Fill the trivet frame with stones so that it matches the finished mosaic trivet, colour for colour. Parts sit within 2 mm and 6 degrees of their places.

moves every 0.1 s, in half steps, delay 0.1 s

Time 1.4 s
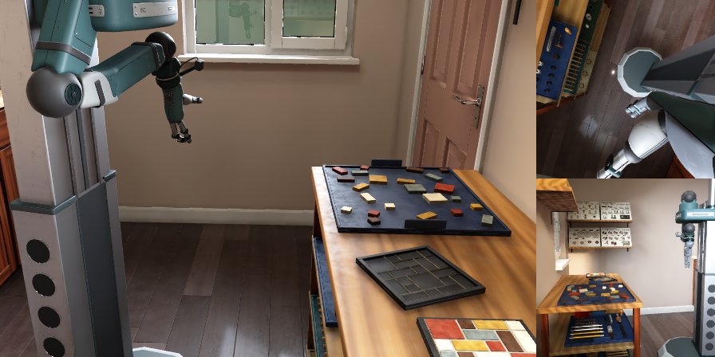C520 R451584595537554576474584453096t515488623i521606624m504606625e401546490

hold
Rm500498500
Ri498500500m500481499
Ri496500500m500456485
Ri495500500m501444462
Rm502458456
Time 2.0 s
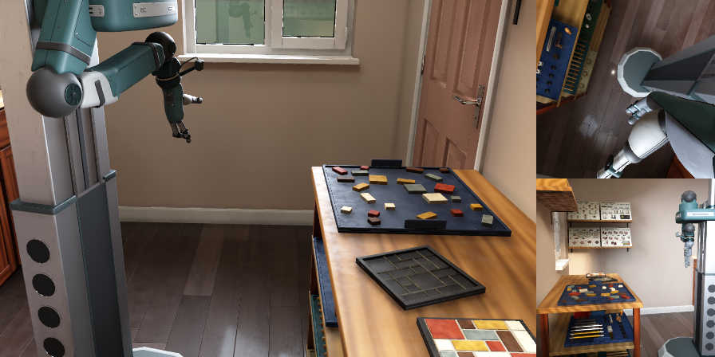C520 R451584595537554576474584453081t515488623i518606624m504563611e401546490

Ri498500500m502481468
hold
Rm501498493
Rm500500495
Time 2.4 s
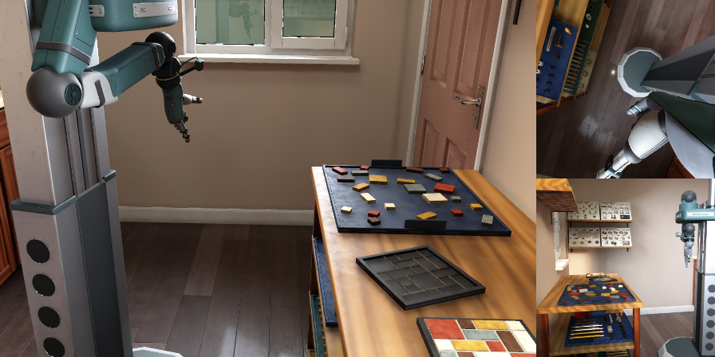C520 R451584595537554576474584453072t515488623i516605624m506543577e401546490

B500500503
B500500510
B500500521
B500500532
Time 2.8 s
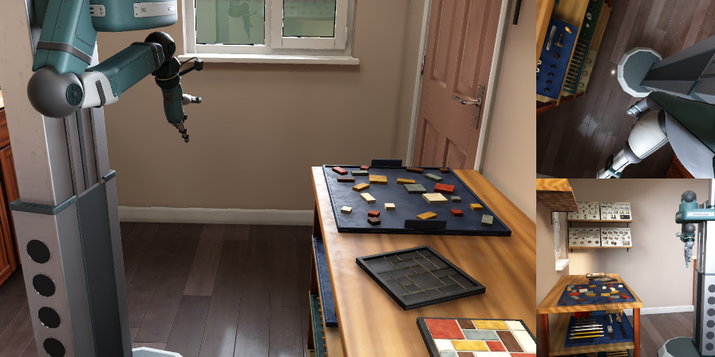C520 R448584596534554577476584452072t515488623i516605624m506544575e402546489

B500500542
B500500552
R498500500 B500500561
B500500567
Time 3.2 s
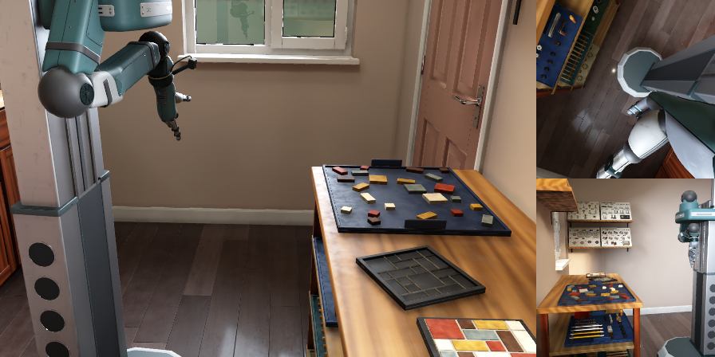C520 R440584602523554581482584449072t515488623i516605624m506544575e409546490

B500500573
B500500578
B500500581
B500500583
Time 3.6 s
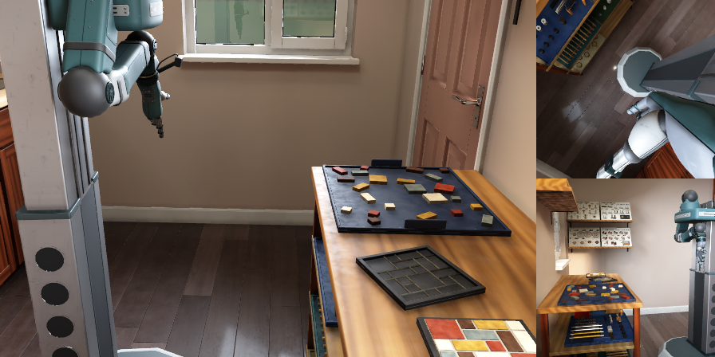C520 R421584609502554584496584446072t515488623i516605624m506544575e418546492

B500500584
B500500584
B500500581
B500500577
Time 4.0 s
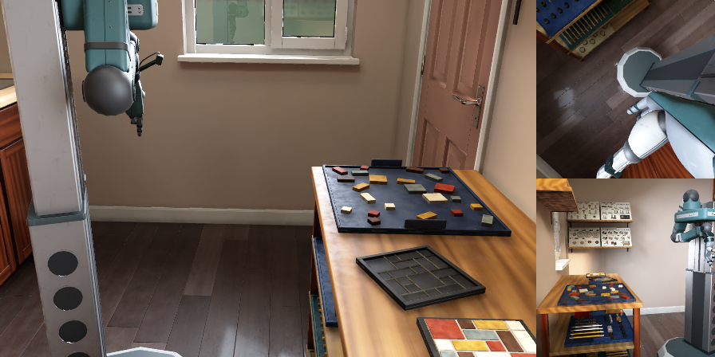C520 R405584611485554583507584446072t515488623i516605624m506544575e428546497

B500500572
B500500566
B500500559
B500500550
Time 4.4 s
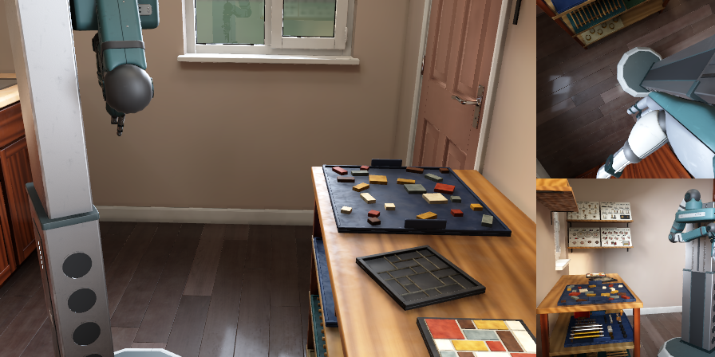C520 R390584609469554578517584449072t515488623i516605624m506544575e435546502

B500500540
B500500530
B500500519
B500500509
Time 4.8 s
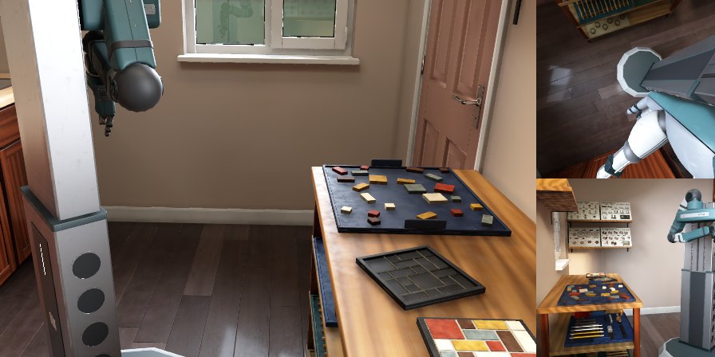C520 R383584608462554575522584451072t515488623i516605624m506544575e438546505

R502500502 B506500502
B518500499
R502500502 B532500499
B544500500
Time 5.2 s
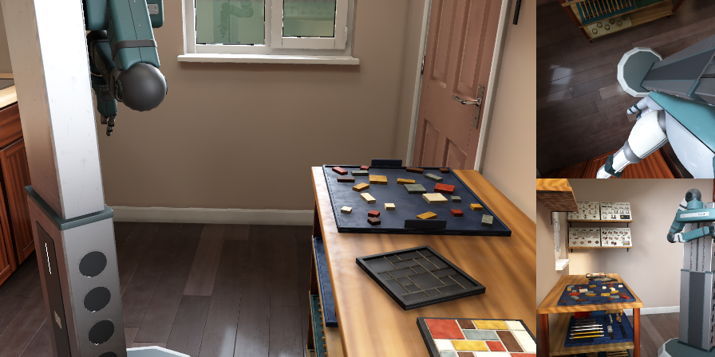C520 R390584613462554575522584451072t515488623i516605624m506544575e443546509

B553500500
B561500500
B565500500
B565500500
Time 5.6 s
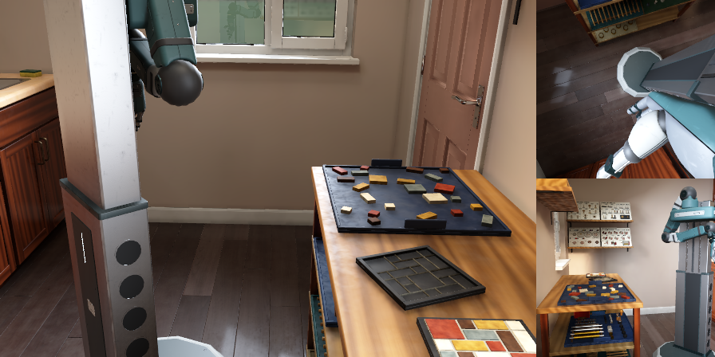C520 R407584627462554575522584451072t515488623i516605624m506544575e461546524

B562500500
B557500500
B548500500
B536500500
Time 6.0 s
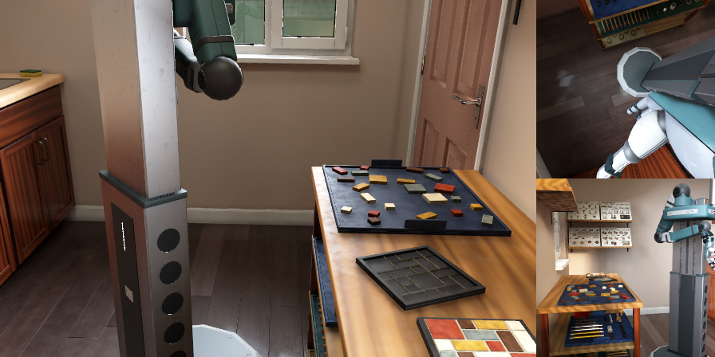C520 R427584643461554575522584451072t515488623i516605624m506544575e480546539

B523500500
hold
hold
hold
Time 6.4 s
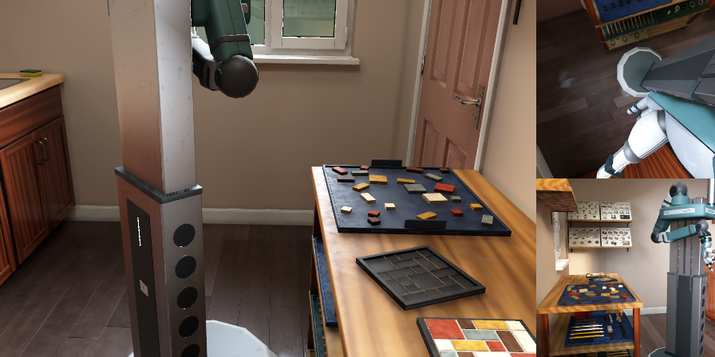C520 R430584645462554575522584451072t515488623i516605624m506544575e484546543

hold
hold
R522498498496510499500t500507501i499494501
R539494493491520498500t500512501i499489501
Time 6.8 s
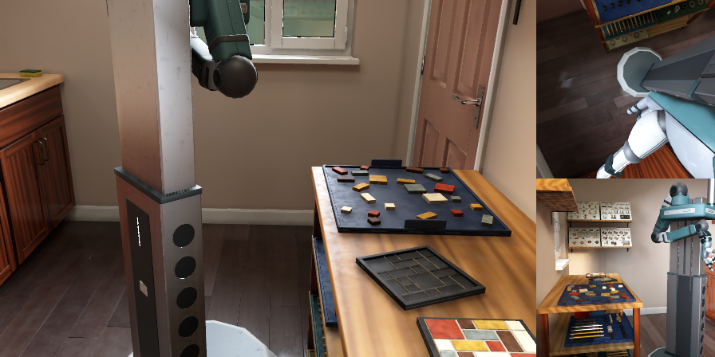C520 R432584645463555575521583449070t515489623i516604624m506544575e484546542

R554490494489526496500t500514501i500487501
R546492497491520498500t500513500i500487500
R525498501496510499500t500512500i500487500
Rt500513500i500487500
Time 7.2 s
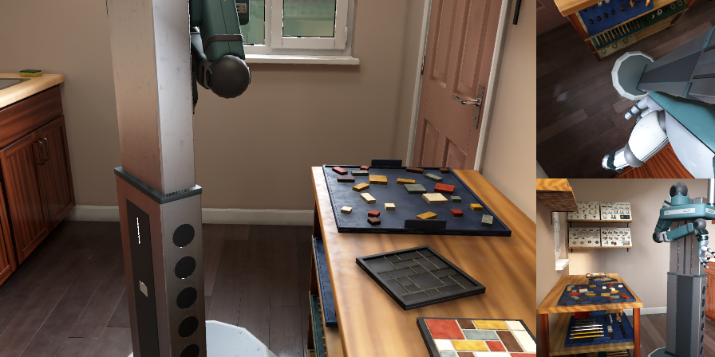C520 R440583644474560576515580442045t515506624i515587625m506544575e480545540

Rt500513500i500487500
R502500500t500512500i500489500
Rt500509500i500495500
Rt500501500i500496500
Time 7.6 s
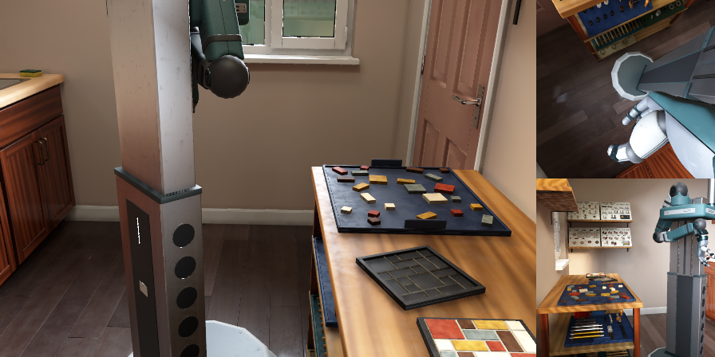C520 R440583644475560576515580442024t515520624i515573625m506544574e480545540

Rt500502500
R500502500i500496500
R500510500t501511498i501489498m500500497e498510502
R500520500t500504499i500496499m500500499e498522502
R500530500t500499500i500503500m500500501e498534502
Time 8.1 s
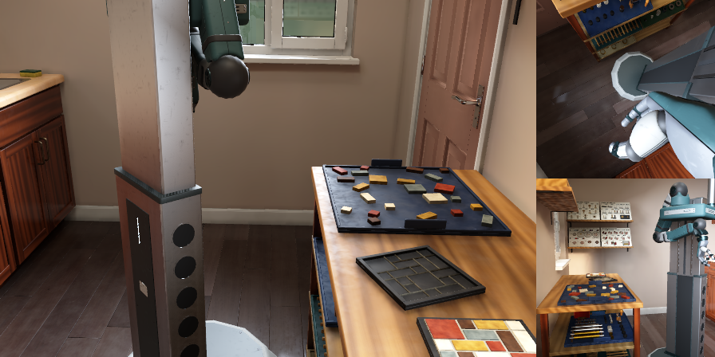C520 R440586644475560576515580442013t516527623i516565624m506544572e480547540

R500538500i499506501m500500502e500540500
R500548500e500544500
R500556500e500544498
R500554500e500544498
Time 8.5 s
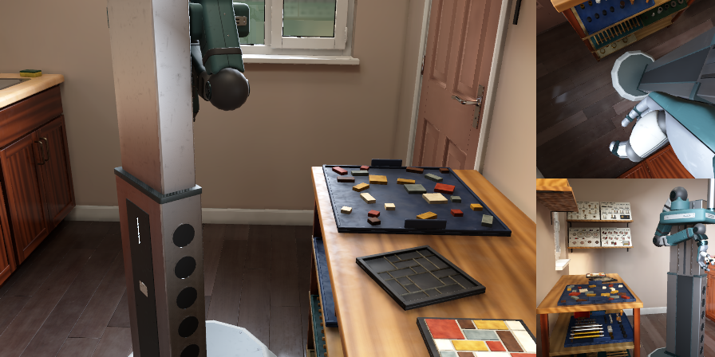C520 R440595645475560576515580442020t515522624i515571625m506544574e480556540

R502546500e500544500
R500542500e500544500
R500542500e500544500
R500544500e500544500
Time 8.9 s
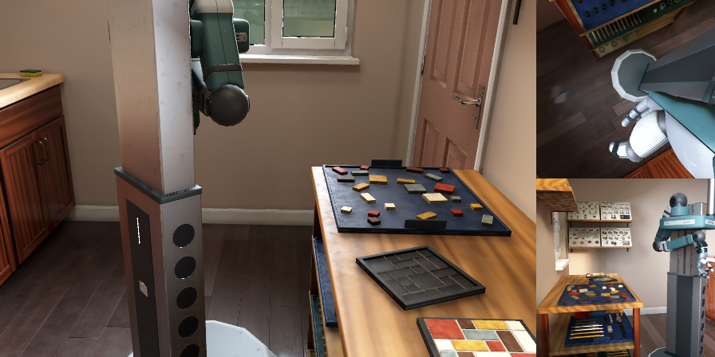C520 R440605645475560576515580442020t515522624i515571625m506544574e480565540

R500546500e500544500
R500544500e500544500
R500544500e500544500
R500540500e500544500
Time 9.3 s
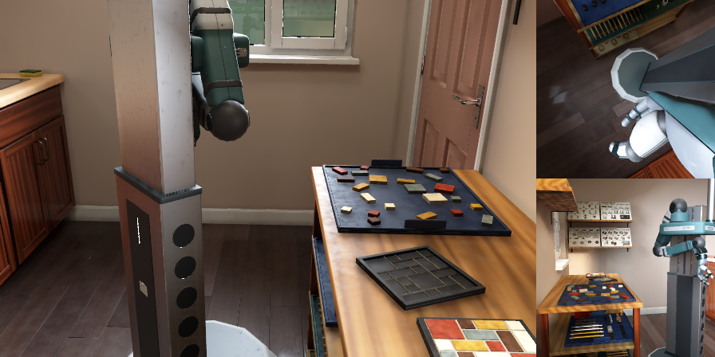C520 R440613645475560576515580442020t515522624i515571625m506544574e480574540

R500542500e500544500
R500544500e500544500
R500546500e500544500
R500542500e500544500
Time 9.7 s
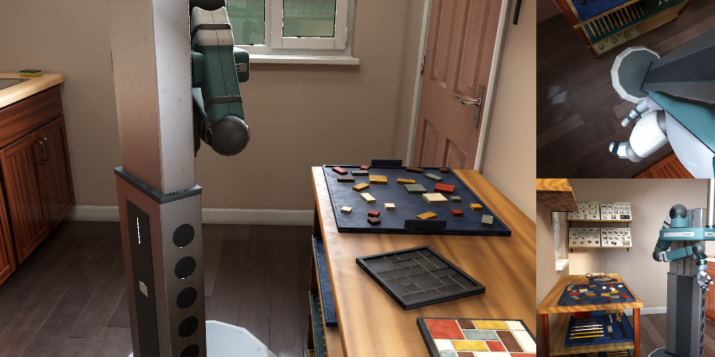C520 R440623645475560576515580442020t515522624i515571625m506544574e480583540

R500540500e500544500
R500542500e500544500
R500544500e500544500
R502544500e500544500
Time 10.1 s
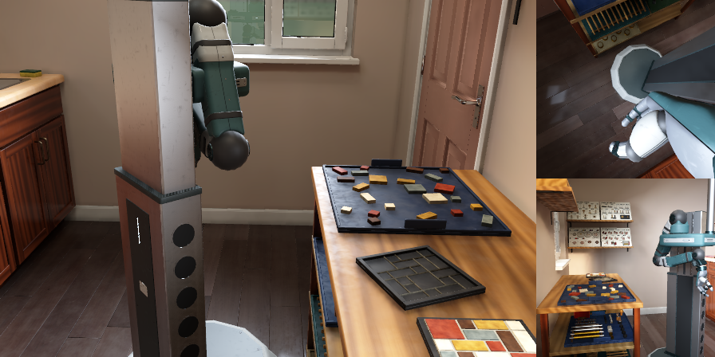C520 R440632645475560576515580442020t515522624i515571625m506544574e480593540

R502544500e500544500
R500542500e500544502
R500534500e499544504
R500522500e499536504
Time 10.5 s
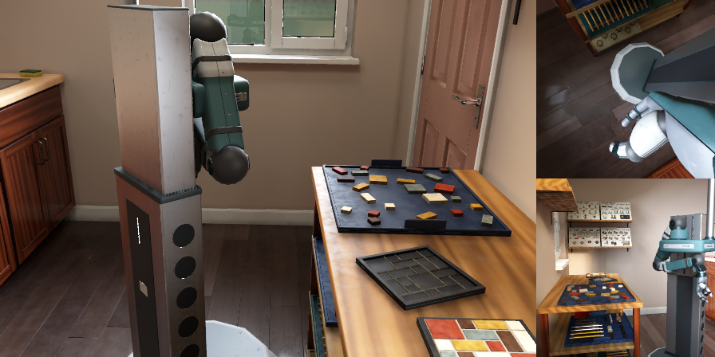C520 R440640645475560576515580442020t515522624i515571625m506544574e480602540

R500510500e498520502
R500504500
hold
hold
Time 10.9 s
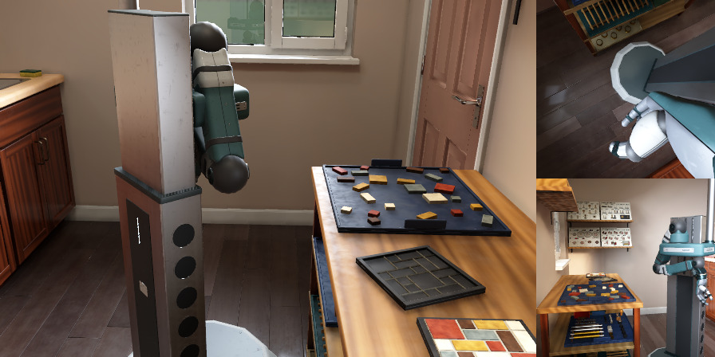C520 R440642645475560576515580442020t515522624i515571625m506544574e480604540

hold
R508514478493500497500
R516528456489500496500
R524536434482500493500
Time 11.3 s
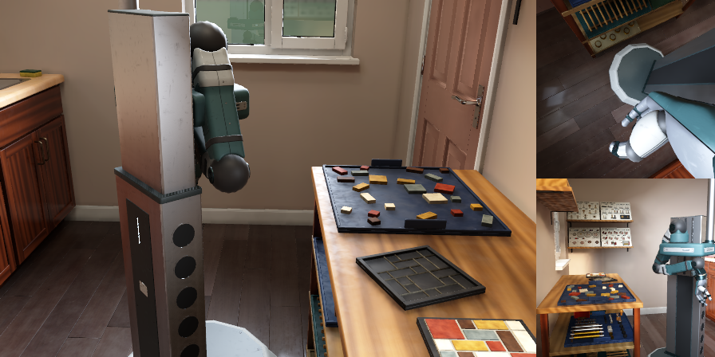C520 R442645640476563574517578439020t515522624i515571625m506544574e481602537

R530540421478498492500
R536540412478498490500
R541538407478498490500
R542532402475498488500
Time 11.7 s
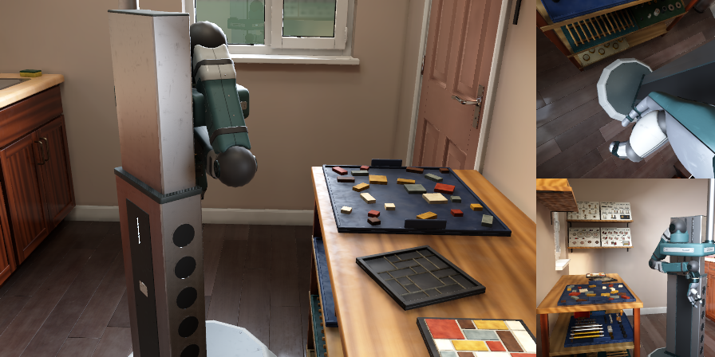C520 R450654619480576561523565427020t515522624i515571625m506544574e486593527

R542526402475498488500
R542522400476498490500
R542518398475498488500
R542516400475496488500
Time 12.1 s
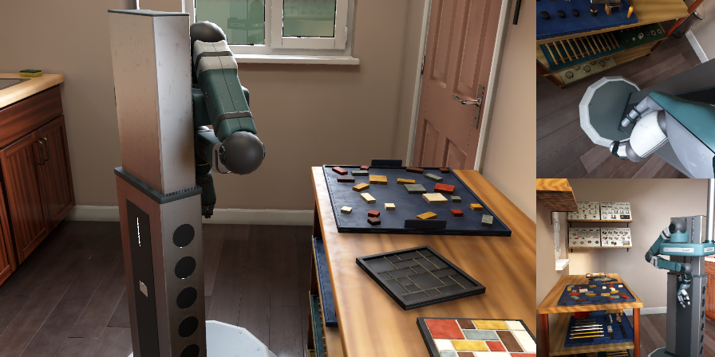C520 R459659598485587547529549418020t515522624i515571625m506544574e491581518

R544514400476496490500
R546508400476496490500
R544500400476496490500
R546494402476496490500
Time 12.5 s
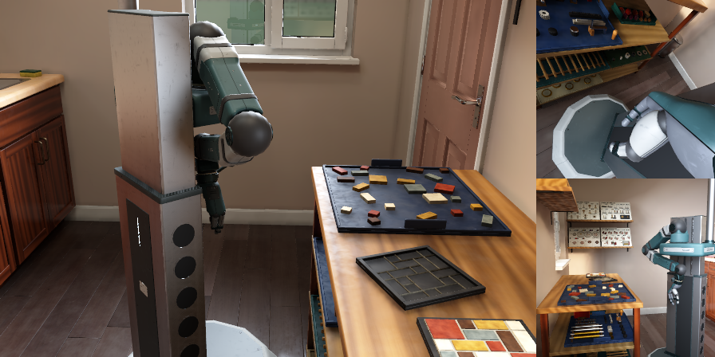C520 R469660577490594531534533412020t515522624i515571625m506544574e495568511

R548488401475496488500
R549484403477496488500
R551482405478496490500
R550478407478496490500
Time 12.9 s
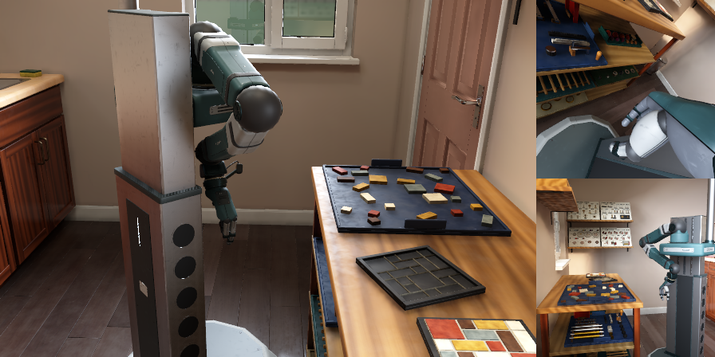C520 R480657556497599516539516409020t515522624i515571625m506544574e499553507

R550474409478494490500
R550468411478494490500
R553462413478494490500
R555458414478494490500
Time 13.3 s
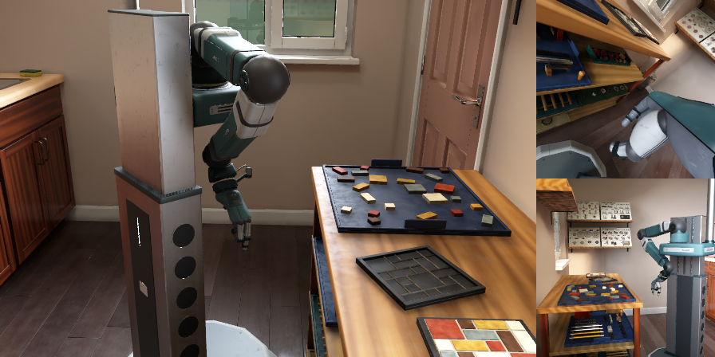C520 R491650537504600500543499410020t515522624i515571625m506544574e502537506

R559456415478492490500
R562454417478492490500
R564450419478492490500
R567446422480490492500
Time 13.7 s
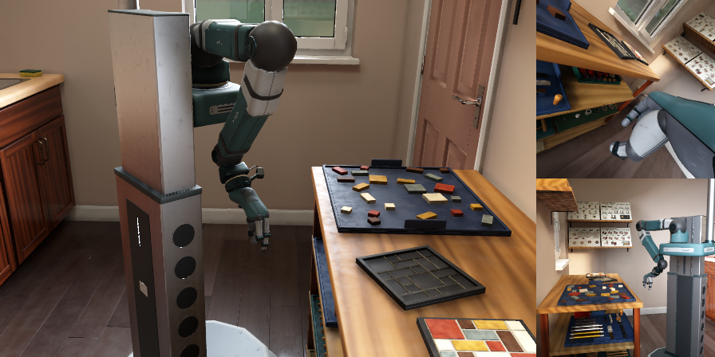C520 R504640519511598486548482414020t515522624i515571625m506544574e505521508

R568442428480490492500
R569438436482488491500
R570436442482488493500
R572436450482486493500
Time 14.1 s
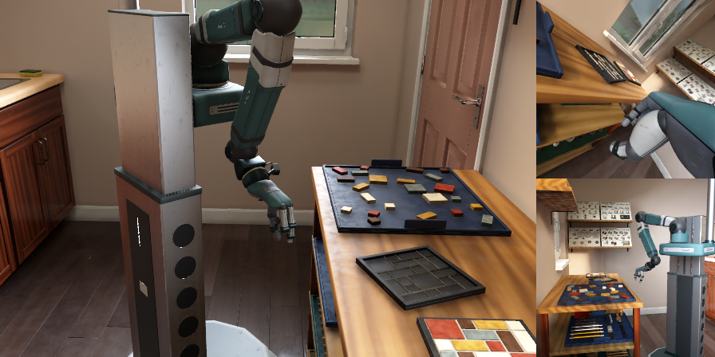C520 R517629507517596476553471420020t515522624i515571625m506544574e507504514

R576436459485486495500
R581436468487484496500
R587434477487482498500
R591436489490480500500
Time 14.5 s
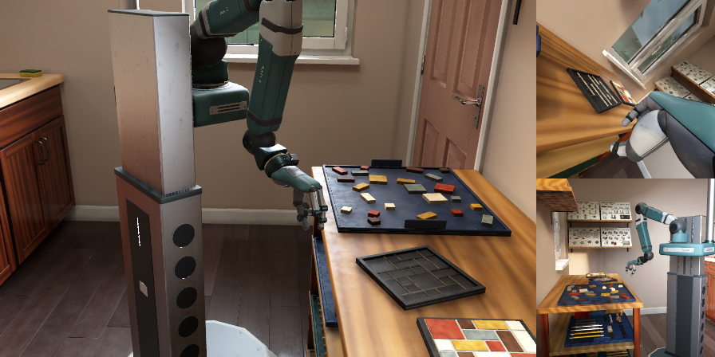C520 R534615499523592469561462431020t515522624i515571625m506544574e509490523

R595442498492478501500
R598450514494476503500
R599456528497474505500
R598464546501474506500
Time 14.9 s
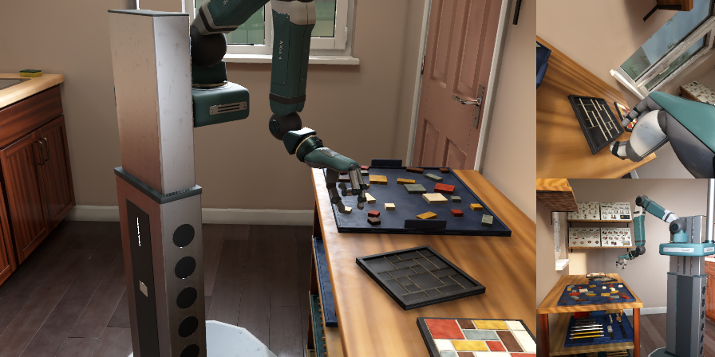C520 R556603502526592469574461445020t515522624i515571625m506544574e512479535

R597470559502472510500
R591478572504472511500
R585488582505472513500
R576502589505472515500
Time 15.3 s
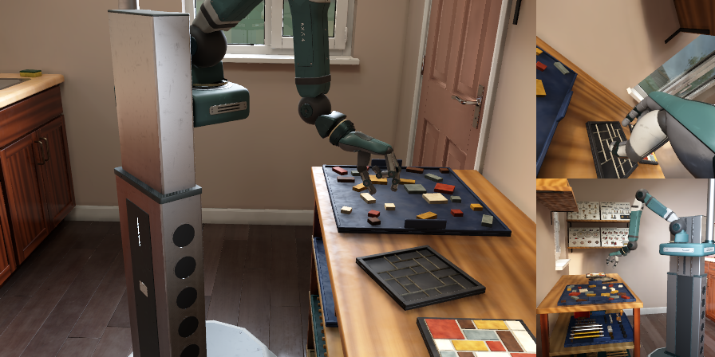C520 R572600514523594476585468459020t515522624i515571625m506544574e515473547

R567514597505472517500
R556526601508472519500
R546534603508474519500
R536540605506474519500
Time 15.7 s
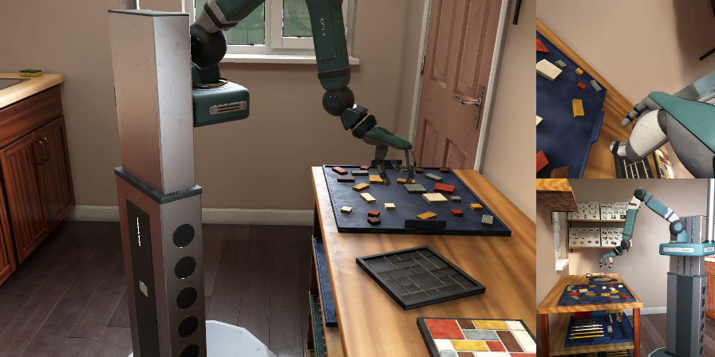C520 R583605534515598484595482475020t515522624i515571625m506544574e521475557

R528542605506476519500
R517546603506478519500
R510548594505480517500
R504544575505484513500
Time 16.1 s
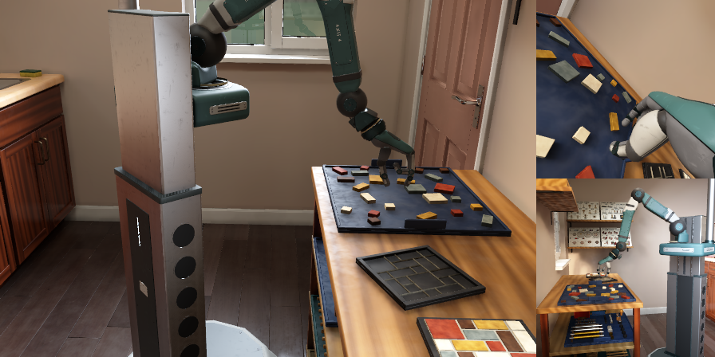C520 R587614554503599488600496491020t515522624i515571625m506544574e528479566

R502532553504490509500
R502516530
R500506512500498502500
hold
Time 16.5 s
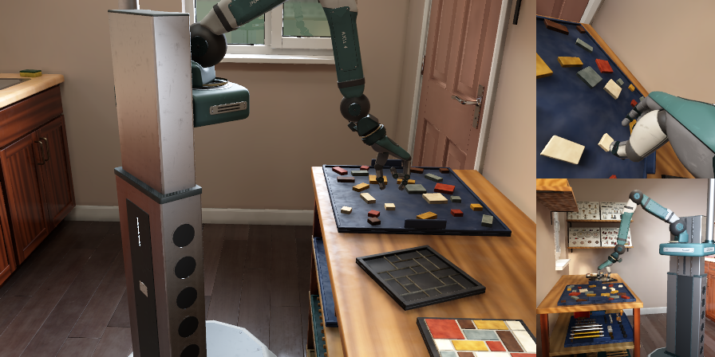C520 R587619561499599490600500496020t515522624i515571625m506544574e531482569

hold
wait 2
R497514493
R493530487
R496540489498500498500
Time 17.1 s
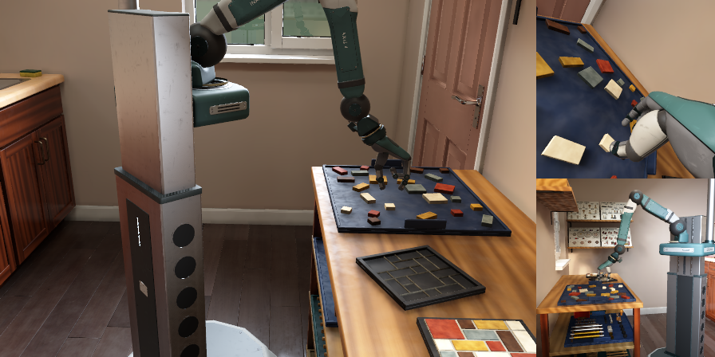C520 R586622560499599489600500496020t515522624i515571625m506544574e532484568

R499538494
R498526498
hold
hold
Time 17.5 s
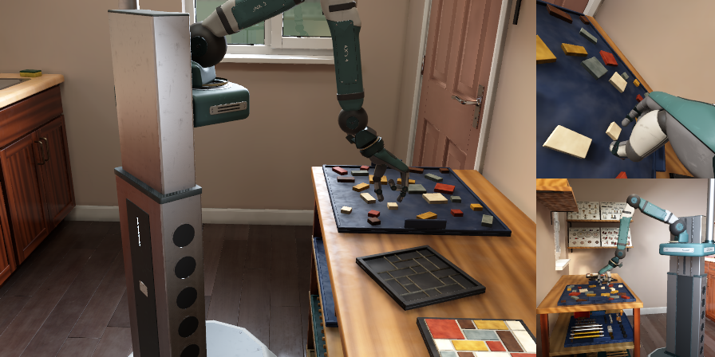C520 R586627559500599489600500496020t515522624i515571625m506544574e535489567

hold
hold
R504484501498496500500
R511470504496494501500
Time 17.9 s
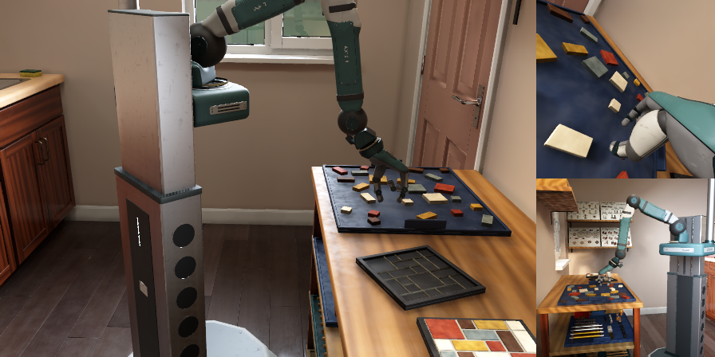C520 R586626559500599488600500497020t515522624i515571625m506544574e535488567

R527474515494486501500
R546490526492480500500
R555504530490478500500
R552514529490480500500
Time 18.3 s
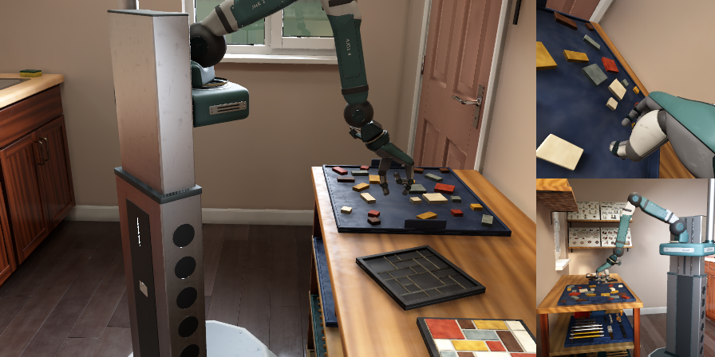C520 R593623563501599483600500507020t515522624i515571625m506544574e535488571

R535522522494486499500
R517524513496492499500
R505516505
hold
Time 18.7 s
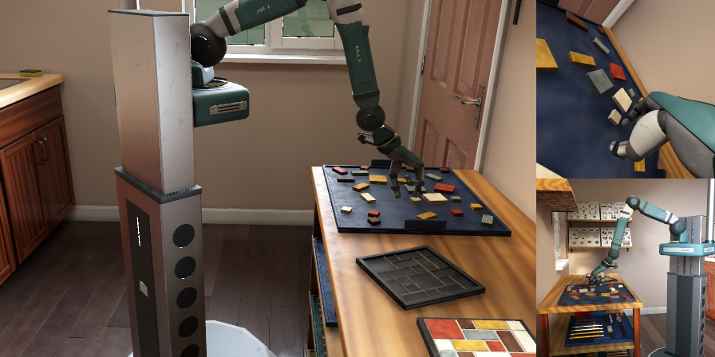C520 R599627566503598479599500516020t515522624i515571625m506544574e538493572

hold
hold
R503484504t500503500i500498500
R507470507498496500500t500508499i501493499m500500498
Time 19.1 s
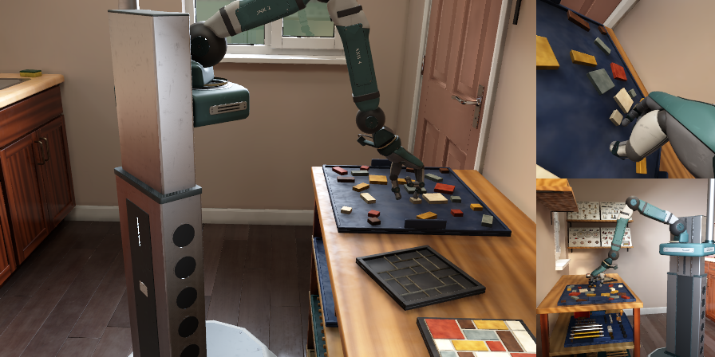C520 R600625566503598479599500517019t515523624i515570625m506544574e538492573

R526478517498492498500t500503500i500497500m500500499
R543500524496490499500t500499500i500501500m500500501
R536520520496492501500m500500501
R520526510498494500500
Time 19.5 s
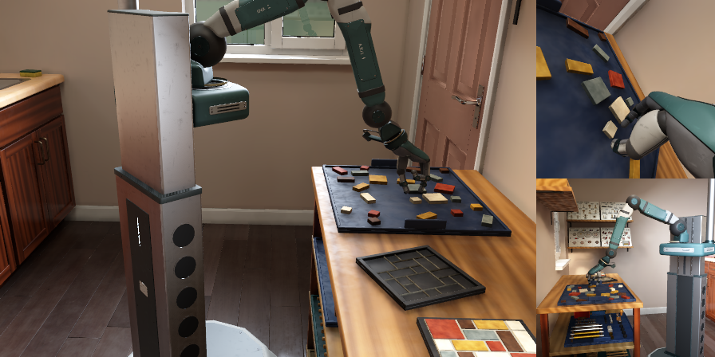C520 R606625570505597477597501522017t515525624i515569625m506544574e538493575

R505518505
hold
hold
hold
R498510500
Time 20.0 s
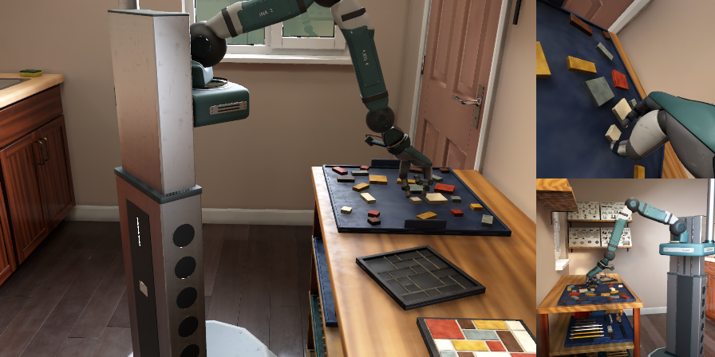C520 R607627570505597477597500523018t515524624i515570625m506544574e540495575

R498520500
R500520500
R502514500t500504500i500496500
R498508500
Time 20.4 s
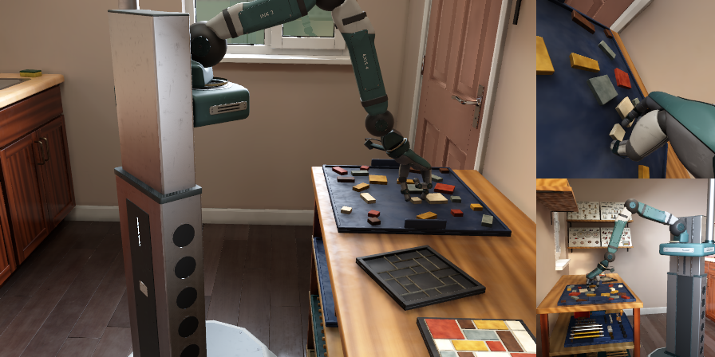C520 R607631571505597477597500523018t515524624i515570625m506544574e541498575

R498506500t500504500
Rt500504500i500496500
Ri500495500
Rt500504500
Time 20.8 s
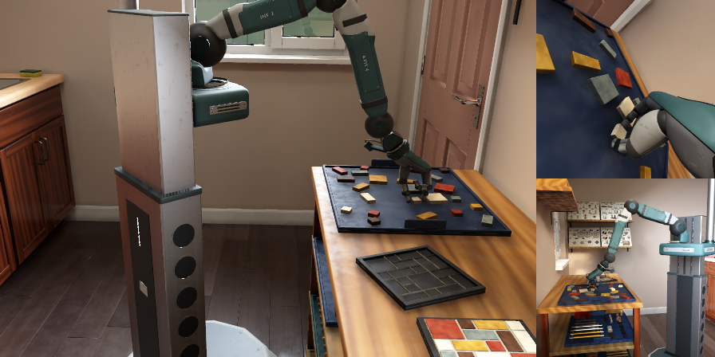C520 R607631571506597477597500523012t515529624i515567626m506544574e541499575

Rt500504500i500494500
Rt500501500i500496499
R498506498502504502500t501505499i501493498m500500498
R497506496509512502500t501508498i502490497m500500497
R497506496515522503500m500500497
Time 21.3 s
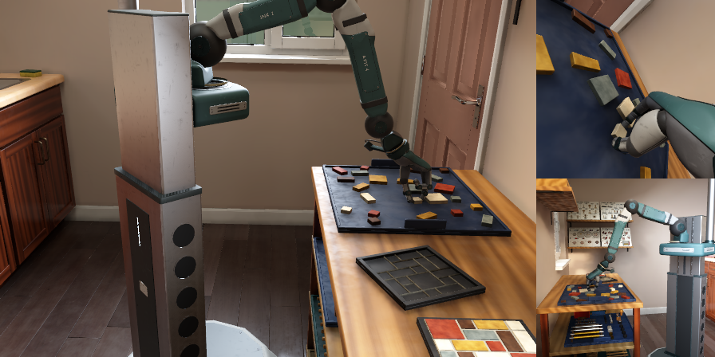C520 R607631571505598479598499520010t514530624i515565625m506544573e541499575

R499504496521528504500t502509498i501490498m500500497
R499504494521530504500m500500497
R499506494521530502500m500500497
R499506492522530500500
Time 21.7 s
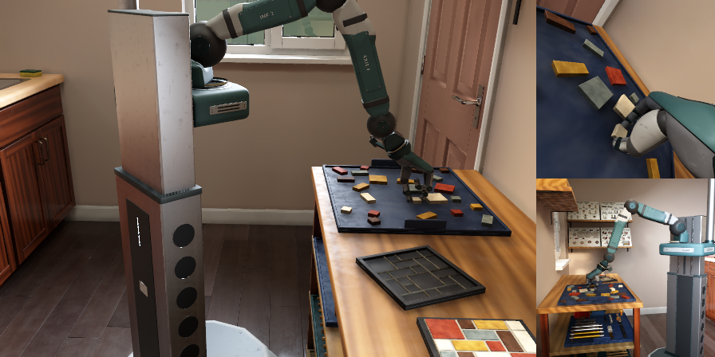C520 R607631571501600491600500503010t514530624i515564626m507544569e541499574

R497506493522532500500m500500497
R497506494522532498500
R497506494522532496500
R497506493522532496500t503509498m500500497
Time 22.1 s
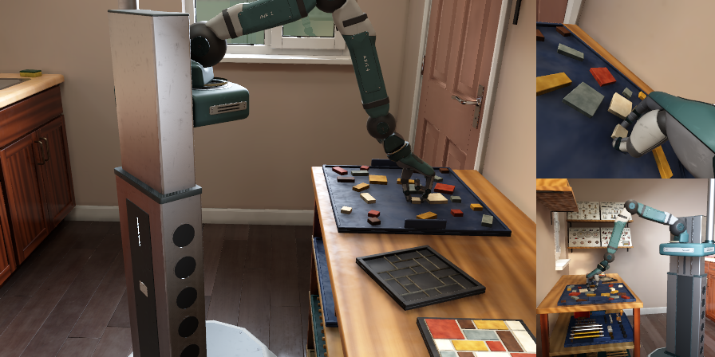C520 R607631570503600509597499478010t514530624i515564626m507544566e541499572

R497506494521530494500
R497506494521530494500
R497506496521530492500m500501498
R497506496522530490500
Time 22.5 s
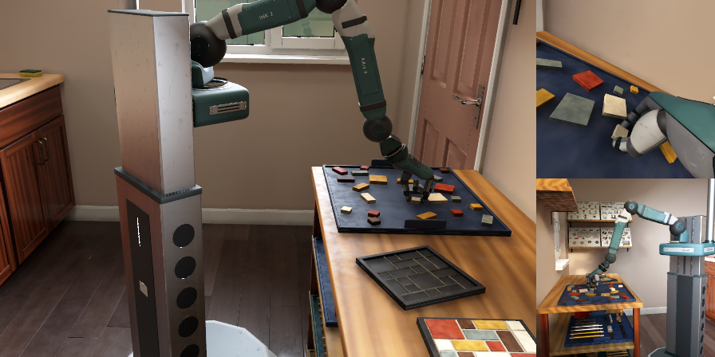C520 R607631570511597522591500458010t514530624i515565626m507544563e541499571

R495506497522530488500
R493506497522528486500
R493508497522528486500
R493508497521526484500
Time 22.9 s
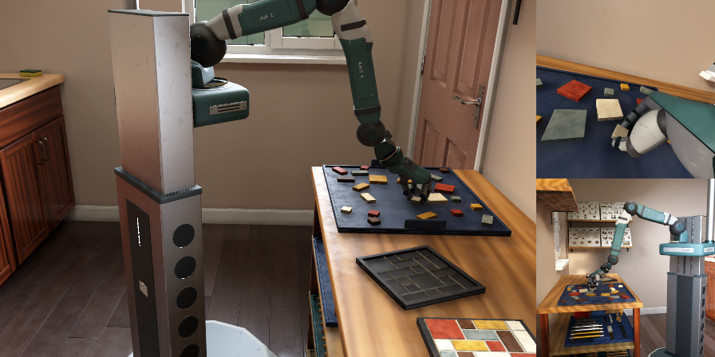C520 R606631570523592532582499442010t515530624i515565626m507545562e541501570

R493508497521524482500
R493504497519522484500
R495486493512514490500
R495466483506508497500
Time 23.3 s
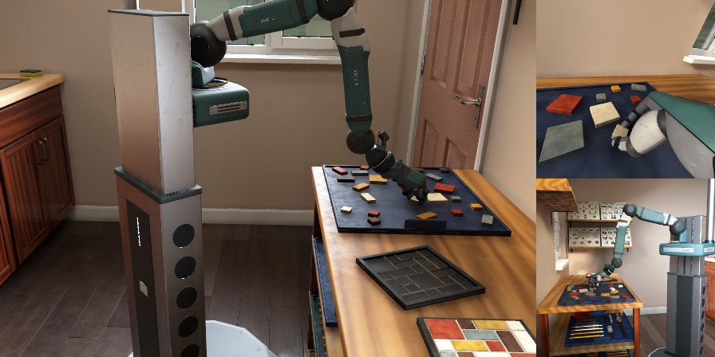C520 R606630569540583540571500430010t516530624i515564626m507545562e542503569

R491456453500510502500t500508498i501492498
R485458421501516506500t500505499i501495499m500500501
R481472400500518510500t500504499i501496499m500499503
R481484390501520514500m500499504
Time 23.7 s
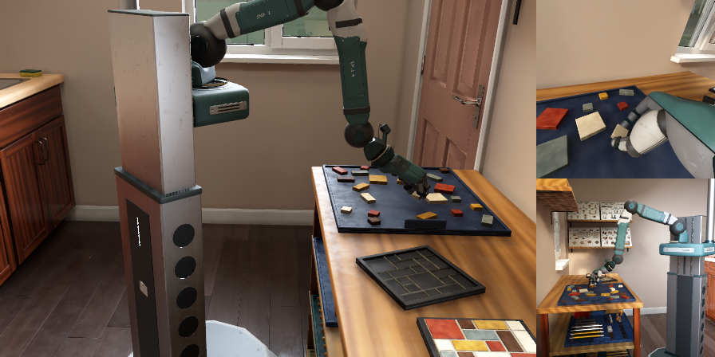C520 R604623558541583537565502424011t516529625i515565626m507545563e537495562

R480492386501520516500
R481494381501520518500t500506498i501495498
R478498382503518518500t500507498i501494498
R478500382503518518500i501493498m500500499
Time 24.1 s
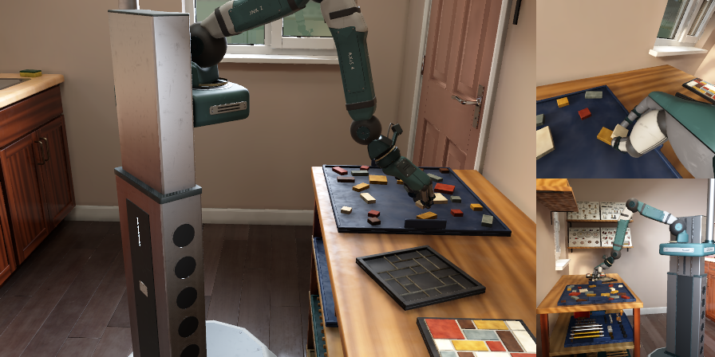C520 R599621532535588533551511415010t516530624i516565625m507544566e532492551

R478500382503516518500t500508498i501492498m500501498
R478502382503516516500i501491498
R476506386505516513500t501509498i501490498m500501498
R477512399504514509500
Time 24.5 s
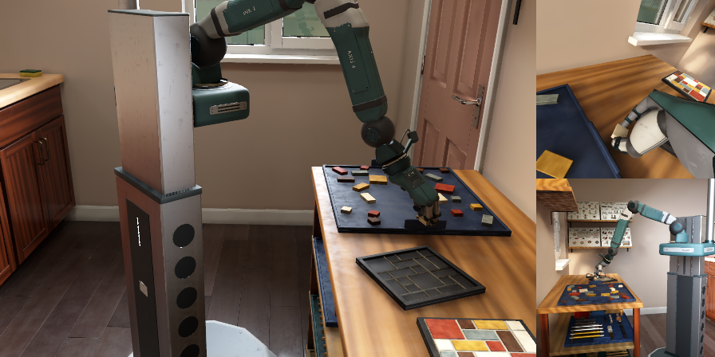C520 R595622509529590532539519410010t516530624i516565625m507545564e528494540

R482522426501510506500
R487528456500506502500t501508498i501492498m500500499
R492520479t500505499i500495499m500499500
Rt500504499i500496499m500499502
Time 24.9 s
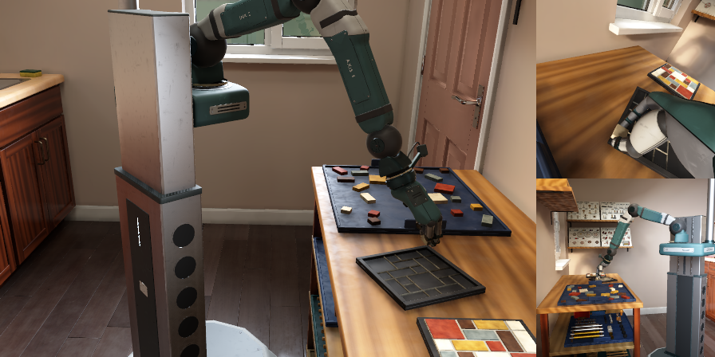C520 R593626498528591531534521408010t516530624i515565626m507545563e527500535

Rm500499503
Rm500500503
R500500498500500500500
R497502493
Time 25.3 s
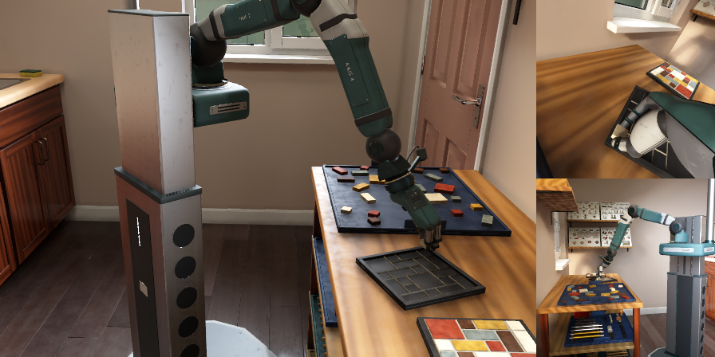C520 R592627498528591531534521408010t516529624i515565626m507544566e527500535

R492504489
R493504493500502500500
hold
R500500500500500500500
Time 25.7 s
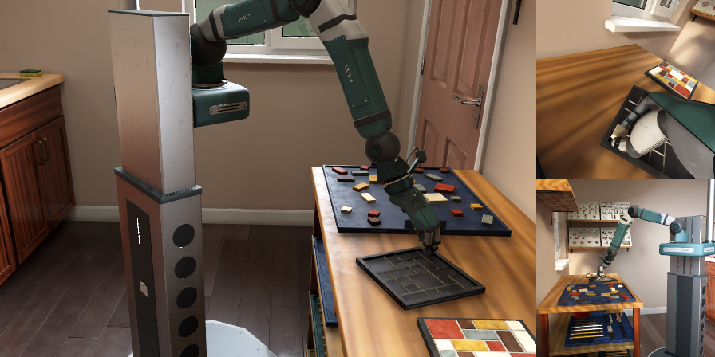C520 R591627496528591530533521408010t516529624i515565626m507544566e526500534

hold
Rm500500501
R500506500
R500510500
R500512498
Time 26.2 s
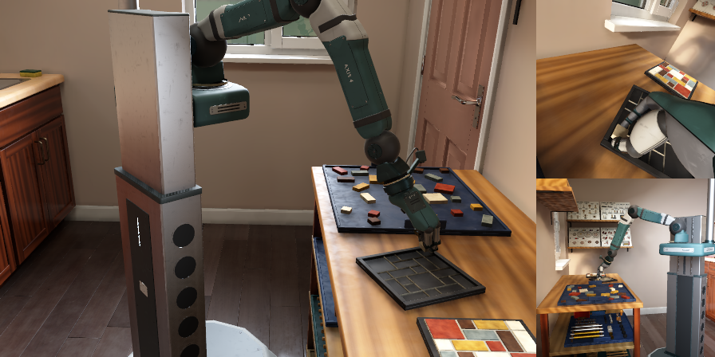C520 R591628496528591530533521408010t516530624i515565626m507544567e527501534

R500508498t500503499i501496499
R500506498t500501500i500499500
R500504500t500499500i500501500
Rt500497500i500504500
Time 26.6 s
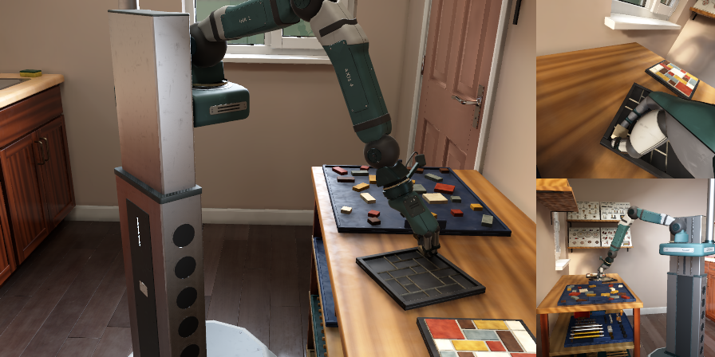C520 R591630496528591530533520408012t516528624i515566626m507544567e527502533

R500498498t500496500i500504500
Rt500497500
hold
Rm500500502
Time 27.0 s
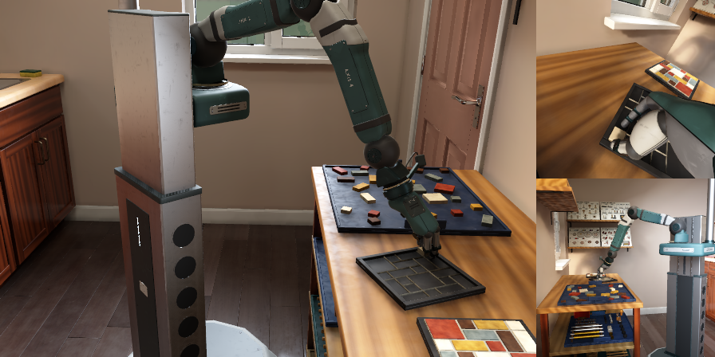C520 R591630496528591530533520408017t515525624i515569626m507544567e527502533

hold
R500496502t500497500i500502500
R500480508500498500500m499500502
R497464517498494502500
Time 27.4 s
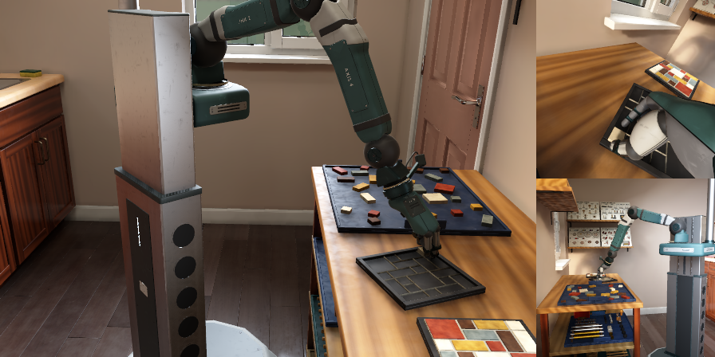C520 R591627497528591530534520408020t515523624i515571626m506544570e526501534

R493460536495484505500m500500502
R488470557494474509500m500500502
R488480567492468510500m500500502
R489488569490466510500m500500502
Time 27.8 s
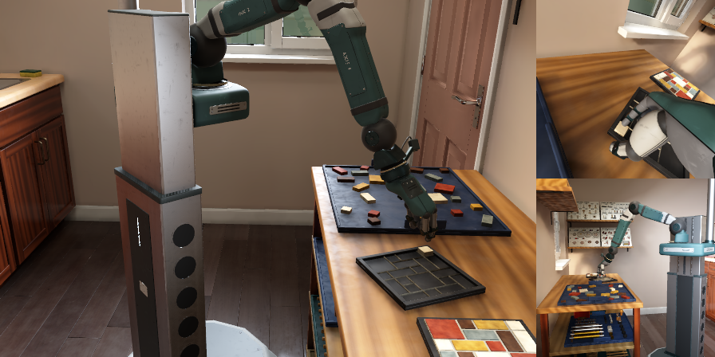C520 R589622506518594529547518414021t515522624i515572626m506544572e525492539

R490494567490464510500m500500502
R492498565488464510500
R492498563487464509500
R491496559487466507500m500500501
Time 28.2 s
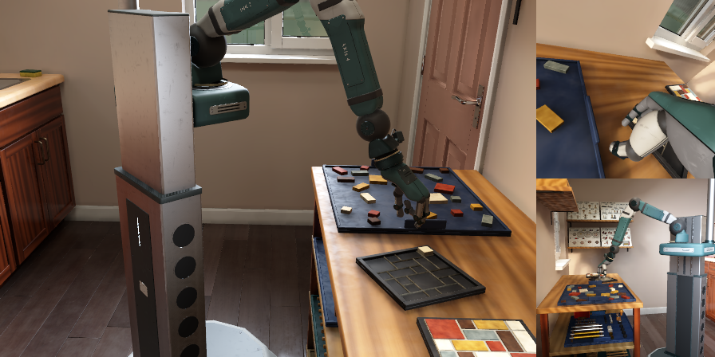C520 R586621520504597523569514429021t515522624i515572626m506544573e526488545

R491498559487464507500
R493498558487464507500
R495498558487464505500
R494500556487466505500
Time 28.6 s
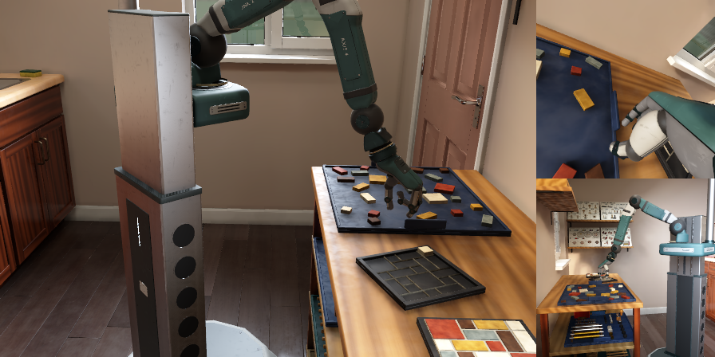C520 R583621531495599513584511448021t515522624i515572626m506544574e527485551

R492502556486466503500
R493500558486466503500
R491500559486464501500
R489500559486466501500
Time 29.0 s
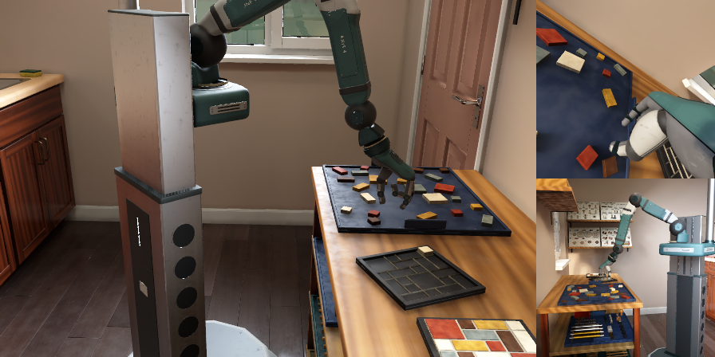C520 R581621542492600500595507469021t515522624i515572626m506544574e529483557

R487502561486466501500
R485502562485466499500
R484502564485466497500
R484500566485464497500
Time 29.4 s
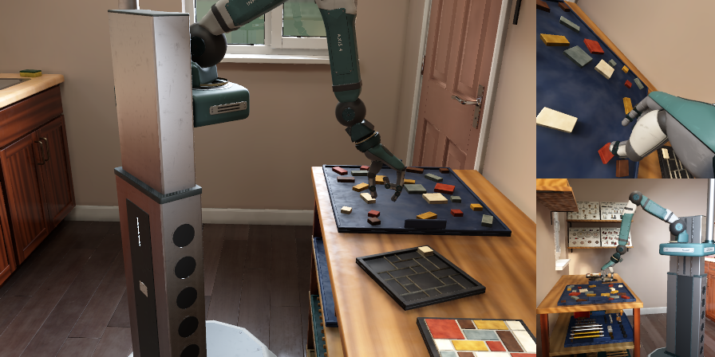C520 R578621554495599488600504493021t515522624i515572626m506544574e530482563

R485502570485464497500
R483504572487466494500
R481512571489468494500
R482518565489470494500
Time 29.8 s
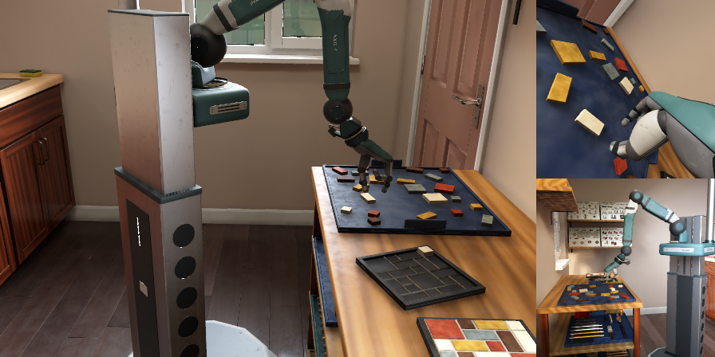C520 R575622568503597478598501517021t515522624i515572626m506544574e532482571

R487526551493480497500
R493530536498490498500
R497520519500496500500
hold
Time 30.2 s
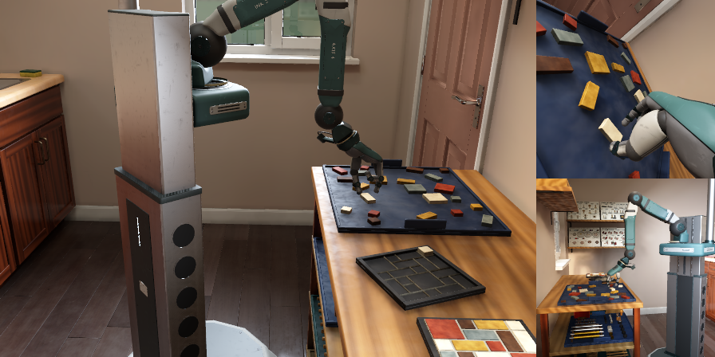C520 R573627573506597476597500525021t515522624i515572626m506544574e535487576

hold
R500500502
hold
hold
R502504500
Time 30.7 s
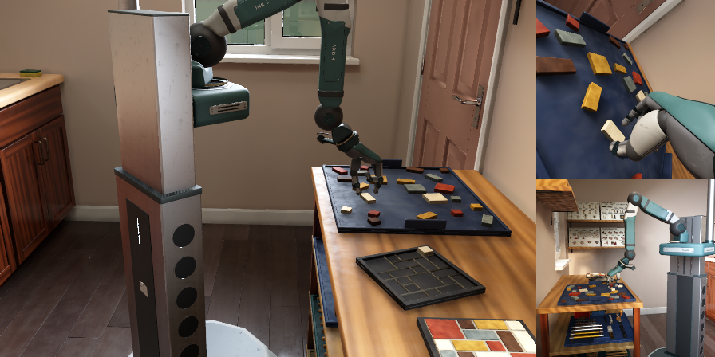C520 R573627574506597476597500525021t515522624i515572626m506544574e535487576

R506508499
R506514499
R502518500t500505500i500493500
R500518500
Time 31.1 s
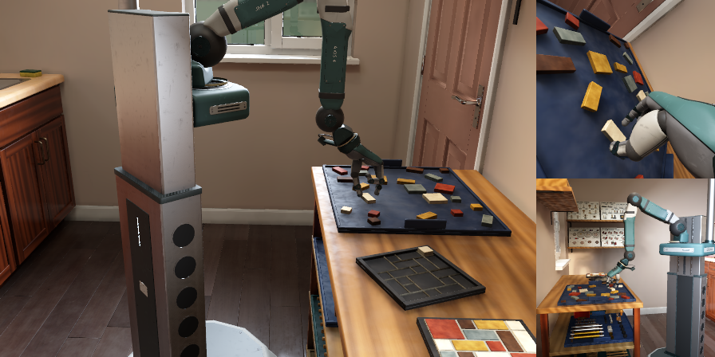C520 R574629574506597476597500525021t515522624i515572626m506544574e537490576

R500514500t500505500i500493500
R500508500t500504500i501493500
Rt500504500i501493500
Rt500499500i501492499
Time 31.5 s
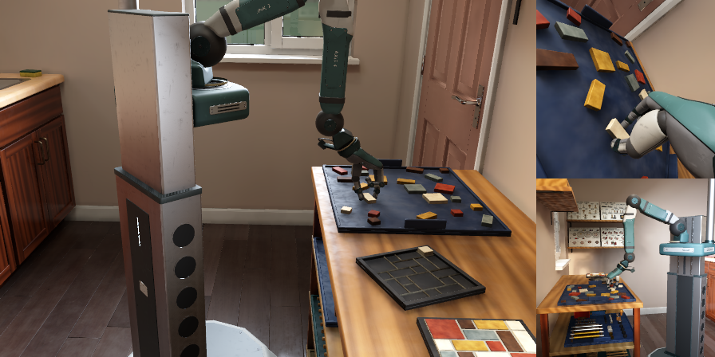C520 R575631574507597476597500525012t515527625i515565626m506544574e537491576

Rt500503499i501494498
Rt500508498i501491497m500500497
R496506499498498500500
R496506501492490500500t501509498i502491497m500500497
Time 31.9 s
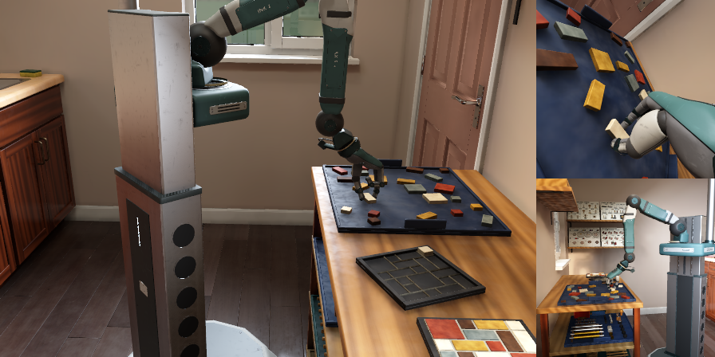C520 R575631574508597475597499526011t515528624i515563626m506544572e538491576

R496506503485480497500t501508499m500500497
R494506503481476496500m500500497
R494508503478474494500i501491498m500500497
R496508503478474492500
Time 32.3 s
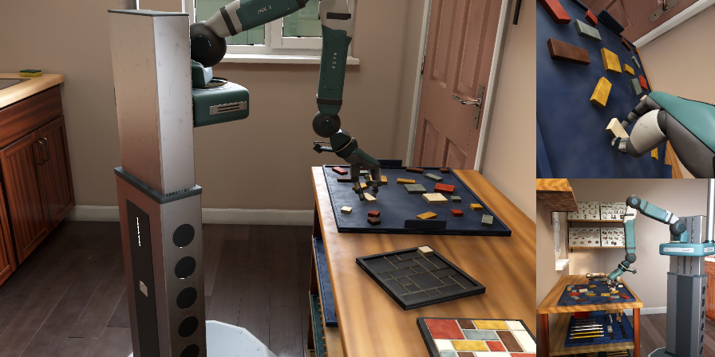C520 R574631574516592464591500542010t516529625i515563626m507544568e538493577

R496508503478474490500t500507498m500500497
R497508505477476488500
R497508505477476486500
R494508503477478484500m500501498
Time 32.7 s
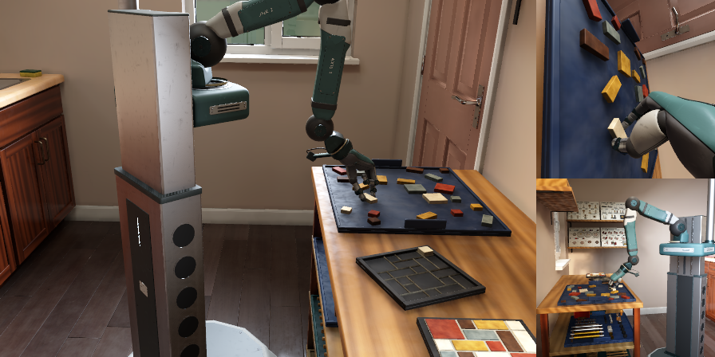C520 R574631574532583455582500557011t515528624i515562626m507544566e540496579

R494510503477478484500
R494510503479480484500
R494508503481484483500t501506499i501494499
R496504503488490490500t500502500i500498500
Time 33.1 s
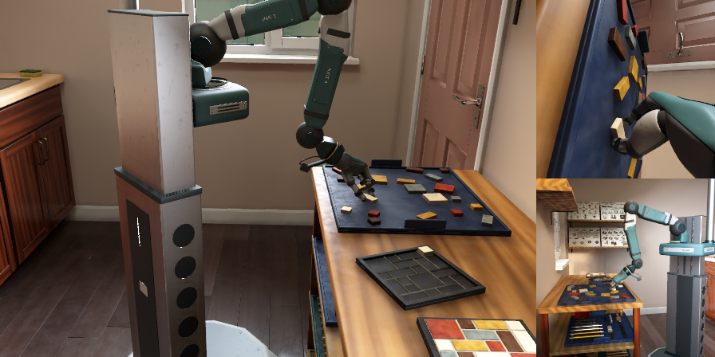C520 R574632574547571448574499567011t515528624i515563626m507545565e543503580

R498500502t500499500i500501500m500500501
Rt500497500i500503500
Rt500495500i500505500
Rt500492500i500510499m500498503
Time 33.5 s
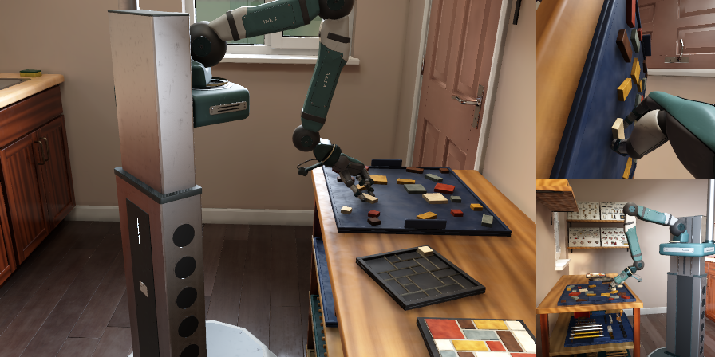C520 R574631574548571448574500567016t515525625i515566626m507545566e543504580

Rt500496500i500510499m500499505
Rt501499500i500505499m500501504
R500498500i500500499m499500505
R500492500i500498500m499499504
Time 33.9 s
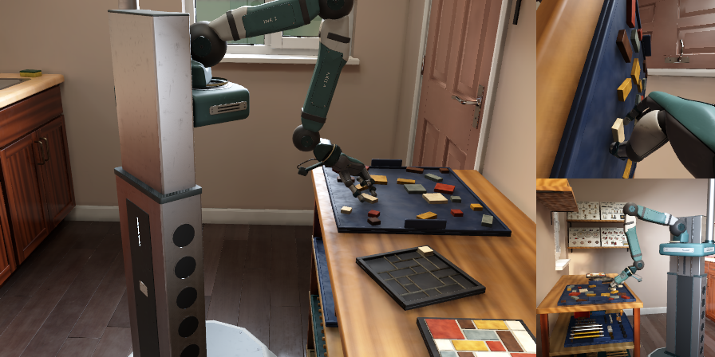C520 R574631574548571448574500567023t515521625i515574625m507545571e543504580

R500488500t500494500i500505501
R500484500t500487500i500512501m500500502
R500484500i500511500
R502488498507506507500
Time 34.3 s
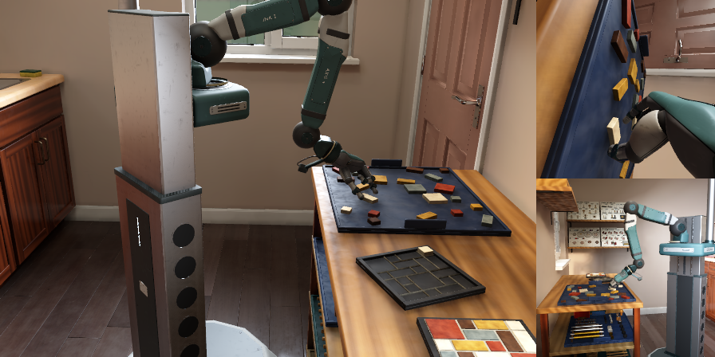C520 R574628574547571448574500567039t515510625i515584626m506544574e542501580

R504492497515512513500
R504496497521518516500
R506496499524522518500
R506496499526524517500
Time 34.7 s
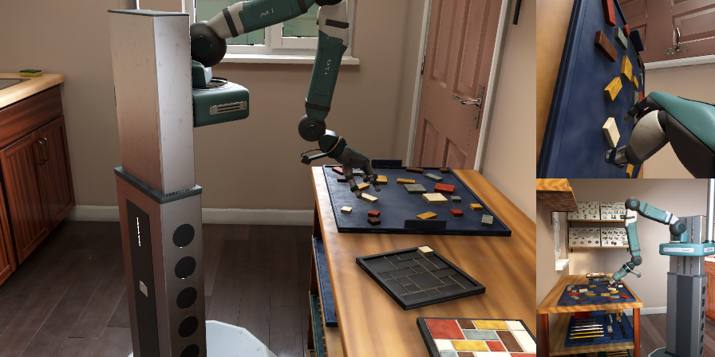C520 R574628574534582454581500558041t515509625i515585625m506544574e539494579

R506496497526526517500
R505496495525528516500
R505496495525528514500
R504498497524530510500
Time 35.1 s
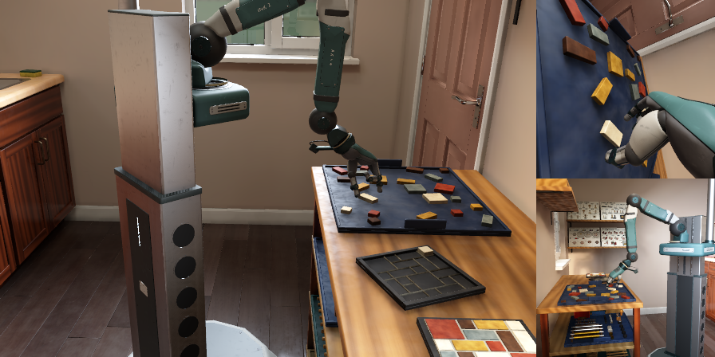C520 R574627574514593467592500539041t515509625i515585625m506544574e536489577

R504498497524530508500
R503498495524530508500
R503498495523532506500
R501498496523532504500
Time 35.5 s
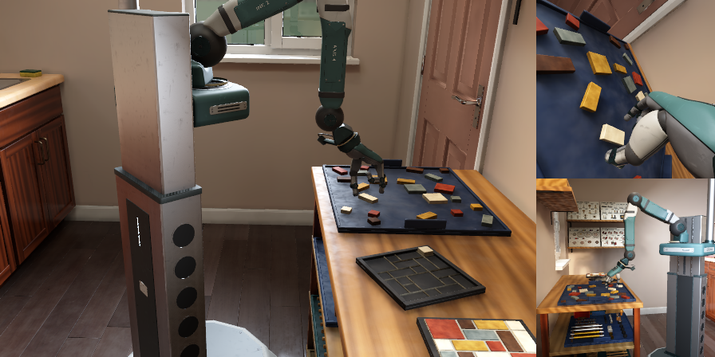C520 R574627574505598479598500520041t515509625i515585625m506544574e535488576

R501498496523532504500
R501498496523532502500
R501498496522532500500
R499500494522532500500
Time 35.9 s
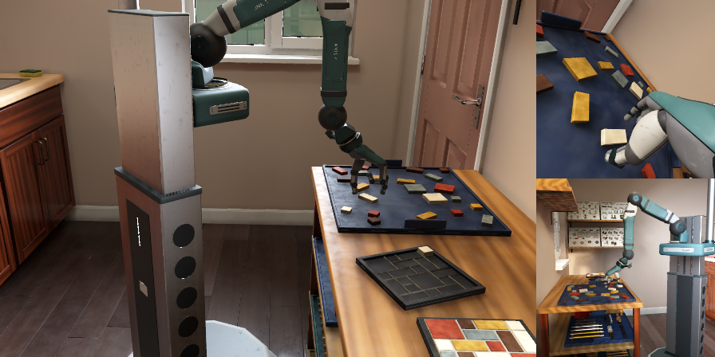C520 R574627573500600496600500497041t515509625i515585625m506544574e535487574

R499500494522532498500
R499500496522532496500
R499500496521532494500
R499502496521532494500
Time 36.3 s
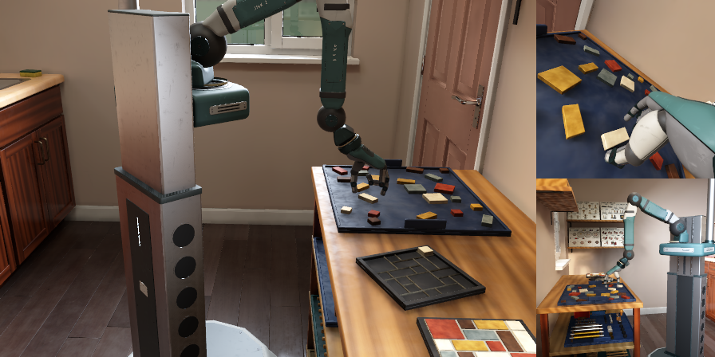C520 R574627573504599513596500471041t515509625i515585625m506544574e535488572

R497502496521532492500
R495502495522532490500
R495500495522530490500
R495500497522530488500
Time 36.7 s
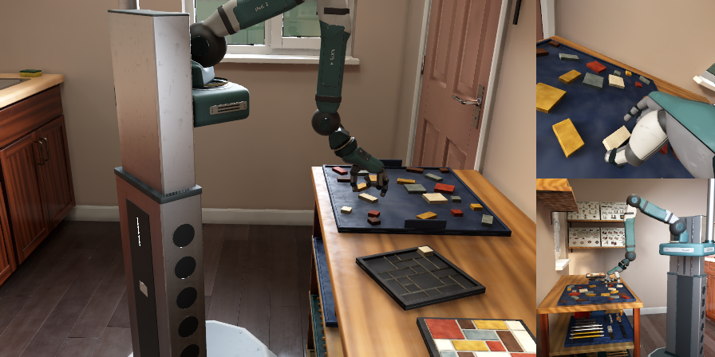C520 R574627573514596525588500452041t515509625i515585625m506544574e536490571

R497502496522528486500
R495504497521528484500
R495502497523526481500
R495502497521524482500
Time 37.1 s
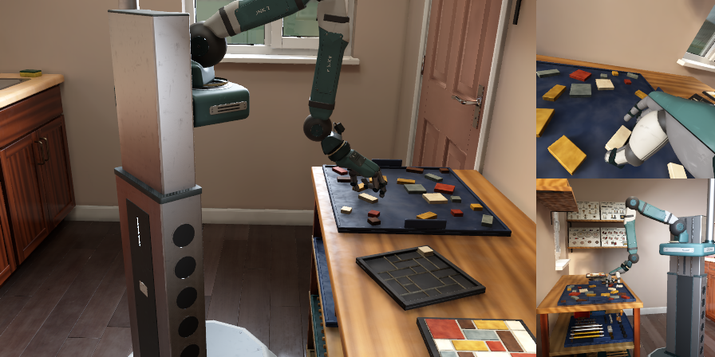C520 R574627573533587537575500434041t515509625i515585625m506544574e538494570

R497502496519522482500
R496504499515518485500
R496502499512512488500
R498500500507506493500
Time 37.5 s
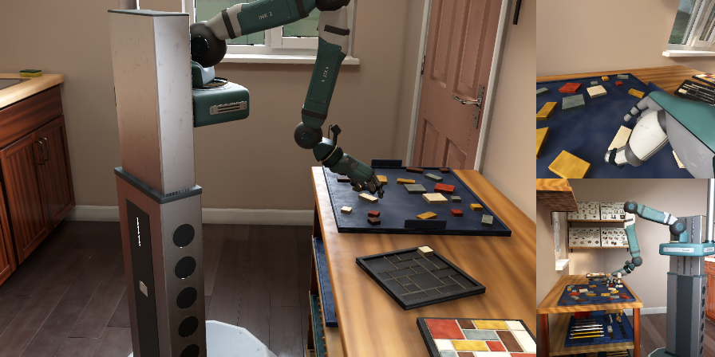C520 R574627573545579541567500426041t515509625i515585625m506544574e541500569

hold
hold
hold
R497512496503504495500
R495524497508508490500t500506500i500495500
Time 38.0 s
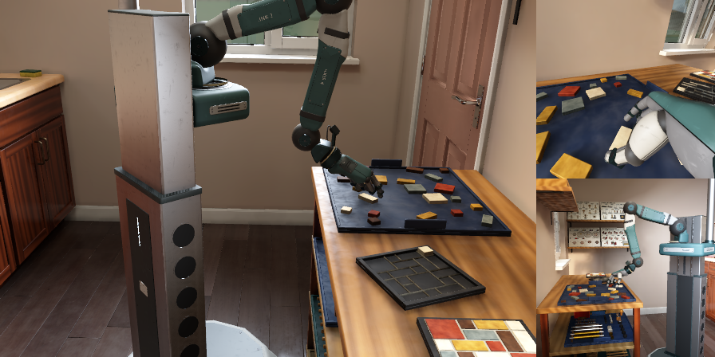C520 R574628573547578541566500425041t515509625i515585625m506544574e541502569

R495526497
R498518498t500506500i500495500
R500510498t500504500i500495500
R500506500500500500500i500495500
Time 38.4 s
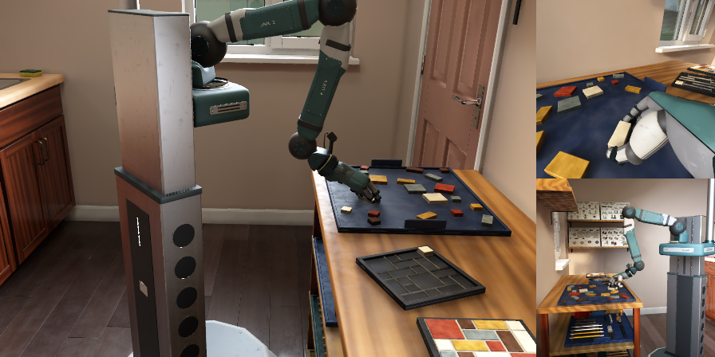C520 R573631572551575542564500423033t516514625i515580625m506544574e543508568

R500506500t499503500i500499500
Rt499501500i500498500
Rt499505499i500494499m500500498
R500506500498500502500t499509499i501489499m500500497
R502504500492492510500t499510499m500500497
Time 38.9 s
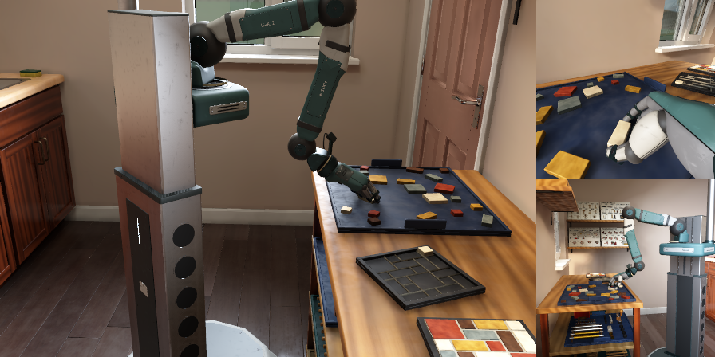C520 R573632572551575542564500423032t517514624i516579625m506544573e543508568

R504502501483484519500t498511499i500489499m500500497
R507500503480478522500i500489499m500500497
R505500503478476523500m500500497
R505502503478474523500
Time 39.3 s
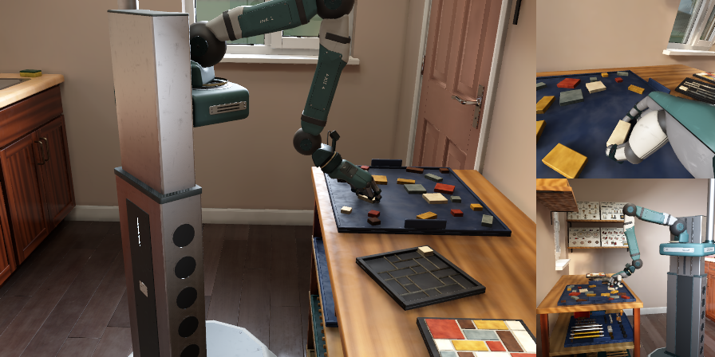C520 R573631572535586537573499432031t518515625i515577625m506544569e541500569

R505502505477472521500m500500497
R505502505477470519500
R505502505477468517500
R503504506476468515500m500500497
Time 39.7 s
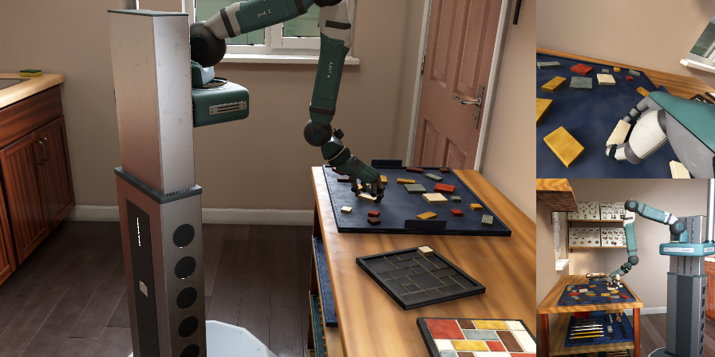C520 R574631572519594529584499446031t518515625i515577625m506544566e539495570

R501504506476468513500
R501504506478468510500
R501500504480470510500t495511499m500501498
R500484498487482507500
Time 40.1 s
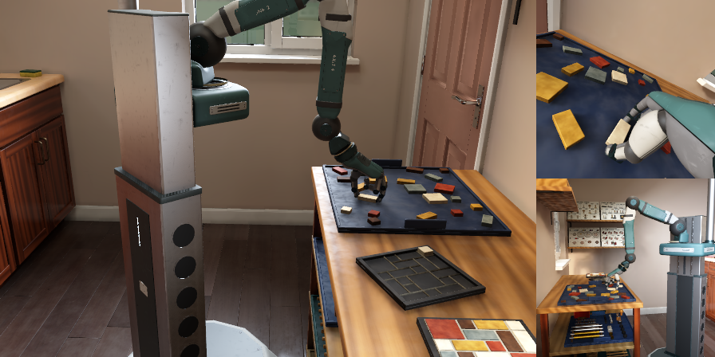C520 R574631573505599515595500468031t517515625i515578625m506544563e537492571

R503466485494496501500
R511456459500508500500t500511498
R518458433502518502500
R524470412506528501500t502511498
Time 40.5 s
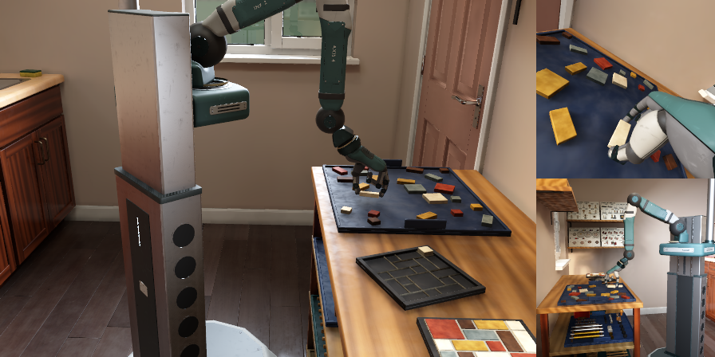C520 R576624565504599513593501464031t513515624i515578625m506545562e532485568

R526484399509534502500
R524494392511536502500
R522498392511536502500
R521498394510536500500
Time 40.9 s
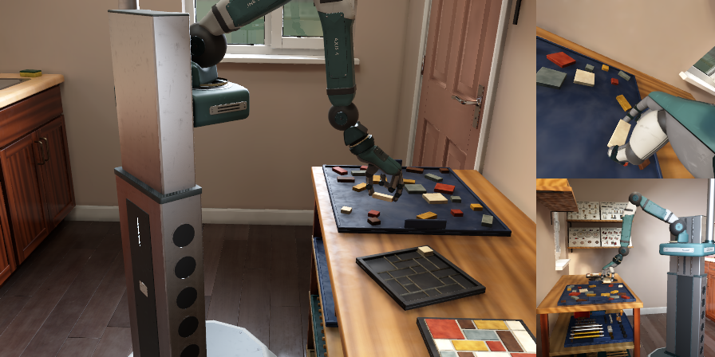C520 R581622547507598518583505445031t514516624i515578626m506545562e529484557

R521496394512536500500
R521498394512536498500t502511499
R521498394512536498500
R520500392512536498500
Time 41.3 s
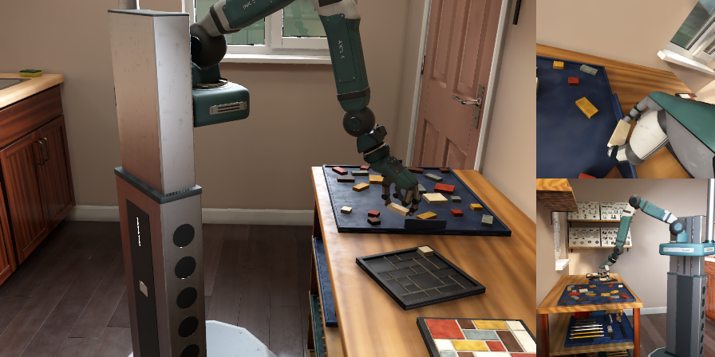C520 R587621524513596525564511424031t515515624i515578626m506545562e527488547

R521500388511536496500
R521502386509534496500
R521504386509532496500
R521508394507526495500
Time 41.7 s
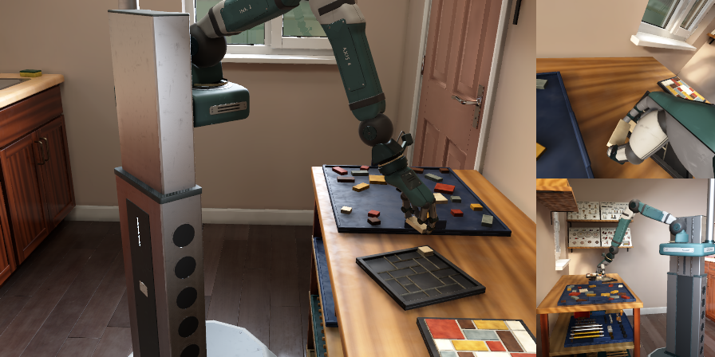C520 R591621504521594529546516413031t515515624i515578626m506545562e526494537

R517512409503520495500
R510520435502512498500
R505526460
R501518482500502500500
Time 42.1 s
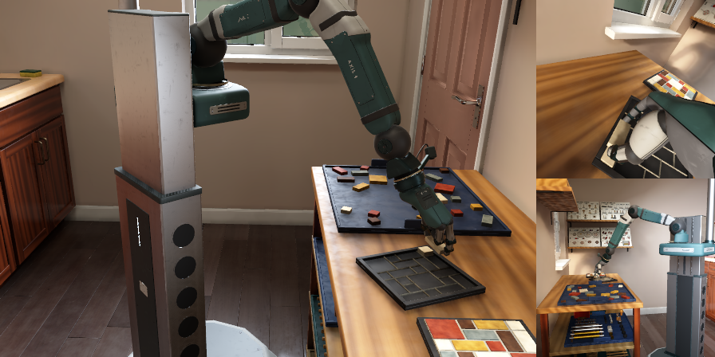C520 R595625488526592528535518408031t515516624i515578626m506545562e526503531

hold
hold
R498500500498500498500
hold
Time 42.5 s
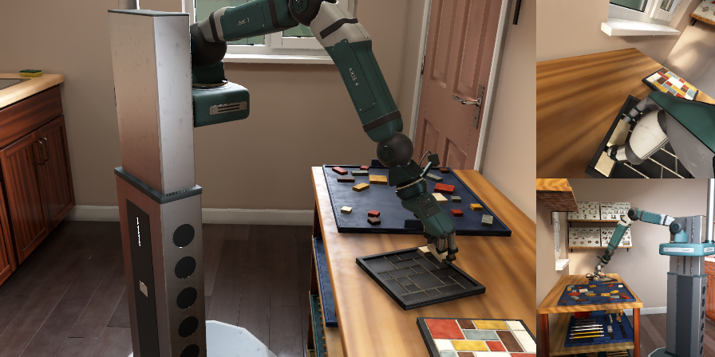C520 R595626487527592528534518408031t515515624i515578626m506545562e526504531

Rt502511499
R500500500
R500506500t502509499i500490499
R502514502500498502500i500491499
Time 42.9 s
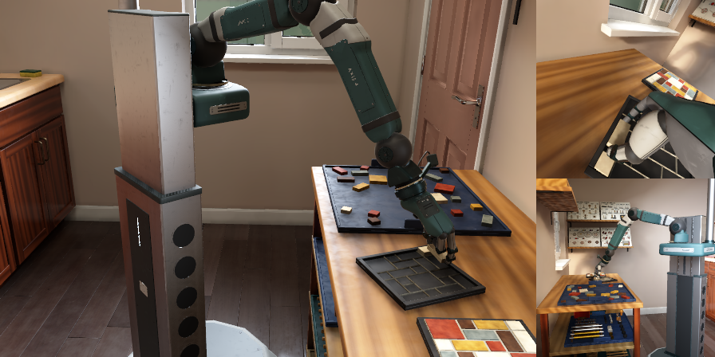C520 R595626487527592528535518408031t517515624i515578626m506545562e526504531

R502516502t501508499
R500514502500500500500t500506499i501494499
R500508500t500502500i501498500
R500504500t500499500i500501500
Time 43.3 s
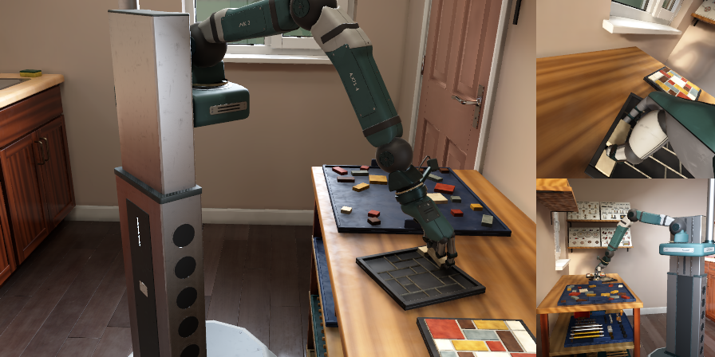C520 R595630487526592528535518408032t517515624i514578625m506545562e527507530

Rt500497500i500503500
R500498500t500496500i500505500
Ri500504500
Ri500503500m500500501
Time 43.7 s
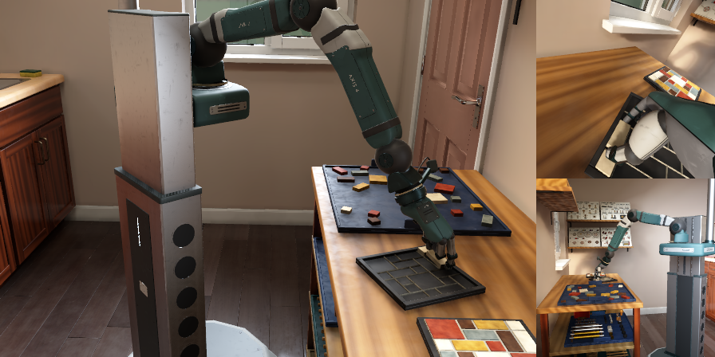C520 R596630487527592528535518408038t517511624i515582625m506545562e527507530

Rt499499500m500499505
Rt499500500m500499506
R498496502t499498500i500502500m500500506
R497482507m500500506
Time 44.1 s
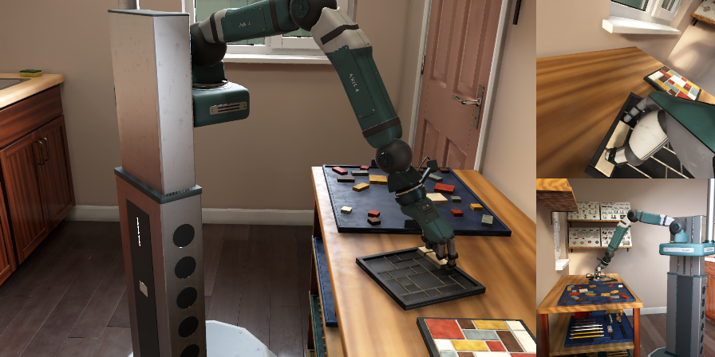C520 R595629487527592528535518408039t516510624i515584625m506544568e527506531

R495466517500498500500m500500505
R489464547498492500500m500499504
R484470576498486500500
R478482598496482503500
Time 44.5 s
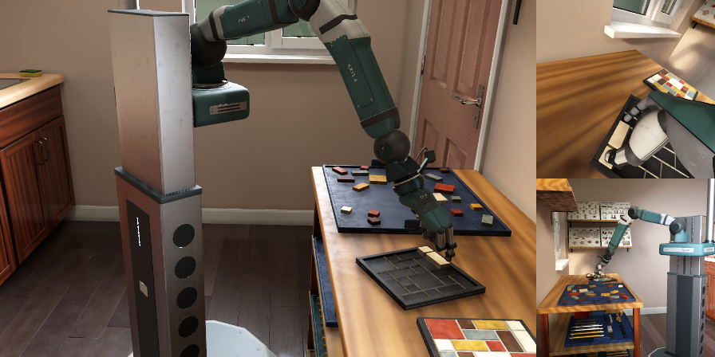C520 R593623496525593528539517410041t516509624i515585625m506543573e526497535

R475490604496478503500m500500501
R476498608494476501500t499500500
R476500610494476501500
R477498612494476501500
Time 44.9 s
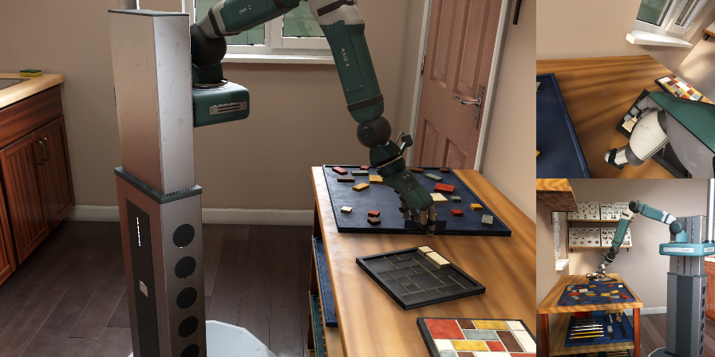C520 R588622514521594528552514416041t515508624i515585625m506543574e527489543

R475496613494474501500
R475496613494472501500
R477498612494472501500
R477500614494470499500
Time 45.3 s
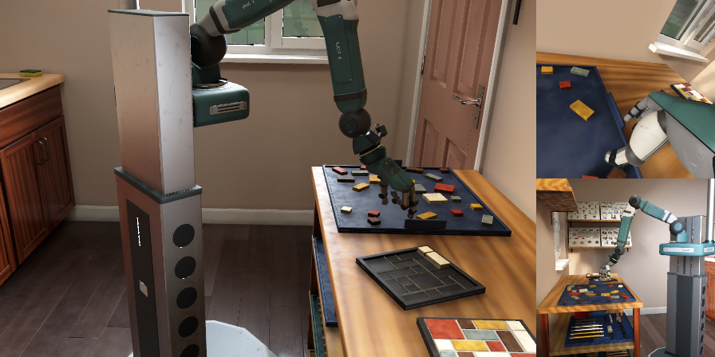C520 R581621539514595527569510428041t515508624i515585625m506543574e528485553

R479500614494470499500
R479500614496470499500
R479502614496468499500
R475502615496466499500
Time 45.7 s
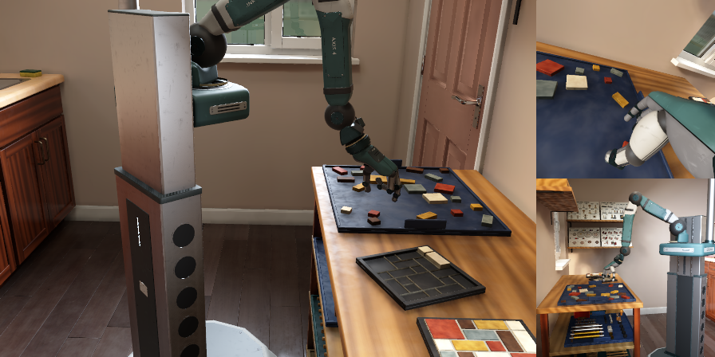C520 R576621562509596525583506445041t515508624i515585625m506543574e531483565

R473502615495466497500
R475502615495466497500
R475502613495466497500
R475500613497466496500
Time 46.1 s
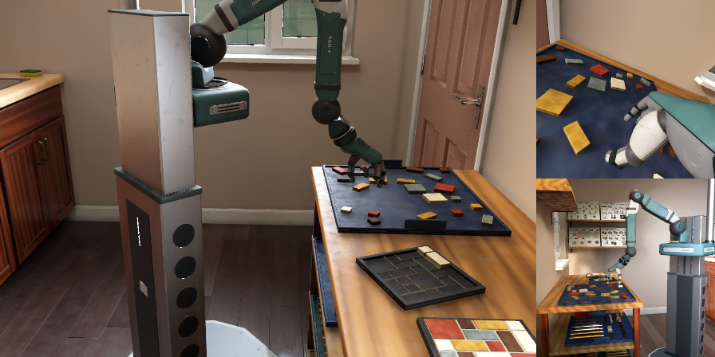C520 R570621584505597523594502467041t515508624i515585625m506543574e532482579

R475502613497466496500
R474508609498468498500
R478514596500472498500
R485524570500480500500
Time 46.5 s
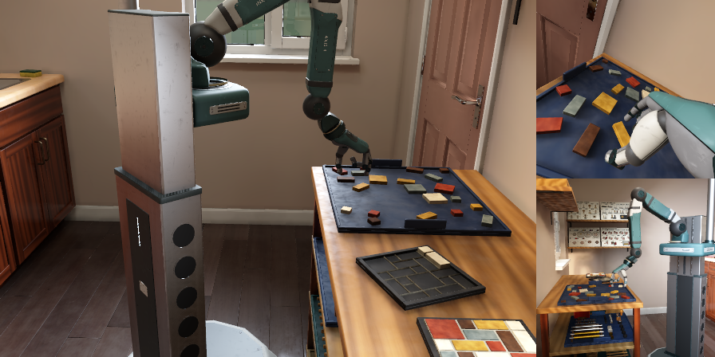C520 R565623605502598521599500489041t515508624i515585625m506543574e532484593

R492528542500488500500
R496520519
hold
hold
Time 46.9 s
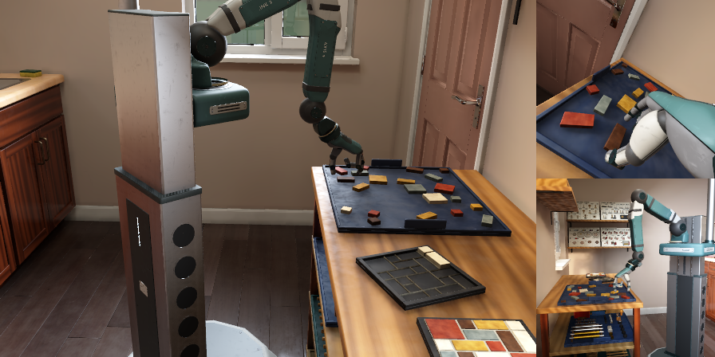C520 R564627610501598521600500494041t515508624i515585625m506543574e534488597

hold
R502512500
R504524497498498500500t500504500i500495500
R504526497
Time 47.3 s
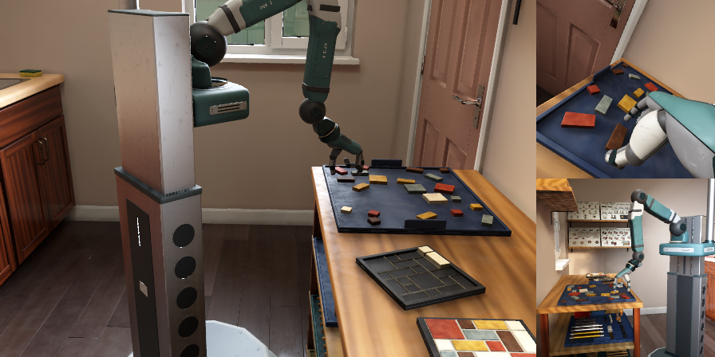C520 R564628610501598521600500494041t515509624i515585625m506543574e535490597

R502518500t500504500i500495500
R500510500t500504500i500495500
Ri500495500
R500506498t500504500i500495500
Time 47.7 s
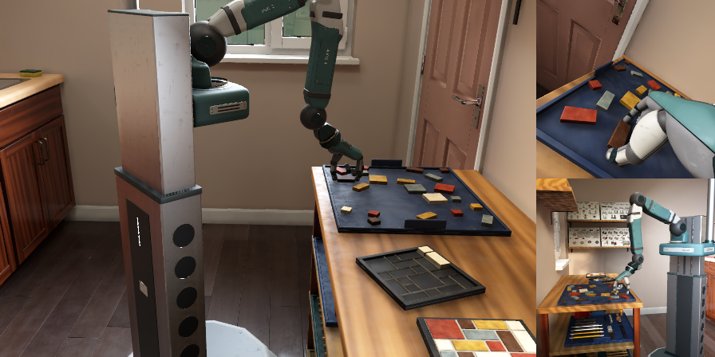C520 R564631610501598520600500495034t515512624i515578625m506543574e536492597

Rt500504500i500494500
Rt500505500i500499500
R498506498502502500500t500501500i501498500
R498506498508512499500t500506499i501494499m500500499
R499508496516522499500t500509499i501490498m500500497
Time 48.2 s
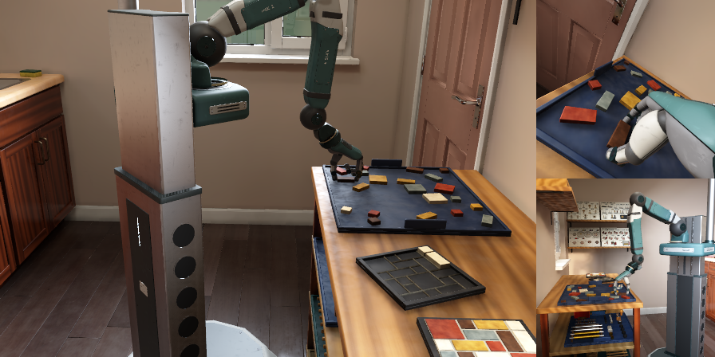C520 R564631610501598521600500494034t515512624i515578626m506543574e537493597

R499508496522526496500t502511499i501489498
R497508496523528494500m500500497
R497510496525528493500t505512500i501490499m500500497
R497510494527528491500m500500497
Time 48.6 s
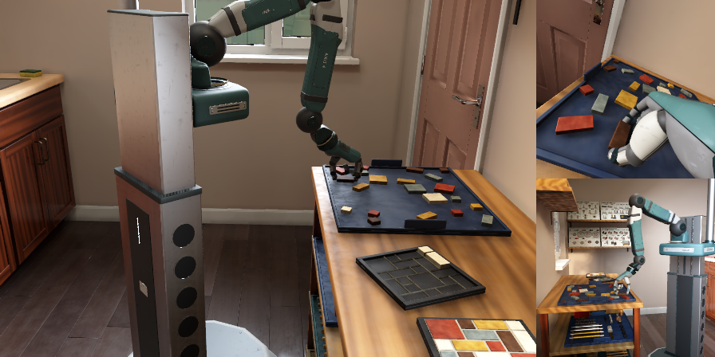C520 R564631610510592537596501473032t514513624i515575625m506543570e538496596

R497510493526528489500m500500497
R497512493526526489500
R497510494526524487500t500511499m500500497
R497508494524520487500
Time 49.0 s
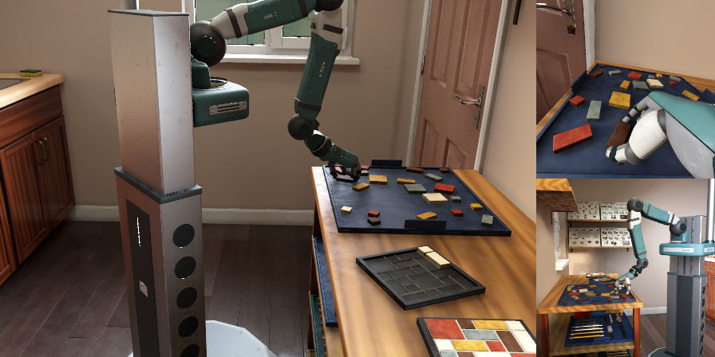C520 R564631610524583551590500457031t517513625i516576625m506543567e541503596

R498490490515514491500m500500497
R503472481506510497500
R507462454502514500500
R510464427500520500500m500501498
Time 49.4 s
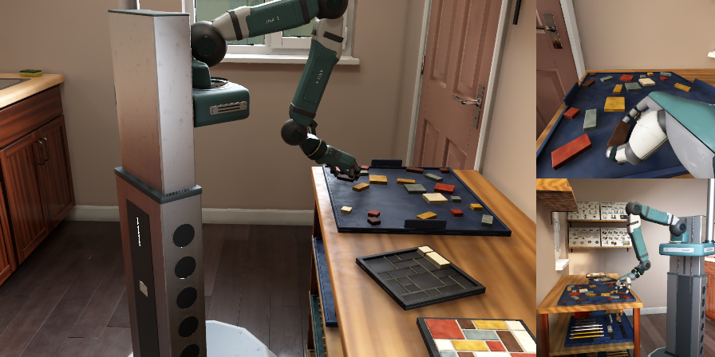C520 R564628607531578554587500450031t516514625i515576625m506543564e541501593

R517476405498524500500
R521488394496526503500
R522494390494526503500
R519496388494526503500
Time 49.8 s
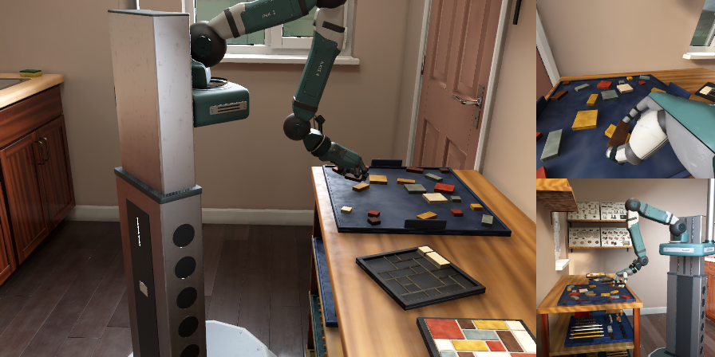C520 R568623588539579547577500436032t516514625i515576625m506544563e540496577

R519498388495524505500
R518498393495522505500
R518498393495520505500
R519498388495520507500
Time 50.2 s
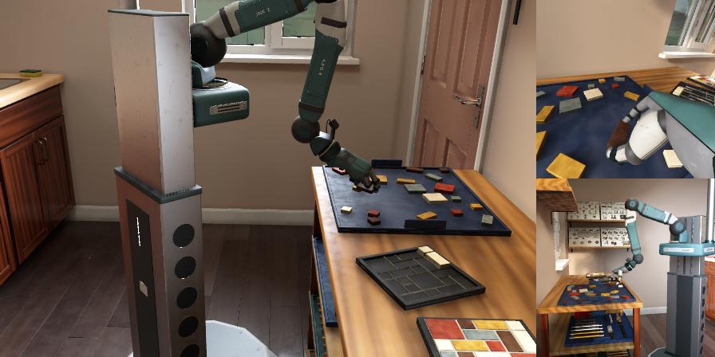C520 R573623563544582536563500423032t516514625i515576625m506544563e537494563

R519498386495520507500
R519498388495518507500
R519500388493516507500
R519498388495514507500
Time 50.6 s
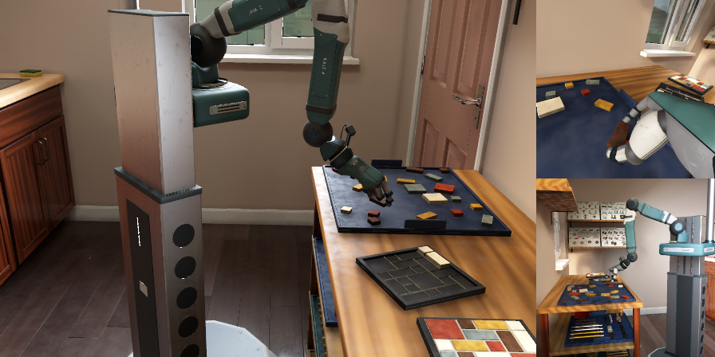C520 R578623540544586528553500415032t516514625i515576625m506544563e532492551

R518498389495514507500
R518496389495514505500
R519496388495512505500
R519496388497512507500
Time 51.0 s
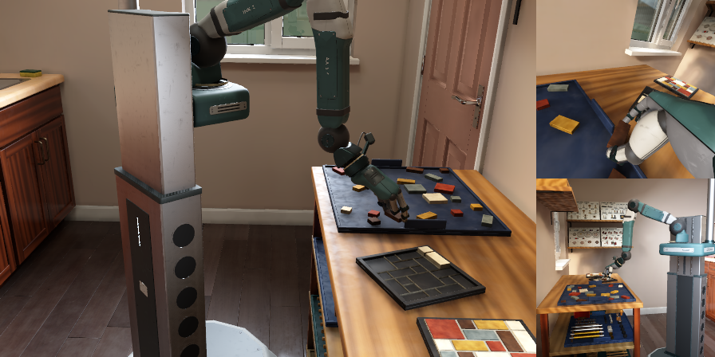C520 R582623521542588522546500411032t516514625i515576625m506544563e527492542

R519498386497510507500
R516502389497510505500
R515504395496510503500
R513508406498510502500
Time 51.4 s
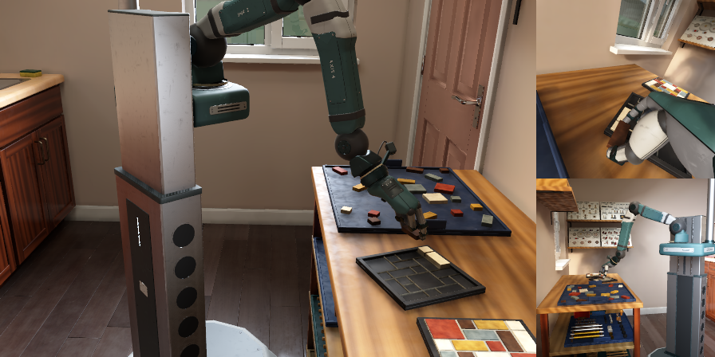C520 R587623495540590517538500408032t516514625i515576625m506544563e524496533

R509518431498508500500
R504528458
R500520480
hold
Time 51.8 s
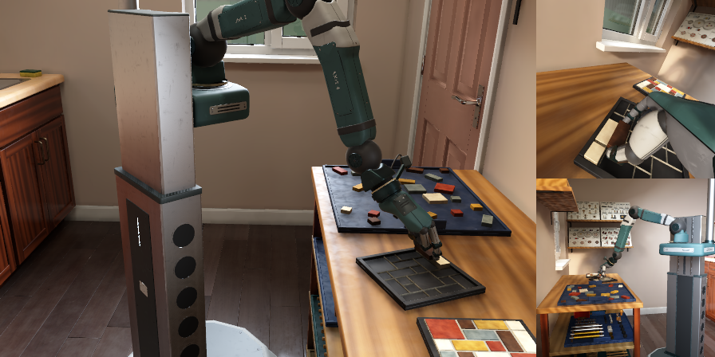C520 R589627486540590515535500406032t516514625i515576625m506544563e524503529

hold
R498500500500500500500
R500502500
R502508500t501510499i501490499m500501500
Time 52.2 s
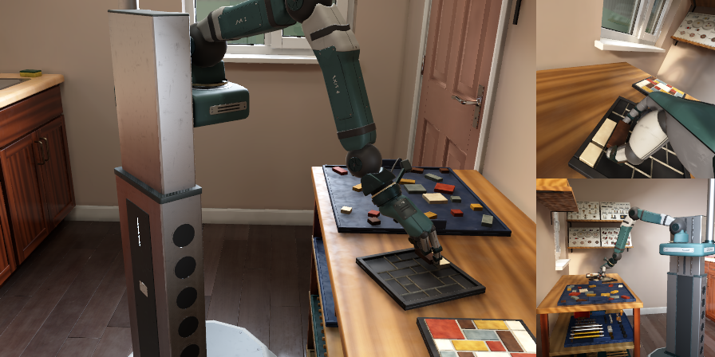C520 R588628485540590515535500406032t516514625i515576625m506544563e524503529

R502514498t500509499i500491499
R502514498
R500514498t500506499i500493499
R498510500t500502500i501498500
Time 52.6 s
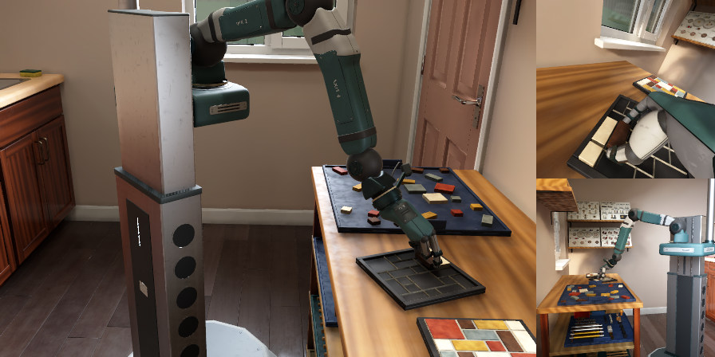C520 R589630485540590515535500406032t516513624i514576625m506545563e525506528

R498506500t500499500i501501500
R500500500t500497500i501503500
R500496500t500496500i500504500
hold
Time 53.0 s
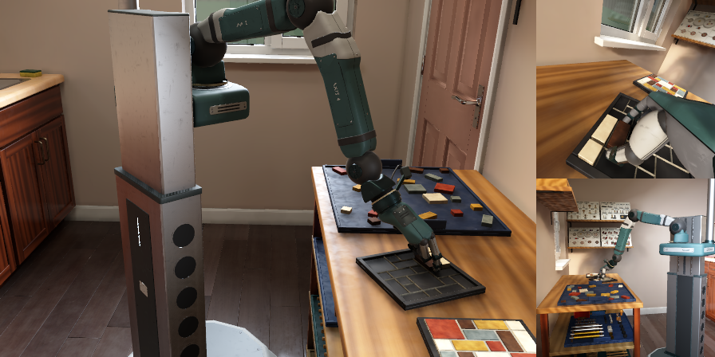C520 R589631485540590515535500406036t516511624i515579626m506545563e525506528

Rt500499500i500504500m500499503
Rt500501500m500498507
Rm500498507
R500496500t500507500i500494500m500499509
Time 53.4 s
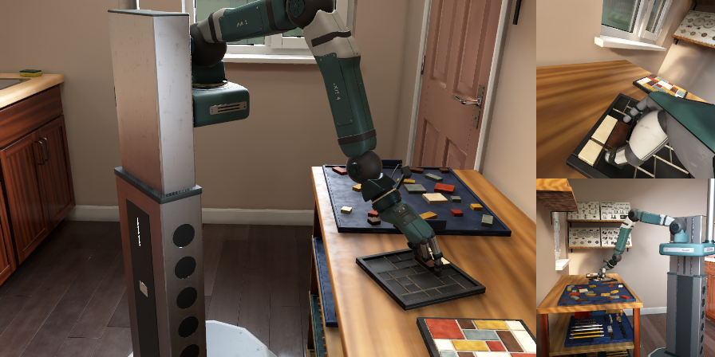C520 R589631485540590515535500406038t516510624i515583626m506543568e524506528

R499482506t500503500i500497500
R495466515502500498500t500513499i501488499m500501502
R484464542503502493500t500504500i500495500m500501501
R472472568504502491500t500503500i500495500
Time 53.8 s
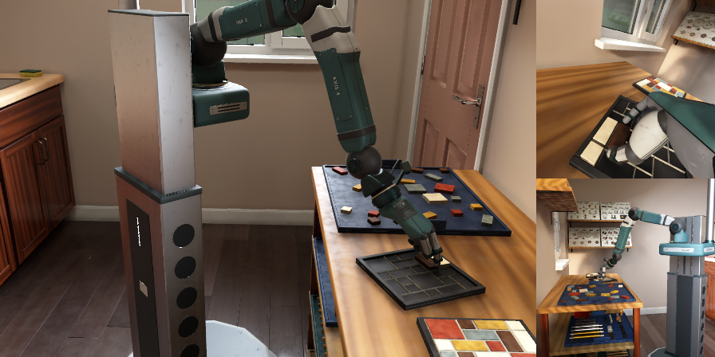C520 R588626487541590515534500406027t516518624i516575625m506543573e524500530

R465486586506504487500t499502500i499498500m500500501
R465494594505504485500t499503500
R466500598507502482500t500508499i500491499m500500499
R468502600507500482500t501519496i502480495m500500497
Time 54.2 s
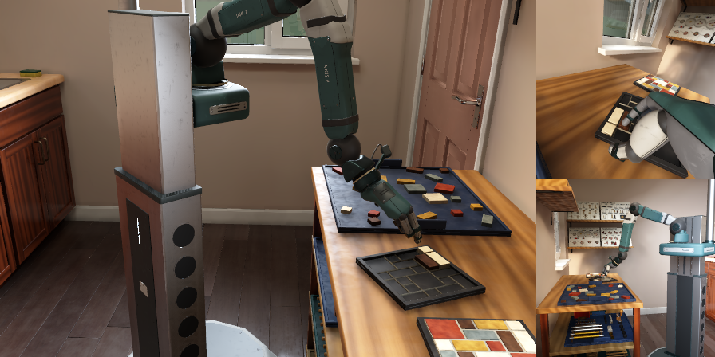C520 R581623504550585517532500405022t515521624i515572625m506544574e525495536

R468504602507500482500t500504500i500496500m500499500
R468506600507498482500t500495501i500507501m500500501
R471510591505496485500m500500502
R475514580504494489500t500494501
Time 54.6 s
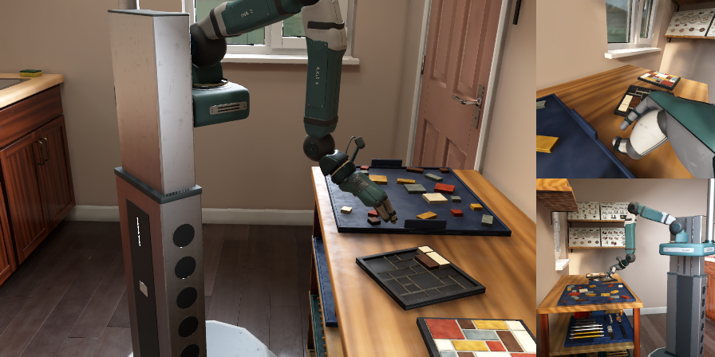C520 R574623524560577520532500405014t515526624i516567625m506543574e530497541

R482520556503494493500i499502500
R490524534
R495518517502498498500
hold
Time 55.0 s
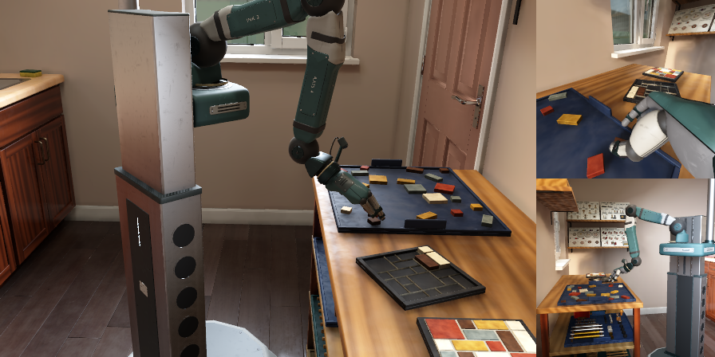C520 R570627534563574524535500406020t515522624i515571625m506543574e534503543

hold
hold
R499504504500498502500
R499508506
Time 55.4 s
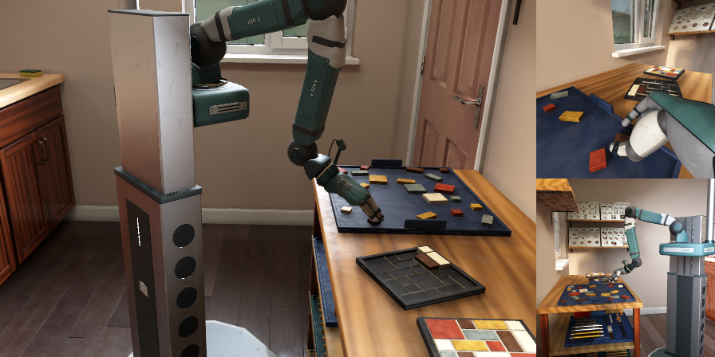C520 R570628535563574524536500407020t515522624i515571625m506543574e534503544

R499516504498498502500
R498520502t500506500i500496500
R500518500500500500500
R500512500i500496500
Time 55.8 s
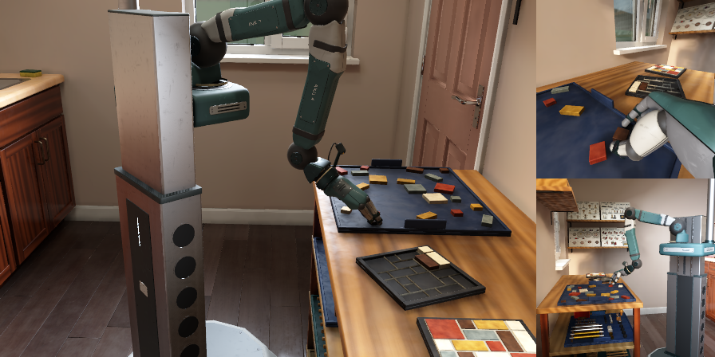C520 R570631536562575524537500407014t516527624i515568625m506543574e535507544

R500508500t500505500i500496500
R500506500i500496500
Rt499505500i500495500
Rt498500500i500495500
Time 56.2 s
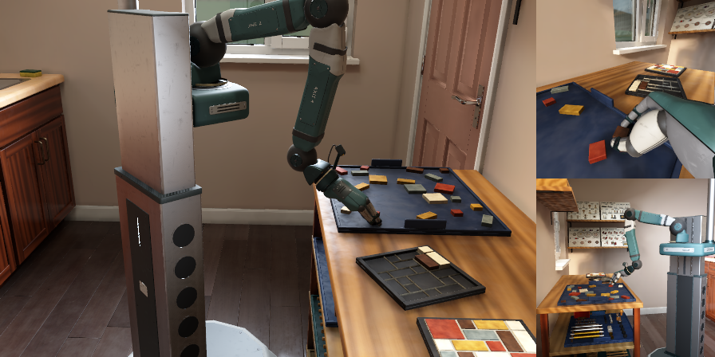C520 R570631536562574524537499407011t517529625i515566626m506543574e535507543

Rt498504499i500497499
R500506502501498504500t499508498i501493498m500500497
R502504502496492513500t499510497i501492497
R504502501490484522500m500500497
R504502501487478527500t499510497i501491498m500500497
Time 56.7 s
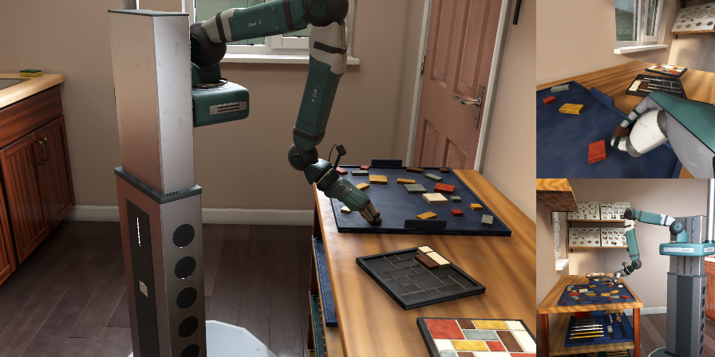C520 R570632536557578524540499408009t517530625i516565625m506544572e534504544

R504502501487476529500m500500497
R504502501485474529500
R507502503485472527500t498509498m500500497
R507502503484472523500
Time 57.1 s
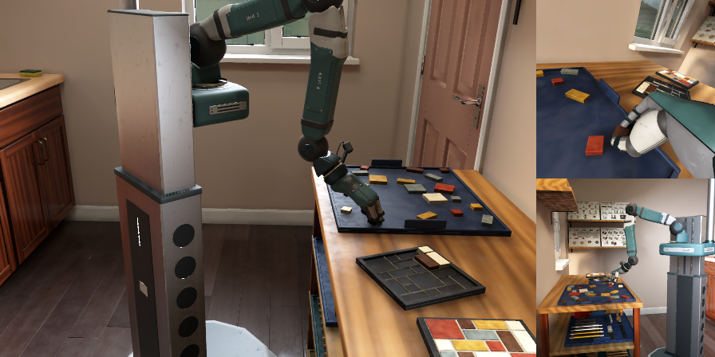C520 R571631536534591523557499418009t518530624i516565625m506544568e532497546

R505504503484470523500m500500497
R505504505484470521500
R503504506481468520500m500500497
R503504504481468518500
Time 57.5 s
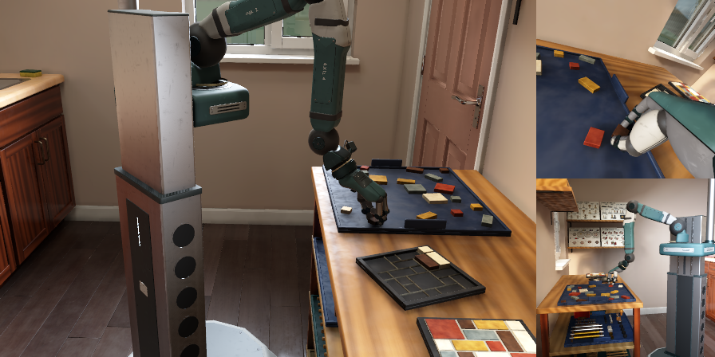C520 R571631536519597518571500430009t518531624i515565625m507544565e531493548

R503504504481468516500
R503504504482468514500t497508498m500501499
R503502504482470514500
R500486498
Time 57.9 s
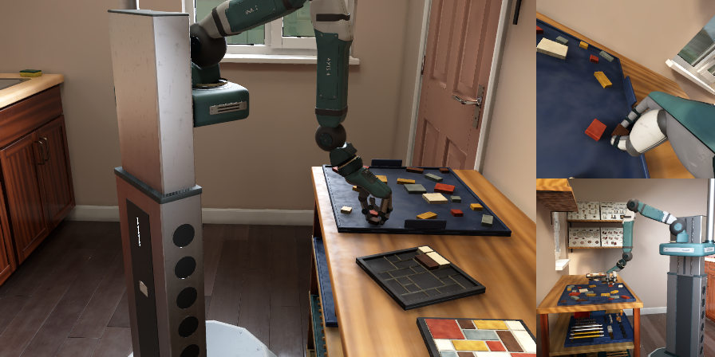C520 R571631536505600508585499447009t518531624i515565625m507544563e531492549

R500470488496496503500
R501460463504512501500t500507498i501492498
R501464441509524502500t500504499i500495499m500500501
R502476426513530502500m500500502
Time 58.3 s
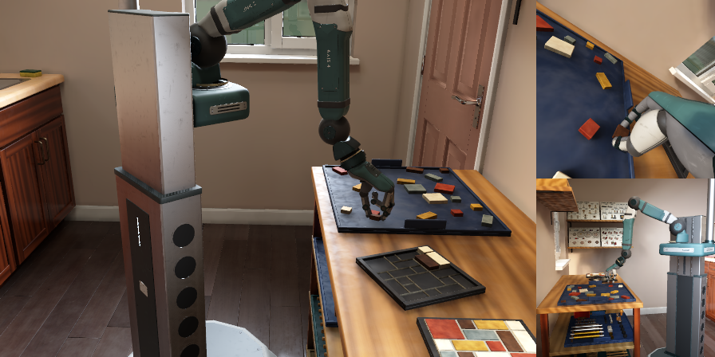C520 R571625529503600508583502444010t515530624i515565625m507545563e526486547

R502486424515532501500t501504499m500500503
R500494425515534501500i501495499m500500503
R499498429516534499500
R499500429516536499500m500500502
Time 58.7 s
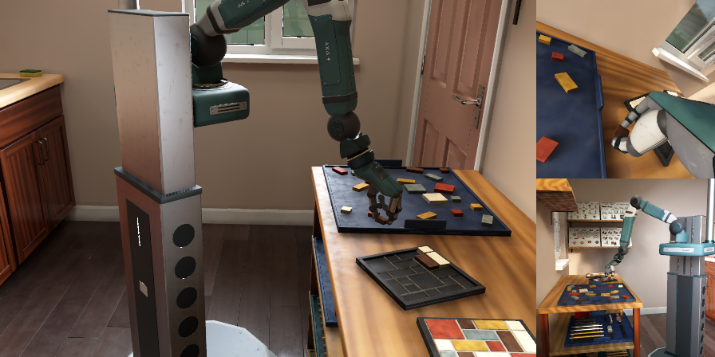C520 R572623515505598518567510427010t515530624i515566626m507544566e522486541

R499500429514536497500
R499500429514534497500
R497502429513534495500
R495504430511534496500
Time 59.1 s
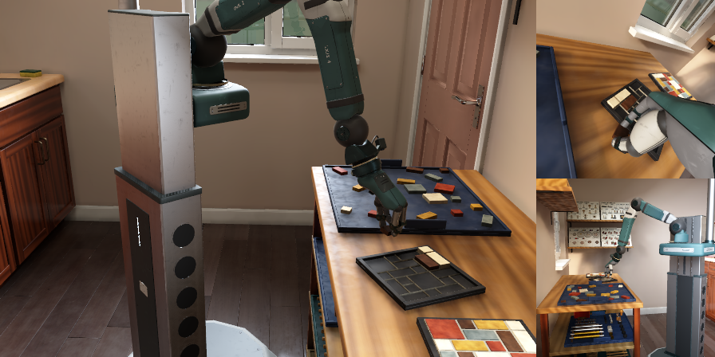C520 R573623503511596525550517415010t515530624i515566626m507544567e520489534

R496506434509530496500
R497514450506520497500t501504499
R498522466
R499516482
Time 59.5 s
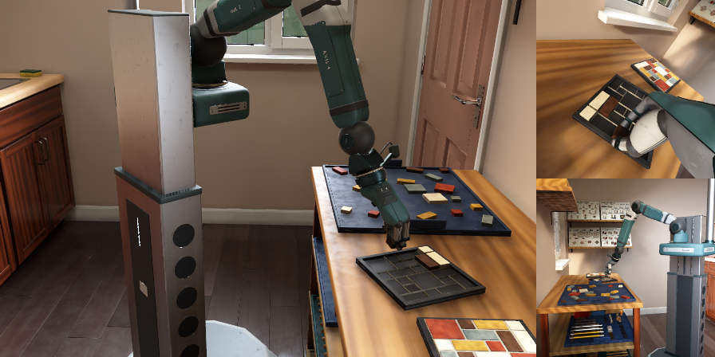C520 R573626491519594528534521408010t516530624i515566626m507544567e519493529

hold
hold
hold
R502508502501506496500
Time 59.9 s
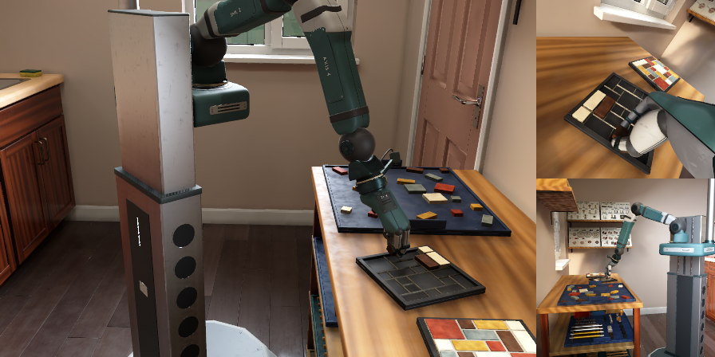C520 R572626490519594528534520408010t516530624i515566626m507544567e519494529

R505516503503510493500
R505518503
R502514502t501503499i500497499
R500510502t500501500i500499500
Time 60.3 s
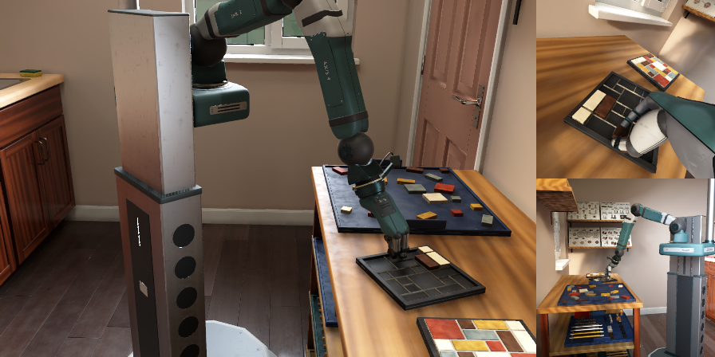C520 R573629490523593528531521407010t516530624i515566626m507544567e520497528

R498508502t500499500i500501500
R498502502t500497500i500503500
R498498502t500497500i500504500
hold
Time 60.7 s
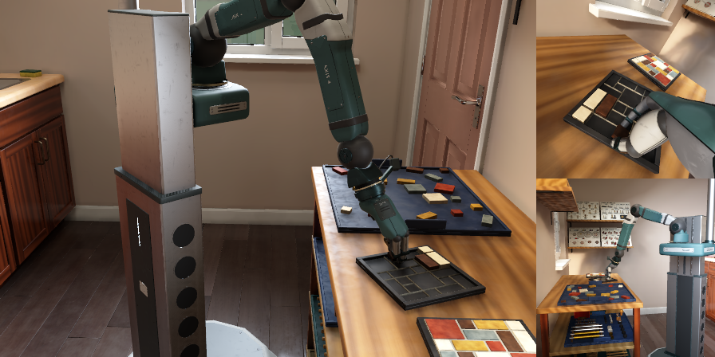C520 R573630490523593528531521407014t516527624i515568625m507544567e520497528

Rt500498500
Ri500499500m500500502
Ri500499500
Rm500500502
Rm500499503
Rt499499500m500499504
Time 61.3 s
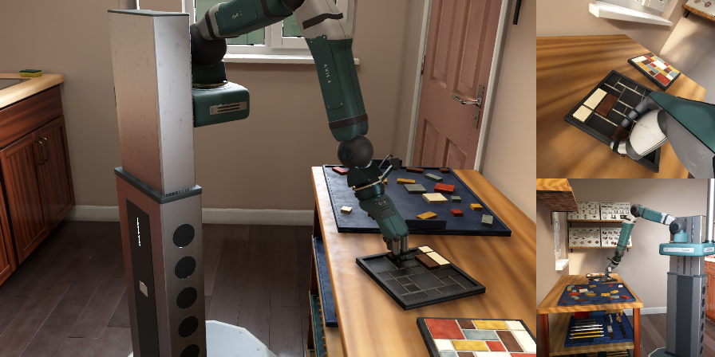C520 R573630491523593528531521407016t516526624i515569626m507544570e520497528

hold
hold
R505488503497500494500m500500502
R509480506492500489500t500505500i500494500
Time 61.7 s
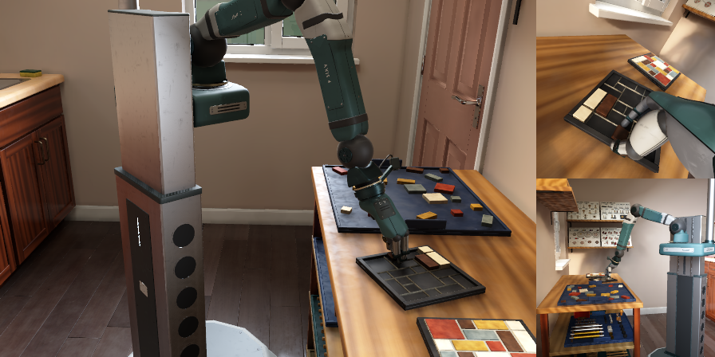C520 R574629491525593527531518407016t515525624i515569626m507543574e520497528

R512480510484498483500
R514490512481498477500t500505500i500494500
R516498511484498479500t500505500i500494500
R518504511489498484500t500504500i501494500
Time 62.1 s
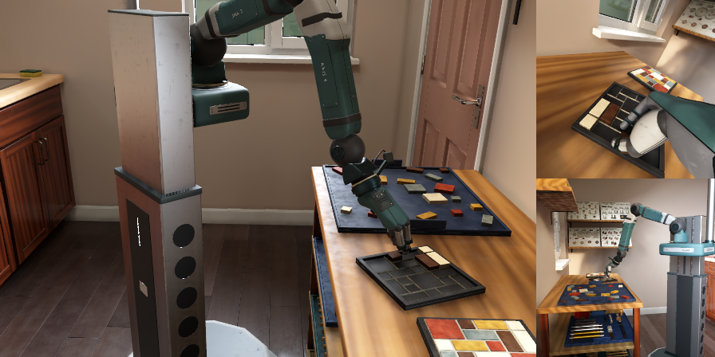C520 R577627492537591517534503406006t515531624i515561626m507543574e521496530

R513508506492498489500t500504500i501494500
R505510503t500505500
R500510500t500503500
Rt500506498i501493498m500500499
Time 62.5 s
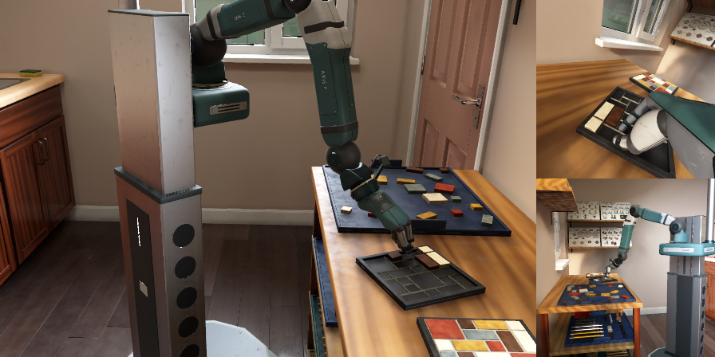C520 R578628493540590514535500406000t515536624i516556626m507543574e522499530

R498502498t500502500i500499500m499500500
R493502497500500502500
R489502496i499503501
R487500494500500502500
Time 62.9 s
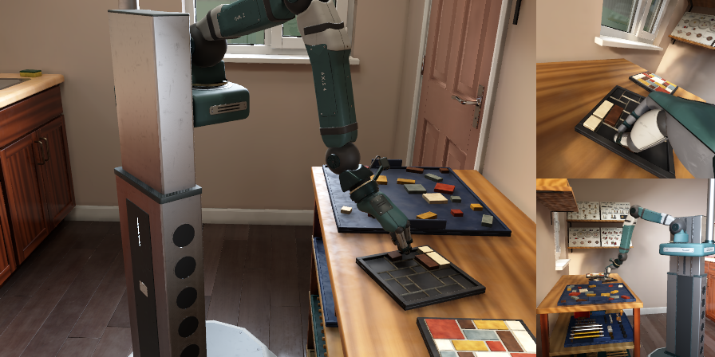C520 R577629492539591514534500406000t515538624i516555626m506543574e522499529

R485498495498500502500
R485498495
R491500496500500502500
R496500499t500497500i500503500
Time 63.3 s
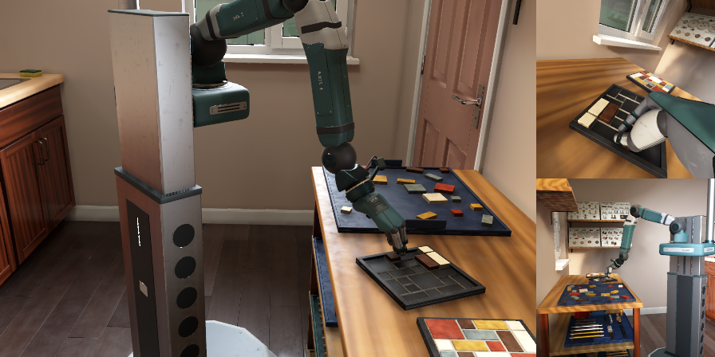C520 R575629491538591514534500406000t516537625i516556626m506543574e521498529

R500496500t499497500
R498492500t498494500i499505500
R489488496498500502500t499486500i499514500
R482488493
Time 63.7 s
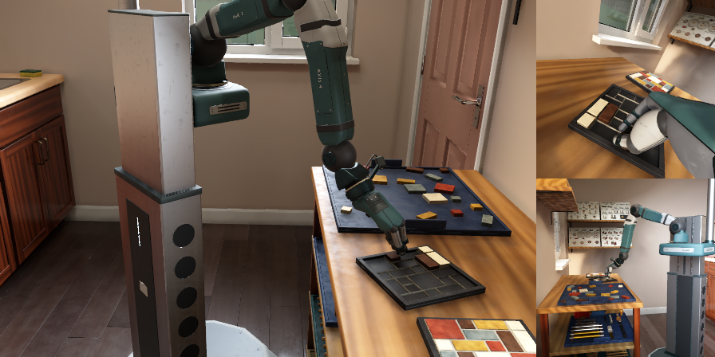C520 R573627491537592514534500406011t515528625i515564626m506543574e520497529

R487492494498500502500t500491500
hold
hold
hold
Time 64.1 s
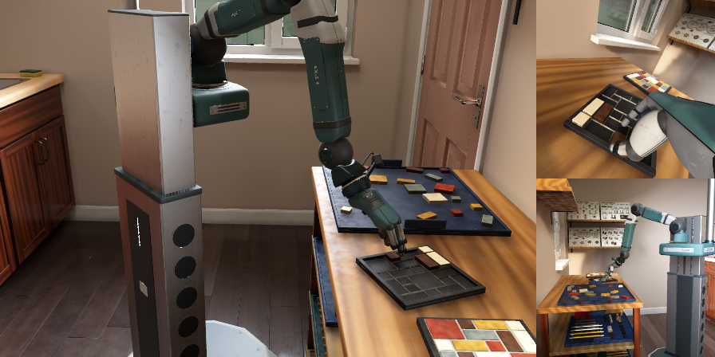C520 R572626490536592513535500406020t515522625i515571626m506543574e519496528

R512486508500498500500t500501500i500499500
R528472519500492500500
R555476534499484504500
R578490548497476507500t500501500
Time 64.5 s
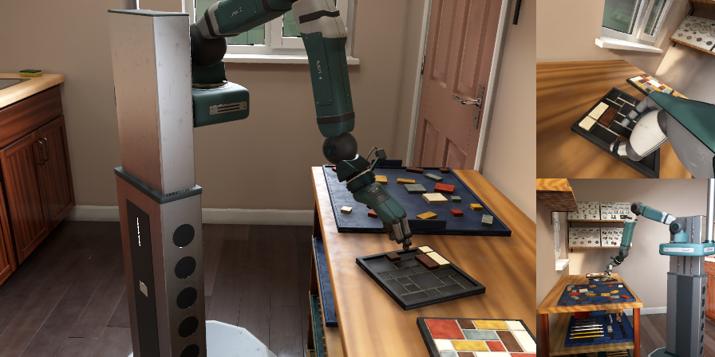C520 R578622494535593515540500408019t515523625i515570626m506543574e521493532

R593500560497472507500
R596500563495470507500
R596498563494468509500
R596498563494468509500
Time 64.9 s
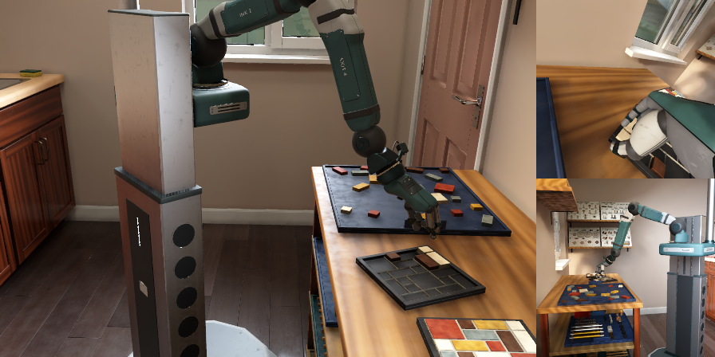C520 R599623508524595518561500421018t515524625i515570626m506543574e528496540

R598498565493470507500
R598498565493470507500
R598498567491470508500
R596498567491470506500
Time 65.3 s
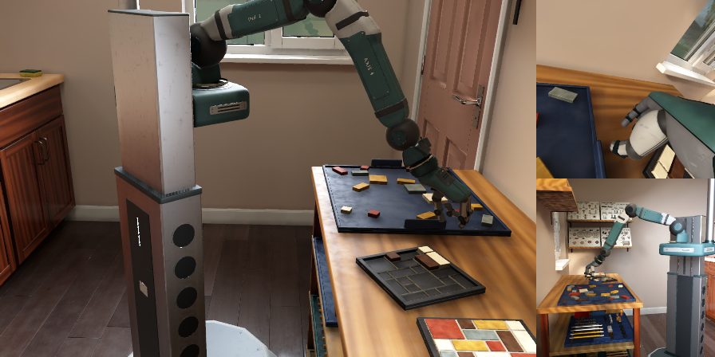C520 R616622519515597518575500434018t515524625i515570626m506543574e535502548

R598500567491470506500
R596504565491472506500
R589506560493476503500
R580508554494480501500
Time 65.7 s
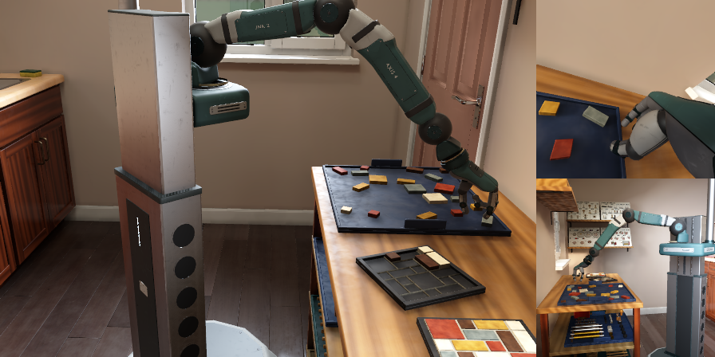C520 R635623532507599514587501450018t515524625i515570626m506543574e542513556

R557516540496486501500
R533524526
R514518512500498498500
hold
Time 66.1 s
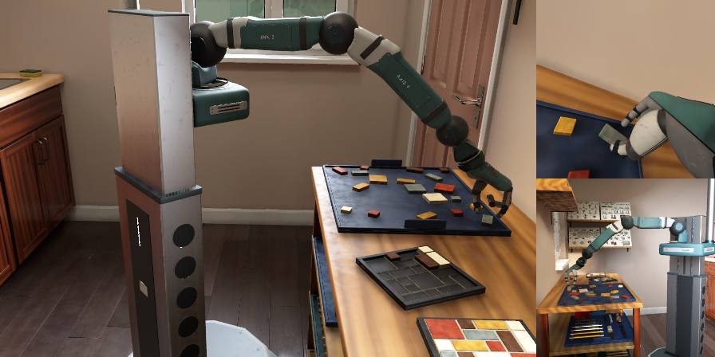C520 R644627538506599513590501456018t515524625i515570626m506543574e544523559

R500500502
hold
hold
R498504502
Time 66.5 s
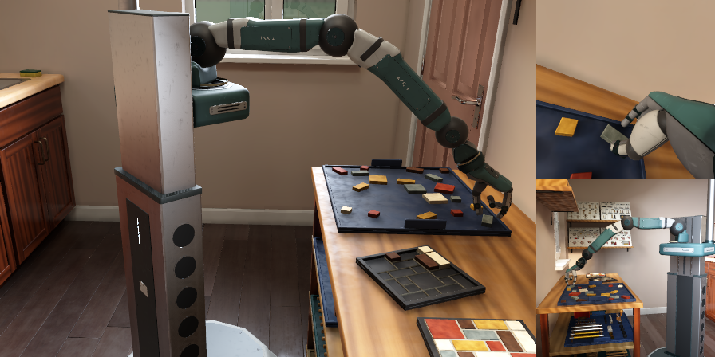C520 R644627538507599513590500456018t515524625i515570626m506543574e544523559

R496508503498498500500
R496516503
R498520502
R498518502
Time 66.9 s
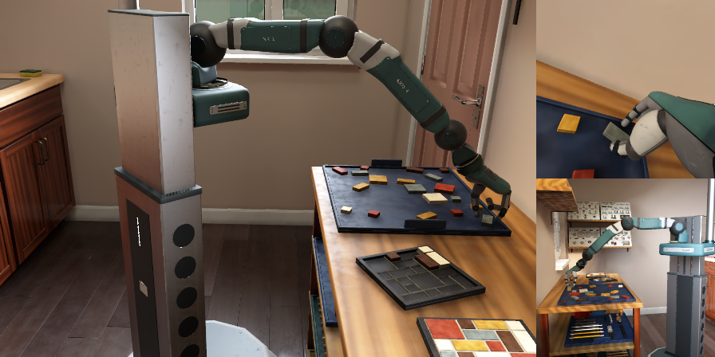C520 R643630539506599513590500457018t515524625i515570626m506543574e545525559

R500510500500500500500t500506500i500494500
R500506500
R500506500i500494500
R500506500t500506500i500493500
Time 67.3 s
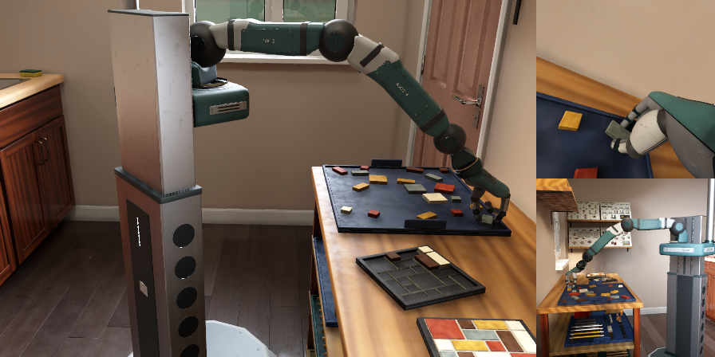C520 R643631539506599513590500457012t515527625i516565626m506543574e545526559

Rt500501499i500498499
Rt501507498i501493498m500500499
Rt501513496i501489496m501500497
Rt502517495i502486495
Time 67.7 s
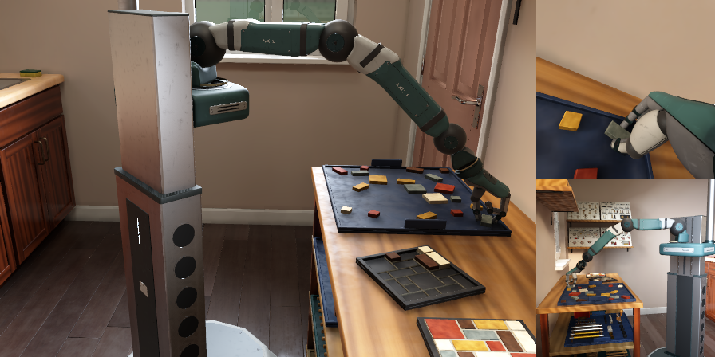C520 R643631539506599513590500457010t515528624i515563625m506543572e545526559

Ri502487496m500500497
R500502500t501515496m500500497
R500498500m500500497
R500492500m500500497
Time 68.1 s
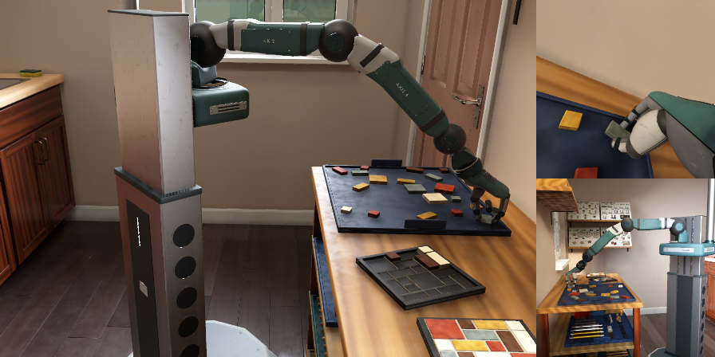C520 R643631539506599513590500457010t515529624i516563625m506543569e545526559

R500486500t501513497i501489497m500500497
R500488500t501508498i501493498m500500497
Rt501507499i501494499m500500497
Ri501494498
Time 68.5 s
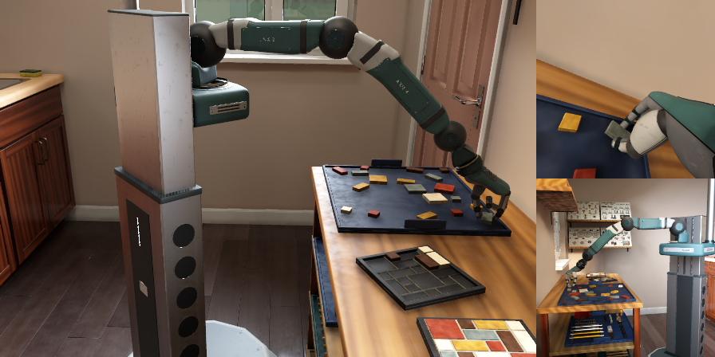C520 R643629539506599513590500457010t515529624i516564626m507543566e545524559

Rm500501498
R498496500
R493482497
R486468488500502500500
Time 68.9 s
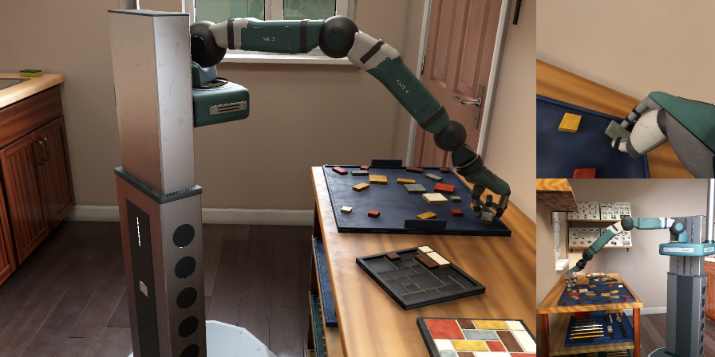C520 R643628539506599512590500457011t515529625i516564625m507544564e544522559

R461466467502508502500
R437474447505514503500
R422486431507520505500
R414492425509524504500t501508498i501492498
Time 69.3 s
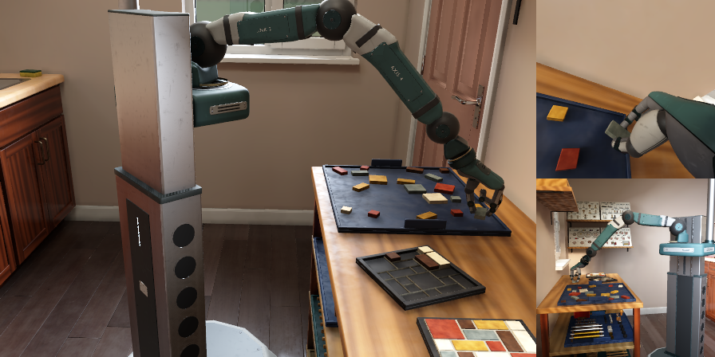C520 R629623527506599515585503447011t515529625i516564625m507544564e541511554

R412494423509528506500t501510497i501490497
R412496423511530506500t501511497i501489497m500501499
R414498423513532506500t501512496i502487496
R412500421513534506500t501514496i502486496
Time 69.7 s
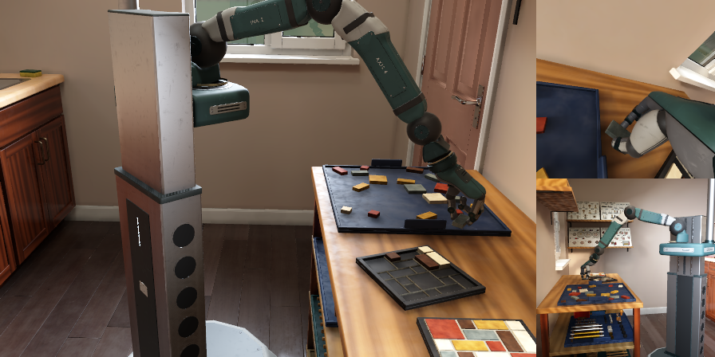C520 R614622514507598521573509432010t515529624i515564625m507545563e534502546

R409502420513536504500i502485496
R407502420513536504500
R406502422513536504500t501512497i502487496
R408502424511536502500t501513496i502486495
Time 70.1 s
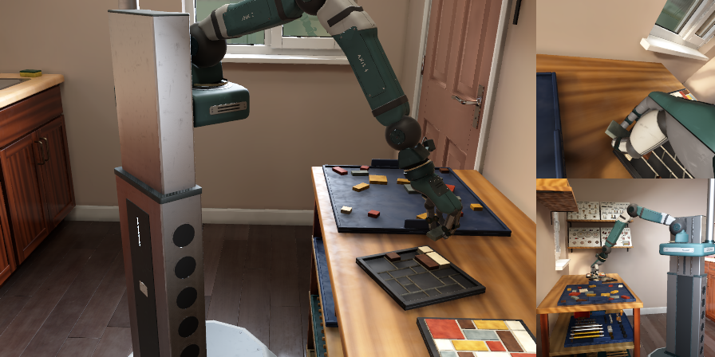C520 R593622496512595528550519416010t515529624i515563625m507545563e527498536

R411504427508534500500t501514496i503485495
R418510434506530501500
R442518452504520501500i502486496
R463526468t501512497i501488497
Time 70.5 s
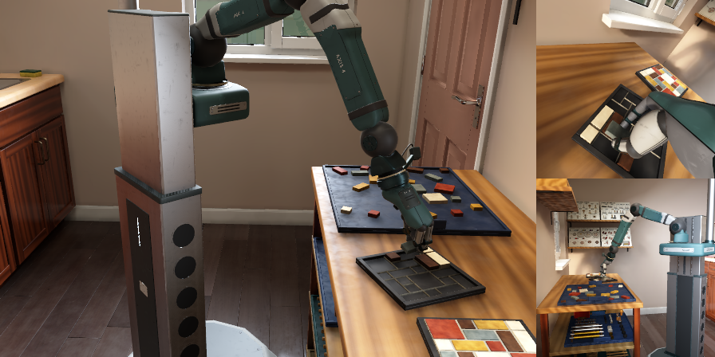C520 R579625485517594530534523409010t515529624i516563625m507545563e520497529

R483518483500504500500t501508498i501492498
R493508493t500506498i501494498
R498500498t500506499i501493498m500499501
hold
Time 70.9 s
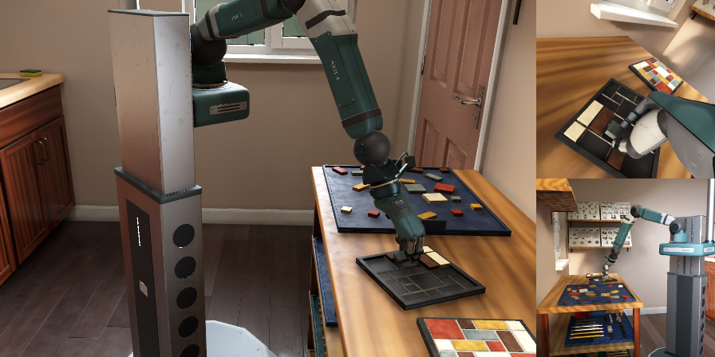C520 R578627484517594530533523408011t515528624i515564625m507545563e520498527

R500500500498498500500i501494499
R498504498498496502500t501506499i501495499m500500501
R498510498499494504500t501505499m500500502
R498510498
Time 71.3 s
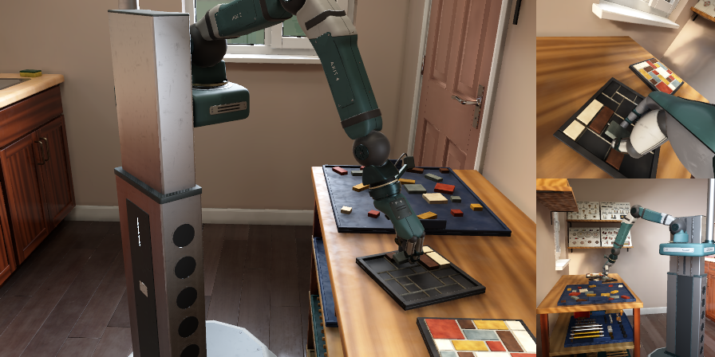C520 R577628484515594529536523409011t515529624i516564626m507544565e520499527

R500508500t500503499i500496499
R498506502t500501500i500499500m500500499
R498506502t500499500i500501500
R500502500t500497500i500503500
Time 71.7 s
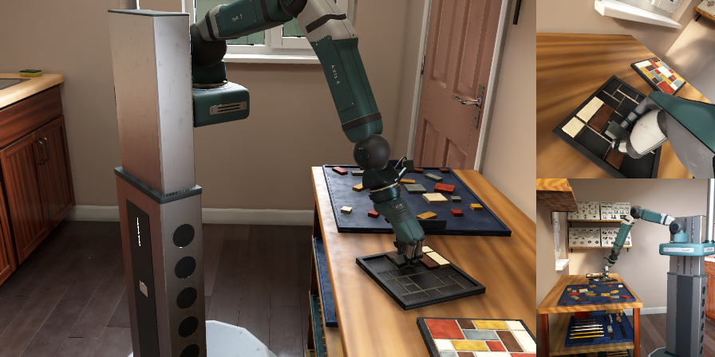C520 R577629484515594529536523409013t515527625i516565626m507544564e520500527

R502498500t500496500i500504500
Ri500504500
Rt500499500m500499504
Rm500500506
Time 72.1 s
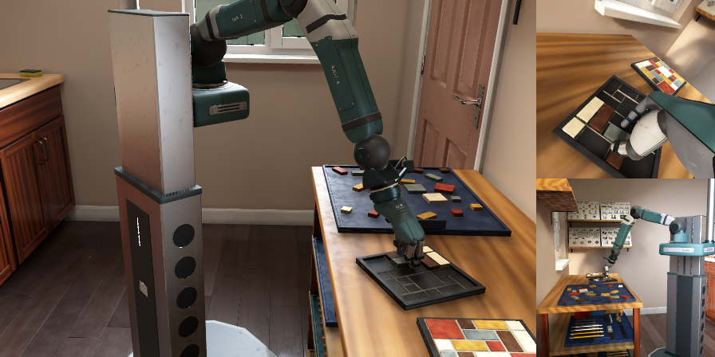C520 R577629484515594529536523409017t515524625i516569626m507544565e520500527

Rm500499507
Rm500500506
Rm500499503
Ri500499500m499500502
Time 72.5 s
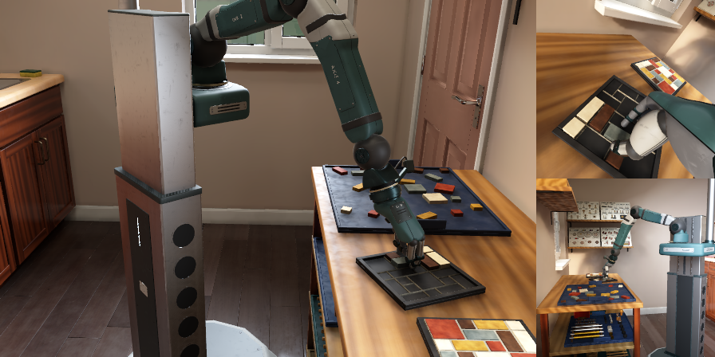C520 R577629484515594529536523409017t515524625i516569626m506543574e520500527

Rm499501502
hold
R498498500
R489492498497500496500
R479484496493502493500t501506500i500494500
R468486494485502487500
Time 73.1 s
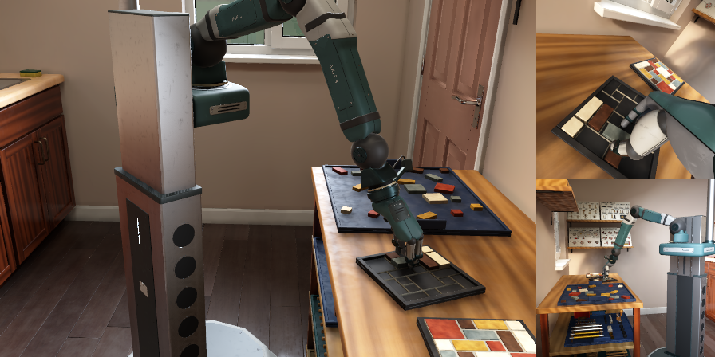C520 R575628483517595527536520409016t515525625i516568626m506544574e519498527

R464492495478502480500i500493500
R465500497478502482500t500505500i500493500
R466502494483504485500i500493500
R477506496490504492500t499505500
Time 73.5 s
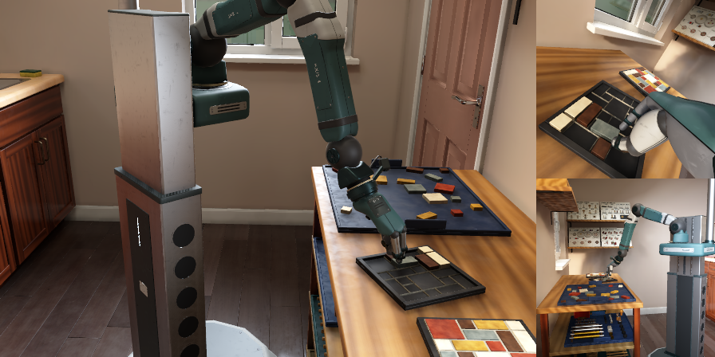C520 R569627482529595513535502406005t515532625i516559626m506544574e516496525

R491510498t499505500i500497499
R500510500t500502499i501496499
R500508500t500503500i500499500
R500504502500500500500
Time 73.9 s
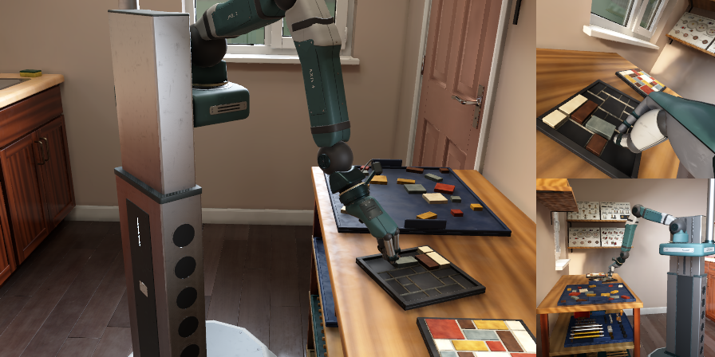C520 R568628481531594511535500406000t515536624i516555625m506544574e516498524

R505500503i500501500
R509500504500500498500
R513500504
R513500506502500498500
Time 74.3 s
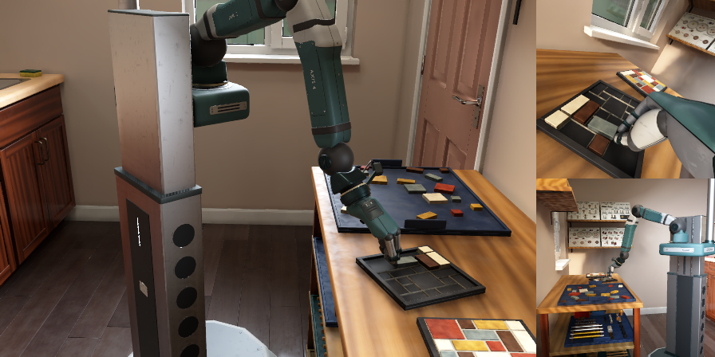C520 R569629482532594512535500406000t515538625i516556625m506544575e517498525

R515500505502500498500
hold
R504498501t500497500i499503500
R502496500i499504500
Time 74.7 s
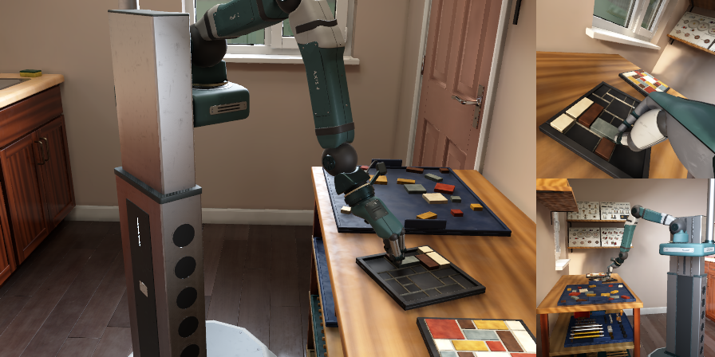C520 R571629483532594512535500406000t515537625i516556625m506544575e518498525

R504494499t500496500i499505500
R513492506502500498500t500486500i499514500
R527492511501500496500
R529492513501500494500
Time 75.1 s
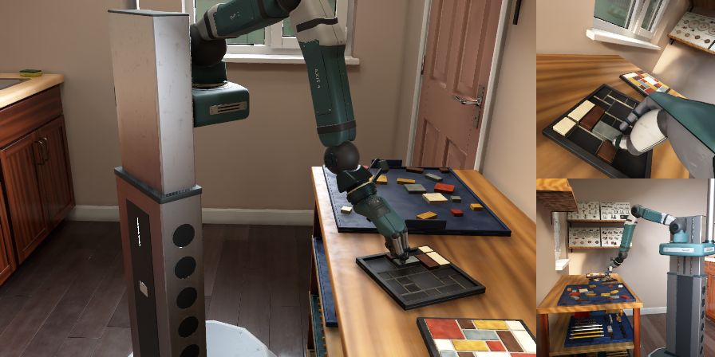C520 R575627484534593513535500406017t515524625i515569625m506544575e519498526

R524494510501500496500
R515496505
hold
hold
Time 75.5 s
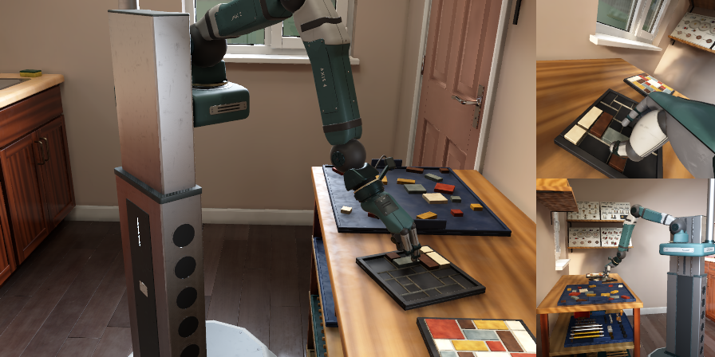C520 R578626485536592514535500406021t515522625i515571625m506544575e520498528

hold
R497486517500498500500
R495476536498494500500
R494478566497486505500
R495488593498478509500
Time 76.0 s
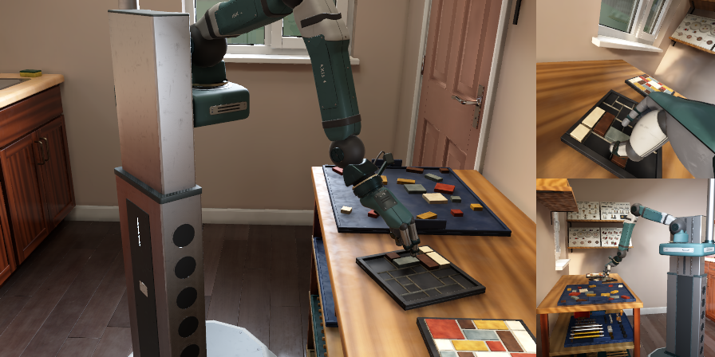C520 R577623490535593514538499407021t515522625i515571625m506544575e520493531

R496494607496472511500
R495498613494468511500
R495500615492464512500
R496502617492462512500
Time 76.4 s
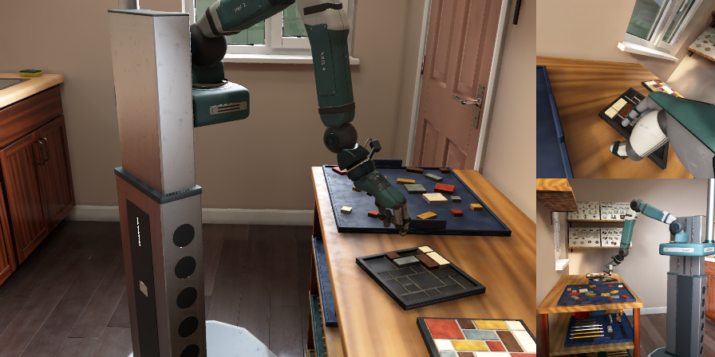C520 R575622511525596516556499417021t515522625i515571625m506544575e523488540

R498504616492462512500
R499502614494464509500
R500504608493464507500
R498510596493468507500
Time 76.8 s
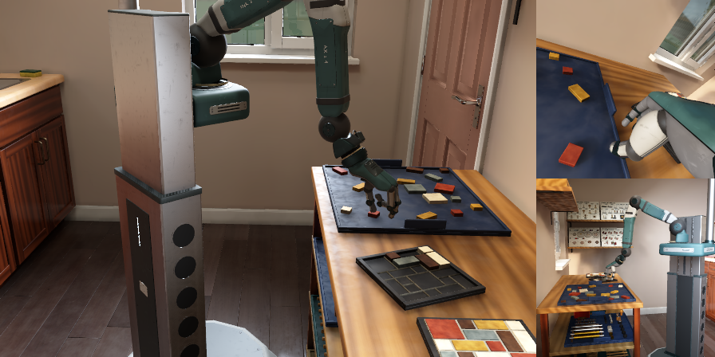C520 R573623534513598515576500435021t515522625i515571625m506544575e528485551

R499520571497478505500
R500526545498488502500
R502518522500494500500
R502506510
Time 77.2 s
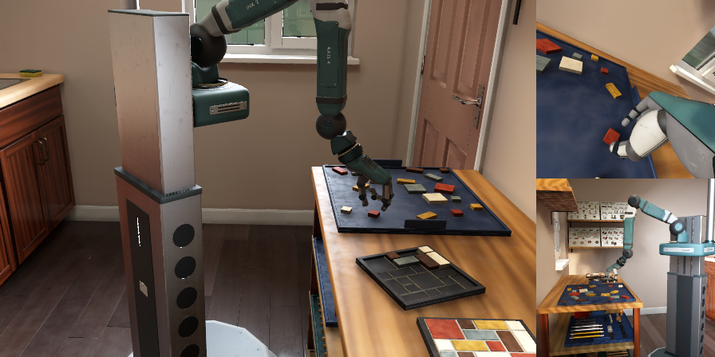C520 R573627546509599514584500446021t515522625i515571625m506544575e531488555

hold
hold
R502512500
R502524498t500507500i500495500
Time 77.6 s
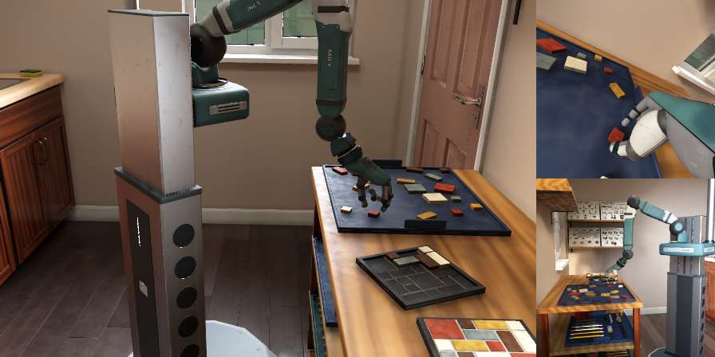C520 R573627547509599514585500447021t515522625i515571625m506544575e532489556

R502524498
R500518498t500507500i500495500
R500510500t500506500i500495500
Ri500495500
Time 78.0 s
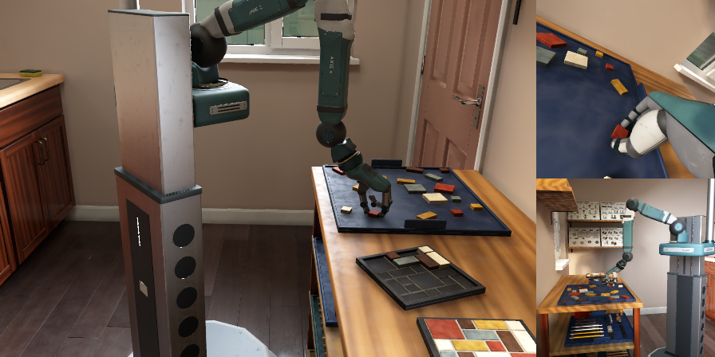C520 R573631547509599514585500447012t515529625i515566626m506544574e534492555

Rt500501500i500499500
Rt501506498i501494498m500500499
Rt501512496i501489496m500500497
R502504498t502515495i502486495
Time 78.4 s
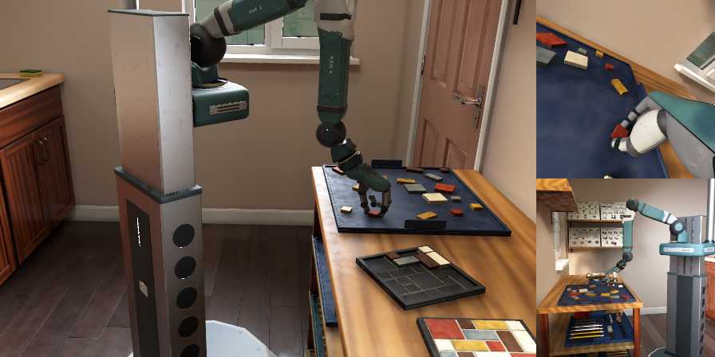C520 R573631547508599514585500447010t515529624i515564625m506544573e534492555

R503488493500502498500i502487496m500500497
R505470483500504498500t501515496m500500497
R506458454502512502500t501513497i501490498m500500497
R508462425505518505500t500508498i500494499m500500497
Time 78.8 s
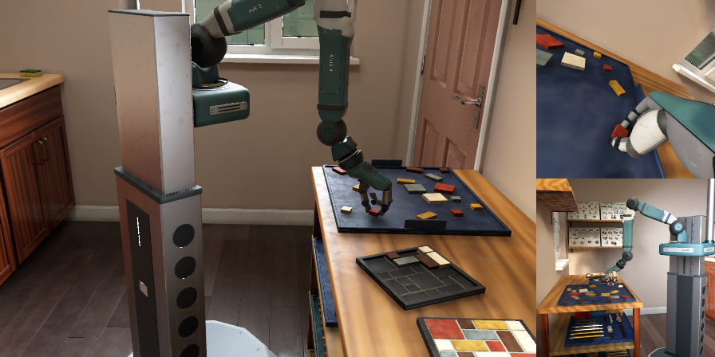C520 R574626543509599514582501443009t515530624i516564625m506544570e530488554

R514472402508524509500t500506499i500495499m500500497
R518484393510528510500i501494498m500500497
R518492389514530512500i501493498m500500497
R515498387514532512500t501509498i501492498m500500497
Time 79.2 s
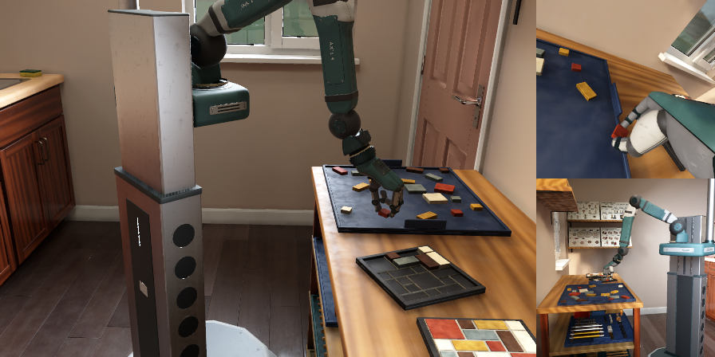C520 R577623525506598519572509431010t515530624i515565625m506544567e525486545

R515500387516532511500t501510497i501490497m500500497
R517502387516532509500t501512497i502489497m500501498
R515502387516532509500t501513496i502487496
R513502388516532507500t501514496i502486496
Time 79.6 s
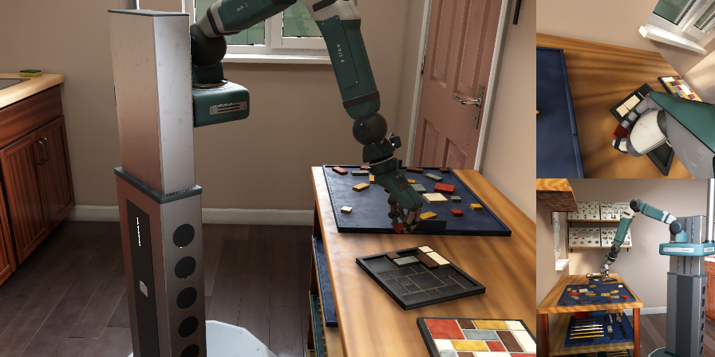C520 R581623503504595530553523418010t515530624i515565625m506545563e523493535

R512502394513530504500
R510504404509526502500
R505512430504516501500
R500520457502508500500t501511497i502488497
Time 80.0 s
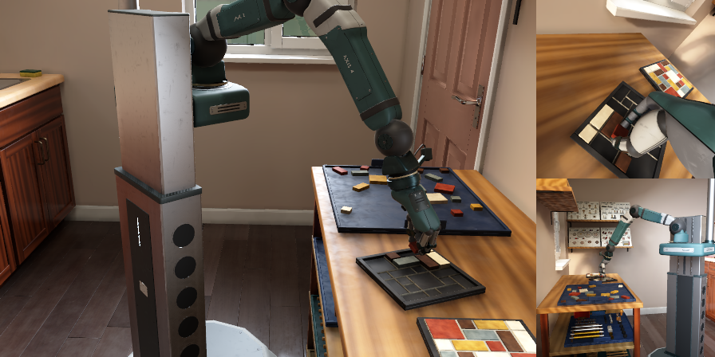C520 R584623482507593537534533412010t515530624i515565625m506545563e522503527

R499516482t500507498i501493498m500500499
Rt500505499i501494499m501500500
hold
Rm500499501
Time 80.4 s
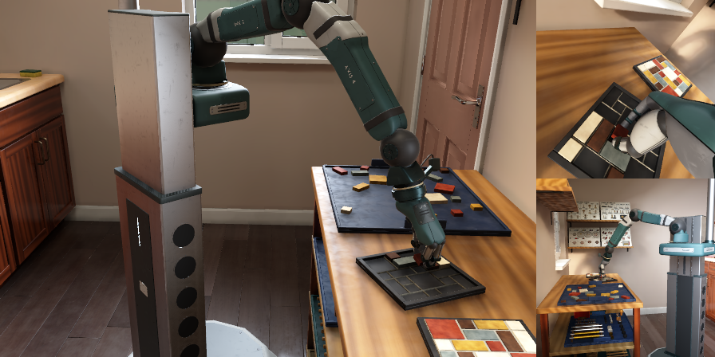C520 R584626479508593537533533411011t515530624i515565625m507545563e522505526

R500502500
R500510498t501505499i501495499m499499502
R500516498i501496499m500500502
R500516498500500500500t501504499m500500503
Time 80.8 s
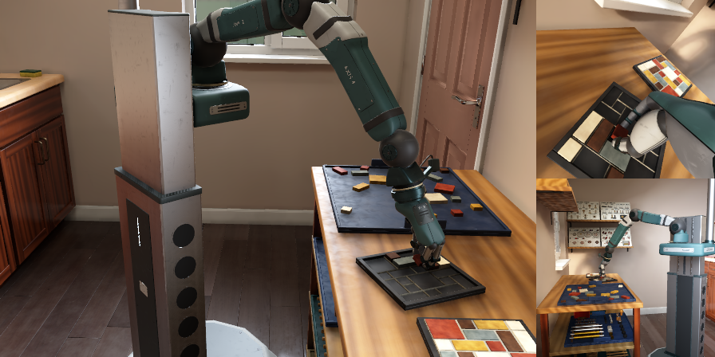C520 R584627479508593537533533411010t515529624i515565626m506544564e522507525

R500514498t500503499i500497499m500500502
R500510500t500501500i500499500m500500499
R500506500t500499500i500501500
R500500500t500497500i500503500
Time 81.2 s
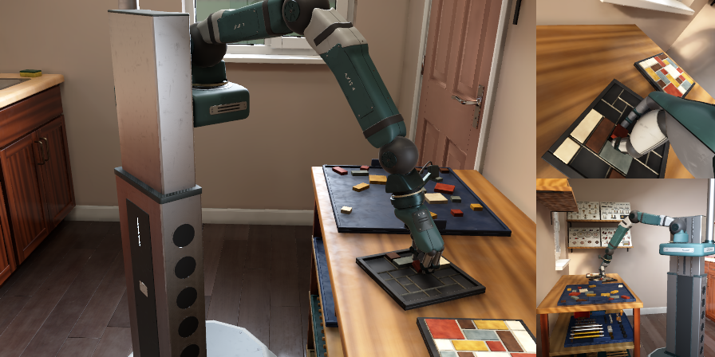C520 R584630478508593537533533411011t515529625i515565626m506544565e523508525

R500498500t500496500i500505500
R502498500i500504500
Ri500503500
hold
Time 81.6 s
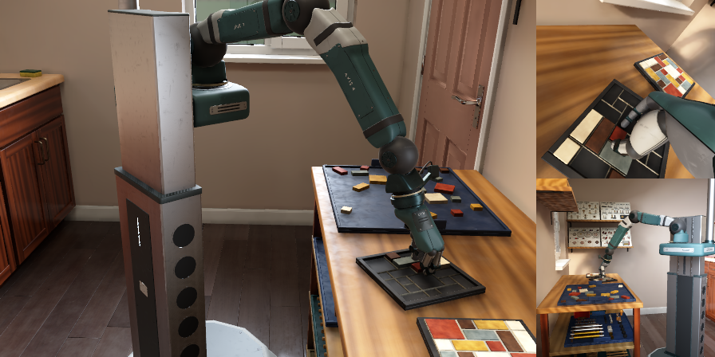C520 R584630478508593537533533411017t515525625i516569625m506544564e522508525

hold
R498482511t500497500i500504501m500500502
R497464525500496500500i499505501m500499505
R493464558498488500500t500498500i499502500m500499507
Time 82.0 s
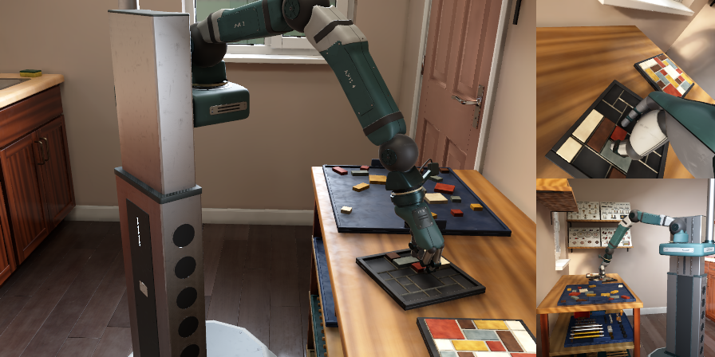C520 R583625482507593537534532412021t515523625i515573626m506543568e522504526

R489478590496480501500m500500506
R488490610494472501500i500498500m500500505
R488494620492466501500i500499500m500500502
R489496622492464501500m500500502
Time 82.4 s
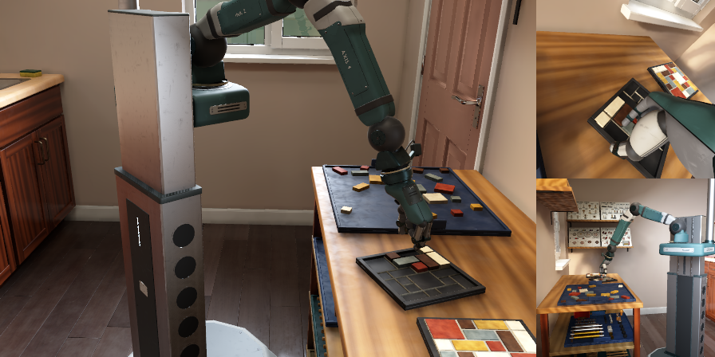C520 R580623504500595533552528419021t515522625i515572626m506543573e523493535

R491496622492462501500
R490496620492462501500
R488496616492462500500
R488498616491462498500
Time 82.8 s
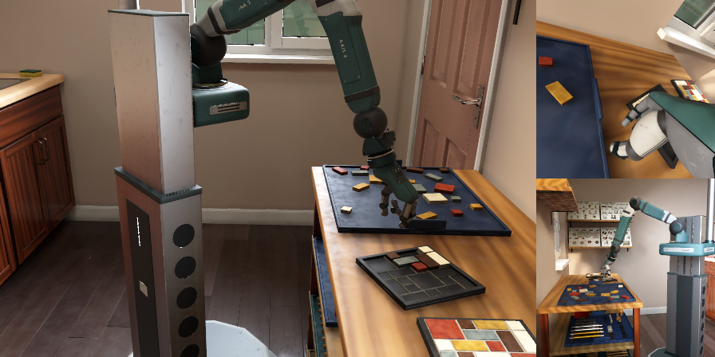C520 R577622525492596526570524433021t515522625i515572626m506543574e525486546

R487500614491462498500
R487500612491460498500
R485500613491460498500
R487500612491462496500
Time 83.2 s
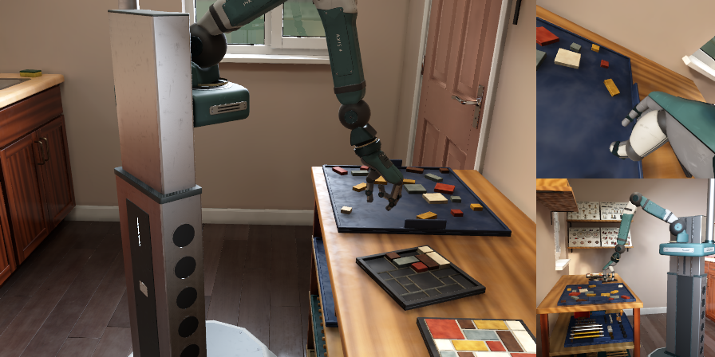C520 R573622549488598515588517456021t515522625i515572626m506543574e528482558

R487500612493462495500
R487500614493462495500
R487500614493462495500
R487500614495462493500
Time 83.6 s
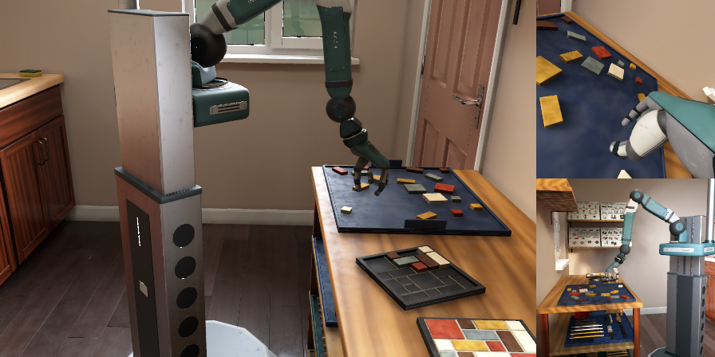C520 R570622571489599506598512482021t515522625i515572626m506543574e530480570

R487500612495462493500
R484500611495462493500
R482500611495462493500
R483500615497460493500
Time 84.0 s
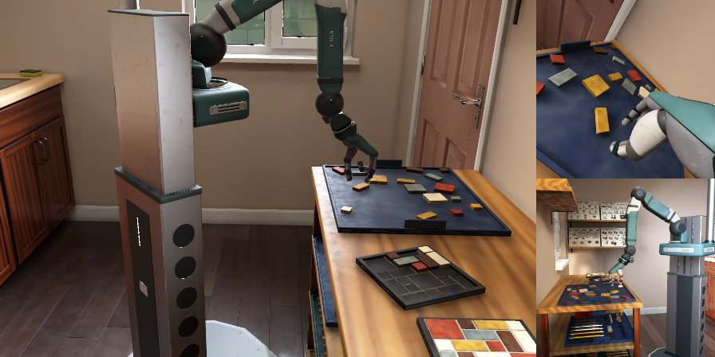C520 R568622590493600500600507505021t515522625i515572626m506543574e531480585

R484500619497460493500
R482502619497462493500
R478502618499464492500
R479504614499466494500
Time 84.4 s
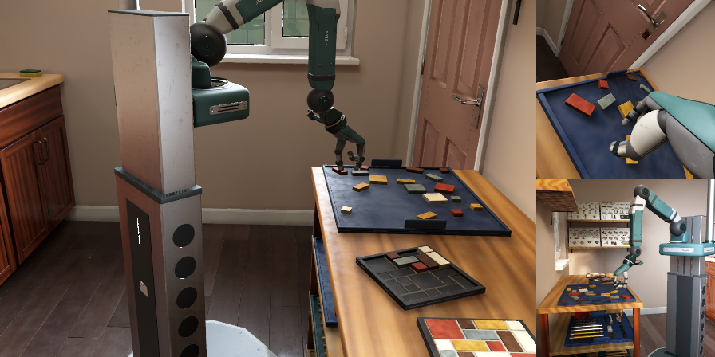C520 R564622613500600496594502533021t515522625i515572626m506543574e529481600

R483510605499470496500
R490520577502480498500
R495526550502488498500
R497518525
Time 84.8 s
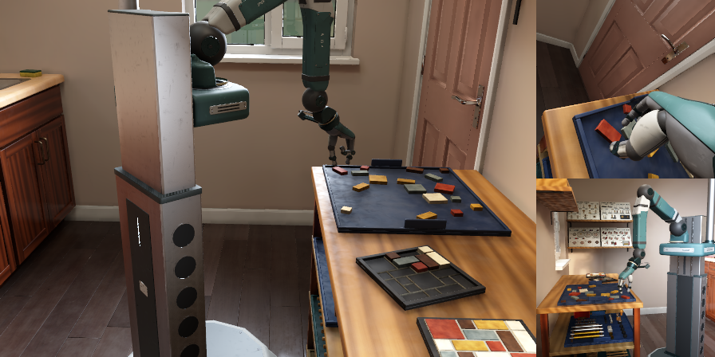C520 R562626629503600495588500547021t515522625i515572626m506543574e528485610

hold
hold
hold
R502506498
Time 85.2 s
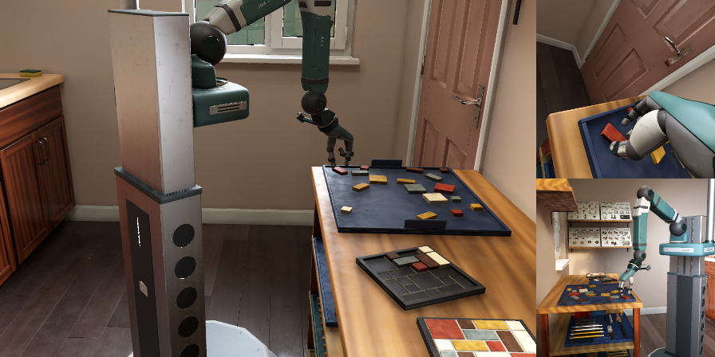C520 R562627630503600496588500548021t515522625i515572626m506543574e528486611

R501510496
R501516496
R499520496t500506500i500493500
R500520498
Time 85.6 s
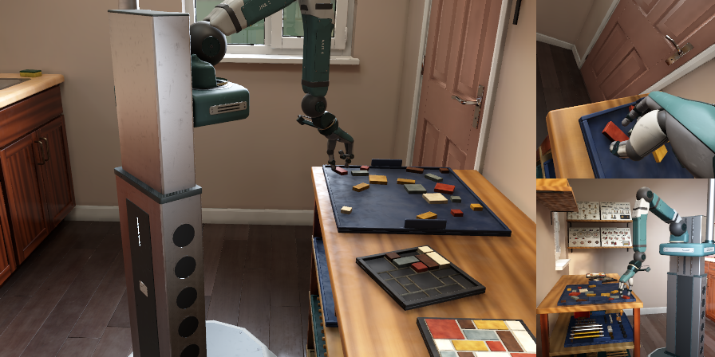C520 R562630629503600495588500548019t515523625i515571626m507543574e530489612

R500514500t500506500i500493500
R498508500t500505500i500493500
R498506498t501505500i501493500
Rt500503499i501491499
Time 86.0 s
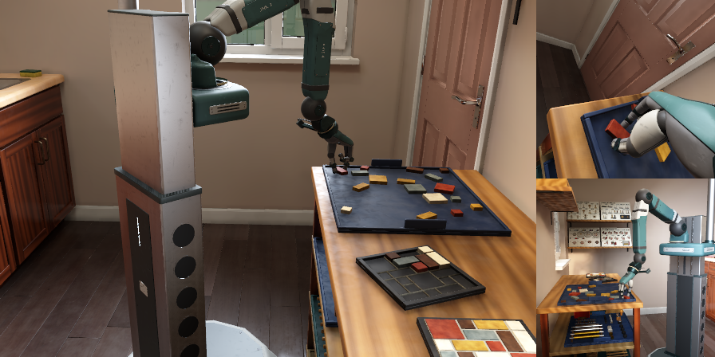C520 R562631630504600496588499548011t515528625i515565627m507543574e531491612

Rt501504499i501493498
Rt501508498i502490497m500500498
Rt501512497i502487496m500500497
R497506496505510505500
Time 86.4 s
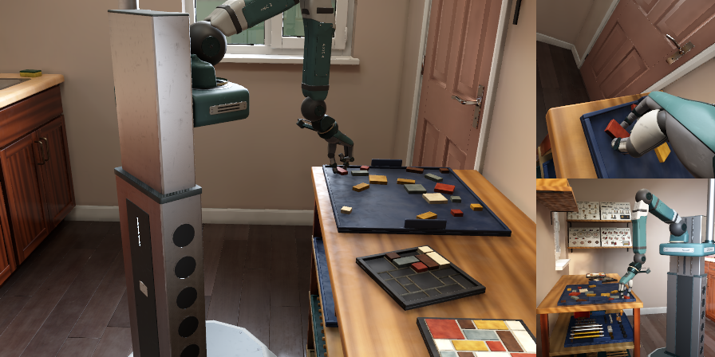C520 R562631630503600496588499547010t515529625i515563626m507543572e531491612

R499506496512522508500t501513497i502487496m500500497
R499506494518528509500t501512497m500500497
R499506492518530509500m500500497
R499506492520532508500
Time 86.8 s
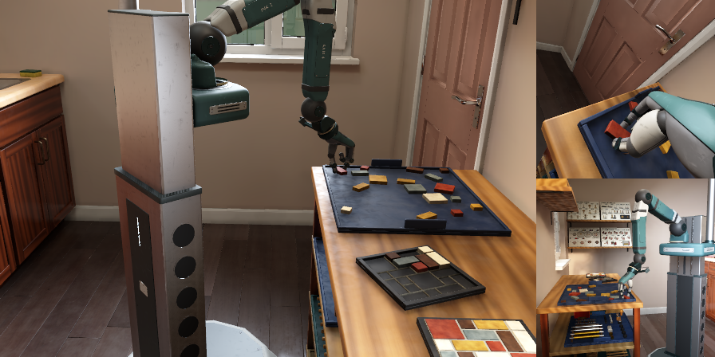C520 R562631629499600507595499532010t513529624i515563626m507544569e531491611

R500506492522532508500t504512497m500500497
R499506492522532506500
R499508492523530504500
R497508494523530502500m500500497
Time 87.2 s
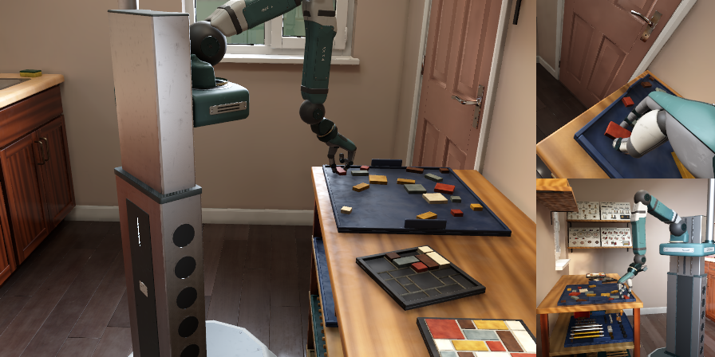C520 R562631629499597525600500507009t513530624i515563626m507544566e533493610

R497508494525530501500
R497508494526530499500
R497510494526528499500m500501499
R497510496526526497500
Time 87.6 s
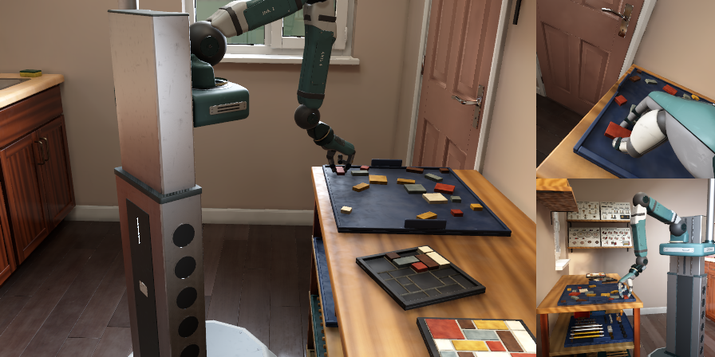C520 R562631628504592539599500490009t514530624i515564626m507544564e535496609

R497506496524524496500
R499490492516516497500
R503470481506510499500
R509456453502514500500
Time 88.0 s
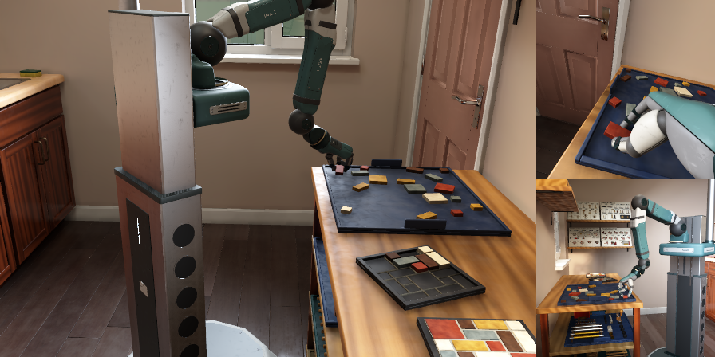C520 R562627626512587548597500477010t516529624i515563626m507545563e535497608

R516458426500520500500
R522472402498526502500
R524486392498528502500
R521492386497530505500
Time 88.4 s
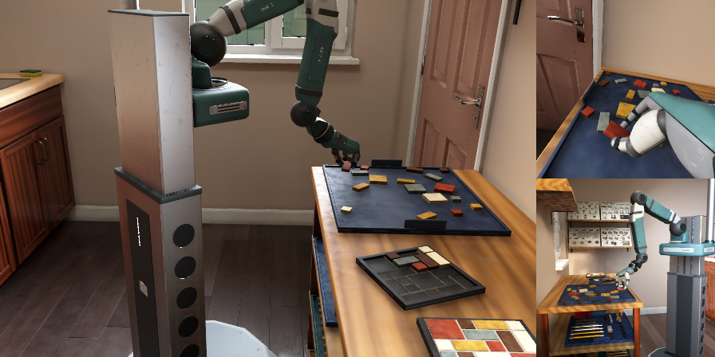C520 R567622606519587545591501459010t516529624i515563626m507545563e536490595

R521494386497530507500
R523494386498530509500
R525496383498528509500
R524498381498528509500
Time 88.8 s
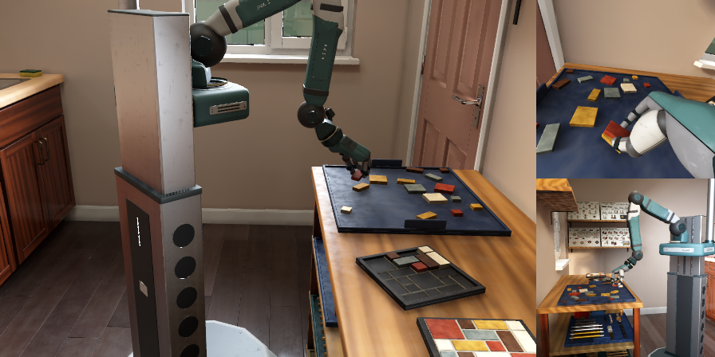C520 R572621583523589540581506441010t516529624i515563626m507545563e535486579

R524500381498526509500
R522502382498526509500
R522500382498524509500
R522500382500522508500t500511497m500501499
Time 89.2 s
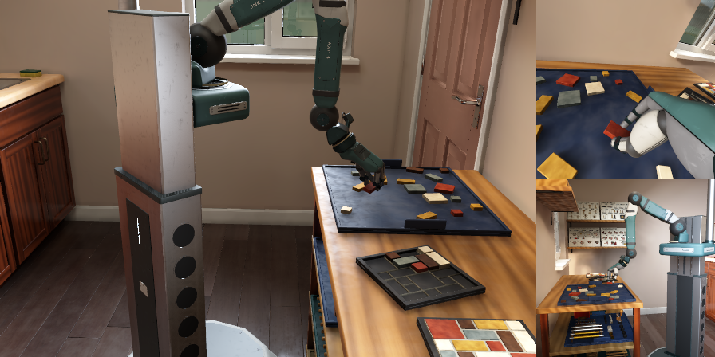C520 R577621560524591535569510428010t516529624i515563626m507545563e532485565

R522500382500522510500
R520500382500520510500
R520500382500518508500
R522500382500518508500
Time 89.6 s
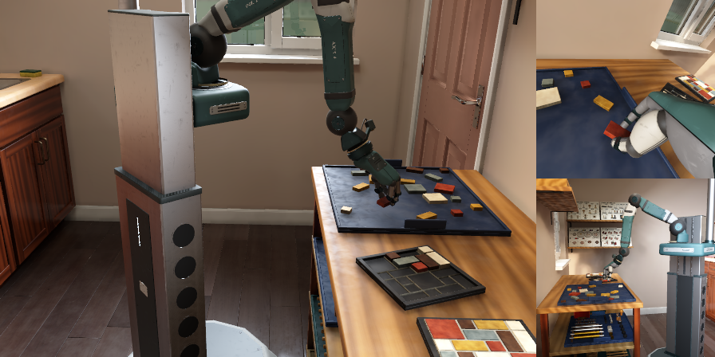C520 R582622536522592532557514419011t516529624i515563626m507546562e529485553

R524502379502518510500
R522502382502516510500
R523502384501514508500
R525500385501512506500
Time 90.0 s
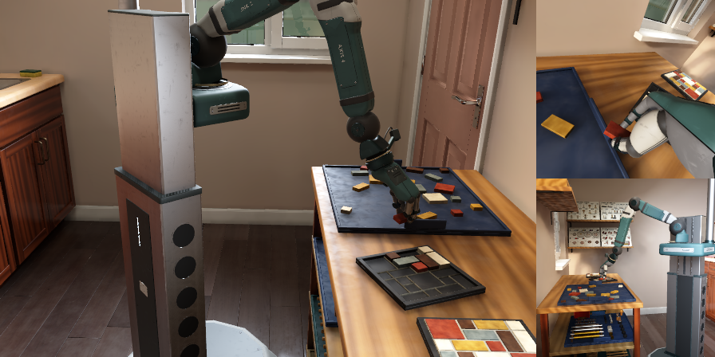C520 R588622513520593531546519413011t516529624i515563626m507546562e526490543

R529498385501512506500
R529498383501512506500
R525500383501512506500
R520504390501510504500
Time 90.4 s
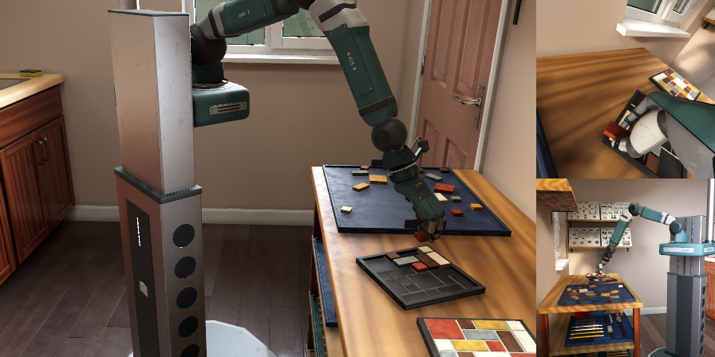C520 R594622489518593532538523410011t516529624i515563626m507546562e525499533

R516512401500510500500
R511522429500508500500
R506526458
R501518482498502498500
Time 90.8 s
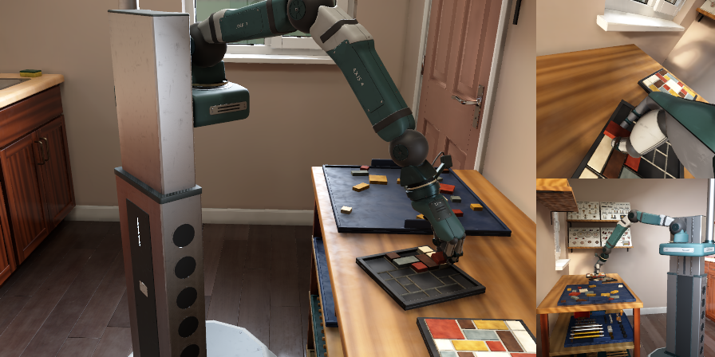C520 R596626477519593531534524409011t516529624i515563626m507546562e525510527

R499506492
hold
R500500500
Rt499511497
R500504500500502498500t499510498
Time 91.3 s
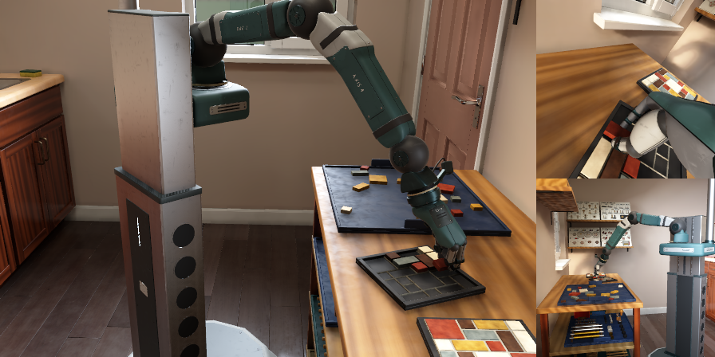C520 R596627476520593530534523409011t516529624i515563626m507546562e525510527

R498508498500504498500i502488497
R498512498t500509498
R500510498t501507498i501492498
R500508498t500503499i500497499
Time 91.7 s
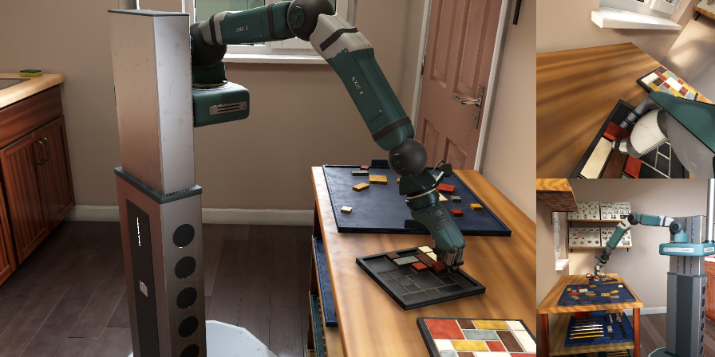C520 R596629476521593530532522408011t514528625i516563626m507546562e525512526

Rt500499500i499501500
R500500500t500497500i499504500
R500496500t501496500i500506500
Rt501496500i500507500m500499505
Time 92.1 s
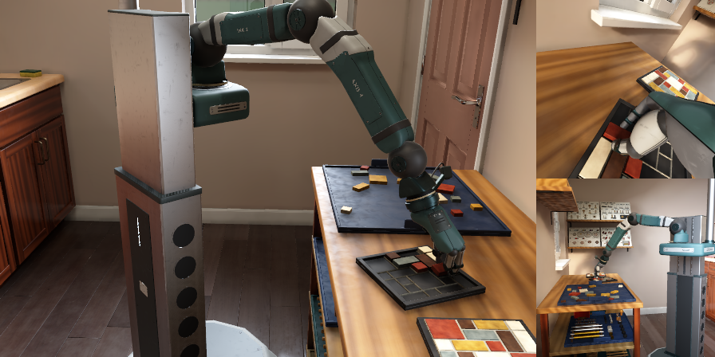C520 R596629476521593530532522408015t514526625i515565626m507546562e525512526

Rt501499500i500504500m500497506
Ri500501500m500500506
Rm499500506
R500496502t500496500i500504500m499500503
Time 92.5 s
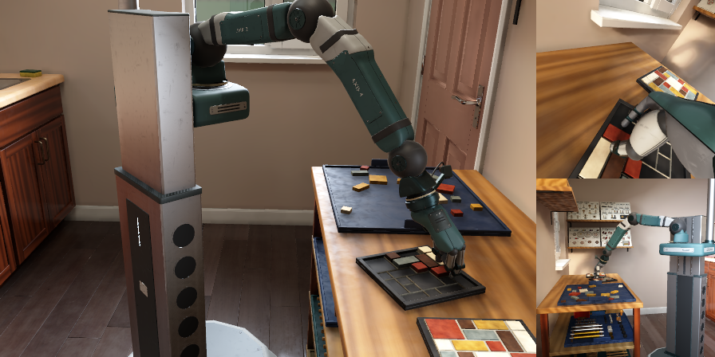C520 R596629476521593530532522408018t515524625i515570626m507544568e525512526

R501476506500500500500t500486500i500514500m500500502
R503458518500498500500m500500502
R509458549500494498500i500509499
R518474582500490498500m500500503
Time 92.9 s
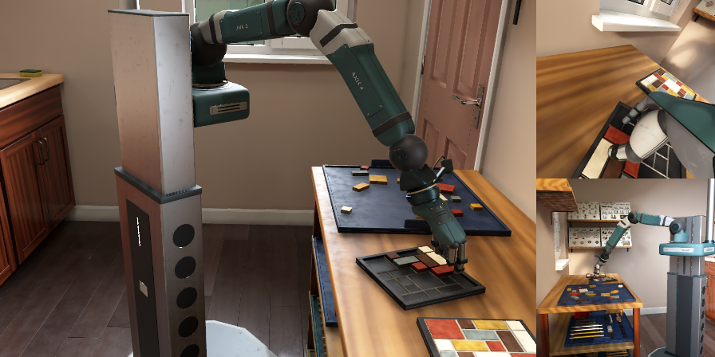C520 R596623478521593530533522408036t515512625i515582626m506544572e525505529

R522490604499488496500
R521500612499486494500
R519504619499486492500
R519502623500486492500
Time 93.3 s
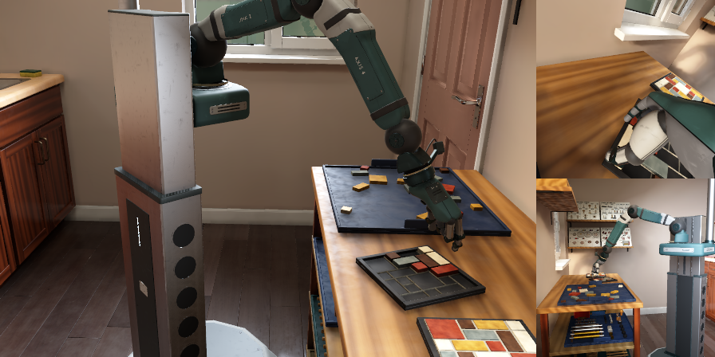C520 R600622499522593531542520412039t515510625i515583625m506544574e529498538

R521500622500486492500
R523502622500486490500
R525500619500484490500
R523500620500484490500
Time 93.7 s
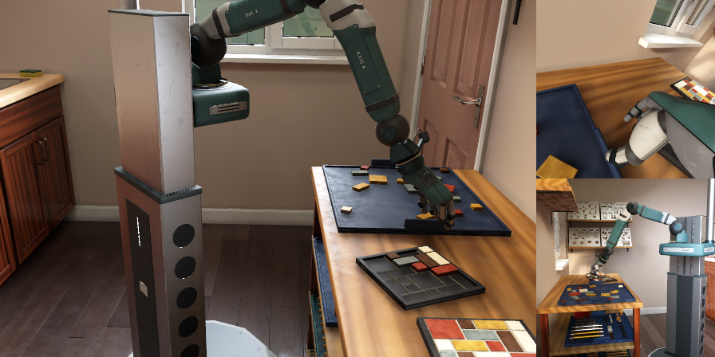C520 R605622527525591533554516417039t515510625i515583625m506544574e533495549

R522500618500484490500
R522502616502484489500
R522502618502482489500
R521504620502482489500
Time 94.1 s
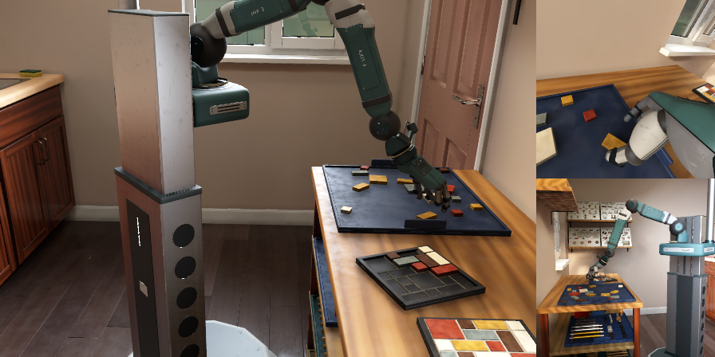C520 R608622547527589536563512423039t515510625i515583625m506544574e536494561

R521502622502482489500
R519500623502482489500
R521498620504482489500
R522498618504482491500
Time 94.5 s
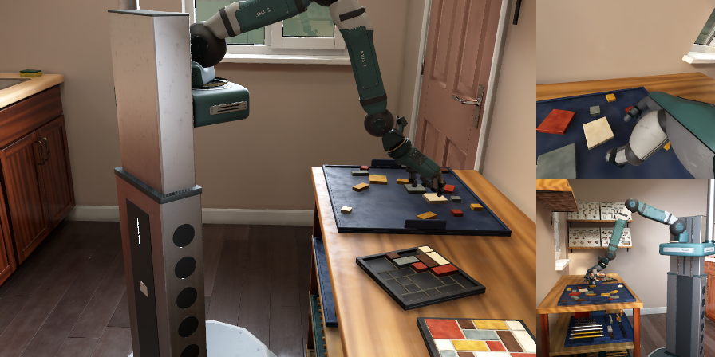C520 R612622572529587541573508432039t515510625i515583625m506544574e539495573

R522498616502482491500
R522500614502482491500
R522500616504482491500
R522502618504482491500
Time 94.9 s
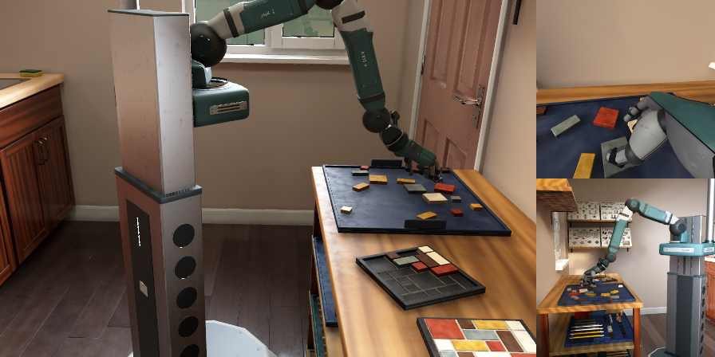C520 R618622598528584547583504444039t515510625i515583625m506544574e541498585

R522504618504482491500
R522506618504482491500
R519510612505484493500
R516514603503484495500
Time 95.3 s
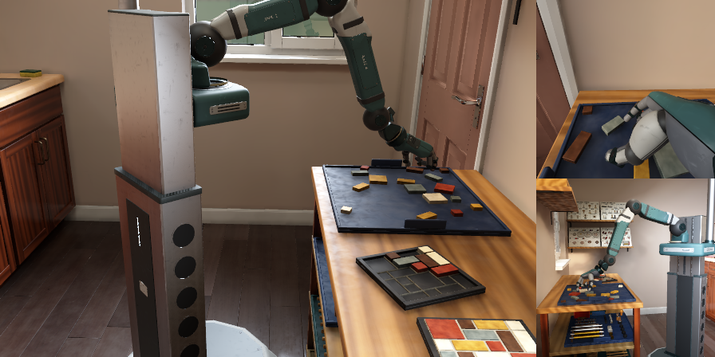C520 R622623622526581553589500455039t515510625i515583625m506544574e542504597

R512520575502488498500
R506526544
R501520518
hold
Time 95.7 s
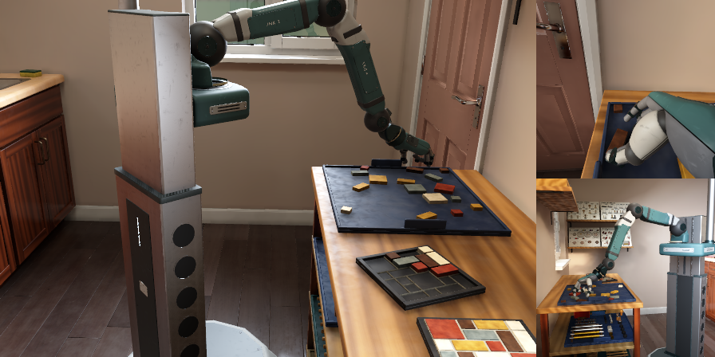C520 R624627633524580555592500460039t515510625i515583625m506544574e542510602

R500500502500500500500
hold
R500500500
R500502498
R500510498498500500500
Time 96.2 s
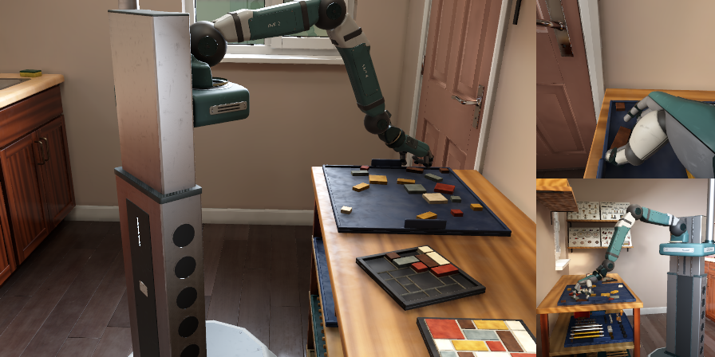C520 R624628633524580555592500460039t515510625i515583625m506544574e542511602

R500520498498498500500
R500520498
R500514498t500505500i500495500
R500510498500500500500
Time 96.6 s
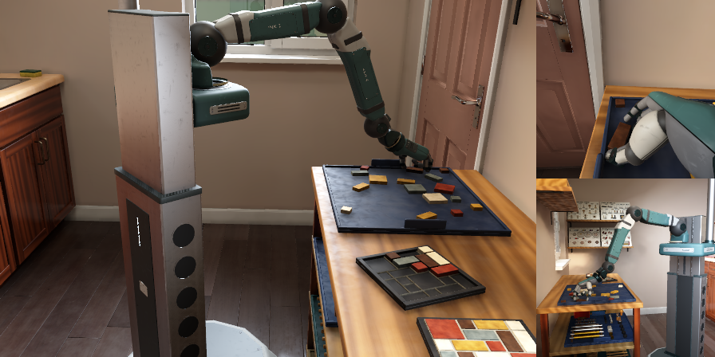C520 R624631633523581554592500461038t515510625i515583625m506544574e543513602

Ri500495500
R500506500t499504500i500495500
Ri500495500
Ri500495500
R502506498t499502500i500498500
Rt500506499i501494499m500500498
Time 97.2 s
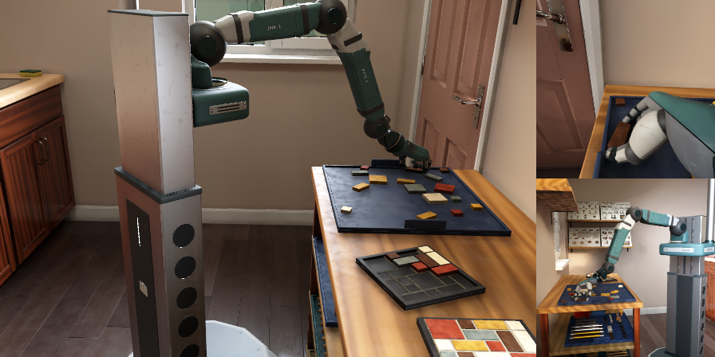C520 R624631633523581554592500461034t516512625i515577625m506544574e543514602

R502506498498498500500t500511499i501491499m500500497
R502504500489492504500i501491499m500500497
R502502502479484508500t499513499i501490499m500500497
R503502504473478509500m500500497
R503502504471474510500m500500497
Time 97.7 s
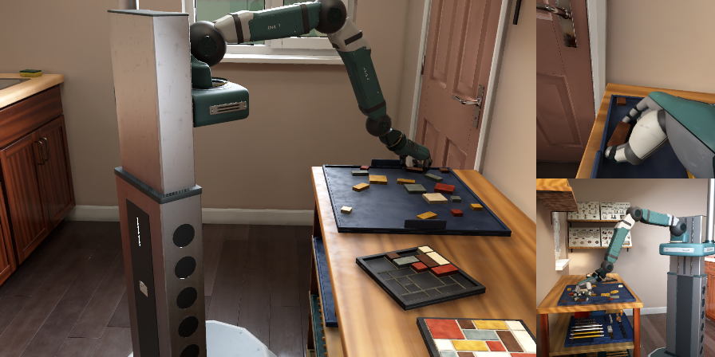C520 R624631633517586548595500468032t517513625i516576625m506544570e543512602

R503502504471472508500i501489499m500500497
R501502504472472505500
R501502506472470505500t497511498m500500497
R501502506472470503500
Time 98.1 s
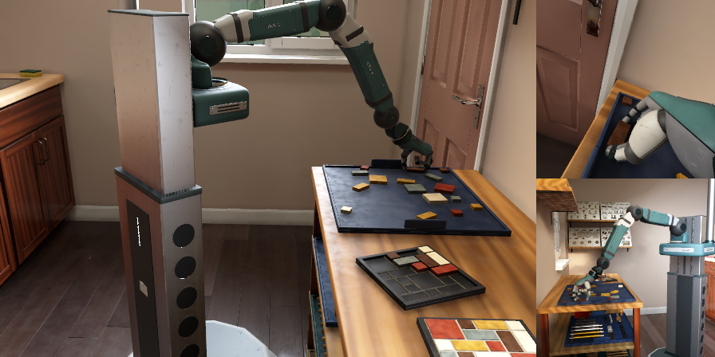C520 R624631633504595530599500489031t517514625i516576626m506544567e542512603

R499504506476470501500m500500497
R499500504478472500500
R497484496486482501500
R497466484494496501500t500510499m500501498
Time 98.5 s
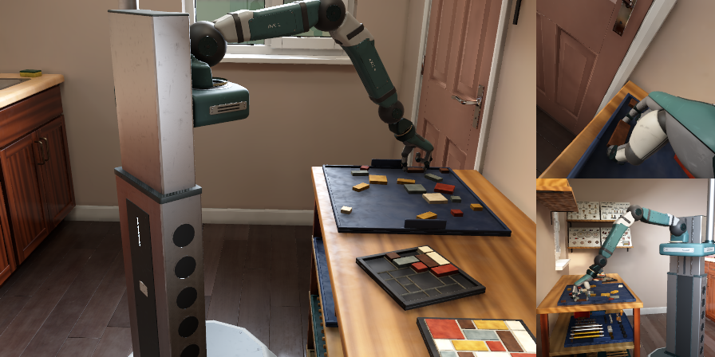C520 R624631633499599516600500507030t515515624i516575626m506544564e542511603

R494454456500506500500
R488458427500512500500
R486472405500516500500t502510499i500490498
R486486393502520502500
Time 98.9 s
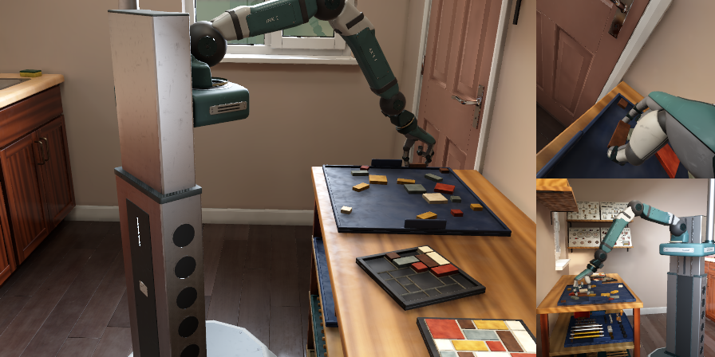C520 R622622619500599516600500500032t515514624i516576626m506545562e540501597

R487494387502524502500
R486498385504526501500
R486498383504528501500
R485498381504528501500
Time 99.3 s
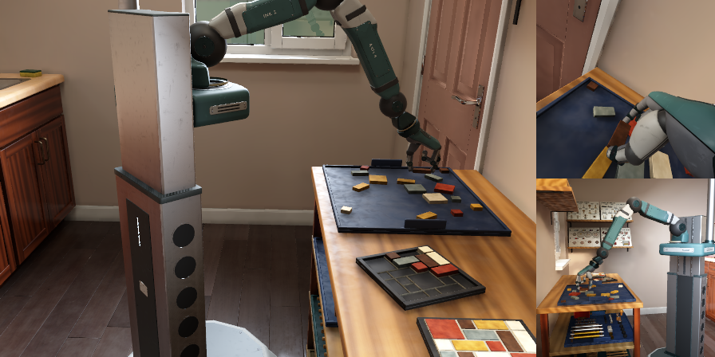C520 R619622596503598519598501482032t516514624i515576626m506545562e540497586

R485496381504528501500
R483498381504528501500
R483500381506530501500
R483502381506530499500
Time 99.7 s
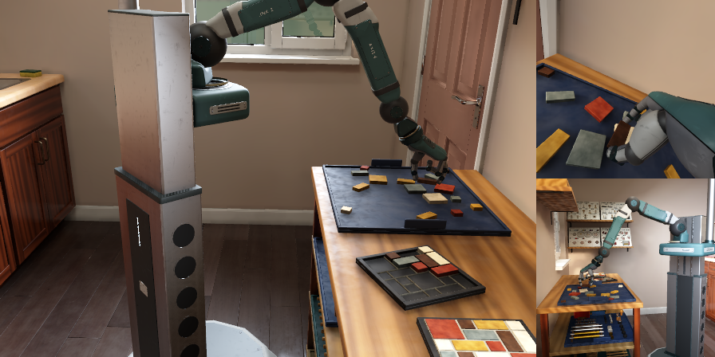C520 R616621576506598521593502464032t516514624i515576626m506545562e539495573

R485502381506530499500
R485502381506530499500
R485500381506530499500
R483498381506530499500
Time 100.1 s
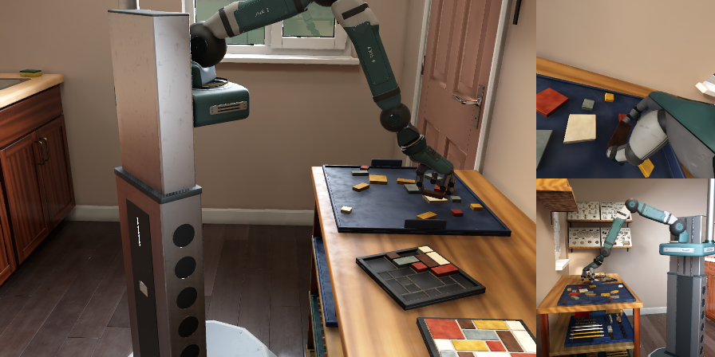C520 R613621549512596524582504443032t516514624i515576626m506545562e537495561

R480498384506528497500
R478498384504528497500
R478498384504528497500
R481498381506528497500
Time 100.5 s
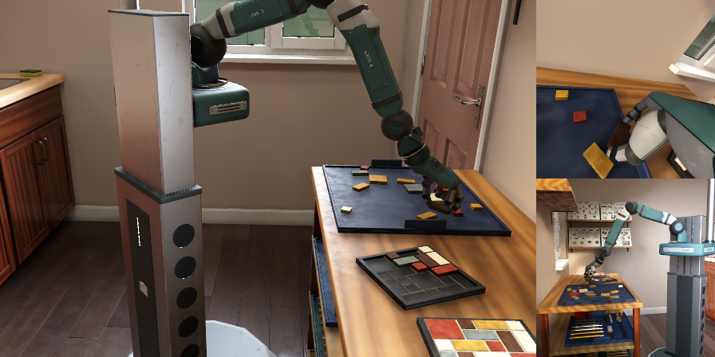C520 R610621525519595525568505427032t516514624i515576626m506545562e534496550

R481500381506528497500
R482502383504526497500
R482504383504526497500
R482504383503524495500
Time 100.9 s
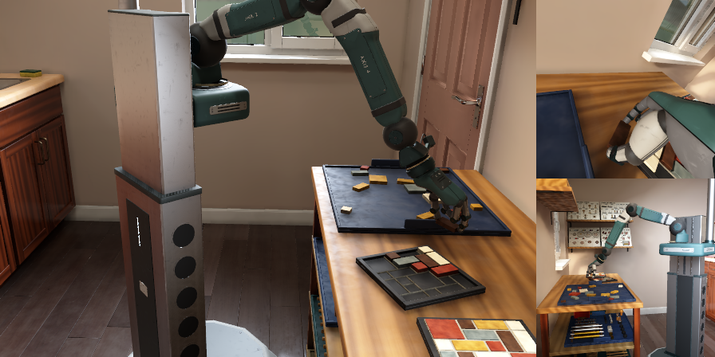C520 R607621502526594524553507416032t516514624i515576626m506545562e530501539

R480504386503524495500
R481506388501522496500
R481508390502518498500
R483514397500516500500
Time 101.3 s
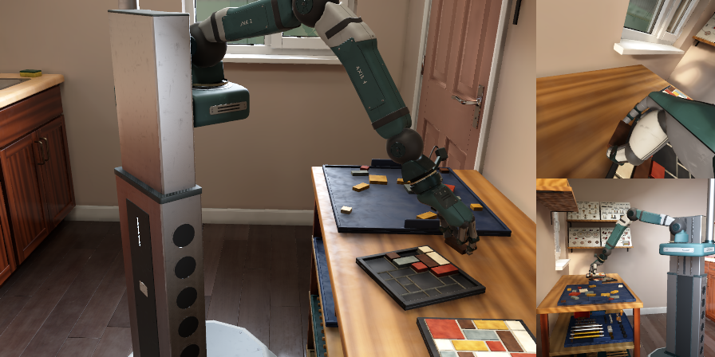C520 R604623479531593521539508408032t516514624i515576626m506545562e527508530

R488520425500510500500
R492526457498506498500
R495518483498502498500
hold
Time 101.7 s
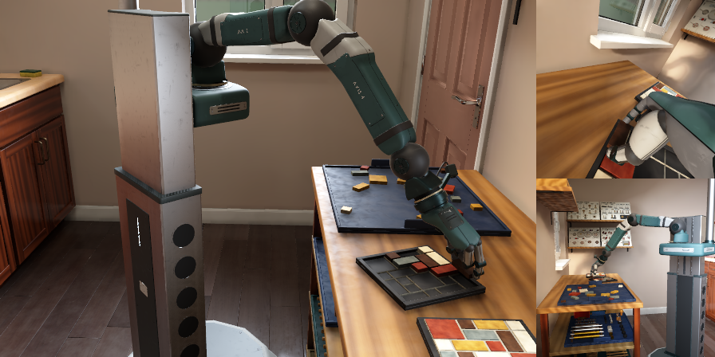C520 R603627468532593519534507406032t516514624i515576626m506545562e525516525

R498500498
hold
R500502500
R500506498t501509499i501490498
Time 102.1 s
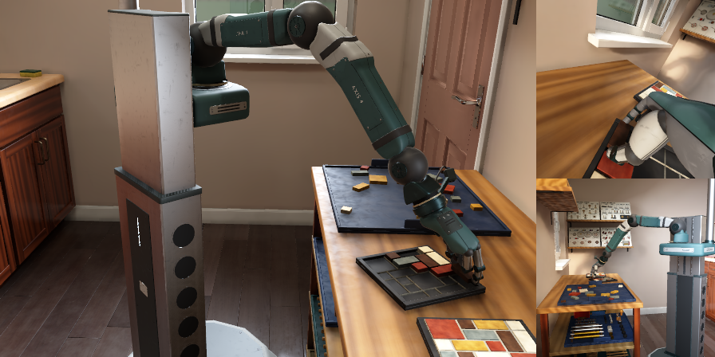C520 R602627468533593519534507406032t516514624i515576625m506545562e525516525

R502510498500498502500t501507500i501493499
R502510498t500502500i500498500
R500506500t500499500i500501500
R498500500t500497500i500503500
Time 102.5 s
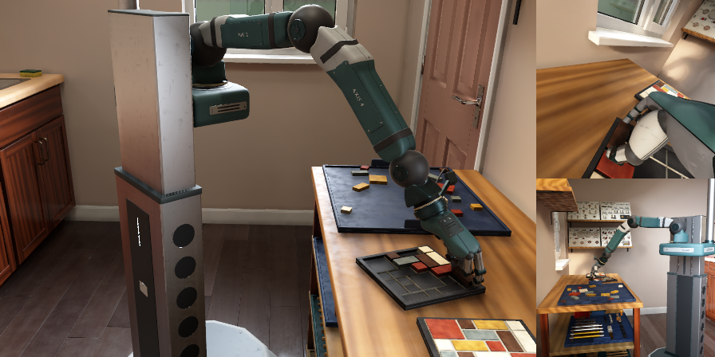C520 R603629468532593519535507407034t516512624i515577625m506545562e525518525

R498498500t500496500i500505500
hold
Rt500499500i500504500m500499503
Rt499501500m500499506
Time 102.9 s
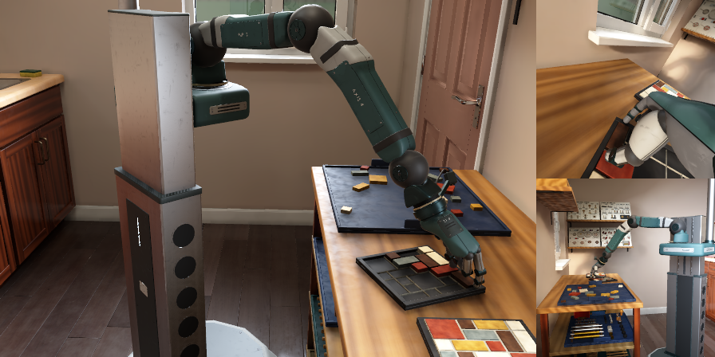C520 R602629468532593519535507407039t516509624i515581625m506545562e525517525

hold
R500496502t499507500i500494500m500499509
R498480509t500503500i500497500
R494464520500498500500t501513499i501488499m500500503
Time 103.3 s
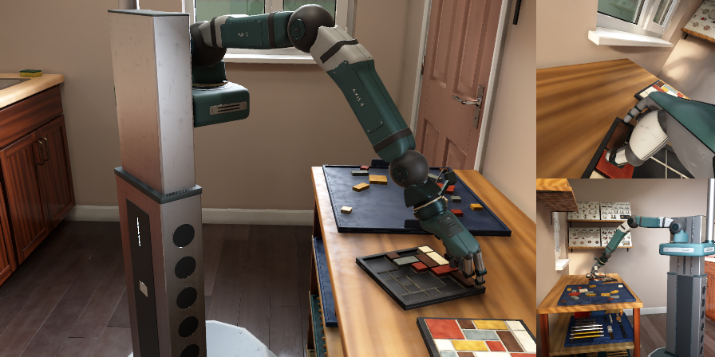C520 R602627468532593519535508407033t515513624i515579625m506543572e525515525

R487464549500498498500t500504500i500495500m500501502
R481476581501496496500t500503500i500495500
R477488602501496494500t500502500i500498500
R476496608502496491500t500503500i500498500
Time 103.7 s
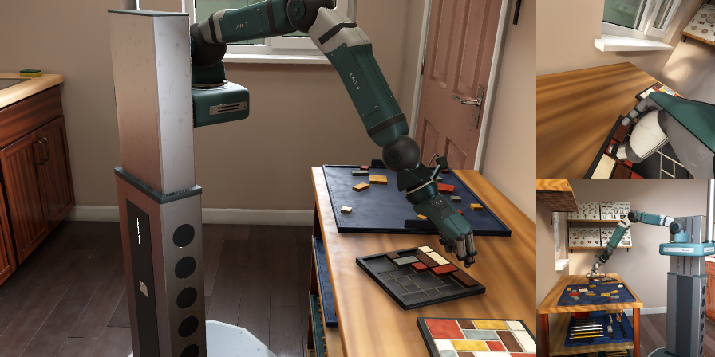C520 R599622480533592520537507407025t515518624i515573625m506544574e525503531

R474500611502498489500t500502500i500497500
R476500610504496489500t501513498i502486497m500500498
R479500612504496489500t500501500i500499500m500499500
R481502612504494489500t500507499i500494499m500500499
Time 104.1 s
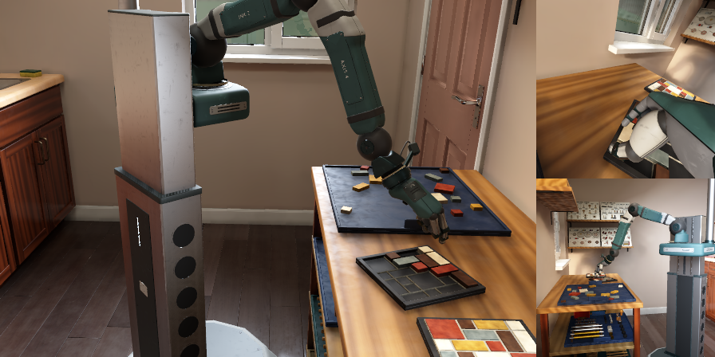C520 R593621505541589522540505408012t516527623i516564624m507544573e527495538

R479504612504494489500t499495501i499507502m500500501
R476504610504492489500i499505501
R474504611504492489500
R477504612506490489500
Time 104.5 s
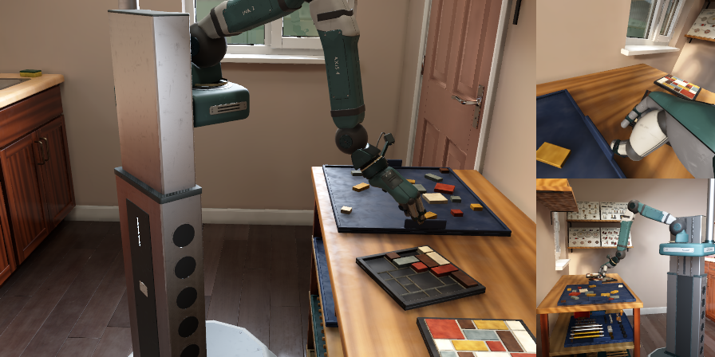C520 R588622527547584527545503411019t515523624i515570626m507544574e530492547

R477502612506490487500
R475500613506488487500
R473500613504486489500
R475504613504484489500
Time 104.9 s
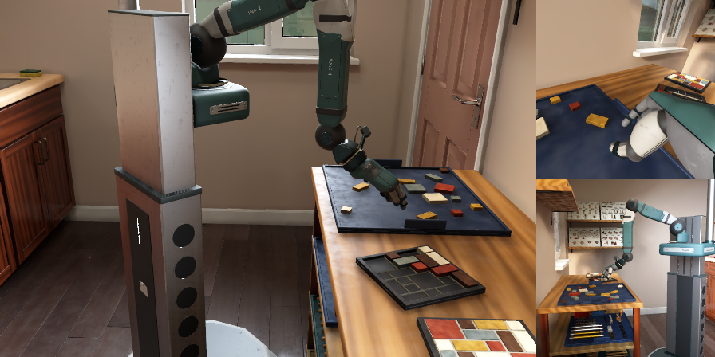C520 R582622550551579533553502415020t515522624i515571626m507544574e535493556

R477506612506482489500
R477506612506482489500
R474506611506480491500
R474508609506478491500
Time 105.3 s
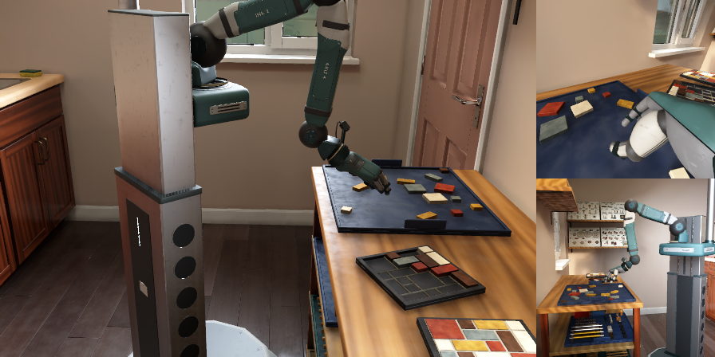C520 R577622569552575542562501421020t515522624i515571626m507544574e540498569

R475514604505478493500
R481518593505480495500
R486522568504484497500
R490526543502490500500
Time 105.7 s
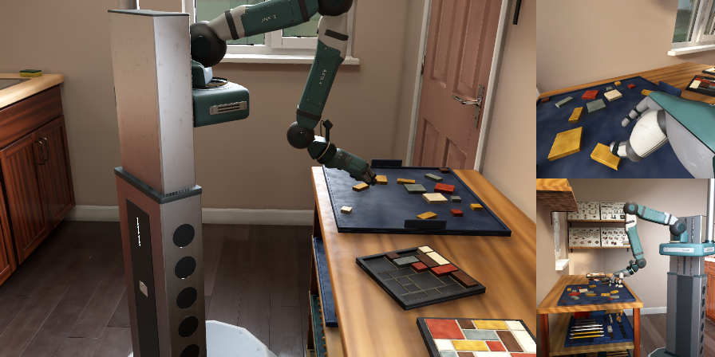C520 R573625589549571551572500431020t515522624i515571626m507544574e543505581

R496518521
R500508508500498500500
hold
hold
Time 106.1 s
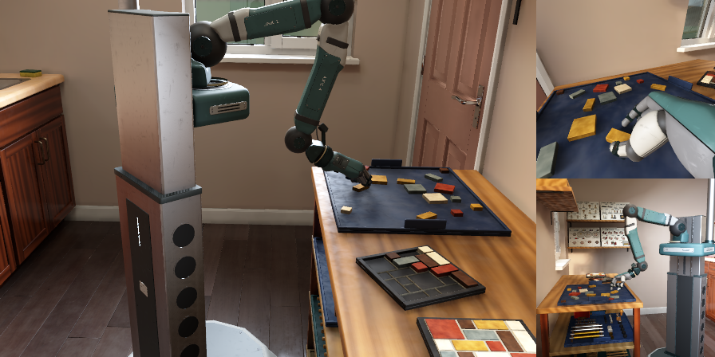C520 R572628593547571553575500434020t515522624i515571626m507544574e544507583

R502510502
R504520501t500506500i500494500
R504520501
R502514500i500494500
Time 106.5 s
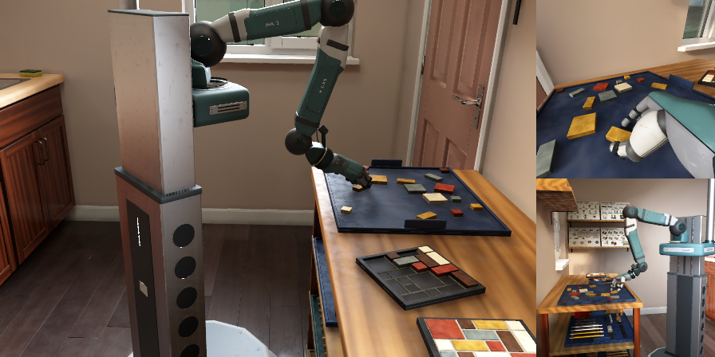C520 R572631593547571553575500434017t515525624i515569626m507544574e545510583

R500508498t500505500i500494500
Ri500494500
R500506500t499500500i500493500
Rt499503499i500495498
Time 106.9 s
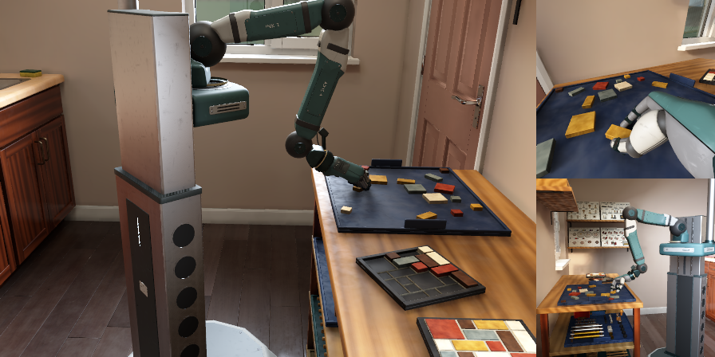C520 R573631593547570553575499434012t516528625i515564627m507544574e545511583

Rt500508498i501492497m500500498
Rt500512497i501488496m500500497
R500504502491494508500i501489497
R505504503485488515500m500500497
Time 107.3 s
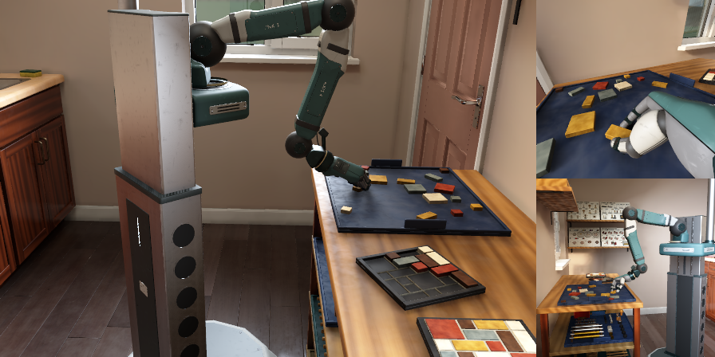C520 R573632593546572552576499435010t517528624i516563626m507544572e545510583

R505502503479484518500m500500497
R503502504477482519500
R503502504477480519500m500500497
R503502504477478517500
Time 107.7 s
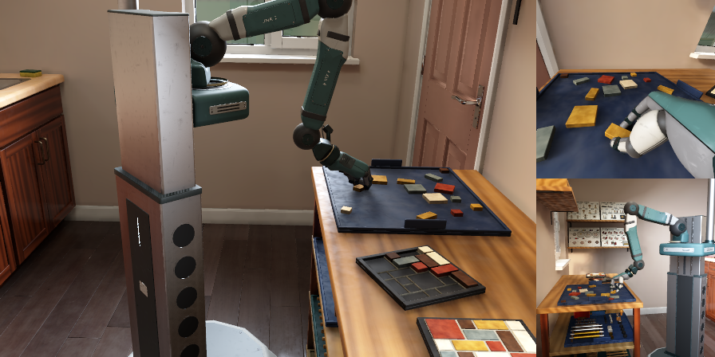C520 R573631593528585544584500446010t517528625i515563625m507544568e542501583

R503502504476476515500m500500497
R503504506478476514500
R503504506478476512500t498511497m500500497
R503504506478474510500
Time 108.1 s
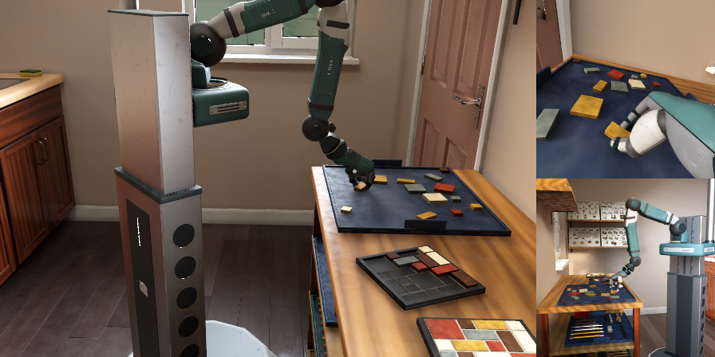C520 R573631593516592535591500459010t517528625i515563625m507544565e540496584

R501504506479474508500
R501500504481476508500m500501498
R500486498
R502470489496498503500
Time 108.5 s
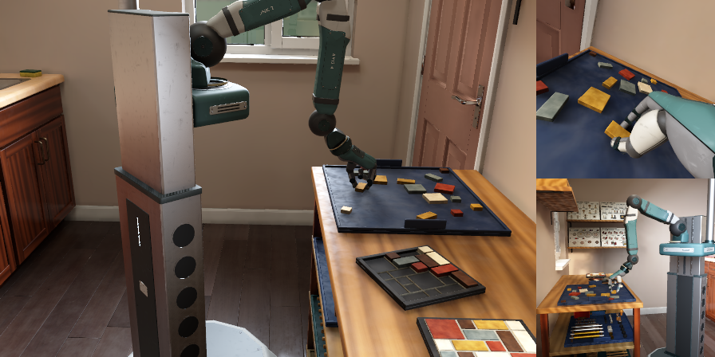C520 R573630593507597524596500473011t515529624i515563626m507545563e538492585

R503458461500510500500t499507498i501492498
R506456434500518498500t500504499i501495499m500500501
R506468411502526498500m500499503
R505482397503530495500t501505499
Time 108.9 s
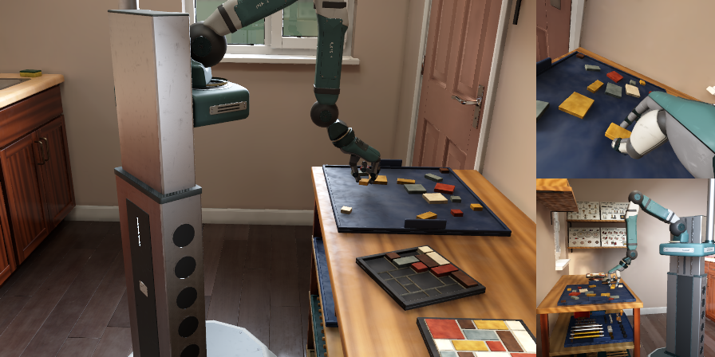C520 R574622579511596524591499459011t514528624i515564626m507544564e534485577

R506492391505534493500
R507494389505534493500t501506499i501493498
R507498389505534493500t501508499i501492498
R505500389504532491500t501509498i501491497m500501499
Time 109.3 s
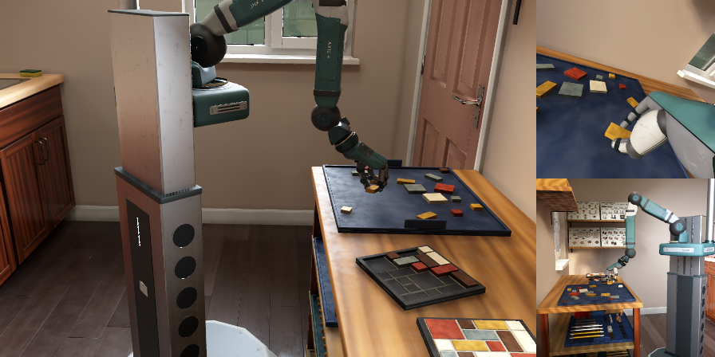C520 R576621557522595524579497439011t515528625i515563626m507544565e532485563

R503500389502532489500t502510497i501491497
R505500387502532489500t502511497i502489497m500501498
R505500387502530491500
R505500387502528491500
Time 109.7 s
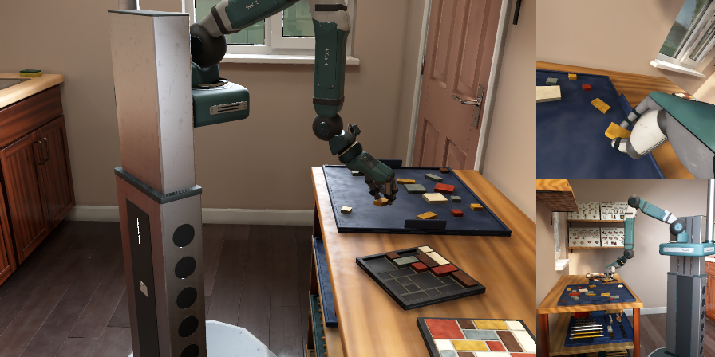C520 R579621534533592520563494423011t515529624i516563626m507545563e529488551

R503498385500528490500i501489497
R503498385500526490500
R503500387500524490500
R503506389499522492500
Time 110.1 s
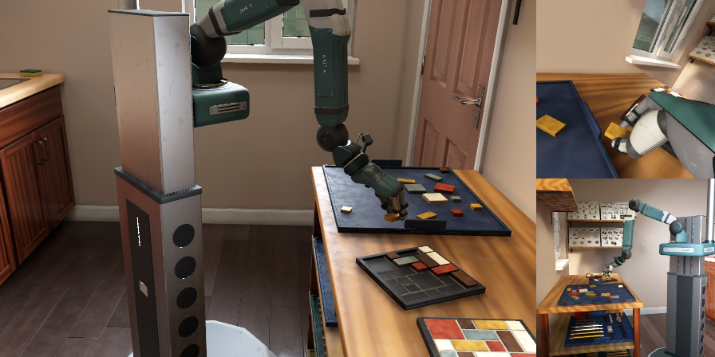C520 R580621512543589514547491412011t515529624i515563626m507545563e526491540

R503512396499520494500
R503518408499516496500
R502524436500510498500
R499528464500506500500
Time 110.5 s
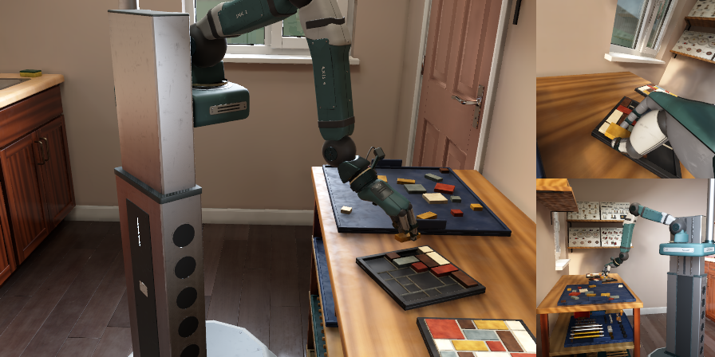C520 R582624496546588509539490408011t515529624i515563626m507545563e524498532

R499518482
Rt501508498i501492498
R498500498t501505499i500495499m500500501
Rm500499502
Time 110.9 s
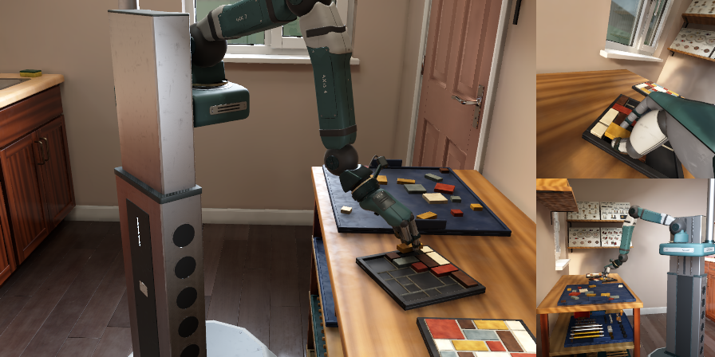C520 R581627494546588509538490408011t516529624i515564626m507545564e524500531

hold
Ri501494498m499499502
R500502500
R502508500t501504499m500500502
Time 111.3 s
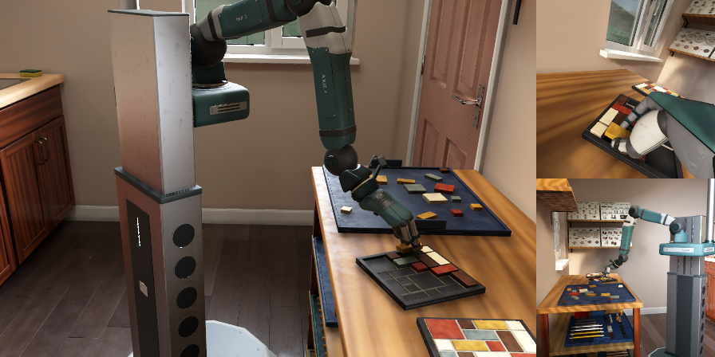C520 R581627494546588509538490408011t516528624i515564625m506544566e524500531

R504510499i501495499m500500502
R502510502500500498500
R500508502t500503500i500498500
R500508502t499500500i499500500m500500499
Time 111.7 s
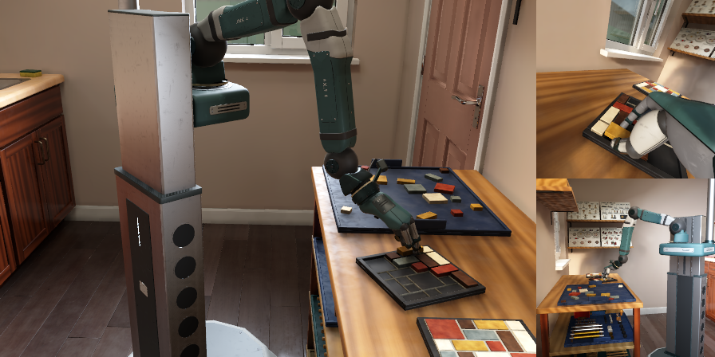C520 R582629494547588509538489408011t516528624i515564626m506544567e525503530

R500504500t500498500i500502500
R500502500t500496500i500503500
R500500500
hold
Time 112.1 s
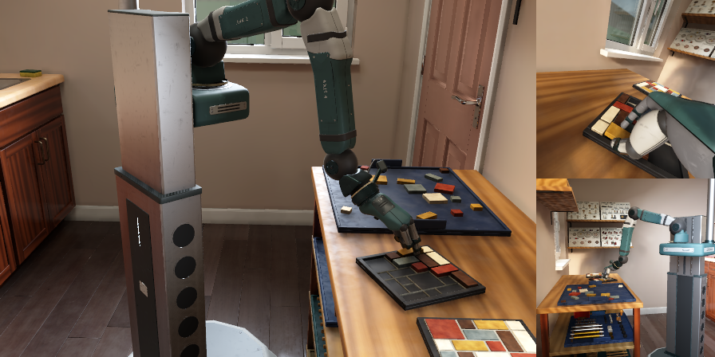C520 R582629494547588509538489408015t516526624i515567626m506544566e525503530

R498500500t499497500
Rt499497500
Rt499500500i500501499m500500502
Rm500501504
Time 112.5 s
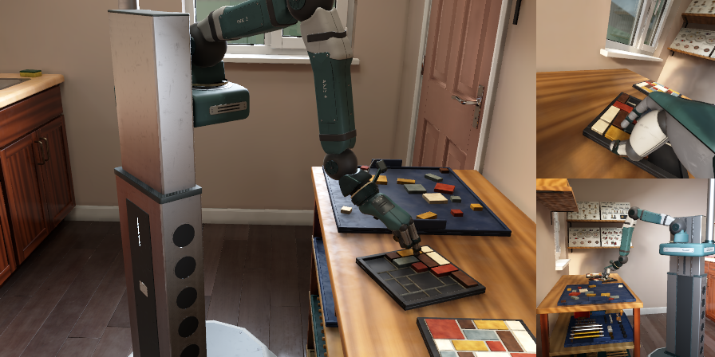C520 R582629494547588509538489408017t515524624i515568625m506544567e525503530

R500496500t500499500i500504500
R505482505500498500500t500498500m500501504
R509466515i500502500
R520464541504494497500
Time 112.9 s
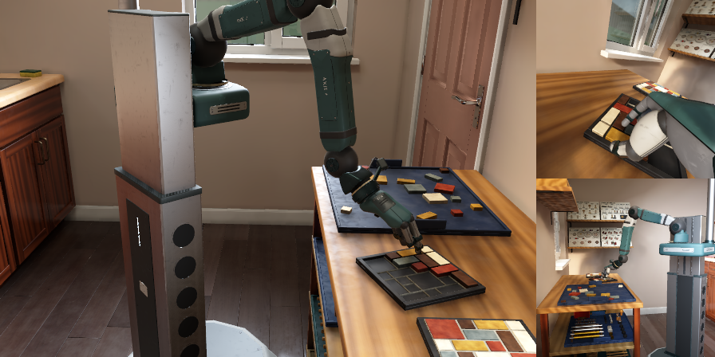C520 R583624496547588509539489408021t515522624i515571625m507545572e524499532

R531472567506492497500m500500502
R542484582509490496500
R547492587509490494500
R548498593511490494500m500499501
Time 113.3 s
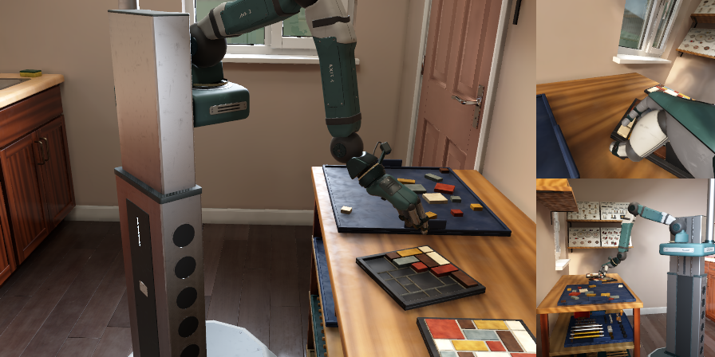C520 R591621513549585518545493411021t515522624i515571625m507544573e528496540

R549500595511490494500
R549502595511490494500m500499501
R546504591509490494500
R543512586509490496500
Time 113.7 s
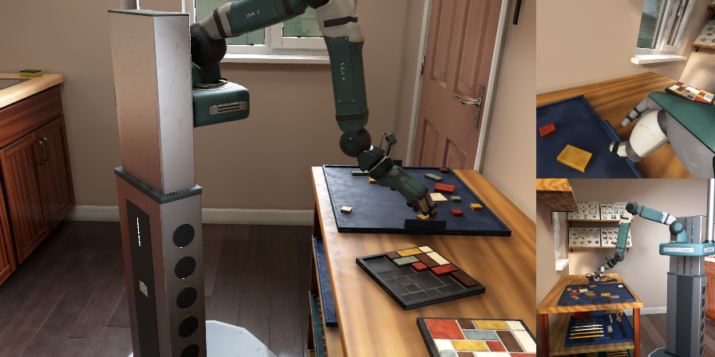C520 R601622532550582528551498414020t515522624i515571625m507543574e534497549

R537518576507490497500
R527524554506492499500
R516526532
R507518515
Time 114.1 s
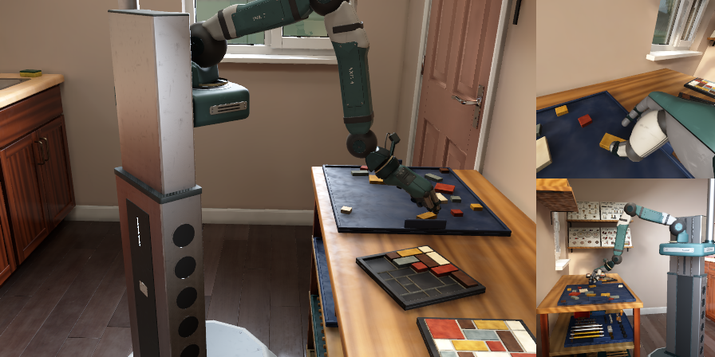C520 R606627542549581533554501416020t515522624i515571625m507543574e538501555

R501508508500498498500
R500500502
hold
hold
hold
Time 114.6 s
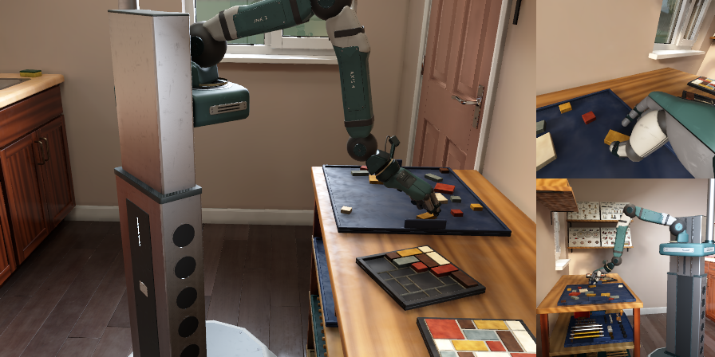C520 R606627542550580532555500416020t515522624i515571625m507543574e538502555

R499512504
R499522506500498502500t500505500i500496500
R499524504
R500518502i500495500
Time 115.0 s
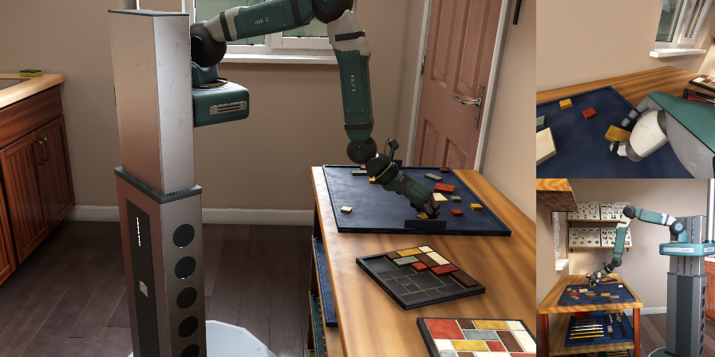C520 R606631543549581533556500417015t515526624i515568625m507543574e539505556

Rt500504500i500495500
R500506500t499504500i500495500
R500506500500500500500i500495500
Rt499500500i500494500
Rt499503499i500496499
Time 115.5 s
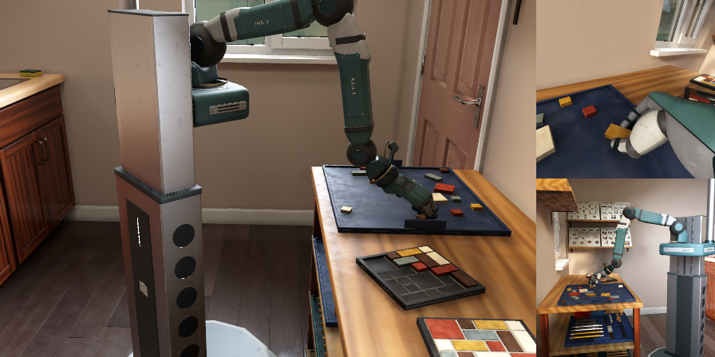C520 R606631543550580533556500417012t516528625i515565626m507543574e540506555

R500506500498498502500t500507498i501493498m500500498
R500506502494492509500t500512497i501490496m500500497
R502504502487484519500m500500497
R504504501484478523500i501490497m500500497
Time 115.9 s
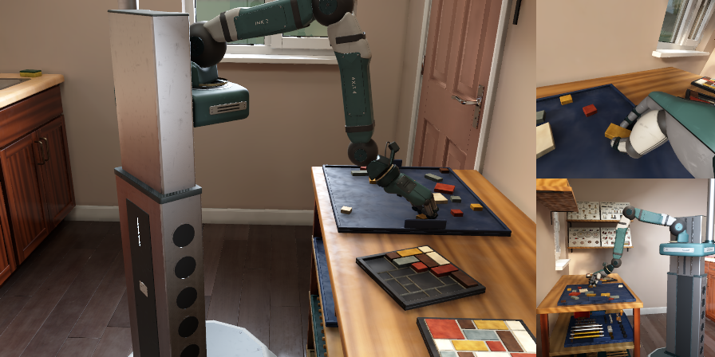C520 R606631543541586531562499421010t518529624i515563625m507543571e539505556

R505504503482476524500m500500497
R503504504482474522500
R505504503481472520500t497510498m500500497
R505504503479470520500
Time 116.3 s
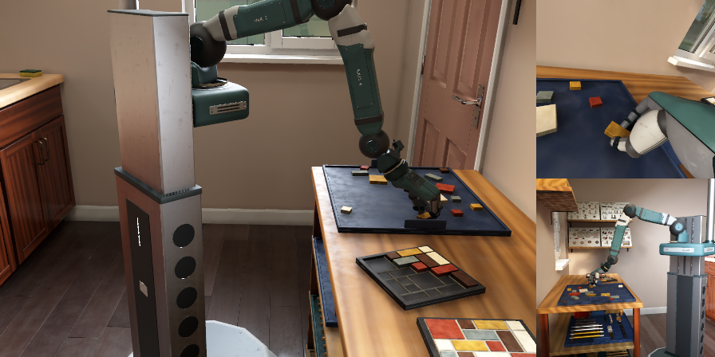C520 R606631543522594525575499434010t518529624i515563625m507544568e539502557

R503504504479470518500m500500497
R503504504481470516500
R501504504480468514500t496510497m500500497
R501504504478468512500
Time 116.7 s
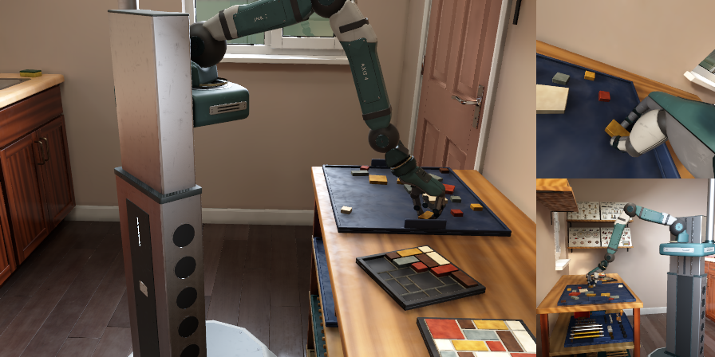C520 R606631543508599514588500452009t518530624i515564625m507544565e539501558

R501504504480468510500
R501504504479470508500t496510497i502489497m500501498
R501500504481472508500
R498484502489482506500
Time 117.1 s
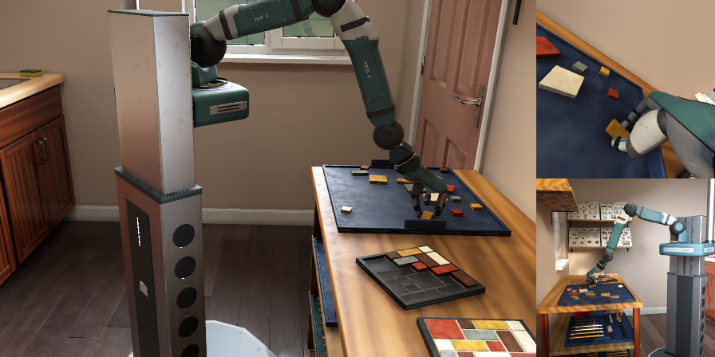C520 R606631543500600501596500471010t515530624i515564625m507545563e539500559

R497464494t499508498i501491498
R487450474500506500500t501505499i501494499
R474450450504516501500t502504499i501495499m500500502
R467466425509524502500m500500503
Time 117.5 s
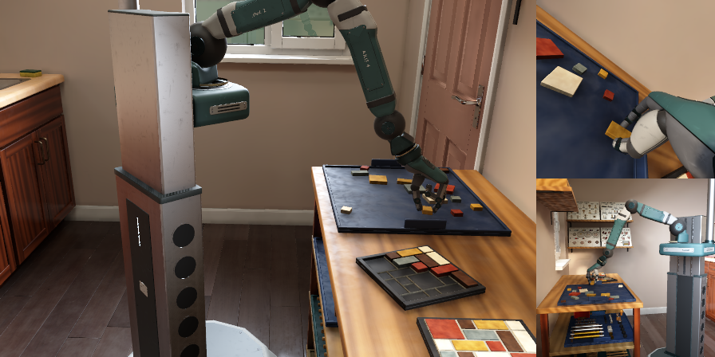C520 R603622536500600502594501465011t514529624i516564626m507545563e535493557

R462484409511532504500
R458498406513534506500i500495499m500500502
R456500407513536506500i500494499
R458500408513536504500
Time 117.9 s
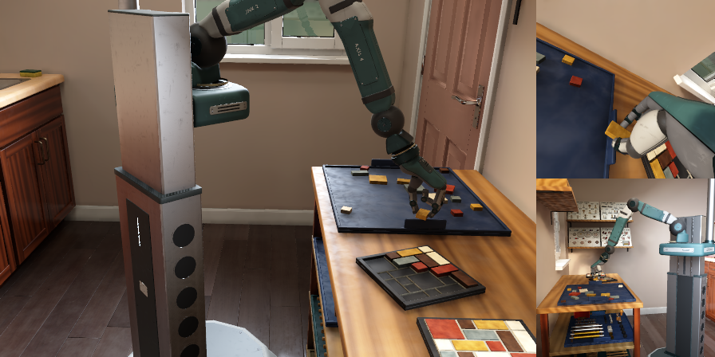C520 R595621521498599511584508446011t515529624i515564626m507544566e530491548

R458500410513536502500i501495498
R459502414513534502500
R460500416512536500500
R458500420512536500500i500495499
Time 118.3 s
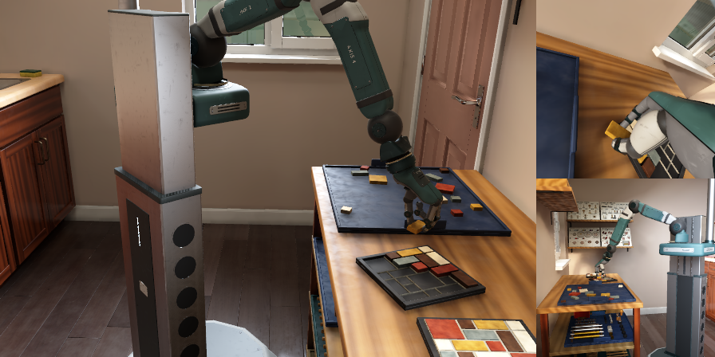C520 R587621502502598521564515425011t515529624i516564625m507545566e525492538

R457502423512536498500t501505499m499500501
R456506421510536498500
R458510420510534498500
R458512420508532499500
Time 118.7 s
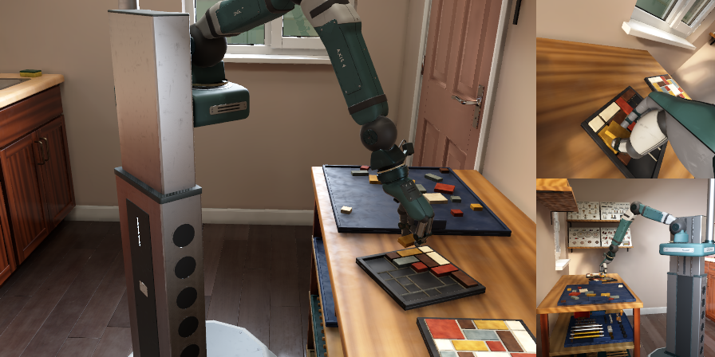C520 R580622488509596527546520414011t515529624i515564625m506544567e520494530

R459514424506528499500
R469522443504518499500
R481524465500510500500
R489518484
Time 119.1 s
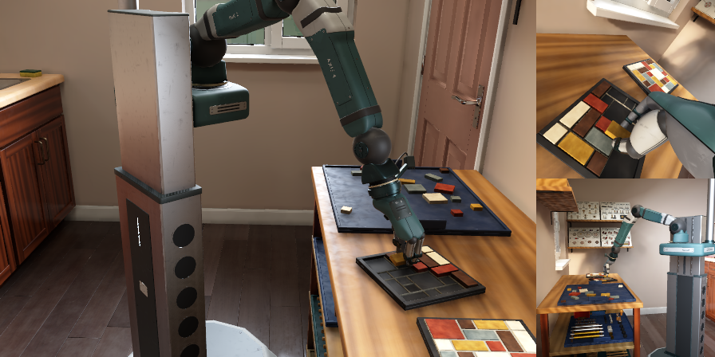C520 R574626476513595529534523409011t515529624i515564625m506544567e517500524

R495506493
hold
hold
R502504500498496502500t502505499
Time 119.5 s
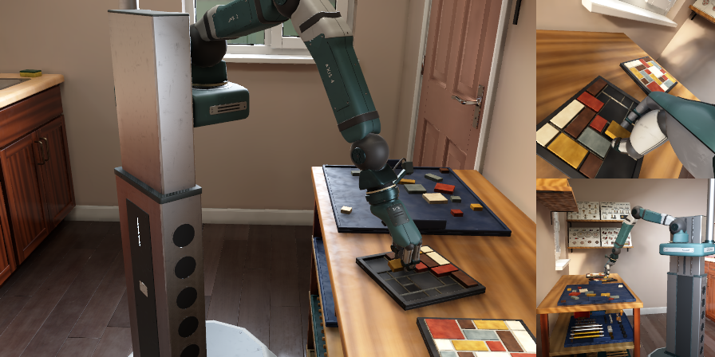C520 R573627475513595528534523409011t515529624i515564625m506544567e517500523

R502508498499492504500t502504499i501496499
R502510498
R502508500t500503499i500497499
R502506500t500501500i500499500
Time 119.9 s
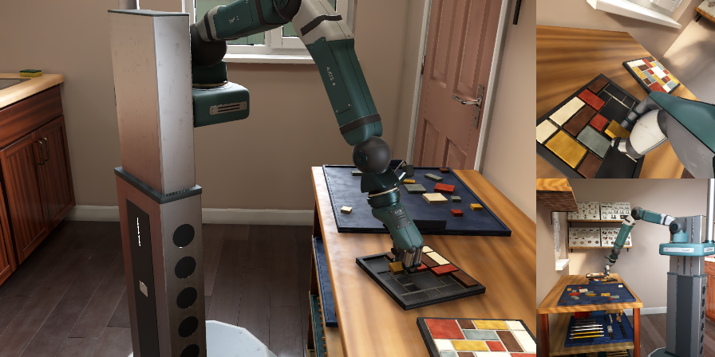C520 R574629475511595529536523410011t516528624i515565625m506544567e518502523

R500504500t499499500i499501500
R500500500t500497500i500503500
R500496500t500497500i500503500
Rt500498500
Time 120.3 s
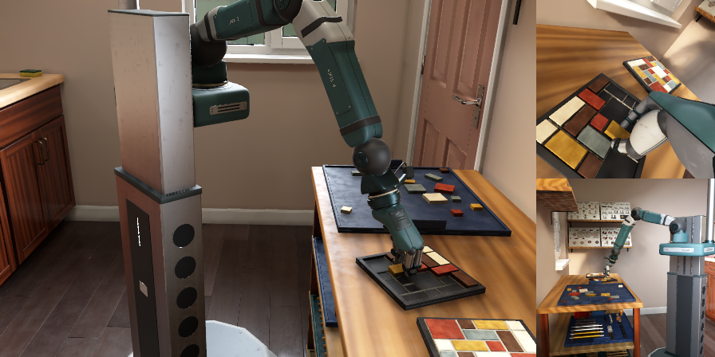C520 R574629475511595528536523410015t516526624i515567625m506545567e518502523

Rm500499503
Rt499499500i500501500m500499505
hold
R500496502t499497500i500503500m500499503
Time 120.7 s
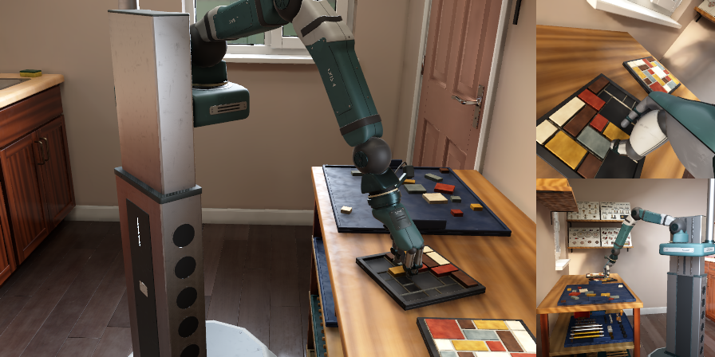C520 R574629475511595528536523410016t515525624i515569626m506543571e518502523

R505480507500498500500m500500502
R515466515498494500500m500500502
R536468538498484502500
R557482563497474505500m500501502
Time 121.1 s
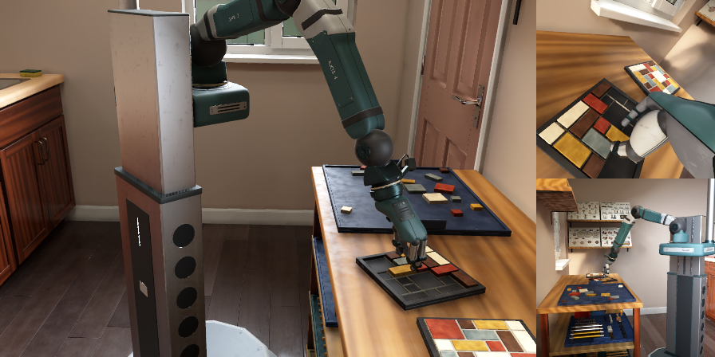C520 R577624479509596528541522412020t515523624i515572626m506543573e519498526

R571492576495468505500
R573498582495464505500
R571500582493464505500
R568500581493464503500
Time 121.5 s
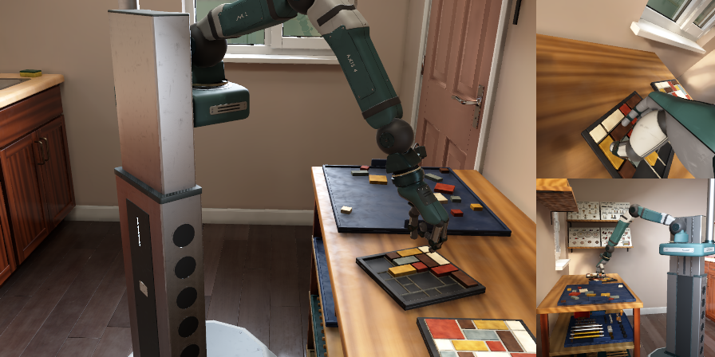C520 R592623496497597525563521425021t515522624i515572626m506544574e526499534

R568502579493464503500
R566502579493462503500
R566502579493462503500
R564500579493464503500
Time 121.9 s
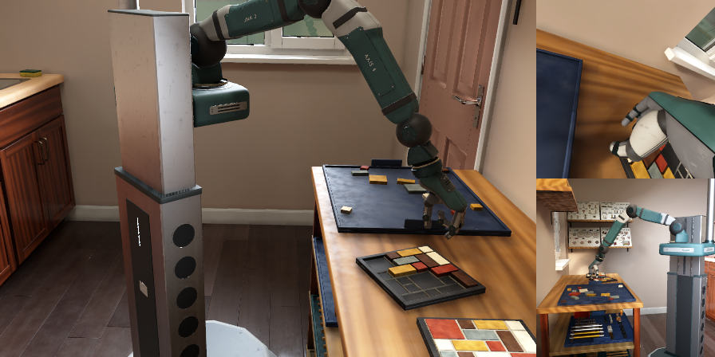C520 R605623512489598517580519444021t515522624i515572626m506544574e532501543

R566498581490464502500
R567496583490464502500
R567496587490464500500
R567494587490464500500
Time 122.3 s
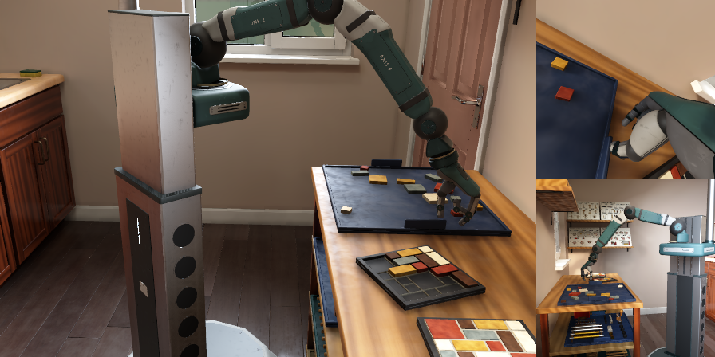C520 R617623526485599508591517463021t515522624i515572626m506544574e538505552

R568498589490464500500
R570500589490464500500
R572502590491466498500
R572500590491468498500
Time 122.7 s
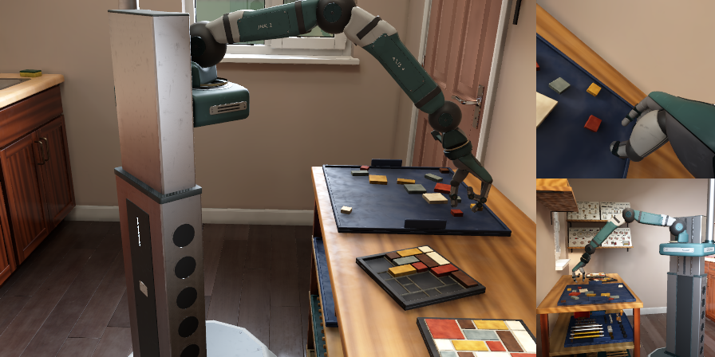C520 R634623546484599495598515489021t515522624i515572626m506544574e543512562

R567502585493472497500
R559508576495478497500
R543516555498486498500
R524522532
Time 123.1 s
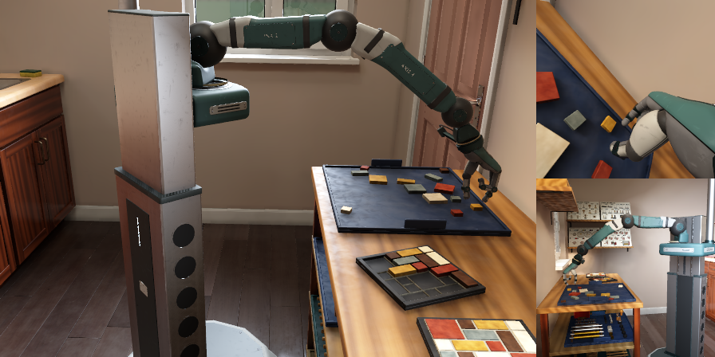C520 R644624558486599490599514502021t515522624i515572626m506544574e547524569

R509516515500498498500
R503506506
hold
hold
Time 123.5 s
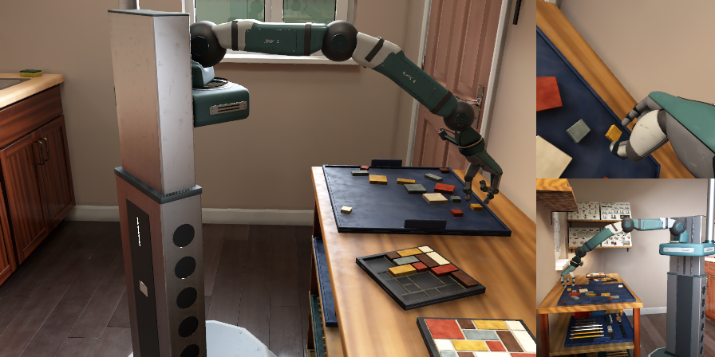C520 R645626560487599490599514503021t515522624i515572626m506544574e547527570

R490502500
R482504499
R486508501500498500500
R496512501
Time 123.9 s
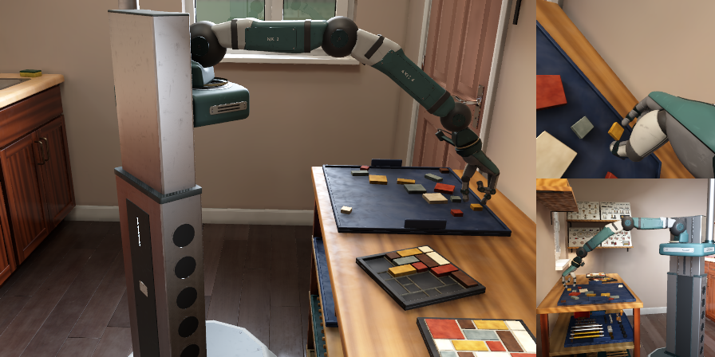C520 R643627560487599490599514503021t515522624i515572626m506544574e547524570

R500510500
R498504500500500500500
R492502500
R485502499
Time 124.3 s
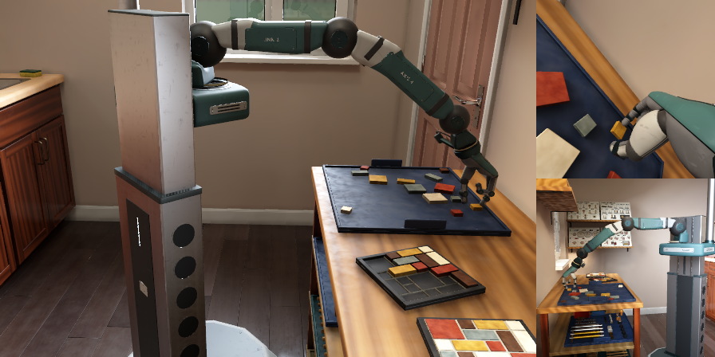C520 R642629560487599490599514504021t515522624i515572626m506544574e547525570

R484502499
R485502499
Ri499499500
R496498499
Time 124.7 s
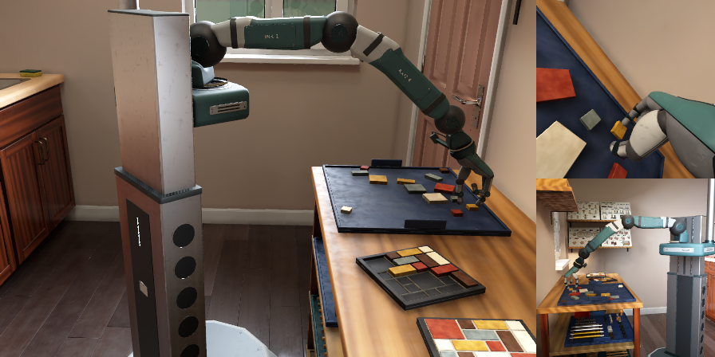C520 R639629560487599489599513504021t515522624i515572626m506544574e546522570

R498492500
R500482500i500498499
R502486500499500496500i500499500
R504496499498500490500
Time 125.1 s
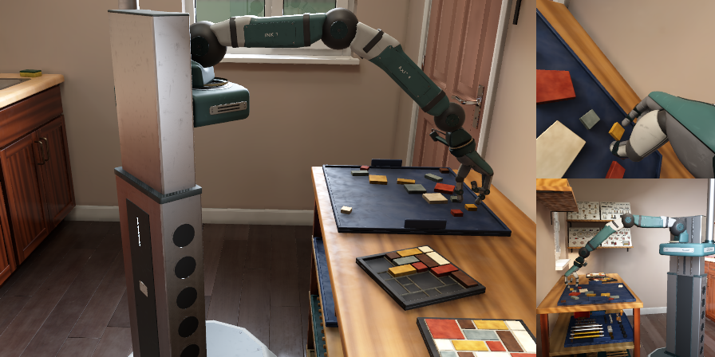C520 R639626560489599489599512504020t515522624i515571625m506544574e546519570

R506502501497500486500i500501500
R506502501497500484500
R504502501497500486500
R502504502498500490500
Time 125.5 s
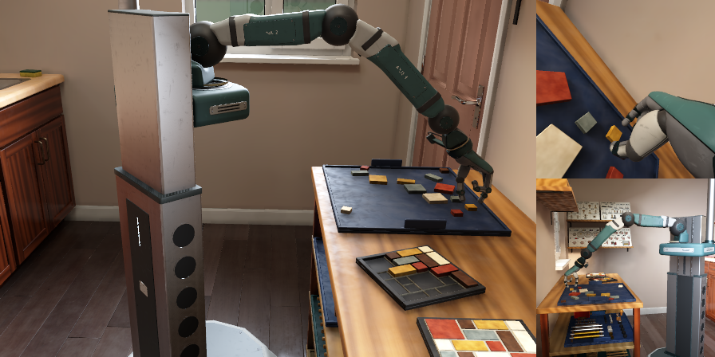C520 R641627560499599488600502504021t515522624i515572625m506544575e546517570

R502502500499500494500
hold
hold
hold
R500510500
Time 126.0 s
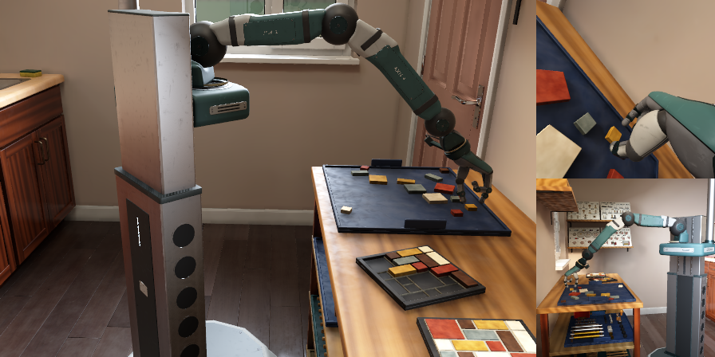C520 R641627560501599488600500504021t515522624i515572625m506544575e546517570

R498522500t500504500i500496500
R498524498
R498518498t500504500i500496500
R500510500t500504500i500496500
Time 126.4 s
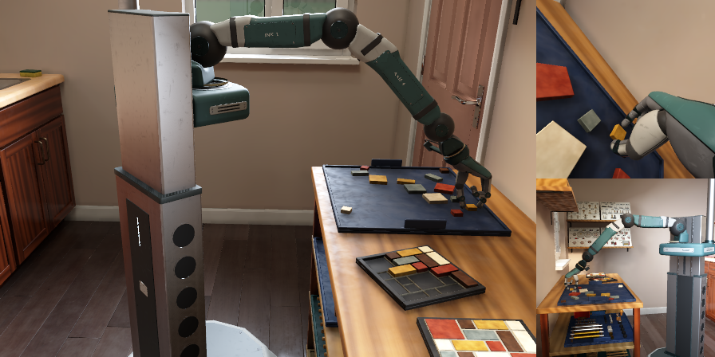C520 R641631560501599487600500504015t515526624i515568625m506544575e546520570

Rt500504500i500496500
Ri500495500
R500506500t500505500i500495500
Rt500502500i500495500
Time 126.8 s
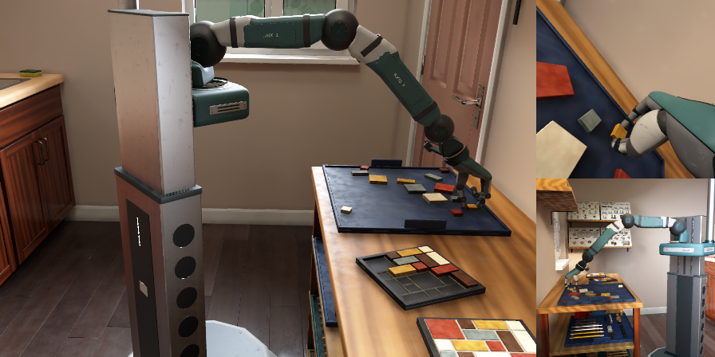C520 R641631560501599487600500504012t515528625i515565626m506544575e546521570

R498506498502502500500t501503499i501497499m500500499
R497506496508512500500t501507498i501493498m500500497
R499506496515520501500t501510497i501491497
R499506496518526501500m500500497
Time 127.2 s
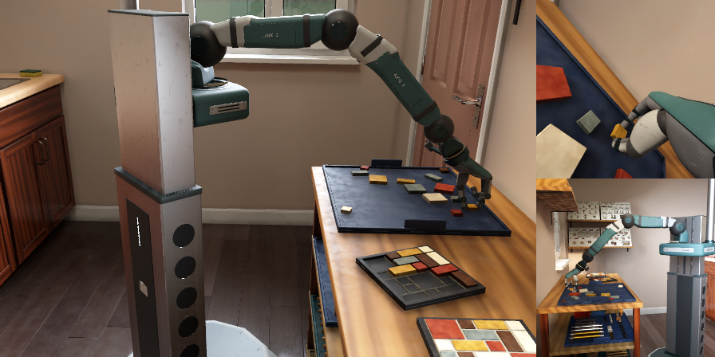C520 R641631560500600494600500494010t514529624i515564625m506544572e546521570

R499506496522530498500m500500497
R497506496522532496500t502509498m500500497
R497504496522530496500
R497504496522530496500m500500497
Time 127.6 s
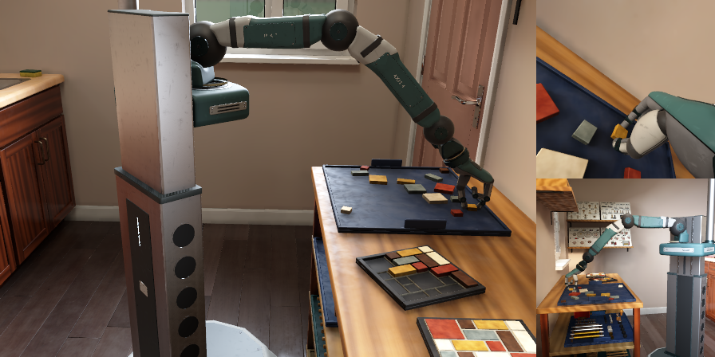C520 R641631559503600509596499473010t514529624i515564625m506544569e546521569

R497504496521530494500
R497506496521530492500
R495506497521530492500m500500497
R495506497520528490500
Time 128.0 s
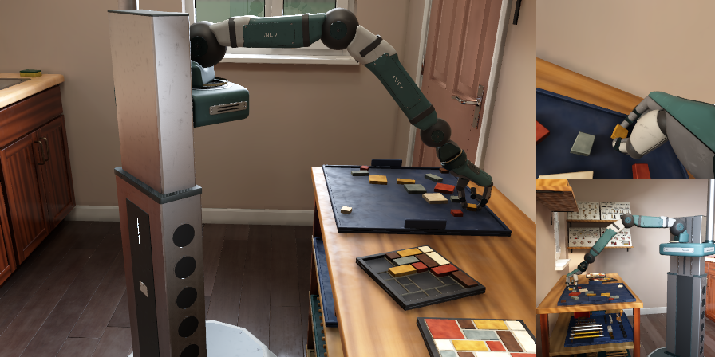C520 R641631559512597523589500453010t514530624i515564625m506544566e546520568

R496506499520528488500
R496508499520526486500m500501498
R495504497520524488500
R495490493513516491500
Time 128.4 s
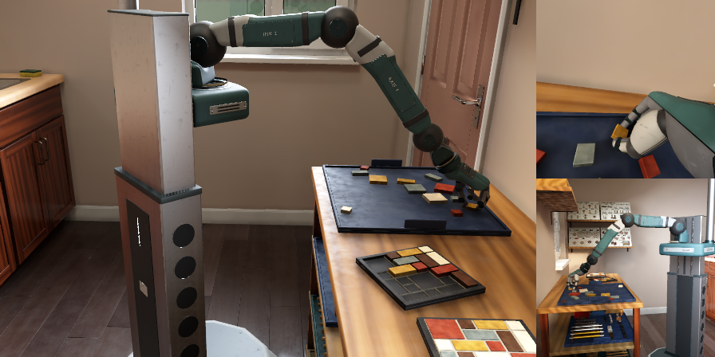C520 R641631559525591532579500439010t515530624i515564625m506545563e546519567

R491472485506508497500
R479460463500508500500t501505499i501494499
R468462437500510502500t501502500i501497500m500499501
R458474416501514506500t500503499m500499502
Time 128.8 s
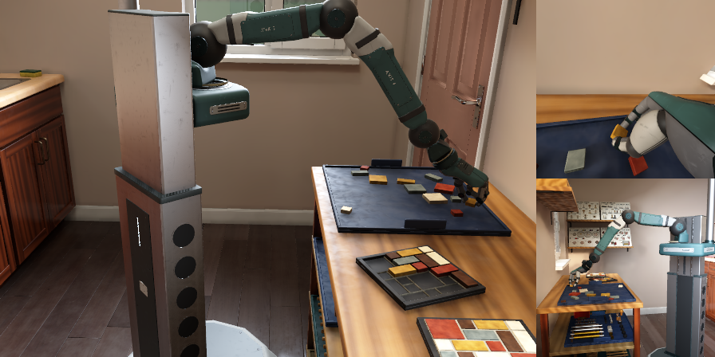C520 R637625552527591531576500435009t516530624i515563625m506545563e543511563

R454486407502516510500i500496499m500499503
R451494403503516514500t500504499
R453498401503516516500i500495498
R453498401503516516500t501505499i501494498
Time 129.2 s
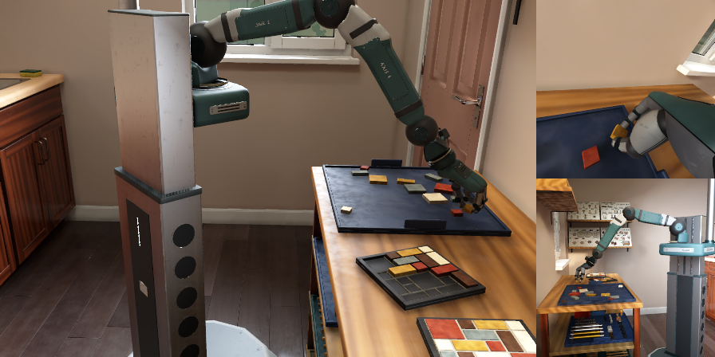C520 R626623530522593530566509425010t515529624i515564625m506544566e539506554

R452496399503516516500m500500499
R452496399505514515500t500507499
R452498399505514515500i501493498m500500498
R452500399505516515500t500508498m500501498
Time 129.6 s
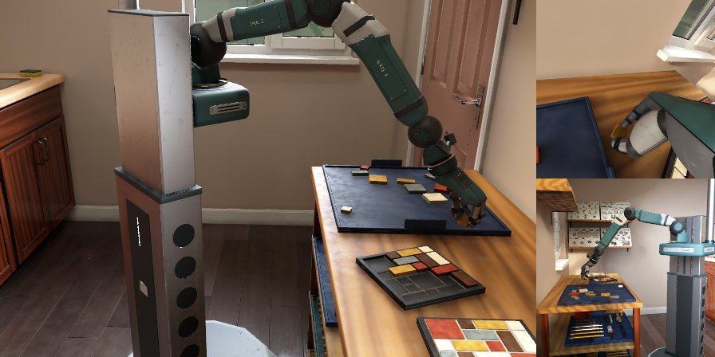C520 R617622512516594531557517420010t515529624i515564625m507544565e535506544

R454498399507516515500
R452496399507514515500i501492498
R450498398507514515500m500500499
R448500400507514513500
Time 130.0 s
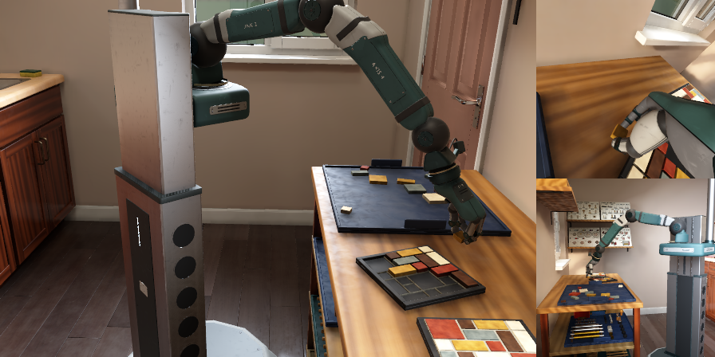C520 R608622492509593534546527415011t515529624i515564625m507545563e530509535

R451500401506514511500
R452502409505514507500
R456508419503512506500
R466518441500510502500
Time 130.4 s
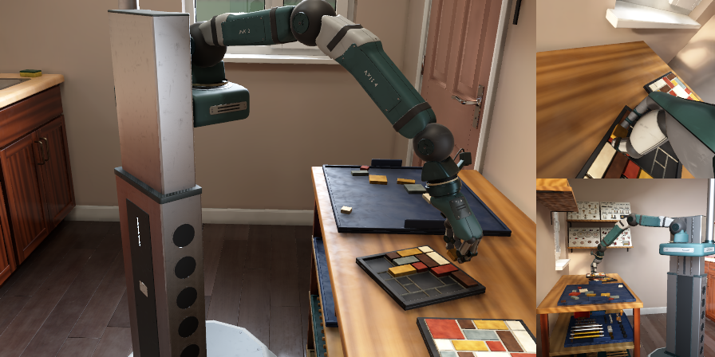C520 R597623471507593537534533412011t515529624i515564625m507545563e526516526

R479524463500506500500
R491518483
hold
R500500498
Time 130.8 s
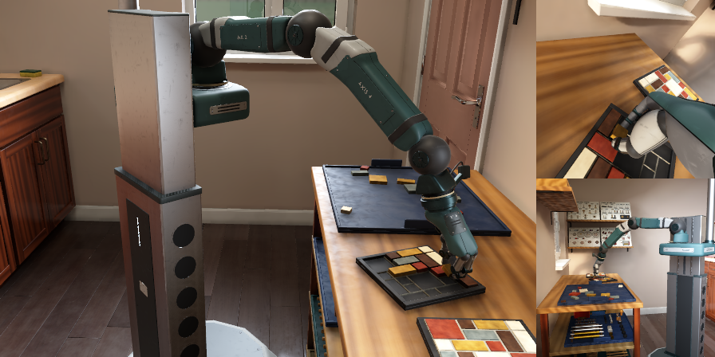C520 R596626468508593537533532411011t515529624i515564625m507545563e524520524

hold
hold
R498508498
R495514497t500506499i501493499
R495516497i501494499m500500501
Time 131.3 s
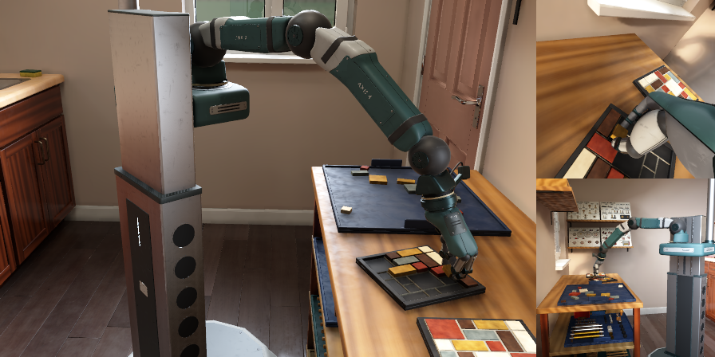C520 R595628468508593537533532411011t515529624i515564625m507545563e524521523

R498512498500500500500t500505499i501495499
R500508500t500502499i500498499
R502506500t500499500i500501500m500500499
R502502500t500497500i500503500m500500499
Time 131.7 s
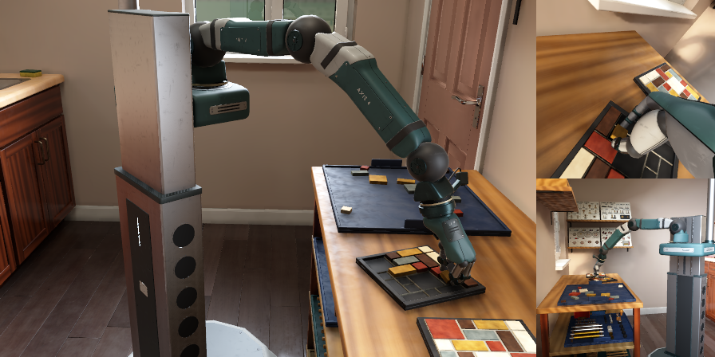C520 R595630467508593537533532411012t515528624i515565625m507545563e524523523

R500498500t500497500i500503500
hold
Rm500499504
Ri500501500m500498507
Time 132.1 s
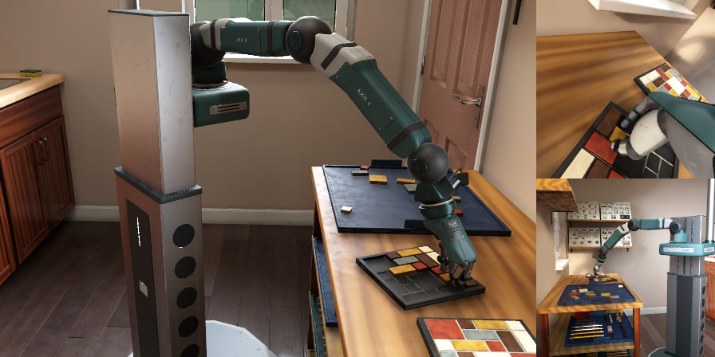C520 R595629467508593537533532411016t515525624i515568625m507545563e524523523

Rm500498508
Rm500500505
Rm500501504
Rm500501503
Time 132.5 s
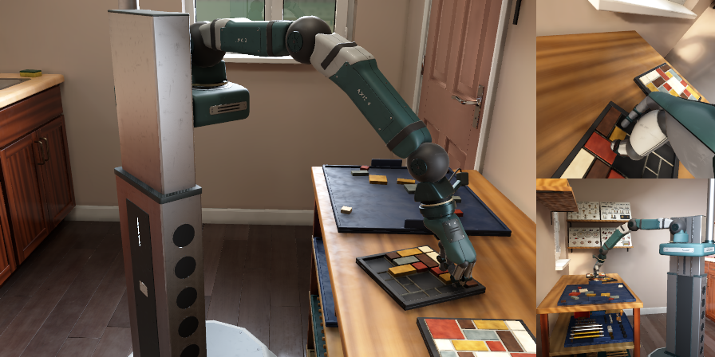C520 R595629467508593537533532411016t515525624i515569625m507543571e524523523

hold
Rm499500502
R500498502t500495500i500504500
R501482508t500485500i500515500
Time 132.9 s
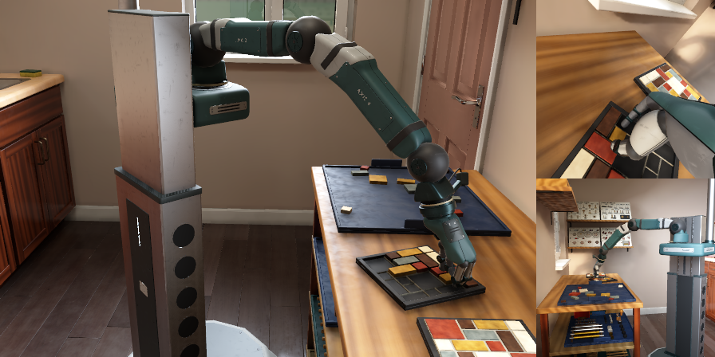C520 R595629468508593537533533411019t515523624i515571626m506543574e524523523

R505466517500496500500
R512464541498486500500
R517476568494476503500
R520488584493468503500
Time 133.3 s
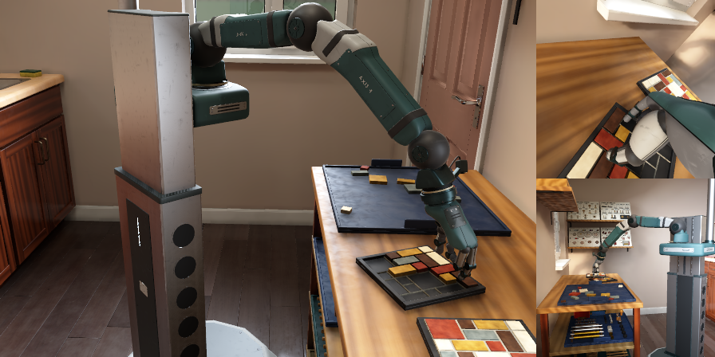C520 R597623478503594535543530415038t515511624i515583625m506543574e526514527

R519494588491464504500
R518498586490464502500
R522500585490464502500
R527500587490464502500
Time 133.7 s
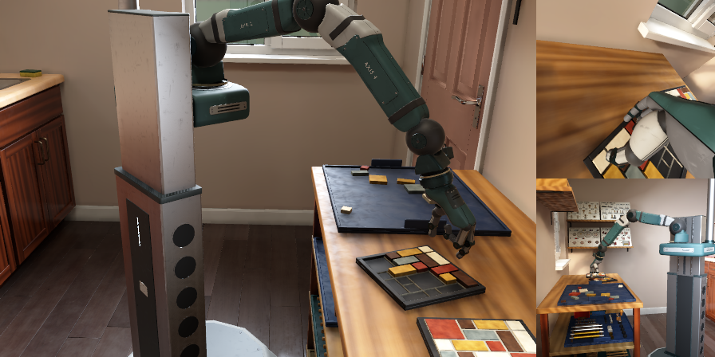C520 R600623493494596528561526425038t515510624i515584625m506543574e529506534

R529498586490464500500
R525498587490464500500
R523498589489464498500
R523500591489464498500
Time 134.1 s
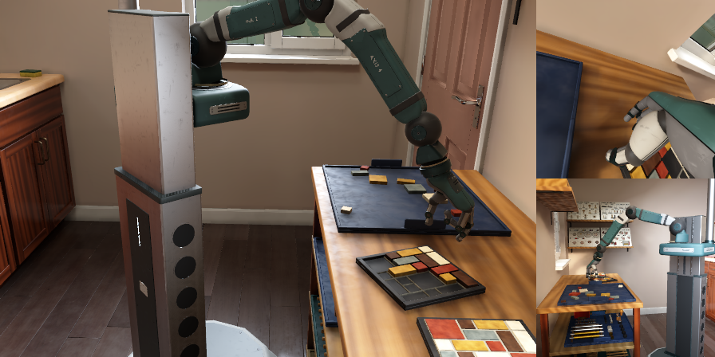C520 R605623510488598518579520442038t515510624i515584625m506543574e533502543

R523502591489464496500
R522500592487464496500
R520500592487466496500
R520500596489466494500
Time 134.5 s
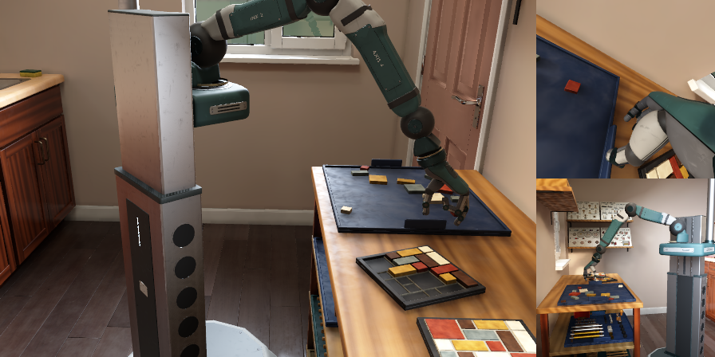C520 R609623528488599506592514463038t515510624i515584625m506543574e536499552

R523500601488466492500
R522500606488466492500
R521502608488466492500
R521502608490466492500
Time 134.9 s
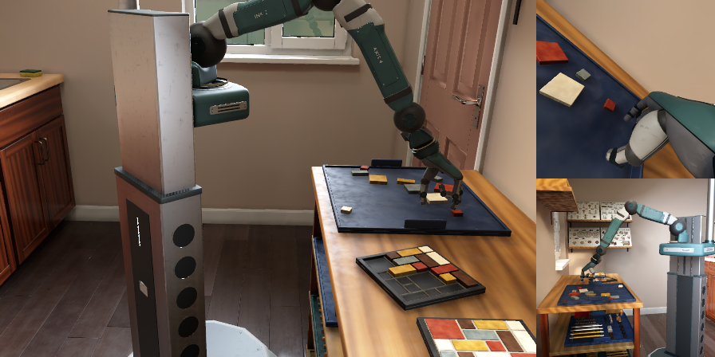C520 R614623548493600495599506486038t515510624i515584625m506543574e538497563

R523500608490468492500
R522502604493472493500
R520510596495476493500
R515520570497484496500
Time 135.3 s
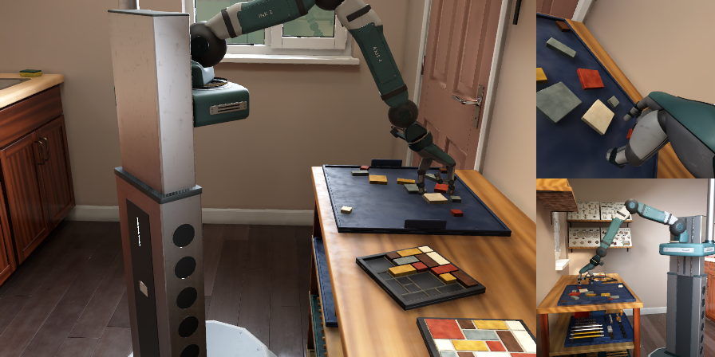C520 R619624570501599488600500508038t515510624i515584625m506543574e541498574

R511524545500490498500
R506516521
R501508508
hold
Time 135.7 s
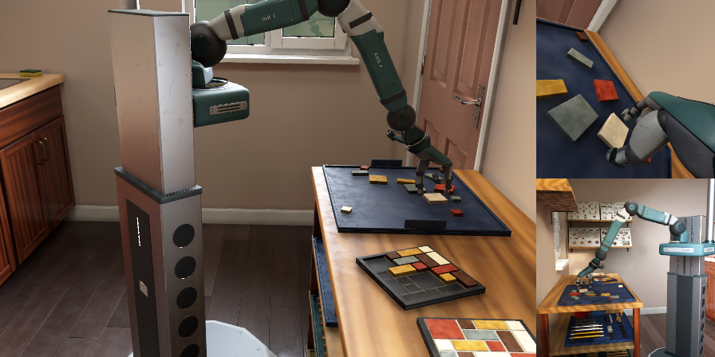C520 R620627574502599488599500511038t515510624i515584625m506543574e542501576

hold
R507502503
R511508504
R509514502
R504518501
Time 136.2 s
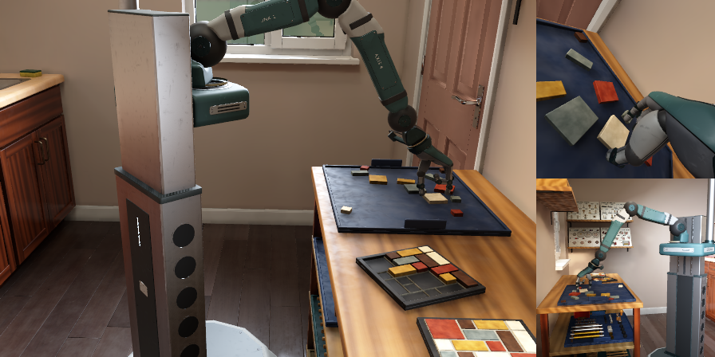C520 R621629575501599488599500511038t515510624i515584625m506543574e543503577

R502514502
R502510502t500506500i500495500
R502506500
R502504500i500495500
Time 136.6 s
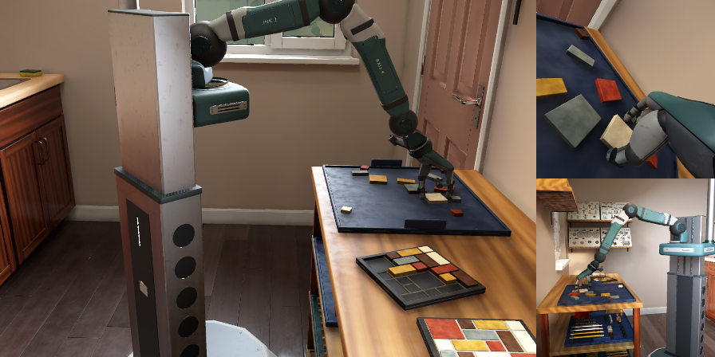C520 R622631575502599488599500511035t515512624i515582625m506543574e544506577

R500504498t500498500i500495500
Ri500495500
Rt500503500i500497500
Rt501509499i501493499m501500498
Rt501514498i501488498m501500497
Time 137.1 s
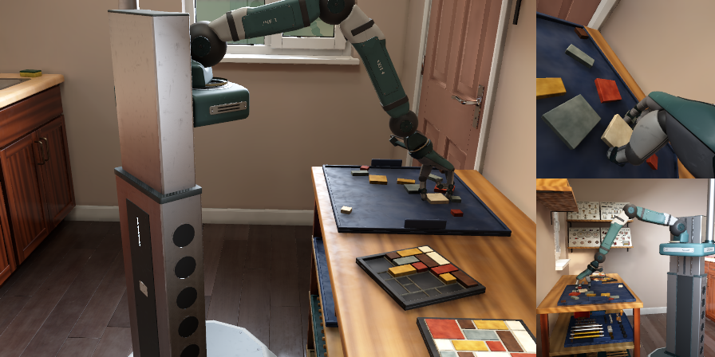C520 R622631575502599488599499511032t515514624i515579626m506543574e544506577

R500504500502502502500i501487498
R500504498508510500500t501514498i501486498m500500497
R500502498515520501500m500500497
R499502496518526501500m500500497
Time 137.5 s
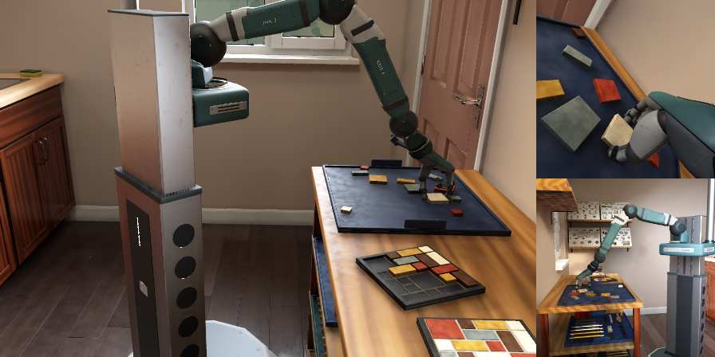C520 R622631575500600495600500501030t514515624i515577625m507544569e544506576

R501502494520528500500
R499502494520530498500m500500497
R499502494522530498500
R499504494522530496500
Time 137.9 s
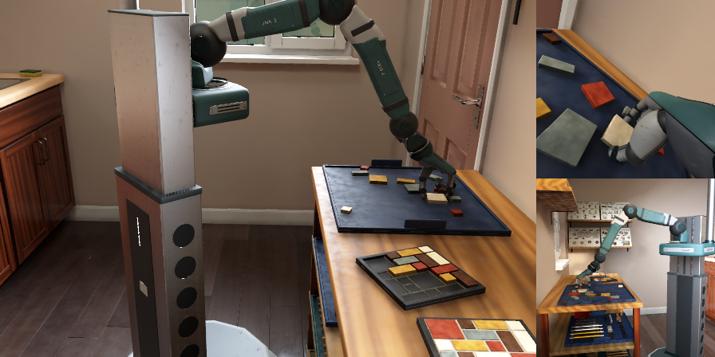C520 R622631575502600508599500483030t514515624i515577625m507544566e544506575

R499504494522530496500m500500497
R497504496521528494500
R495504497521528492500
R495504497520528490500t504513499m500501499
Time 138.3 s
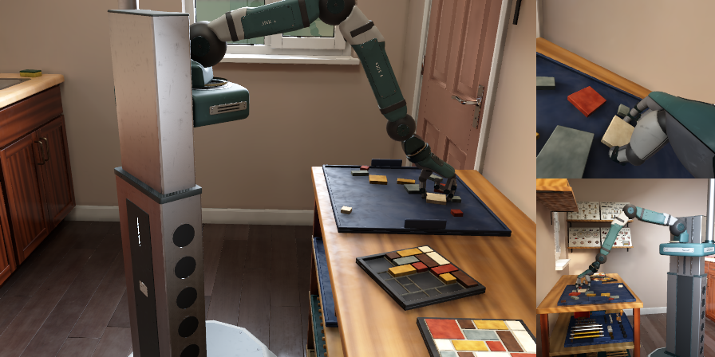C520 R622631574509597521593500463030t513516624i515578625m507544564e543506574

R495504497520528490500
R495506497522528488500
R497506496522526488500
R495506497520524486500
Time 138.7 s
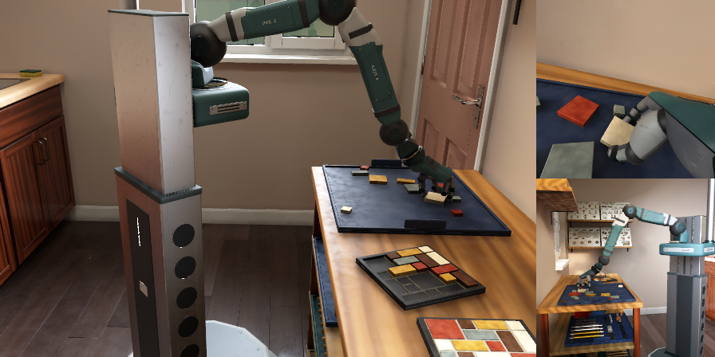C520 R622631574523591534583500444031t515515624i515578625m507544563e544506573

R498506498518522486500
R496504499512514490500
R498500498
R500492500
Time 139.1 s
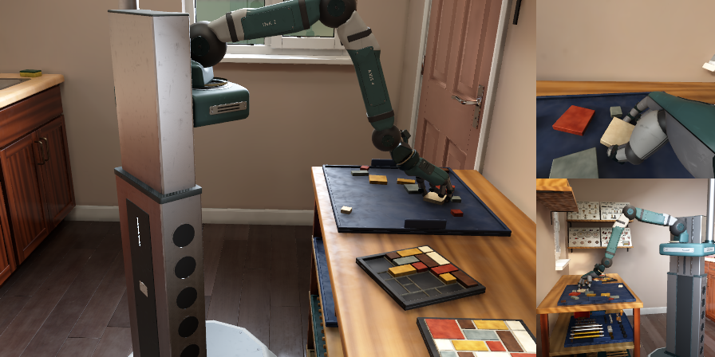C520 R622631574531587539578500437031t516515624i515578625m507544563e544507573

R500488500
R500490500
R500494500
hold
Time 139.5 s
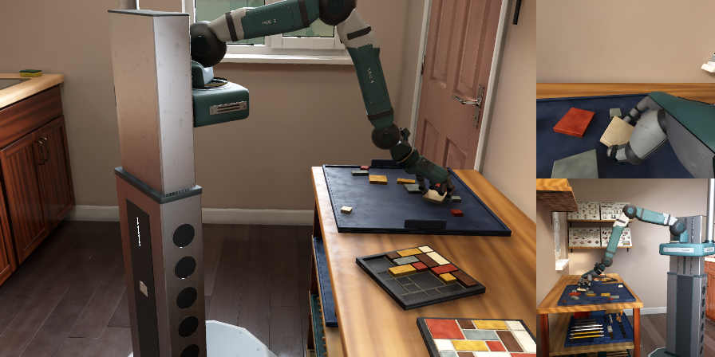C520 R622630574531587539578500437031t516515624i515577625m507544563e543506573

Rt500514498
R500496500
R499482494
R495468485500502500500
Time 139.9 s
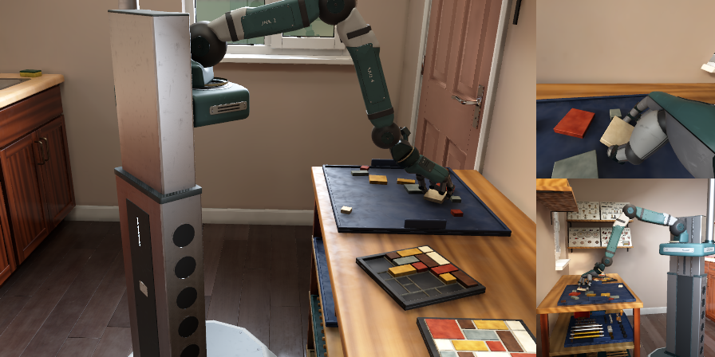C520 R621627573531587538578500437031t515515624i515578625m507544563e543505573

R484462458500508500500
R475466433500512502500
R469480412499516504500
R467494402499516506500
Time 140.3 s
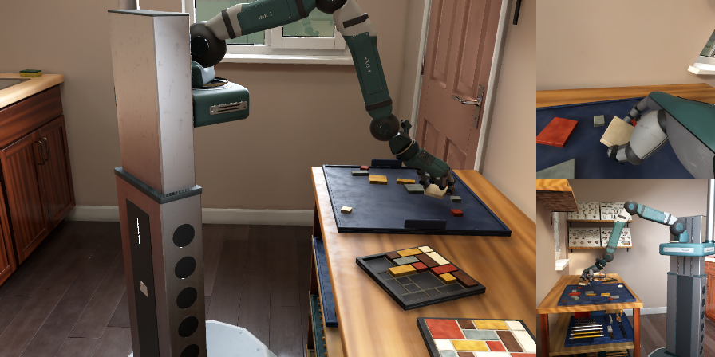C520 R617622561533587536573500431031t515515624i515578625m507544563e539498567

R464500397497516507500
R464498397498516509500
R464498397498516509500
R464496395498516509500
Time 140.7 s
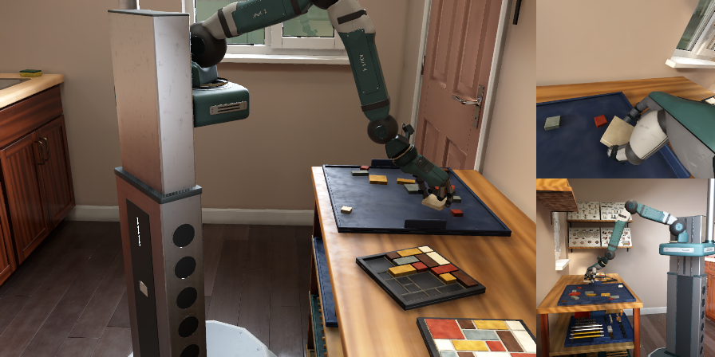C520 R610622540532589531564503423031t515515624i515578625m507544563e536496556

R462498395498514511500
R462498395498514511500
R462500397500514510500
R462498397500514508500
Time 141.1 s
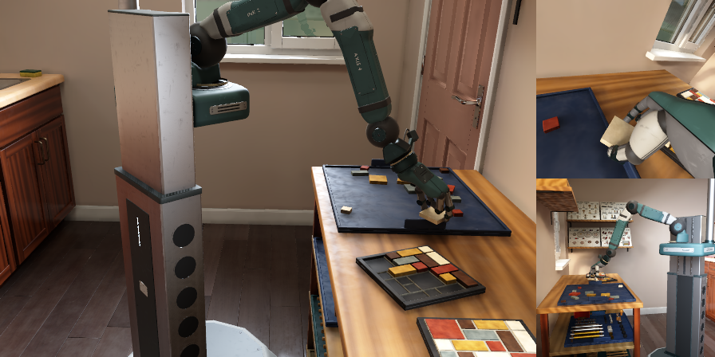C520 R603621519529592527556507417031t515515624i515578625m507544563e531495546

R460498396498514509500
R460498396500512510500
R458500398500512510500
R459500400500512508500
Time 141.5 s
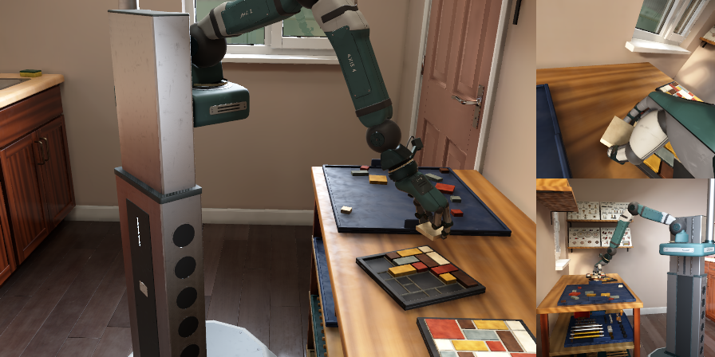C520 R595621499525594524547510412031t515515624i515578625m507544563e526496537

R460500398500512508500
R462500395500512508500
R461508402499512506500
R463514413498512502500
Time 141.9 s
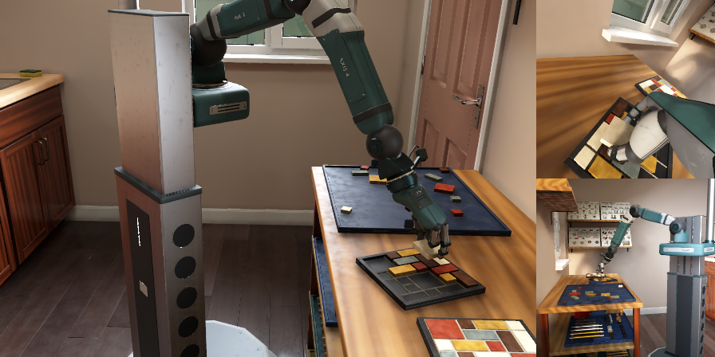C520 R586623476522595522538513408031t515515624i515578625m507544563e521500528

R474522440500510500500t499513498i502486498
R485524462500506500500
R493518483
hold
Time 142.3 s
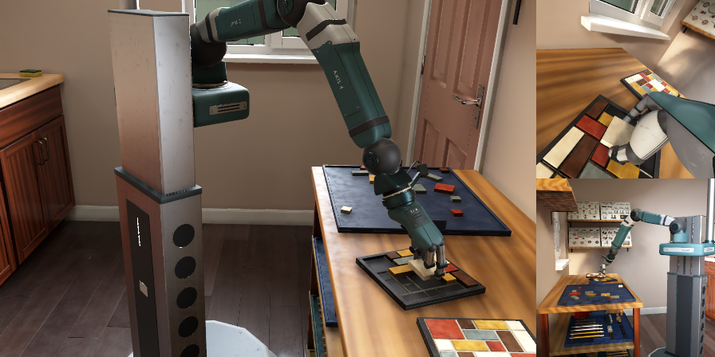C520 R584627469522595522534513407031t513516624i515578625m507544563e520505523

R498500498
Rt502513498
hold
R500504498501506496500t502512499i501488499
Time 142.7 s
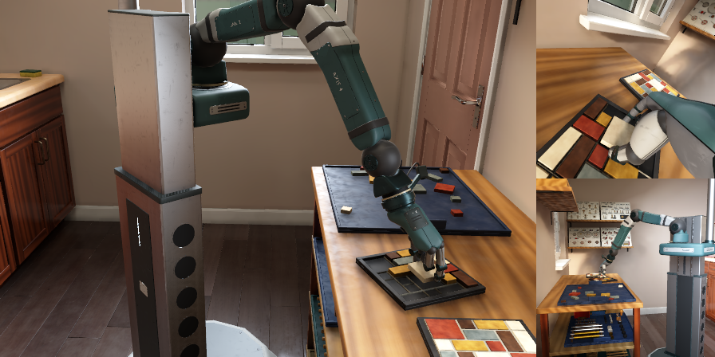C520 R584627469523595521534513407031t514515624i515578625m507544563e519506523

R499508496503510493500t502511499i501489499
R500510498501508494500
R502510498t501508499i501492499
R500508500500500500500t500503500i500497500
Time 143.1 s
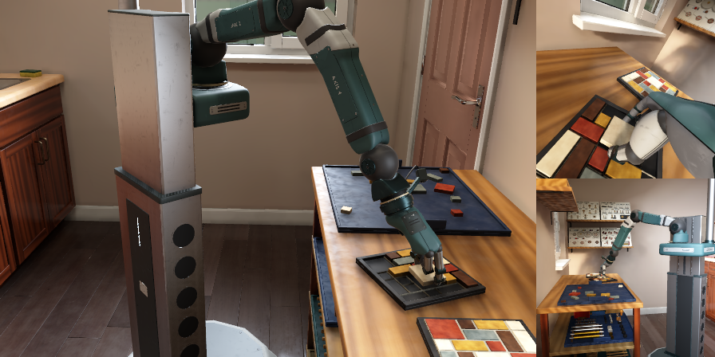C520 R584629468527594521530512405031t515515624i516578626m507544563e520507522

R500506500t500499500i500501500
R500500500t500497500i500503500
R500496498t500496500i500504500
hold
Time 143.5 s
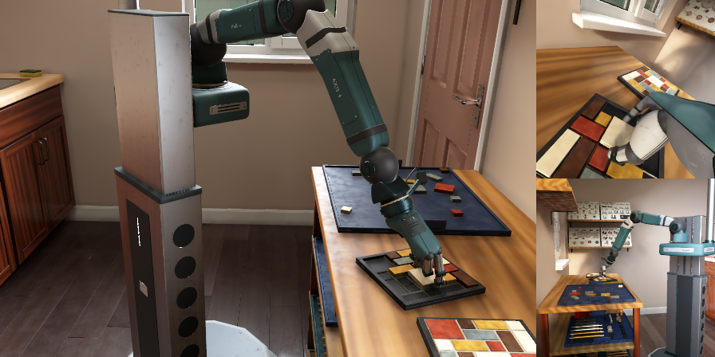C520 R584629468527594521530512405035t514513624i516581626m507544563e520508522

Rm500499505
Rm500500506
Rt501500500m500500506
R500496502t501507500i500495500m500500507
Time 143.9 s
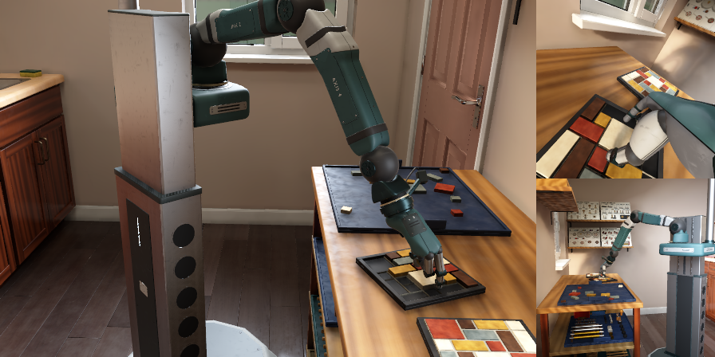C520 R584629468527594521530513405038t515511624i515582626m507544569e520508522

R503480507t501503500i500498500
R508462519500496500500t501512499i501488499m500500502
R520464549498488502500t500504500i500495500m500500502
R529476580497478505500t500503500i500495500
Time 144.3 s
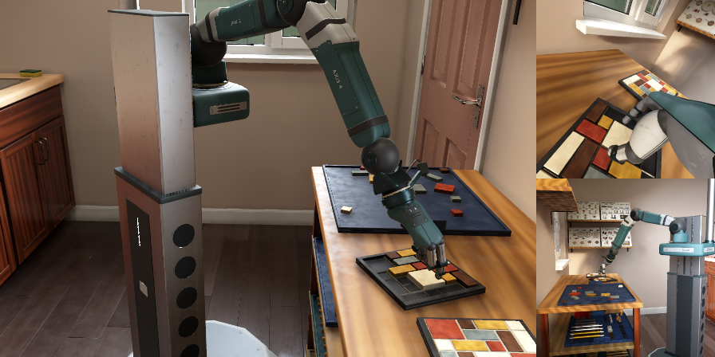C520 R586623475525594522535512407024t515520624i516574625m507544574e520502525

R537488599495470507500t499502500i499498500
R538492605494466509500t500507499i500492498m500500499
R538496605494464509500t501519496i502481495m500500497
R538498601492464510500t500502500i500497500m499500500
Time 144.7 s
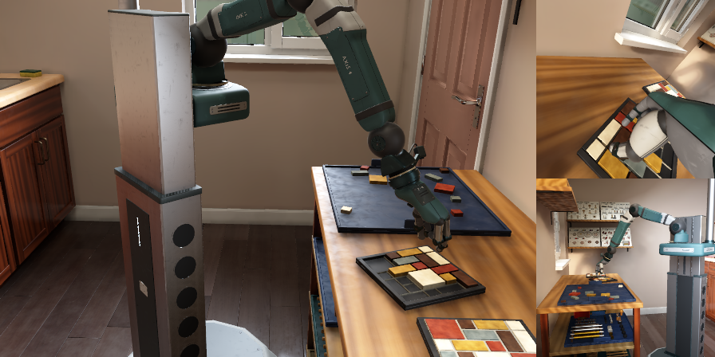C520 R592621493515596522554511416013t515526623i516565624m507544573e525497534

R535498597491462508500t500496501i499506502
R534496593491464508500m500500502
R532498592491464508500
R530500592491462506500
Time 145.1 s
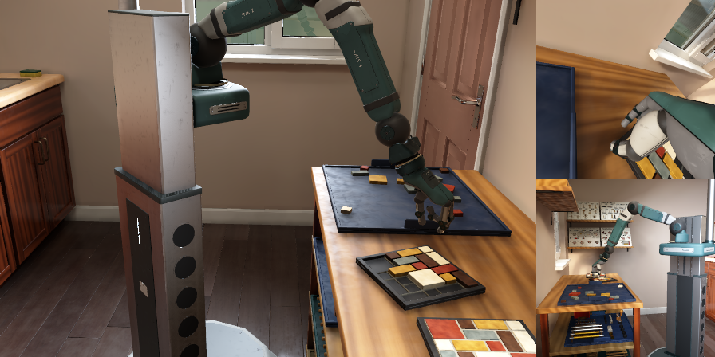C520 R599621514503599517576509435020t515523624i515571626m506544574e529494543

R532500592489462506500
R533498589489464504500
R533498587489464504500
R531498588489464504500
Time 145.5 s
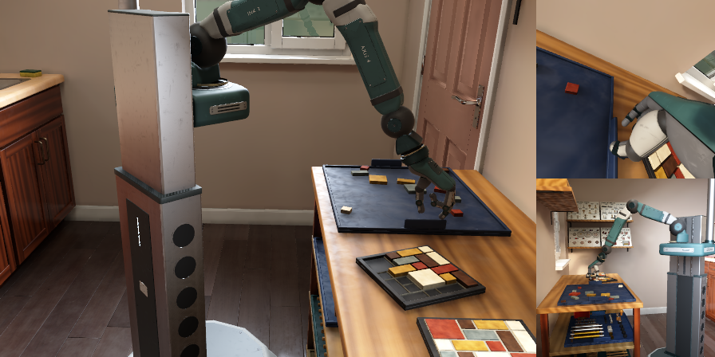C520 R605621531496600508590507457020t515522624i515571626m506544574e533493553

R531500590488464502500
R533500589488464500500
R531500590488464500500
R531498590488464500500
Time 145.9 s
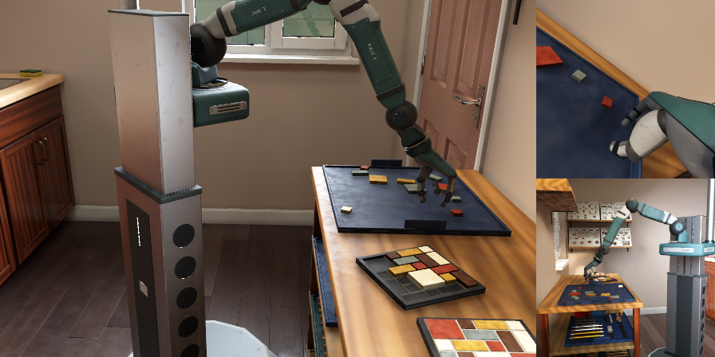C520 R611621549494600498598505481020t515522624i515571626m506544574e537494562

R530500592488464500500
R528502592487464498500
R528502592487464496500
R528502594487464496500
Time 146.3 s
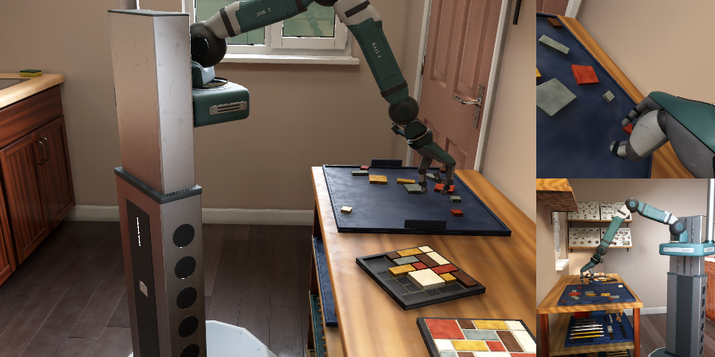C520 R616621565497599488600504504020t515522624i515571626m506544574e539495572

R529502600487464496500
R530502604487464494500
R531502608489464494500
R531504610488464492500
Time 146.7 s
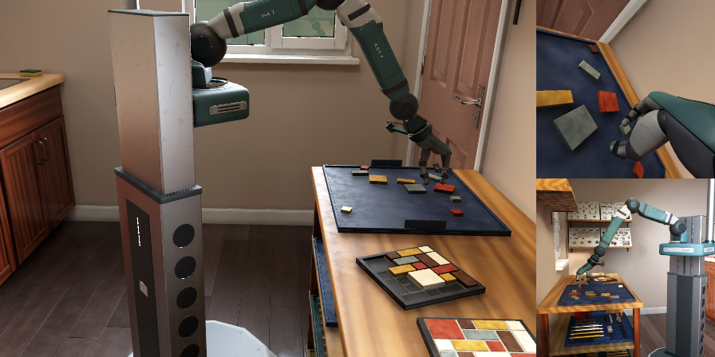C520 R624622588505597478594502533020t515522624i515571626m506544574e541498583

R532504612490466492500
R532504612490468492500
R531508608493474493500
R529514596495478495500
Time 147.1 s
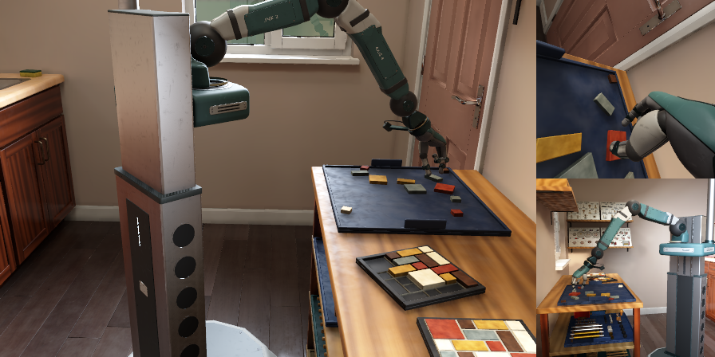C520 R631623609515595474585500552020t515522624i515571626m506544574e542504593

R521522569497486496500
R512526542500494498500
R504518520502498500500
hold
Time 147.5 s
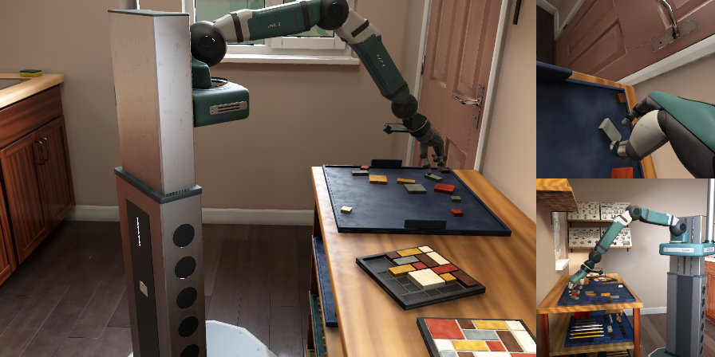C520 R633627617517595475583500556020t515522624i515571626m506544574e543511598

R498500502
hold
R500502500
R500510498500500500500
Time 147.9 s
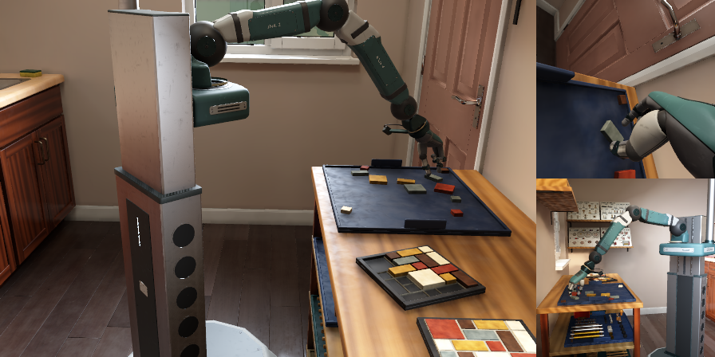C520 R633627617517595475583500556020t515522624i515571626m506544574e543511598

R499520496t500505500i500494500
R499522496
R500518498t500505500i500494500
Rt500504500i500493500
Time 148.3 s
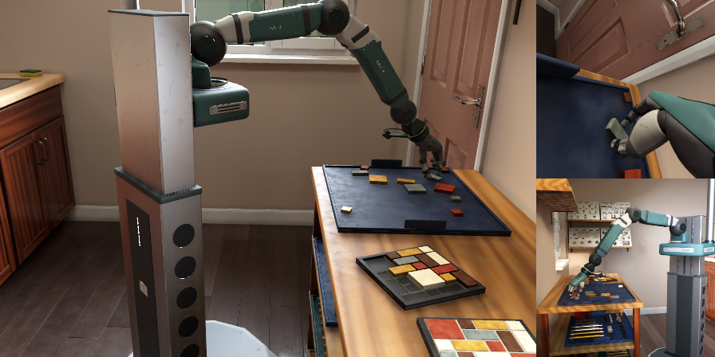C520 R633631616517595475583500556013t515527624i515566626m506544574e544514598

R500506500t500504500
Rt500499500i500497499
R500506498t500504499i501495498m500500499
Rt501508498i502491497m500500497
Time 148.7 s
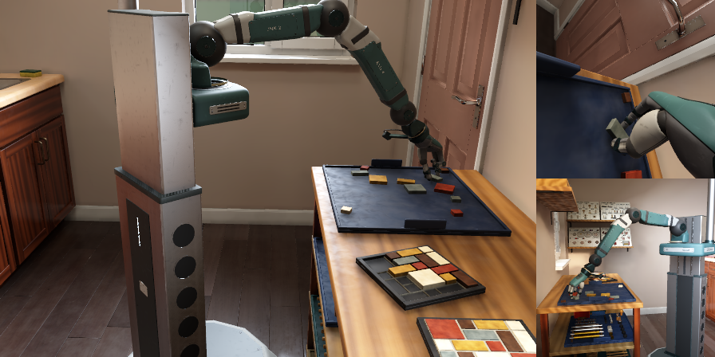C520 R633631617518595475583500556011t515527624i515563625m507544574e544515598

Rt501511497i502489497
R502504498507510505500m500500497
R504504497514520510500m500500497
R503504495518526511500m500500497
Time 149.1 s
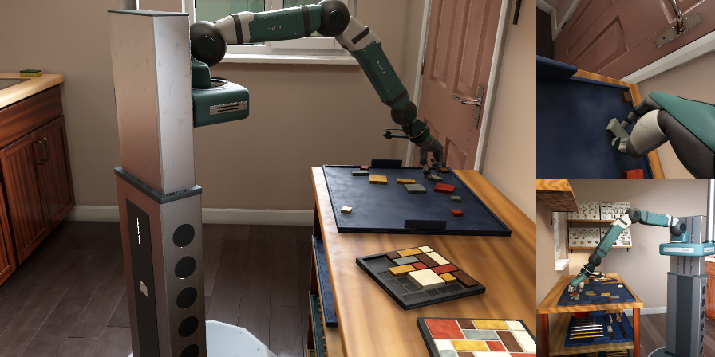C520 R633631617513597478586500551010t515528624i516562625m507544571e544515598

R501504496520530510500m500500497
R501504496522532510500
R501504494522532508500m500500497
R501504494522530508500
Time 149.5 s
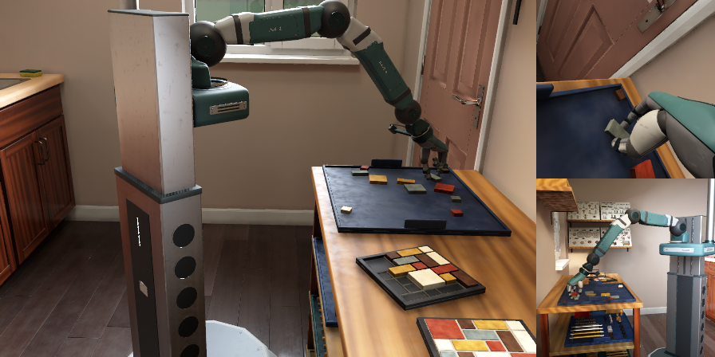C520 R633631617504600492595499531010t515528624i516562625m507544568e545516597

R501504494522530506500
R501504494522532506500m500500497
R500504492521532504500
R500504492523532502500
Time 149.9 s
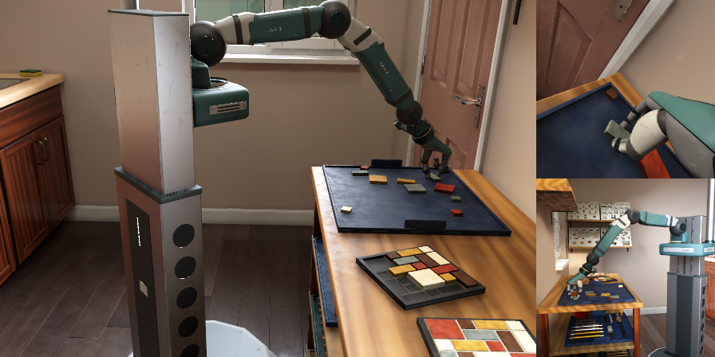C520 R634631616500600508600499507010t515528624i516562625m507544564e545516596

R499504494523530502500t502510498m500501498
R497504494522530500500
R497504494524530497500
R497504494524530497500
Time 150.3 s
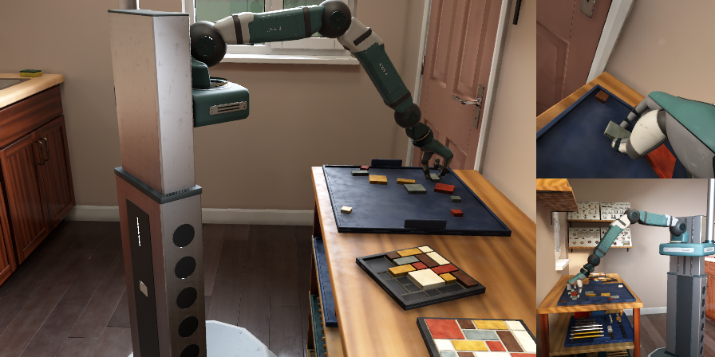C520 R634631616503597522599499488011t514528624i516563625m507545562e545515595

R497504496524530497500
R497506496526528495500
R497506496525528491500
R495508495525526491500
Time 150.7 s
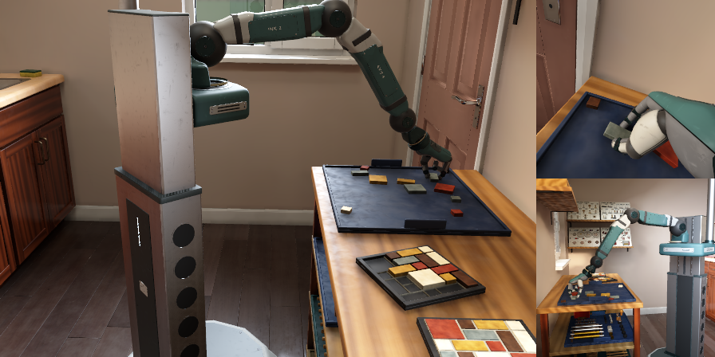C520 R634631616513592537595500468011t515528624i516563625m507545562e545515594

R495504495523524492500
R494486491515516495500
R495466483506508497500
R489454453502508498500t502509498i501492498
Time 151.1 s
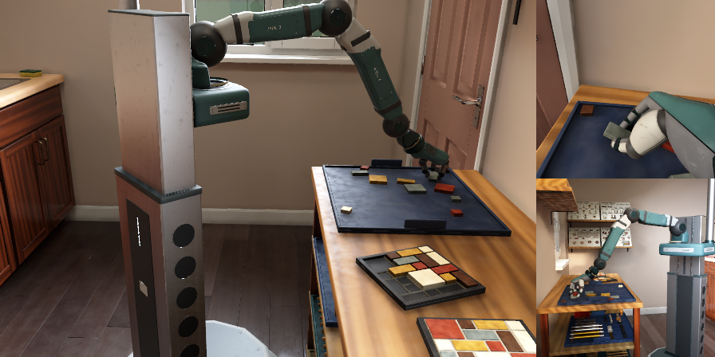C520 R633628614521587545590500457011t516528624i516563625m507545562e545512593

R480458424500512500500t502506499i500495499m500500501
R473472401500516502500t501505499i500496499m500500502
R472486393498516502500i500494499m500499503
R468496388497518505500t500507498i501493498
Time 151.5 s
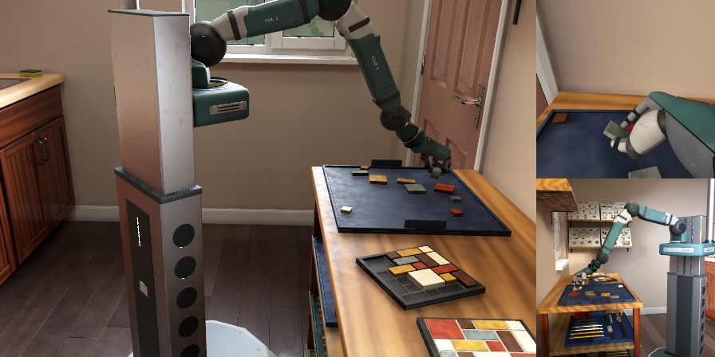C520 R627622593526587542585500447011t517528624i515564626m507544564e543503584

R468498386497518507500t500508498i501492497m499500500
R470496384497518507500t500506499i501493498m500501499
R472496383497518507500t500508498i501492498
R472498383497518507500t500507499i501493499
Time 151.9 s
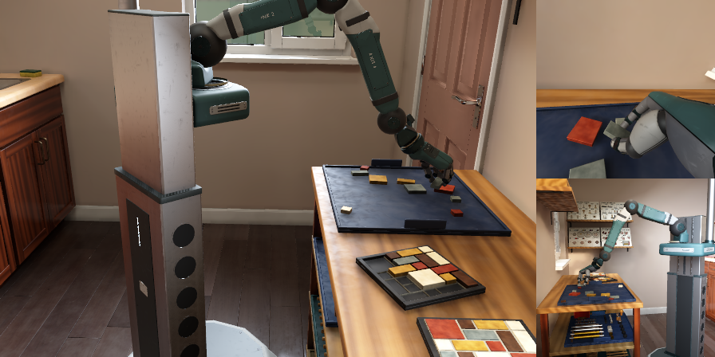C520 R622621572527589538578503438011t516528624i515563625m507545564e541498572

R470498384497516507500t500506499i501494499
R469498382497516507500t500504499i501495499m500500501
R471498381498518509500
R471498381498518509500m500499502
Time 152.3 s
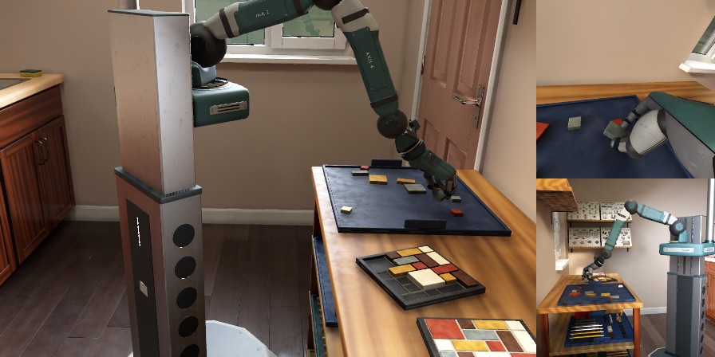C520 R615621545527591532568506427012t516528624i515563626m507545564e538497561

R471498381498516509500t500505499
R469500382498516509500
R468504384498516509500
R467502382497516507500i501494498
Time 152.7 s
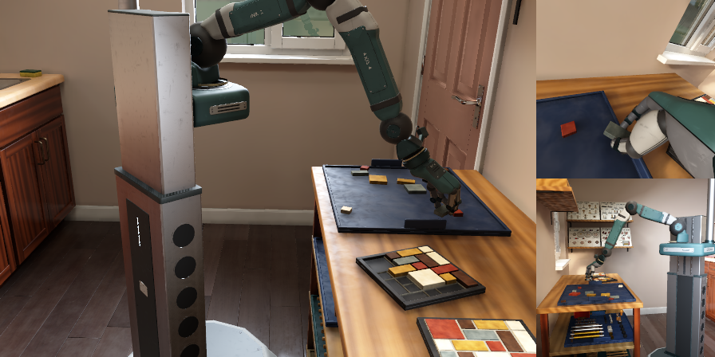C520 R610621524525592529560508421011t516528624i515563626m507544566e534497549

R467500382499516506500
R469498382499516506500
R471498381500514508500i500496499
R472498383499514506500
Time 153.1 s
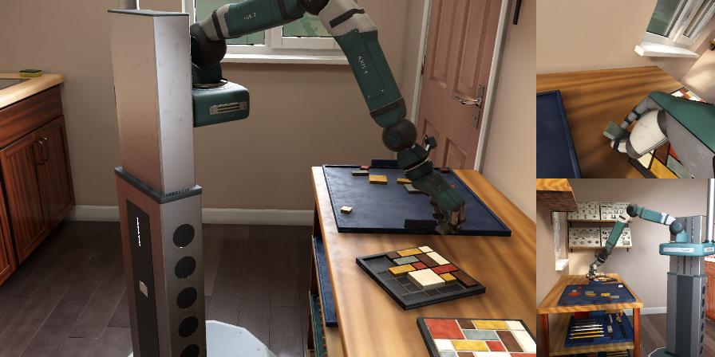C520 R604621500523594526551511414011t516527624i516563625m507544566e529500539

R470498384499514506500t500506499i500495499
R465500382499514506500t500505499
R466500384499514506500
R467506390501514504500
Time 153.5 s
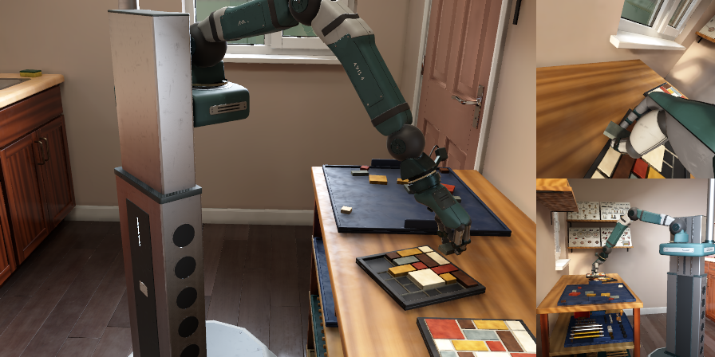C520 R598621477522595524541513410011t516528624i515564626m507544566e525506529

R471514404500514500500
R478524429498510500500
R486528456498506500500t500506498i501493498
R492520479t500507498i501492498m500501499
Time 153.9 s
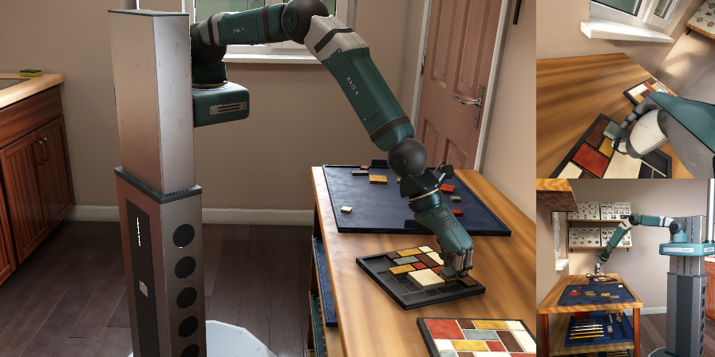C520 R594626461522595522534514407011t516528624i515563626m507544566e522515522

Rt500505499i501495499
Rm499500500
Rm500499501
R500500500t500504499m500499502
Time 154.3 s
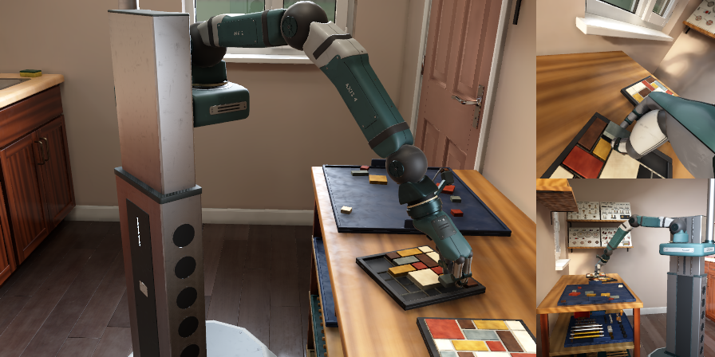C520 R594627460523595522534513407011t516528624i515564626m507544566e522516522

R500508500500502498500
R500514502502504498500t499503499i500497499
R500514500t500501500i500499500m500500499
R502508500t500499500i500501500
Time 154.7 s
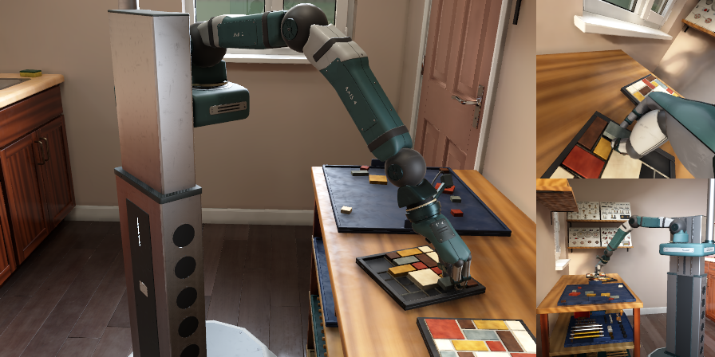C520 R594629461524595522533514406011t515528624i515564626m507544567e522517521

R500502500t501497500i500503500
R498500502t500496500i500505500
hold
Rt500499500i500504500
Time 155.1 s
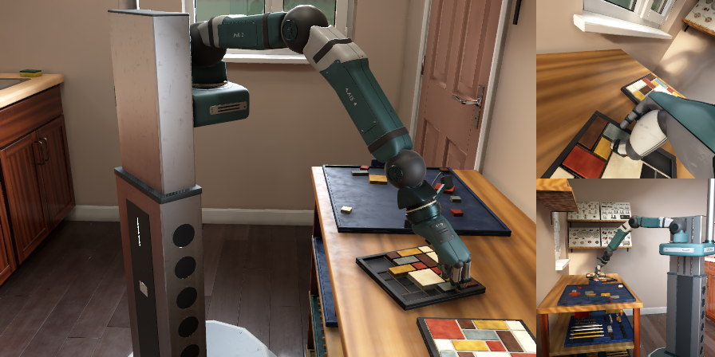C520 R594629461524595522533513406017t515523624i516567625m507544566e522517521

Rt500501500
Ri499503500
R500496502t500499500i499507500m500500502
R498480509t500498500m500500505
R492464522498498500500i500504500m500500506
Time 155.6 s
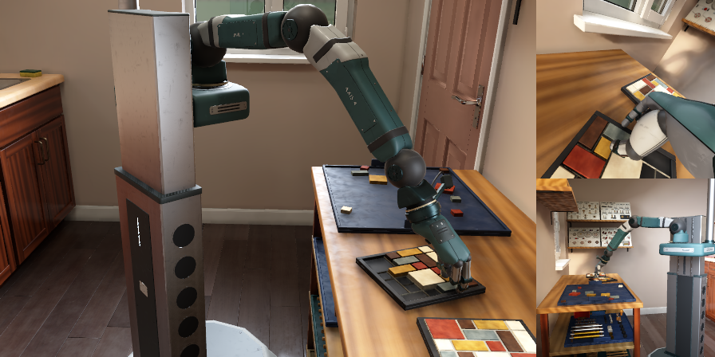C520 R594627461524595522533514406020t515523624i515573625m507543568e522515522

R480468553496490501500i501499500m499500506
R467484582492484501500
R460496601491480504500i500498500
R459498607491476504500m500500501
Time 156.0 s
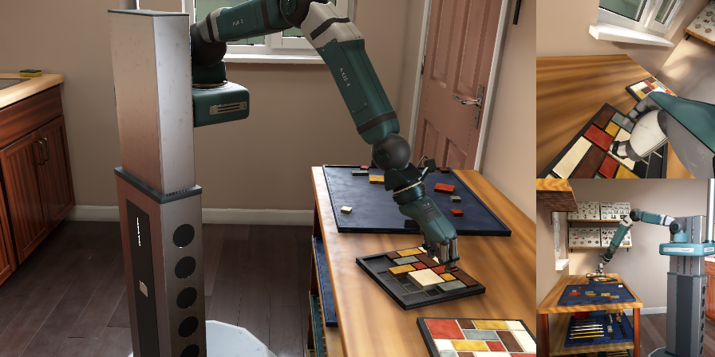C520 R586623478521596519544508410021t515522624i515572625m506543573e521501527

R460500609489474504500
R458500610488474502500i500499500
R458500612488474502500
R458500612488472502500
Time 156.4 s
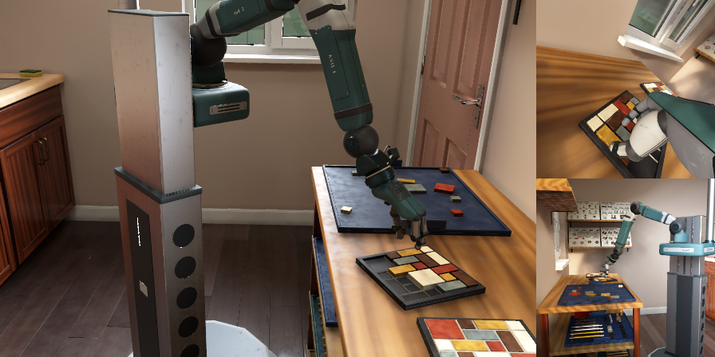C520 R578623498517598514558502418020t515522624i515572625m506543574e521491534

R460502611486472501500
R460502609486472501500
R458502612488472500500
R459500616487472498500
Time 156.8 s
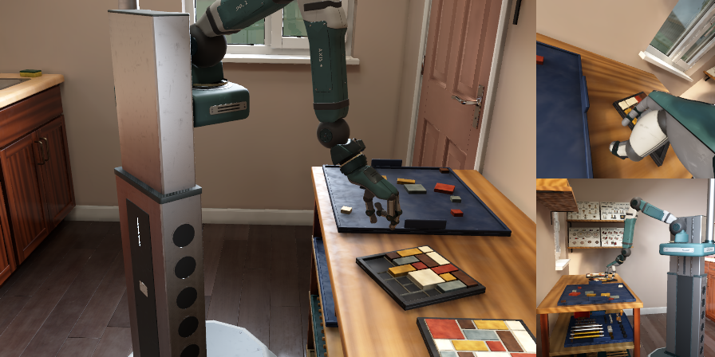C520 R567623523514599506575493434020t515522624i515572625m506543574e523487542

R461500615489470498500
R464502611489470498500
R463506605491472498500
R465510594493476497500
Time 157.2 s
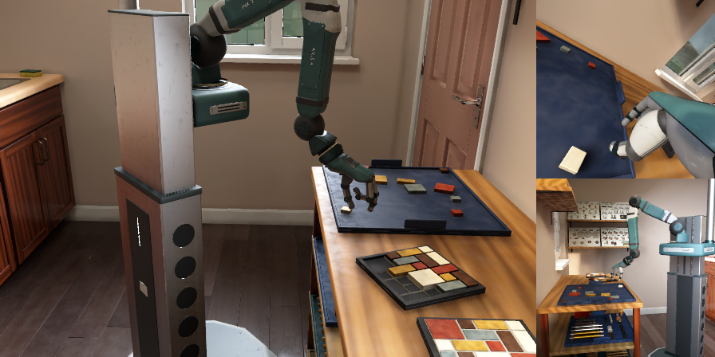C520 R559623544515599501586487451020t515522624i515572625m506543574e528487551

R473518570498482498500
R484524544500490500500
R494518522
hold
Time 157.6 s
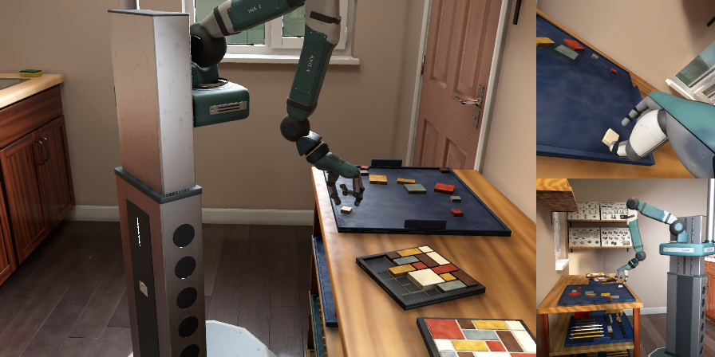C520 R556627551516599502589486457020t515522624i515572625m506543574e533492555

hold
hold
R510500498500498500500
R520500496498498500500
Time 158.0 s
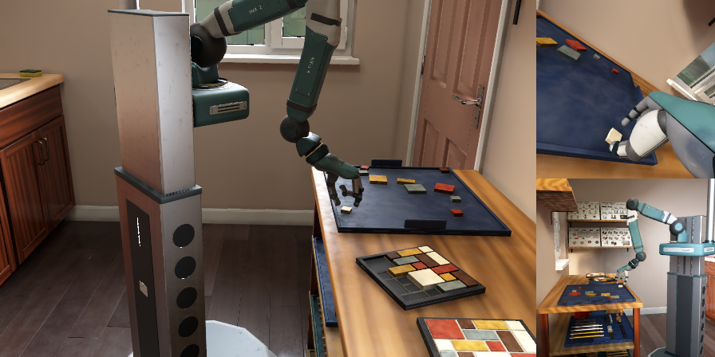C520 R556627552516599502590486458020t515522624i515572625m506543574e533492555

R516506497
R508512499
hold
R502504500
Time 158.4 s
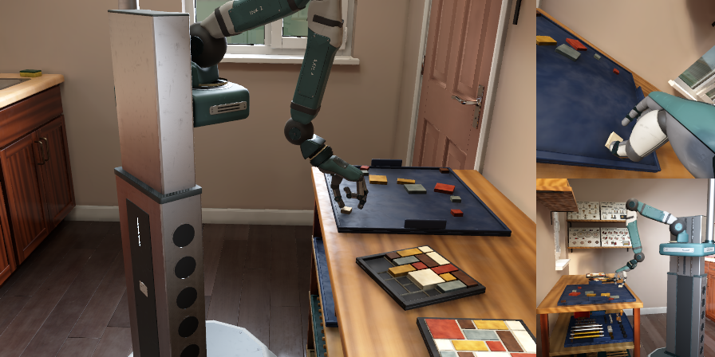C520 R558628551516599502590486458020t515522624i515572625m506543574e534493555

R509502496
R517502493498500500500
R515502493
R506500497t500501500
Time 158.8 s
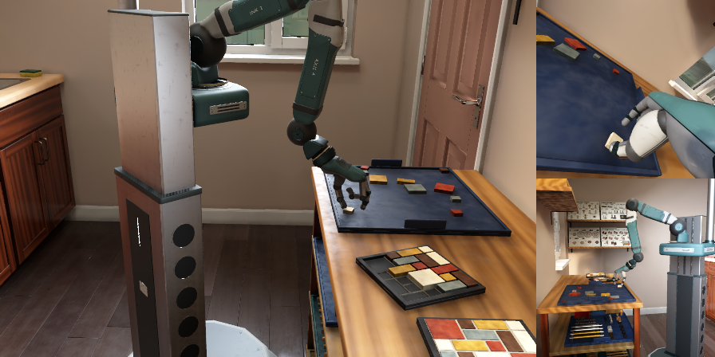C520 R561628550515599501590487459021t515522624i515572625m506543574e534493555

R502492498t499501500
R500486498500500500500
R498490500501500504500
R494496503503500507500
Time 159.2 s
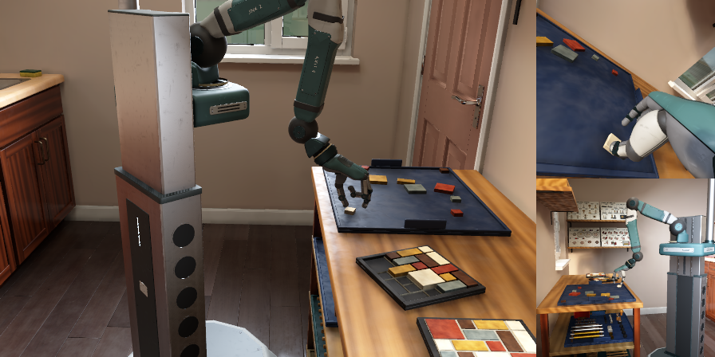C520 R561627550514599501590487459020t515522624i515572625m506543574e533490555

R494500503505500513500
R494502503505500515500
R496502503505500513500
R496502503504500509500
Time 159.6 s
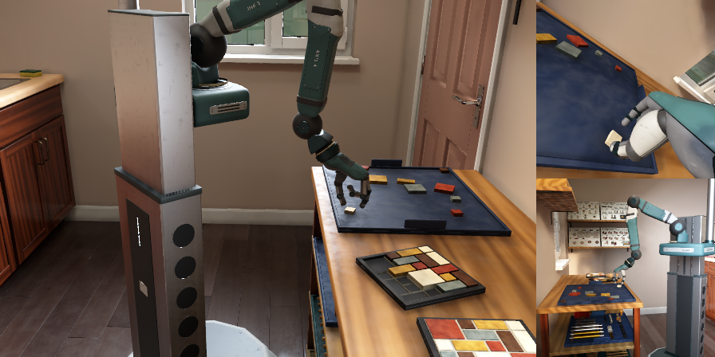C520 R559627551505600505591497459020t515522624i515572625m506543574e531487556

R498500502
R498500500500500502500
R500500500
hold
hold
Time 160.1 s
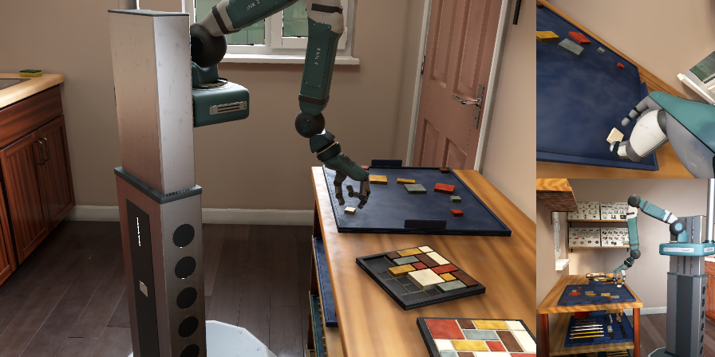C520 R559627551503600506591500459020t515522624i515572625m506543574e531487556

hold
R498510498
R498520498t501505500i500495500
R498524498
R498518500t500504500i499495500
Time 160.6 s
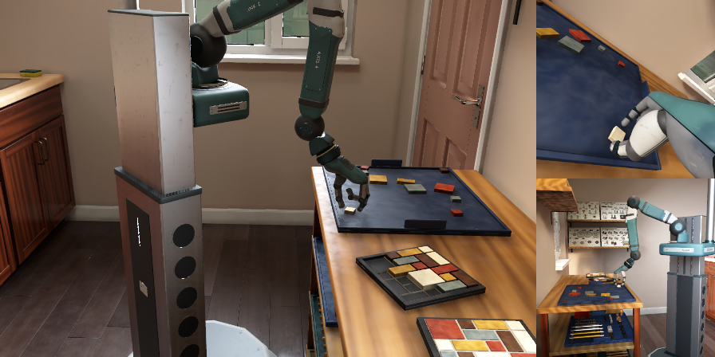C520 R559630551503600506591500458015t515526624i515569626m506543574e532490556

R498510500t500504500i500495500
Rt500504500i500495500
Rt500504500i500494500
Rt500499500i500495500
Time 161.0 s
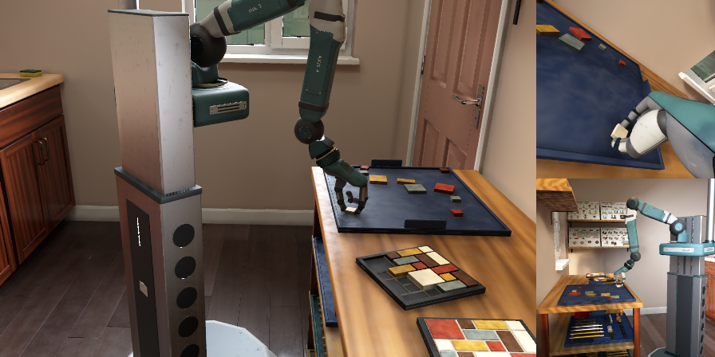C520 R559631551504600505591499458011t515529625i515566626m506543574e533491555

Rt500503499i501495498
R496506501t500508498i501491497m500500498
R496506499508512499500t501510498i502490497m500500497
R495504497515524493500
R497504496519530490500i501491498m500500497
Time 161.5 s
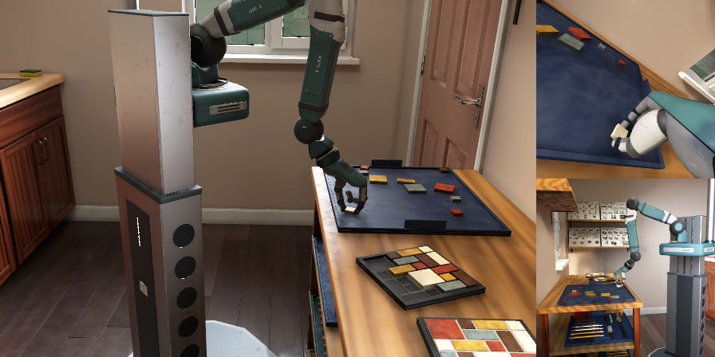C520 R558631551505599509589499454010t514529624i516564625m506543572e533491555

R497506496520532488500t502508498m500500497
R496506499520532486500m500500497
R496506499519532484500
R496508499519532482500t503508498m500500497
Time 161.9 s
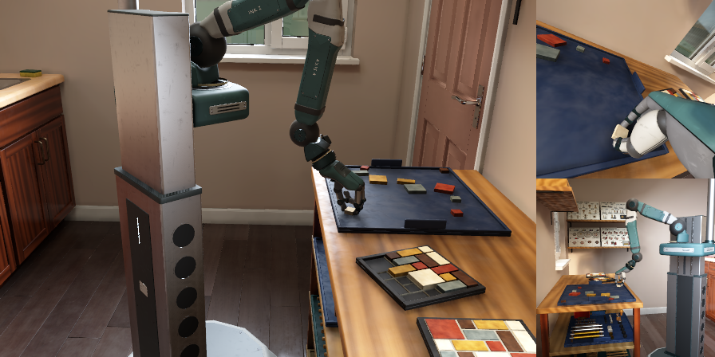C520 R558631551517597520576500435009t514530624i515565626m506543568e534494553

R493508497519532480500
R494508499518530478500
R496506499516526479500m500500497
R497490494510518488500
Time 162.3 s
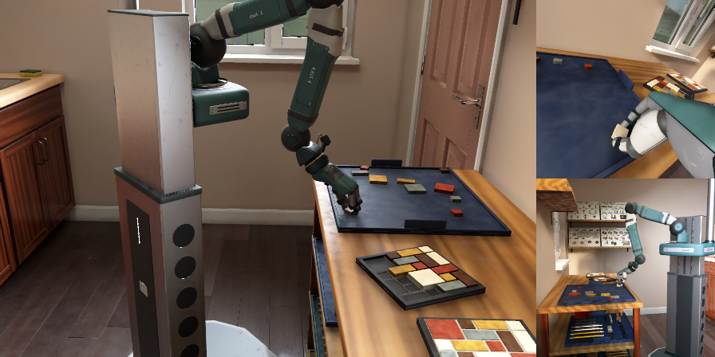C520 R558631551538589527559500419009t515530624i515565626m506543565e536500551

R499474486505510495500
R502464459500510500500m500501499
R505464432498514502500
R509474409497516505500
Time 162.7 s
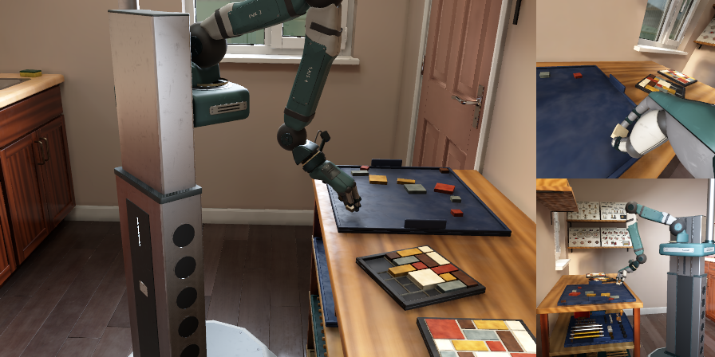C520 R559625543541588525552500415010t516530624i515565626m506544563e531493547

R509486398495516507500
R510492390496514509500
R507494389496512511500
R507496389494510511500
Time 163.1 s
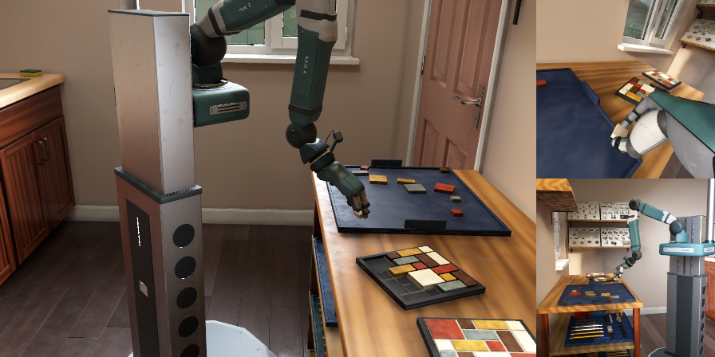C520 R561623521538591519543501410010t516530624i515565626m506544563e523488538

R505498389494508511500
R505498389494506511500
R505498387494506511500
R505500389494504509500
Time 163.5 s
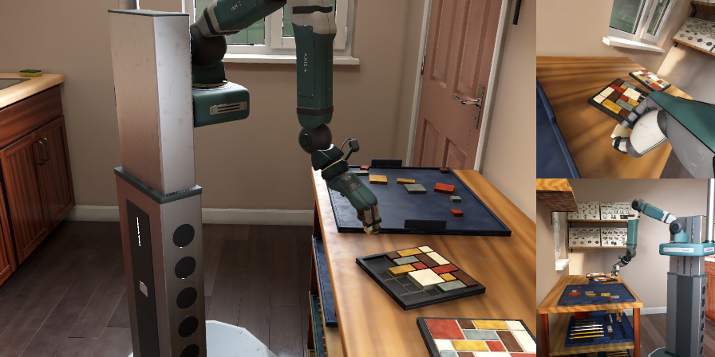C520 R563623499531594514539501408010t516530624i515565626m506544563e517489531

R503502389496504509500
R503506398496504509500
R500510406497506505500
R499518433
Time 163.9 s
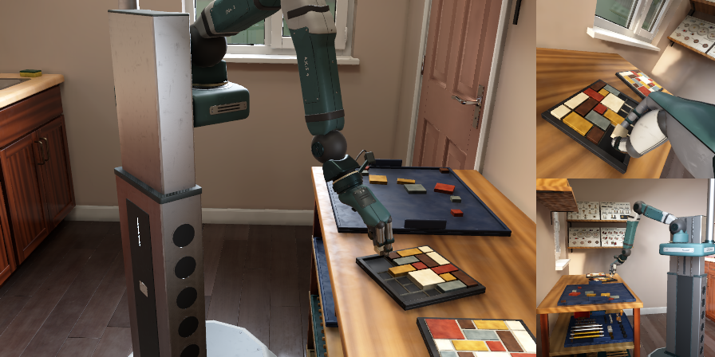C520 R564624480526596511537500407010t516530624i515565626m506544563e513494524

R498524460498504500500
R497518482
hold
hold
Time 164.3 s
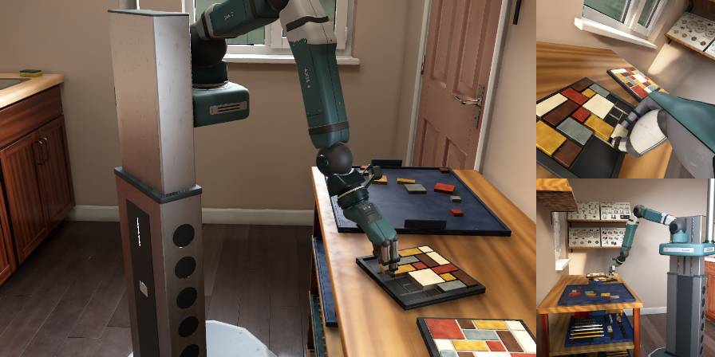C520 R564628472526596510534500406010t516530624i515565626m506544563e513498521

hold
R500506502499494504500
R501512504498490509500t500507498m500501500
R501516504t500506499i501492498
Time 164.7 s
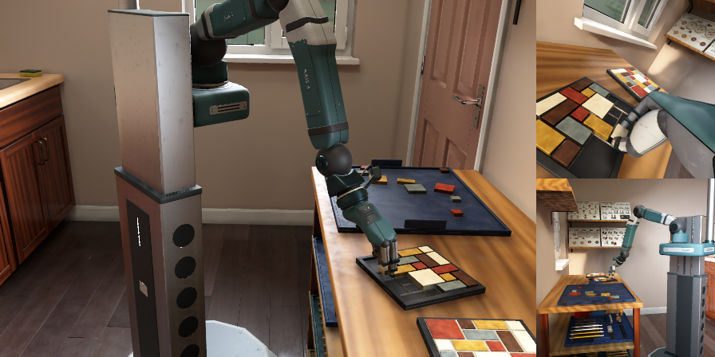C520 R564629472523597510538500407010t516530624i515565626m506545563e514499521

R500514502t500505499i501494498
R498510502t500502500i500498500m500499500
Rt500499500i500502500
Rt500498500i500504500
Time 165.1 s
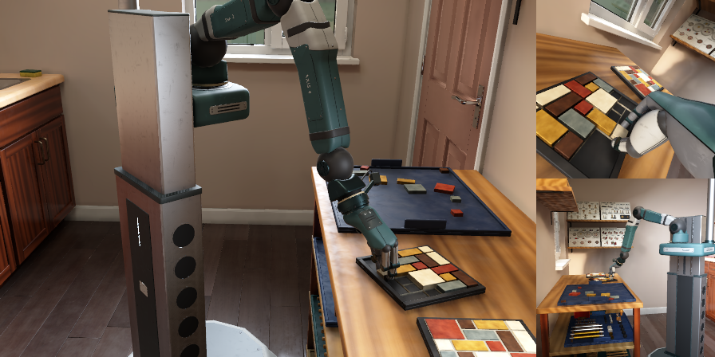C520 R564631473522597510539500408012t515529624i515565626m506544563e514500520

R500498502t500497500i500504500
hold
Rm500500503
Rt500499500m500499506
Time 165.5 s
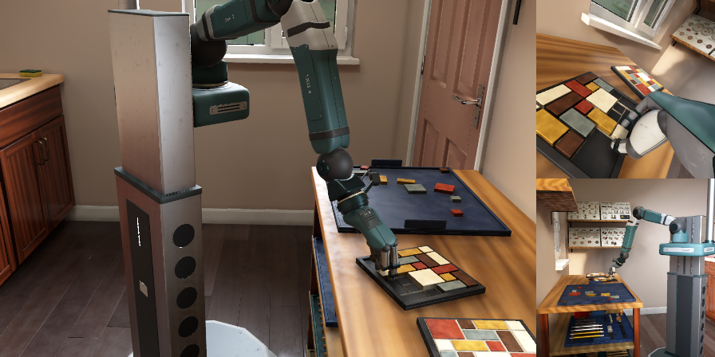C520 R564631473522597510539500408016t515526624i515569626m506544563e514500521

Rt500499500m500498507
R502496500t500495500i500504500m500500506
R505478505500498500500t500483500i500516500m500500505
R511462516500496500500m500501504
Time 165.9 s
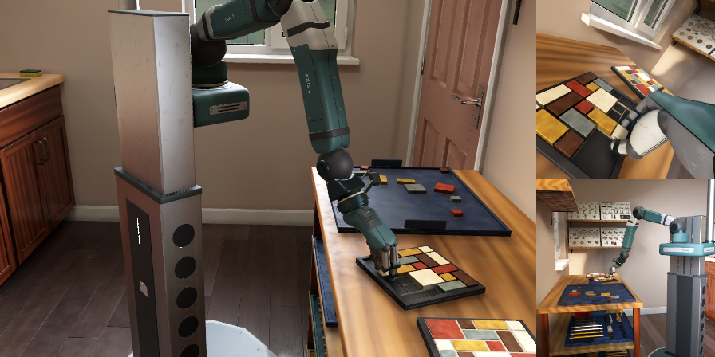C520 R564629473522597510539500408023t515521625i515574626m506543571e514499521

R524458542500492500500
R537468568500486500500m500501502
R551478584500484498500t500498500
R556488591502484498500
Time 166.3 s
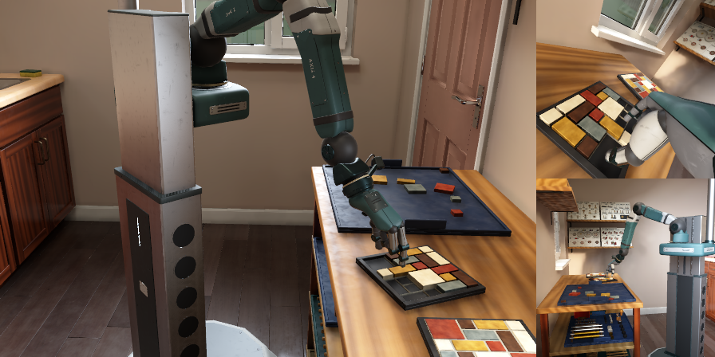C520 R569623483522597511545500411040t515509624i515585626m506544574e517492528

R557494595504484497500
R555496597504482497500
R558496601501482496500
R560498603503482495500
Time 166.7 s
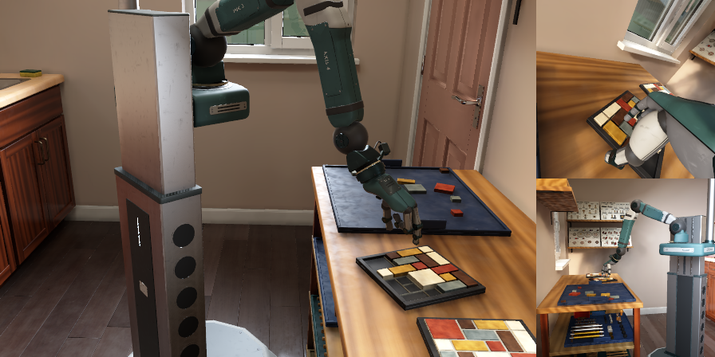C520 R581621502522596515556500417042t515508624i515585626m506544574e523490538

R561500598503482495500
R563500596504482497500
R561498596504484497500
R558498601503484495500
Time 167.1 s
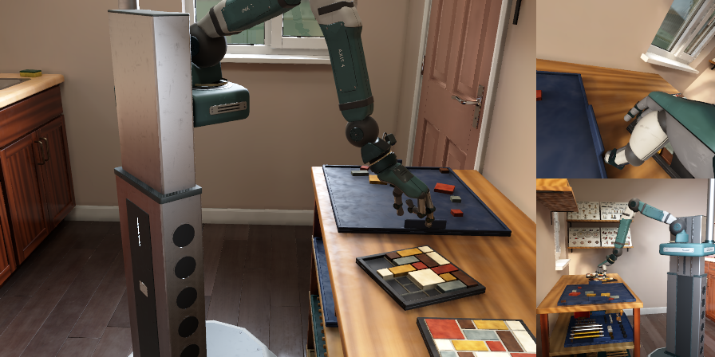C520 R594621524522595520567500426042t515508624i515585626m506544574e530491548

R558498601503484495500
R560500601504484497500
R562502600504484497500
R560500601503484495500
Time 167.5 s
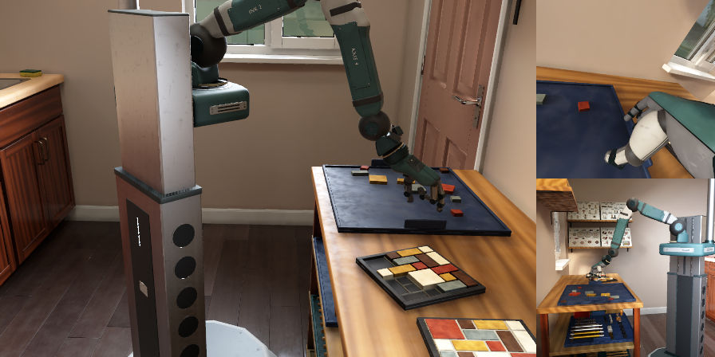C520 R605621542522594525575500433042t515508624i515585626m506544574e535493559

R558500599504484497500
R555500597504484497500
R557500597504486497500
R555500597504486497500
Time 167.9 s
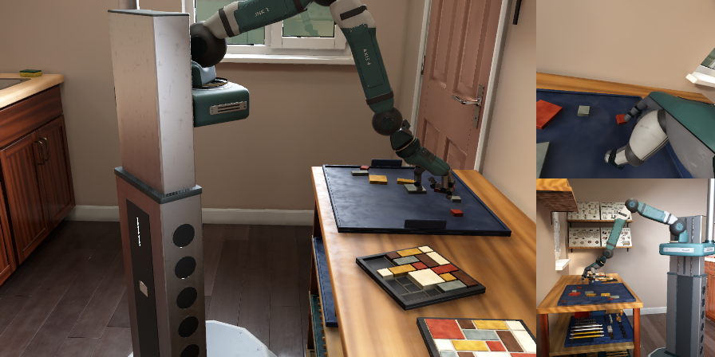C520 R616621562521593530582500442042t515508624i515585626m506544574e539496569

R557500597504486497500
R557502595504486497500
R554508592504488497500
R548516582502488498500
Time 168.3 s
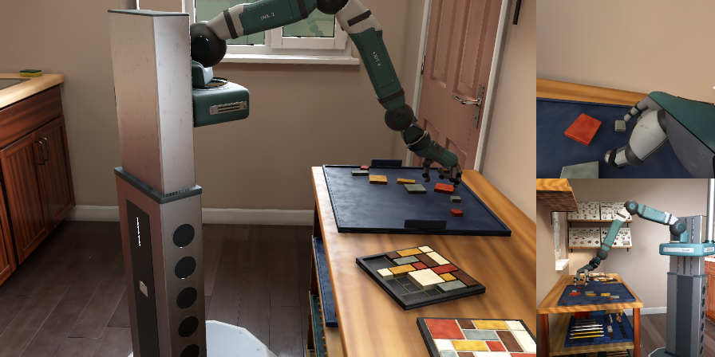C520 R628621582519592534587500451042t515508625i515585626m506544574e543502579

R534524559502492498500
R519526533502496498500
R507518515
hold
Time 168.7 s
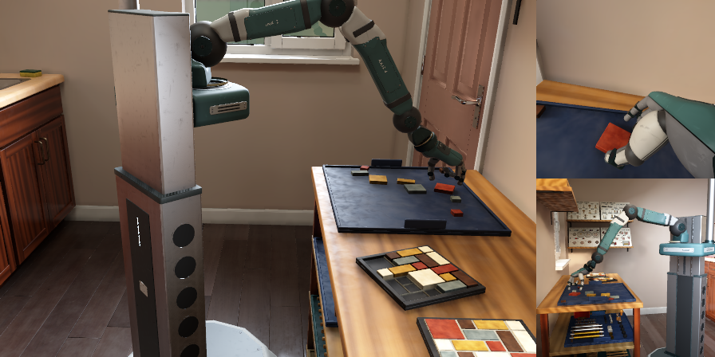C520 R634626593518592536589500455042t515508625i515585626m506544574e545509583

hold
hold
R500512498498498500500
R500524498t500505500i500497500
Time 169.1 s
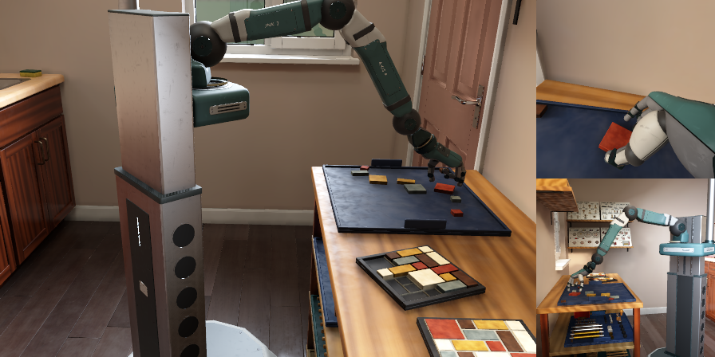C520 R634627593518592535590500456042t515508625i515585626m506544574e545510583

R500526498498498502500
R498520498
R498510500t500504500i500497500
R500506500i500496500
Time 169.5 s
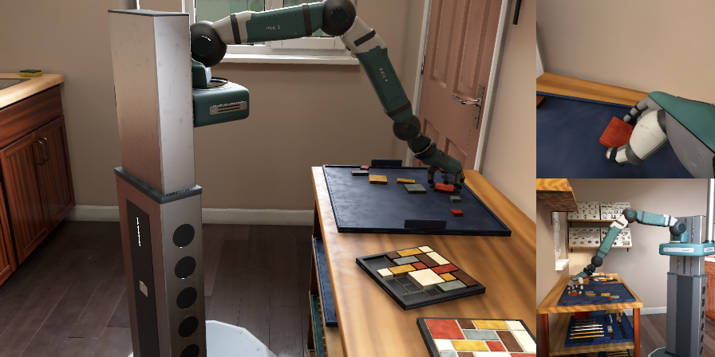C520 R634631593517592535590500457035t515513625i515582626m506544574e546513583

Rt500503500
Rt500504500i500495500
hold
R498502498i500495500
R495486495500500500500t499499500i500494500
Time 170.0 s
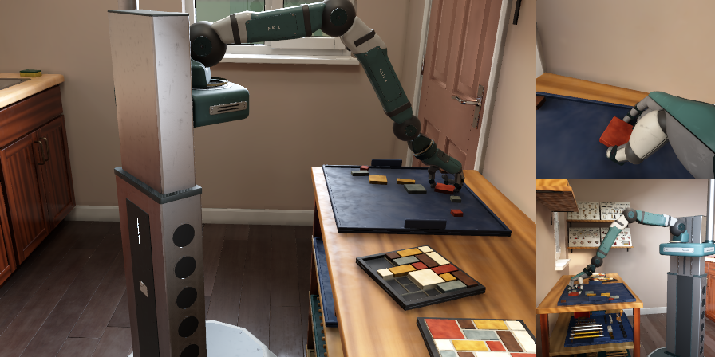C520 R634631593517592535590500456033t516514625i515579626m506544574e546513583

R491468487500502500500t499503499i500496499
R479454463500506500500t500509499i501491499m500500497
R462456438500510500500t501517498i501488498
R448470418500514500500i502487498m500500497
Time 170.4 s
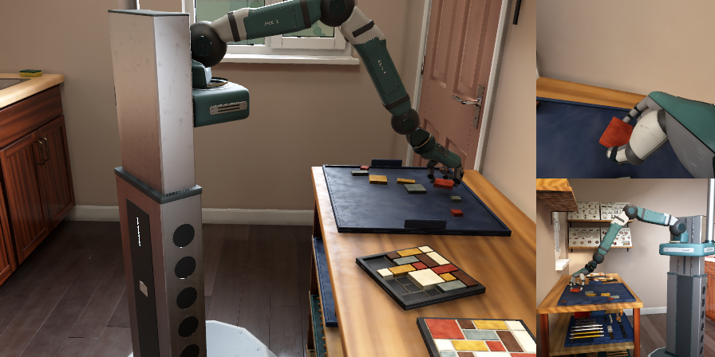C520 R630624585518592534588500453031t515515624i515577626m506544572e543504579

R442486411500516500500t502517497i502485497m500500497
R440496408498516500500m500500497
R439500406498516500500m500500497
R437500402498516500500t501515498m500500497
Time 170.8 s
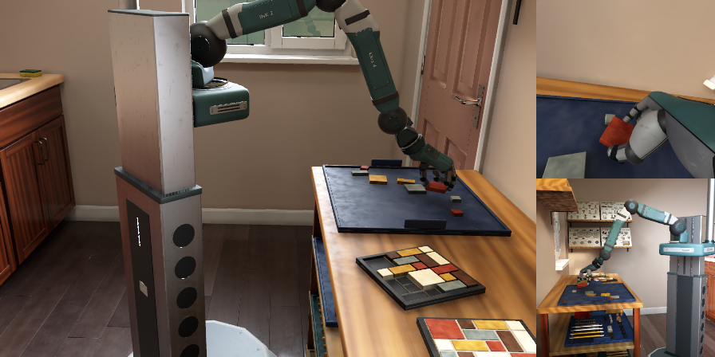C520 R616622564523592531581499442030t516516624i515578625m507544568e540497570

R434500401496518501500
R434496401496518501500m500500497
R433496403498518500500
R431498403498520500500m500500497
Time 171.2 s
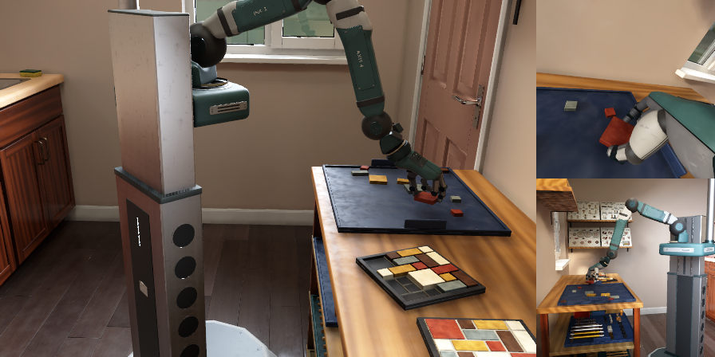C520 R605621547526593526574498433031t515515624i516577625m507544565e535493559

R431500405496520501500
R435500403496520501500
R437498402496520501500
R437498404498520500500t502516498m500501499
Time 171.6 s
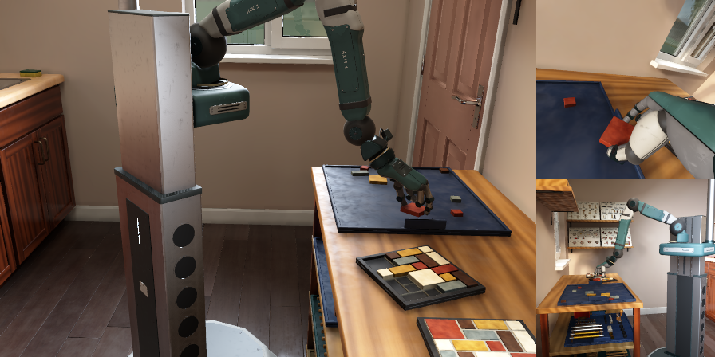C520 R591621527530593520564496423031t515515624i516577625m507544564e530491548

R435498404498522500500
R437500404498522500500
R437502402496522501500
R437504402496522501500
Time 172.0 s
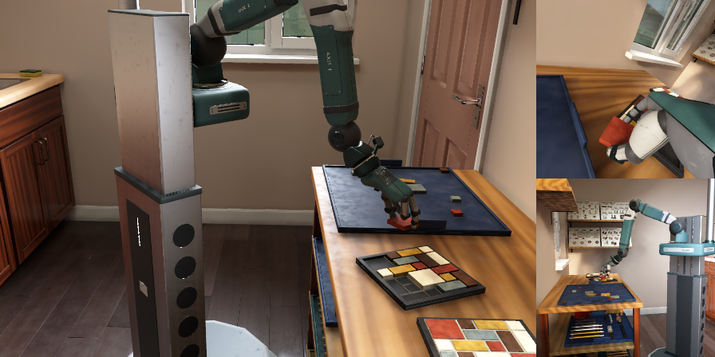C520 R579621507533593514551495414031t516515624i516577625m507545563e523490538

R437504402496522501500
R439508406498520500500
R445512415498520500500
R459522436498514500500
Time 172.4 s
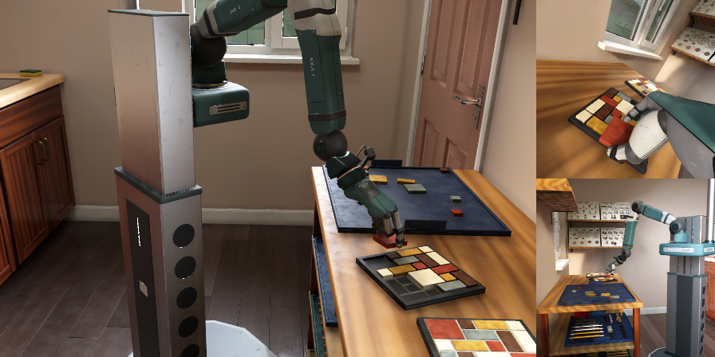C520 R567623488534594508538494408031t516515624i516577625m507545563e516492528

R474526462500508500500
R486520482
hold
R498500498498500500500
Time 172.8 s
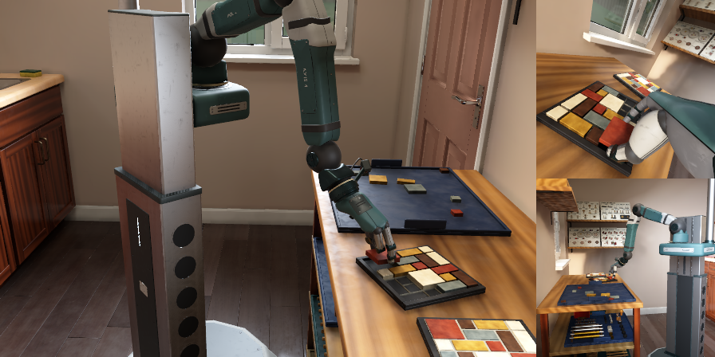C520 R564627483534594507534494406031t516515624i516577625m507545563e515496524

hold
hold
R498502500500500502500
R496502501499498504500
R496502501
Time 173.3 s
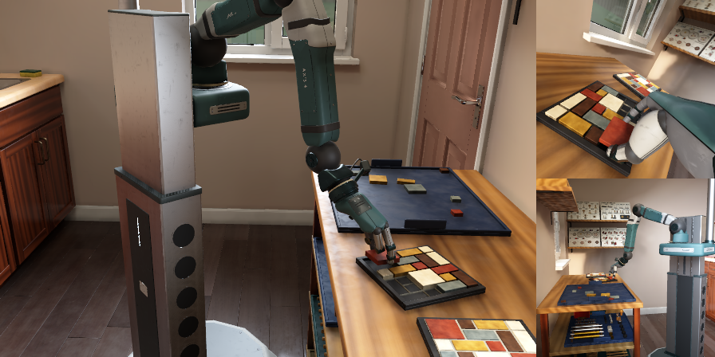C520 R564627483534594507535494406031t516515624i516577625m507545563e515496524

hold
R500500500500500500500
hold
hold
R500504502t501514498i501487498
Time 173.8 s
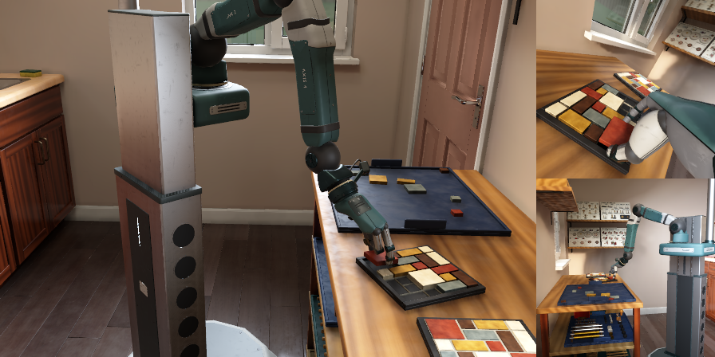C520 R563627483533594506536494407031t516515624i516577625m507545563e515496524

R500508502t500510499i500491499
R500510500t500503500i500497500
R500506500t500499500i500501500
Rt500497500i500503500
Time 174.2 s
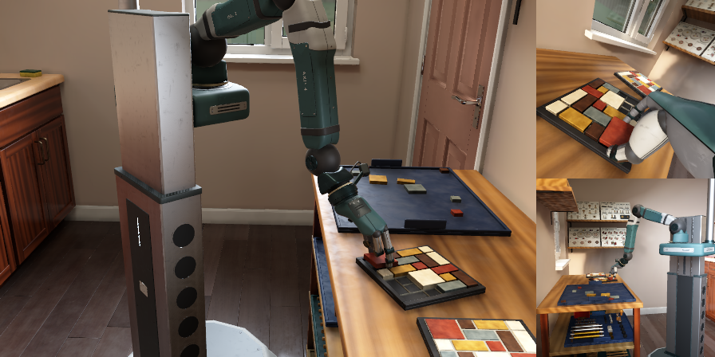C520 R563629483533594506536494407033t516514625i515578625m507545563e516497524

R500498500t500496500i500504500
hold
Rt500497500m500499502
R498500500m500499506
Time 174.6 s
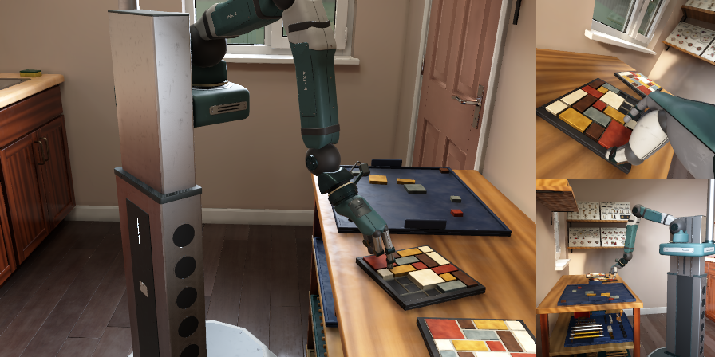C520 R563629483533594506536494407038t516511625i515582625m507544564e516497524

Rt499500500
Rm500500506
Rm500500506
R503490506t500512500i500489500m500500506
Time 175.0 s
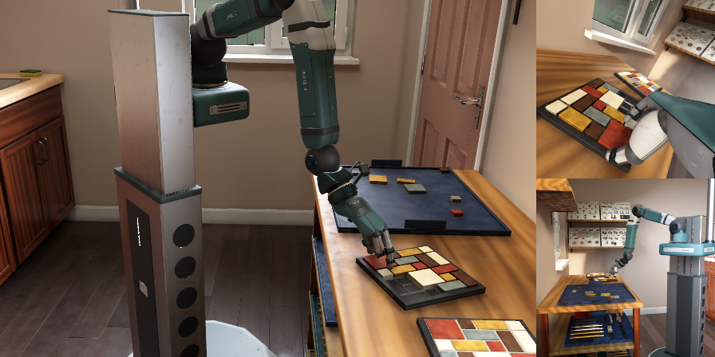C520 R563629484533594506536494407037t515511625i515582625m507544572e516497524

R507470513500498500500t500507500i500493500m500500503
R519464533500492500500t500503500i500497500m500500501
R534476563500486502500t500503500i500496500
R549492586501478504500
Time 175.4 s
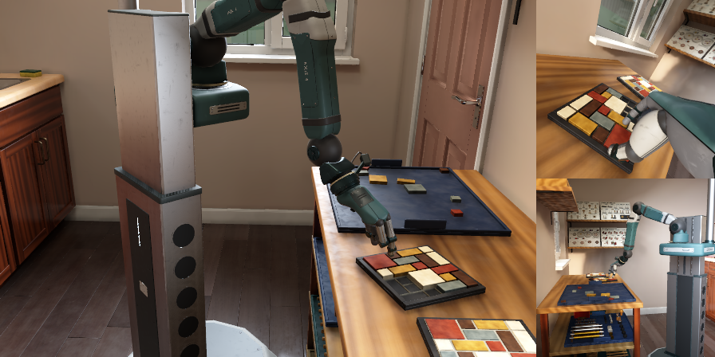C520 R568623493532594509543494410026t515518625i515574626m507544574e517492528

R558498599501476504500t500504500
R561500605501474504500t500506499i501493499
R561500605503474506500t501516496i502484496m500500498
R563502604501472506500t500501500i500501500m500500501
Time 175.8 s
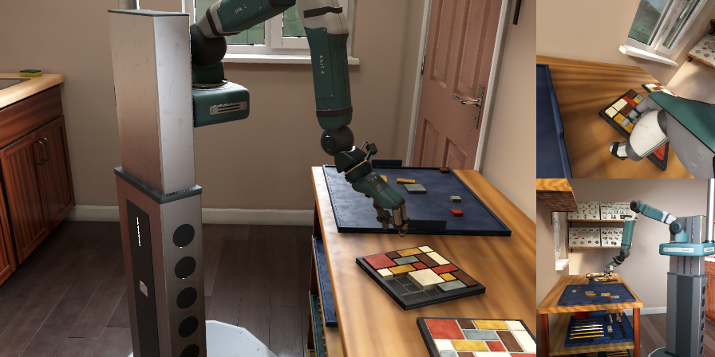C520 R578623511527595515557497418015t516525624i516566624m507544573e524490539

R565502604501472506500
R563502604501472506500i499509502
R563496604501472506500
R562496602499472506500
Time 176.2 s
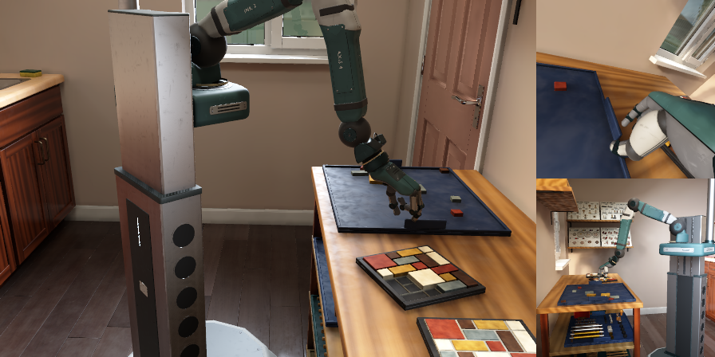C520 R592623534518596520574500433020t515522625i515571626m507544575e531490550

R561502605499472506500
R561502605499472506500
R559498607499474506500
R559494609499474506500
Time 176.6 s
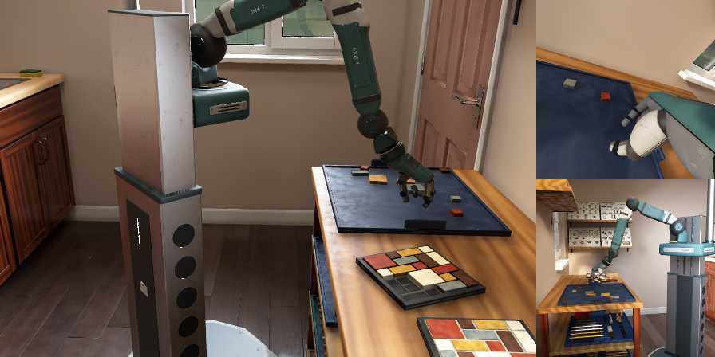C520 R604623555509597522586503449020t515522625i515571626m507544575e536492562

R559494607499474506500
R561496605499474506500
R561498605497474507500
R559498607497474505500
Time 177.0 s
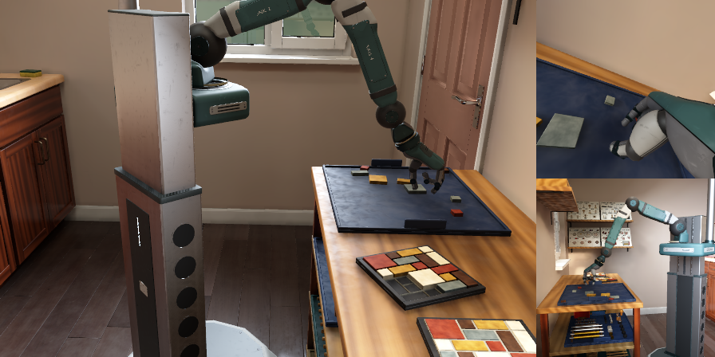C520 R616623576500598521594507466020t515522625i515571626m507544575e539495574

R557498607497476505500
R557498607499478504500
R557498607497478505500
R557500607497478505500
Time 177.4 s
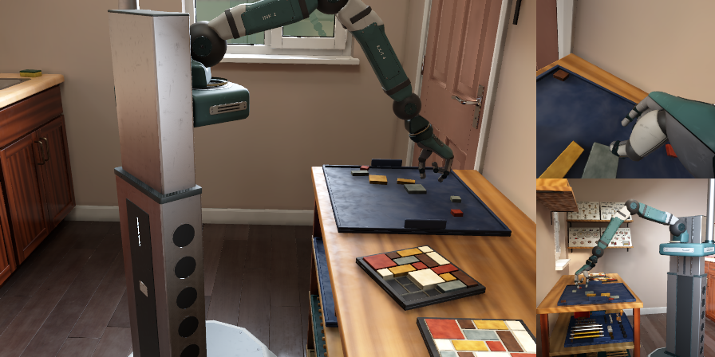C520 R627622598493598518598510482020t515522625i515571626m507544575e542502585

R555502606496478503500
R553502606496480503500
R555502606496480503500
R554502602498482502500
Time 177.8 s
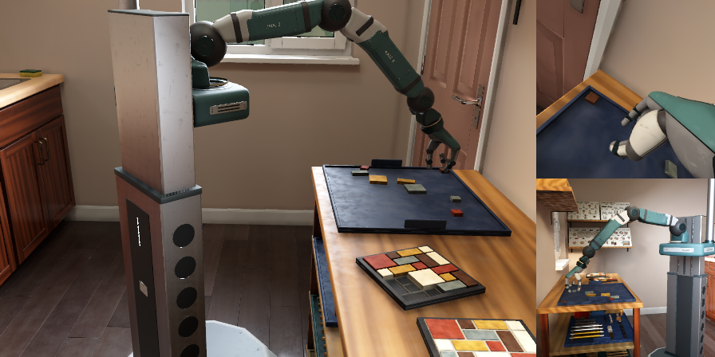C520 R637623617488598514599513495020t515522625i515571626m507544575e545515595

R553504596498484500500
R543510575500488500500
R528522550500492498500
R515522526
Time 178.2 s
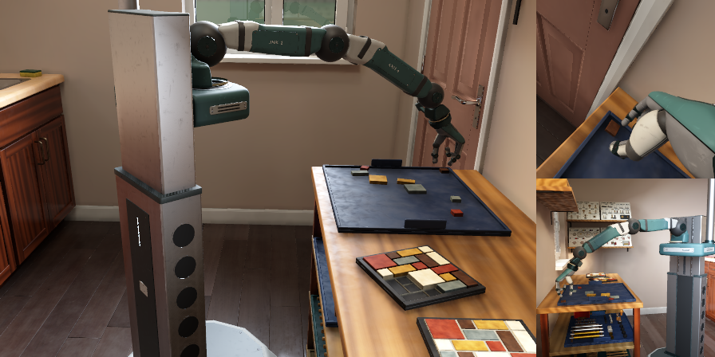C520 R645625632485598512599514504020t515522625i515571626m507544575e545537601

R506512511
hold
hold
hold
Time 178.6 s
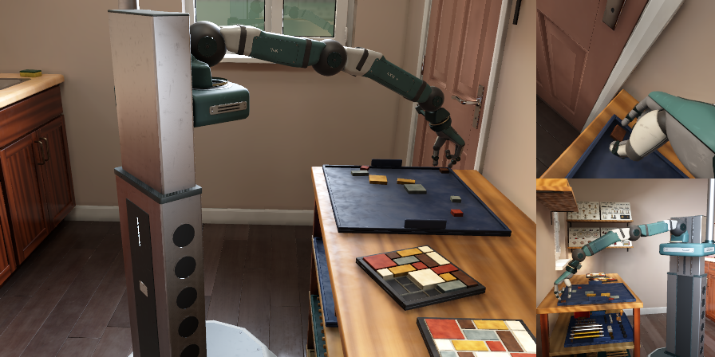C520 R646627634486598512599513504020t515522625i515571626m507544575e545541602

R497508496
R493514493
R493512495
R495504497
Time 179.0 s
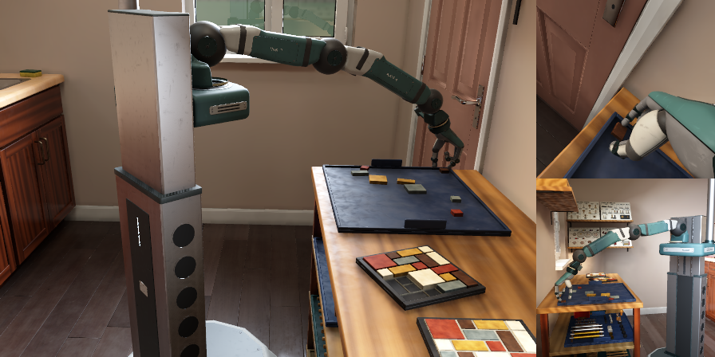C520 R645629633486598512599513504020t515522625i515571626m507544575e545539602

R487502498
R479500498
R478498500
R482498499
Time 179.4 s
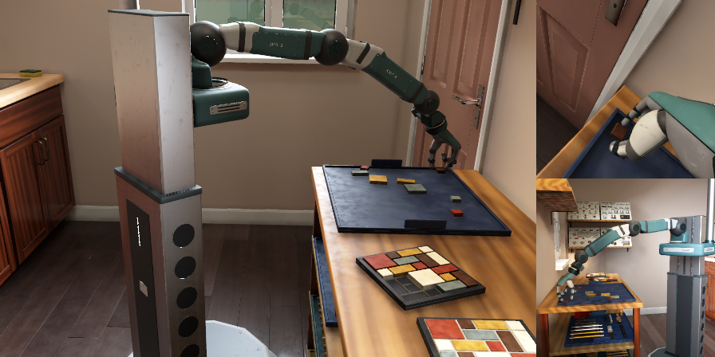C520 R642629633486598512599513504020t515522625i515571626m507544575e545532602

R490500500
R496498499
R498490500
R500484500
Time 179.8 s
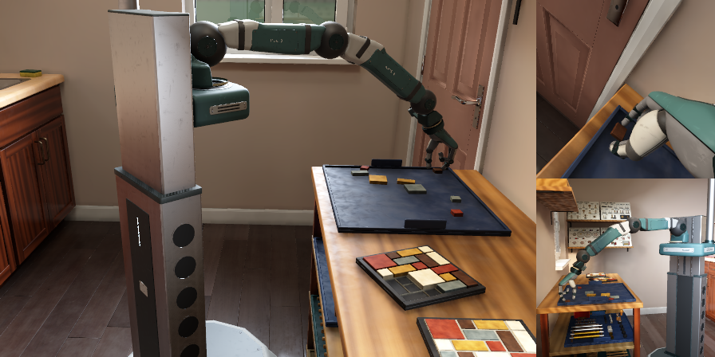C520 R640628632486598512599513504020t515522625i515571626m507544575e545529602

R502486500501502496500
R504496499502502491500
R508500500504500487500
R508502500503500485500
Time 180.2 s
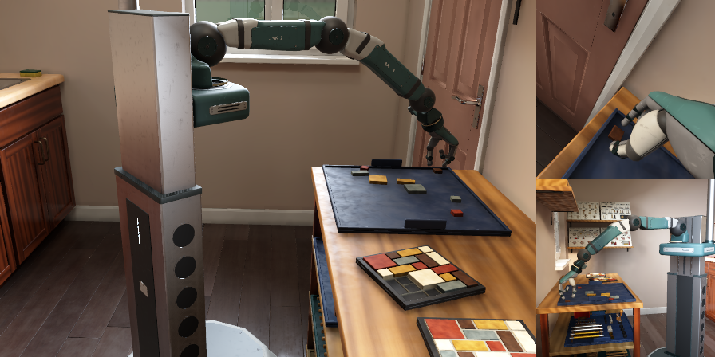C520 R642627633493599514600506504020t515522625i515571626m507544575e545526602

R508502500503500485500
R506502499502500489500
R504500499501500494500
hold
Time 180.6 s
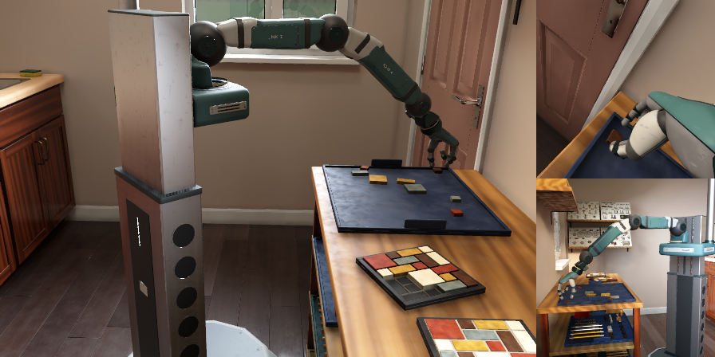C520 R643627633499599516600500504020t515522625i515571626m507544575e545525602

hold
hold
R494504501
R488510500502502500500
R490516500
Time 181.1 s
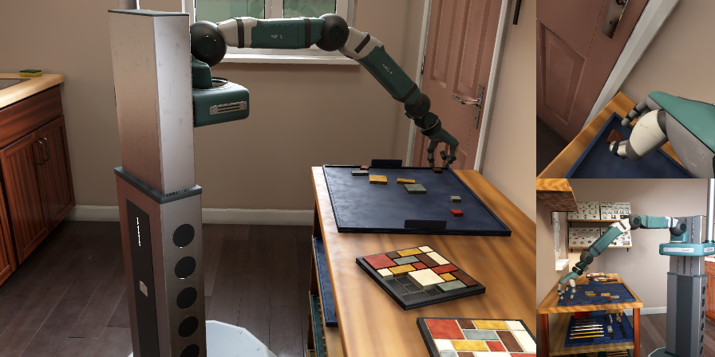C520 R642628633500599517600499504020t515522625i515571626m507544575e545524602

R498520498500500500500t500506500i500495500
R500518500
R502512500t500506500i500494500
R500508500t500505500i500494500
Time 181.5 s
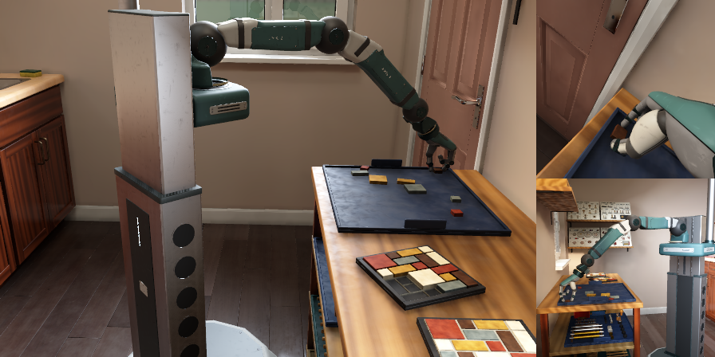C520 R642631633500599516600500504013t515528625i516566626m507544575e545527602

R500504500t500505500i500494500
Rt500501499i500498499
Rt500506498i501493498m500500498
Rt501512496i502489496m500500497
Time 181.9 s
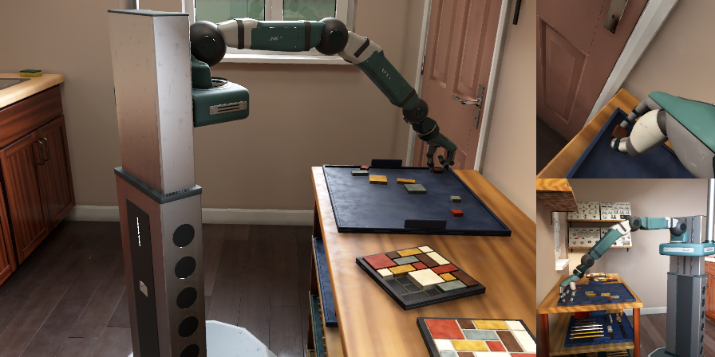C520 R642631633500599516600500504011t515528624i515564625m507544574e545527602

R500502500t501516496i502486496
R497484494m500500497
R493464485500502500500m500500497
R484452456500506500500m500500497
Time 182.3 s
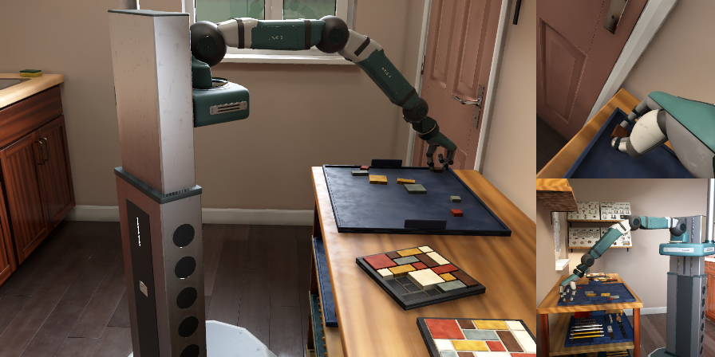C520 R641627630500599516600500503009t515530624i515564625m507544570e545523601

R472458428500510500500t501509497i501490497m500500497
R462472409500514502500t501508498i501492498m500500497
R457486400501516504500t501509497i502490497m500500497
R455494394499516506500t501511497i502489497m500500497
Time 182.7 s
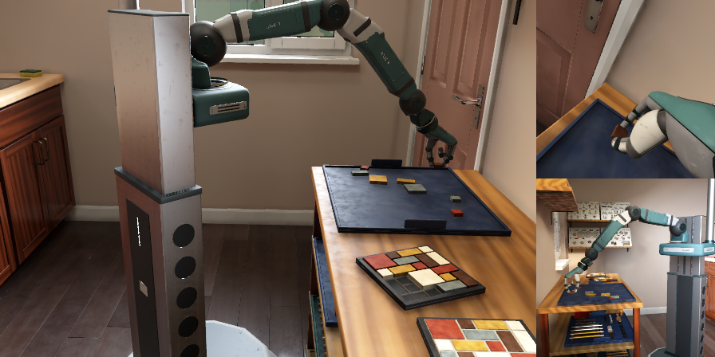C520 R633622612501599517600501493010t515529624i516564625m507544566e543508594

R457496392499518506500t501513497i502487496m500500497
R455498392501520506500t501514496i501486495m500500497
R454500395501520508500m500501498
R454502395500520508500
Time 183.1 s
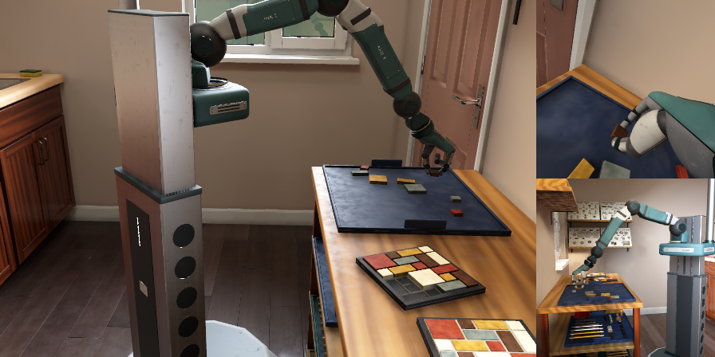C520 R624621590499598518598505479010t515529624i515563625m507545563e541500584

R455504392500520508500i502487496
R459502392501522508500
R461500391502522510500
R461498391502524510500
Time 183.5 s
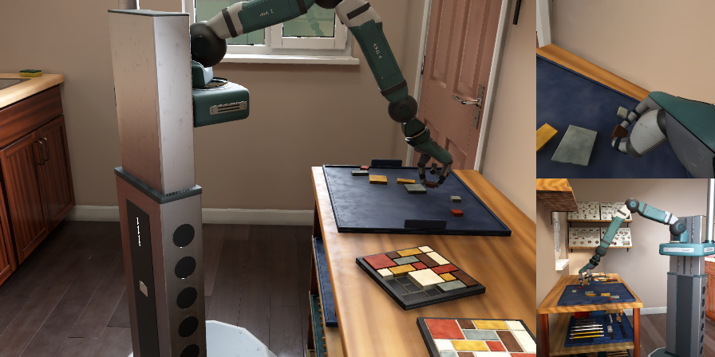C520 R615621568496598519593511464010t515529624i515563625m507545563e539495573

R457498390504524509500t501513497i502488497
R457496390503524507500t501511497i502489497
R454496389503524507500t501513496i502488496
R454498389503526507500t501514496i502486495
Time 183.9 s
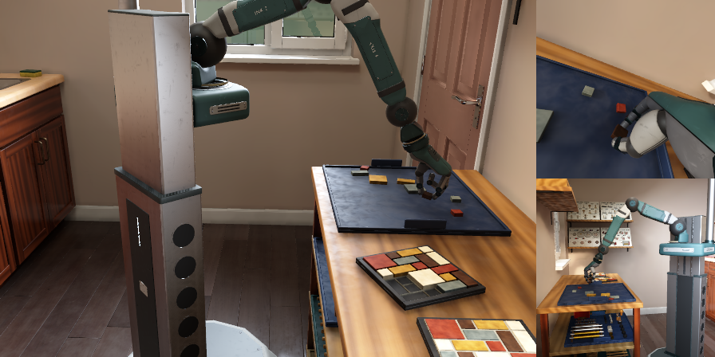C520 R606621546494597523584517448010t515529624i515564625m507545563e536493562

R452502389503526507500
R452504387503526507500i502486496
R456504388505526507500
R454504389505528507500
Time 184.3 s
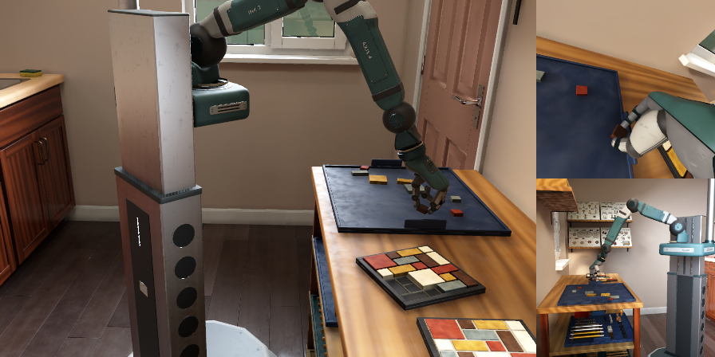C520 R598621527494596527573522435010t515530624i515564625m507545563e532493550

R452502389505528507500t501512497i502487497
R448502390505528505500t501511497i502489497
R448500390505526505500t501512497i502487496
R450500387505526505500t501511497i502489496
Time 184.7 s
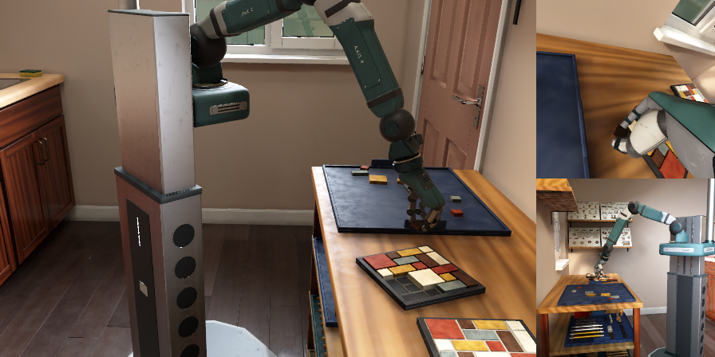C520 R587622502496595532556529422010t515529624i515563625m507545563e526494538

R452500387505526503500t500506499i501493498m500500499
R450502389505526503500t500508498i501492498
R451500391505526503500t500507498i501493498
R454502399502522502500i501494498m500500501
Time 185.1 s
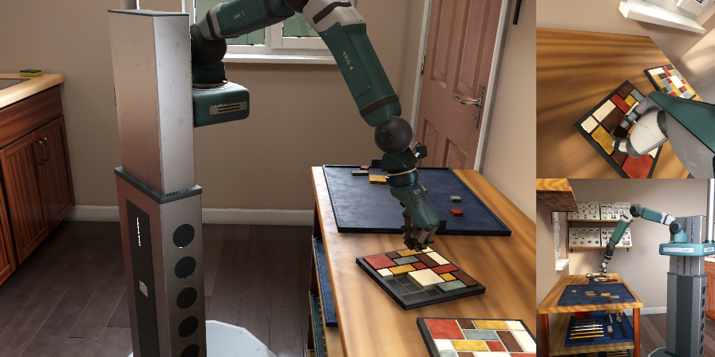C520 R579622482500593536541533415011t515529624i515564625m507545562e520499527

R460508408500518500500t501506499
R471520432500512500500
R482526457m500500501
R490520481498502500500t501507498
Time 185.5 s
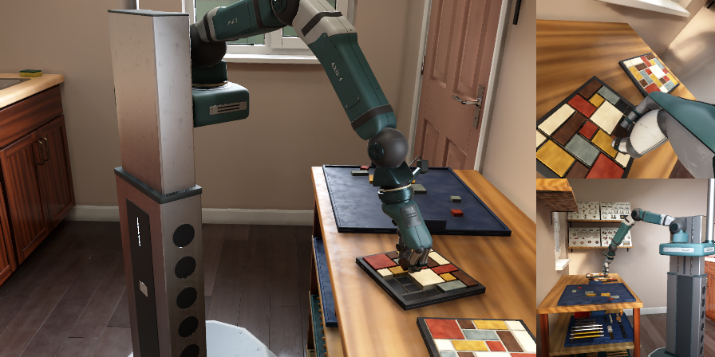C520 R573626468503593536533533412011t515529624i516564625m507545564e517505520

hold
hold
Rt500506499
Rt500505499i500495499
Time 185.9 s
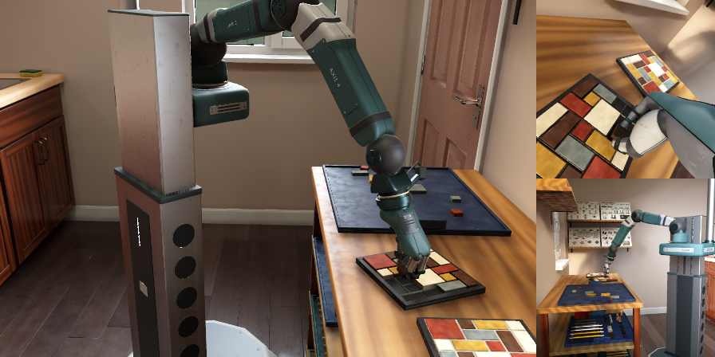C520 R573626467503593536533533411011t515529624i515564625m507545564e516506520

R500496500t500502500i500498500
Rt500499500i500501500
R500496500t500497500i500503500
R500498500500500500500t500496500i500504500
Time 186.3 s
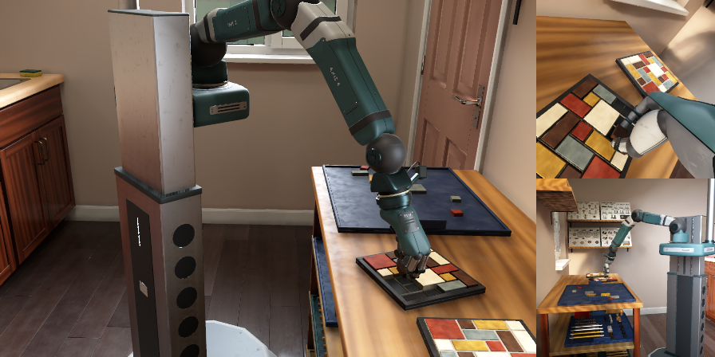C520 R573626467503593536533533411014t515527624i515566625m507545564e516506520

hold
Rm500499503
Rt500498500i500501500m500499507
R502498502t500498500i500502500m499499507
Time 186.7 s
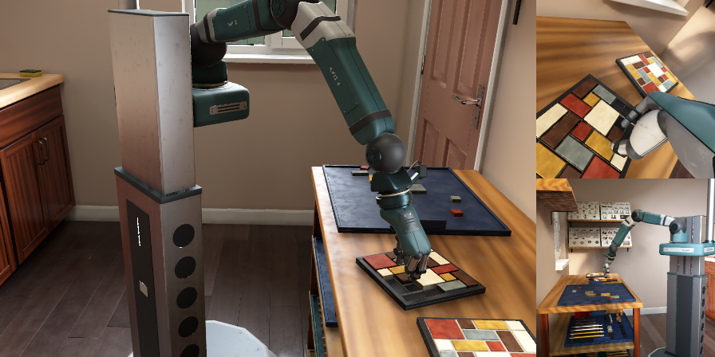C520 R573626467503593536533533411017t515524624i515569625m507544567e516506520

R511490514500498500500t500498500m499500506
R520480531500492500500m500500502
R534484549496480501500m500500502
R544494559494470501500m500500502
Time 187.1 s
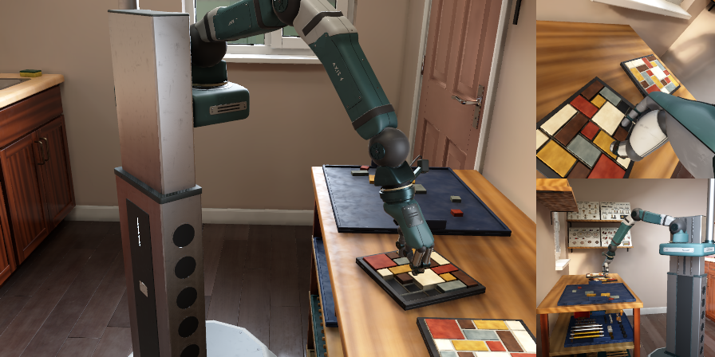C520 R578623474500594534541531414020t515523624i515571625m506544572e518503523

R547500566493464503500
R548500570490464502500
R548498570490462502500m500500501
R548498570490462502500
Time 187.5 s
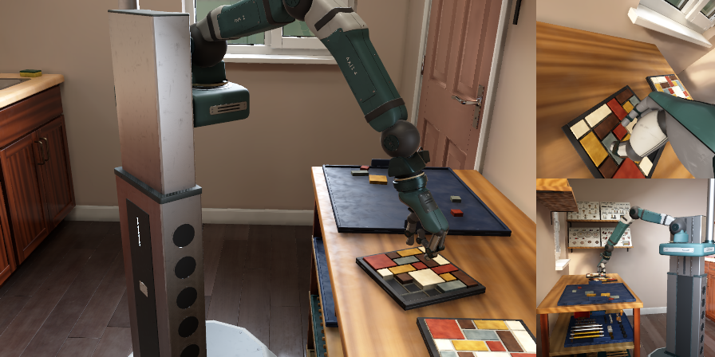C520 R587623488490596526562527427020t515523624i515571625m506543574e524501530

R548498568488462500500
R546498569487464498500
R544496571487464498500
R546494573487464498500
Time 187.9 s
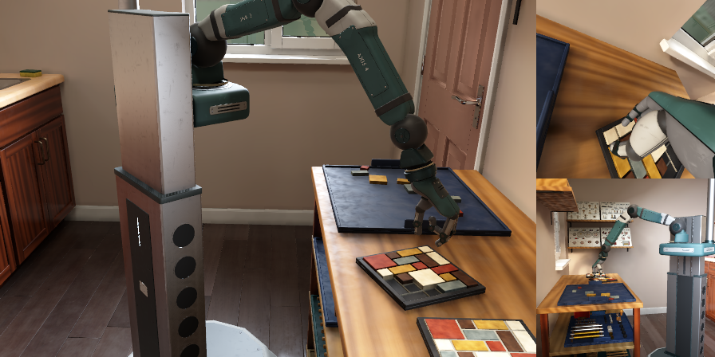C520 R596622501485598514580520444020t515523624i515571625m506543574e528499538

R547498575487464498500
R549500576487464496500
R552502580487464494500
R555502585486464492500
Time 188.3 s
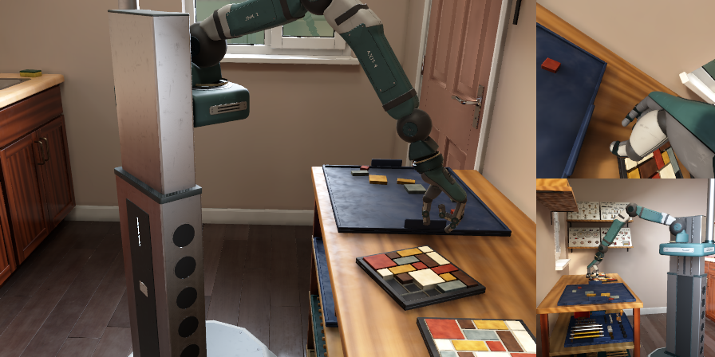C520 R605622514485599502591514462020t515523624i515571625m506543574e533499546

R556502589486464492500
R556502591486464490500
R559502595486464490500
R561502596488466490500
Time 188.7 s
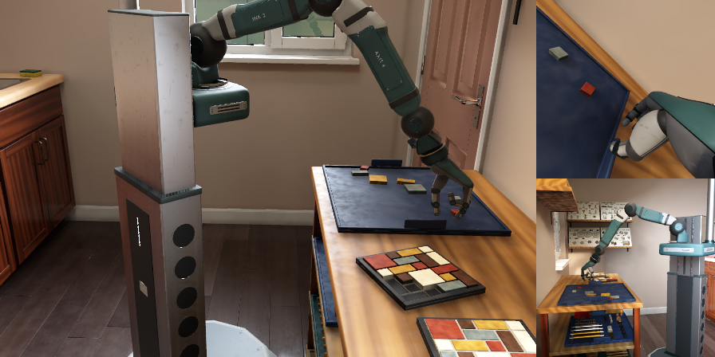C520 R616623532492599489599506486020t515523624i515571625m506543574e538501556

R561506594490470490500
R555510585492476491500
R538520562495484495500
R524524538499492496500
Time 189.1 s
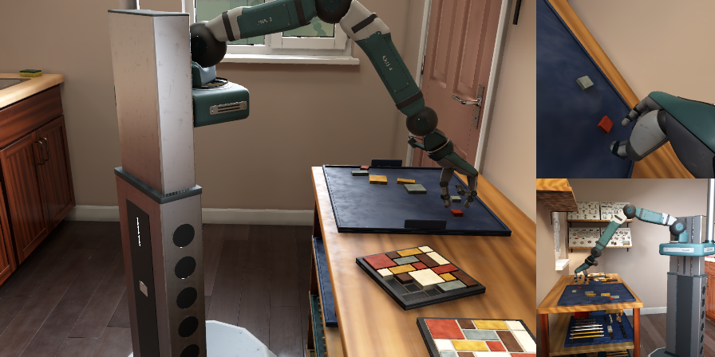C520 R628625548500598482600500504020t515523624i515571625m506543574e542506565

R510518519
hold
R501500504500500500500
hold
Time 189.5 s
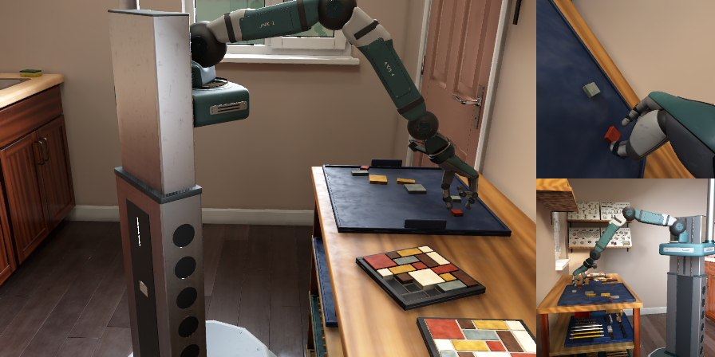C520 R629627551501598482600500505020t515523624i515571625m506543574e543508566

R500502500
R498512498
R496522499498498500500t500505500i500495500
R496522499
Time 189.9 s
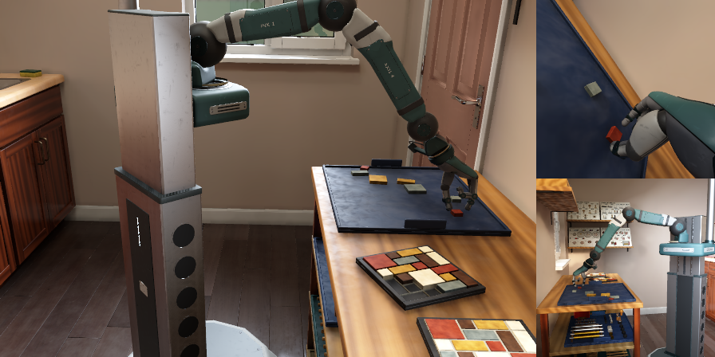C520 R628630551501598481600500506017t515525624i515569626m506543574e543510566

R498518500t500505500i500495500
Rt500504500i500495500
Rt500504500i500495500
Rt501505500i501494500
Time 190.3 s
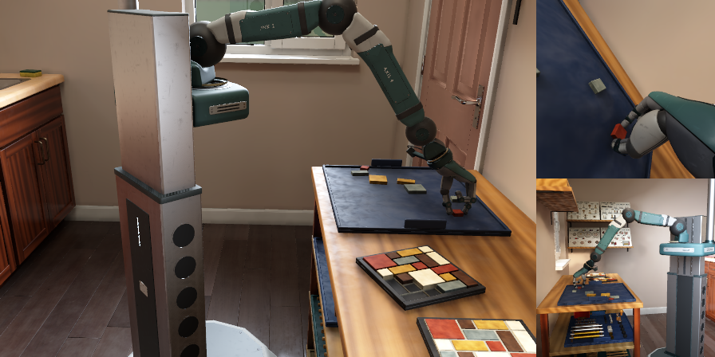C520 R629631551502598481600499506012t515528625i515566626m506543574e544511566

R498508498t500501500i500497500
Rt501505498i501494498m500500499
R498508498502502502500t501508498i501490497m500500497
R497508496509512502500t501509498i501489497
R495506495516522501500t501509498i502490497m500500497
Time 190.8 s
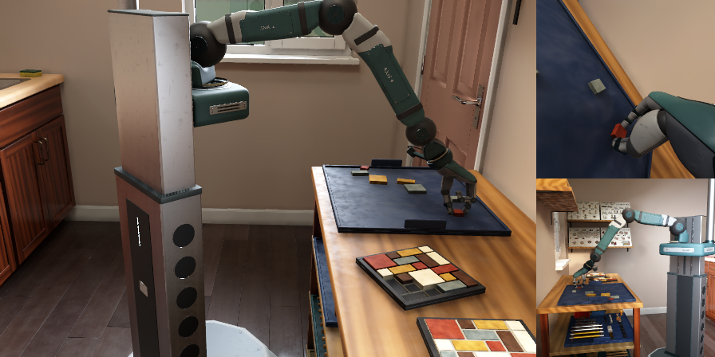C520 R629631551502598482600499505010t515529624i515564626m506544572e544511565

R497506494520528500500m500500497
R497506494522530500500t502509498m500500497
R497506494522530498500m500500497
R497506496522532496500
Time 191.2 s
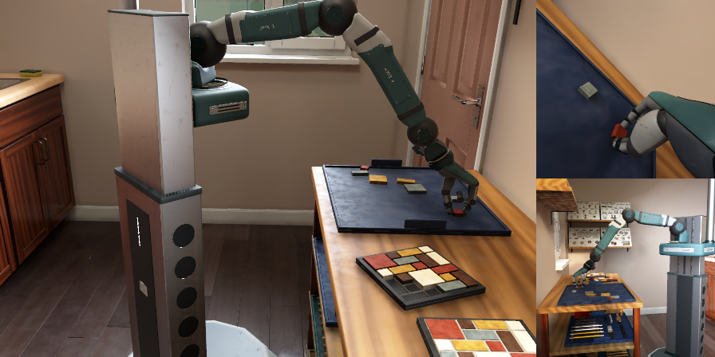C520 R628631550500600498598499482010t513529624i516564625m506544569e544511564

R497506496522532496500t504509498m500500497
R497506496521532494500
R497506496521532492500
R495506497523532492500m500500497
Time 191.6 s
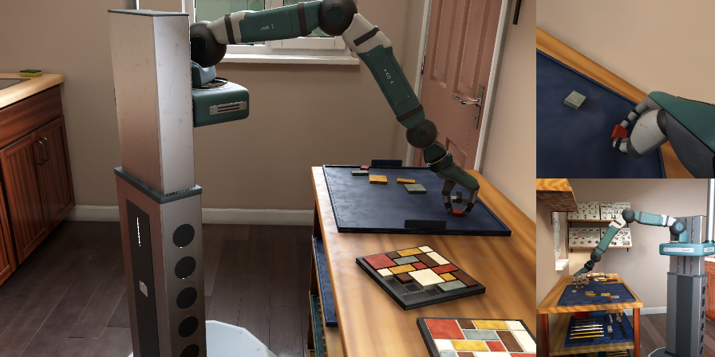C520 R628631550505599511593500463010t513530624i516564625m507544566e543511563

R495508497522532490500
R495508497520530488500
R496508499520528486500t504509498m500501499
R496506499518526486500
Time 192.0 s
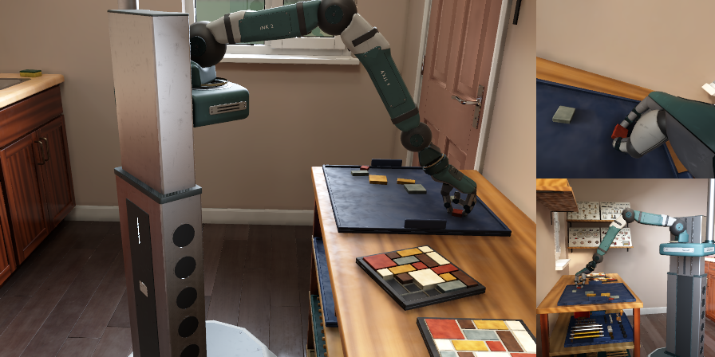C520 R628631549518595525582500442009t514530624i516564625m507544563e543511562

R493490495513518491500
R490470488
R477456466500508500500t501507498i500492498
R464456440500512502500t500505499i500495499m500500501
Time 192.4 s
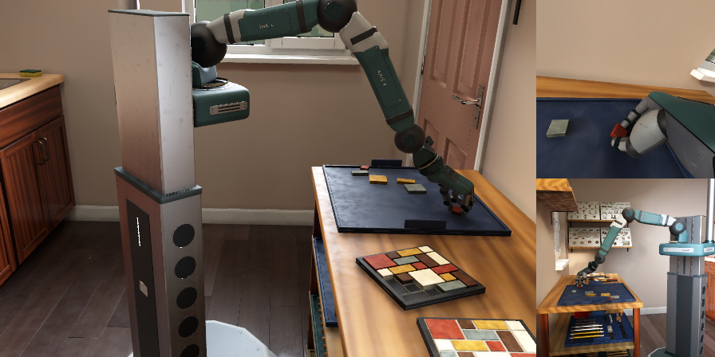C520 R626626546524593528576500435010t517529624i515564625m507545563e541506560

R452468420501514506500t500504499m500500502
R446482410502516510500m500500503
R441492405503516514500m500500503
R441496403503516516500i501494499
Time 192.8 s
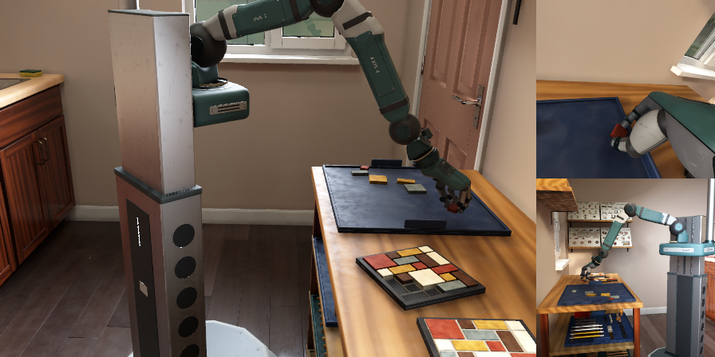C520 R615622529521594526568505427011t517529624i515565625m507544565e536499552

R443496403503516516500t499506499i501493499
R442498401505516515500t499507498i501492498m500500499
R444498401505516515500t499508498i501491498
R444498399505514517500t500509498m500500498
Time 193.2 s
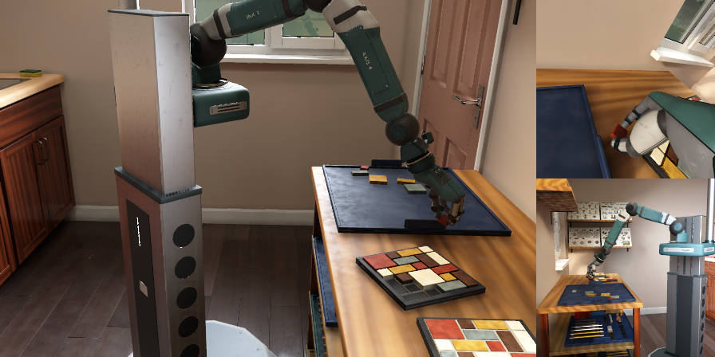C520 R605621511515595527559513421010t515529624i515564626m507544566e530497542

R444498399505514517500t501510498i502491498m500500498
R442498399507514515500t501508498i501492498
R442500399507514513500t501507498i501493498
R444502397507514513500t501508498i501492498
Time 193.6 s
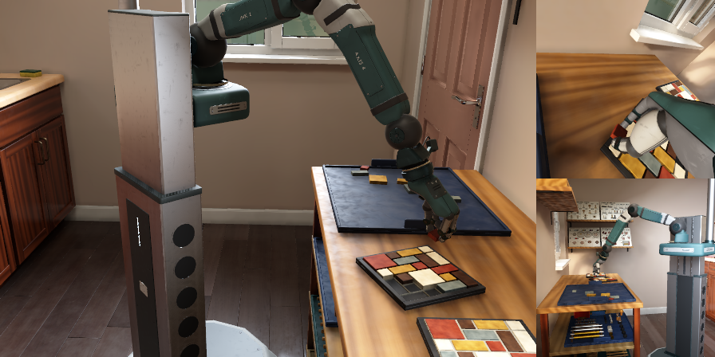C520 R592621489507595531547524415010t515529624i515564626m507544564e525499532

R442504399507512513500t500507498
R441506403506512511500t500506498i501494498m500500501
R444508409505512507500t500504499i500496499m500500502
R452512420503512506500m500500503
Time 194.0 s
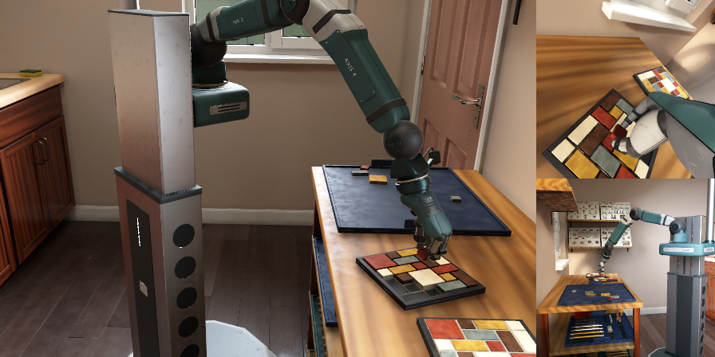C520 R582622471502594534538531413011t515529624i515564626m507544564e519506522

R466520441503508504500
R479524465500506500500i501495499m500500502
R491518485
hold
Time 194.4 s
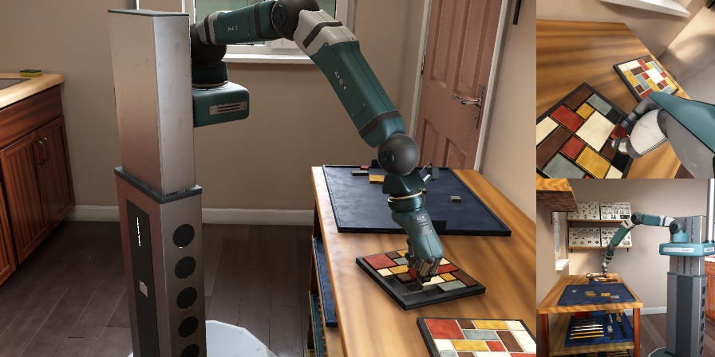C520 R576626461503593536533533411011t515529624i515565626m507544567e517512518

R500500498
hold
hold
R498506498500502500500
R496514499
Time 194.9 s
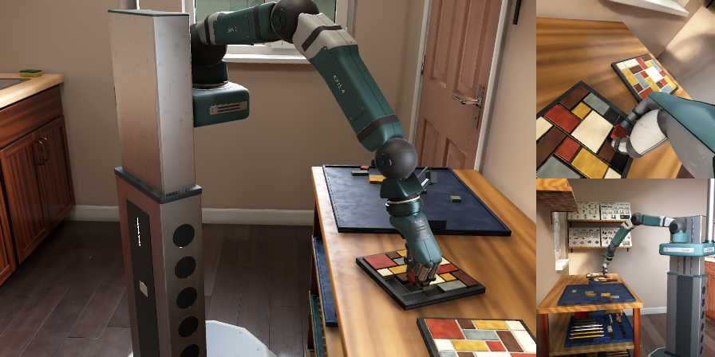C520 R576626460503594535533532411011t515529624i515564626m507544567e517512518

R496516499500502500500
R498514500t500503499i500496499m500500501
R500510500t500501500i500499500
R500506502t500499500i500501500m500500499
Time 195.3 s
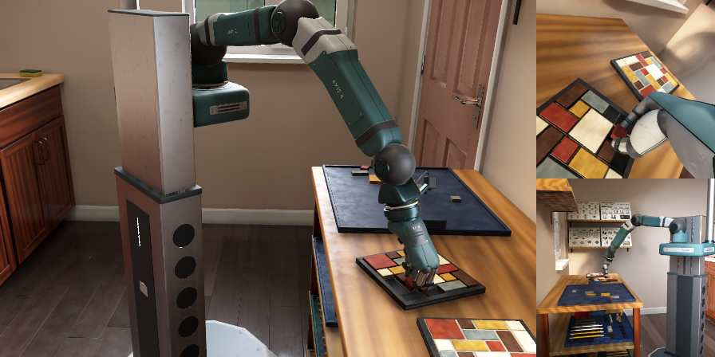C520 R575629460503593535532533411011t515528624i515564626m507544567e517514517

Rt500497500i500504500m500500499
R500498502t500496500i500504500
Rt500497500
Rt500499500
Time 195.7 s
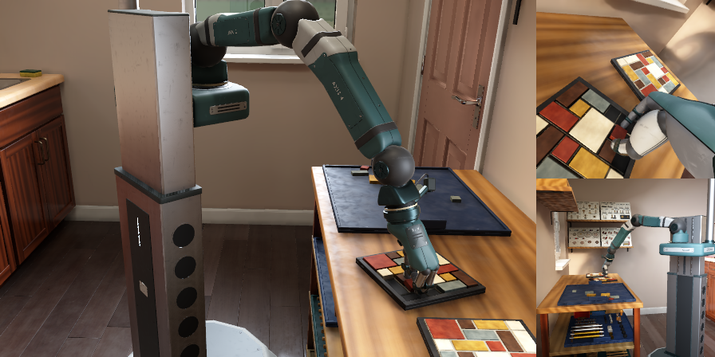C520 R575630460504593535532532411016t515525624i515568626m507544567e517514517

Ri500502500m500500502
hold
R500496502t500495500i500507500
R500480508500500500500t500484500i500520499m500500502
R500464520500498500500i500518499m499499505
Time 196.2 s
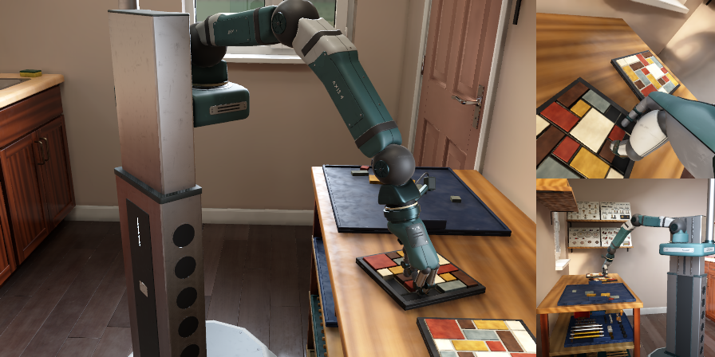C520 R575628461504593535532533411026t515520624i515576626m507544569e517512518

R502466553500492500500i500510500
R502480583498488498500i500501500
R503490603496484499500m500500502
R505494613496482499500
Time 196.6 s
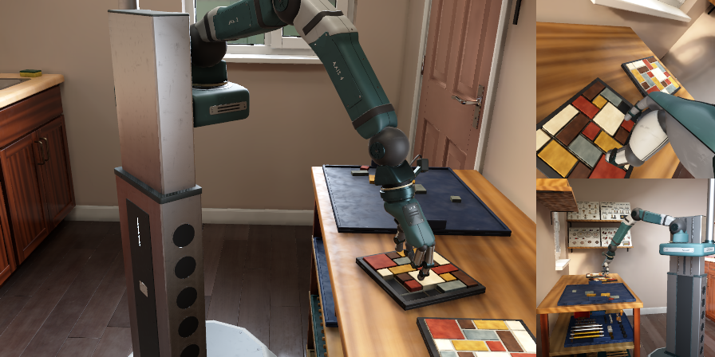C520 R575623479502594533541530414041t515509624i515586625m506543574e518500524

R506498617496480499500
R504502615495478497500
R504502615495478497500
R504500617495478497500
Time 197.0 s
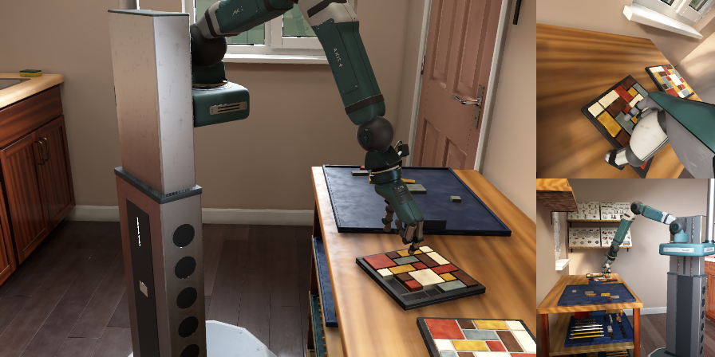C520 R575623502499595530554526420041t515508624i515585625m506543574e521491534

R506500615495476497500
R508500615495474497500
R508500615495474495500
R506500617495474495500
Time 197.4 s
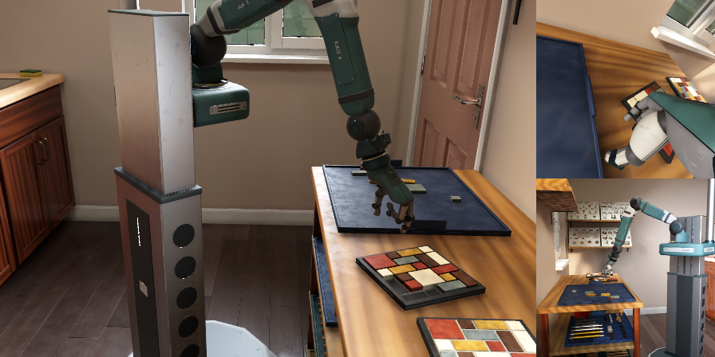C520 R576623525497597525569520430041t515508624i515585625m506543574e525486545

R504500615497474494500
R502498616497474494500
R504498615497474493500
R504500617497472493500
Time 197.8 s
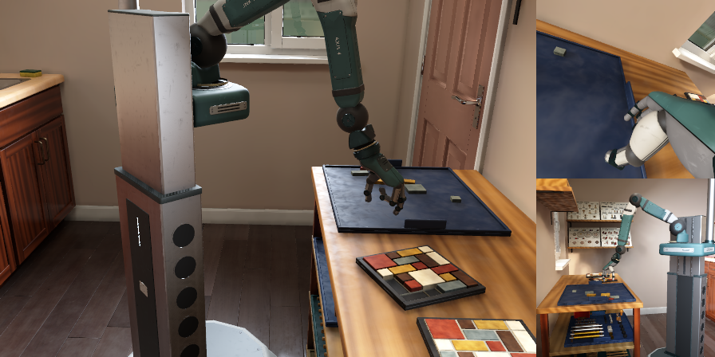C520 R576623545497598522580515442041t515508624i515585625m506543574e528483556

R504500619497470493500
R504498619497470493500
R504496617499470492500
R504496617499472494500
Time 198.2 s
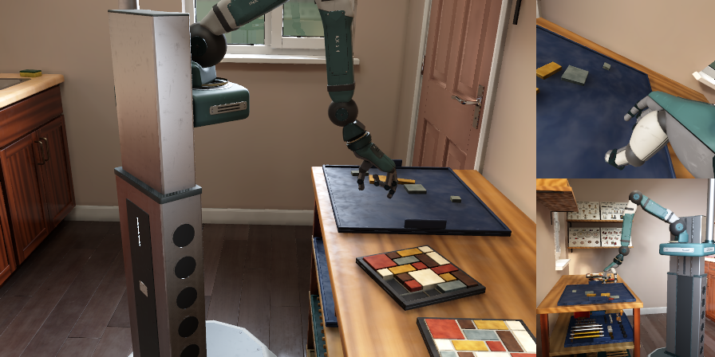C520 R577622571498598518593509463041t515508624i515585625m506543574e531483569

R502500618499470494500
R502500620500470492500
R502500620500470492500
R502500620501472494500
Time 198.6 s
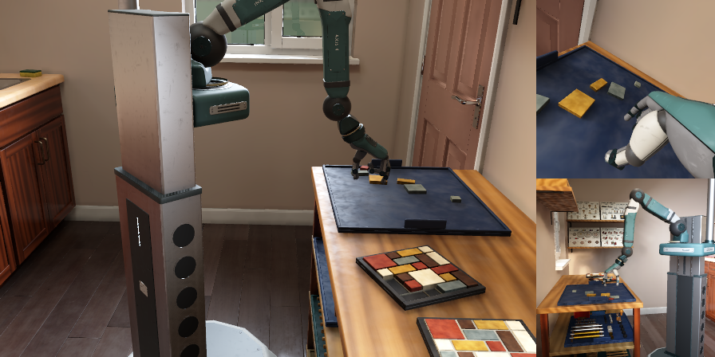C520 R577622594499599517599504484041t515508624i515585625m506543574e533483584

R504504619501472494500
R504506615501472494500
R503508609501474496500
R499510600502478498500
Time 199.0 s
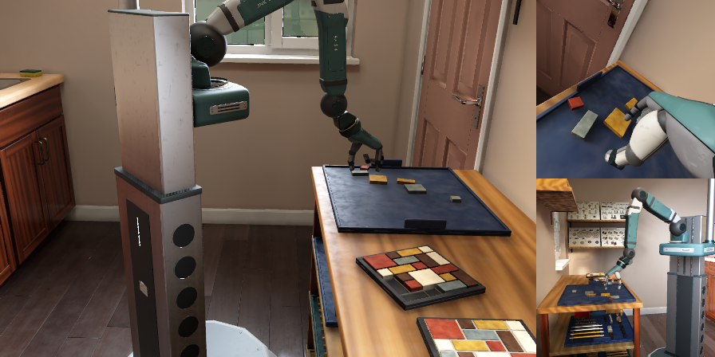C520 R578623614499599517600501501041t515508624i515585625m506543574e532485597

R498518574502484498500
R500524545
R502518520502496500500
hold
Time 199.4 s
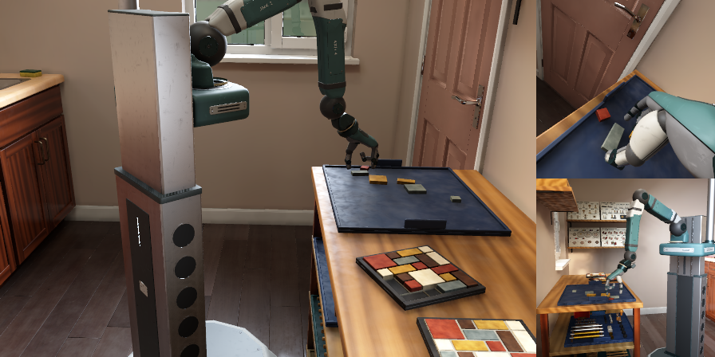C520 R578627625499598517600500509041t515508624i515585625m506543574e533490604

R498500502
R498500500500500500500
hold
R500510498
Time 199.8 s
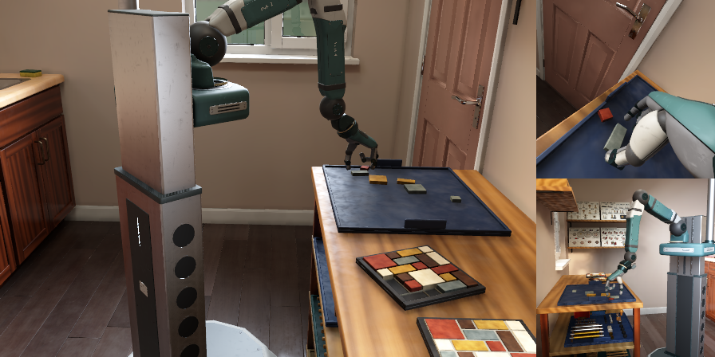C520 R578628625499598517600500509041t515508624i515585625m506543574e533490604

R497520496t500505500i500494500
R498522498
R500516500t500505500
R500510500t500504500i500495500
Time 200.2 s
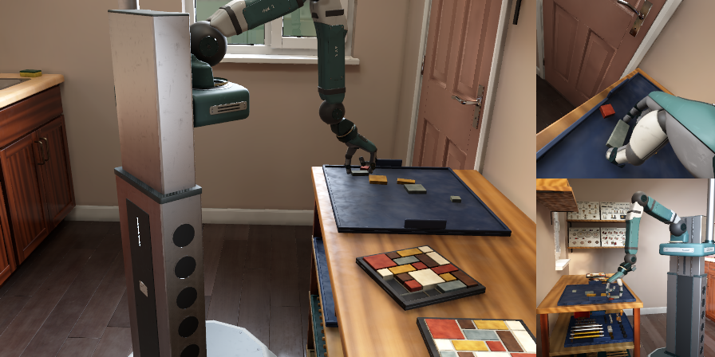C520 R577631624499598517600500509034t515513624i515580625m506543574e535493604

Ri500495500
Rt500503500i500495500
Rt500502500i500497500
Rt500508499i500493499m500500498
R500502498t500514498i501487498m500500497
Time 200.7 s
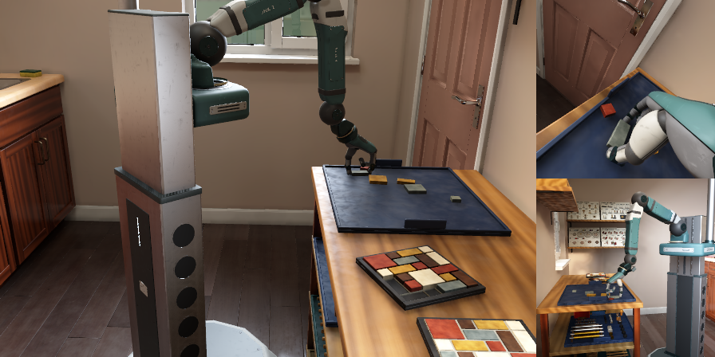C520 R577631624498598517600500509032t515513624i515577625m506543573e535493604

R500486492t501515498m500500497
R501468482500502500500t501516498i502485498m500500497
R498462456500510500500t501516498m500500497
R496466427500516500500m500500497
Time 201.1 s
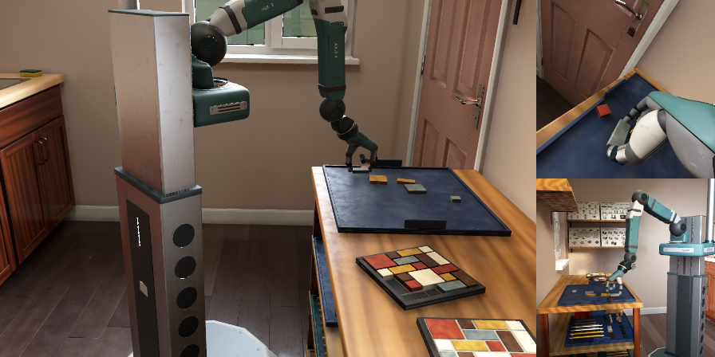C520 R577626620499599517600500506030t515515624i515577625m506543570e533489601

R494478403500522500500m500500497
R491490390500526502500
R490496384500528502500m500500497
R492498383501528504500
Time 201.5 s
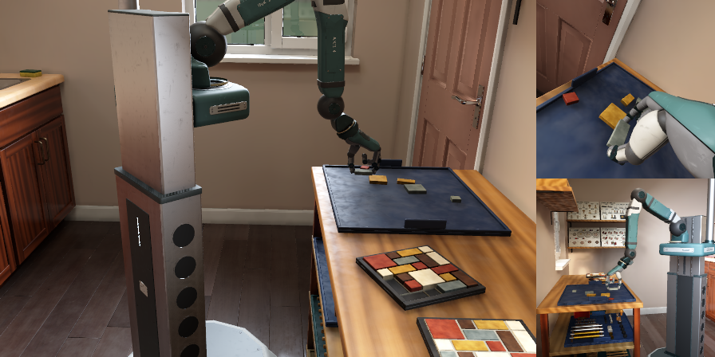C520 R576623599501598517599501488030t515515624i516577625m506543567e533485589

R492498383501530504500m500500497
R492500383501530504500
R492500383501530504500
R494500383501530506500m500501499
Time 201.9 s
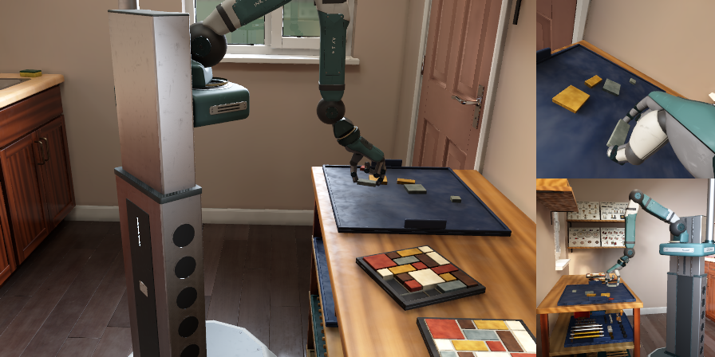C520 R574623573503598518593504464030t515515624i516577625m506543564e533484574

R494498383501530506500
R494498381503532504500
R494500381503532504500
R492500383503530504500
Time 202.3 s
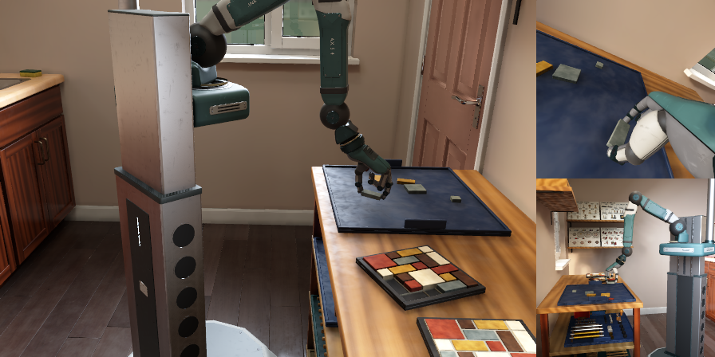C520 R573623550504598520583508445031t515515624i516577625m506544563e530483560

R490500384503528504500
R490500386503528504500
R490500384503528504500
R492498381503526504500
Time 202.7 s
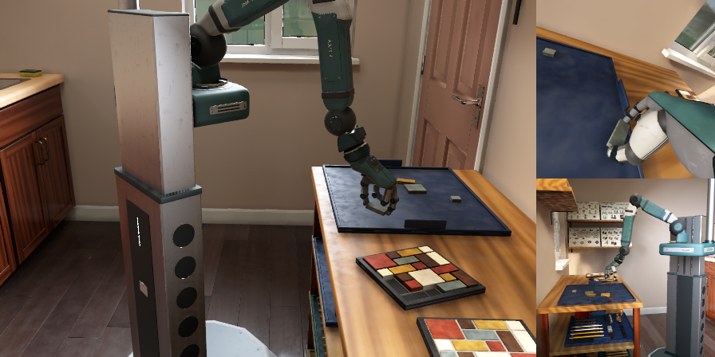C520 R572623527505598521570512429031t515515624i516577625m506544563e525484548

R490498382503526504500
R488498384502526502500
R486500385502524502500
R488502384502524502500
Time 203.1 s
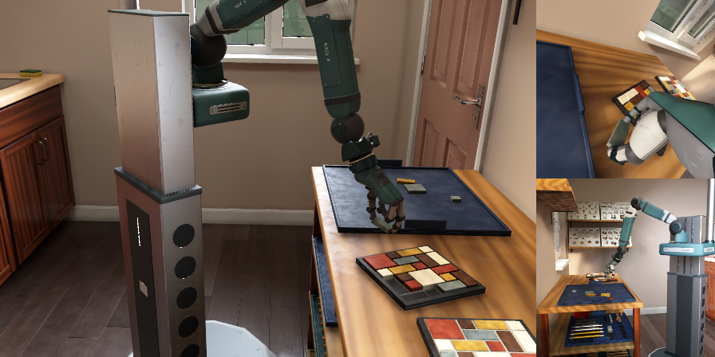C520 R570623504507597523556515418031t515515624i516577625m506544563e520487537

R488502384502522502500
R488502384502522502500
R489500386502520502500
R490502386502520502500
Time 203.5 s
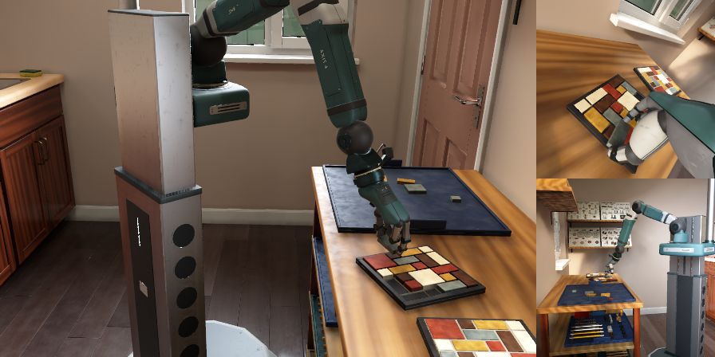C520 R569623481510597524542518411031t515515624i516577625m506544563e516493527

R492502392502516500500
R492502404500514500500
R493510430
R494518458498504500500
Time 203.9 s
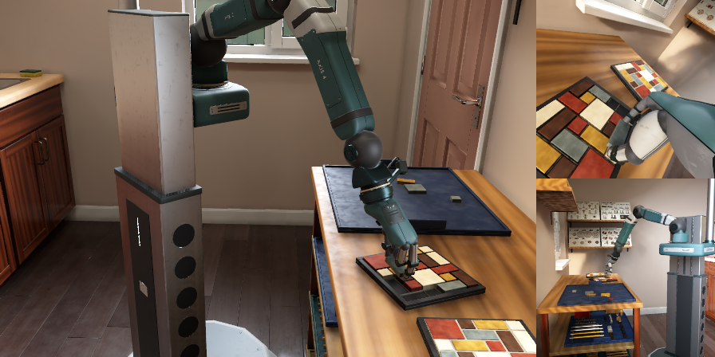C520 R568624465511596524535519408031t515515624i516577625m506544563e513500520

R497514482498502498500
hold
hold
hold
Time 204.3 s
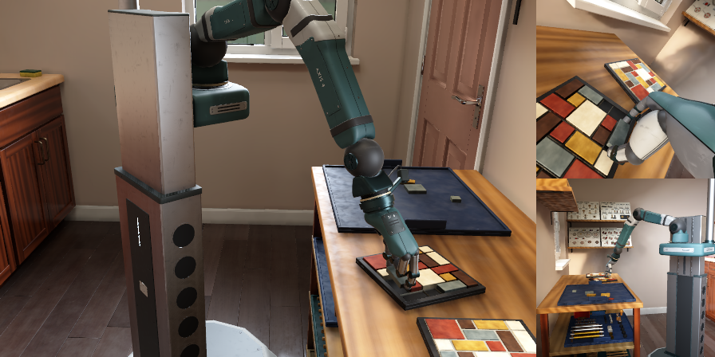C520 R568626462512596523534518408031t515515624i516577625m506544563e513503519

R498508498500502500500t501514499i501486498m500501499
R498514498t501512499i501487498
R498516498t501511499i501489498
R500512498t501508499i501492499
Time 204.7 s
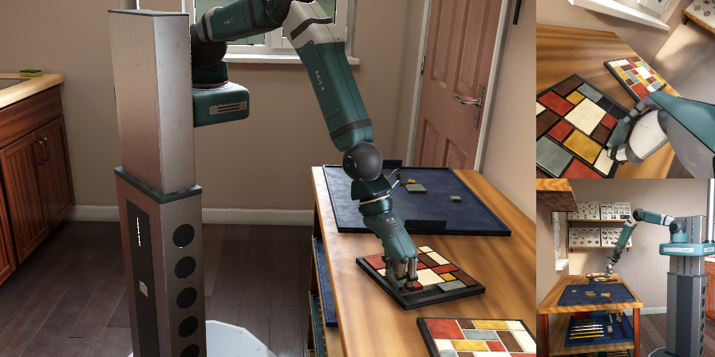C520 R567629462513596523533518407032t515515624i515577625m506545562e513504518

R500508500t500503500i500497500
R500504500t500499500i500501500
R500500500t500497500i500503500
R500496500t500496500i500504500
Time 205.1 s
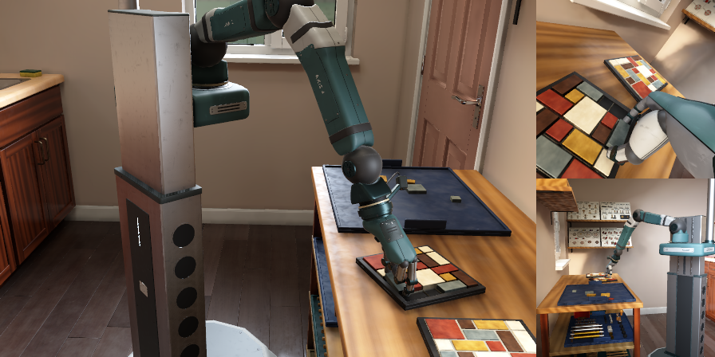C520 R567630462513596523533518407034t515513624i515579626m506545562e513505518

R500496500
Rt500498500i500503500m500499504
Rm500498507
Rt500501500m500499508
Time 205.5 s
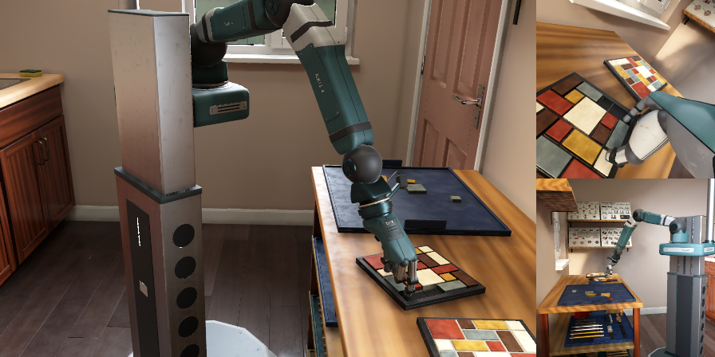C520 R567629462513596523533518407038t515510624i515583626m506544567e513505518

R500496502t500507500i500494500m500500509
R500480508500498500500t500512500i500488500m500500506
R501464524t500511500i500488500
R505466558500496498500t500503500i500497500
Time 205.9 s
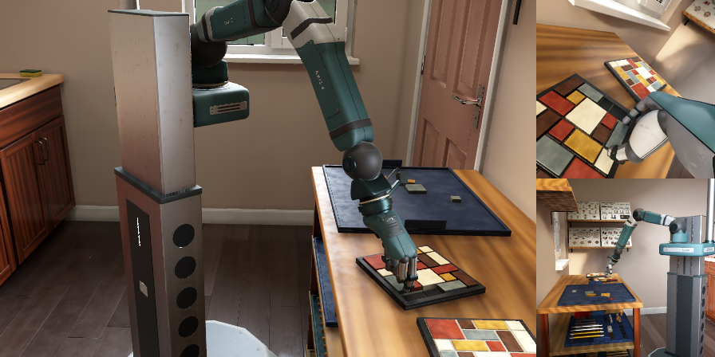C520 R568625465513596523534518408022t515521625i515572626m506543574e513501519

R509482592501494496500t501513497i501488497m500500498
R511494610501494494500t500502500i500498500m500501500
R512500618502496491500t500506499i500491499m500500499
R513500622502496489500t501513497i502485496m500500497
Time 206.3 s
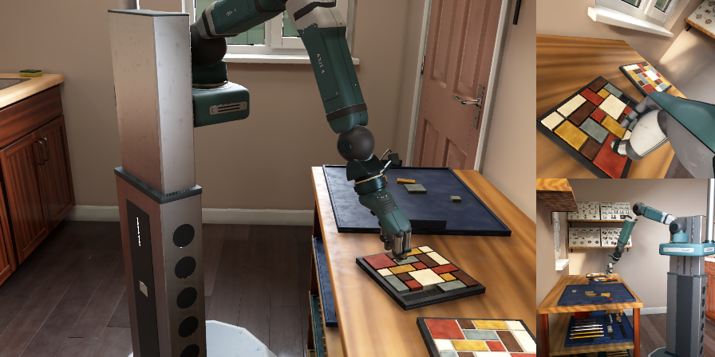C520 R570623488517596524539516409013t516526624i516565625m506544573e516492527

R513498622502496487500t499498500i499503500m500500501
R515498619502496487500t499495501
R515502621504494487500
R513502622504492487500
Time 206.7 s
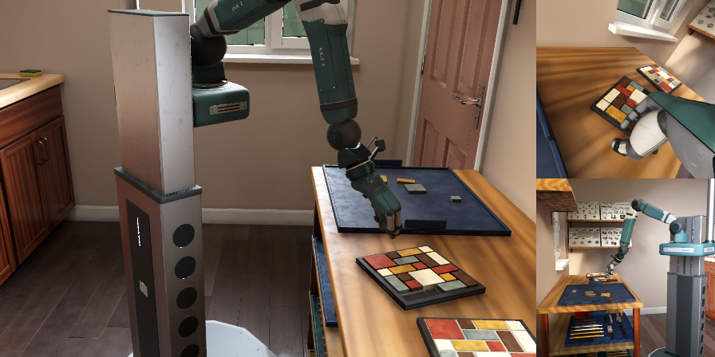C520 R572623509524594526543514411016t515525624i515569625m506544574e521487537

R513500620504490487500
R513500620504490487500
R513500622503488485500
R513500622503486485500
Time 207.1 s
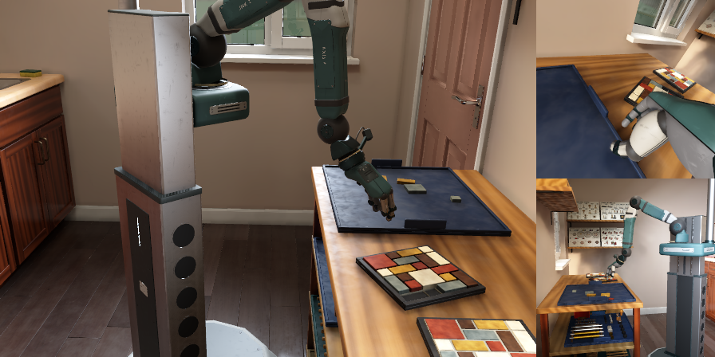C520 R574623536532590530552510415018t515524624i515570625m506544574e527487548

R513500624505484485500
R513502622505484485500
R511502620506482487500
R511502620506480487500
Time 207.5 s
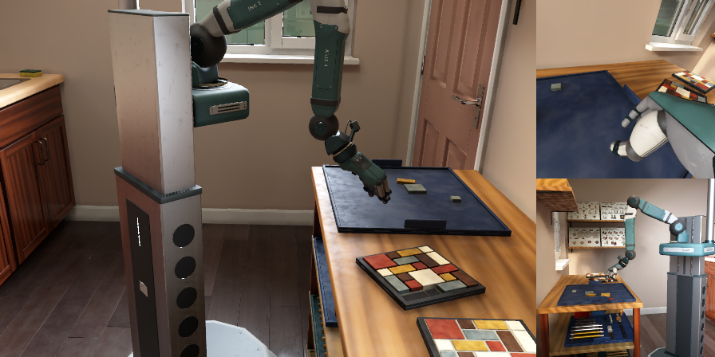C520 R576623557536586536561508421018t515524624i515570625m506544574e533489560

R513500620508480486500
R513502622508480486500
R513502620508478486500
R513500620508478486500
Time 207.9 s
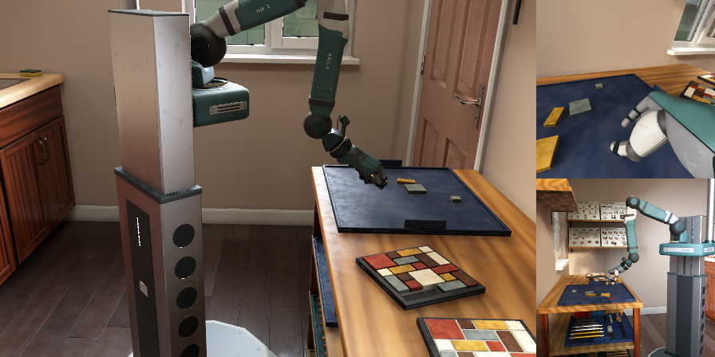C520 R579623585538580546574504433018t515524624i515570625m506544574e538493575

R513500620508478488500
R512500618508478490500
R512502618508478490500
R513504620508478490500
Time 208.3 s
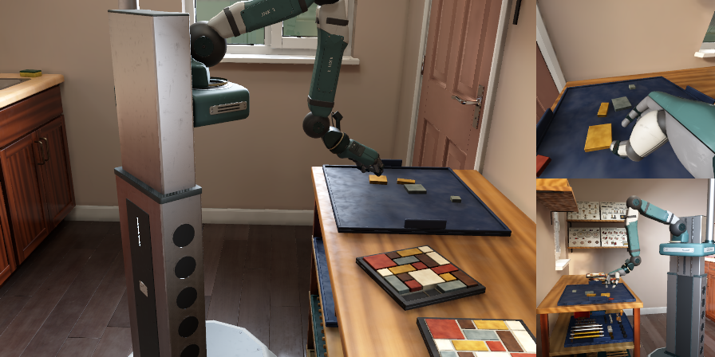C520 R581623606536575555583502444018t515524624i515570625m506544574e540497591

R514506617509478492500
R513506612507480493500
R509508600505480495500
R506518574504486497500
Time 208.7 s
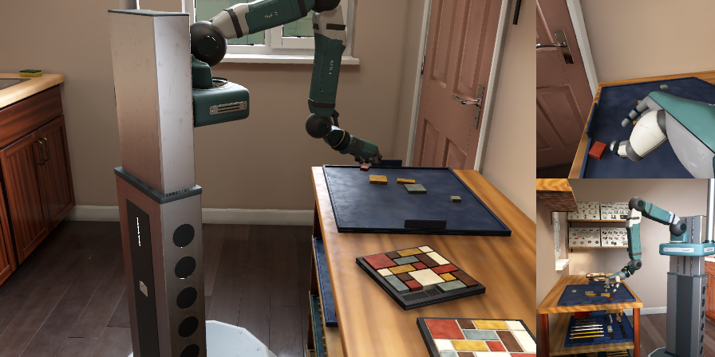C520 R583624629530571563590500457018t515524624i515570625m506544574e538501605

R503526546502492500500
R502520520500496500500
hold
hold
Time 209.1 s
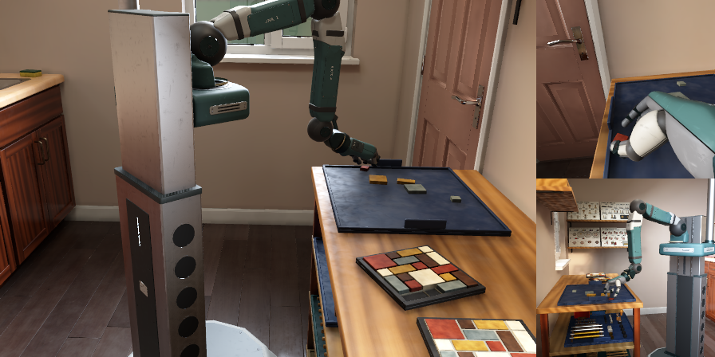C520 R584628635528571565592500461018t515524624i515570625m506544574e539505608

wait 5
R498510502
R497520505
R496522503
R498514502500500500500t500505500i500496500
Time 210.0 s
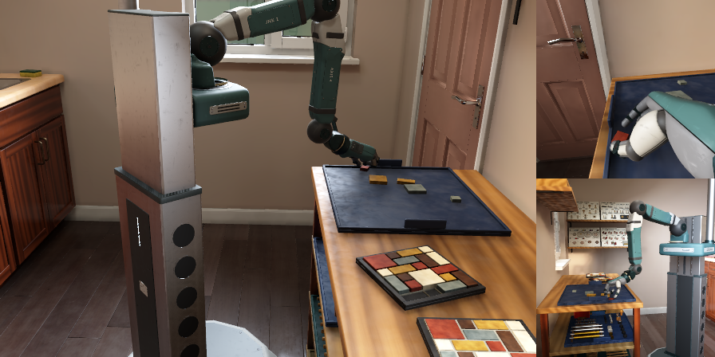C520 R583630635528570565592500461018t515524624i515570625m506544574e539508609

R500510500
R502510502
Rt499503500i500496500
hold
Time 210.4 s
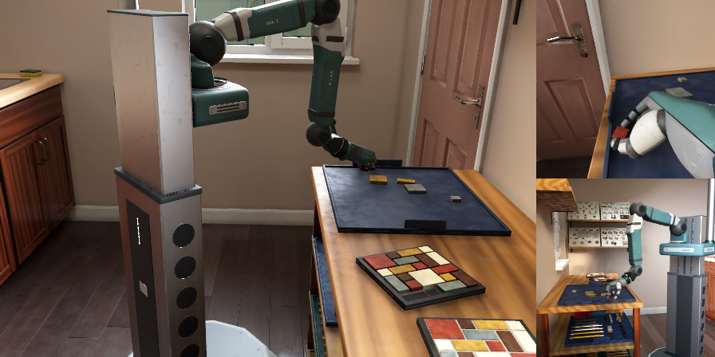C520 R583631635528570566592500461012t516529624i515567625m506544574e539508610

Rt498498500i501500500
Rt499502500i501496499m500500499
Rt499506499i501492498m500500497
R506508499496498501500
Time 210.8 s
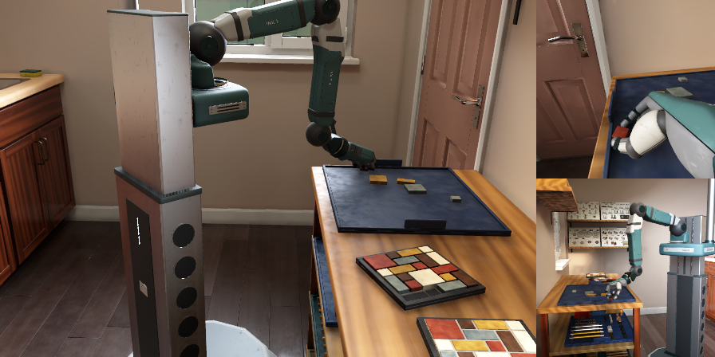C520 R583631635527570566592500461010t517530624i516565625m506544573e539508610

R506506499487494505500t500507499i501492498m500500497
R506504499477486508500i501492498m500500497
R504502497469482510500t500507498m500500497
R502502498467478510500m500500497
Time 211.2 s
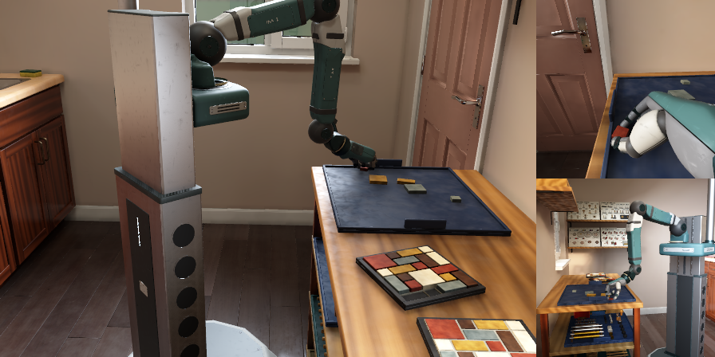C520 R583632635519580557595500469010t518529624i516564625m506544569e538504609

R500502498467476508500m500500497
R498502498469474508500
R498502498471474506500t498508498m500500497
R496504499471472506500
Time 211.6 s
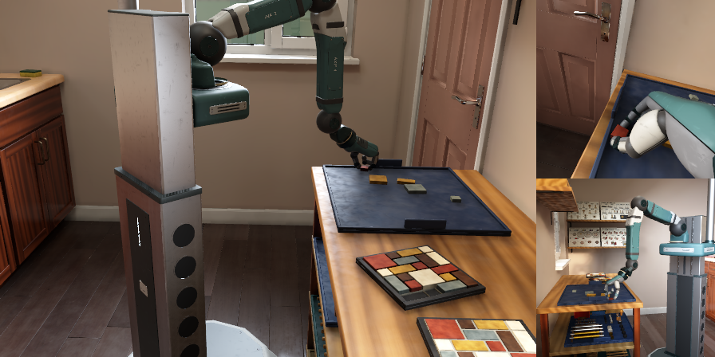C520 R583631635508590543599499484010t518529624i516564625m506544567e536498609

R496504499472470503500m500500497
R494504499472470501500
R494504499474468501500
R494504501473468499500
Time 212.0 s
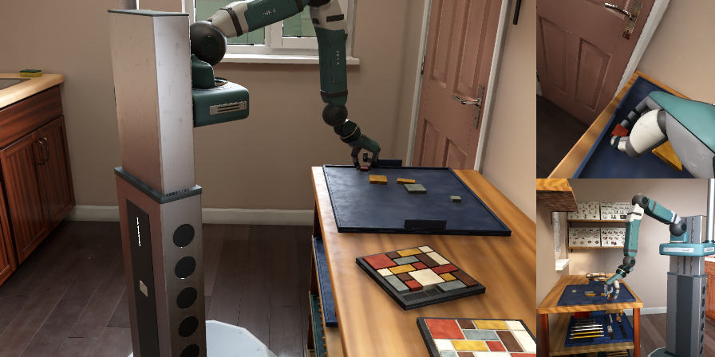C520 R582631634500597526600499504010t518530624i516565625m507544564e535496609

R494504501475468499500
R496504501477468496500
R496504501477468494500
R494502499478470494500
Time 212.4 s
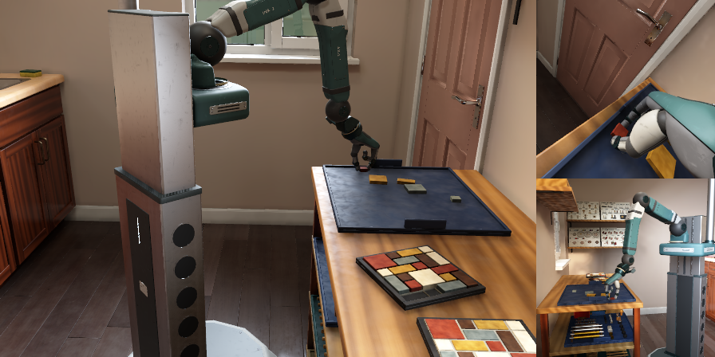C520 R582631634499600508596499527009t517530624i515565625m507544563e534494609

R494500499487482496500
R496498499
R500492500
R500486500
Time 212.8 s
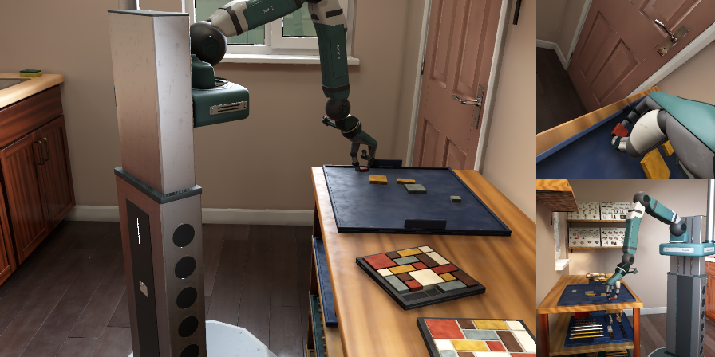C520 R581631633500600501593499537010t516530624i515565625m507544563e533493610

hold
hold
R500500500
hold
R500496498
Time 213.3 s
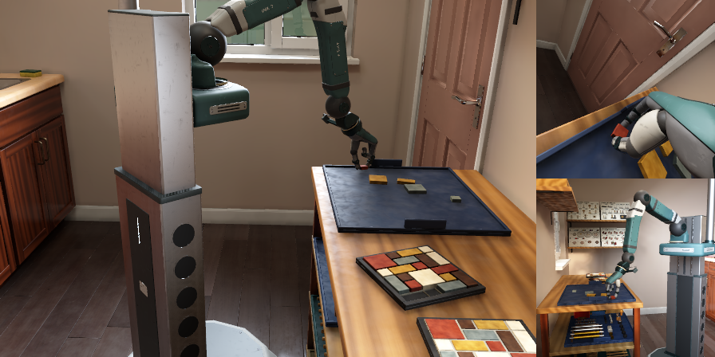C520 R581629633500600501593499537010t516530624i515565625m507544563e533492609

R501482494
R503466481500504500500
R503464451500510500500
R501470418500516500500
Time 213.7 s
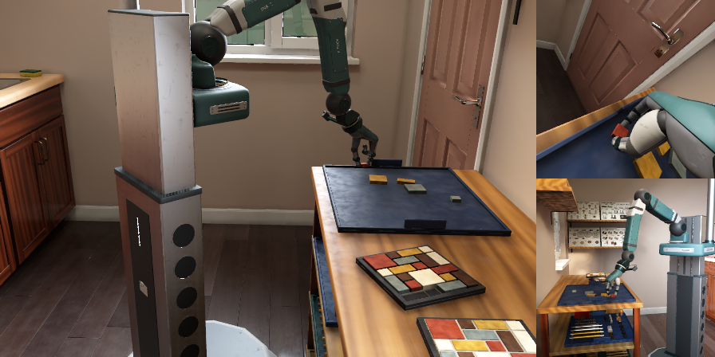C520 R581625630501600501594499535010t516530624i515565625m507544563e531487606

R501484398500522502500
R501492390500526502500
R503496385501530504500
R504496383503532504500
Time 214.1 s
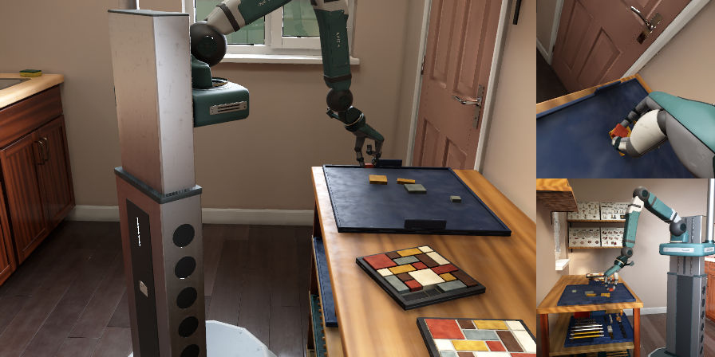C520 R581622610500600501598500519010t516530624i515565625m507544563e532483594

R502496384505534503500
R502498384505534503500t502507498m500501499
R502500382505534503500
R502502382502534502500
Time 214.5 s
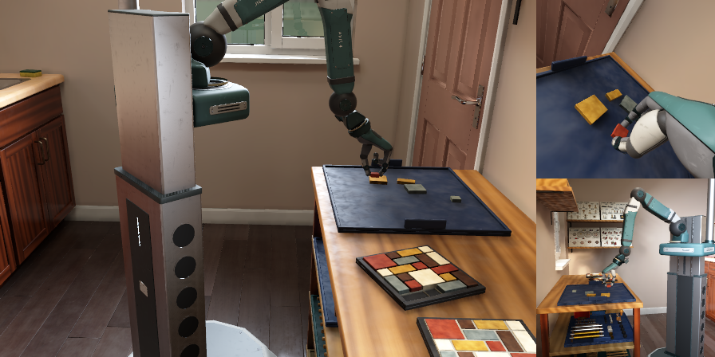C520 R582621587498600505600502495010t516530624i515565625m507545563e532482580

R503502379504534501500
R503502379505534503500
R502500380505536503500
R500498380506536501500
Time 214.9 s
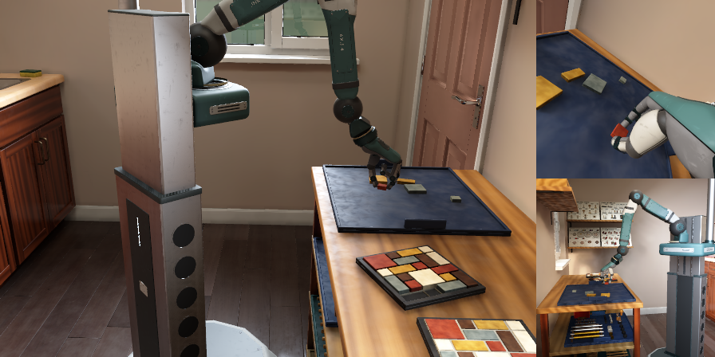C520 R583621561498599510595505468010t517530624i515565625m507545562e531483566

R498498380506536501500
R500500380504534501500
R500500380504532499500
R502500380506532499500
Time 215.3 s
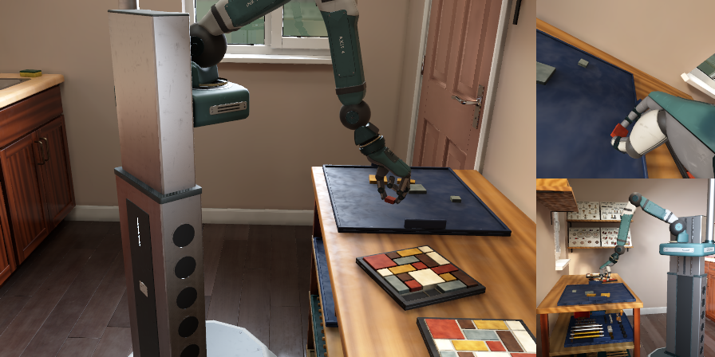C520 R583621540500599514585507448010t517530624i515565625m507545562e528485554

R502500380506532499500
R500500382506532499500
R498502384506530499500
R498502384504528497500
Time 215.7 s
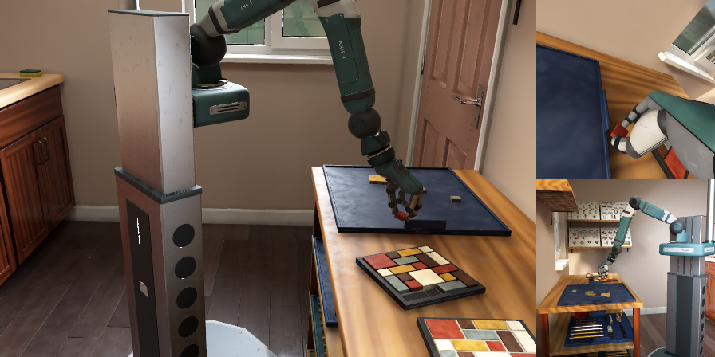C520 R584621514505598519569510429010t517530624i515565625m507545562e525488542

R496500385504528497500
R496498385504528497500
R496500385504526497500
R496502383504524497500
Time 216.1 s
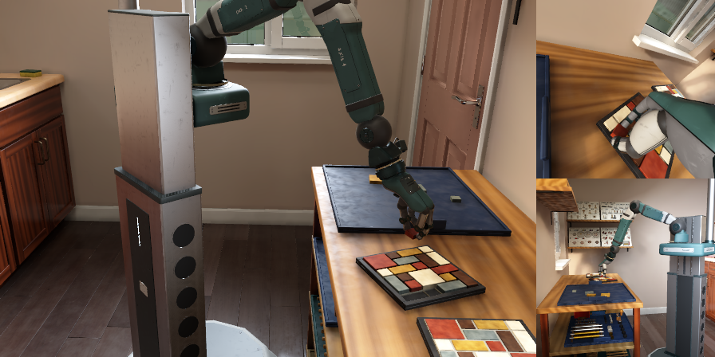C520 R584621493510597521556512418010t517530624i515565625m507545562e522494532

R498504382504524497500
R498506384504522497500
R497510389502518498500
R495514399500512498500
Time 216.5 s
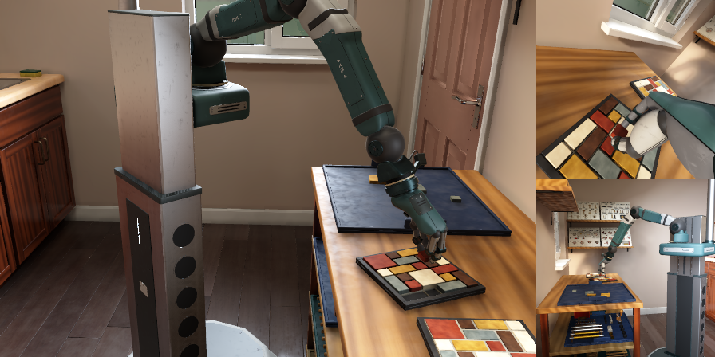C520 R585622470515596522542514410010t517530624i515565625m507545562e519505523

R495522430498508500500
R496526460
R499518484
R499506494
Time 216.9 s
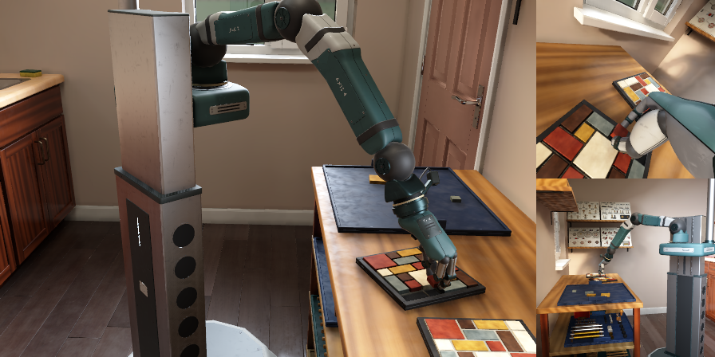C520 R584627457516597521537514408010t517530624i515565625m507545562e518513519

hold
hold
Rt499507498
hold
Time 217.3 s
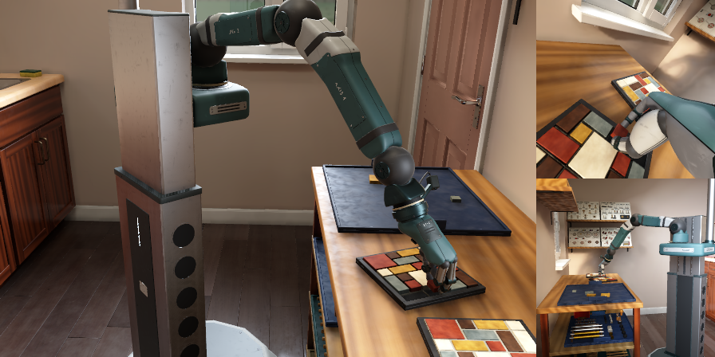C520 R584627457516597521537513408010t517530624i515565625m507545562e518513519

R500500502
hold
hold
hold
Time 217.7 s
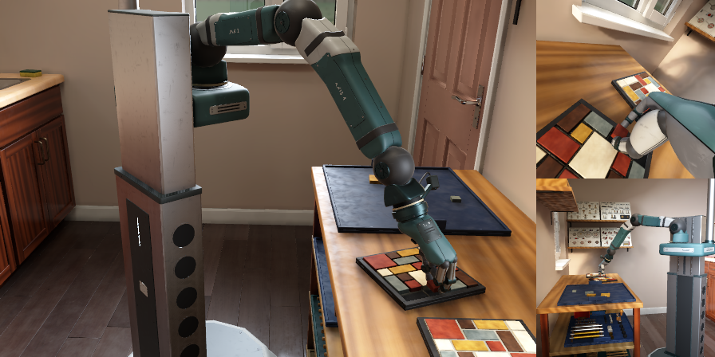C520 R584627457516597521537513408010t516530624i515565625m507545562e518513519

R499504504t501506499i501493498
R497508507t501504499i501495499
R499508506t500502500i500498500
Rt500499500i500501500
Rt500498500i500502500
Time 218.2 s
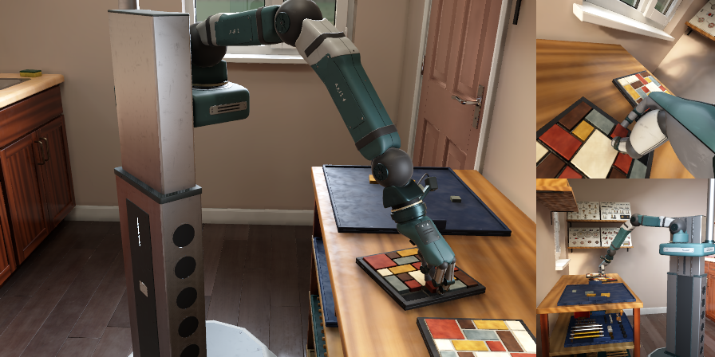C520 R584629458516597521538513408011t516529624i515566625m507545562e519514519

R498496500
hold
Rt500499500m500499502
R500500502500500500500t500498500i500501500m500499506
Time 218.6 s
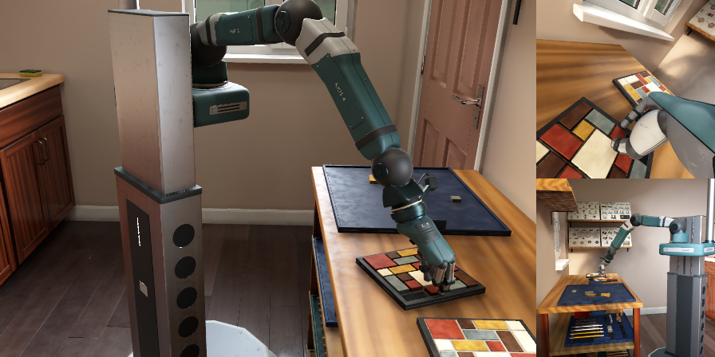C520 R584628458516597521538513408014t516528624i515567625m507545562e518513519

Rt499498500m500499508
R500496502t499493500i500506500m500499507
R501480508t499482500i499517500m500500505
R504466520500498500500i500516500m500499503
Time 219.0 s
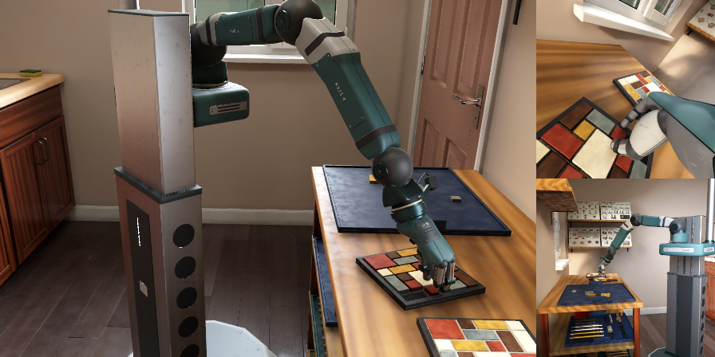C520 R584628458516597521538513408019t515523624i515571625m507543571e518512520

R509466547500492500500t500488500i500511500m500500503
R513478577498488500500
R517490599500486498500
R519496608500486498500
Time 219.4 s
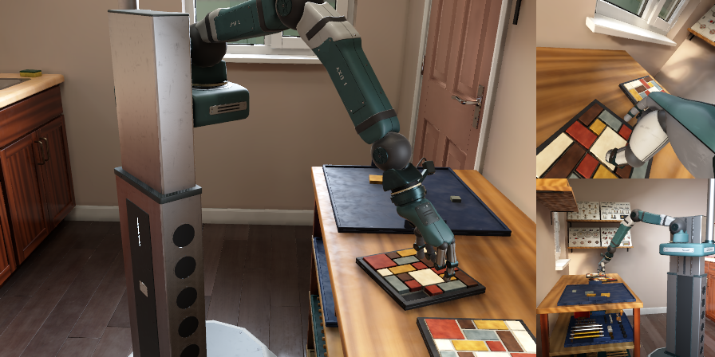C520 R586622470515597521543512411040t515509624i515585625m507543574e520502526

R521500612499486496500
R524498614499484496500
R525500611499484496500
R525502609500484498500
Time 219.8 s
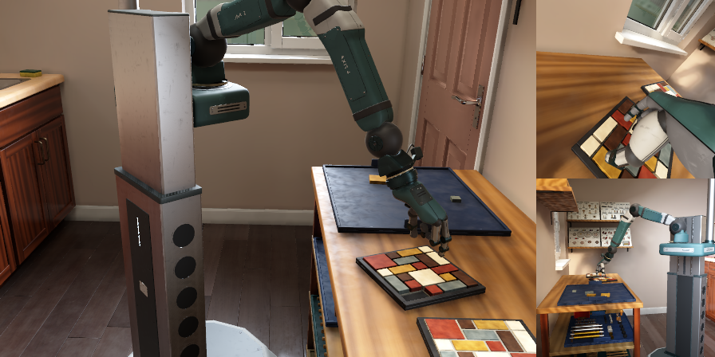C520 R590621492516596521553510416041t515508624i515585625m507543574e524495535

R523502610499484496500
R523500612499482496500
R524498614499482496500
R524500614501482496500
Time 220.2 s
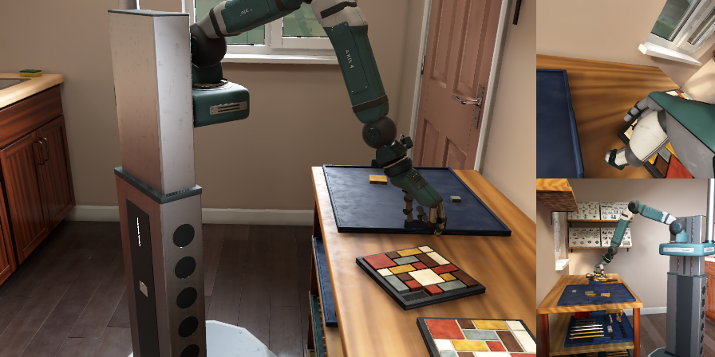C520 R594622514516596522563508423041t515508624i515585625m507543574e529492545

R521500612501482496500
R519498612499480496500
R519498610499480496500
R519500610501480496500
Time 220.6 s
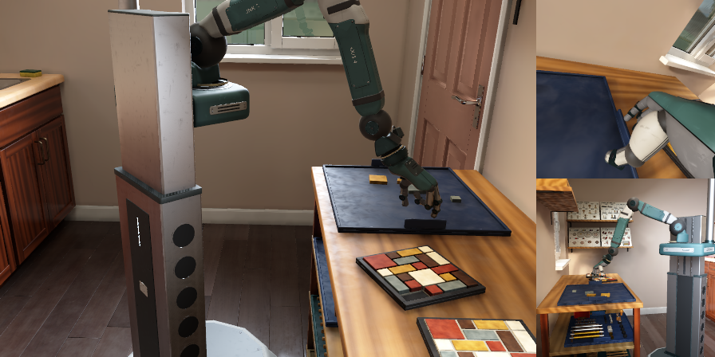C520 R598621537515596524573505432041t515508624i515585625m507543574e532490556

R522502614501480496500
R524502616501478496500
R524502616501478496500
R522500616501480496500
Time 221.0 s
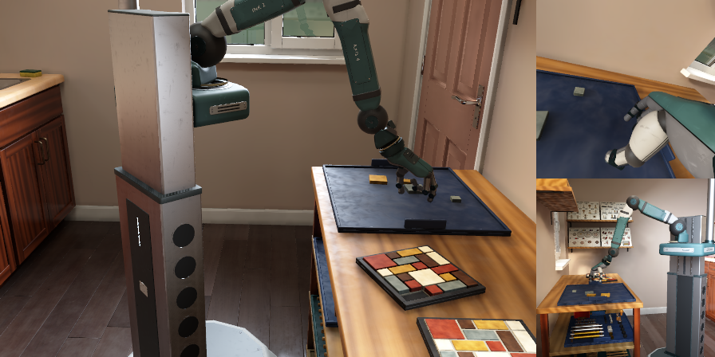C520 R603622562514595527584503446041t515508624i515585625m507543574e536490567

R520500614501480496500
R517500613501480496500
R515502611501480496500
R515502609502480498500
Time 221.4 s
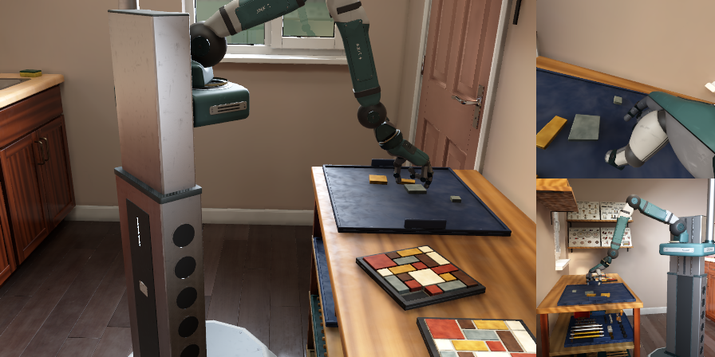C520 R606622585513595529591501459041t515508624i515585625m507543574e538492579

R518508605502480498500
R518516594502482498500
R513524567502488498500
R506526540502494500500
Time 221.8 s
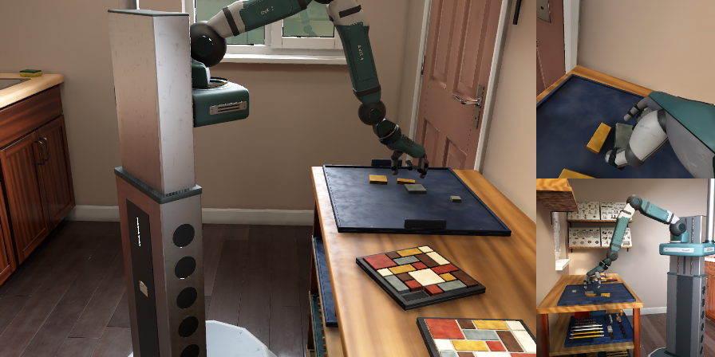C520 R609625603510595531595500470041t515508624i515585625m507543574e540496589

R499518518
R500506508
hold
hold
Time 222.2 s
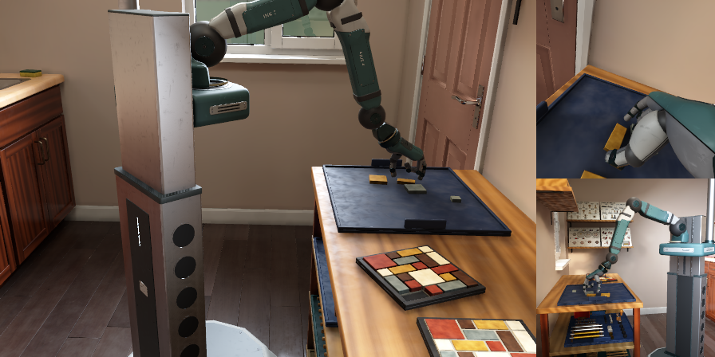C520 R609627606510594532596500471041t515508624i515585625m507543574e540498590

R500510502500498500500
R499520504t500507500i500495500
R498522502
R498518500i500495500
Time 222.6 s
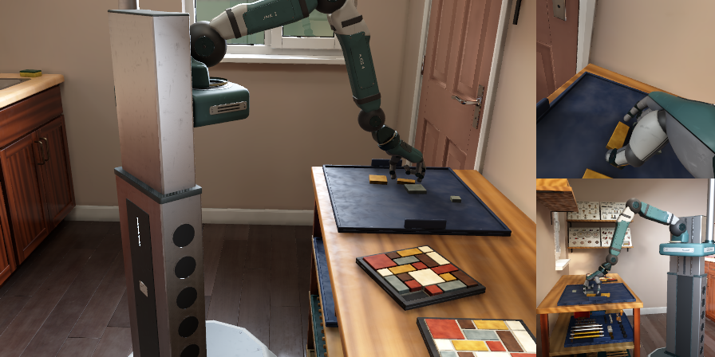C520 R609631606509594532596500471033t515514624i515581625m507543574e541501590

R500510500t500504500i500495500
R500504500i500499500
Rt500500501i500499500
Rt501504500i501495500m500500498
Rt501506500i501493500m500500497
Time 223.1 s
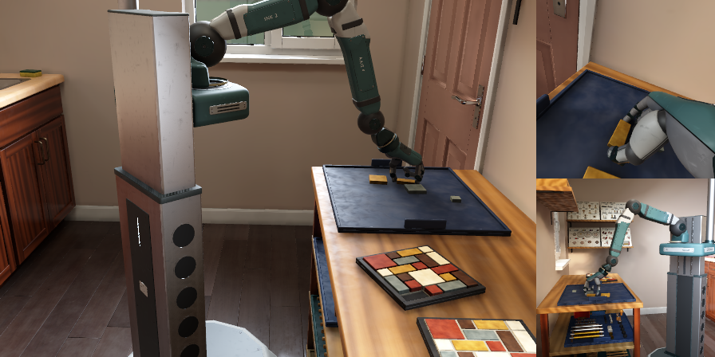C520 R609631606509594532596500471032t515515624i515579625m507543574e542501591

Rt501507499i501492499m500500497
R500506500507508497500i500493499m500500497
R500506500515516493500i500493499m500500497
R500506498520522490500m500500497
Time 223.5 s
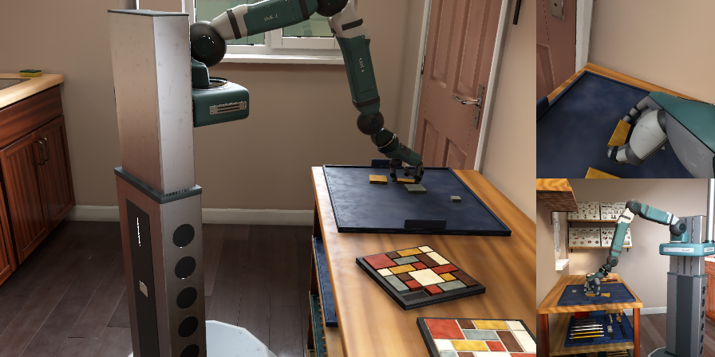C520 R609631607514592537593500465031t515515624i515578625m507543569e542502591

R499508496522522490500m500500497
R499508496522522490500
R500508498524522487500m500500497
R502508498524520485500
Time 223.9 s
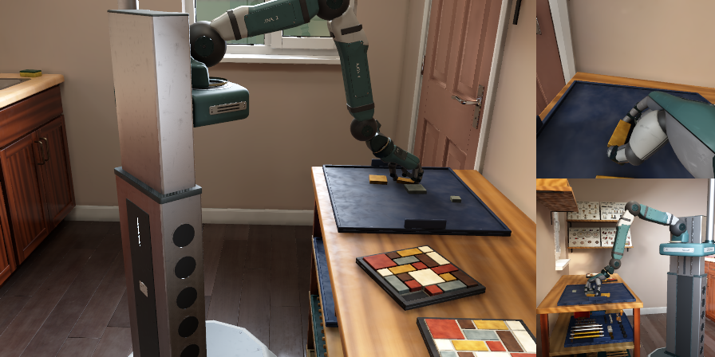C520 R610631607526584547588500452031t515515624i515578625m507543567e543505590

R500508498524518485500
R500508500524518485500m500501499
R500508500522514486500t499505500i500495500
R500504500513508491500t500502500i500498500
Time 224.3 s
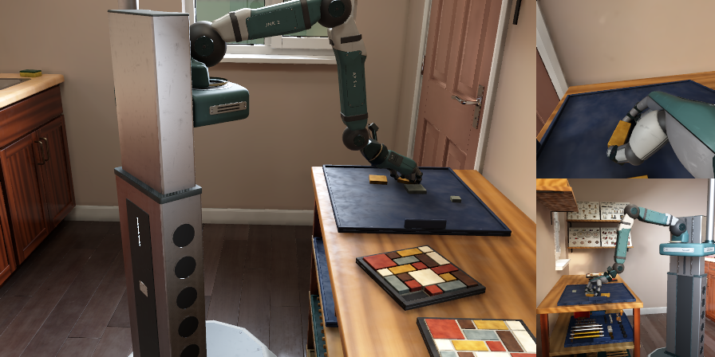C520 R610632607540572556581500442032t516515624i515578625m507544565e544510590

R500500500506504497500t500499500i500501500m500499501
R500498500t500497500i500503500
Rt500495500i500505500
Rt500493500i500507500m500500504
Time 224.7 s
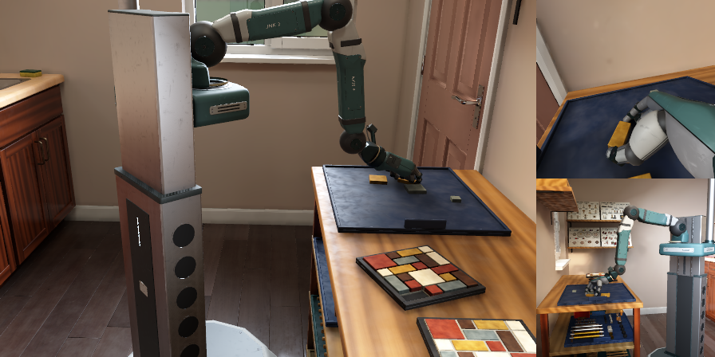C520 R610631607542571557580500440035t516512624i515581625m507543566e544510590

Rt500496500i500505500m500500506
Rm500500506
Rm500500505
R500494500
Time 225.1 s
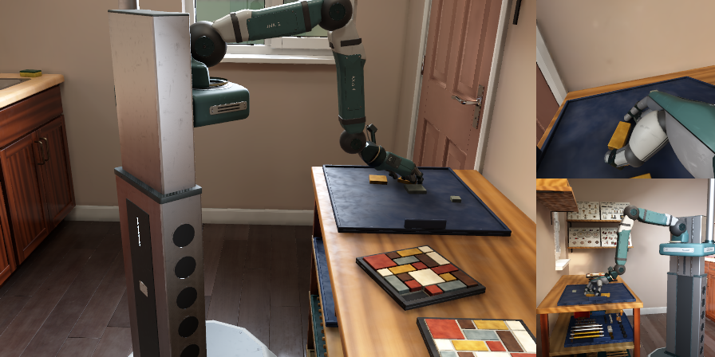C520 R610631607542571557580500440042t516508624i515586625m507543573e544510590

R500488500t500507500i500494500m500501502
R500484500t499513500i500488500
R500484500498498500500i500488500
R500488502491494506500t500501500i500497500
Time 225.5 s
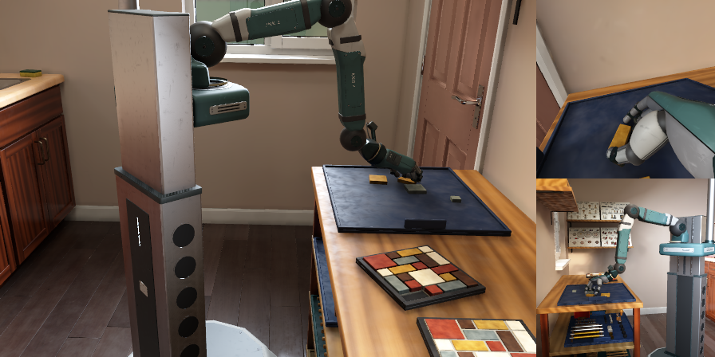C520 R610628607541571556581500441026t515519624i515575626m507544574e544508590

R502494502484488511500t501506499i501493499m500500499
R505494503476482515500t500501500i500497500m499500500
R507494503473478517500t500503500
R505494503471476518500t500502500i500497500
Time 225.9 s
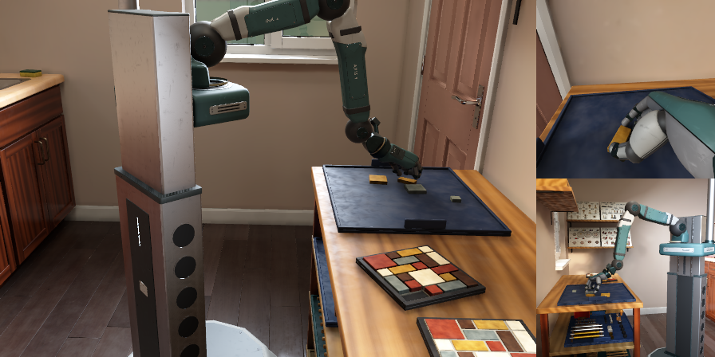C520 R610628607526584547588500452023t515520624i515572625m506544574e542503590

R505496503472474515500t501514497i502485496m500500498
R505496503472472512500t500503500i500495499m501500500
R503496504474472511500t499499501i499504501
R503498504473472509500t499494502m500500502
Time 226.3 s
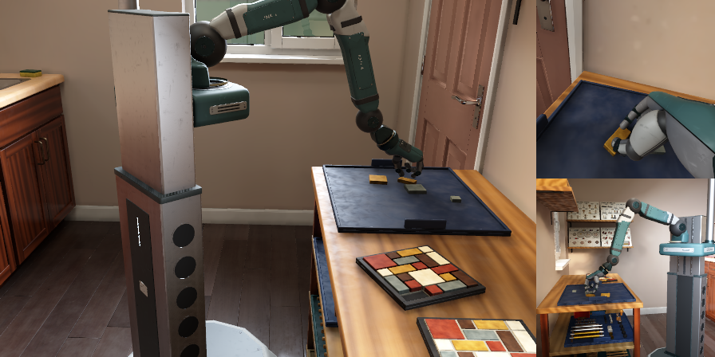C520 R611627608512593535595500468014t515526624i516566624m507544573e541499591

R503498504475470507500
R503498506474468505500
R503498506474468505500
R503498506476468503500
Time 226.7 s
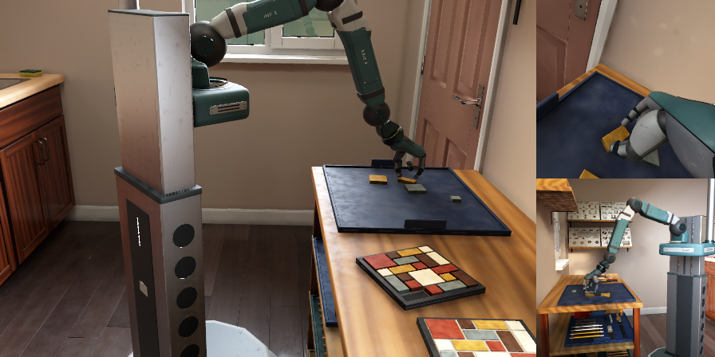C520 R611627608502598519599500490020t515522625i515571626m506544575e540498592

R501498506476468501500
R499498504478468500500
R499500504477468498500
R499500504477468496500
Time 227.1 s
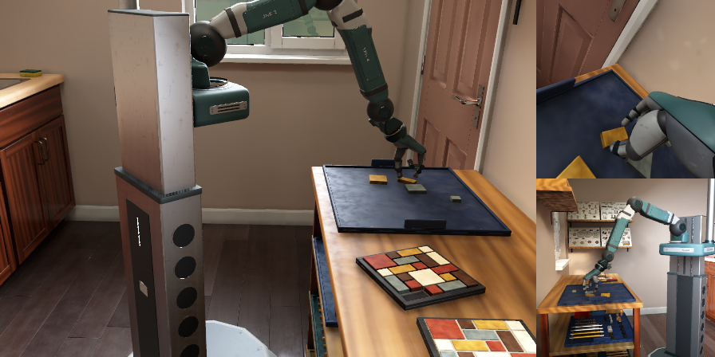C520 R611627608500600502599500513020t515522625i515571626m506544575e540498593

R499500504477468496500
R499500504478468494500
R497500505478468492500
R497500505478468492500
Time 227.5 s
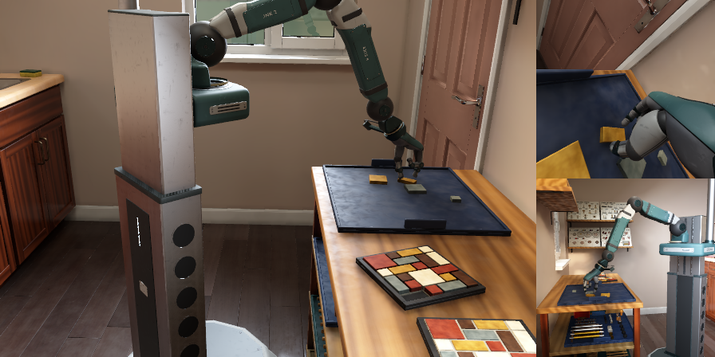C520 R611627608506599486593499536020t515522625i515571626m506544575e540498594

R497500505478468490500
R497500505477468488500
R494502503477470486500
R494502503479470486500
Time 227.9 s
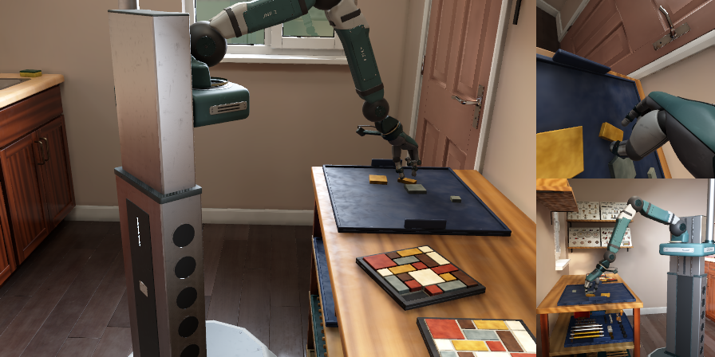C520 R610627608519594473582500557020t515522625i515571626m506544575e539498596

R494502503479472484500
R494502501478472482500
R494502501478474480500
R494502501479476477500
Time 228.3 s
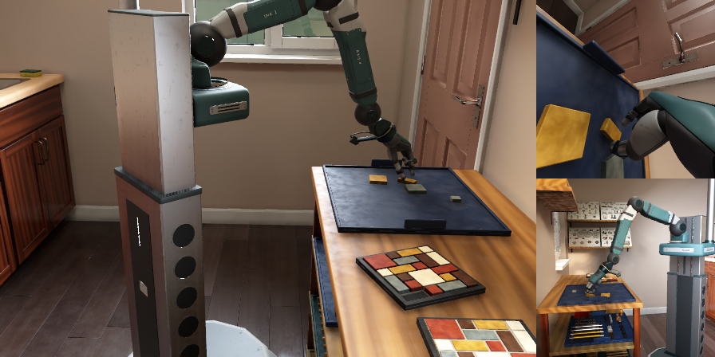C520 R610627608540584464568500574020t515522625i515571626m506544575e539499597

R496504503482478479500
R496504503484484483500
R498502500489488486500
hold
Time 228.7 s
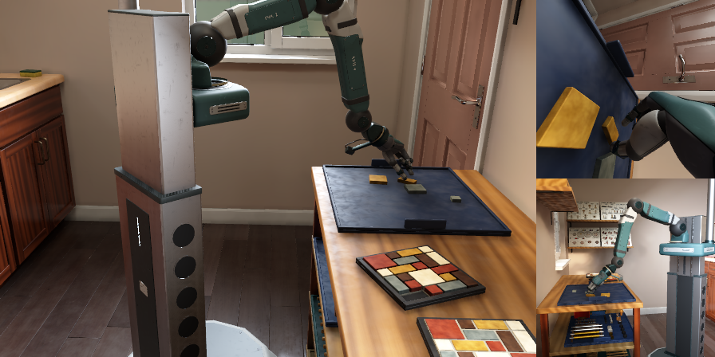C520 R610627609552576461560500580020t515522625i515571626m506544575e540501598

hold
R500500500
hold
R500502500
R502512500
R504520501t500507500i500494500
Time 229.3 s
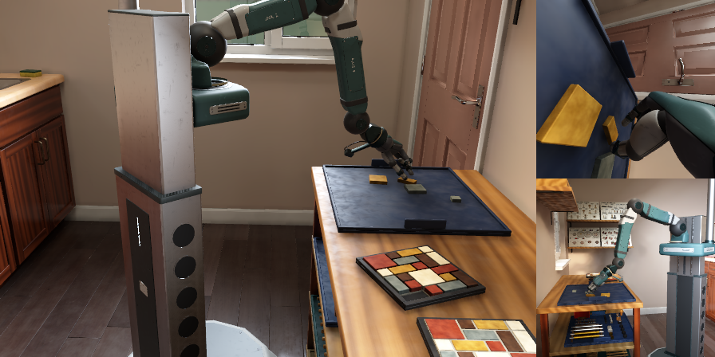C520 R610629609553575461559500581020t515523625i515571626m506544575e541502598

R504522501
R502518500t500507500i500494500
R500512500t500501500i500493500
Rt500501499i500497499
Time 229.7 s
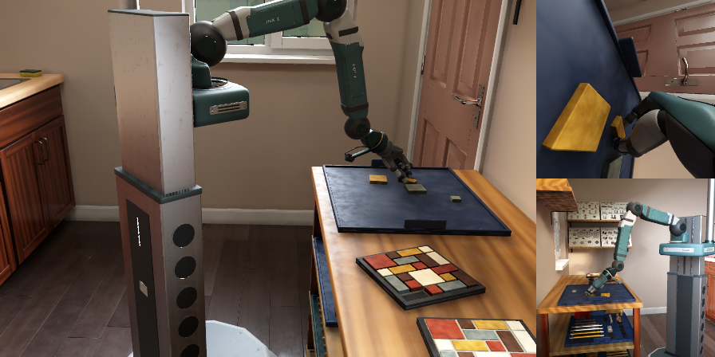C520 R611631609554575461559500581011t514528625i515566626m506544575e542506599

R498504500500500502500t501505498i501494498m500500499
Rt502510497i502491497m500500497
Rt502512497i502489497
R500504500500502502500t502510498m500500497
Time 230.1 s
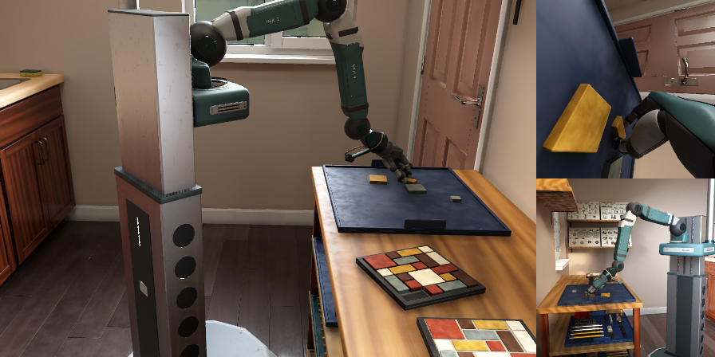C520 R611632609553575461559500581010t515530624i515565625m506544572e542506599

R502502500508508511500m500500497
R502502498514516518500m500500497
R504502497519520523500m500500497
R504502497519524523500
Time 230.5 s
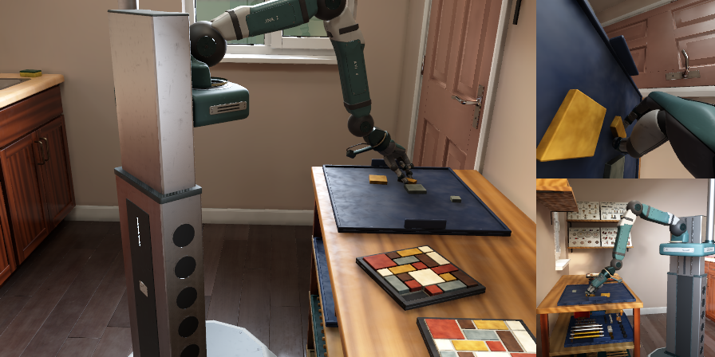C520 R611631609542583464566499575010t514530624i515564625m506544569e541504598

R504502497521526523500m500500497
R503504495520526521500
R505504495520528519500
R503504495522528518500m500500497
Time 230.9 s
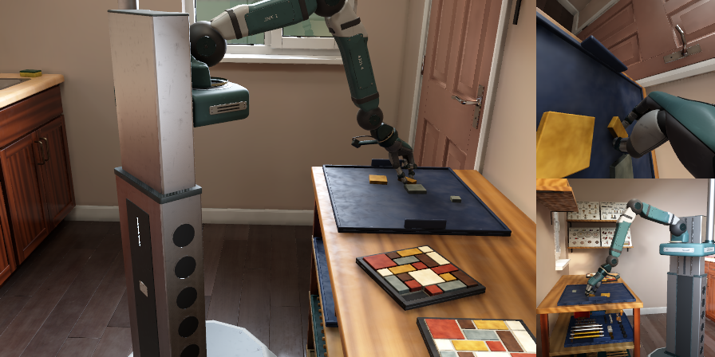C520 R611631609522593472580499559010t514529624i515564625m506544566e541502597

R503504495521530516500
R503504495521530514500
R503506493521532512500m500501498
R503506493522532510500
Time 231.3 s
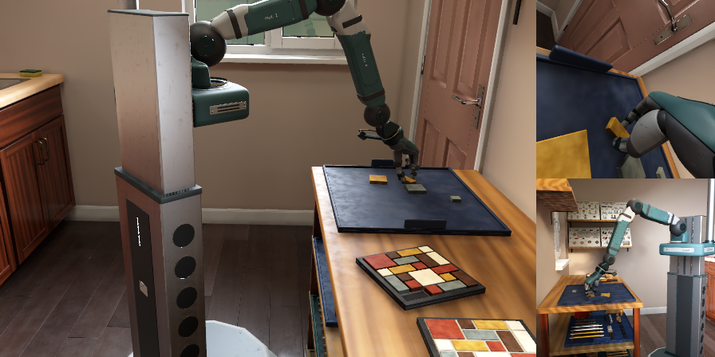C520 R611631609509598482590499543010t514529624i516564625m506544563e541502595

R501506494522532510500
R501506494522532508500
R499506494522532506500
R499506492522532506500
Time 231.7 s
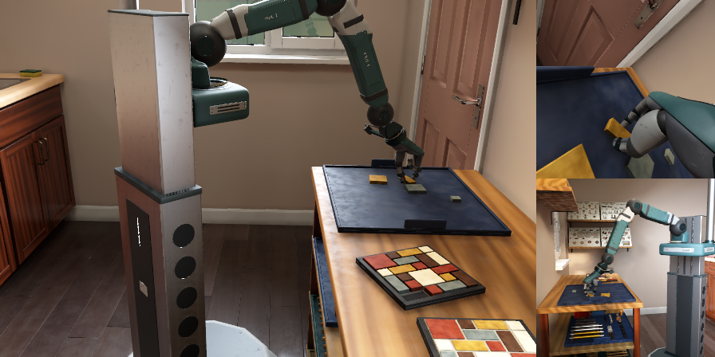C520 R611631608502600496598499522010t513529624i516564625m506545562e541502594

R499506494521532504500
R499506494523532504500
R497506494523532502500t504510497
R497506494522532500500
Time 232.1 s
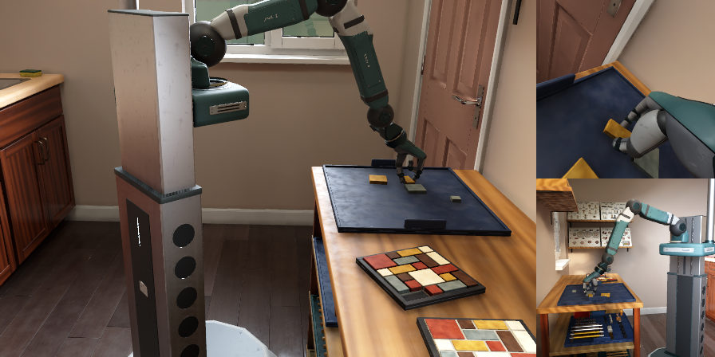C520 R611631608500599511600500500010t514530624i516564625m506545562e541502592

R497506496524532497500
R497506496524530497500
R495506497524530496500
R495506497526530495500
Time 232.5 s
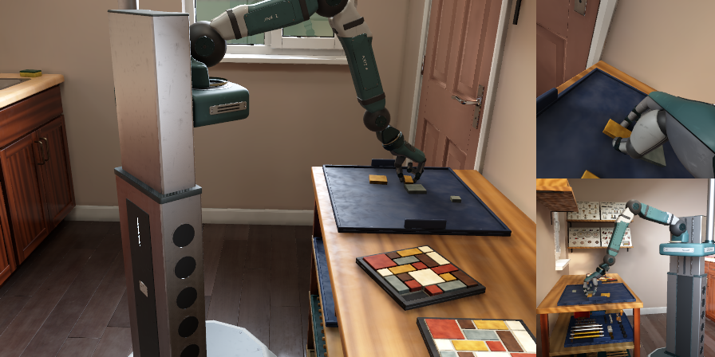C520 R611631608508595529597499476010t515530624i516564625m506545562e542502591

R495508497525528493500
R495504495523524494500
R494488491513516495500
R494468481506510499500
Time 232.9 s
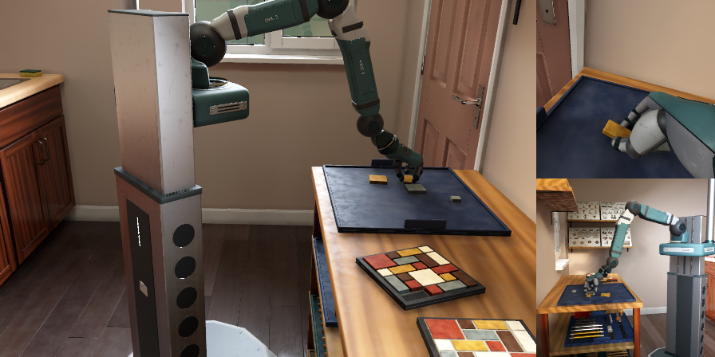C520 R611631607516591539593500462010t516530624i516564625m506545562e542502591

R489454451502510500500t501506499i501493498
R481456422500514500500t500504500i500496499m500500501
R477470403498518500500m500499503
R476486395498520502500t500506499i500495499
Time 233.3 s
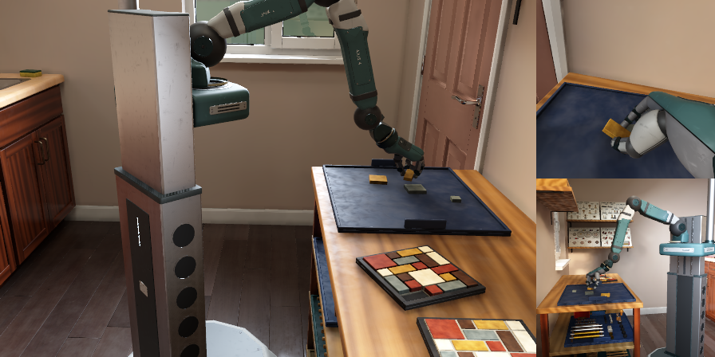C520 R607622591521591537588500452011t516529625i515564625m506544564e539494583

R473494389499520504500t500507498i501494498
R470496388497520507500t500508498i501492498m500501500
R470498384497520507500t500509498i501491498m500501499
R471498381497520507500i501490497m500501498
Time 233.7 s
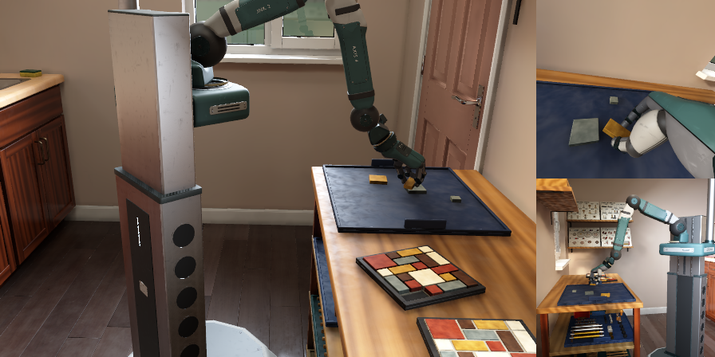C520 R601621567522592533580502440010t516530624i515565625m506545564e537491571

R472498383497520507500t500510497
R470498384497520507500i502489497
R470498384497518507500
R470498384497518507500
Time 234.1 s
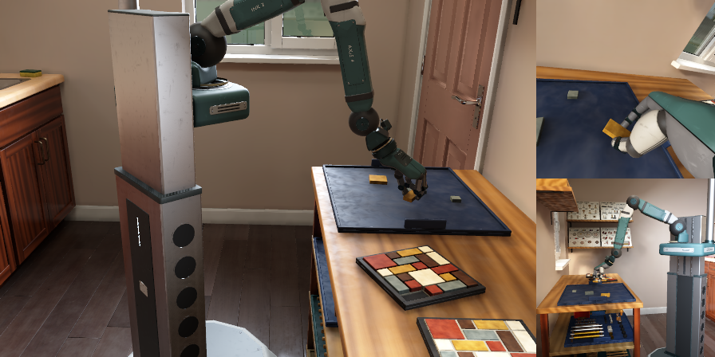C520 R596621544522593528570505429010t516530624i515564625m507545563e533489559

R472498383498518509500
R471498381498518509500
R473498381498516509500t500509498i501491498
R473500381498516509500t500510497i501490497
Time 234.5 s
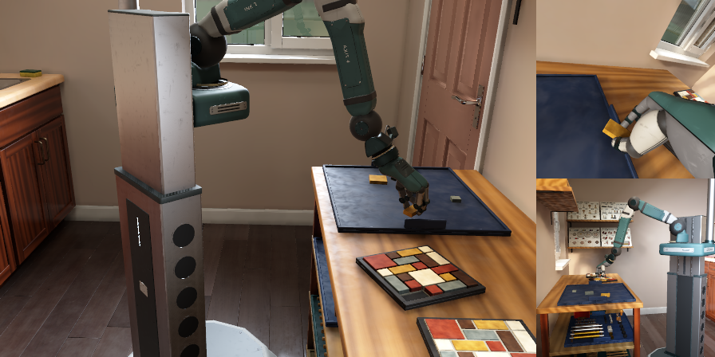C520 R590621520520595524561508421010t515530624i515564625m507545563e528489547

R473502381499516506500
R473502381499516506500
R472502383499514506500
R469500382499514506500
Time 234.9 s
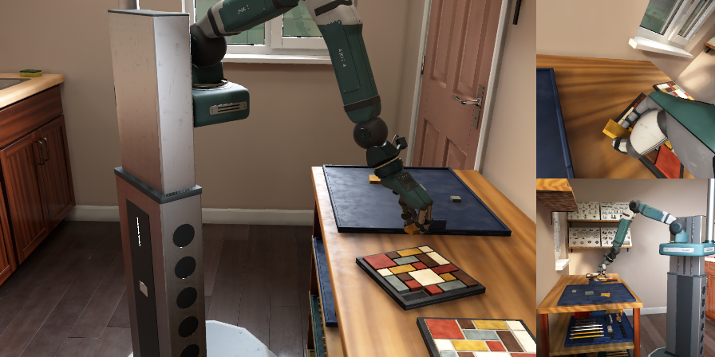C520 R585621496517596522551510415010t515530624i515564625m507545563e523492536

R468502384499514506500
R468502386499514506500
R470502386499512506500
R472502383499512506500
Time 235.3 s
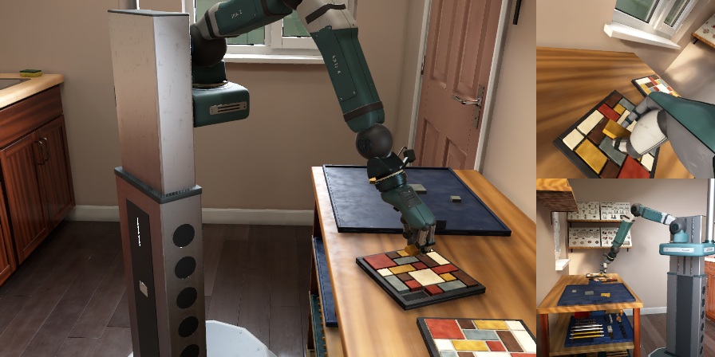C520 R580622476515597521543513411010t515530624i515564625m507545563e518498526

R473508389501512504500
R473514403500514500500
R479522431498510500500
R486524458498506500500
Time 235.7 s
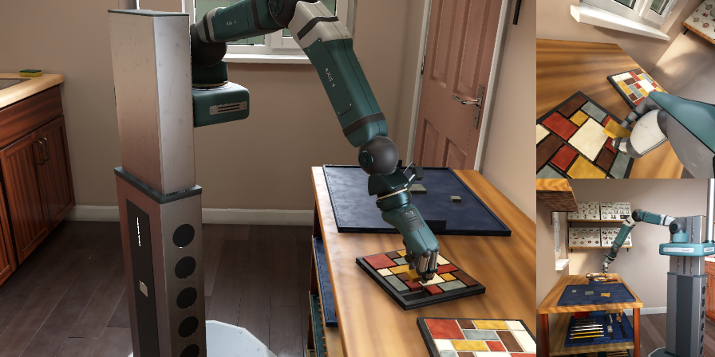C520 R575625456515597520535514407010t515530624i515564625m507545563e515507518

R492516481
R497506493t500507499i501493499
Rt500504499i501496499m500500501
Rm500499502
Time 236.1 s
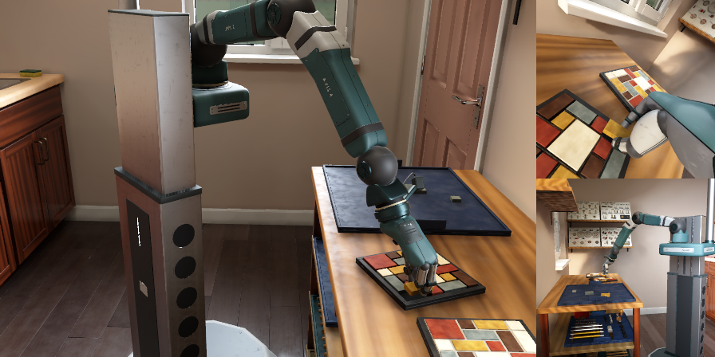C520 R575627454515597520534514407011t515529624i515565626m507545563e514510517

R498502500t500504499m500499503
R496506501500502498500t500504499
R494510501t500503499i500497499
R496510499t500501500i500499500m500500499
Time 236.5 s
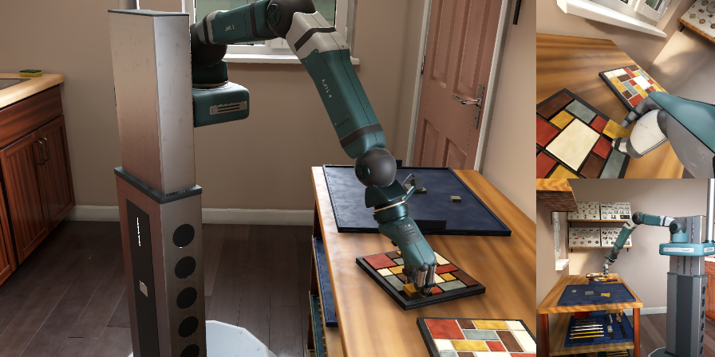C520 R574628454516597519533513407011t515529624i515565625m507544566e514510517

R498506498500502500500t500499500i500501500
R500500500t500497500i500503500
R500496500
R500496500500500500500
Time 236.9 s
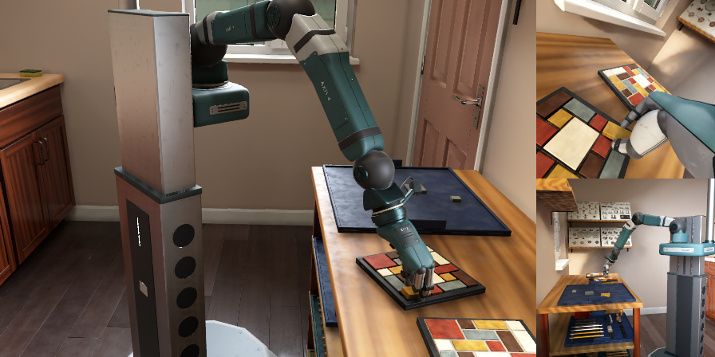C520 R574628453517597519533513406015t515526624i515568625m507544565e514511516

Rt500499500i500501500m500500504
Rt500499500m500500506
Rm500499507
R500496502t501493500i500506500m500500505
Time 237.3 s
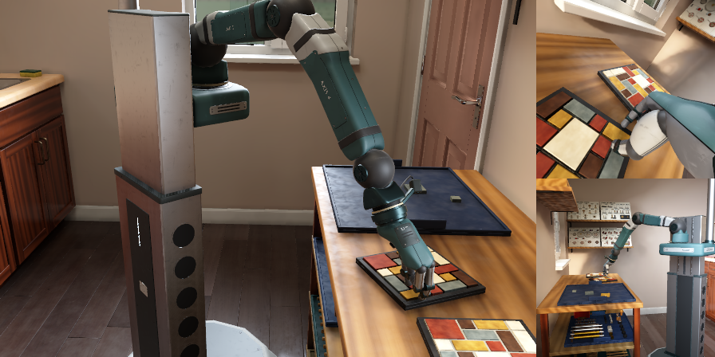C520 R574628454517597519533513406016t515525624i515569625m507543571e514510516

R499476504t501482500i500518500m500499503
R497454507498498500500t501472500i500529500m500500502
R496440509493486505500t500469499i500531498
R492440514490476510500m500501501
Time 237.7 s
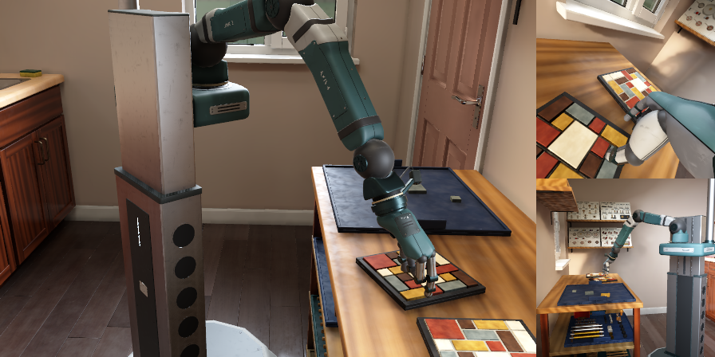C520 R573619455513598517538511408063t515495624i515601625m507543573e513503518

R486444521486470511500t500488498
R481450528482468512500
R474458535482468512500
R471466538483472509500
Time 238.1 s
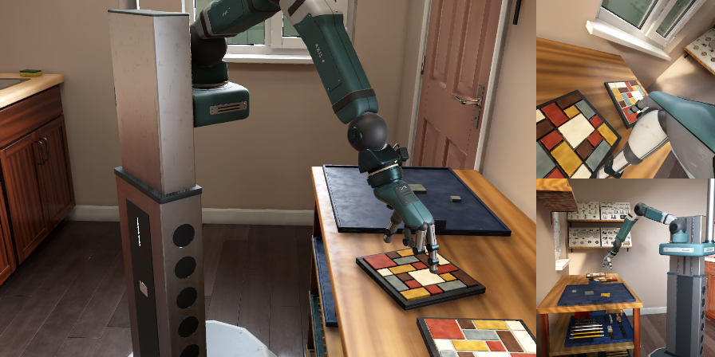C520 R568609461503600506557503418072t515488623i515606624m507544574e510491523

R474474535487480507500
R479484530491486504500
R487492519494492503500
hold
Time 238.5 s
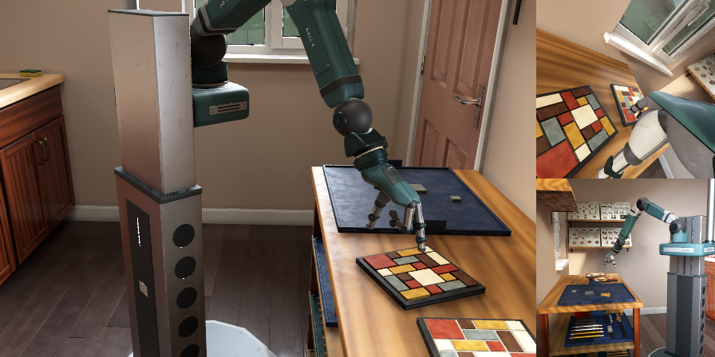C520 R564606465500600500564500424072t515488623i515606624m507544574e508484526

hold
hold
hold
hold
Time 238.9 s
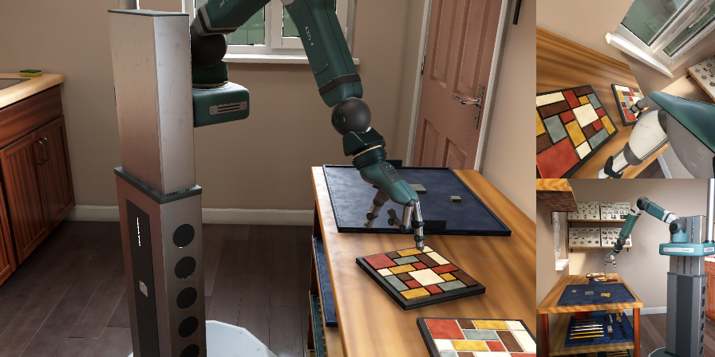C520 R564606465500600500564500423072t515488623i515606624m507544574e508484527

hold
hold
hold
hold
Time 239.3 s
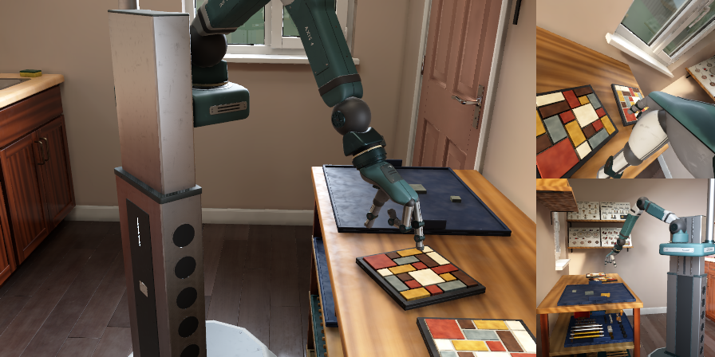C520 R564606465500600500564500423072t515488623i515606624m507544574e508484527

hold
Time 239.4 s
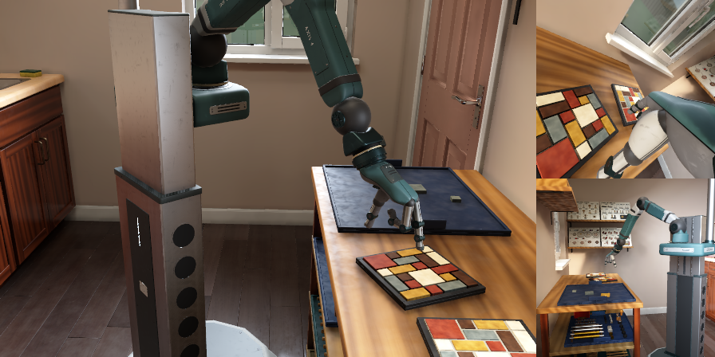C520 R564606465500600500564500423072t515488623i515606624m507544574e508484527

hold
hold
hold
hold
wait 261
done
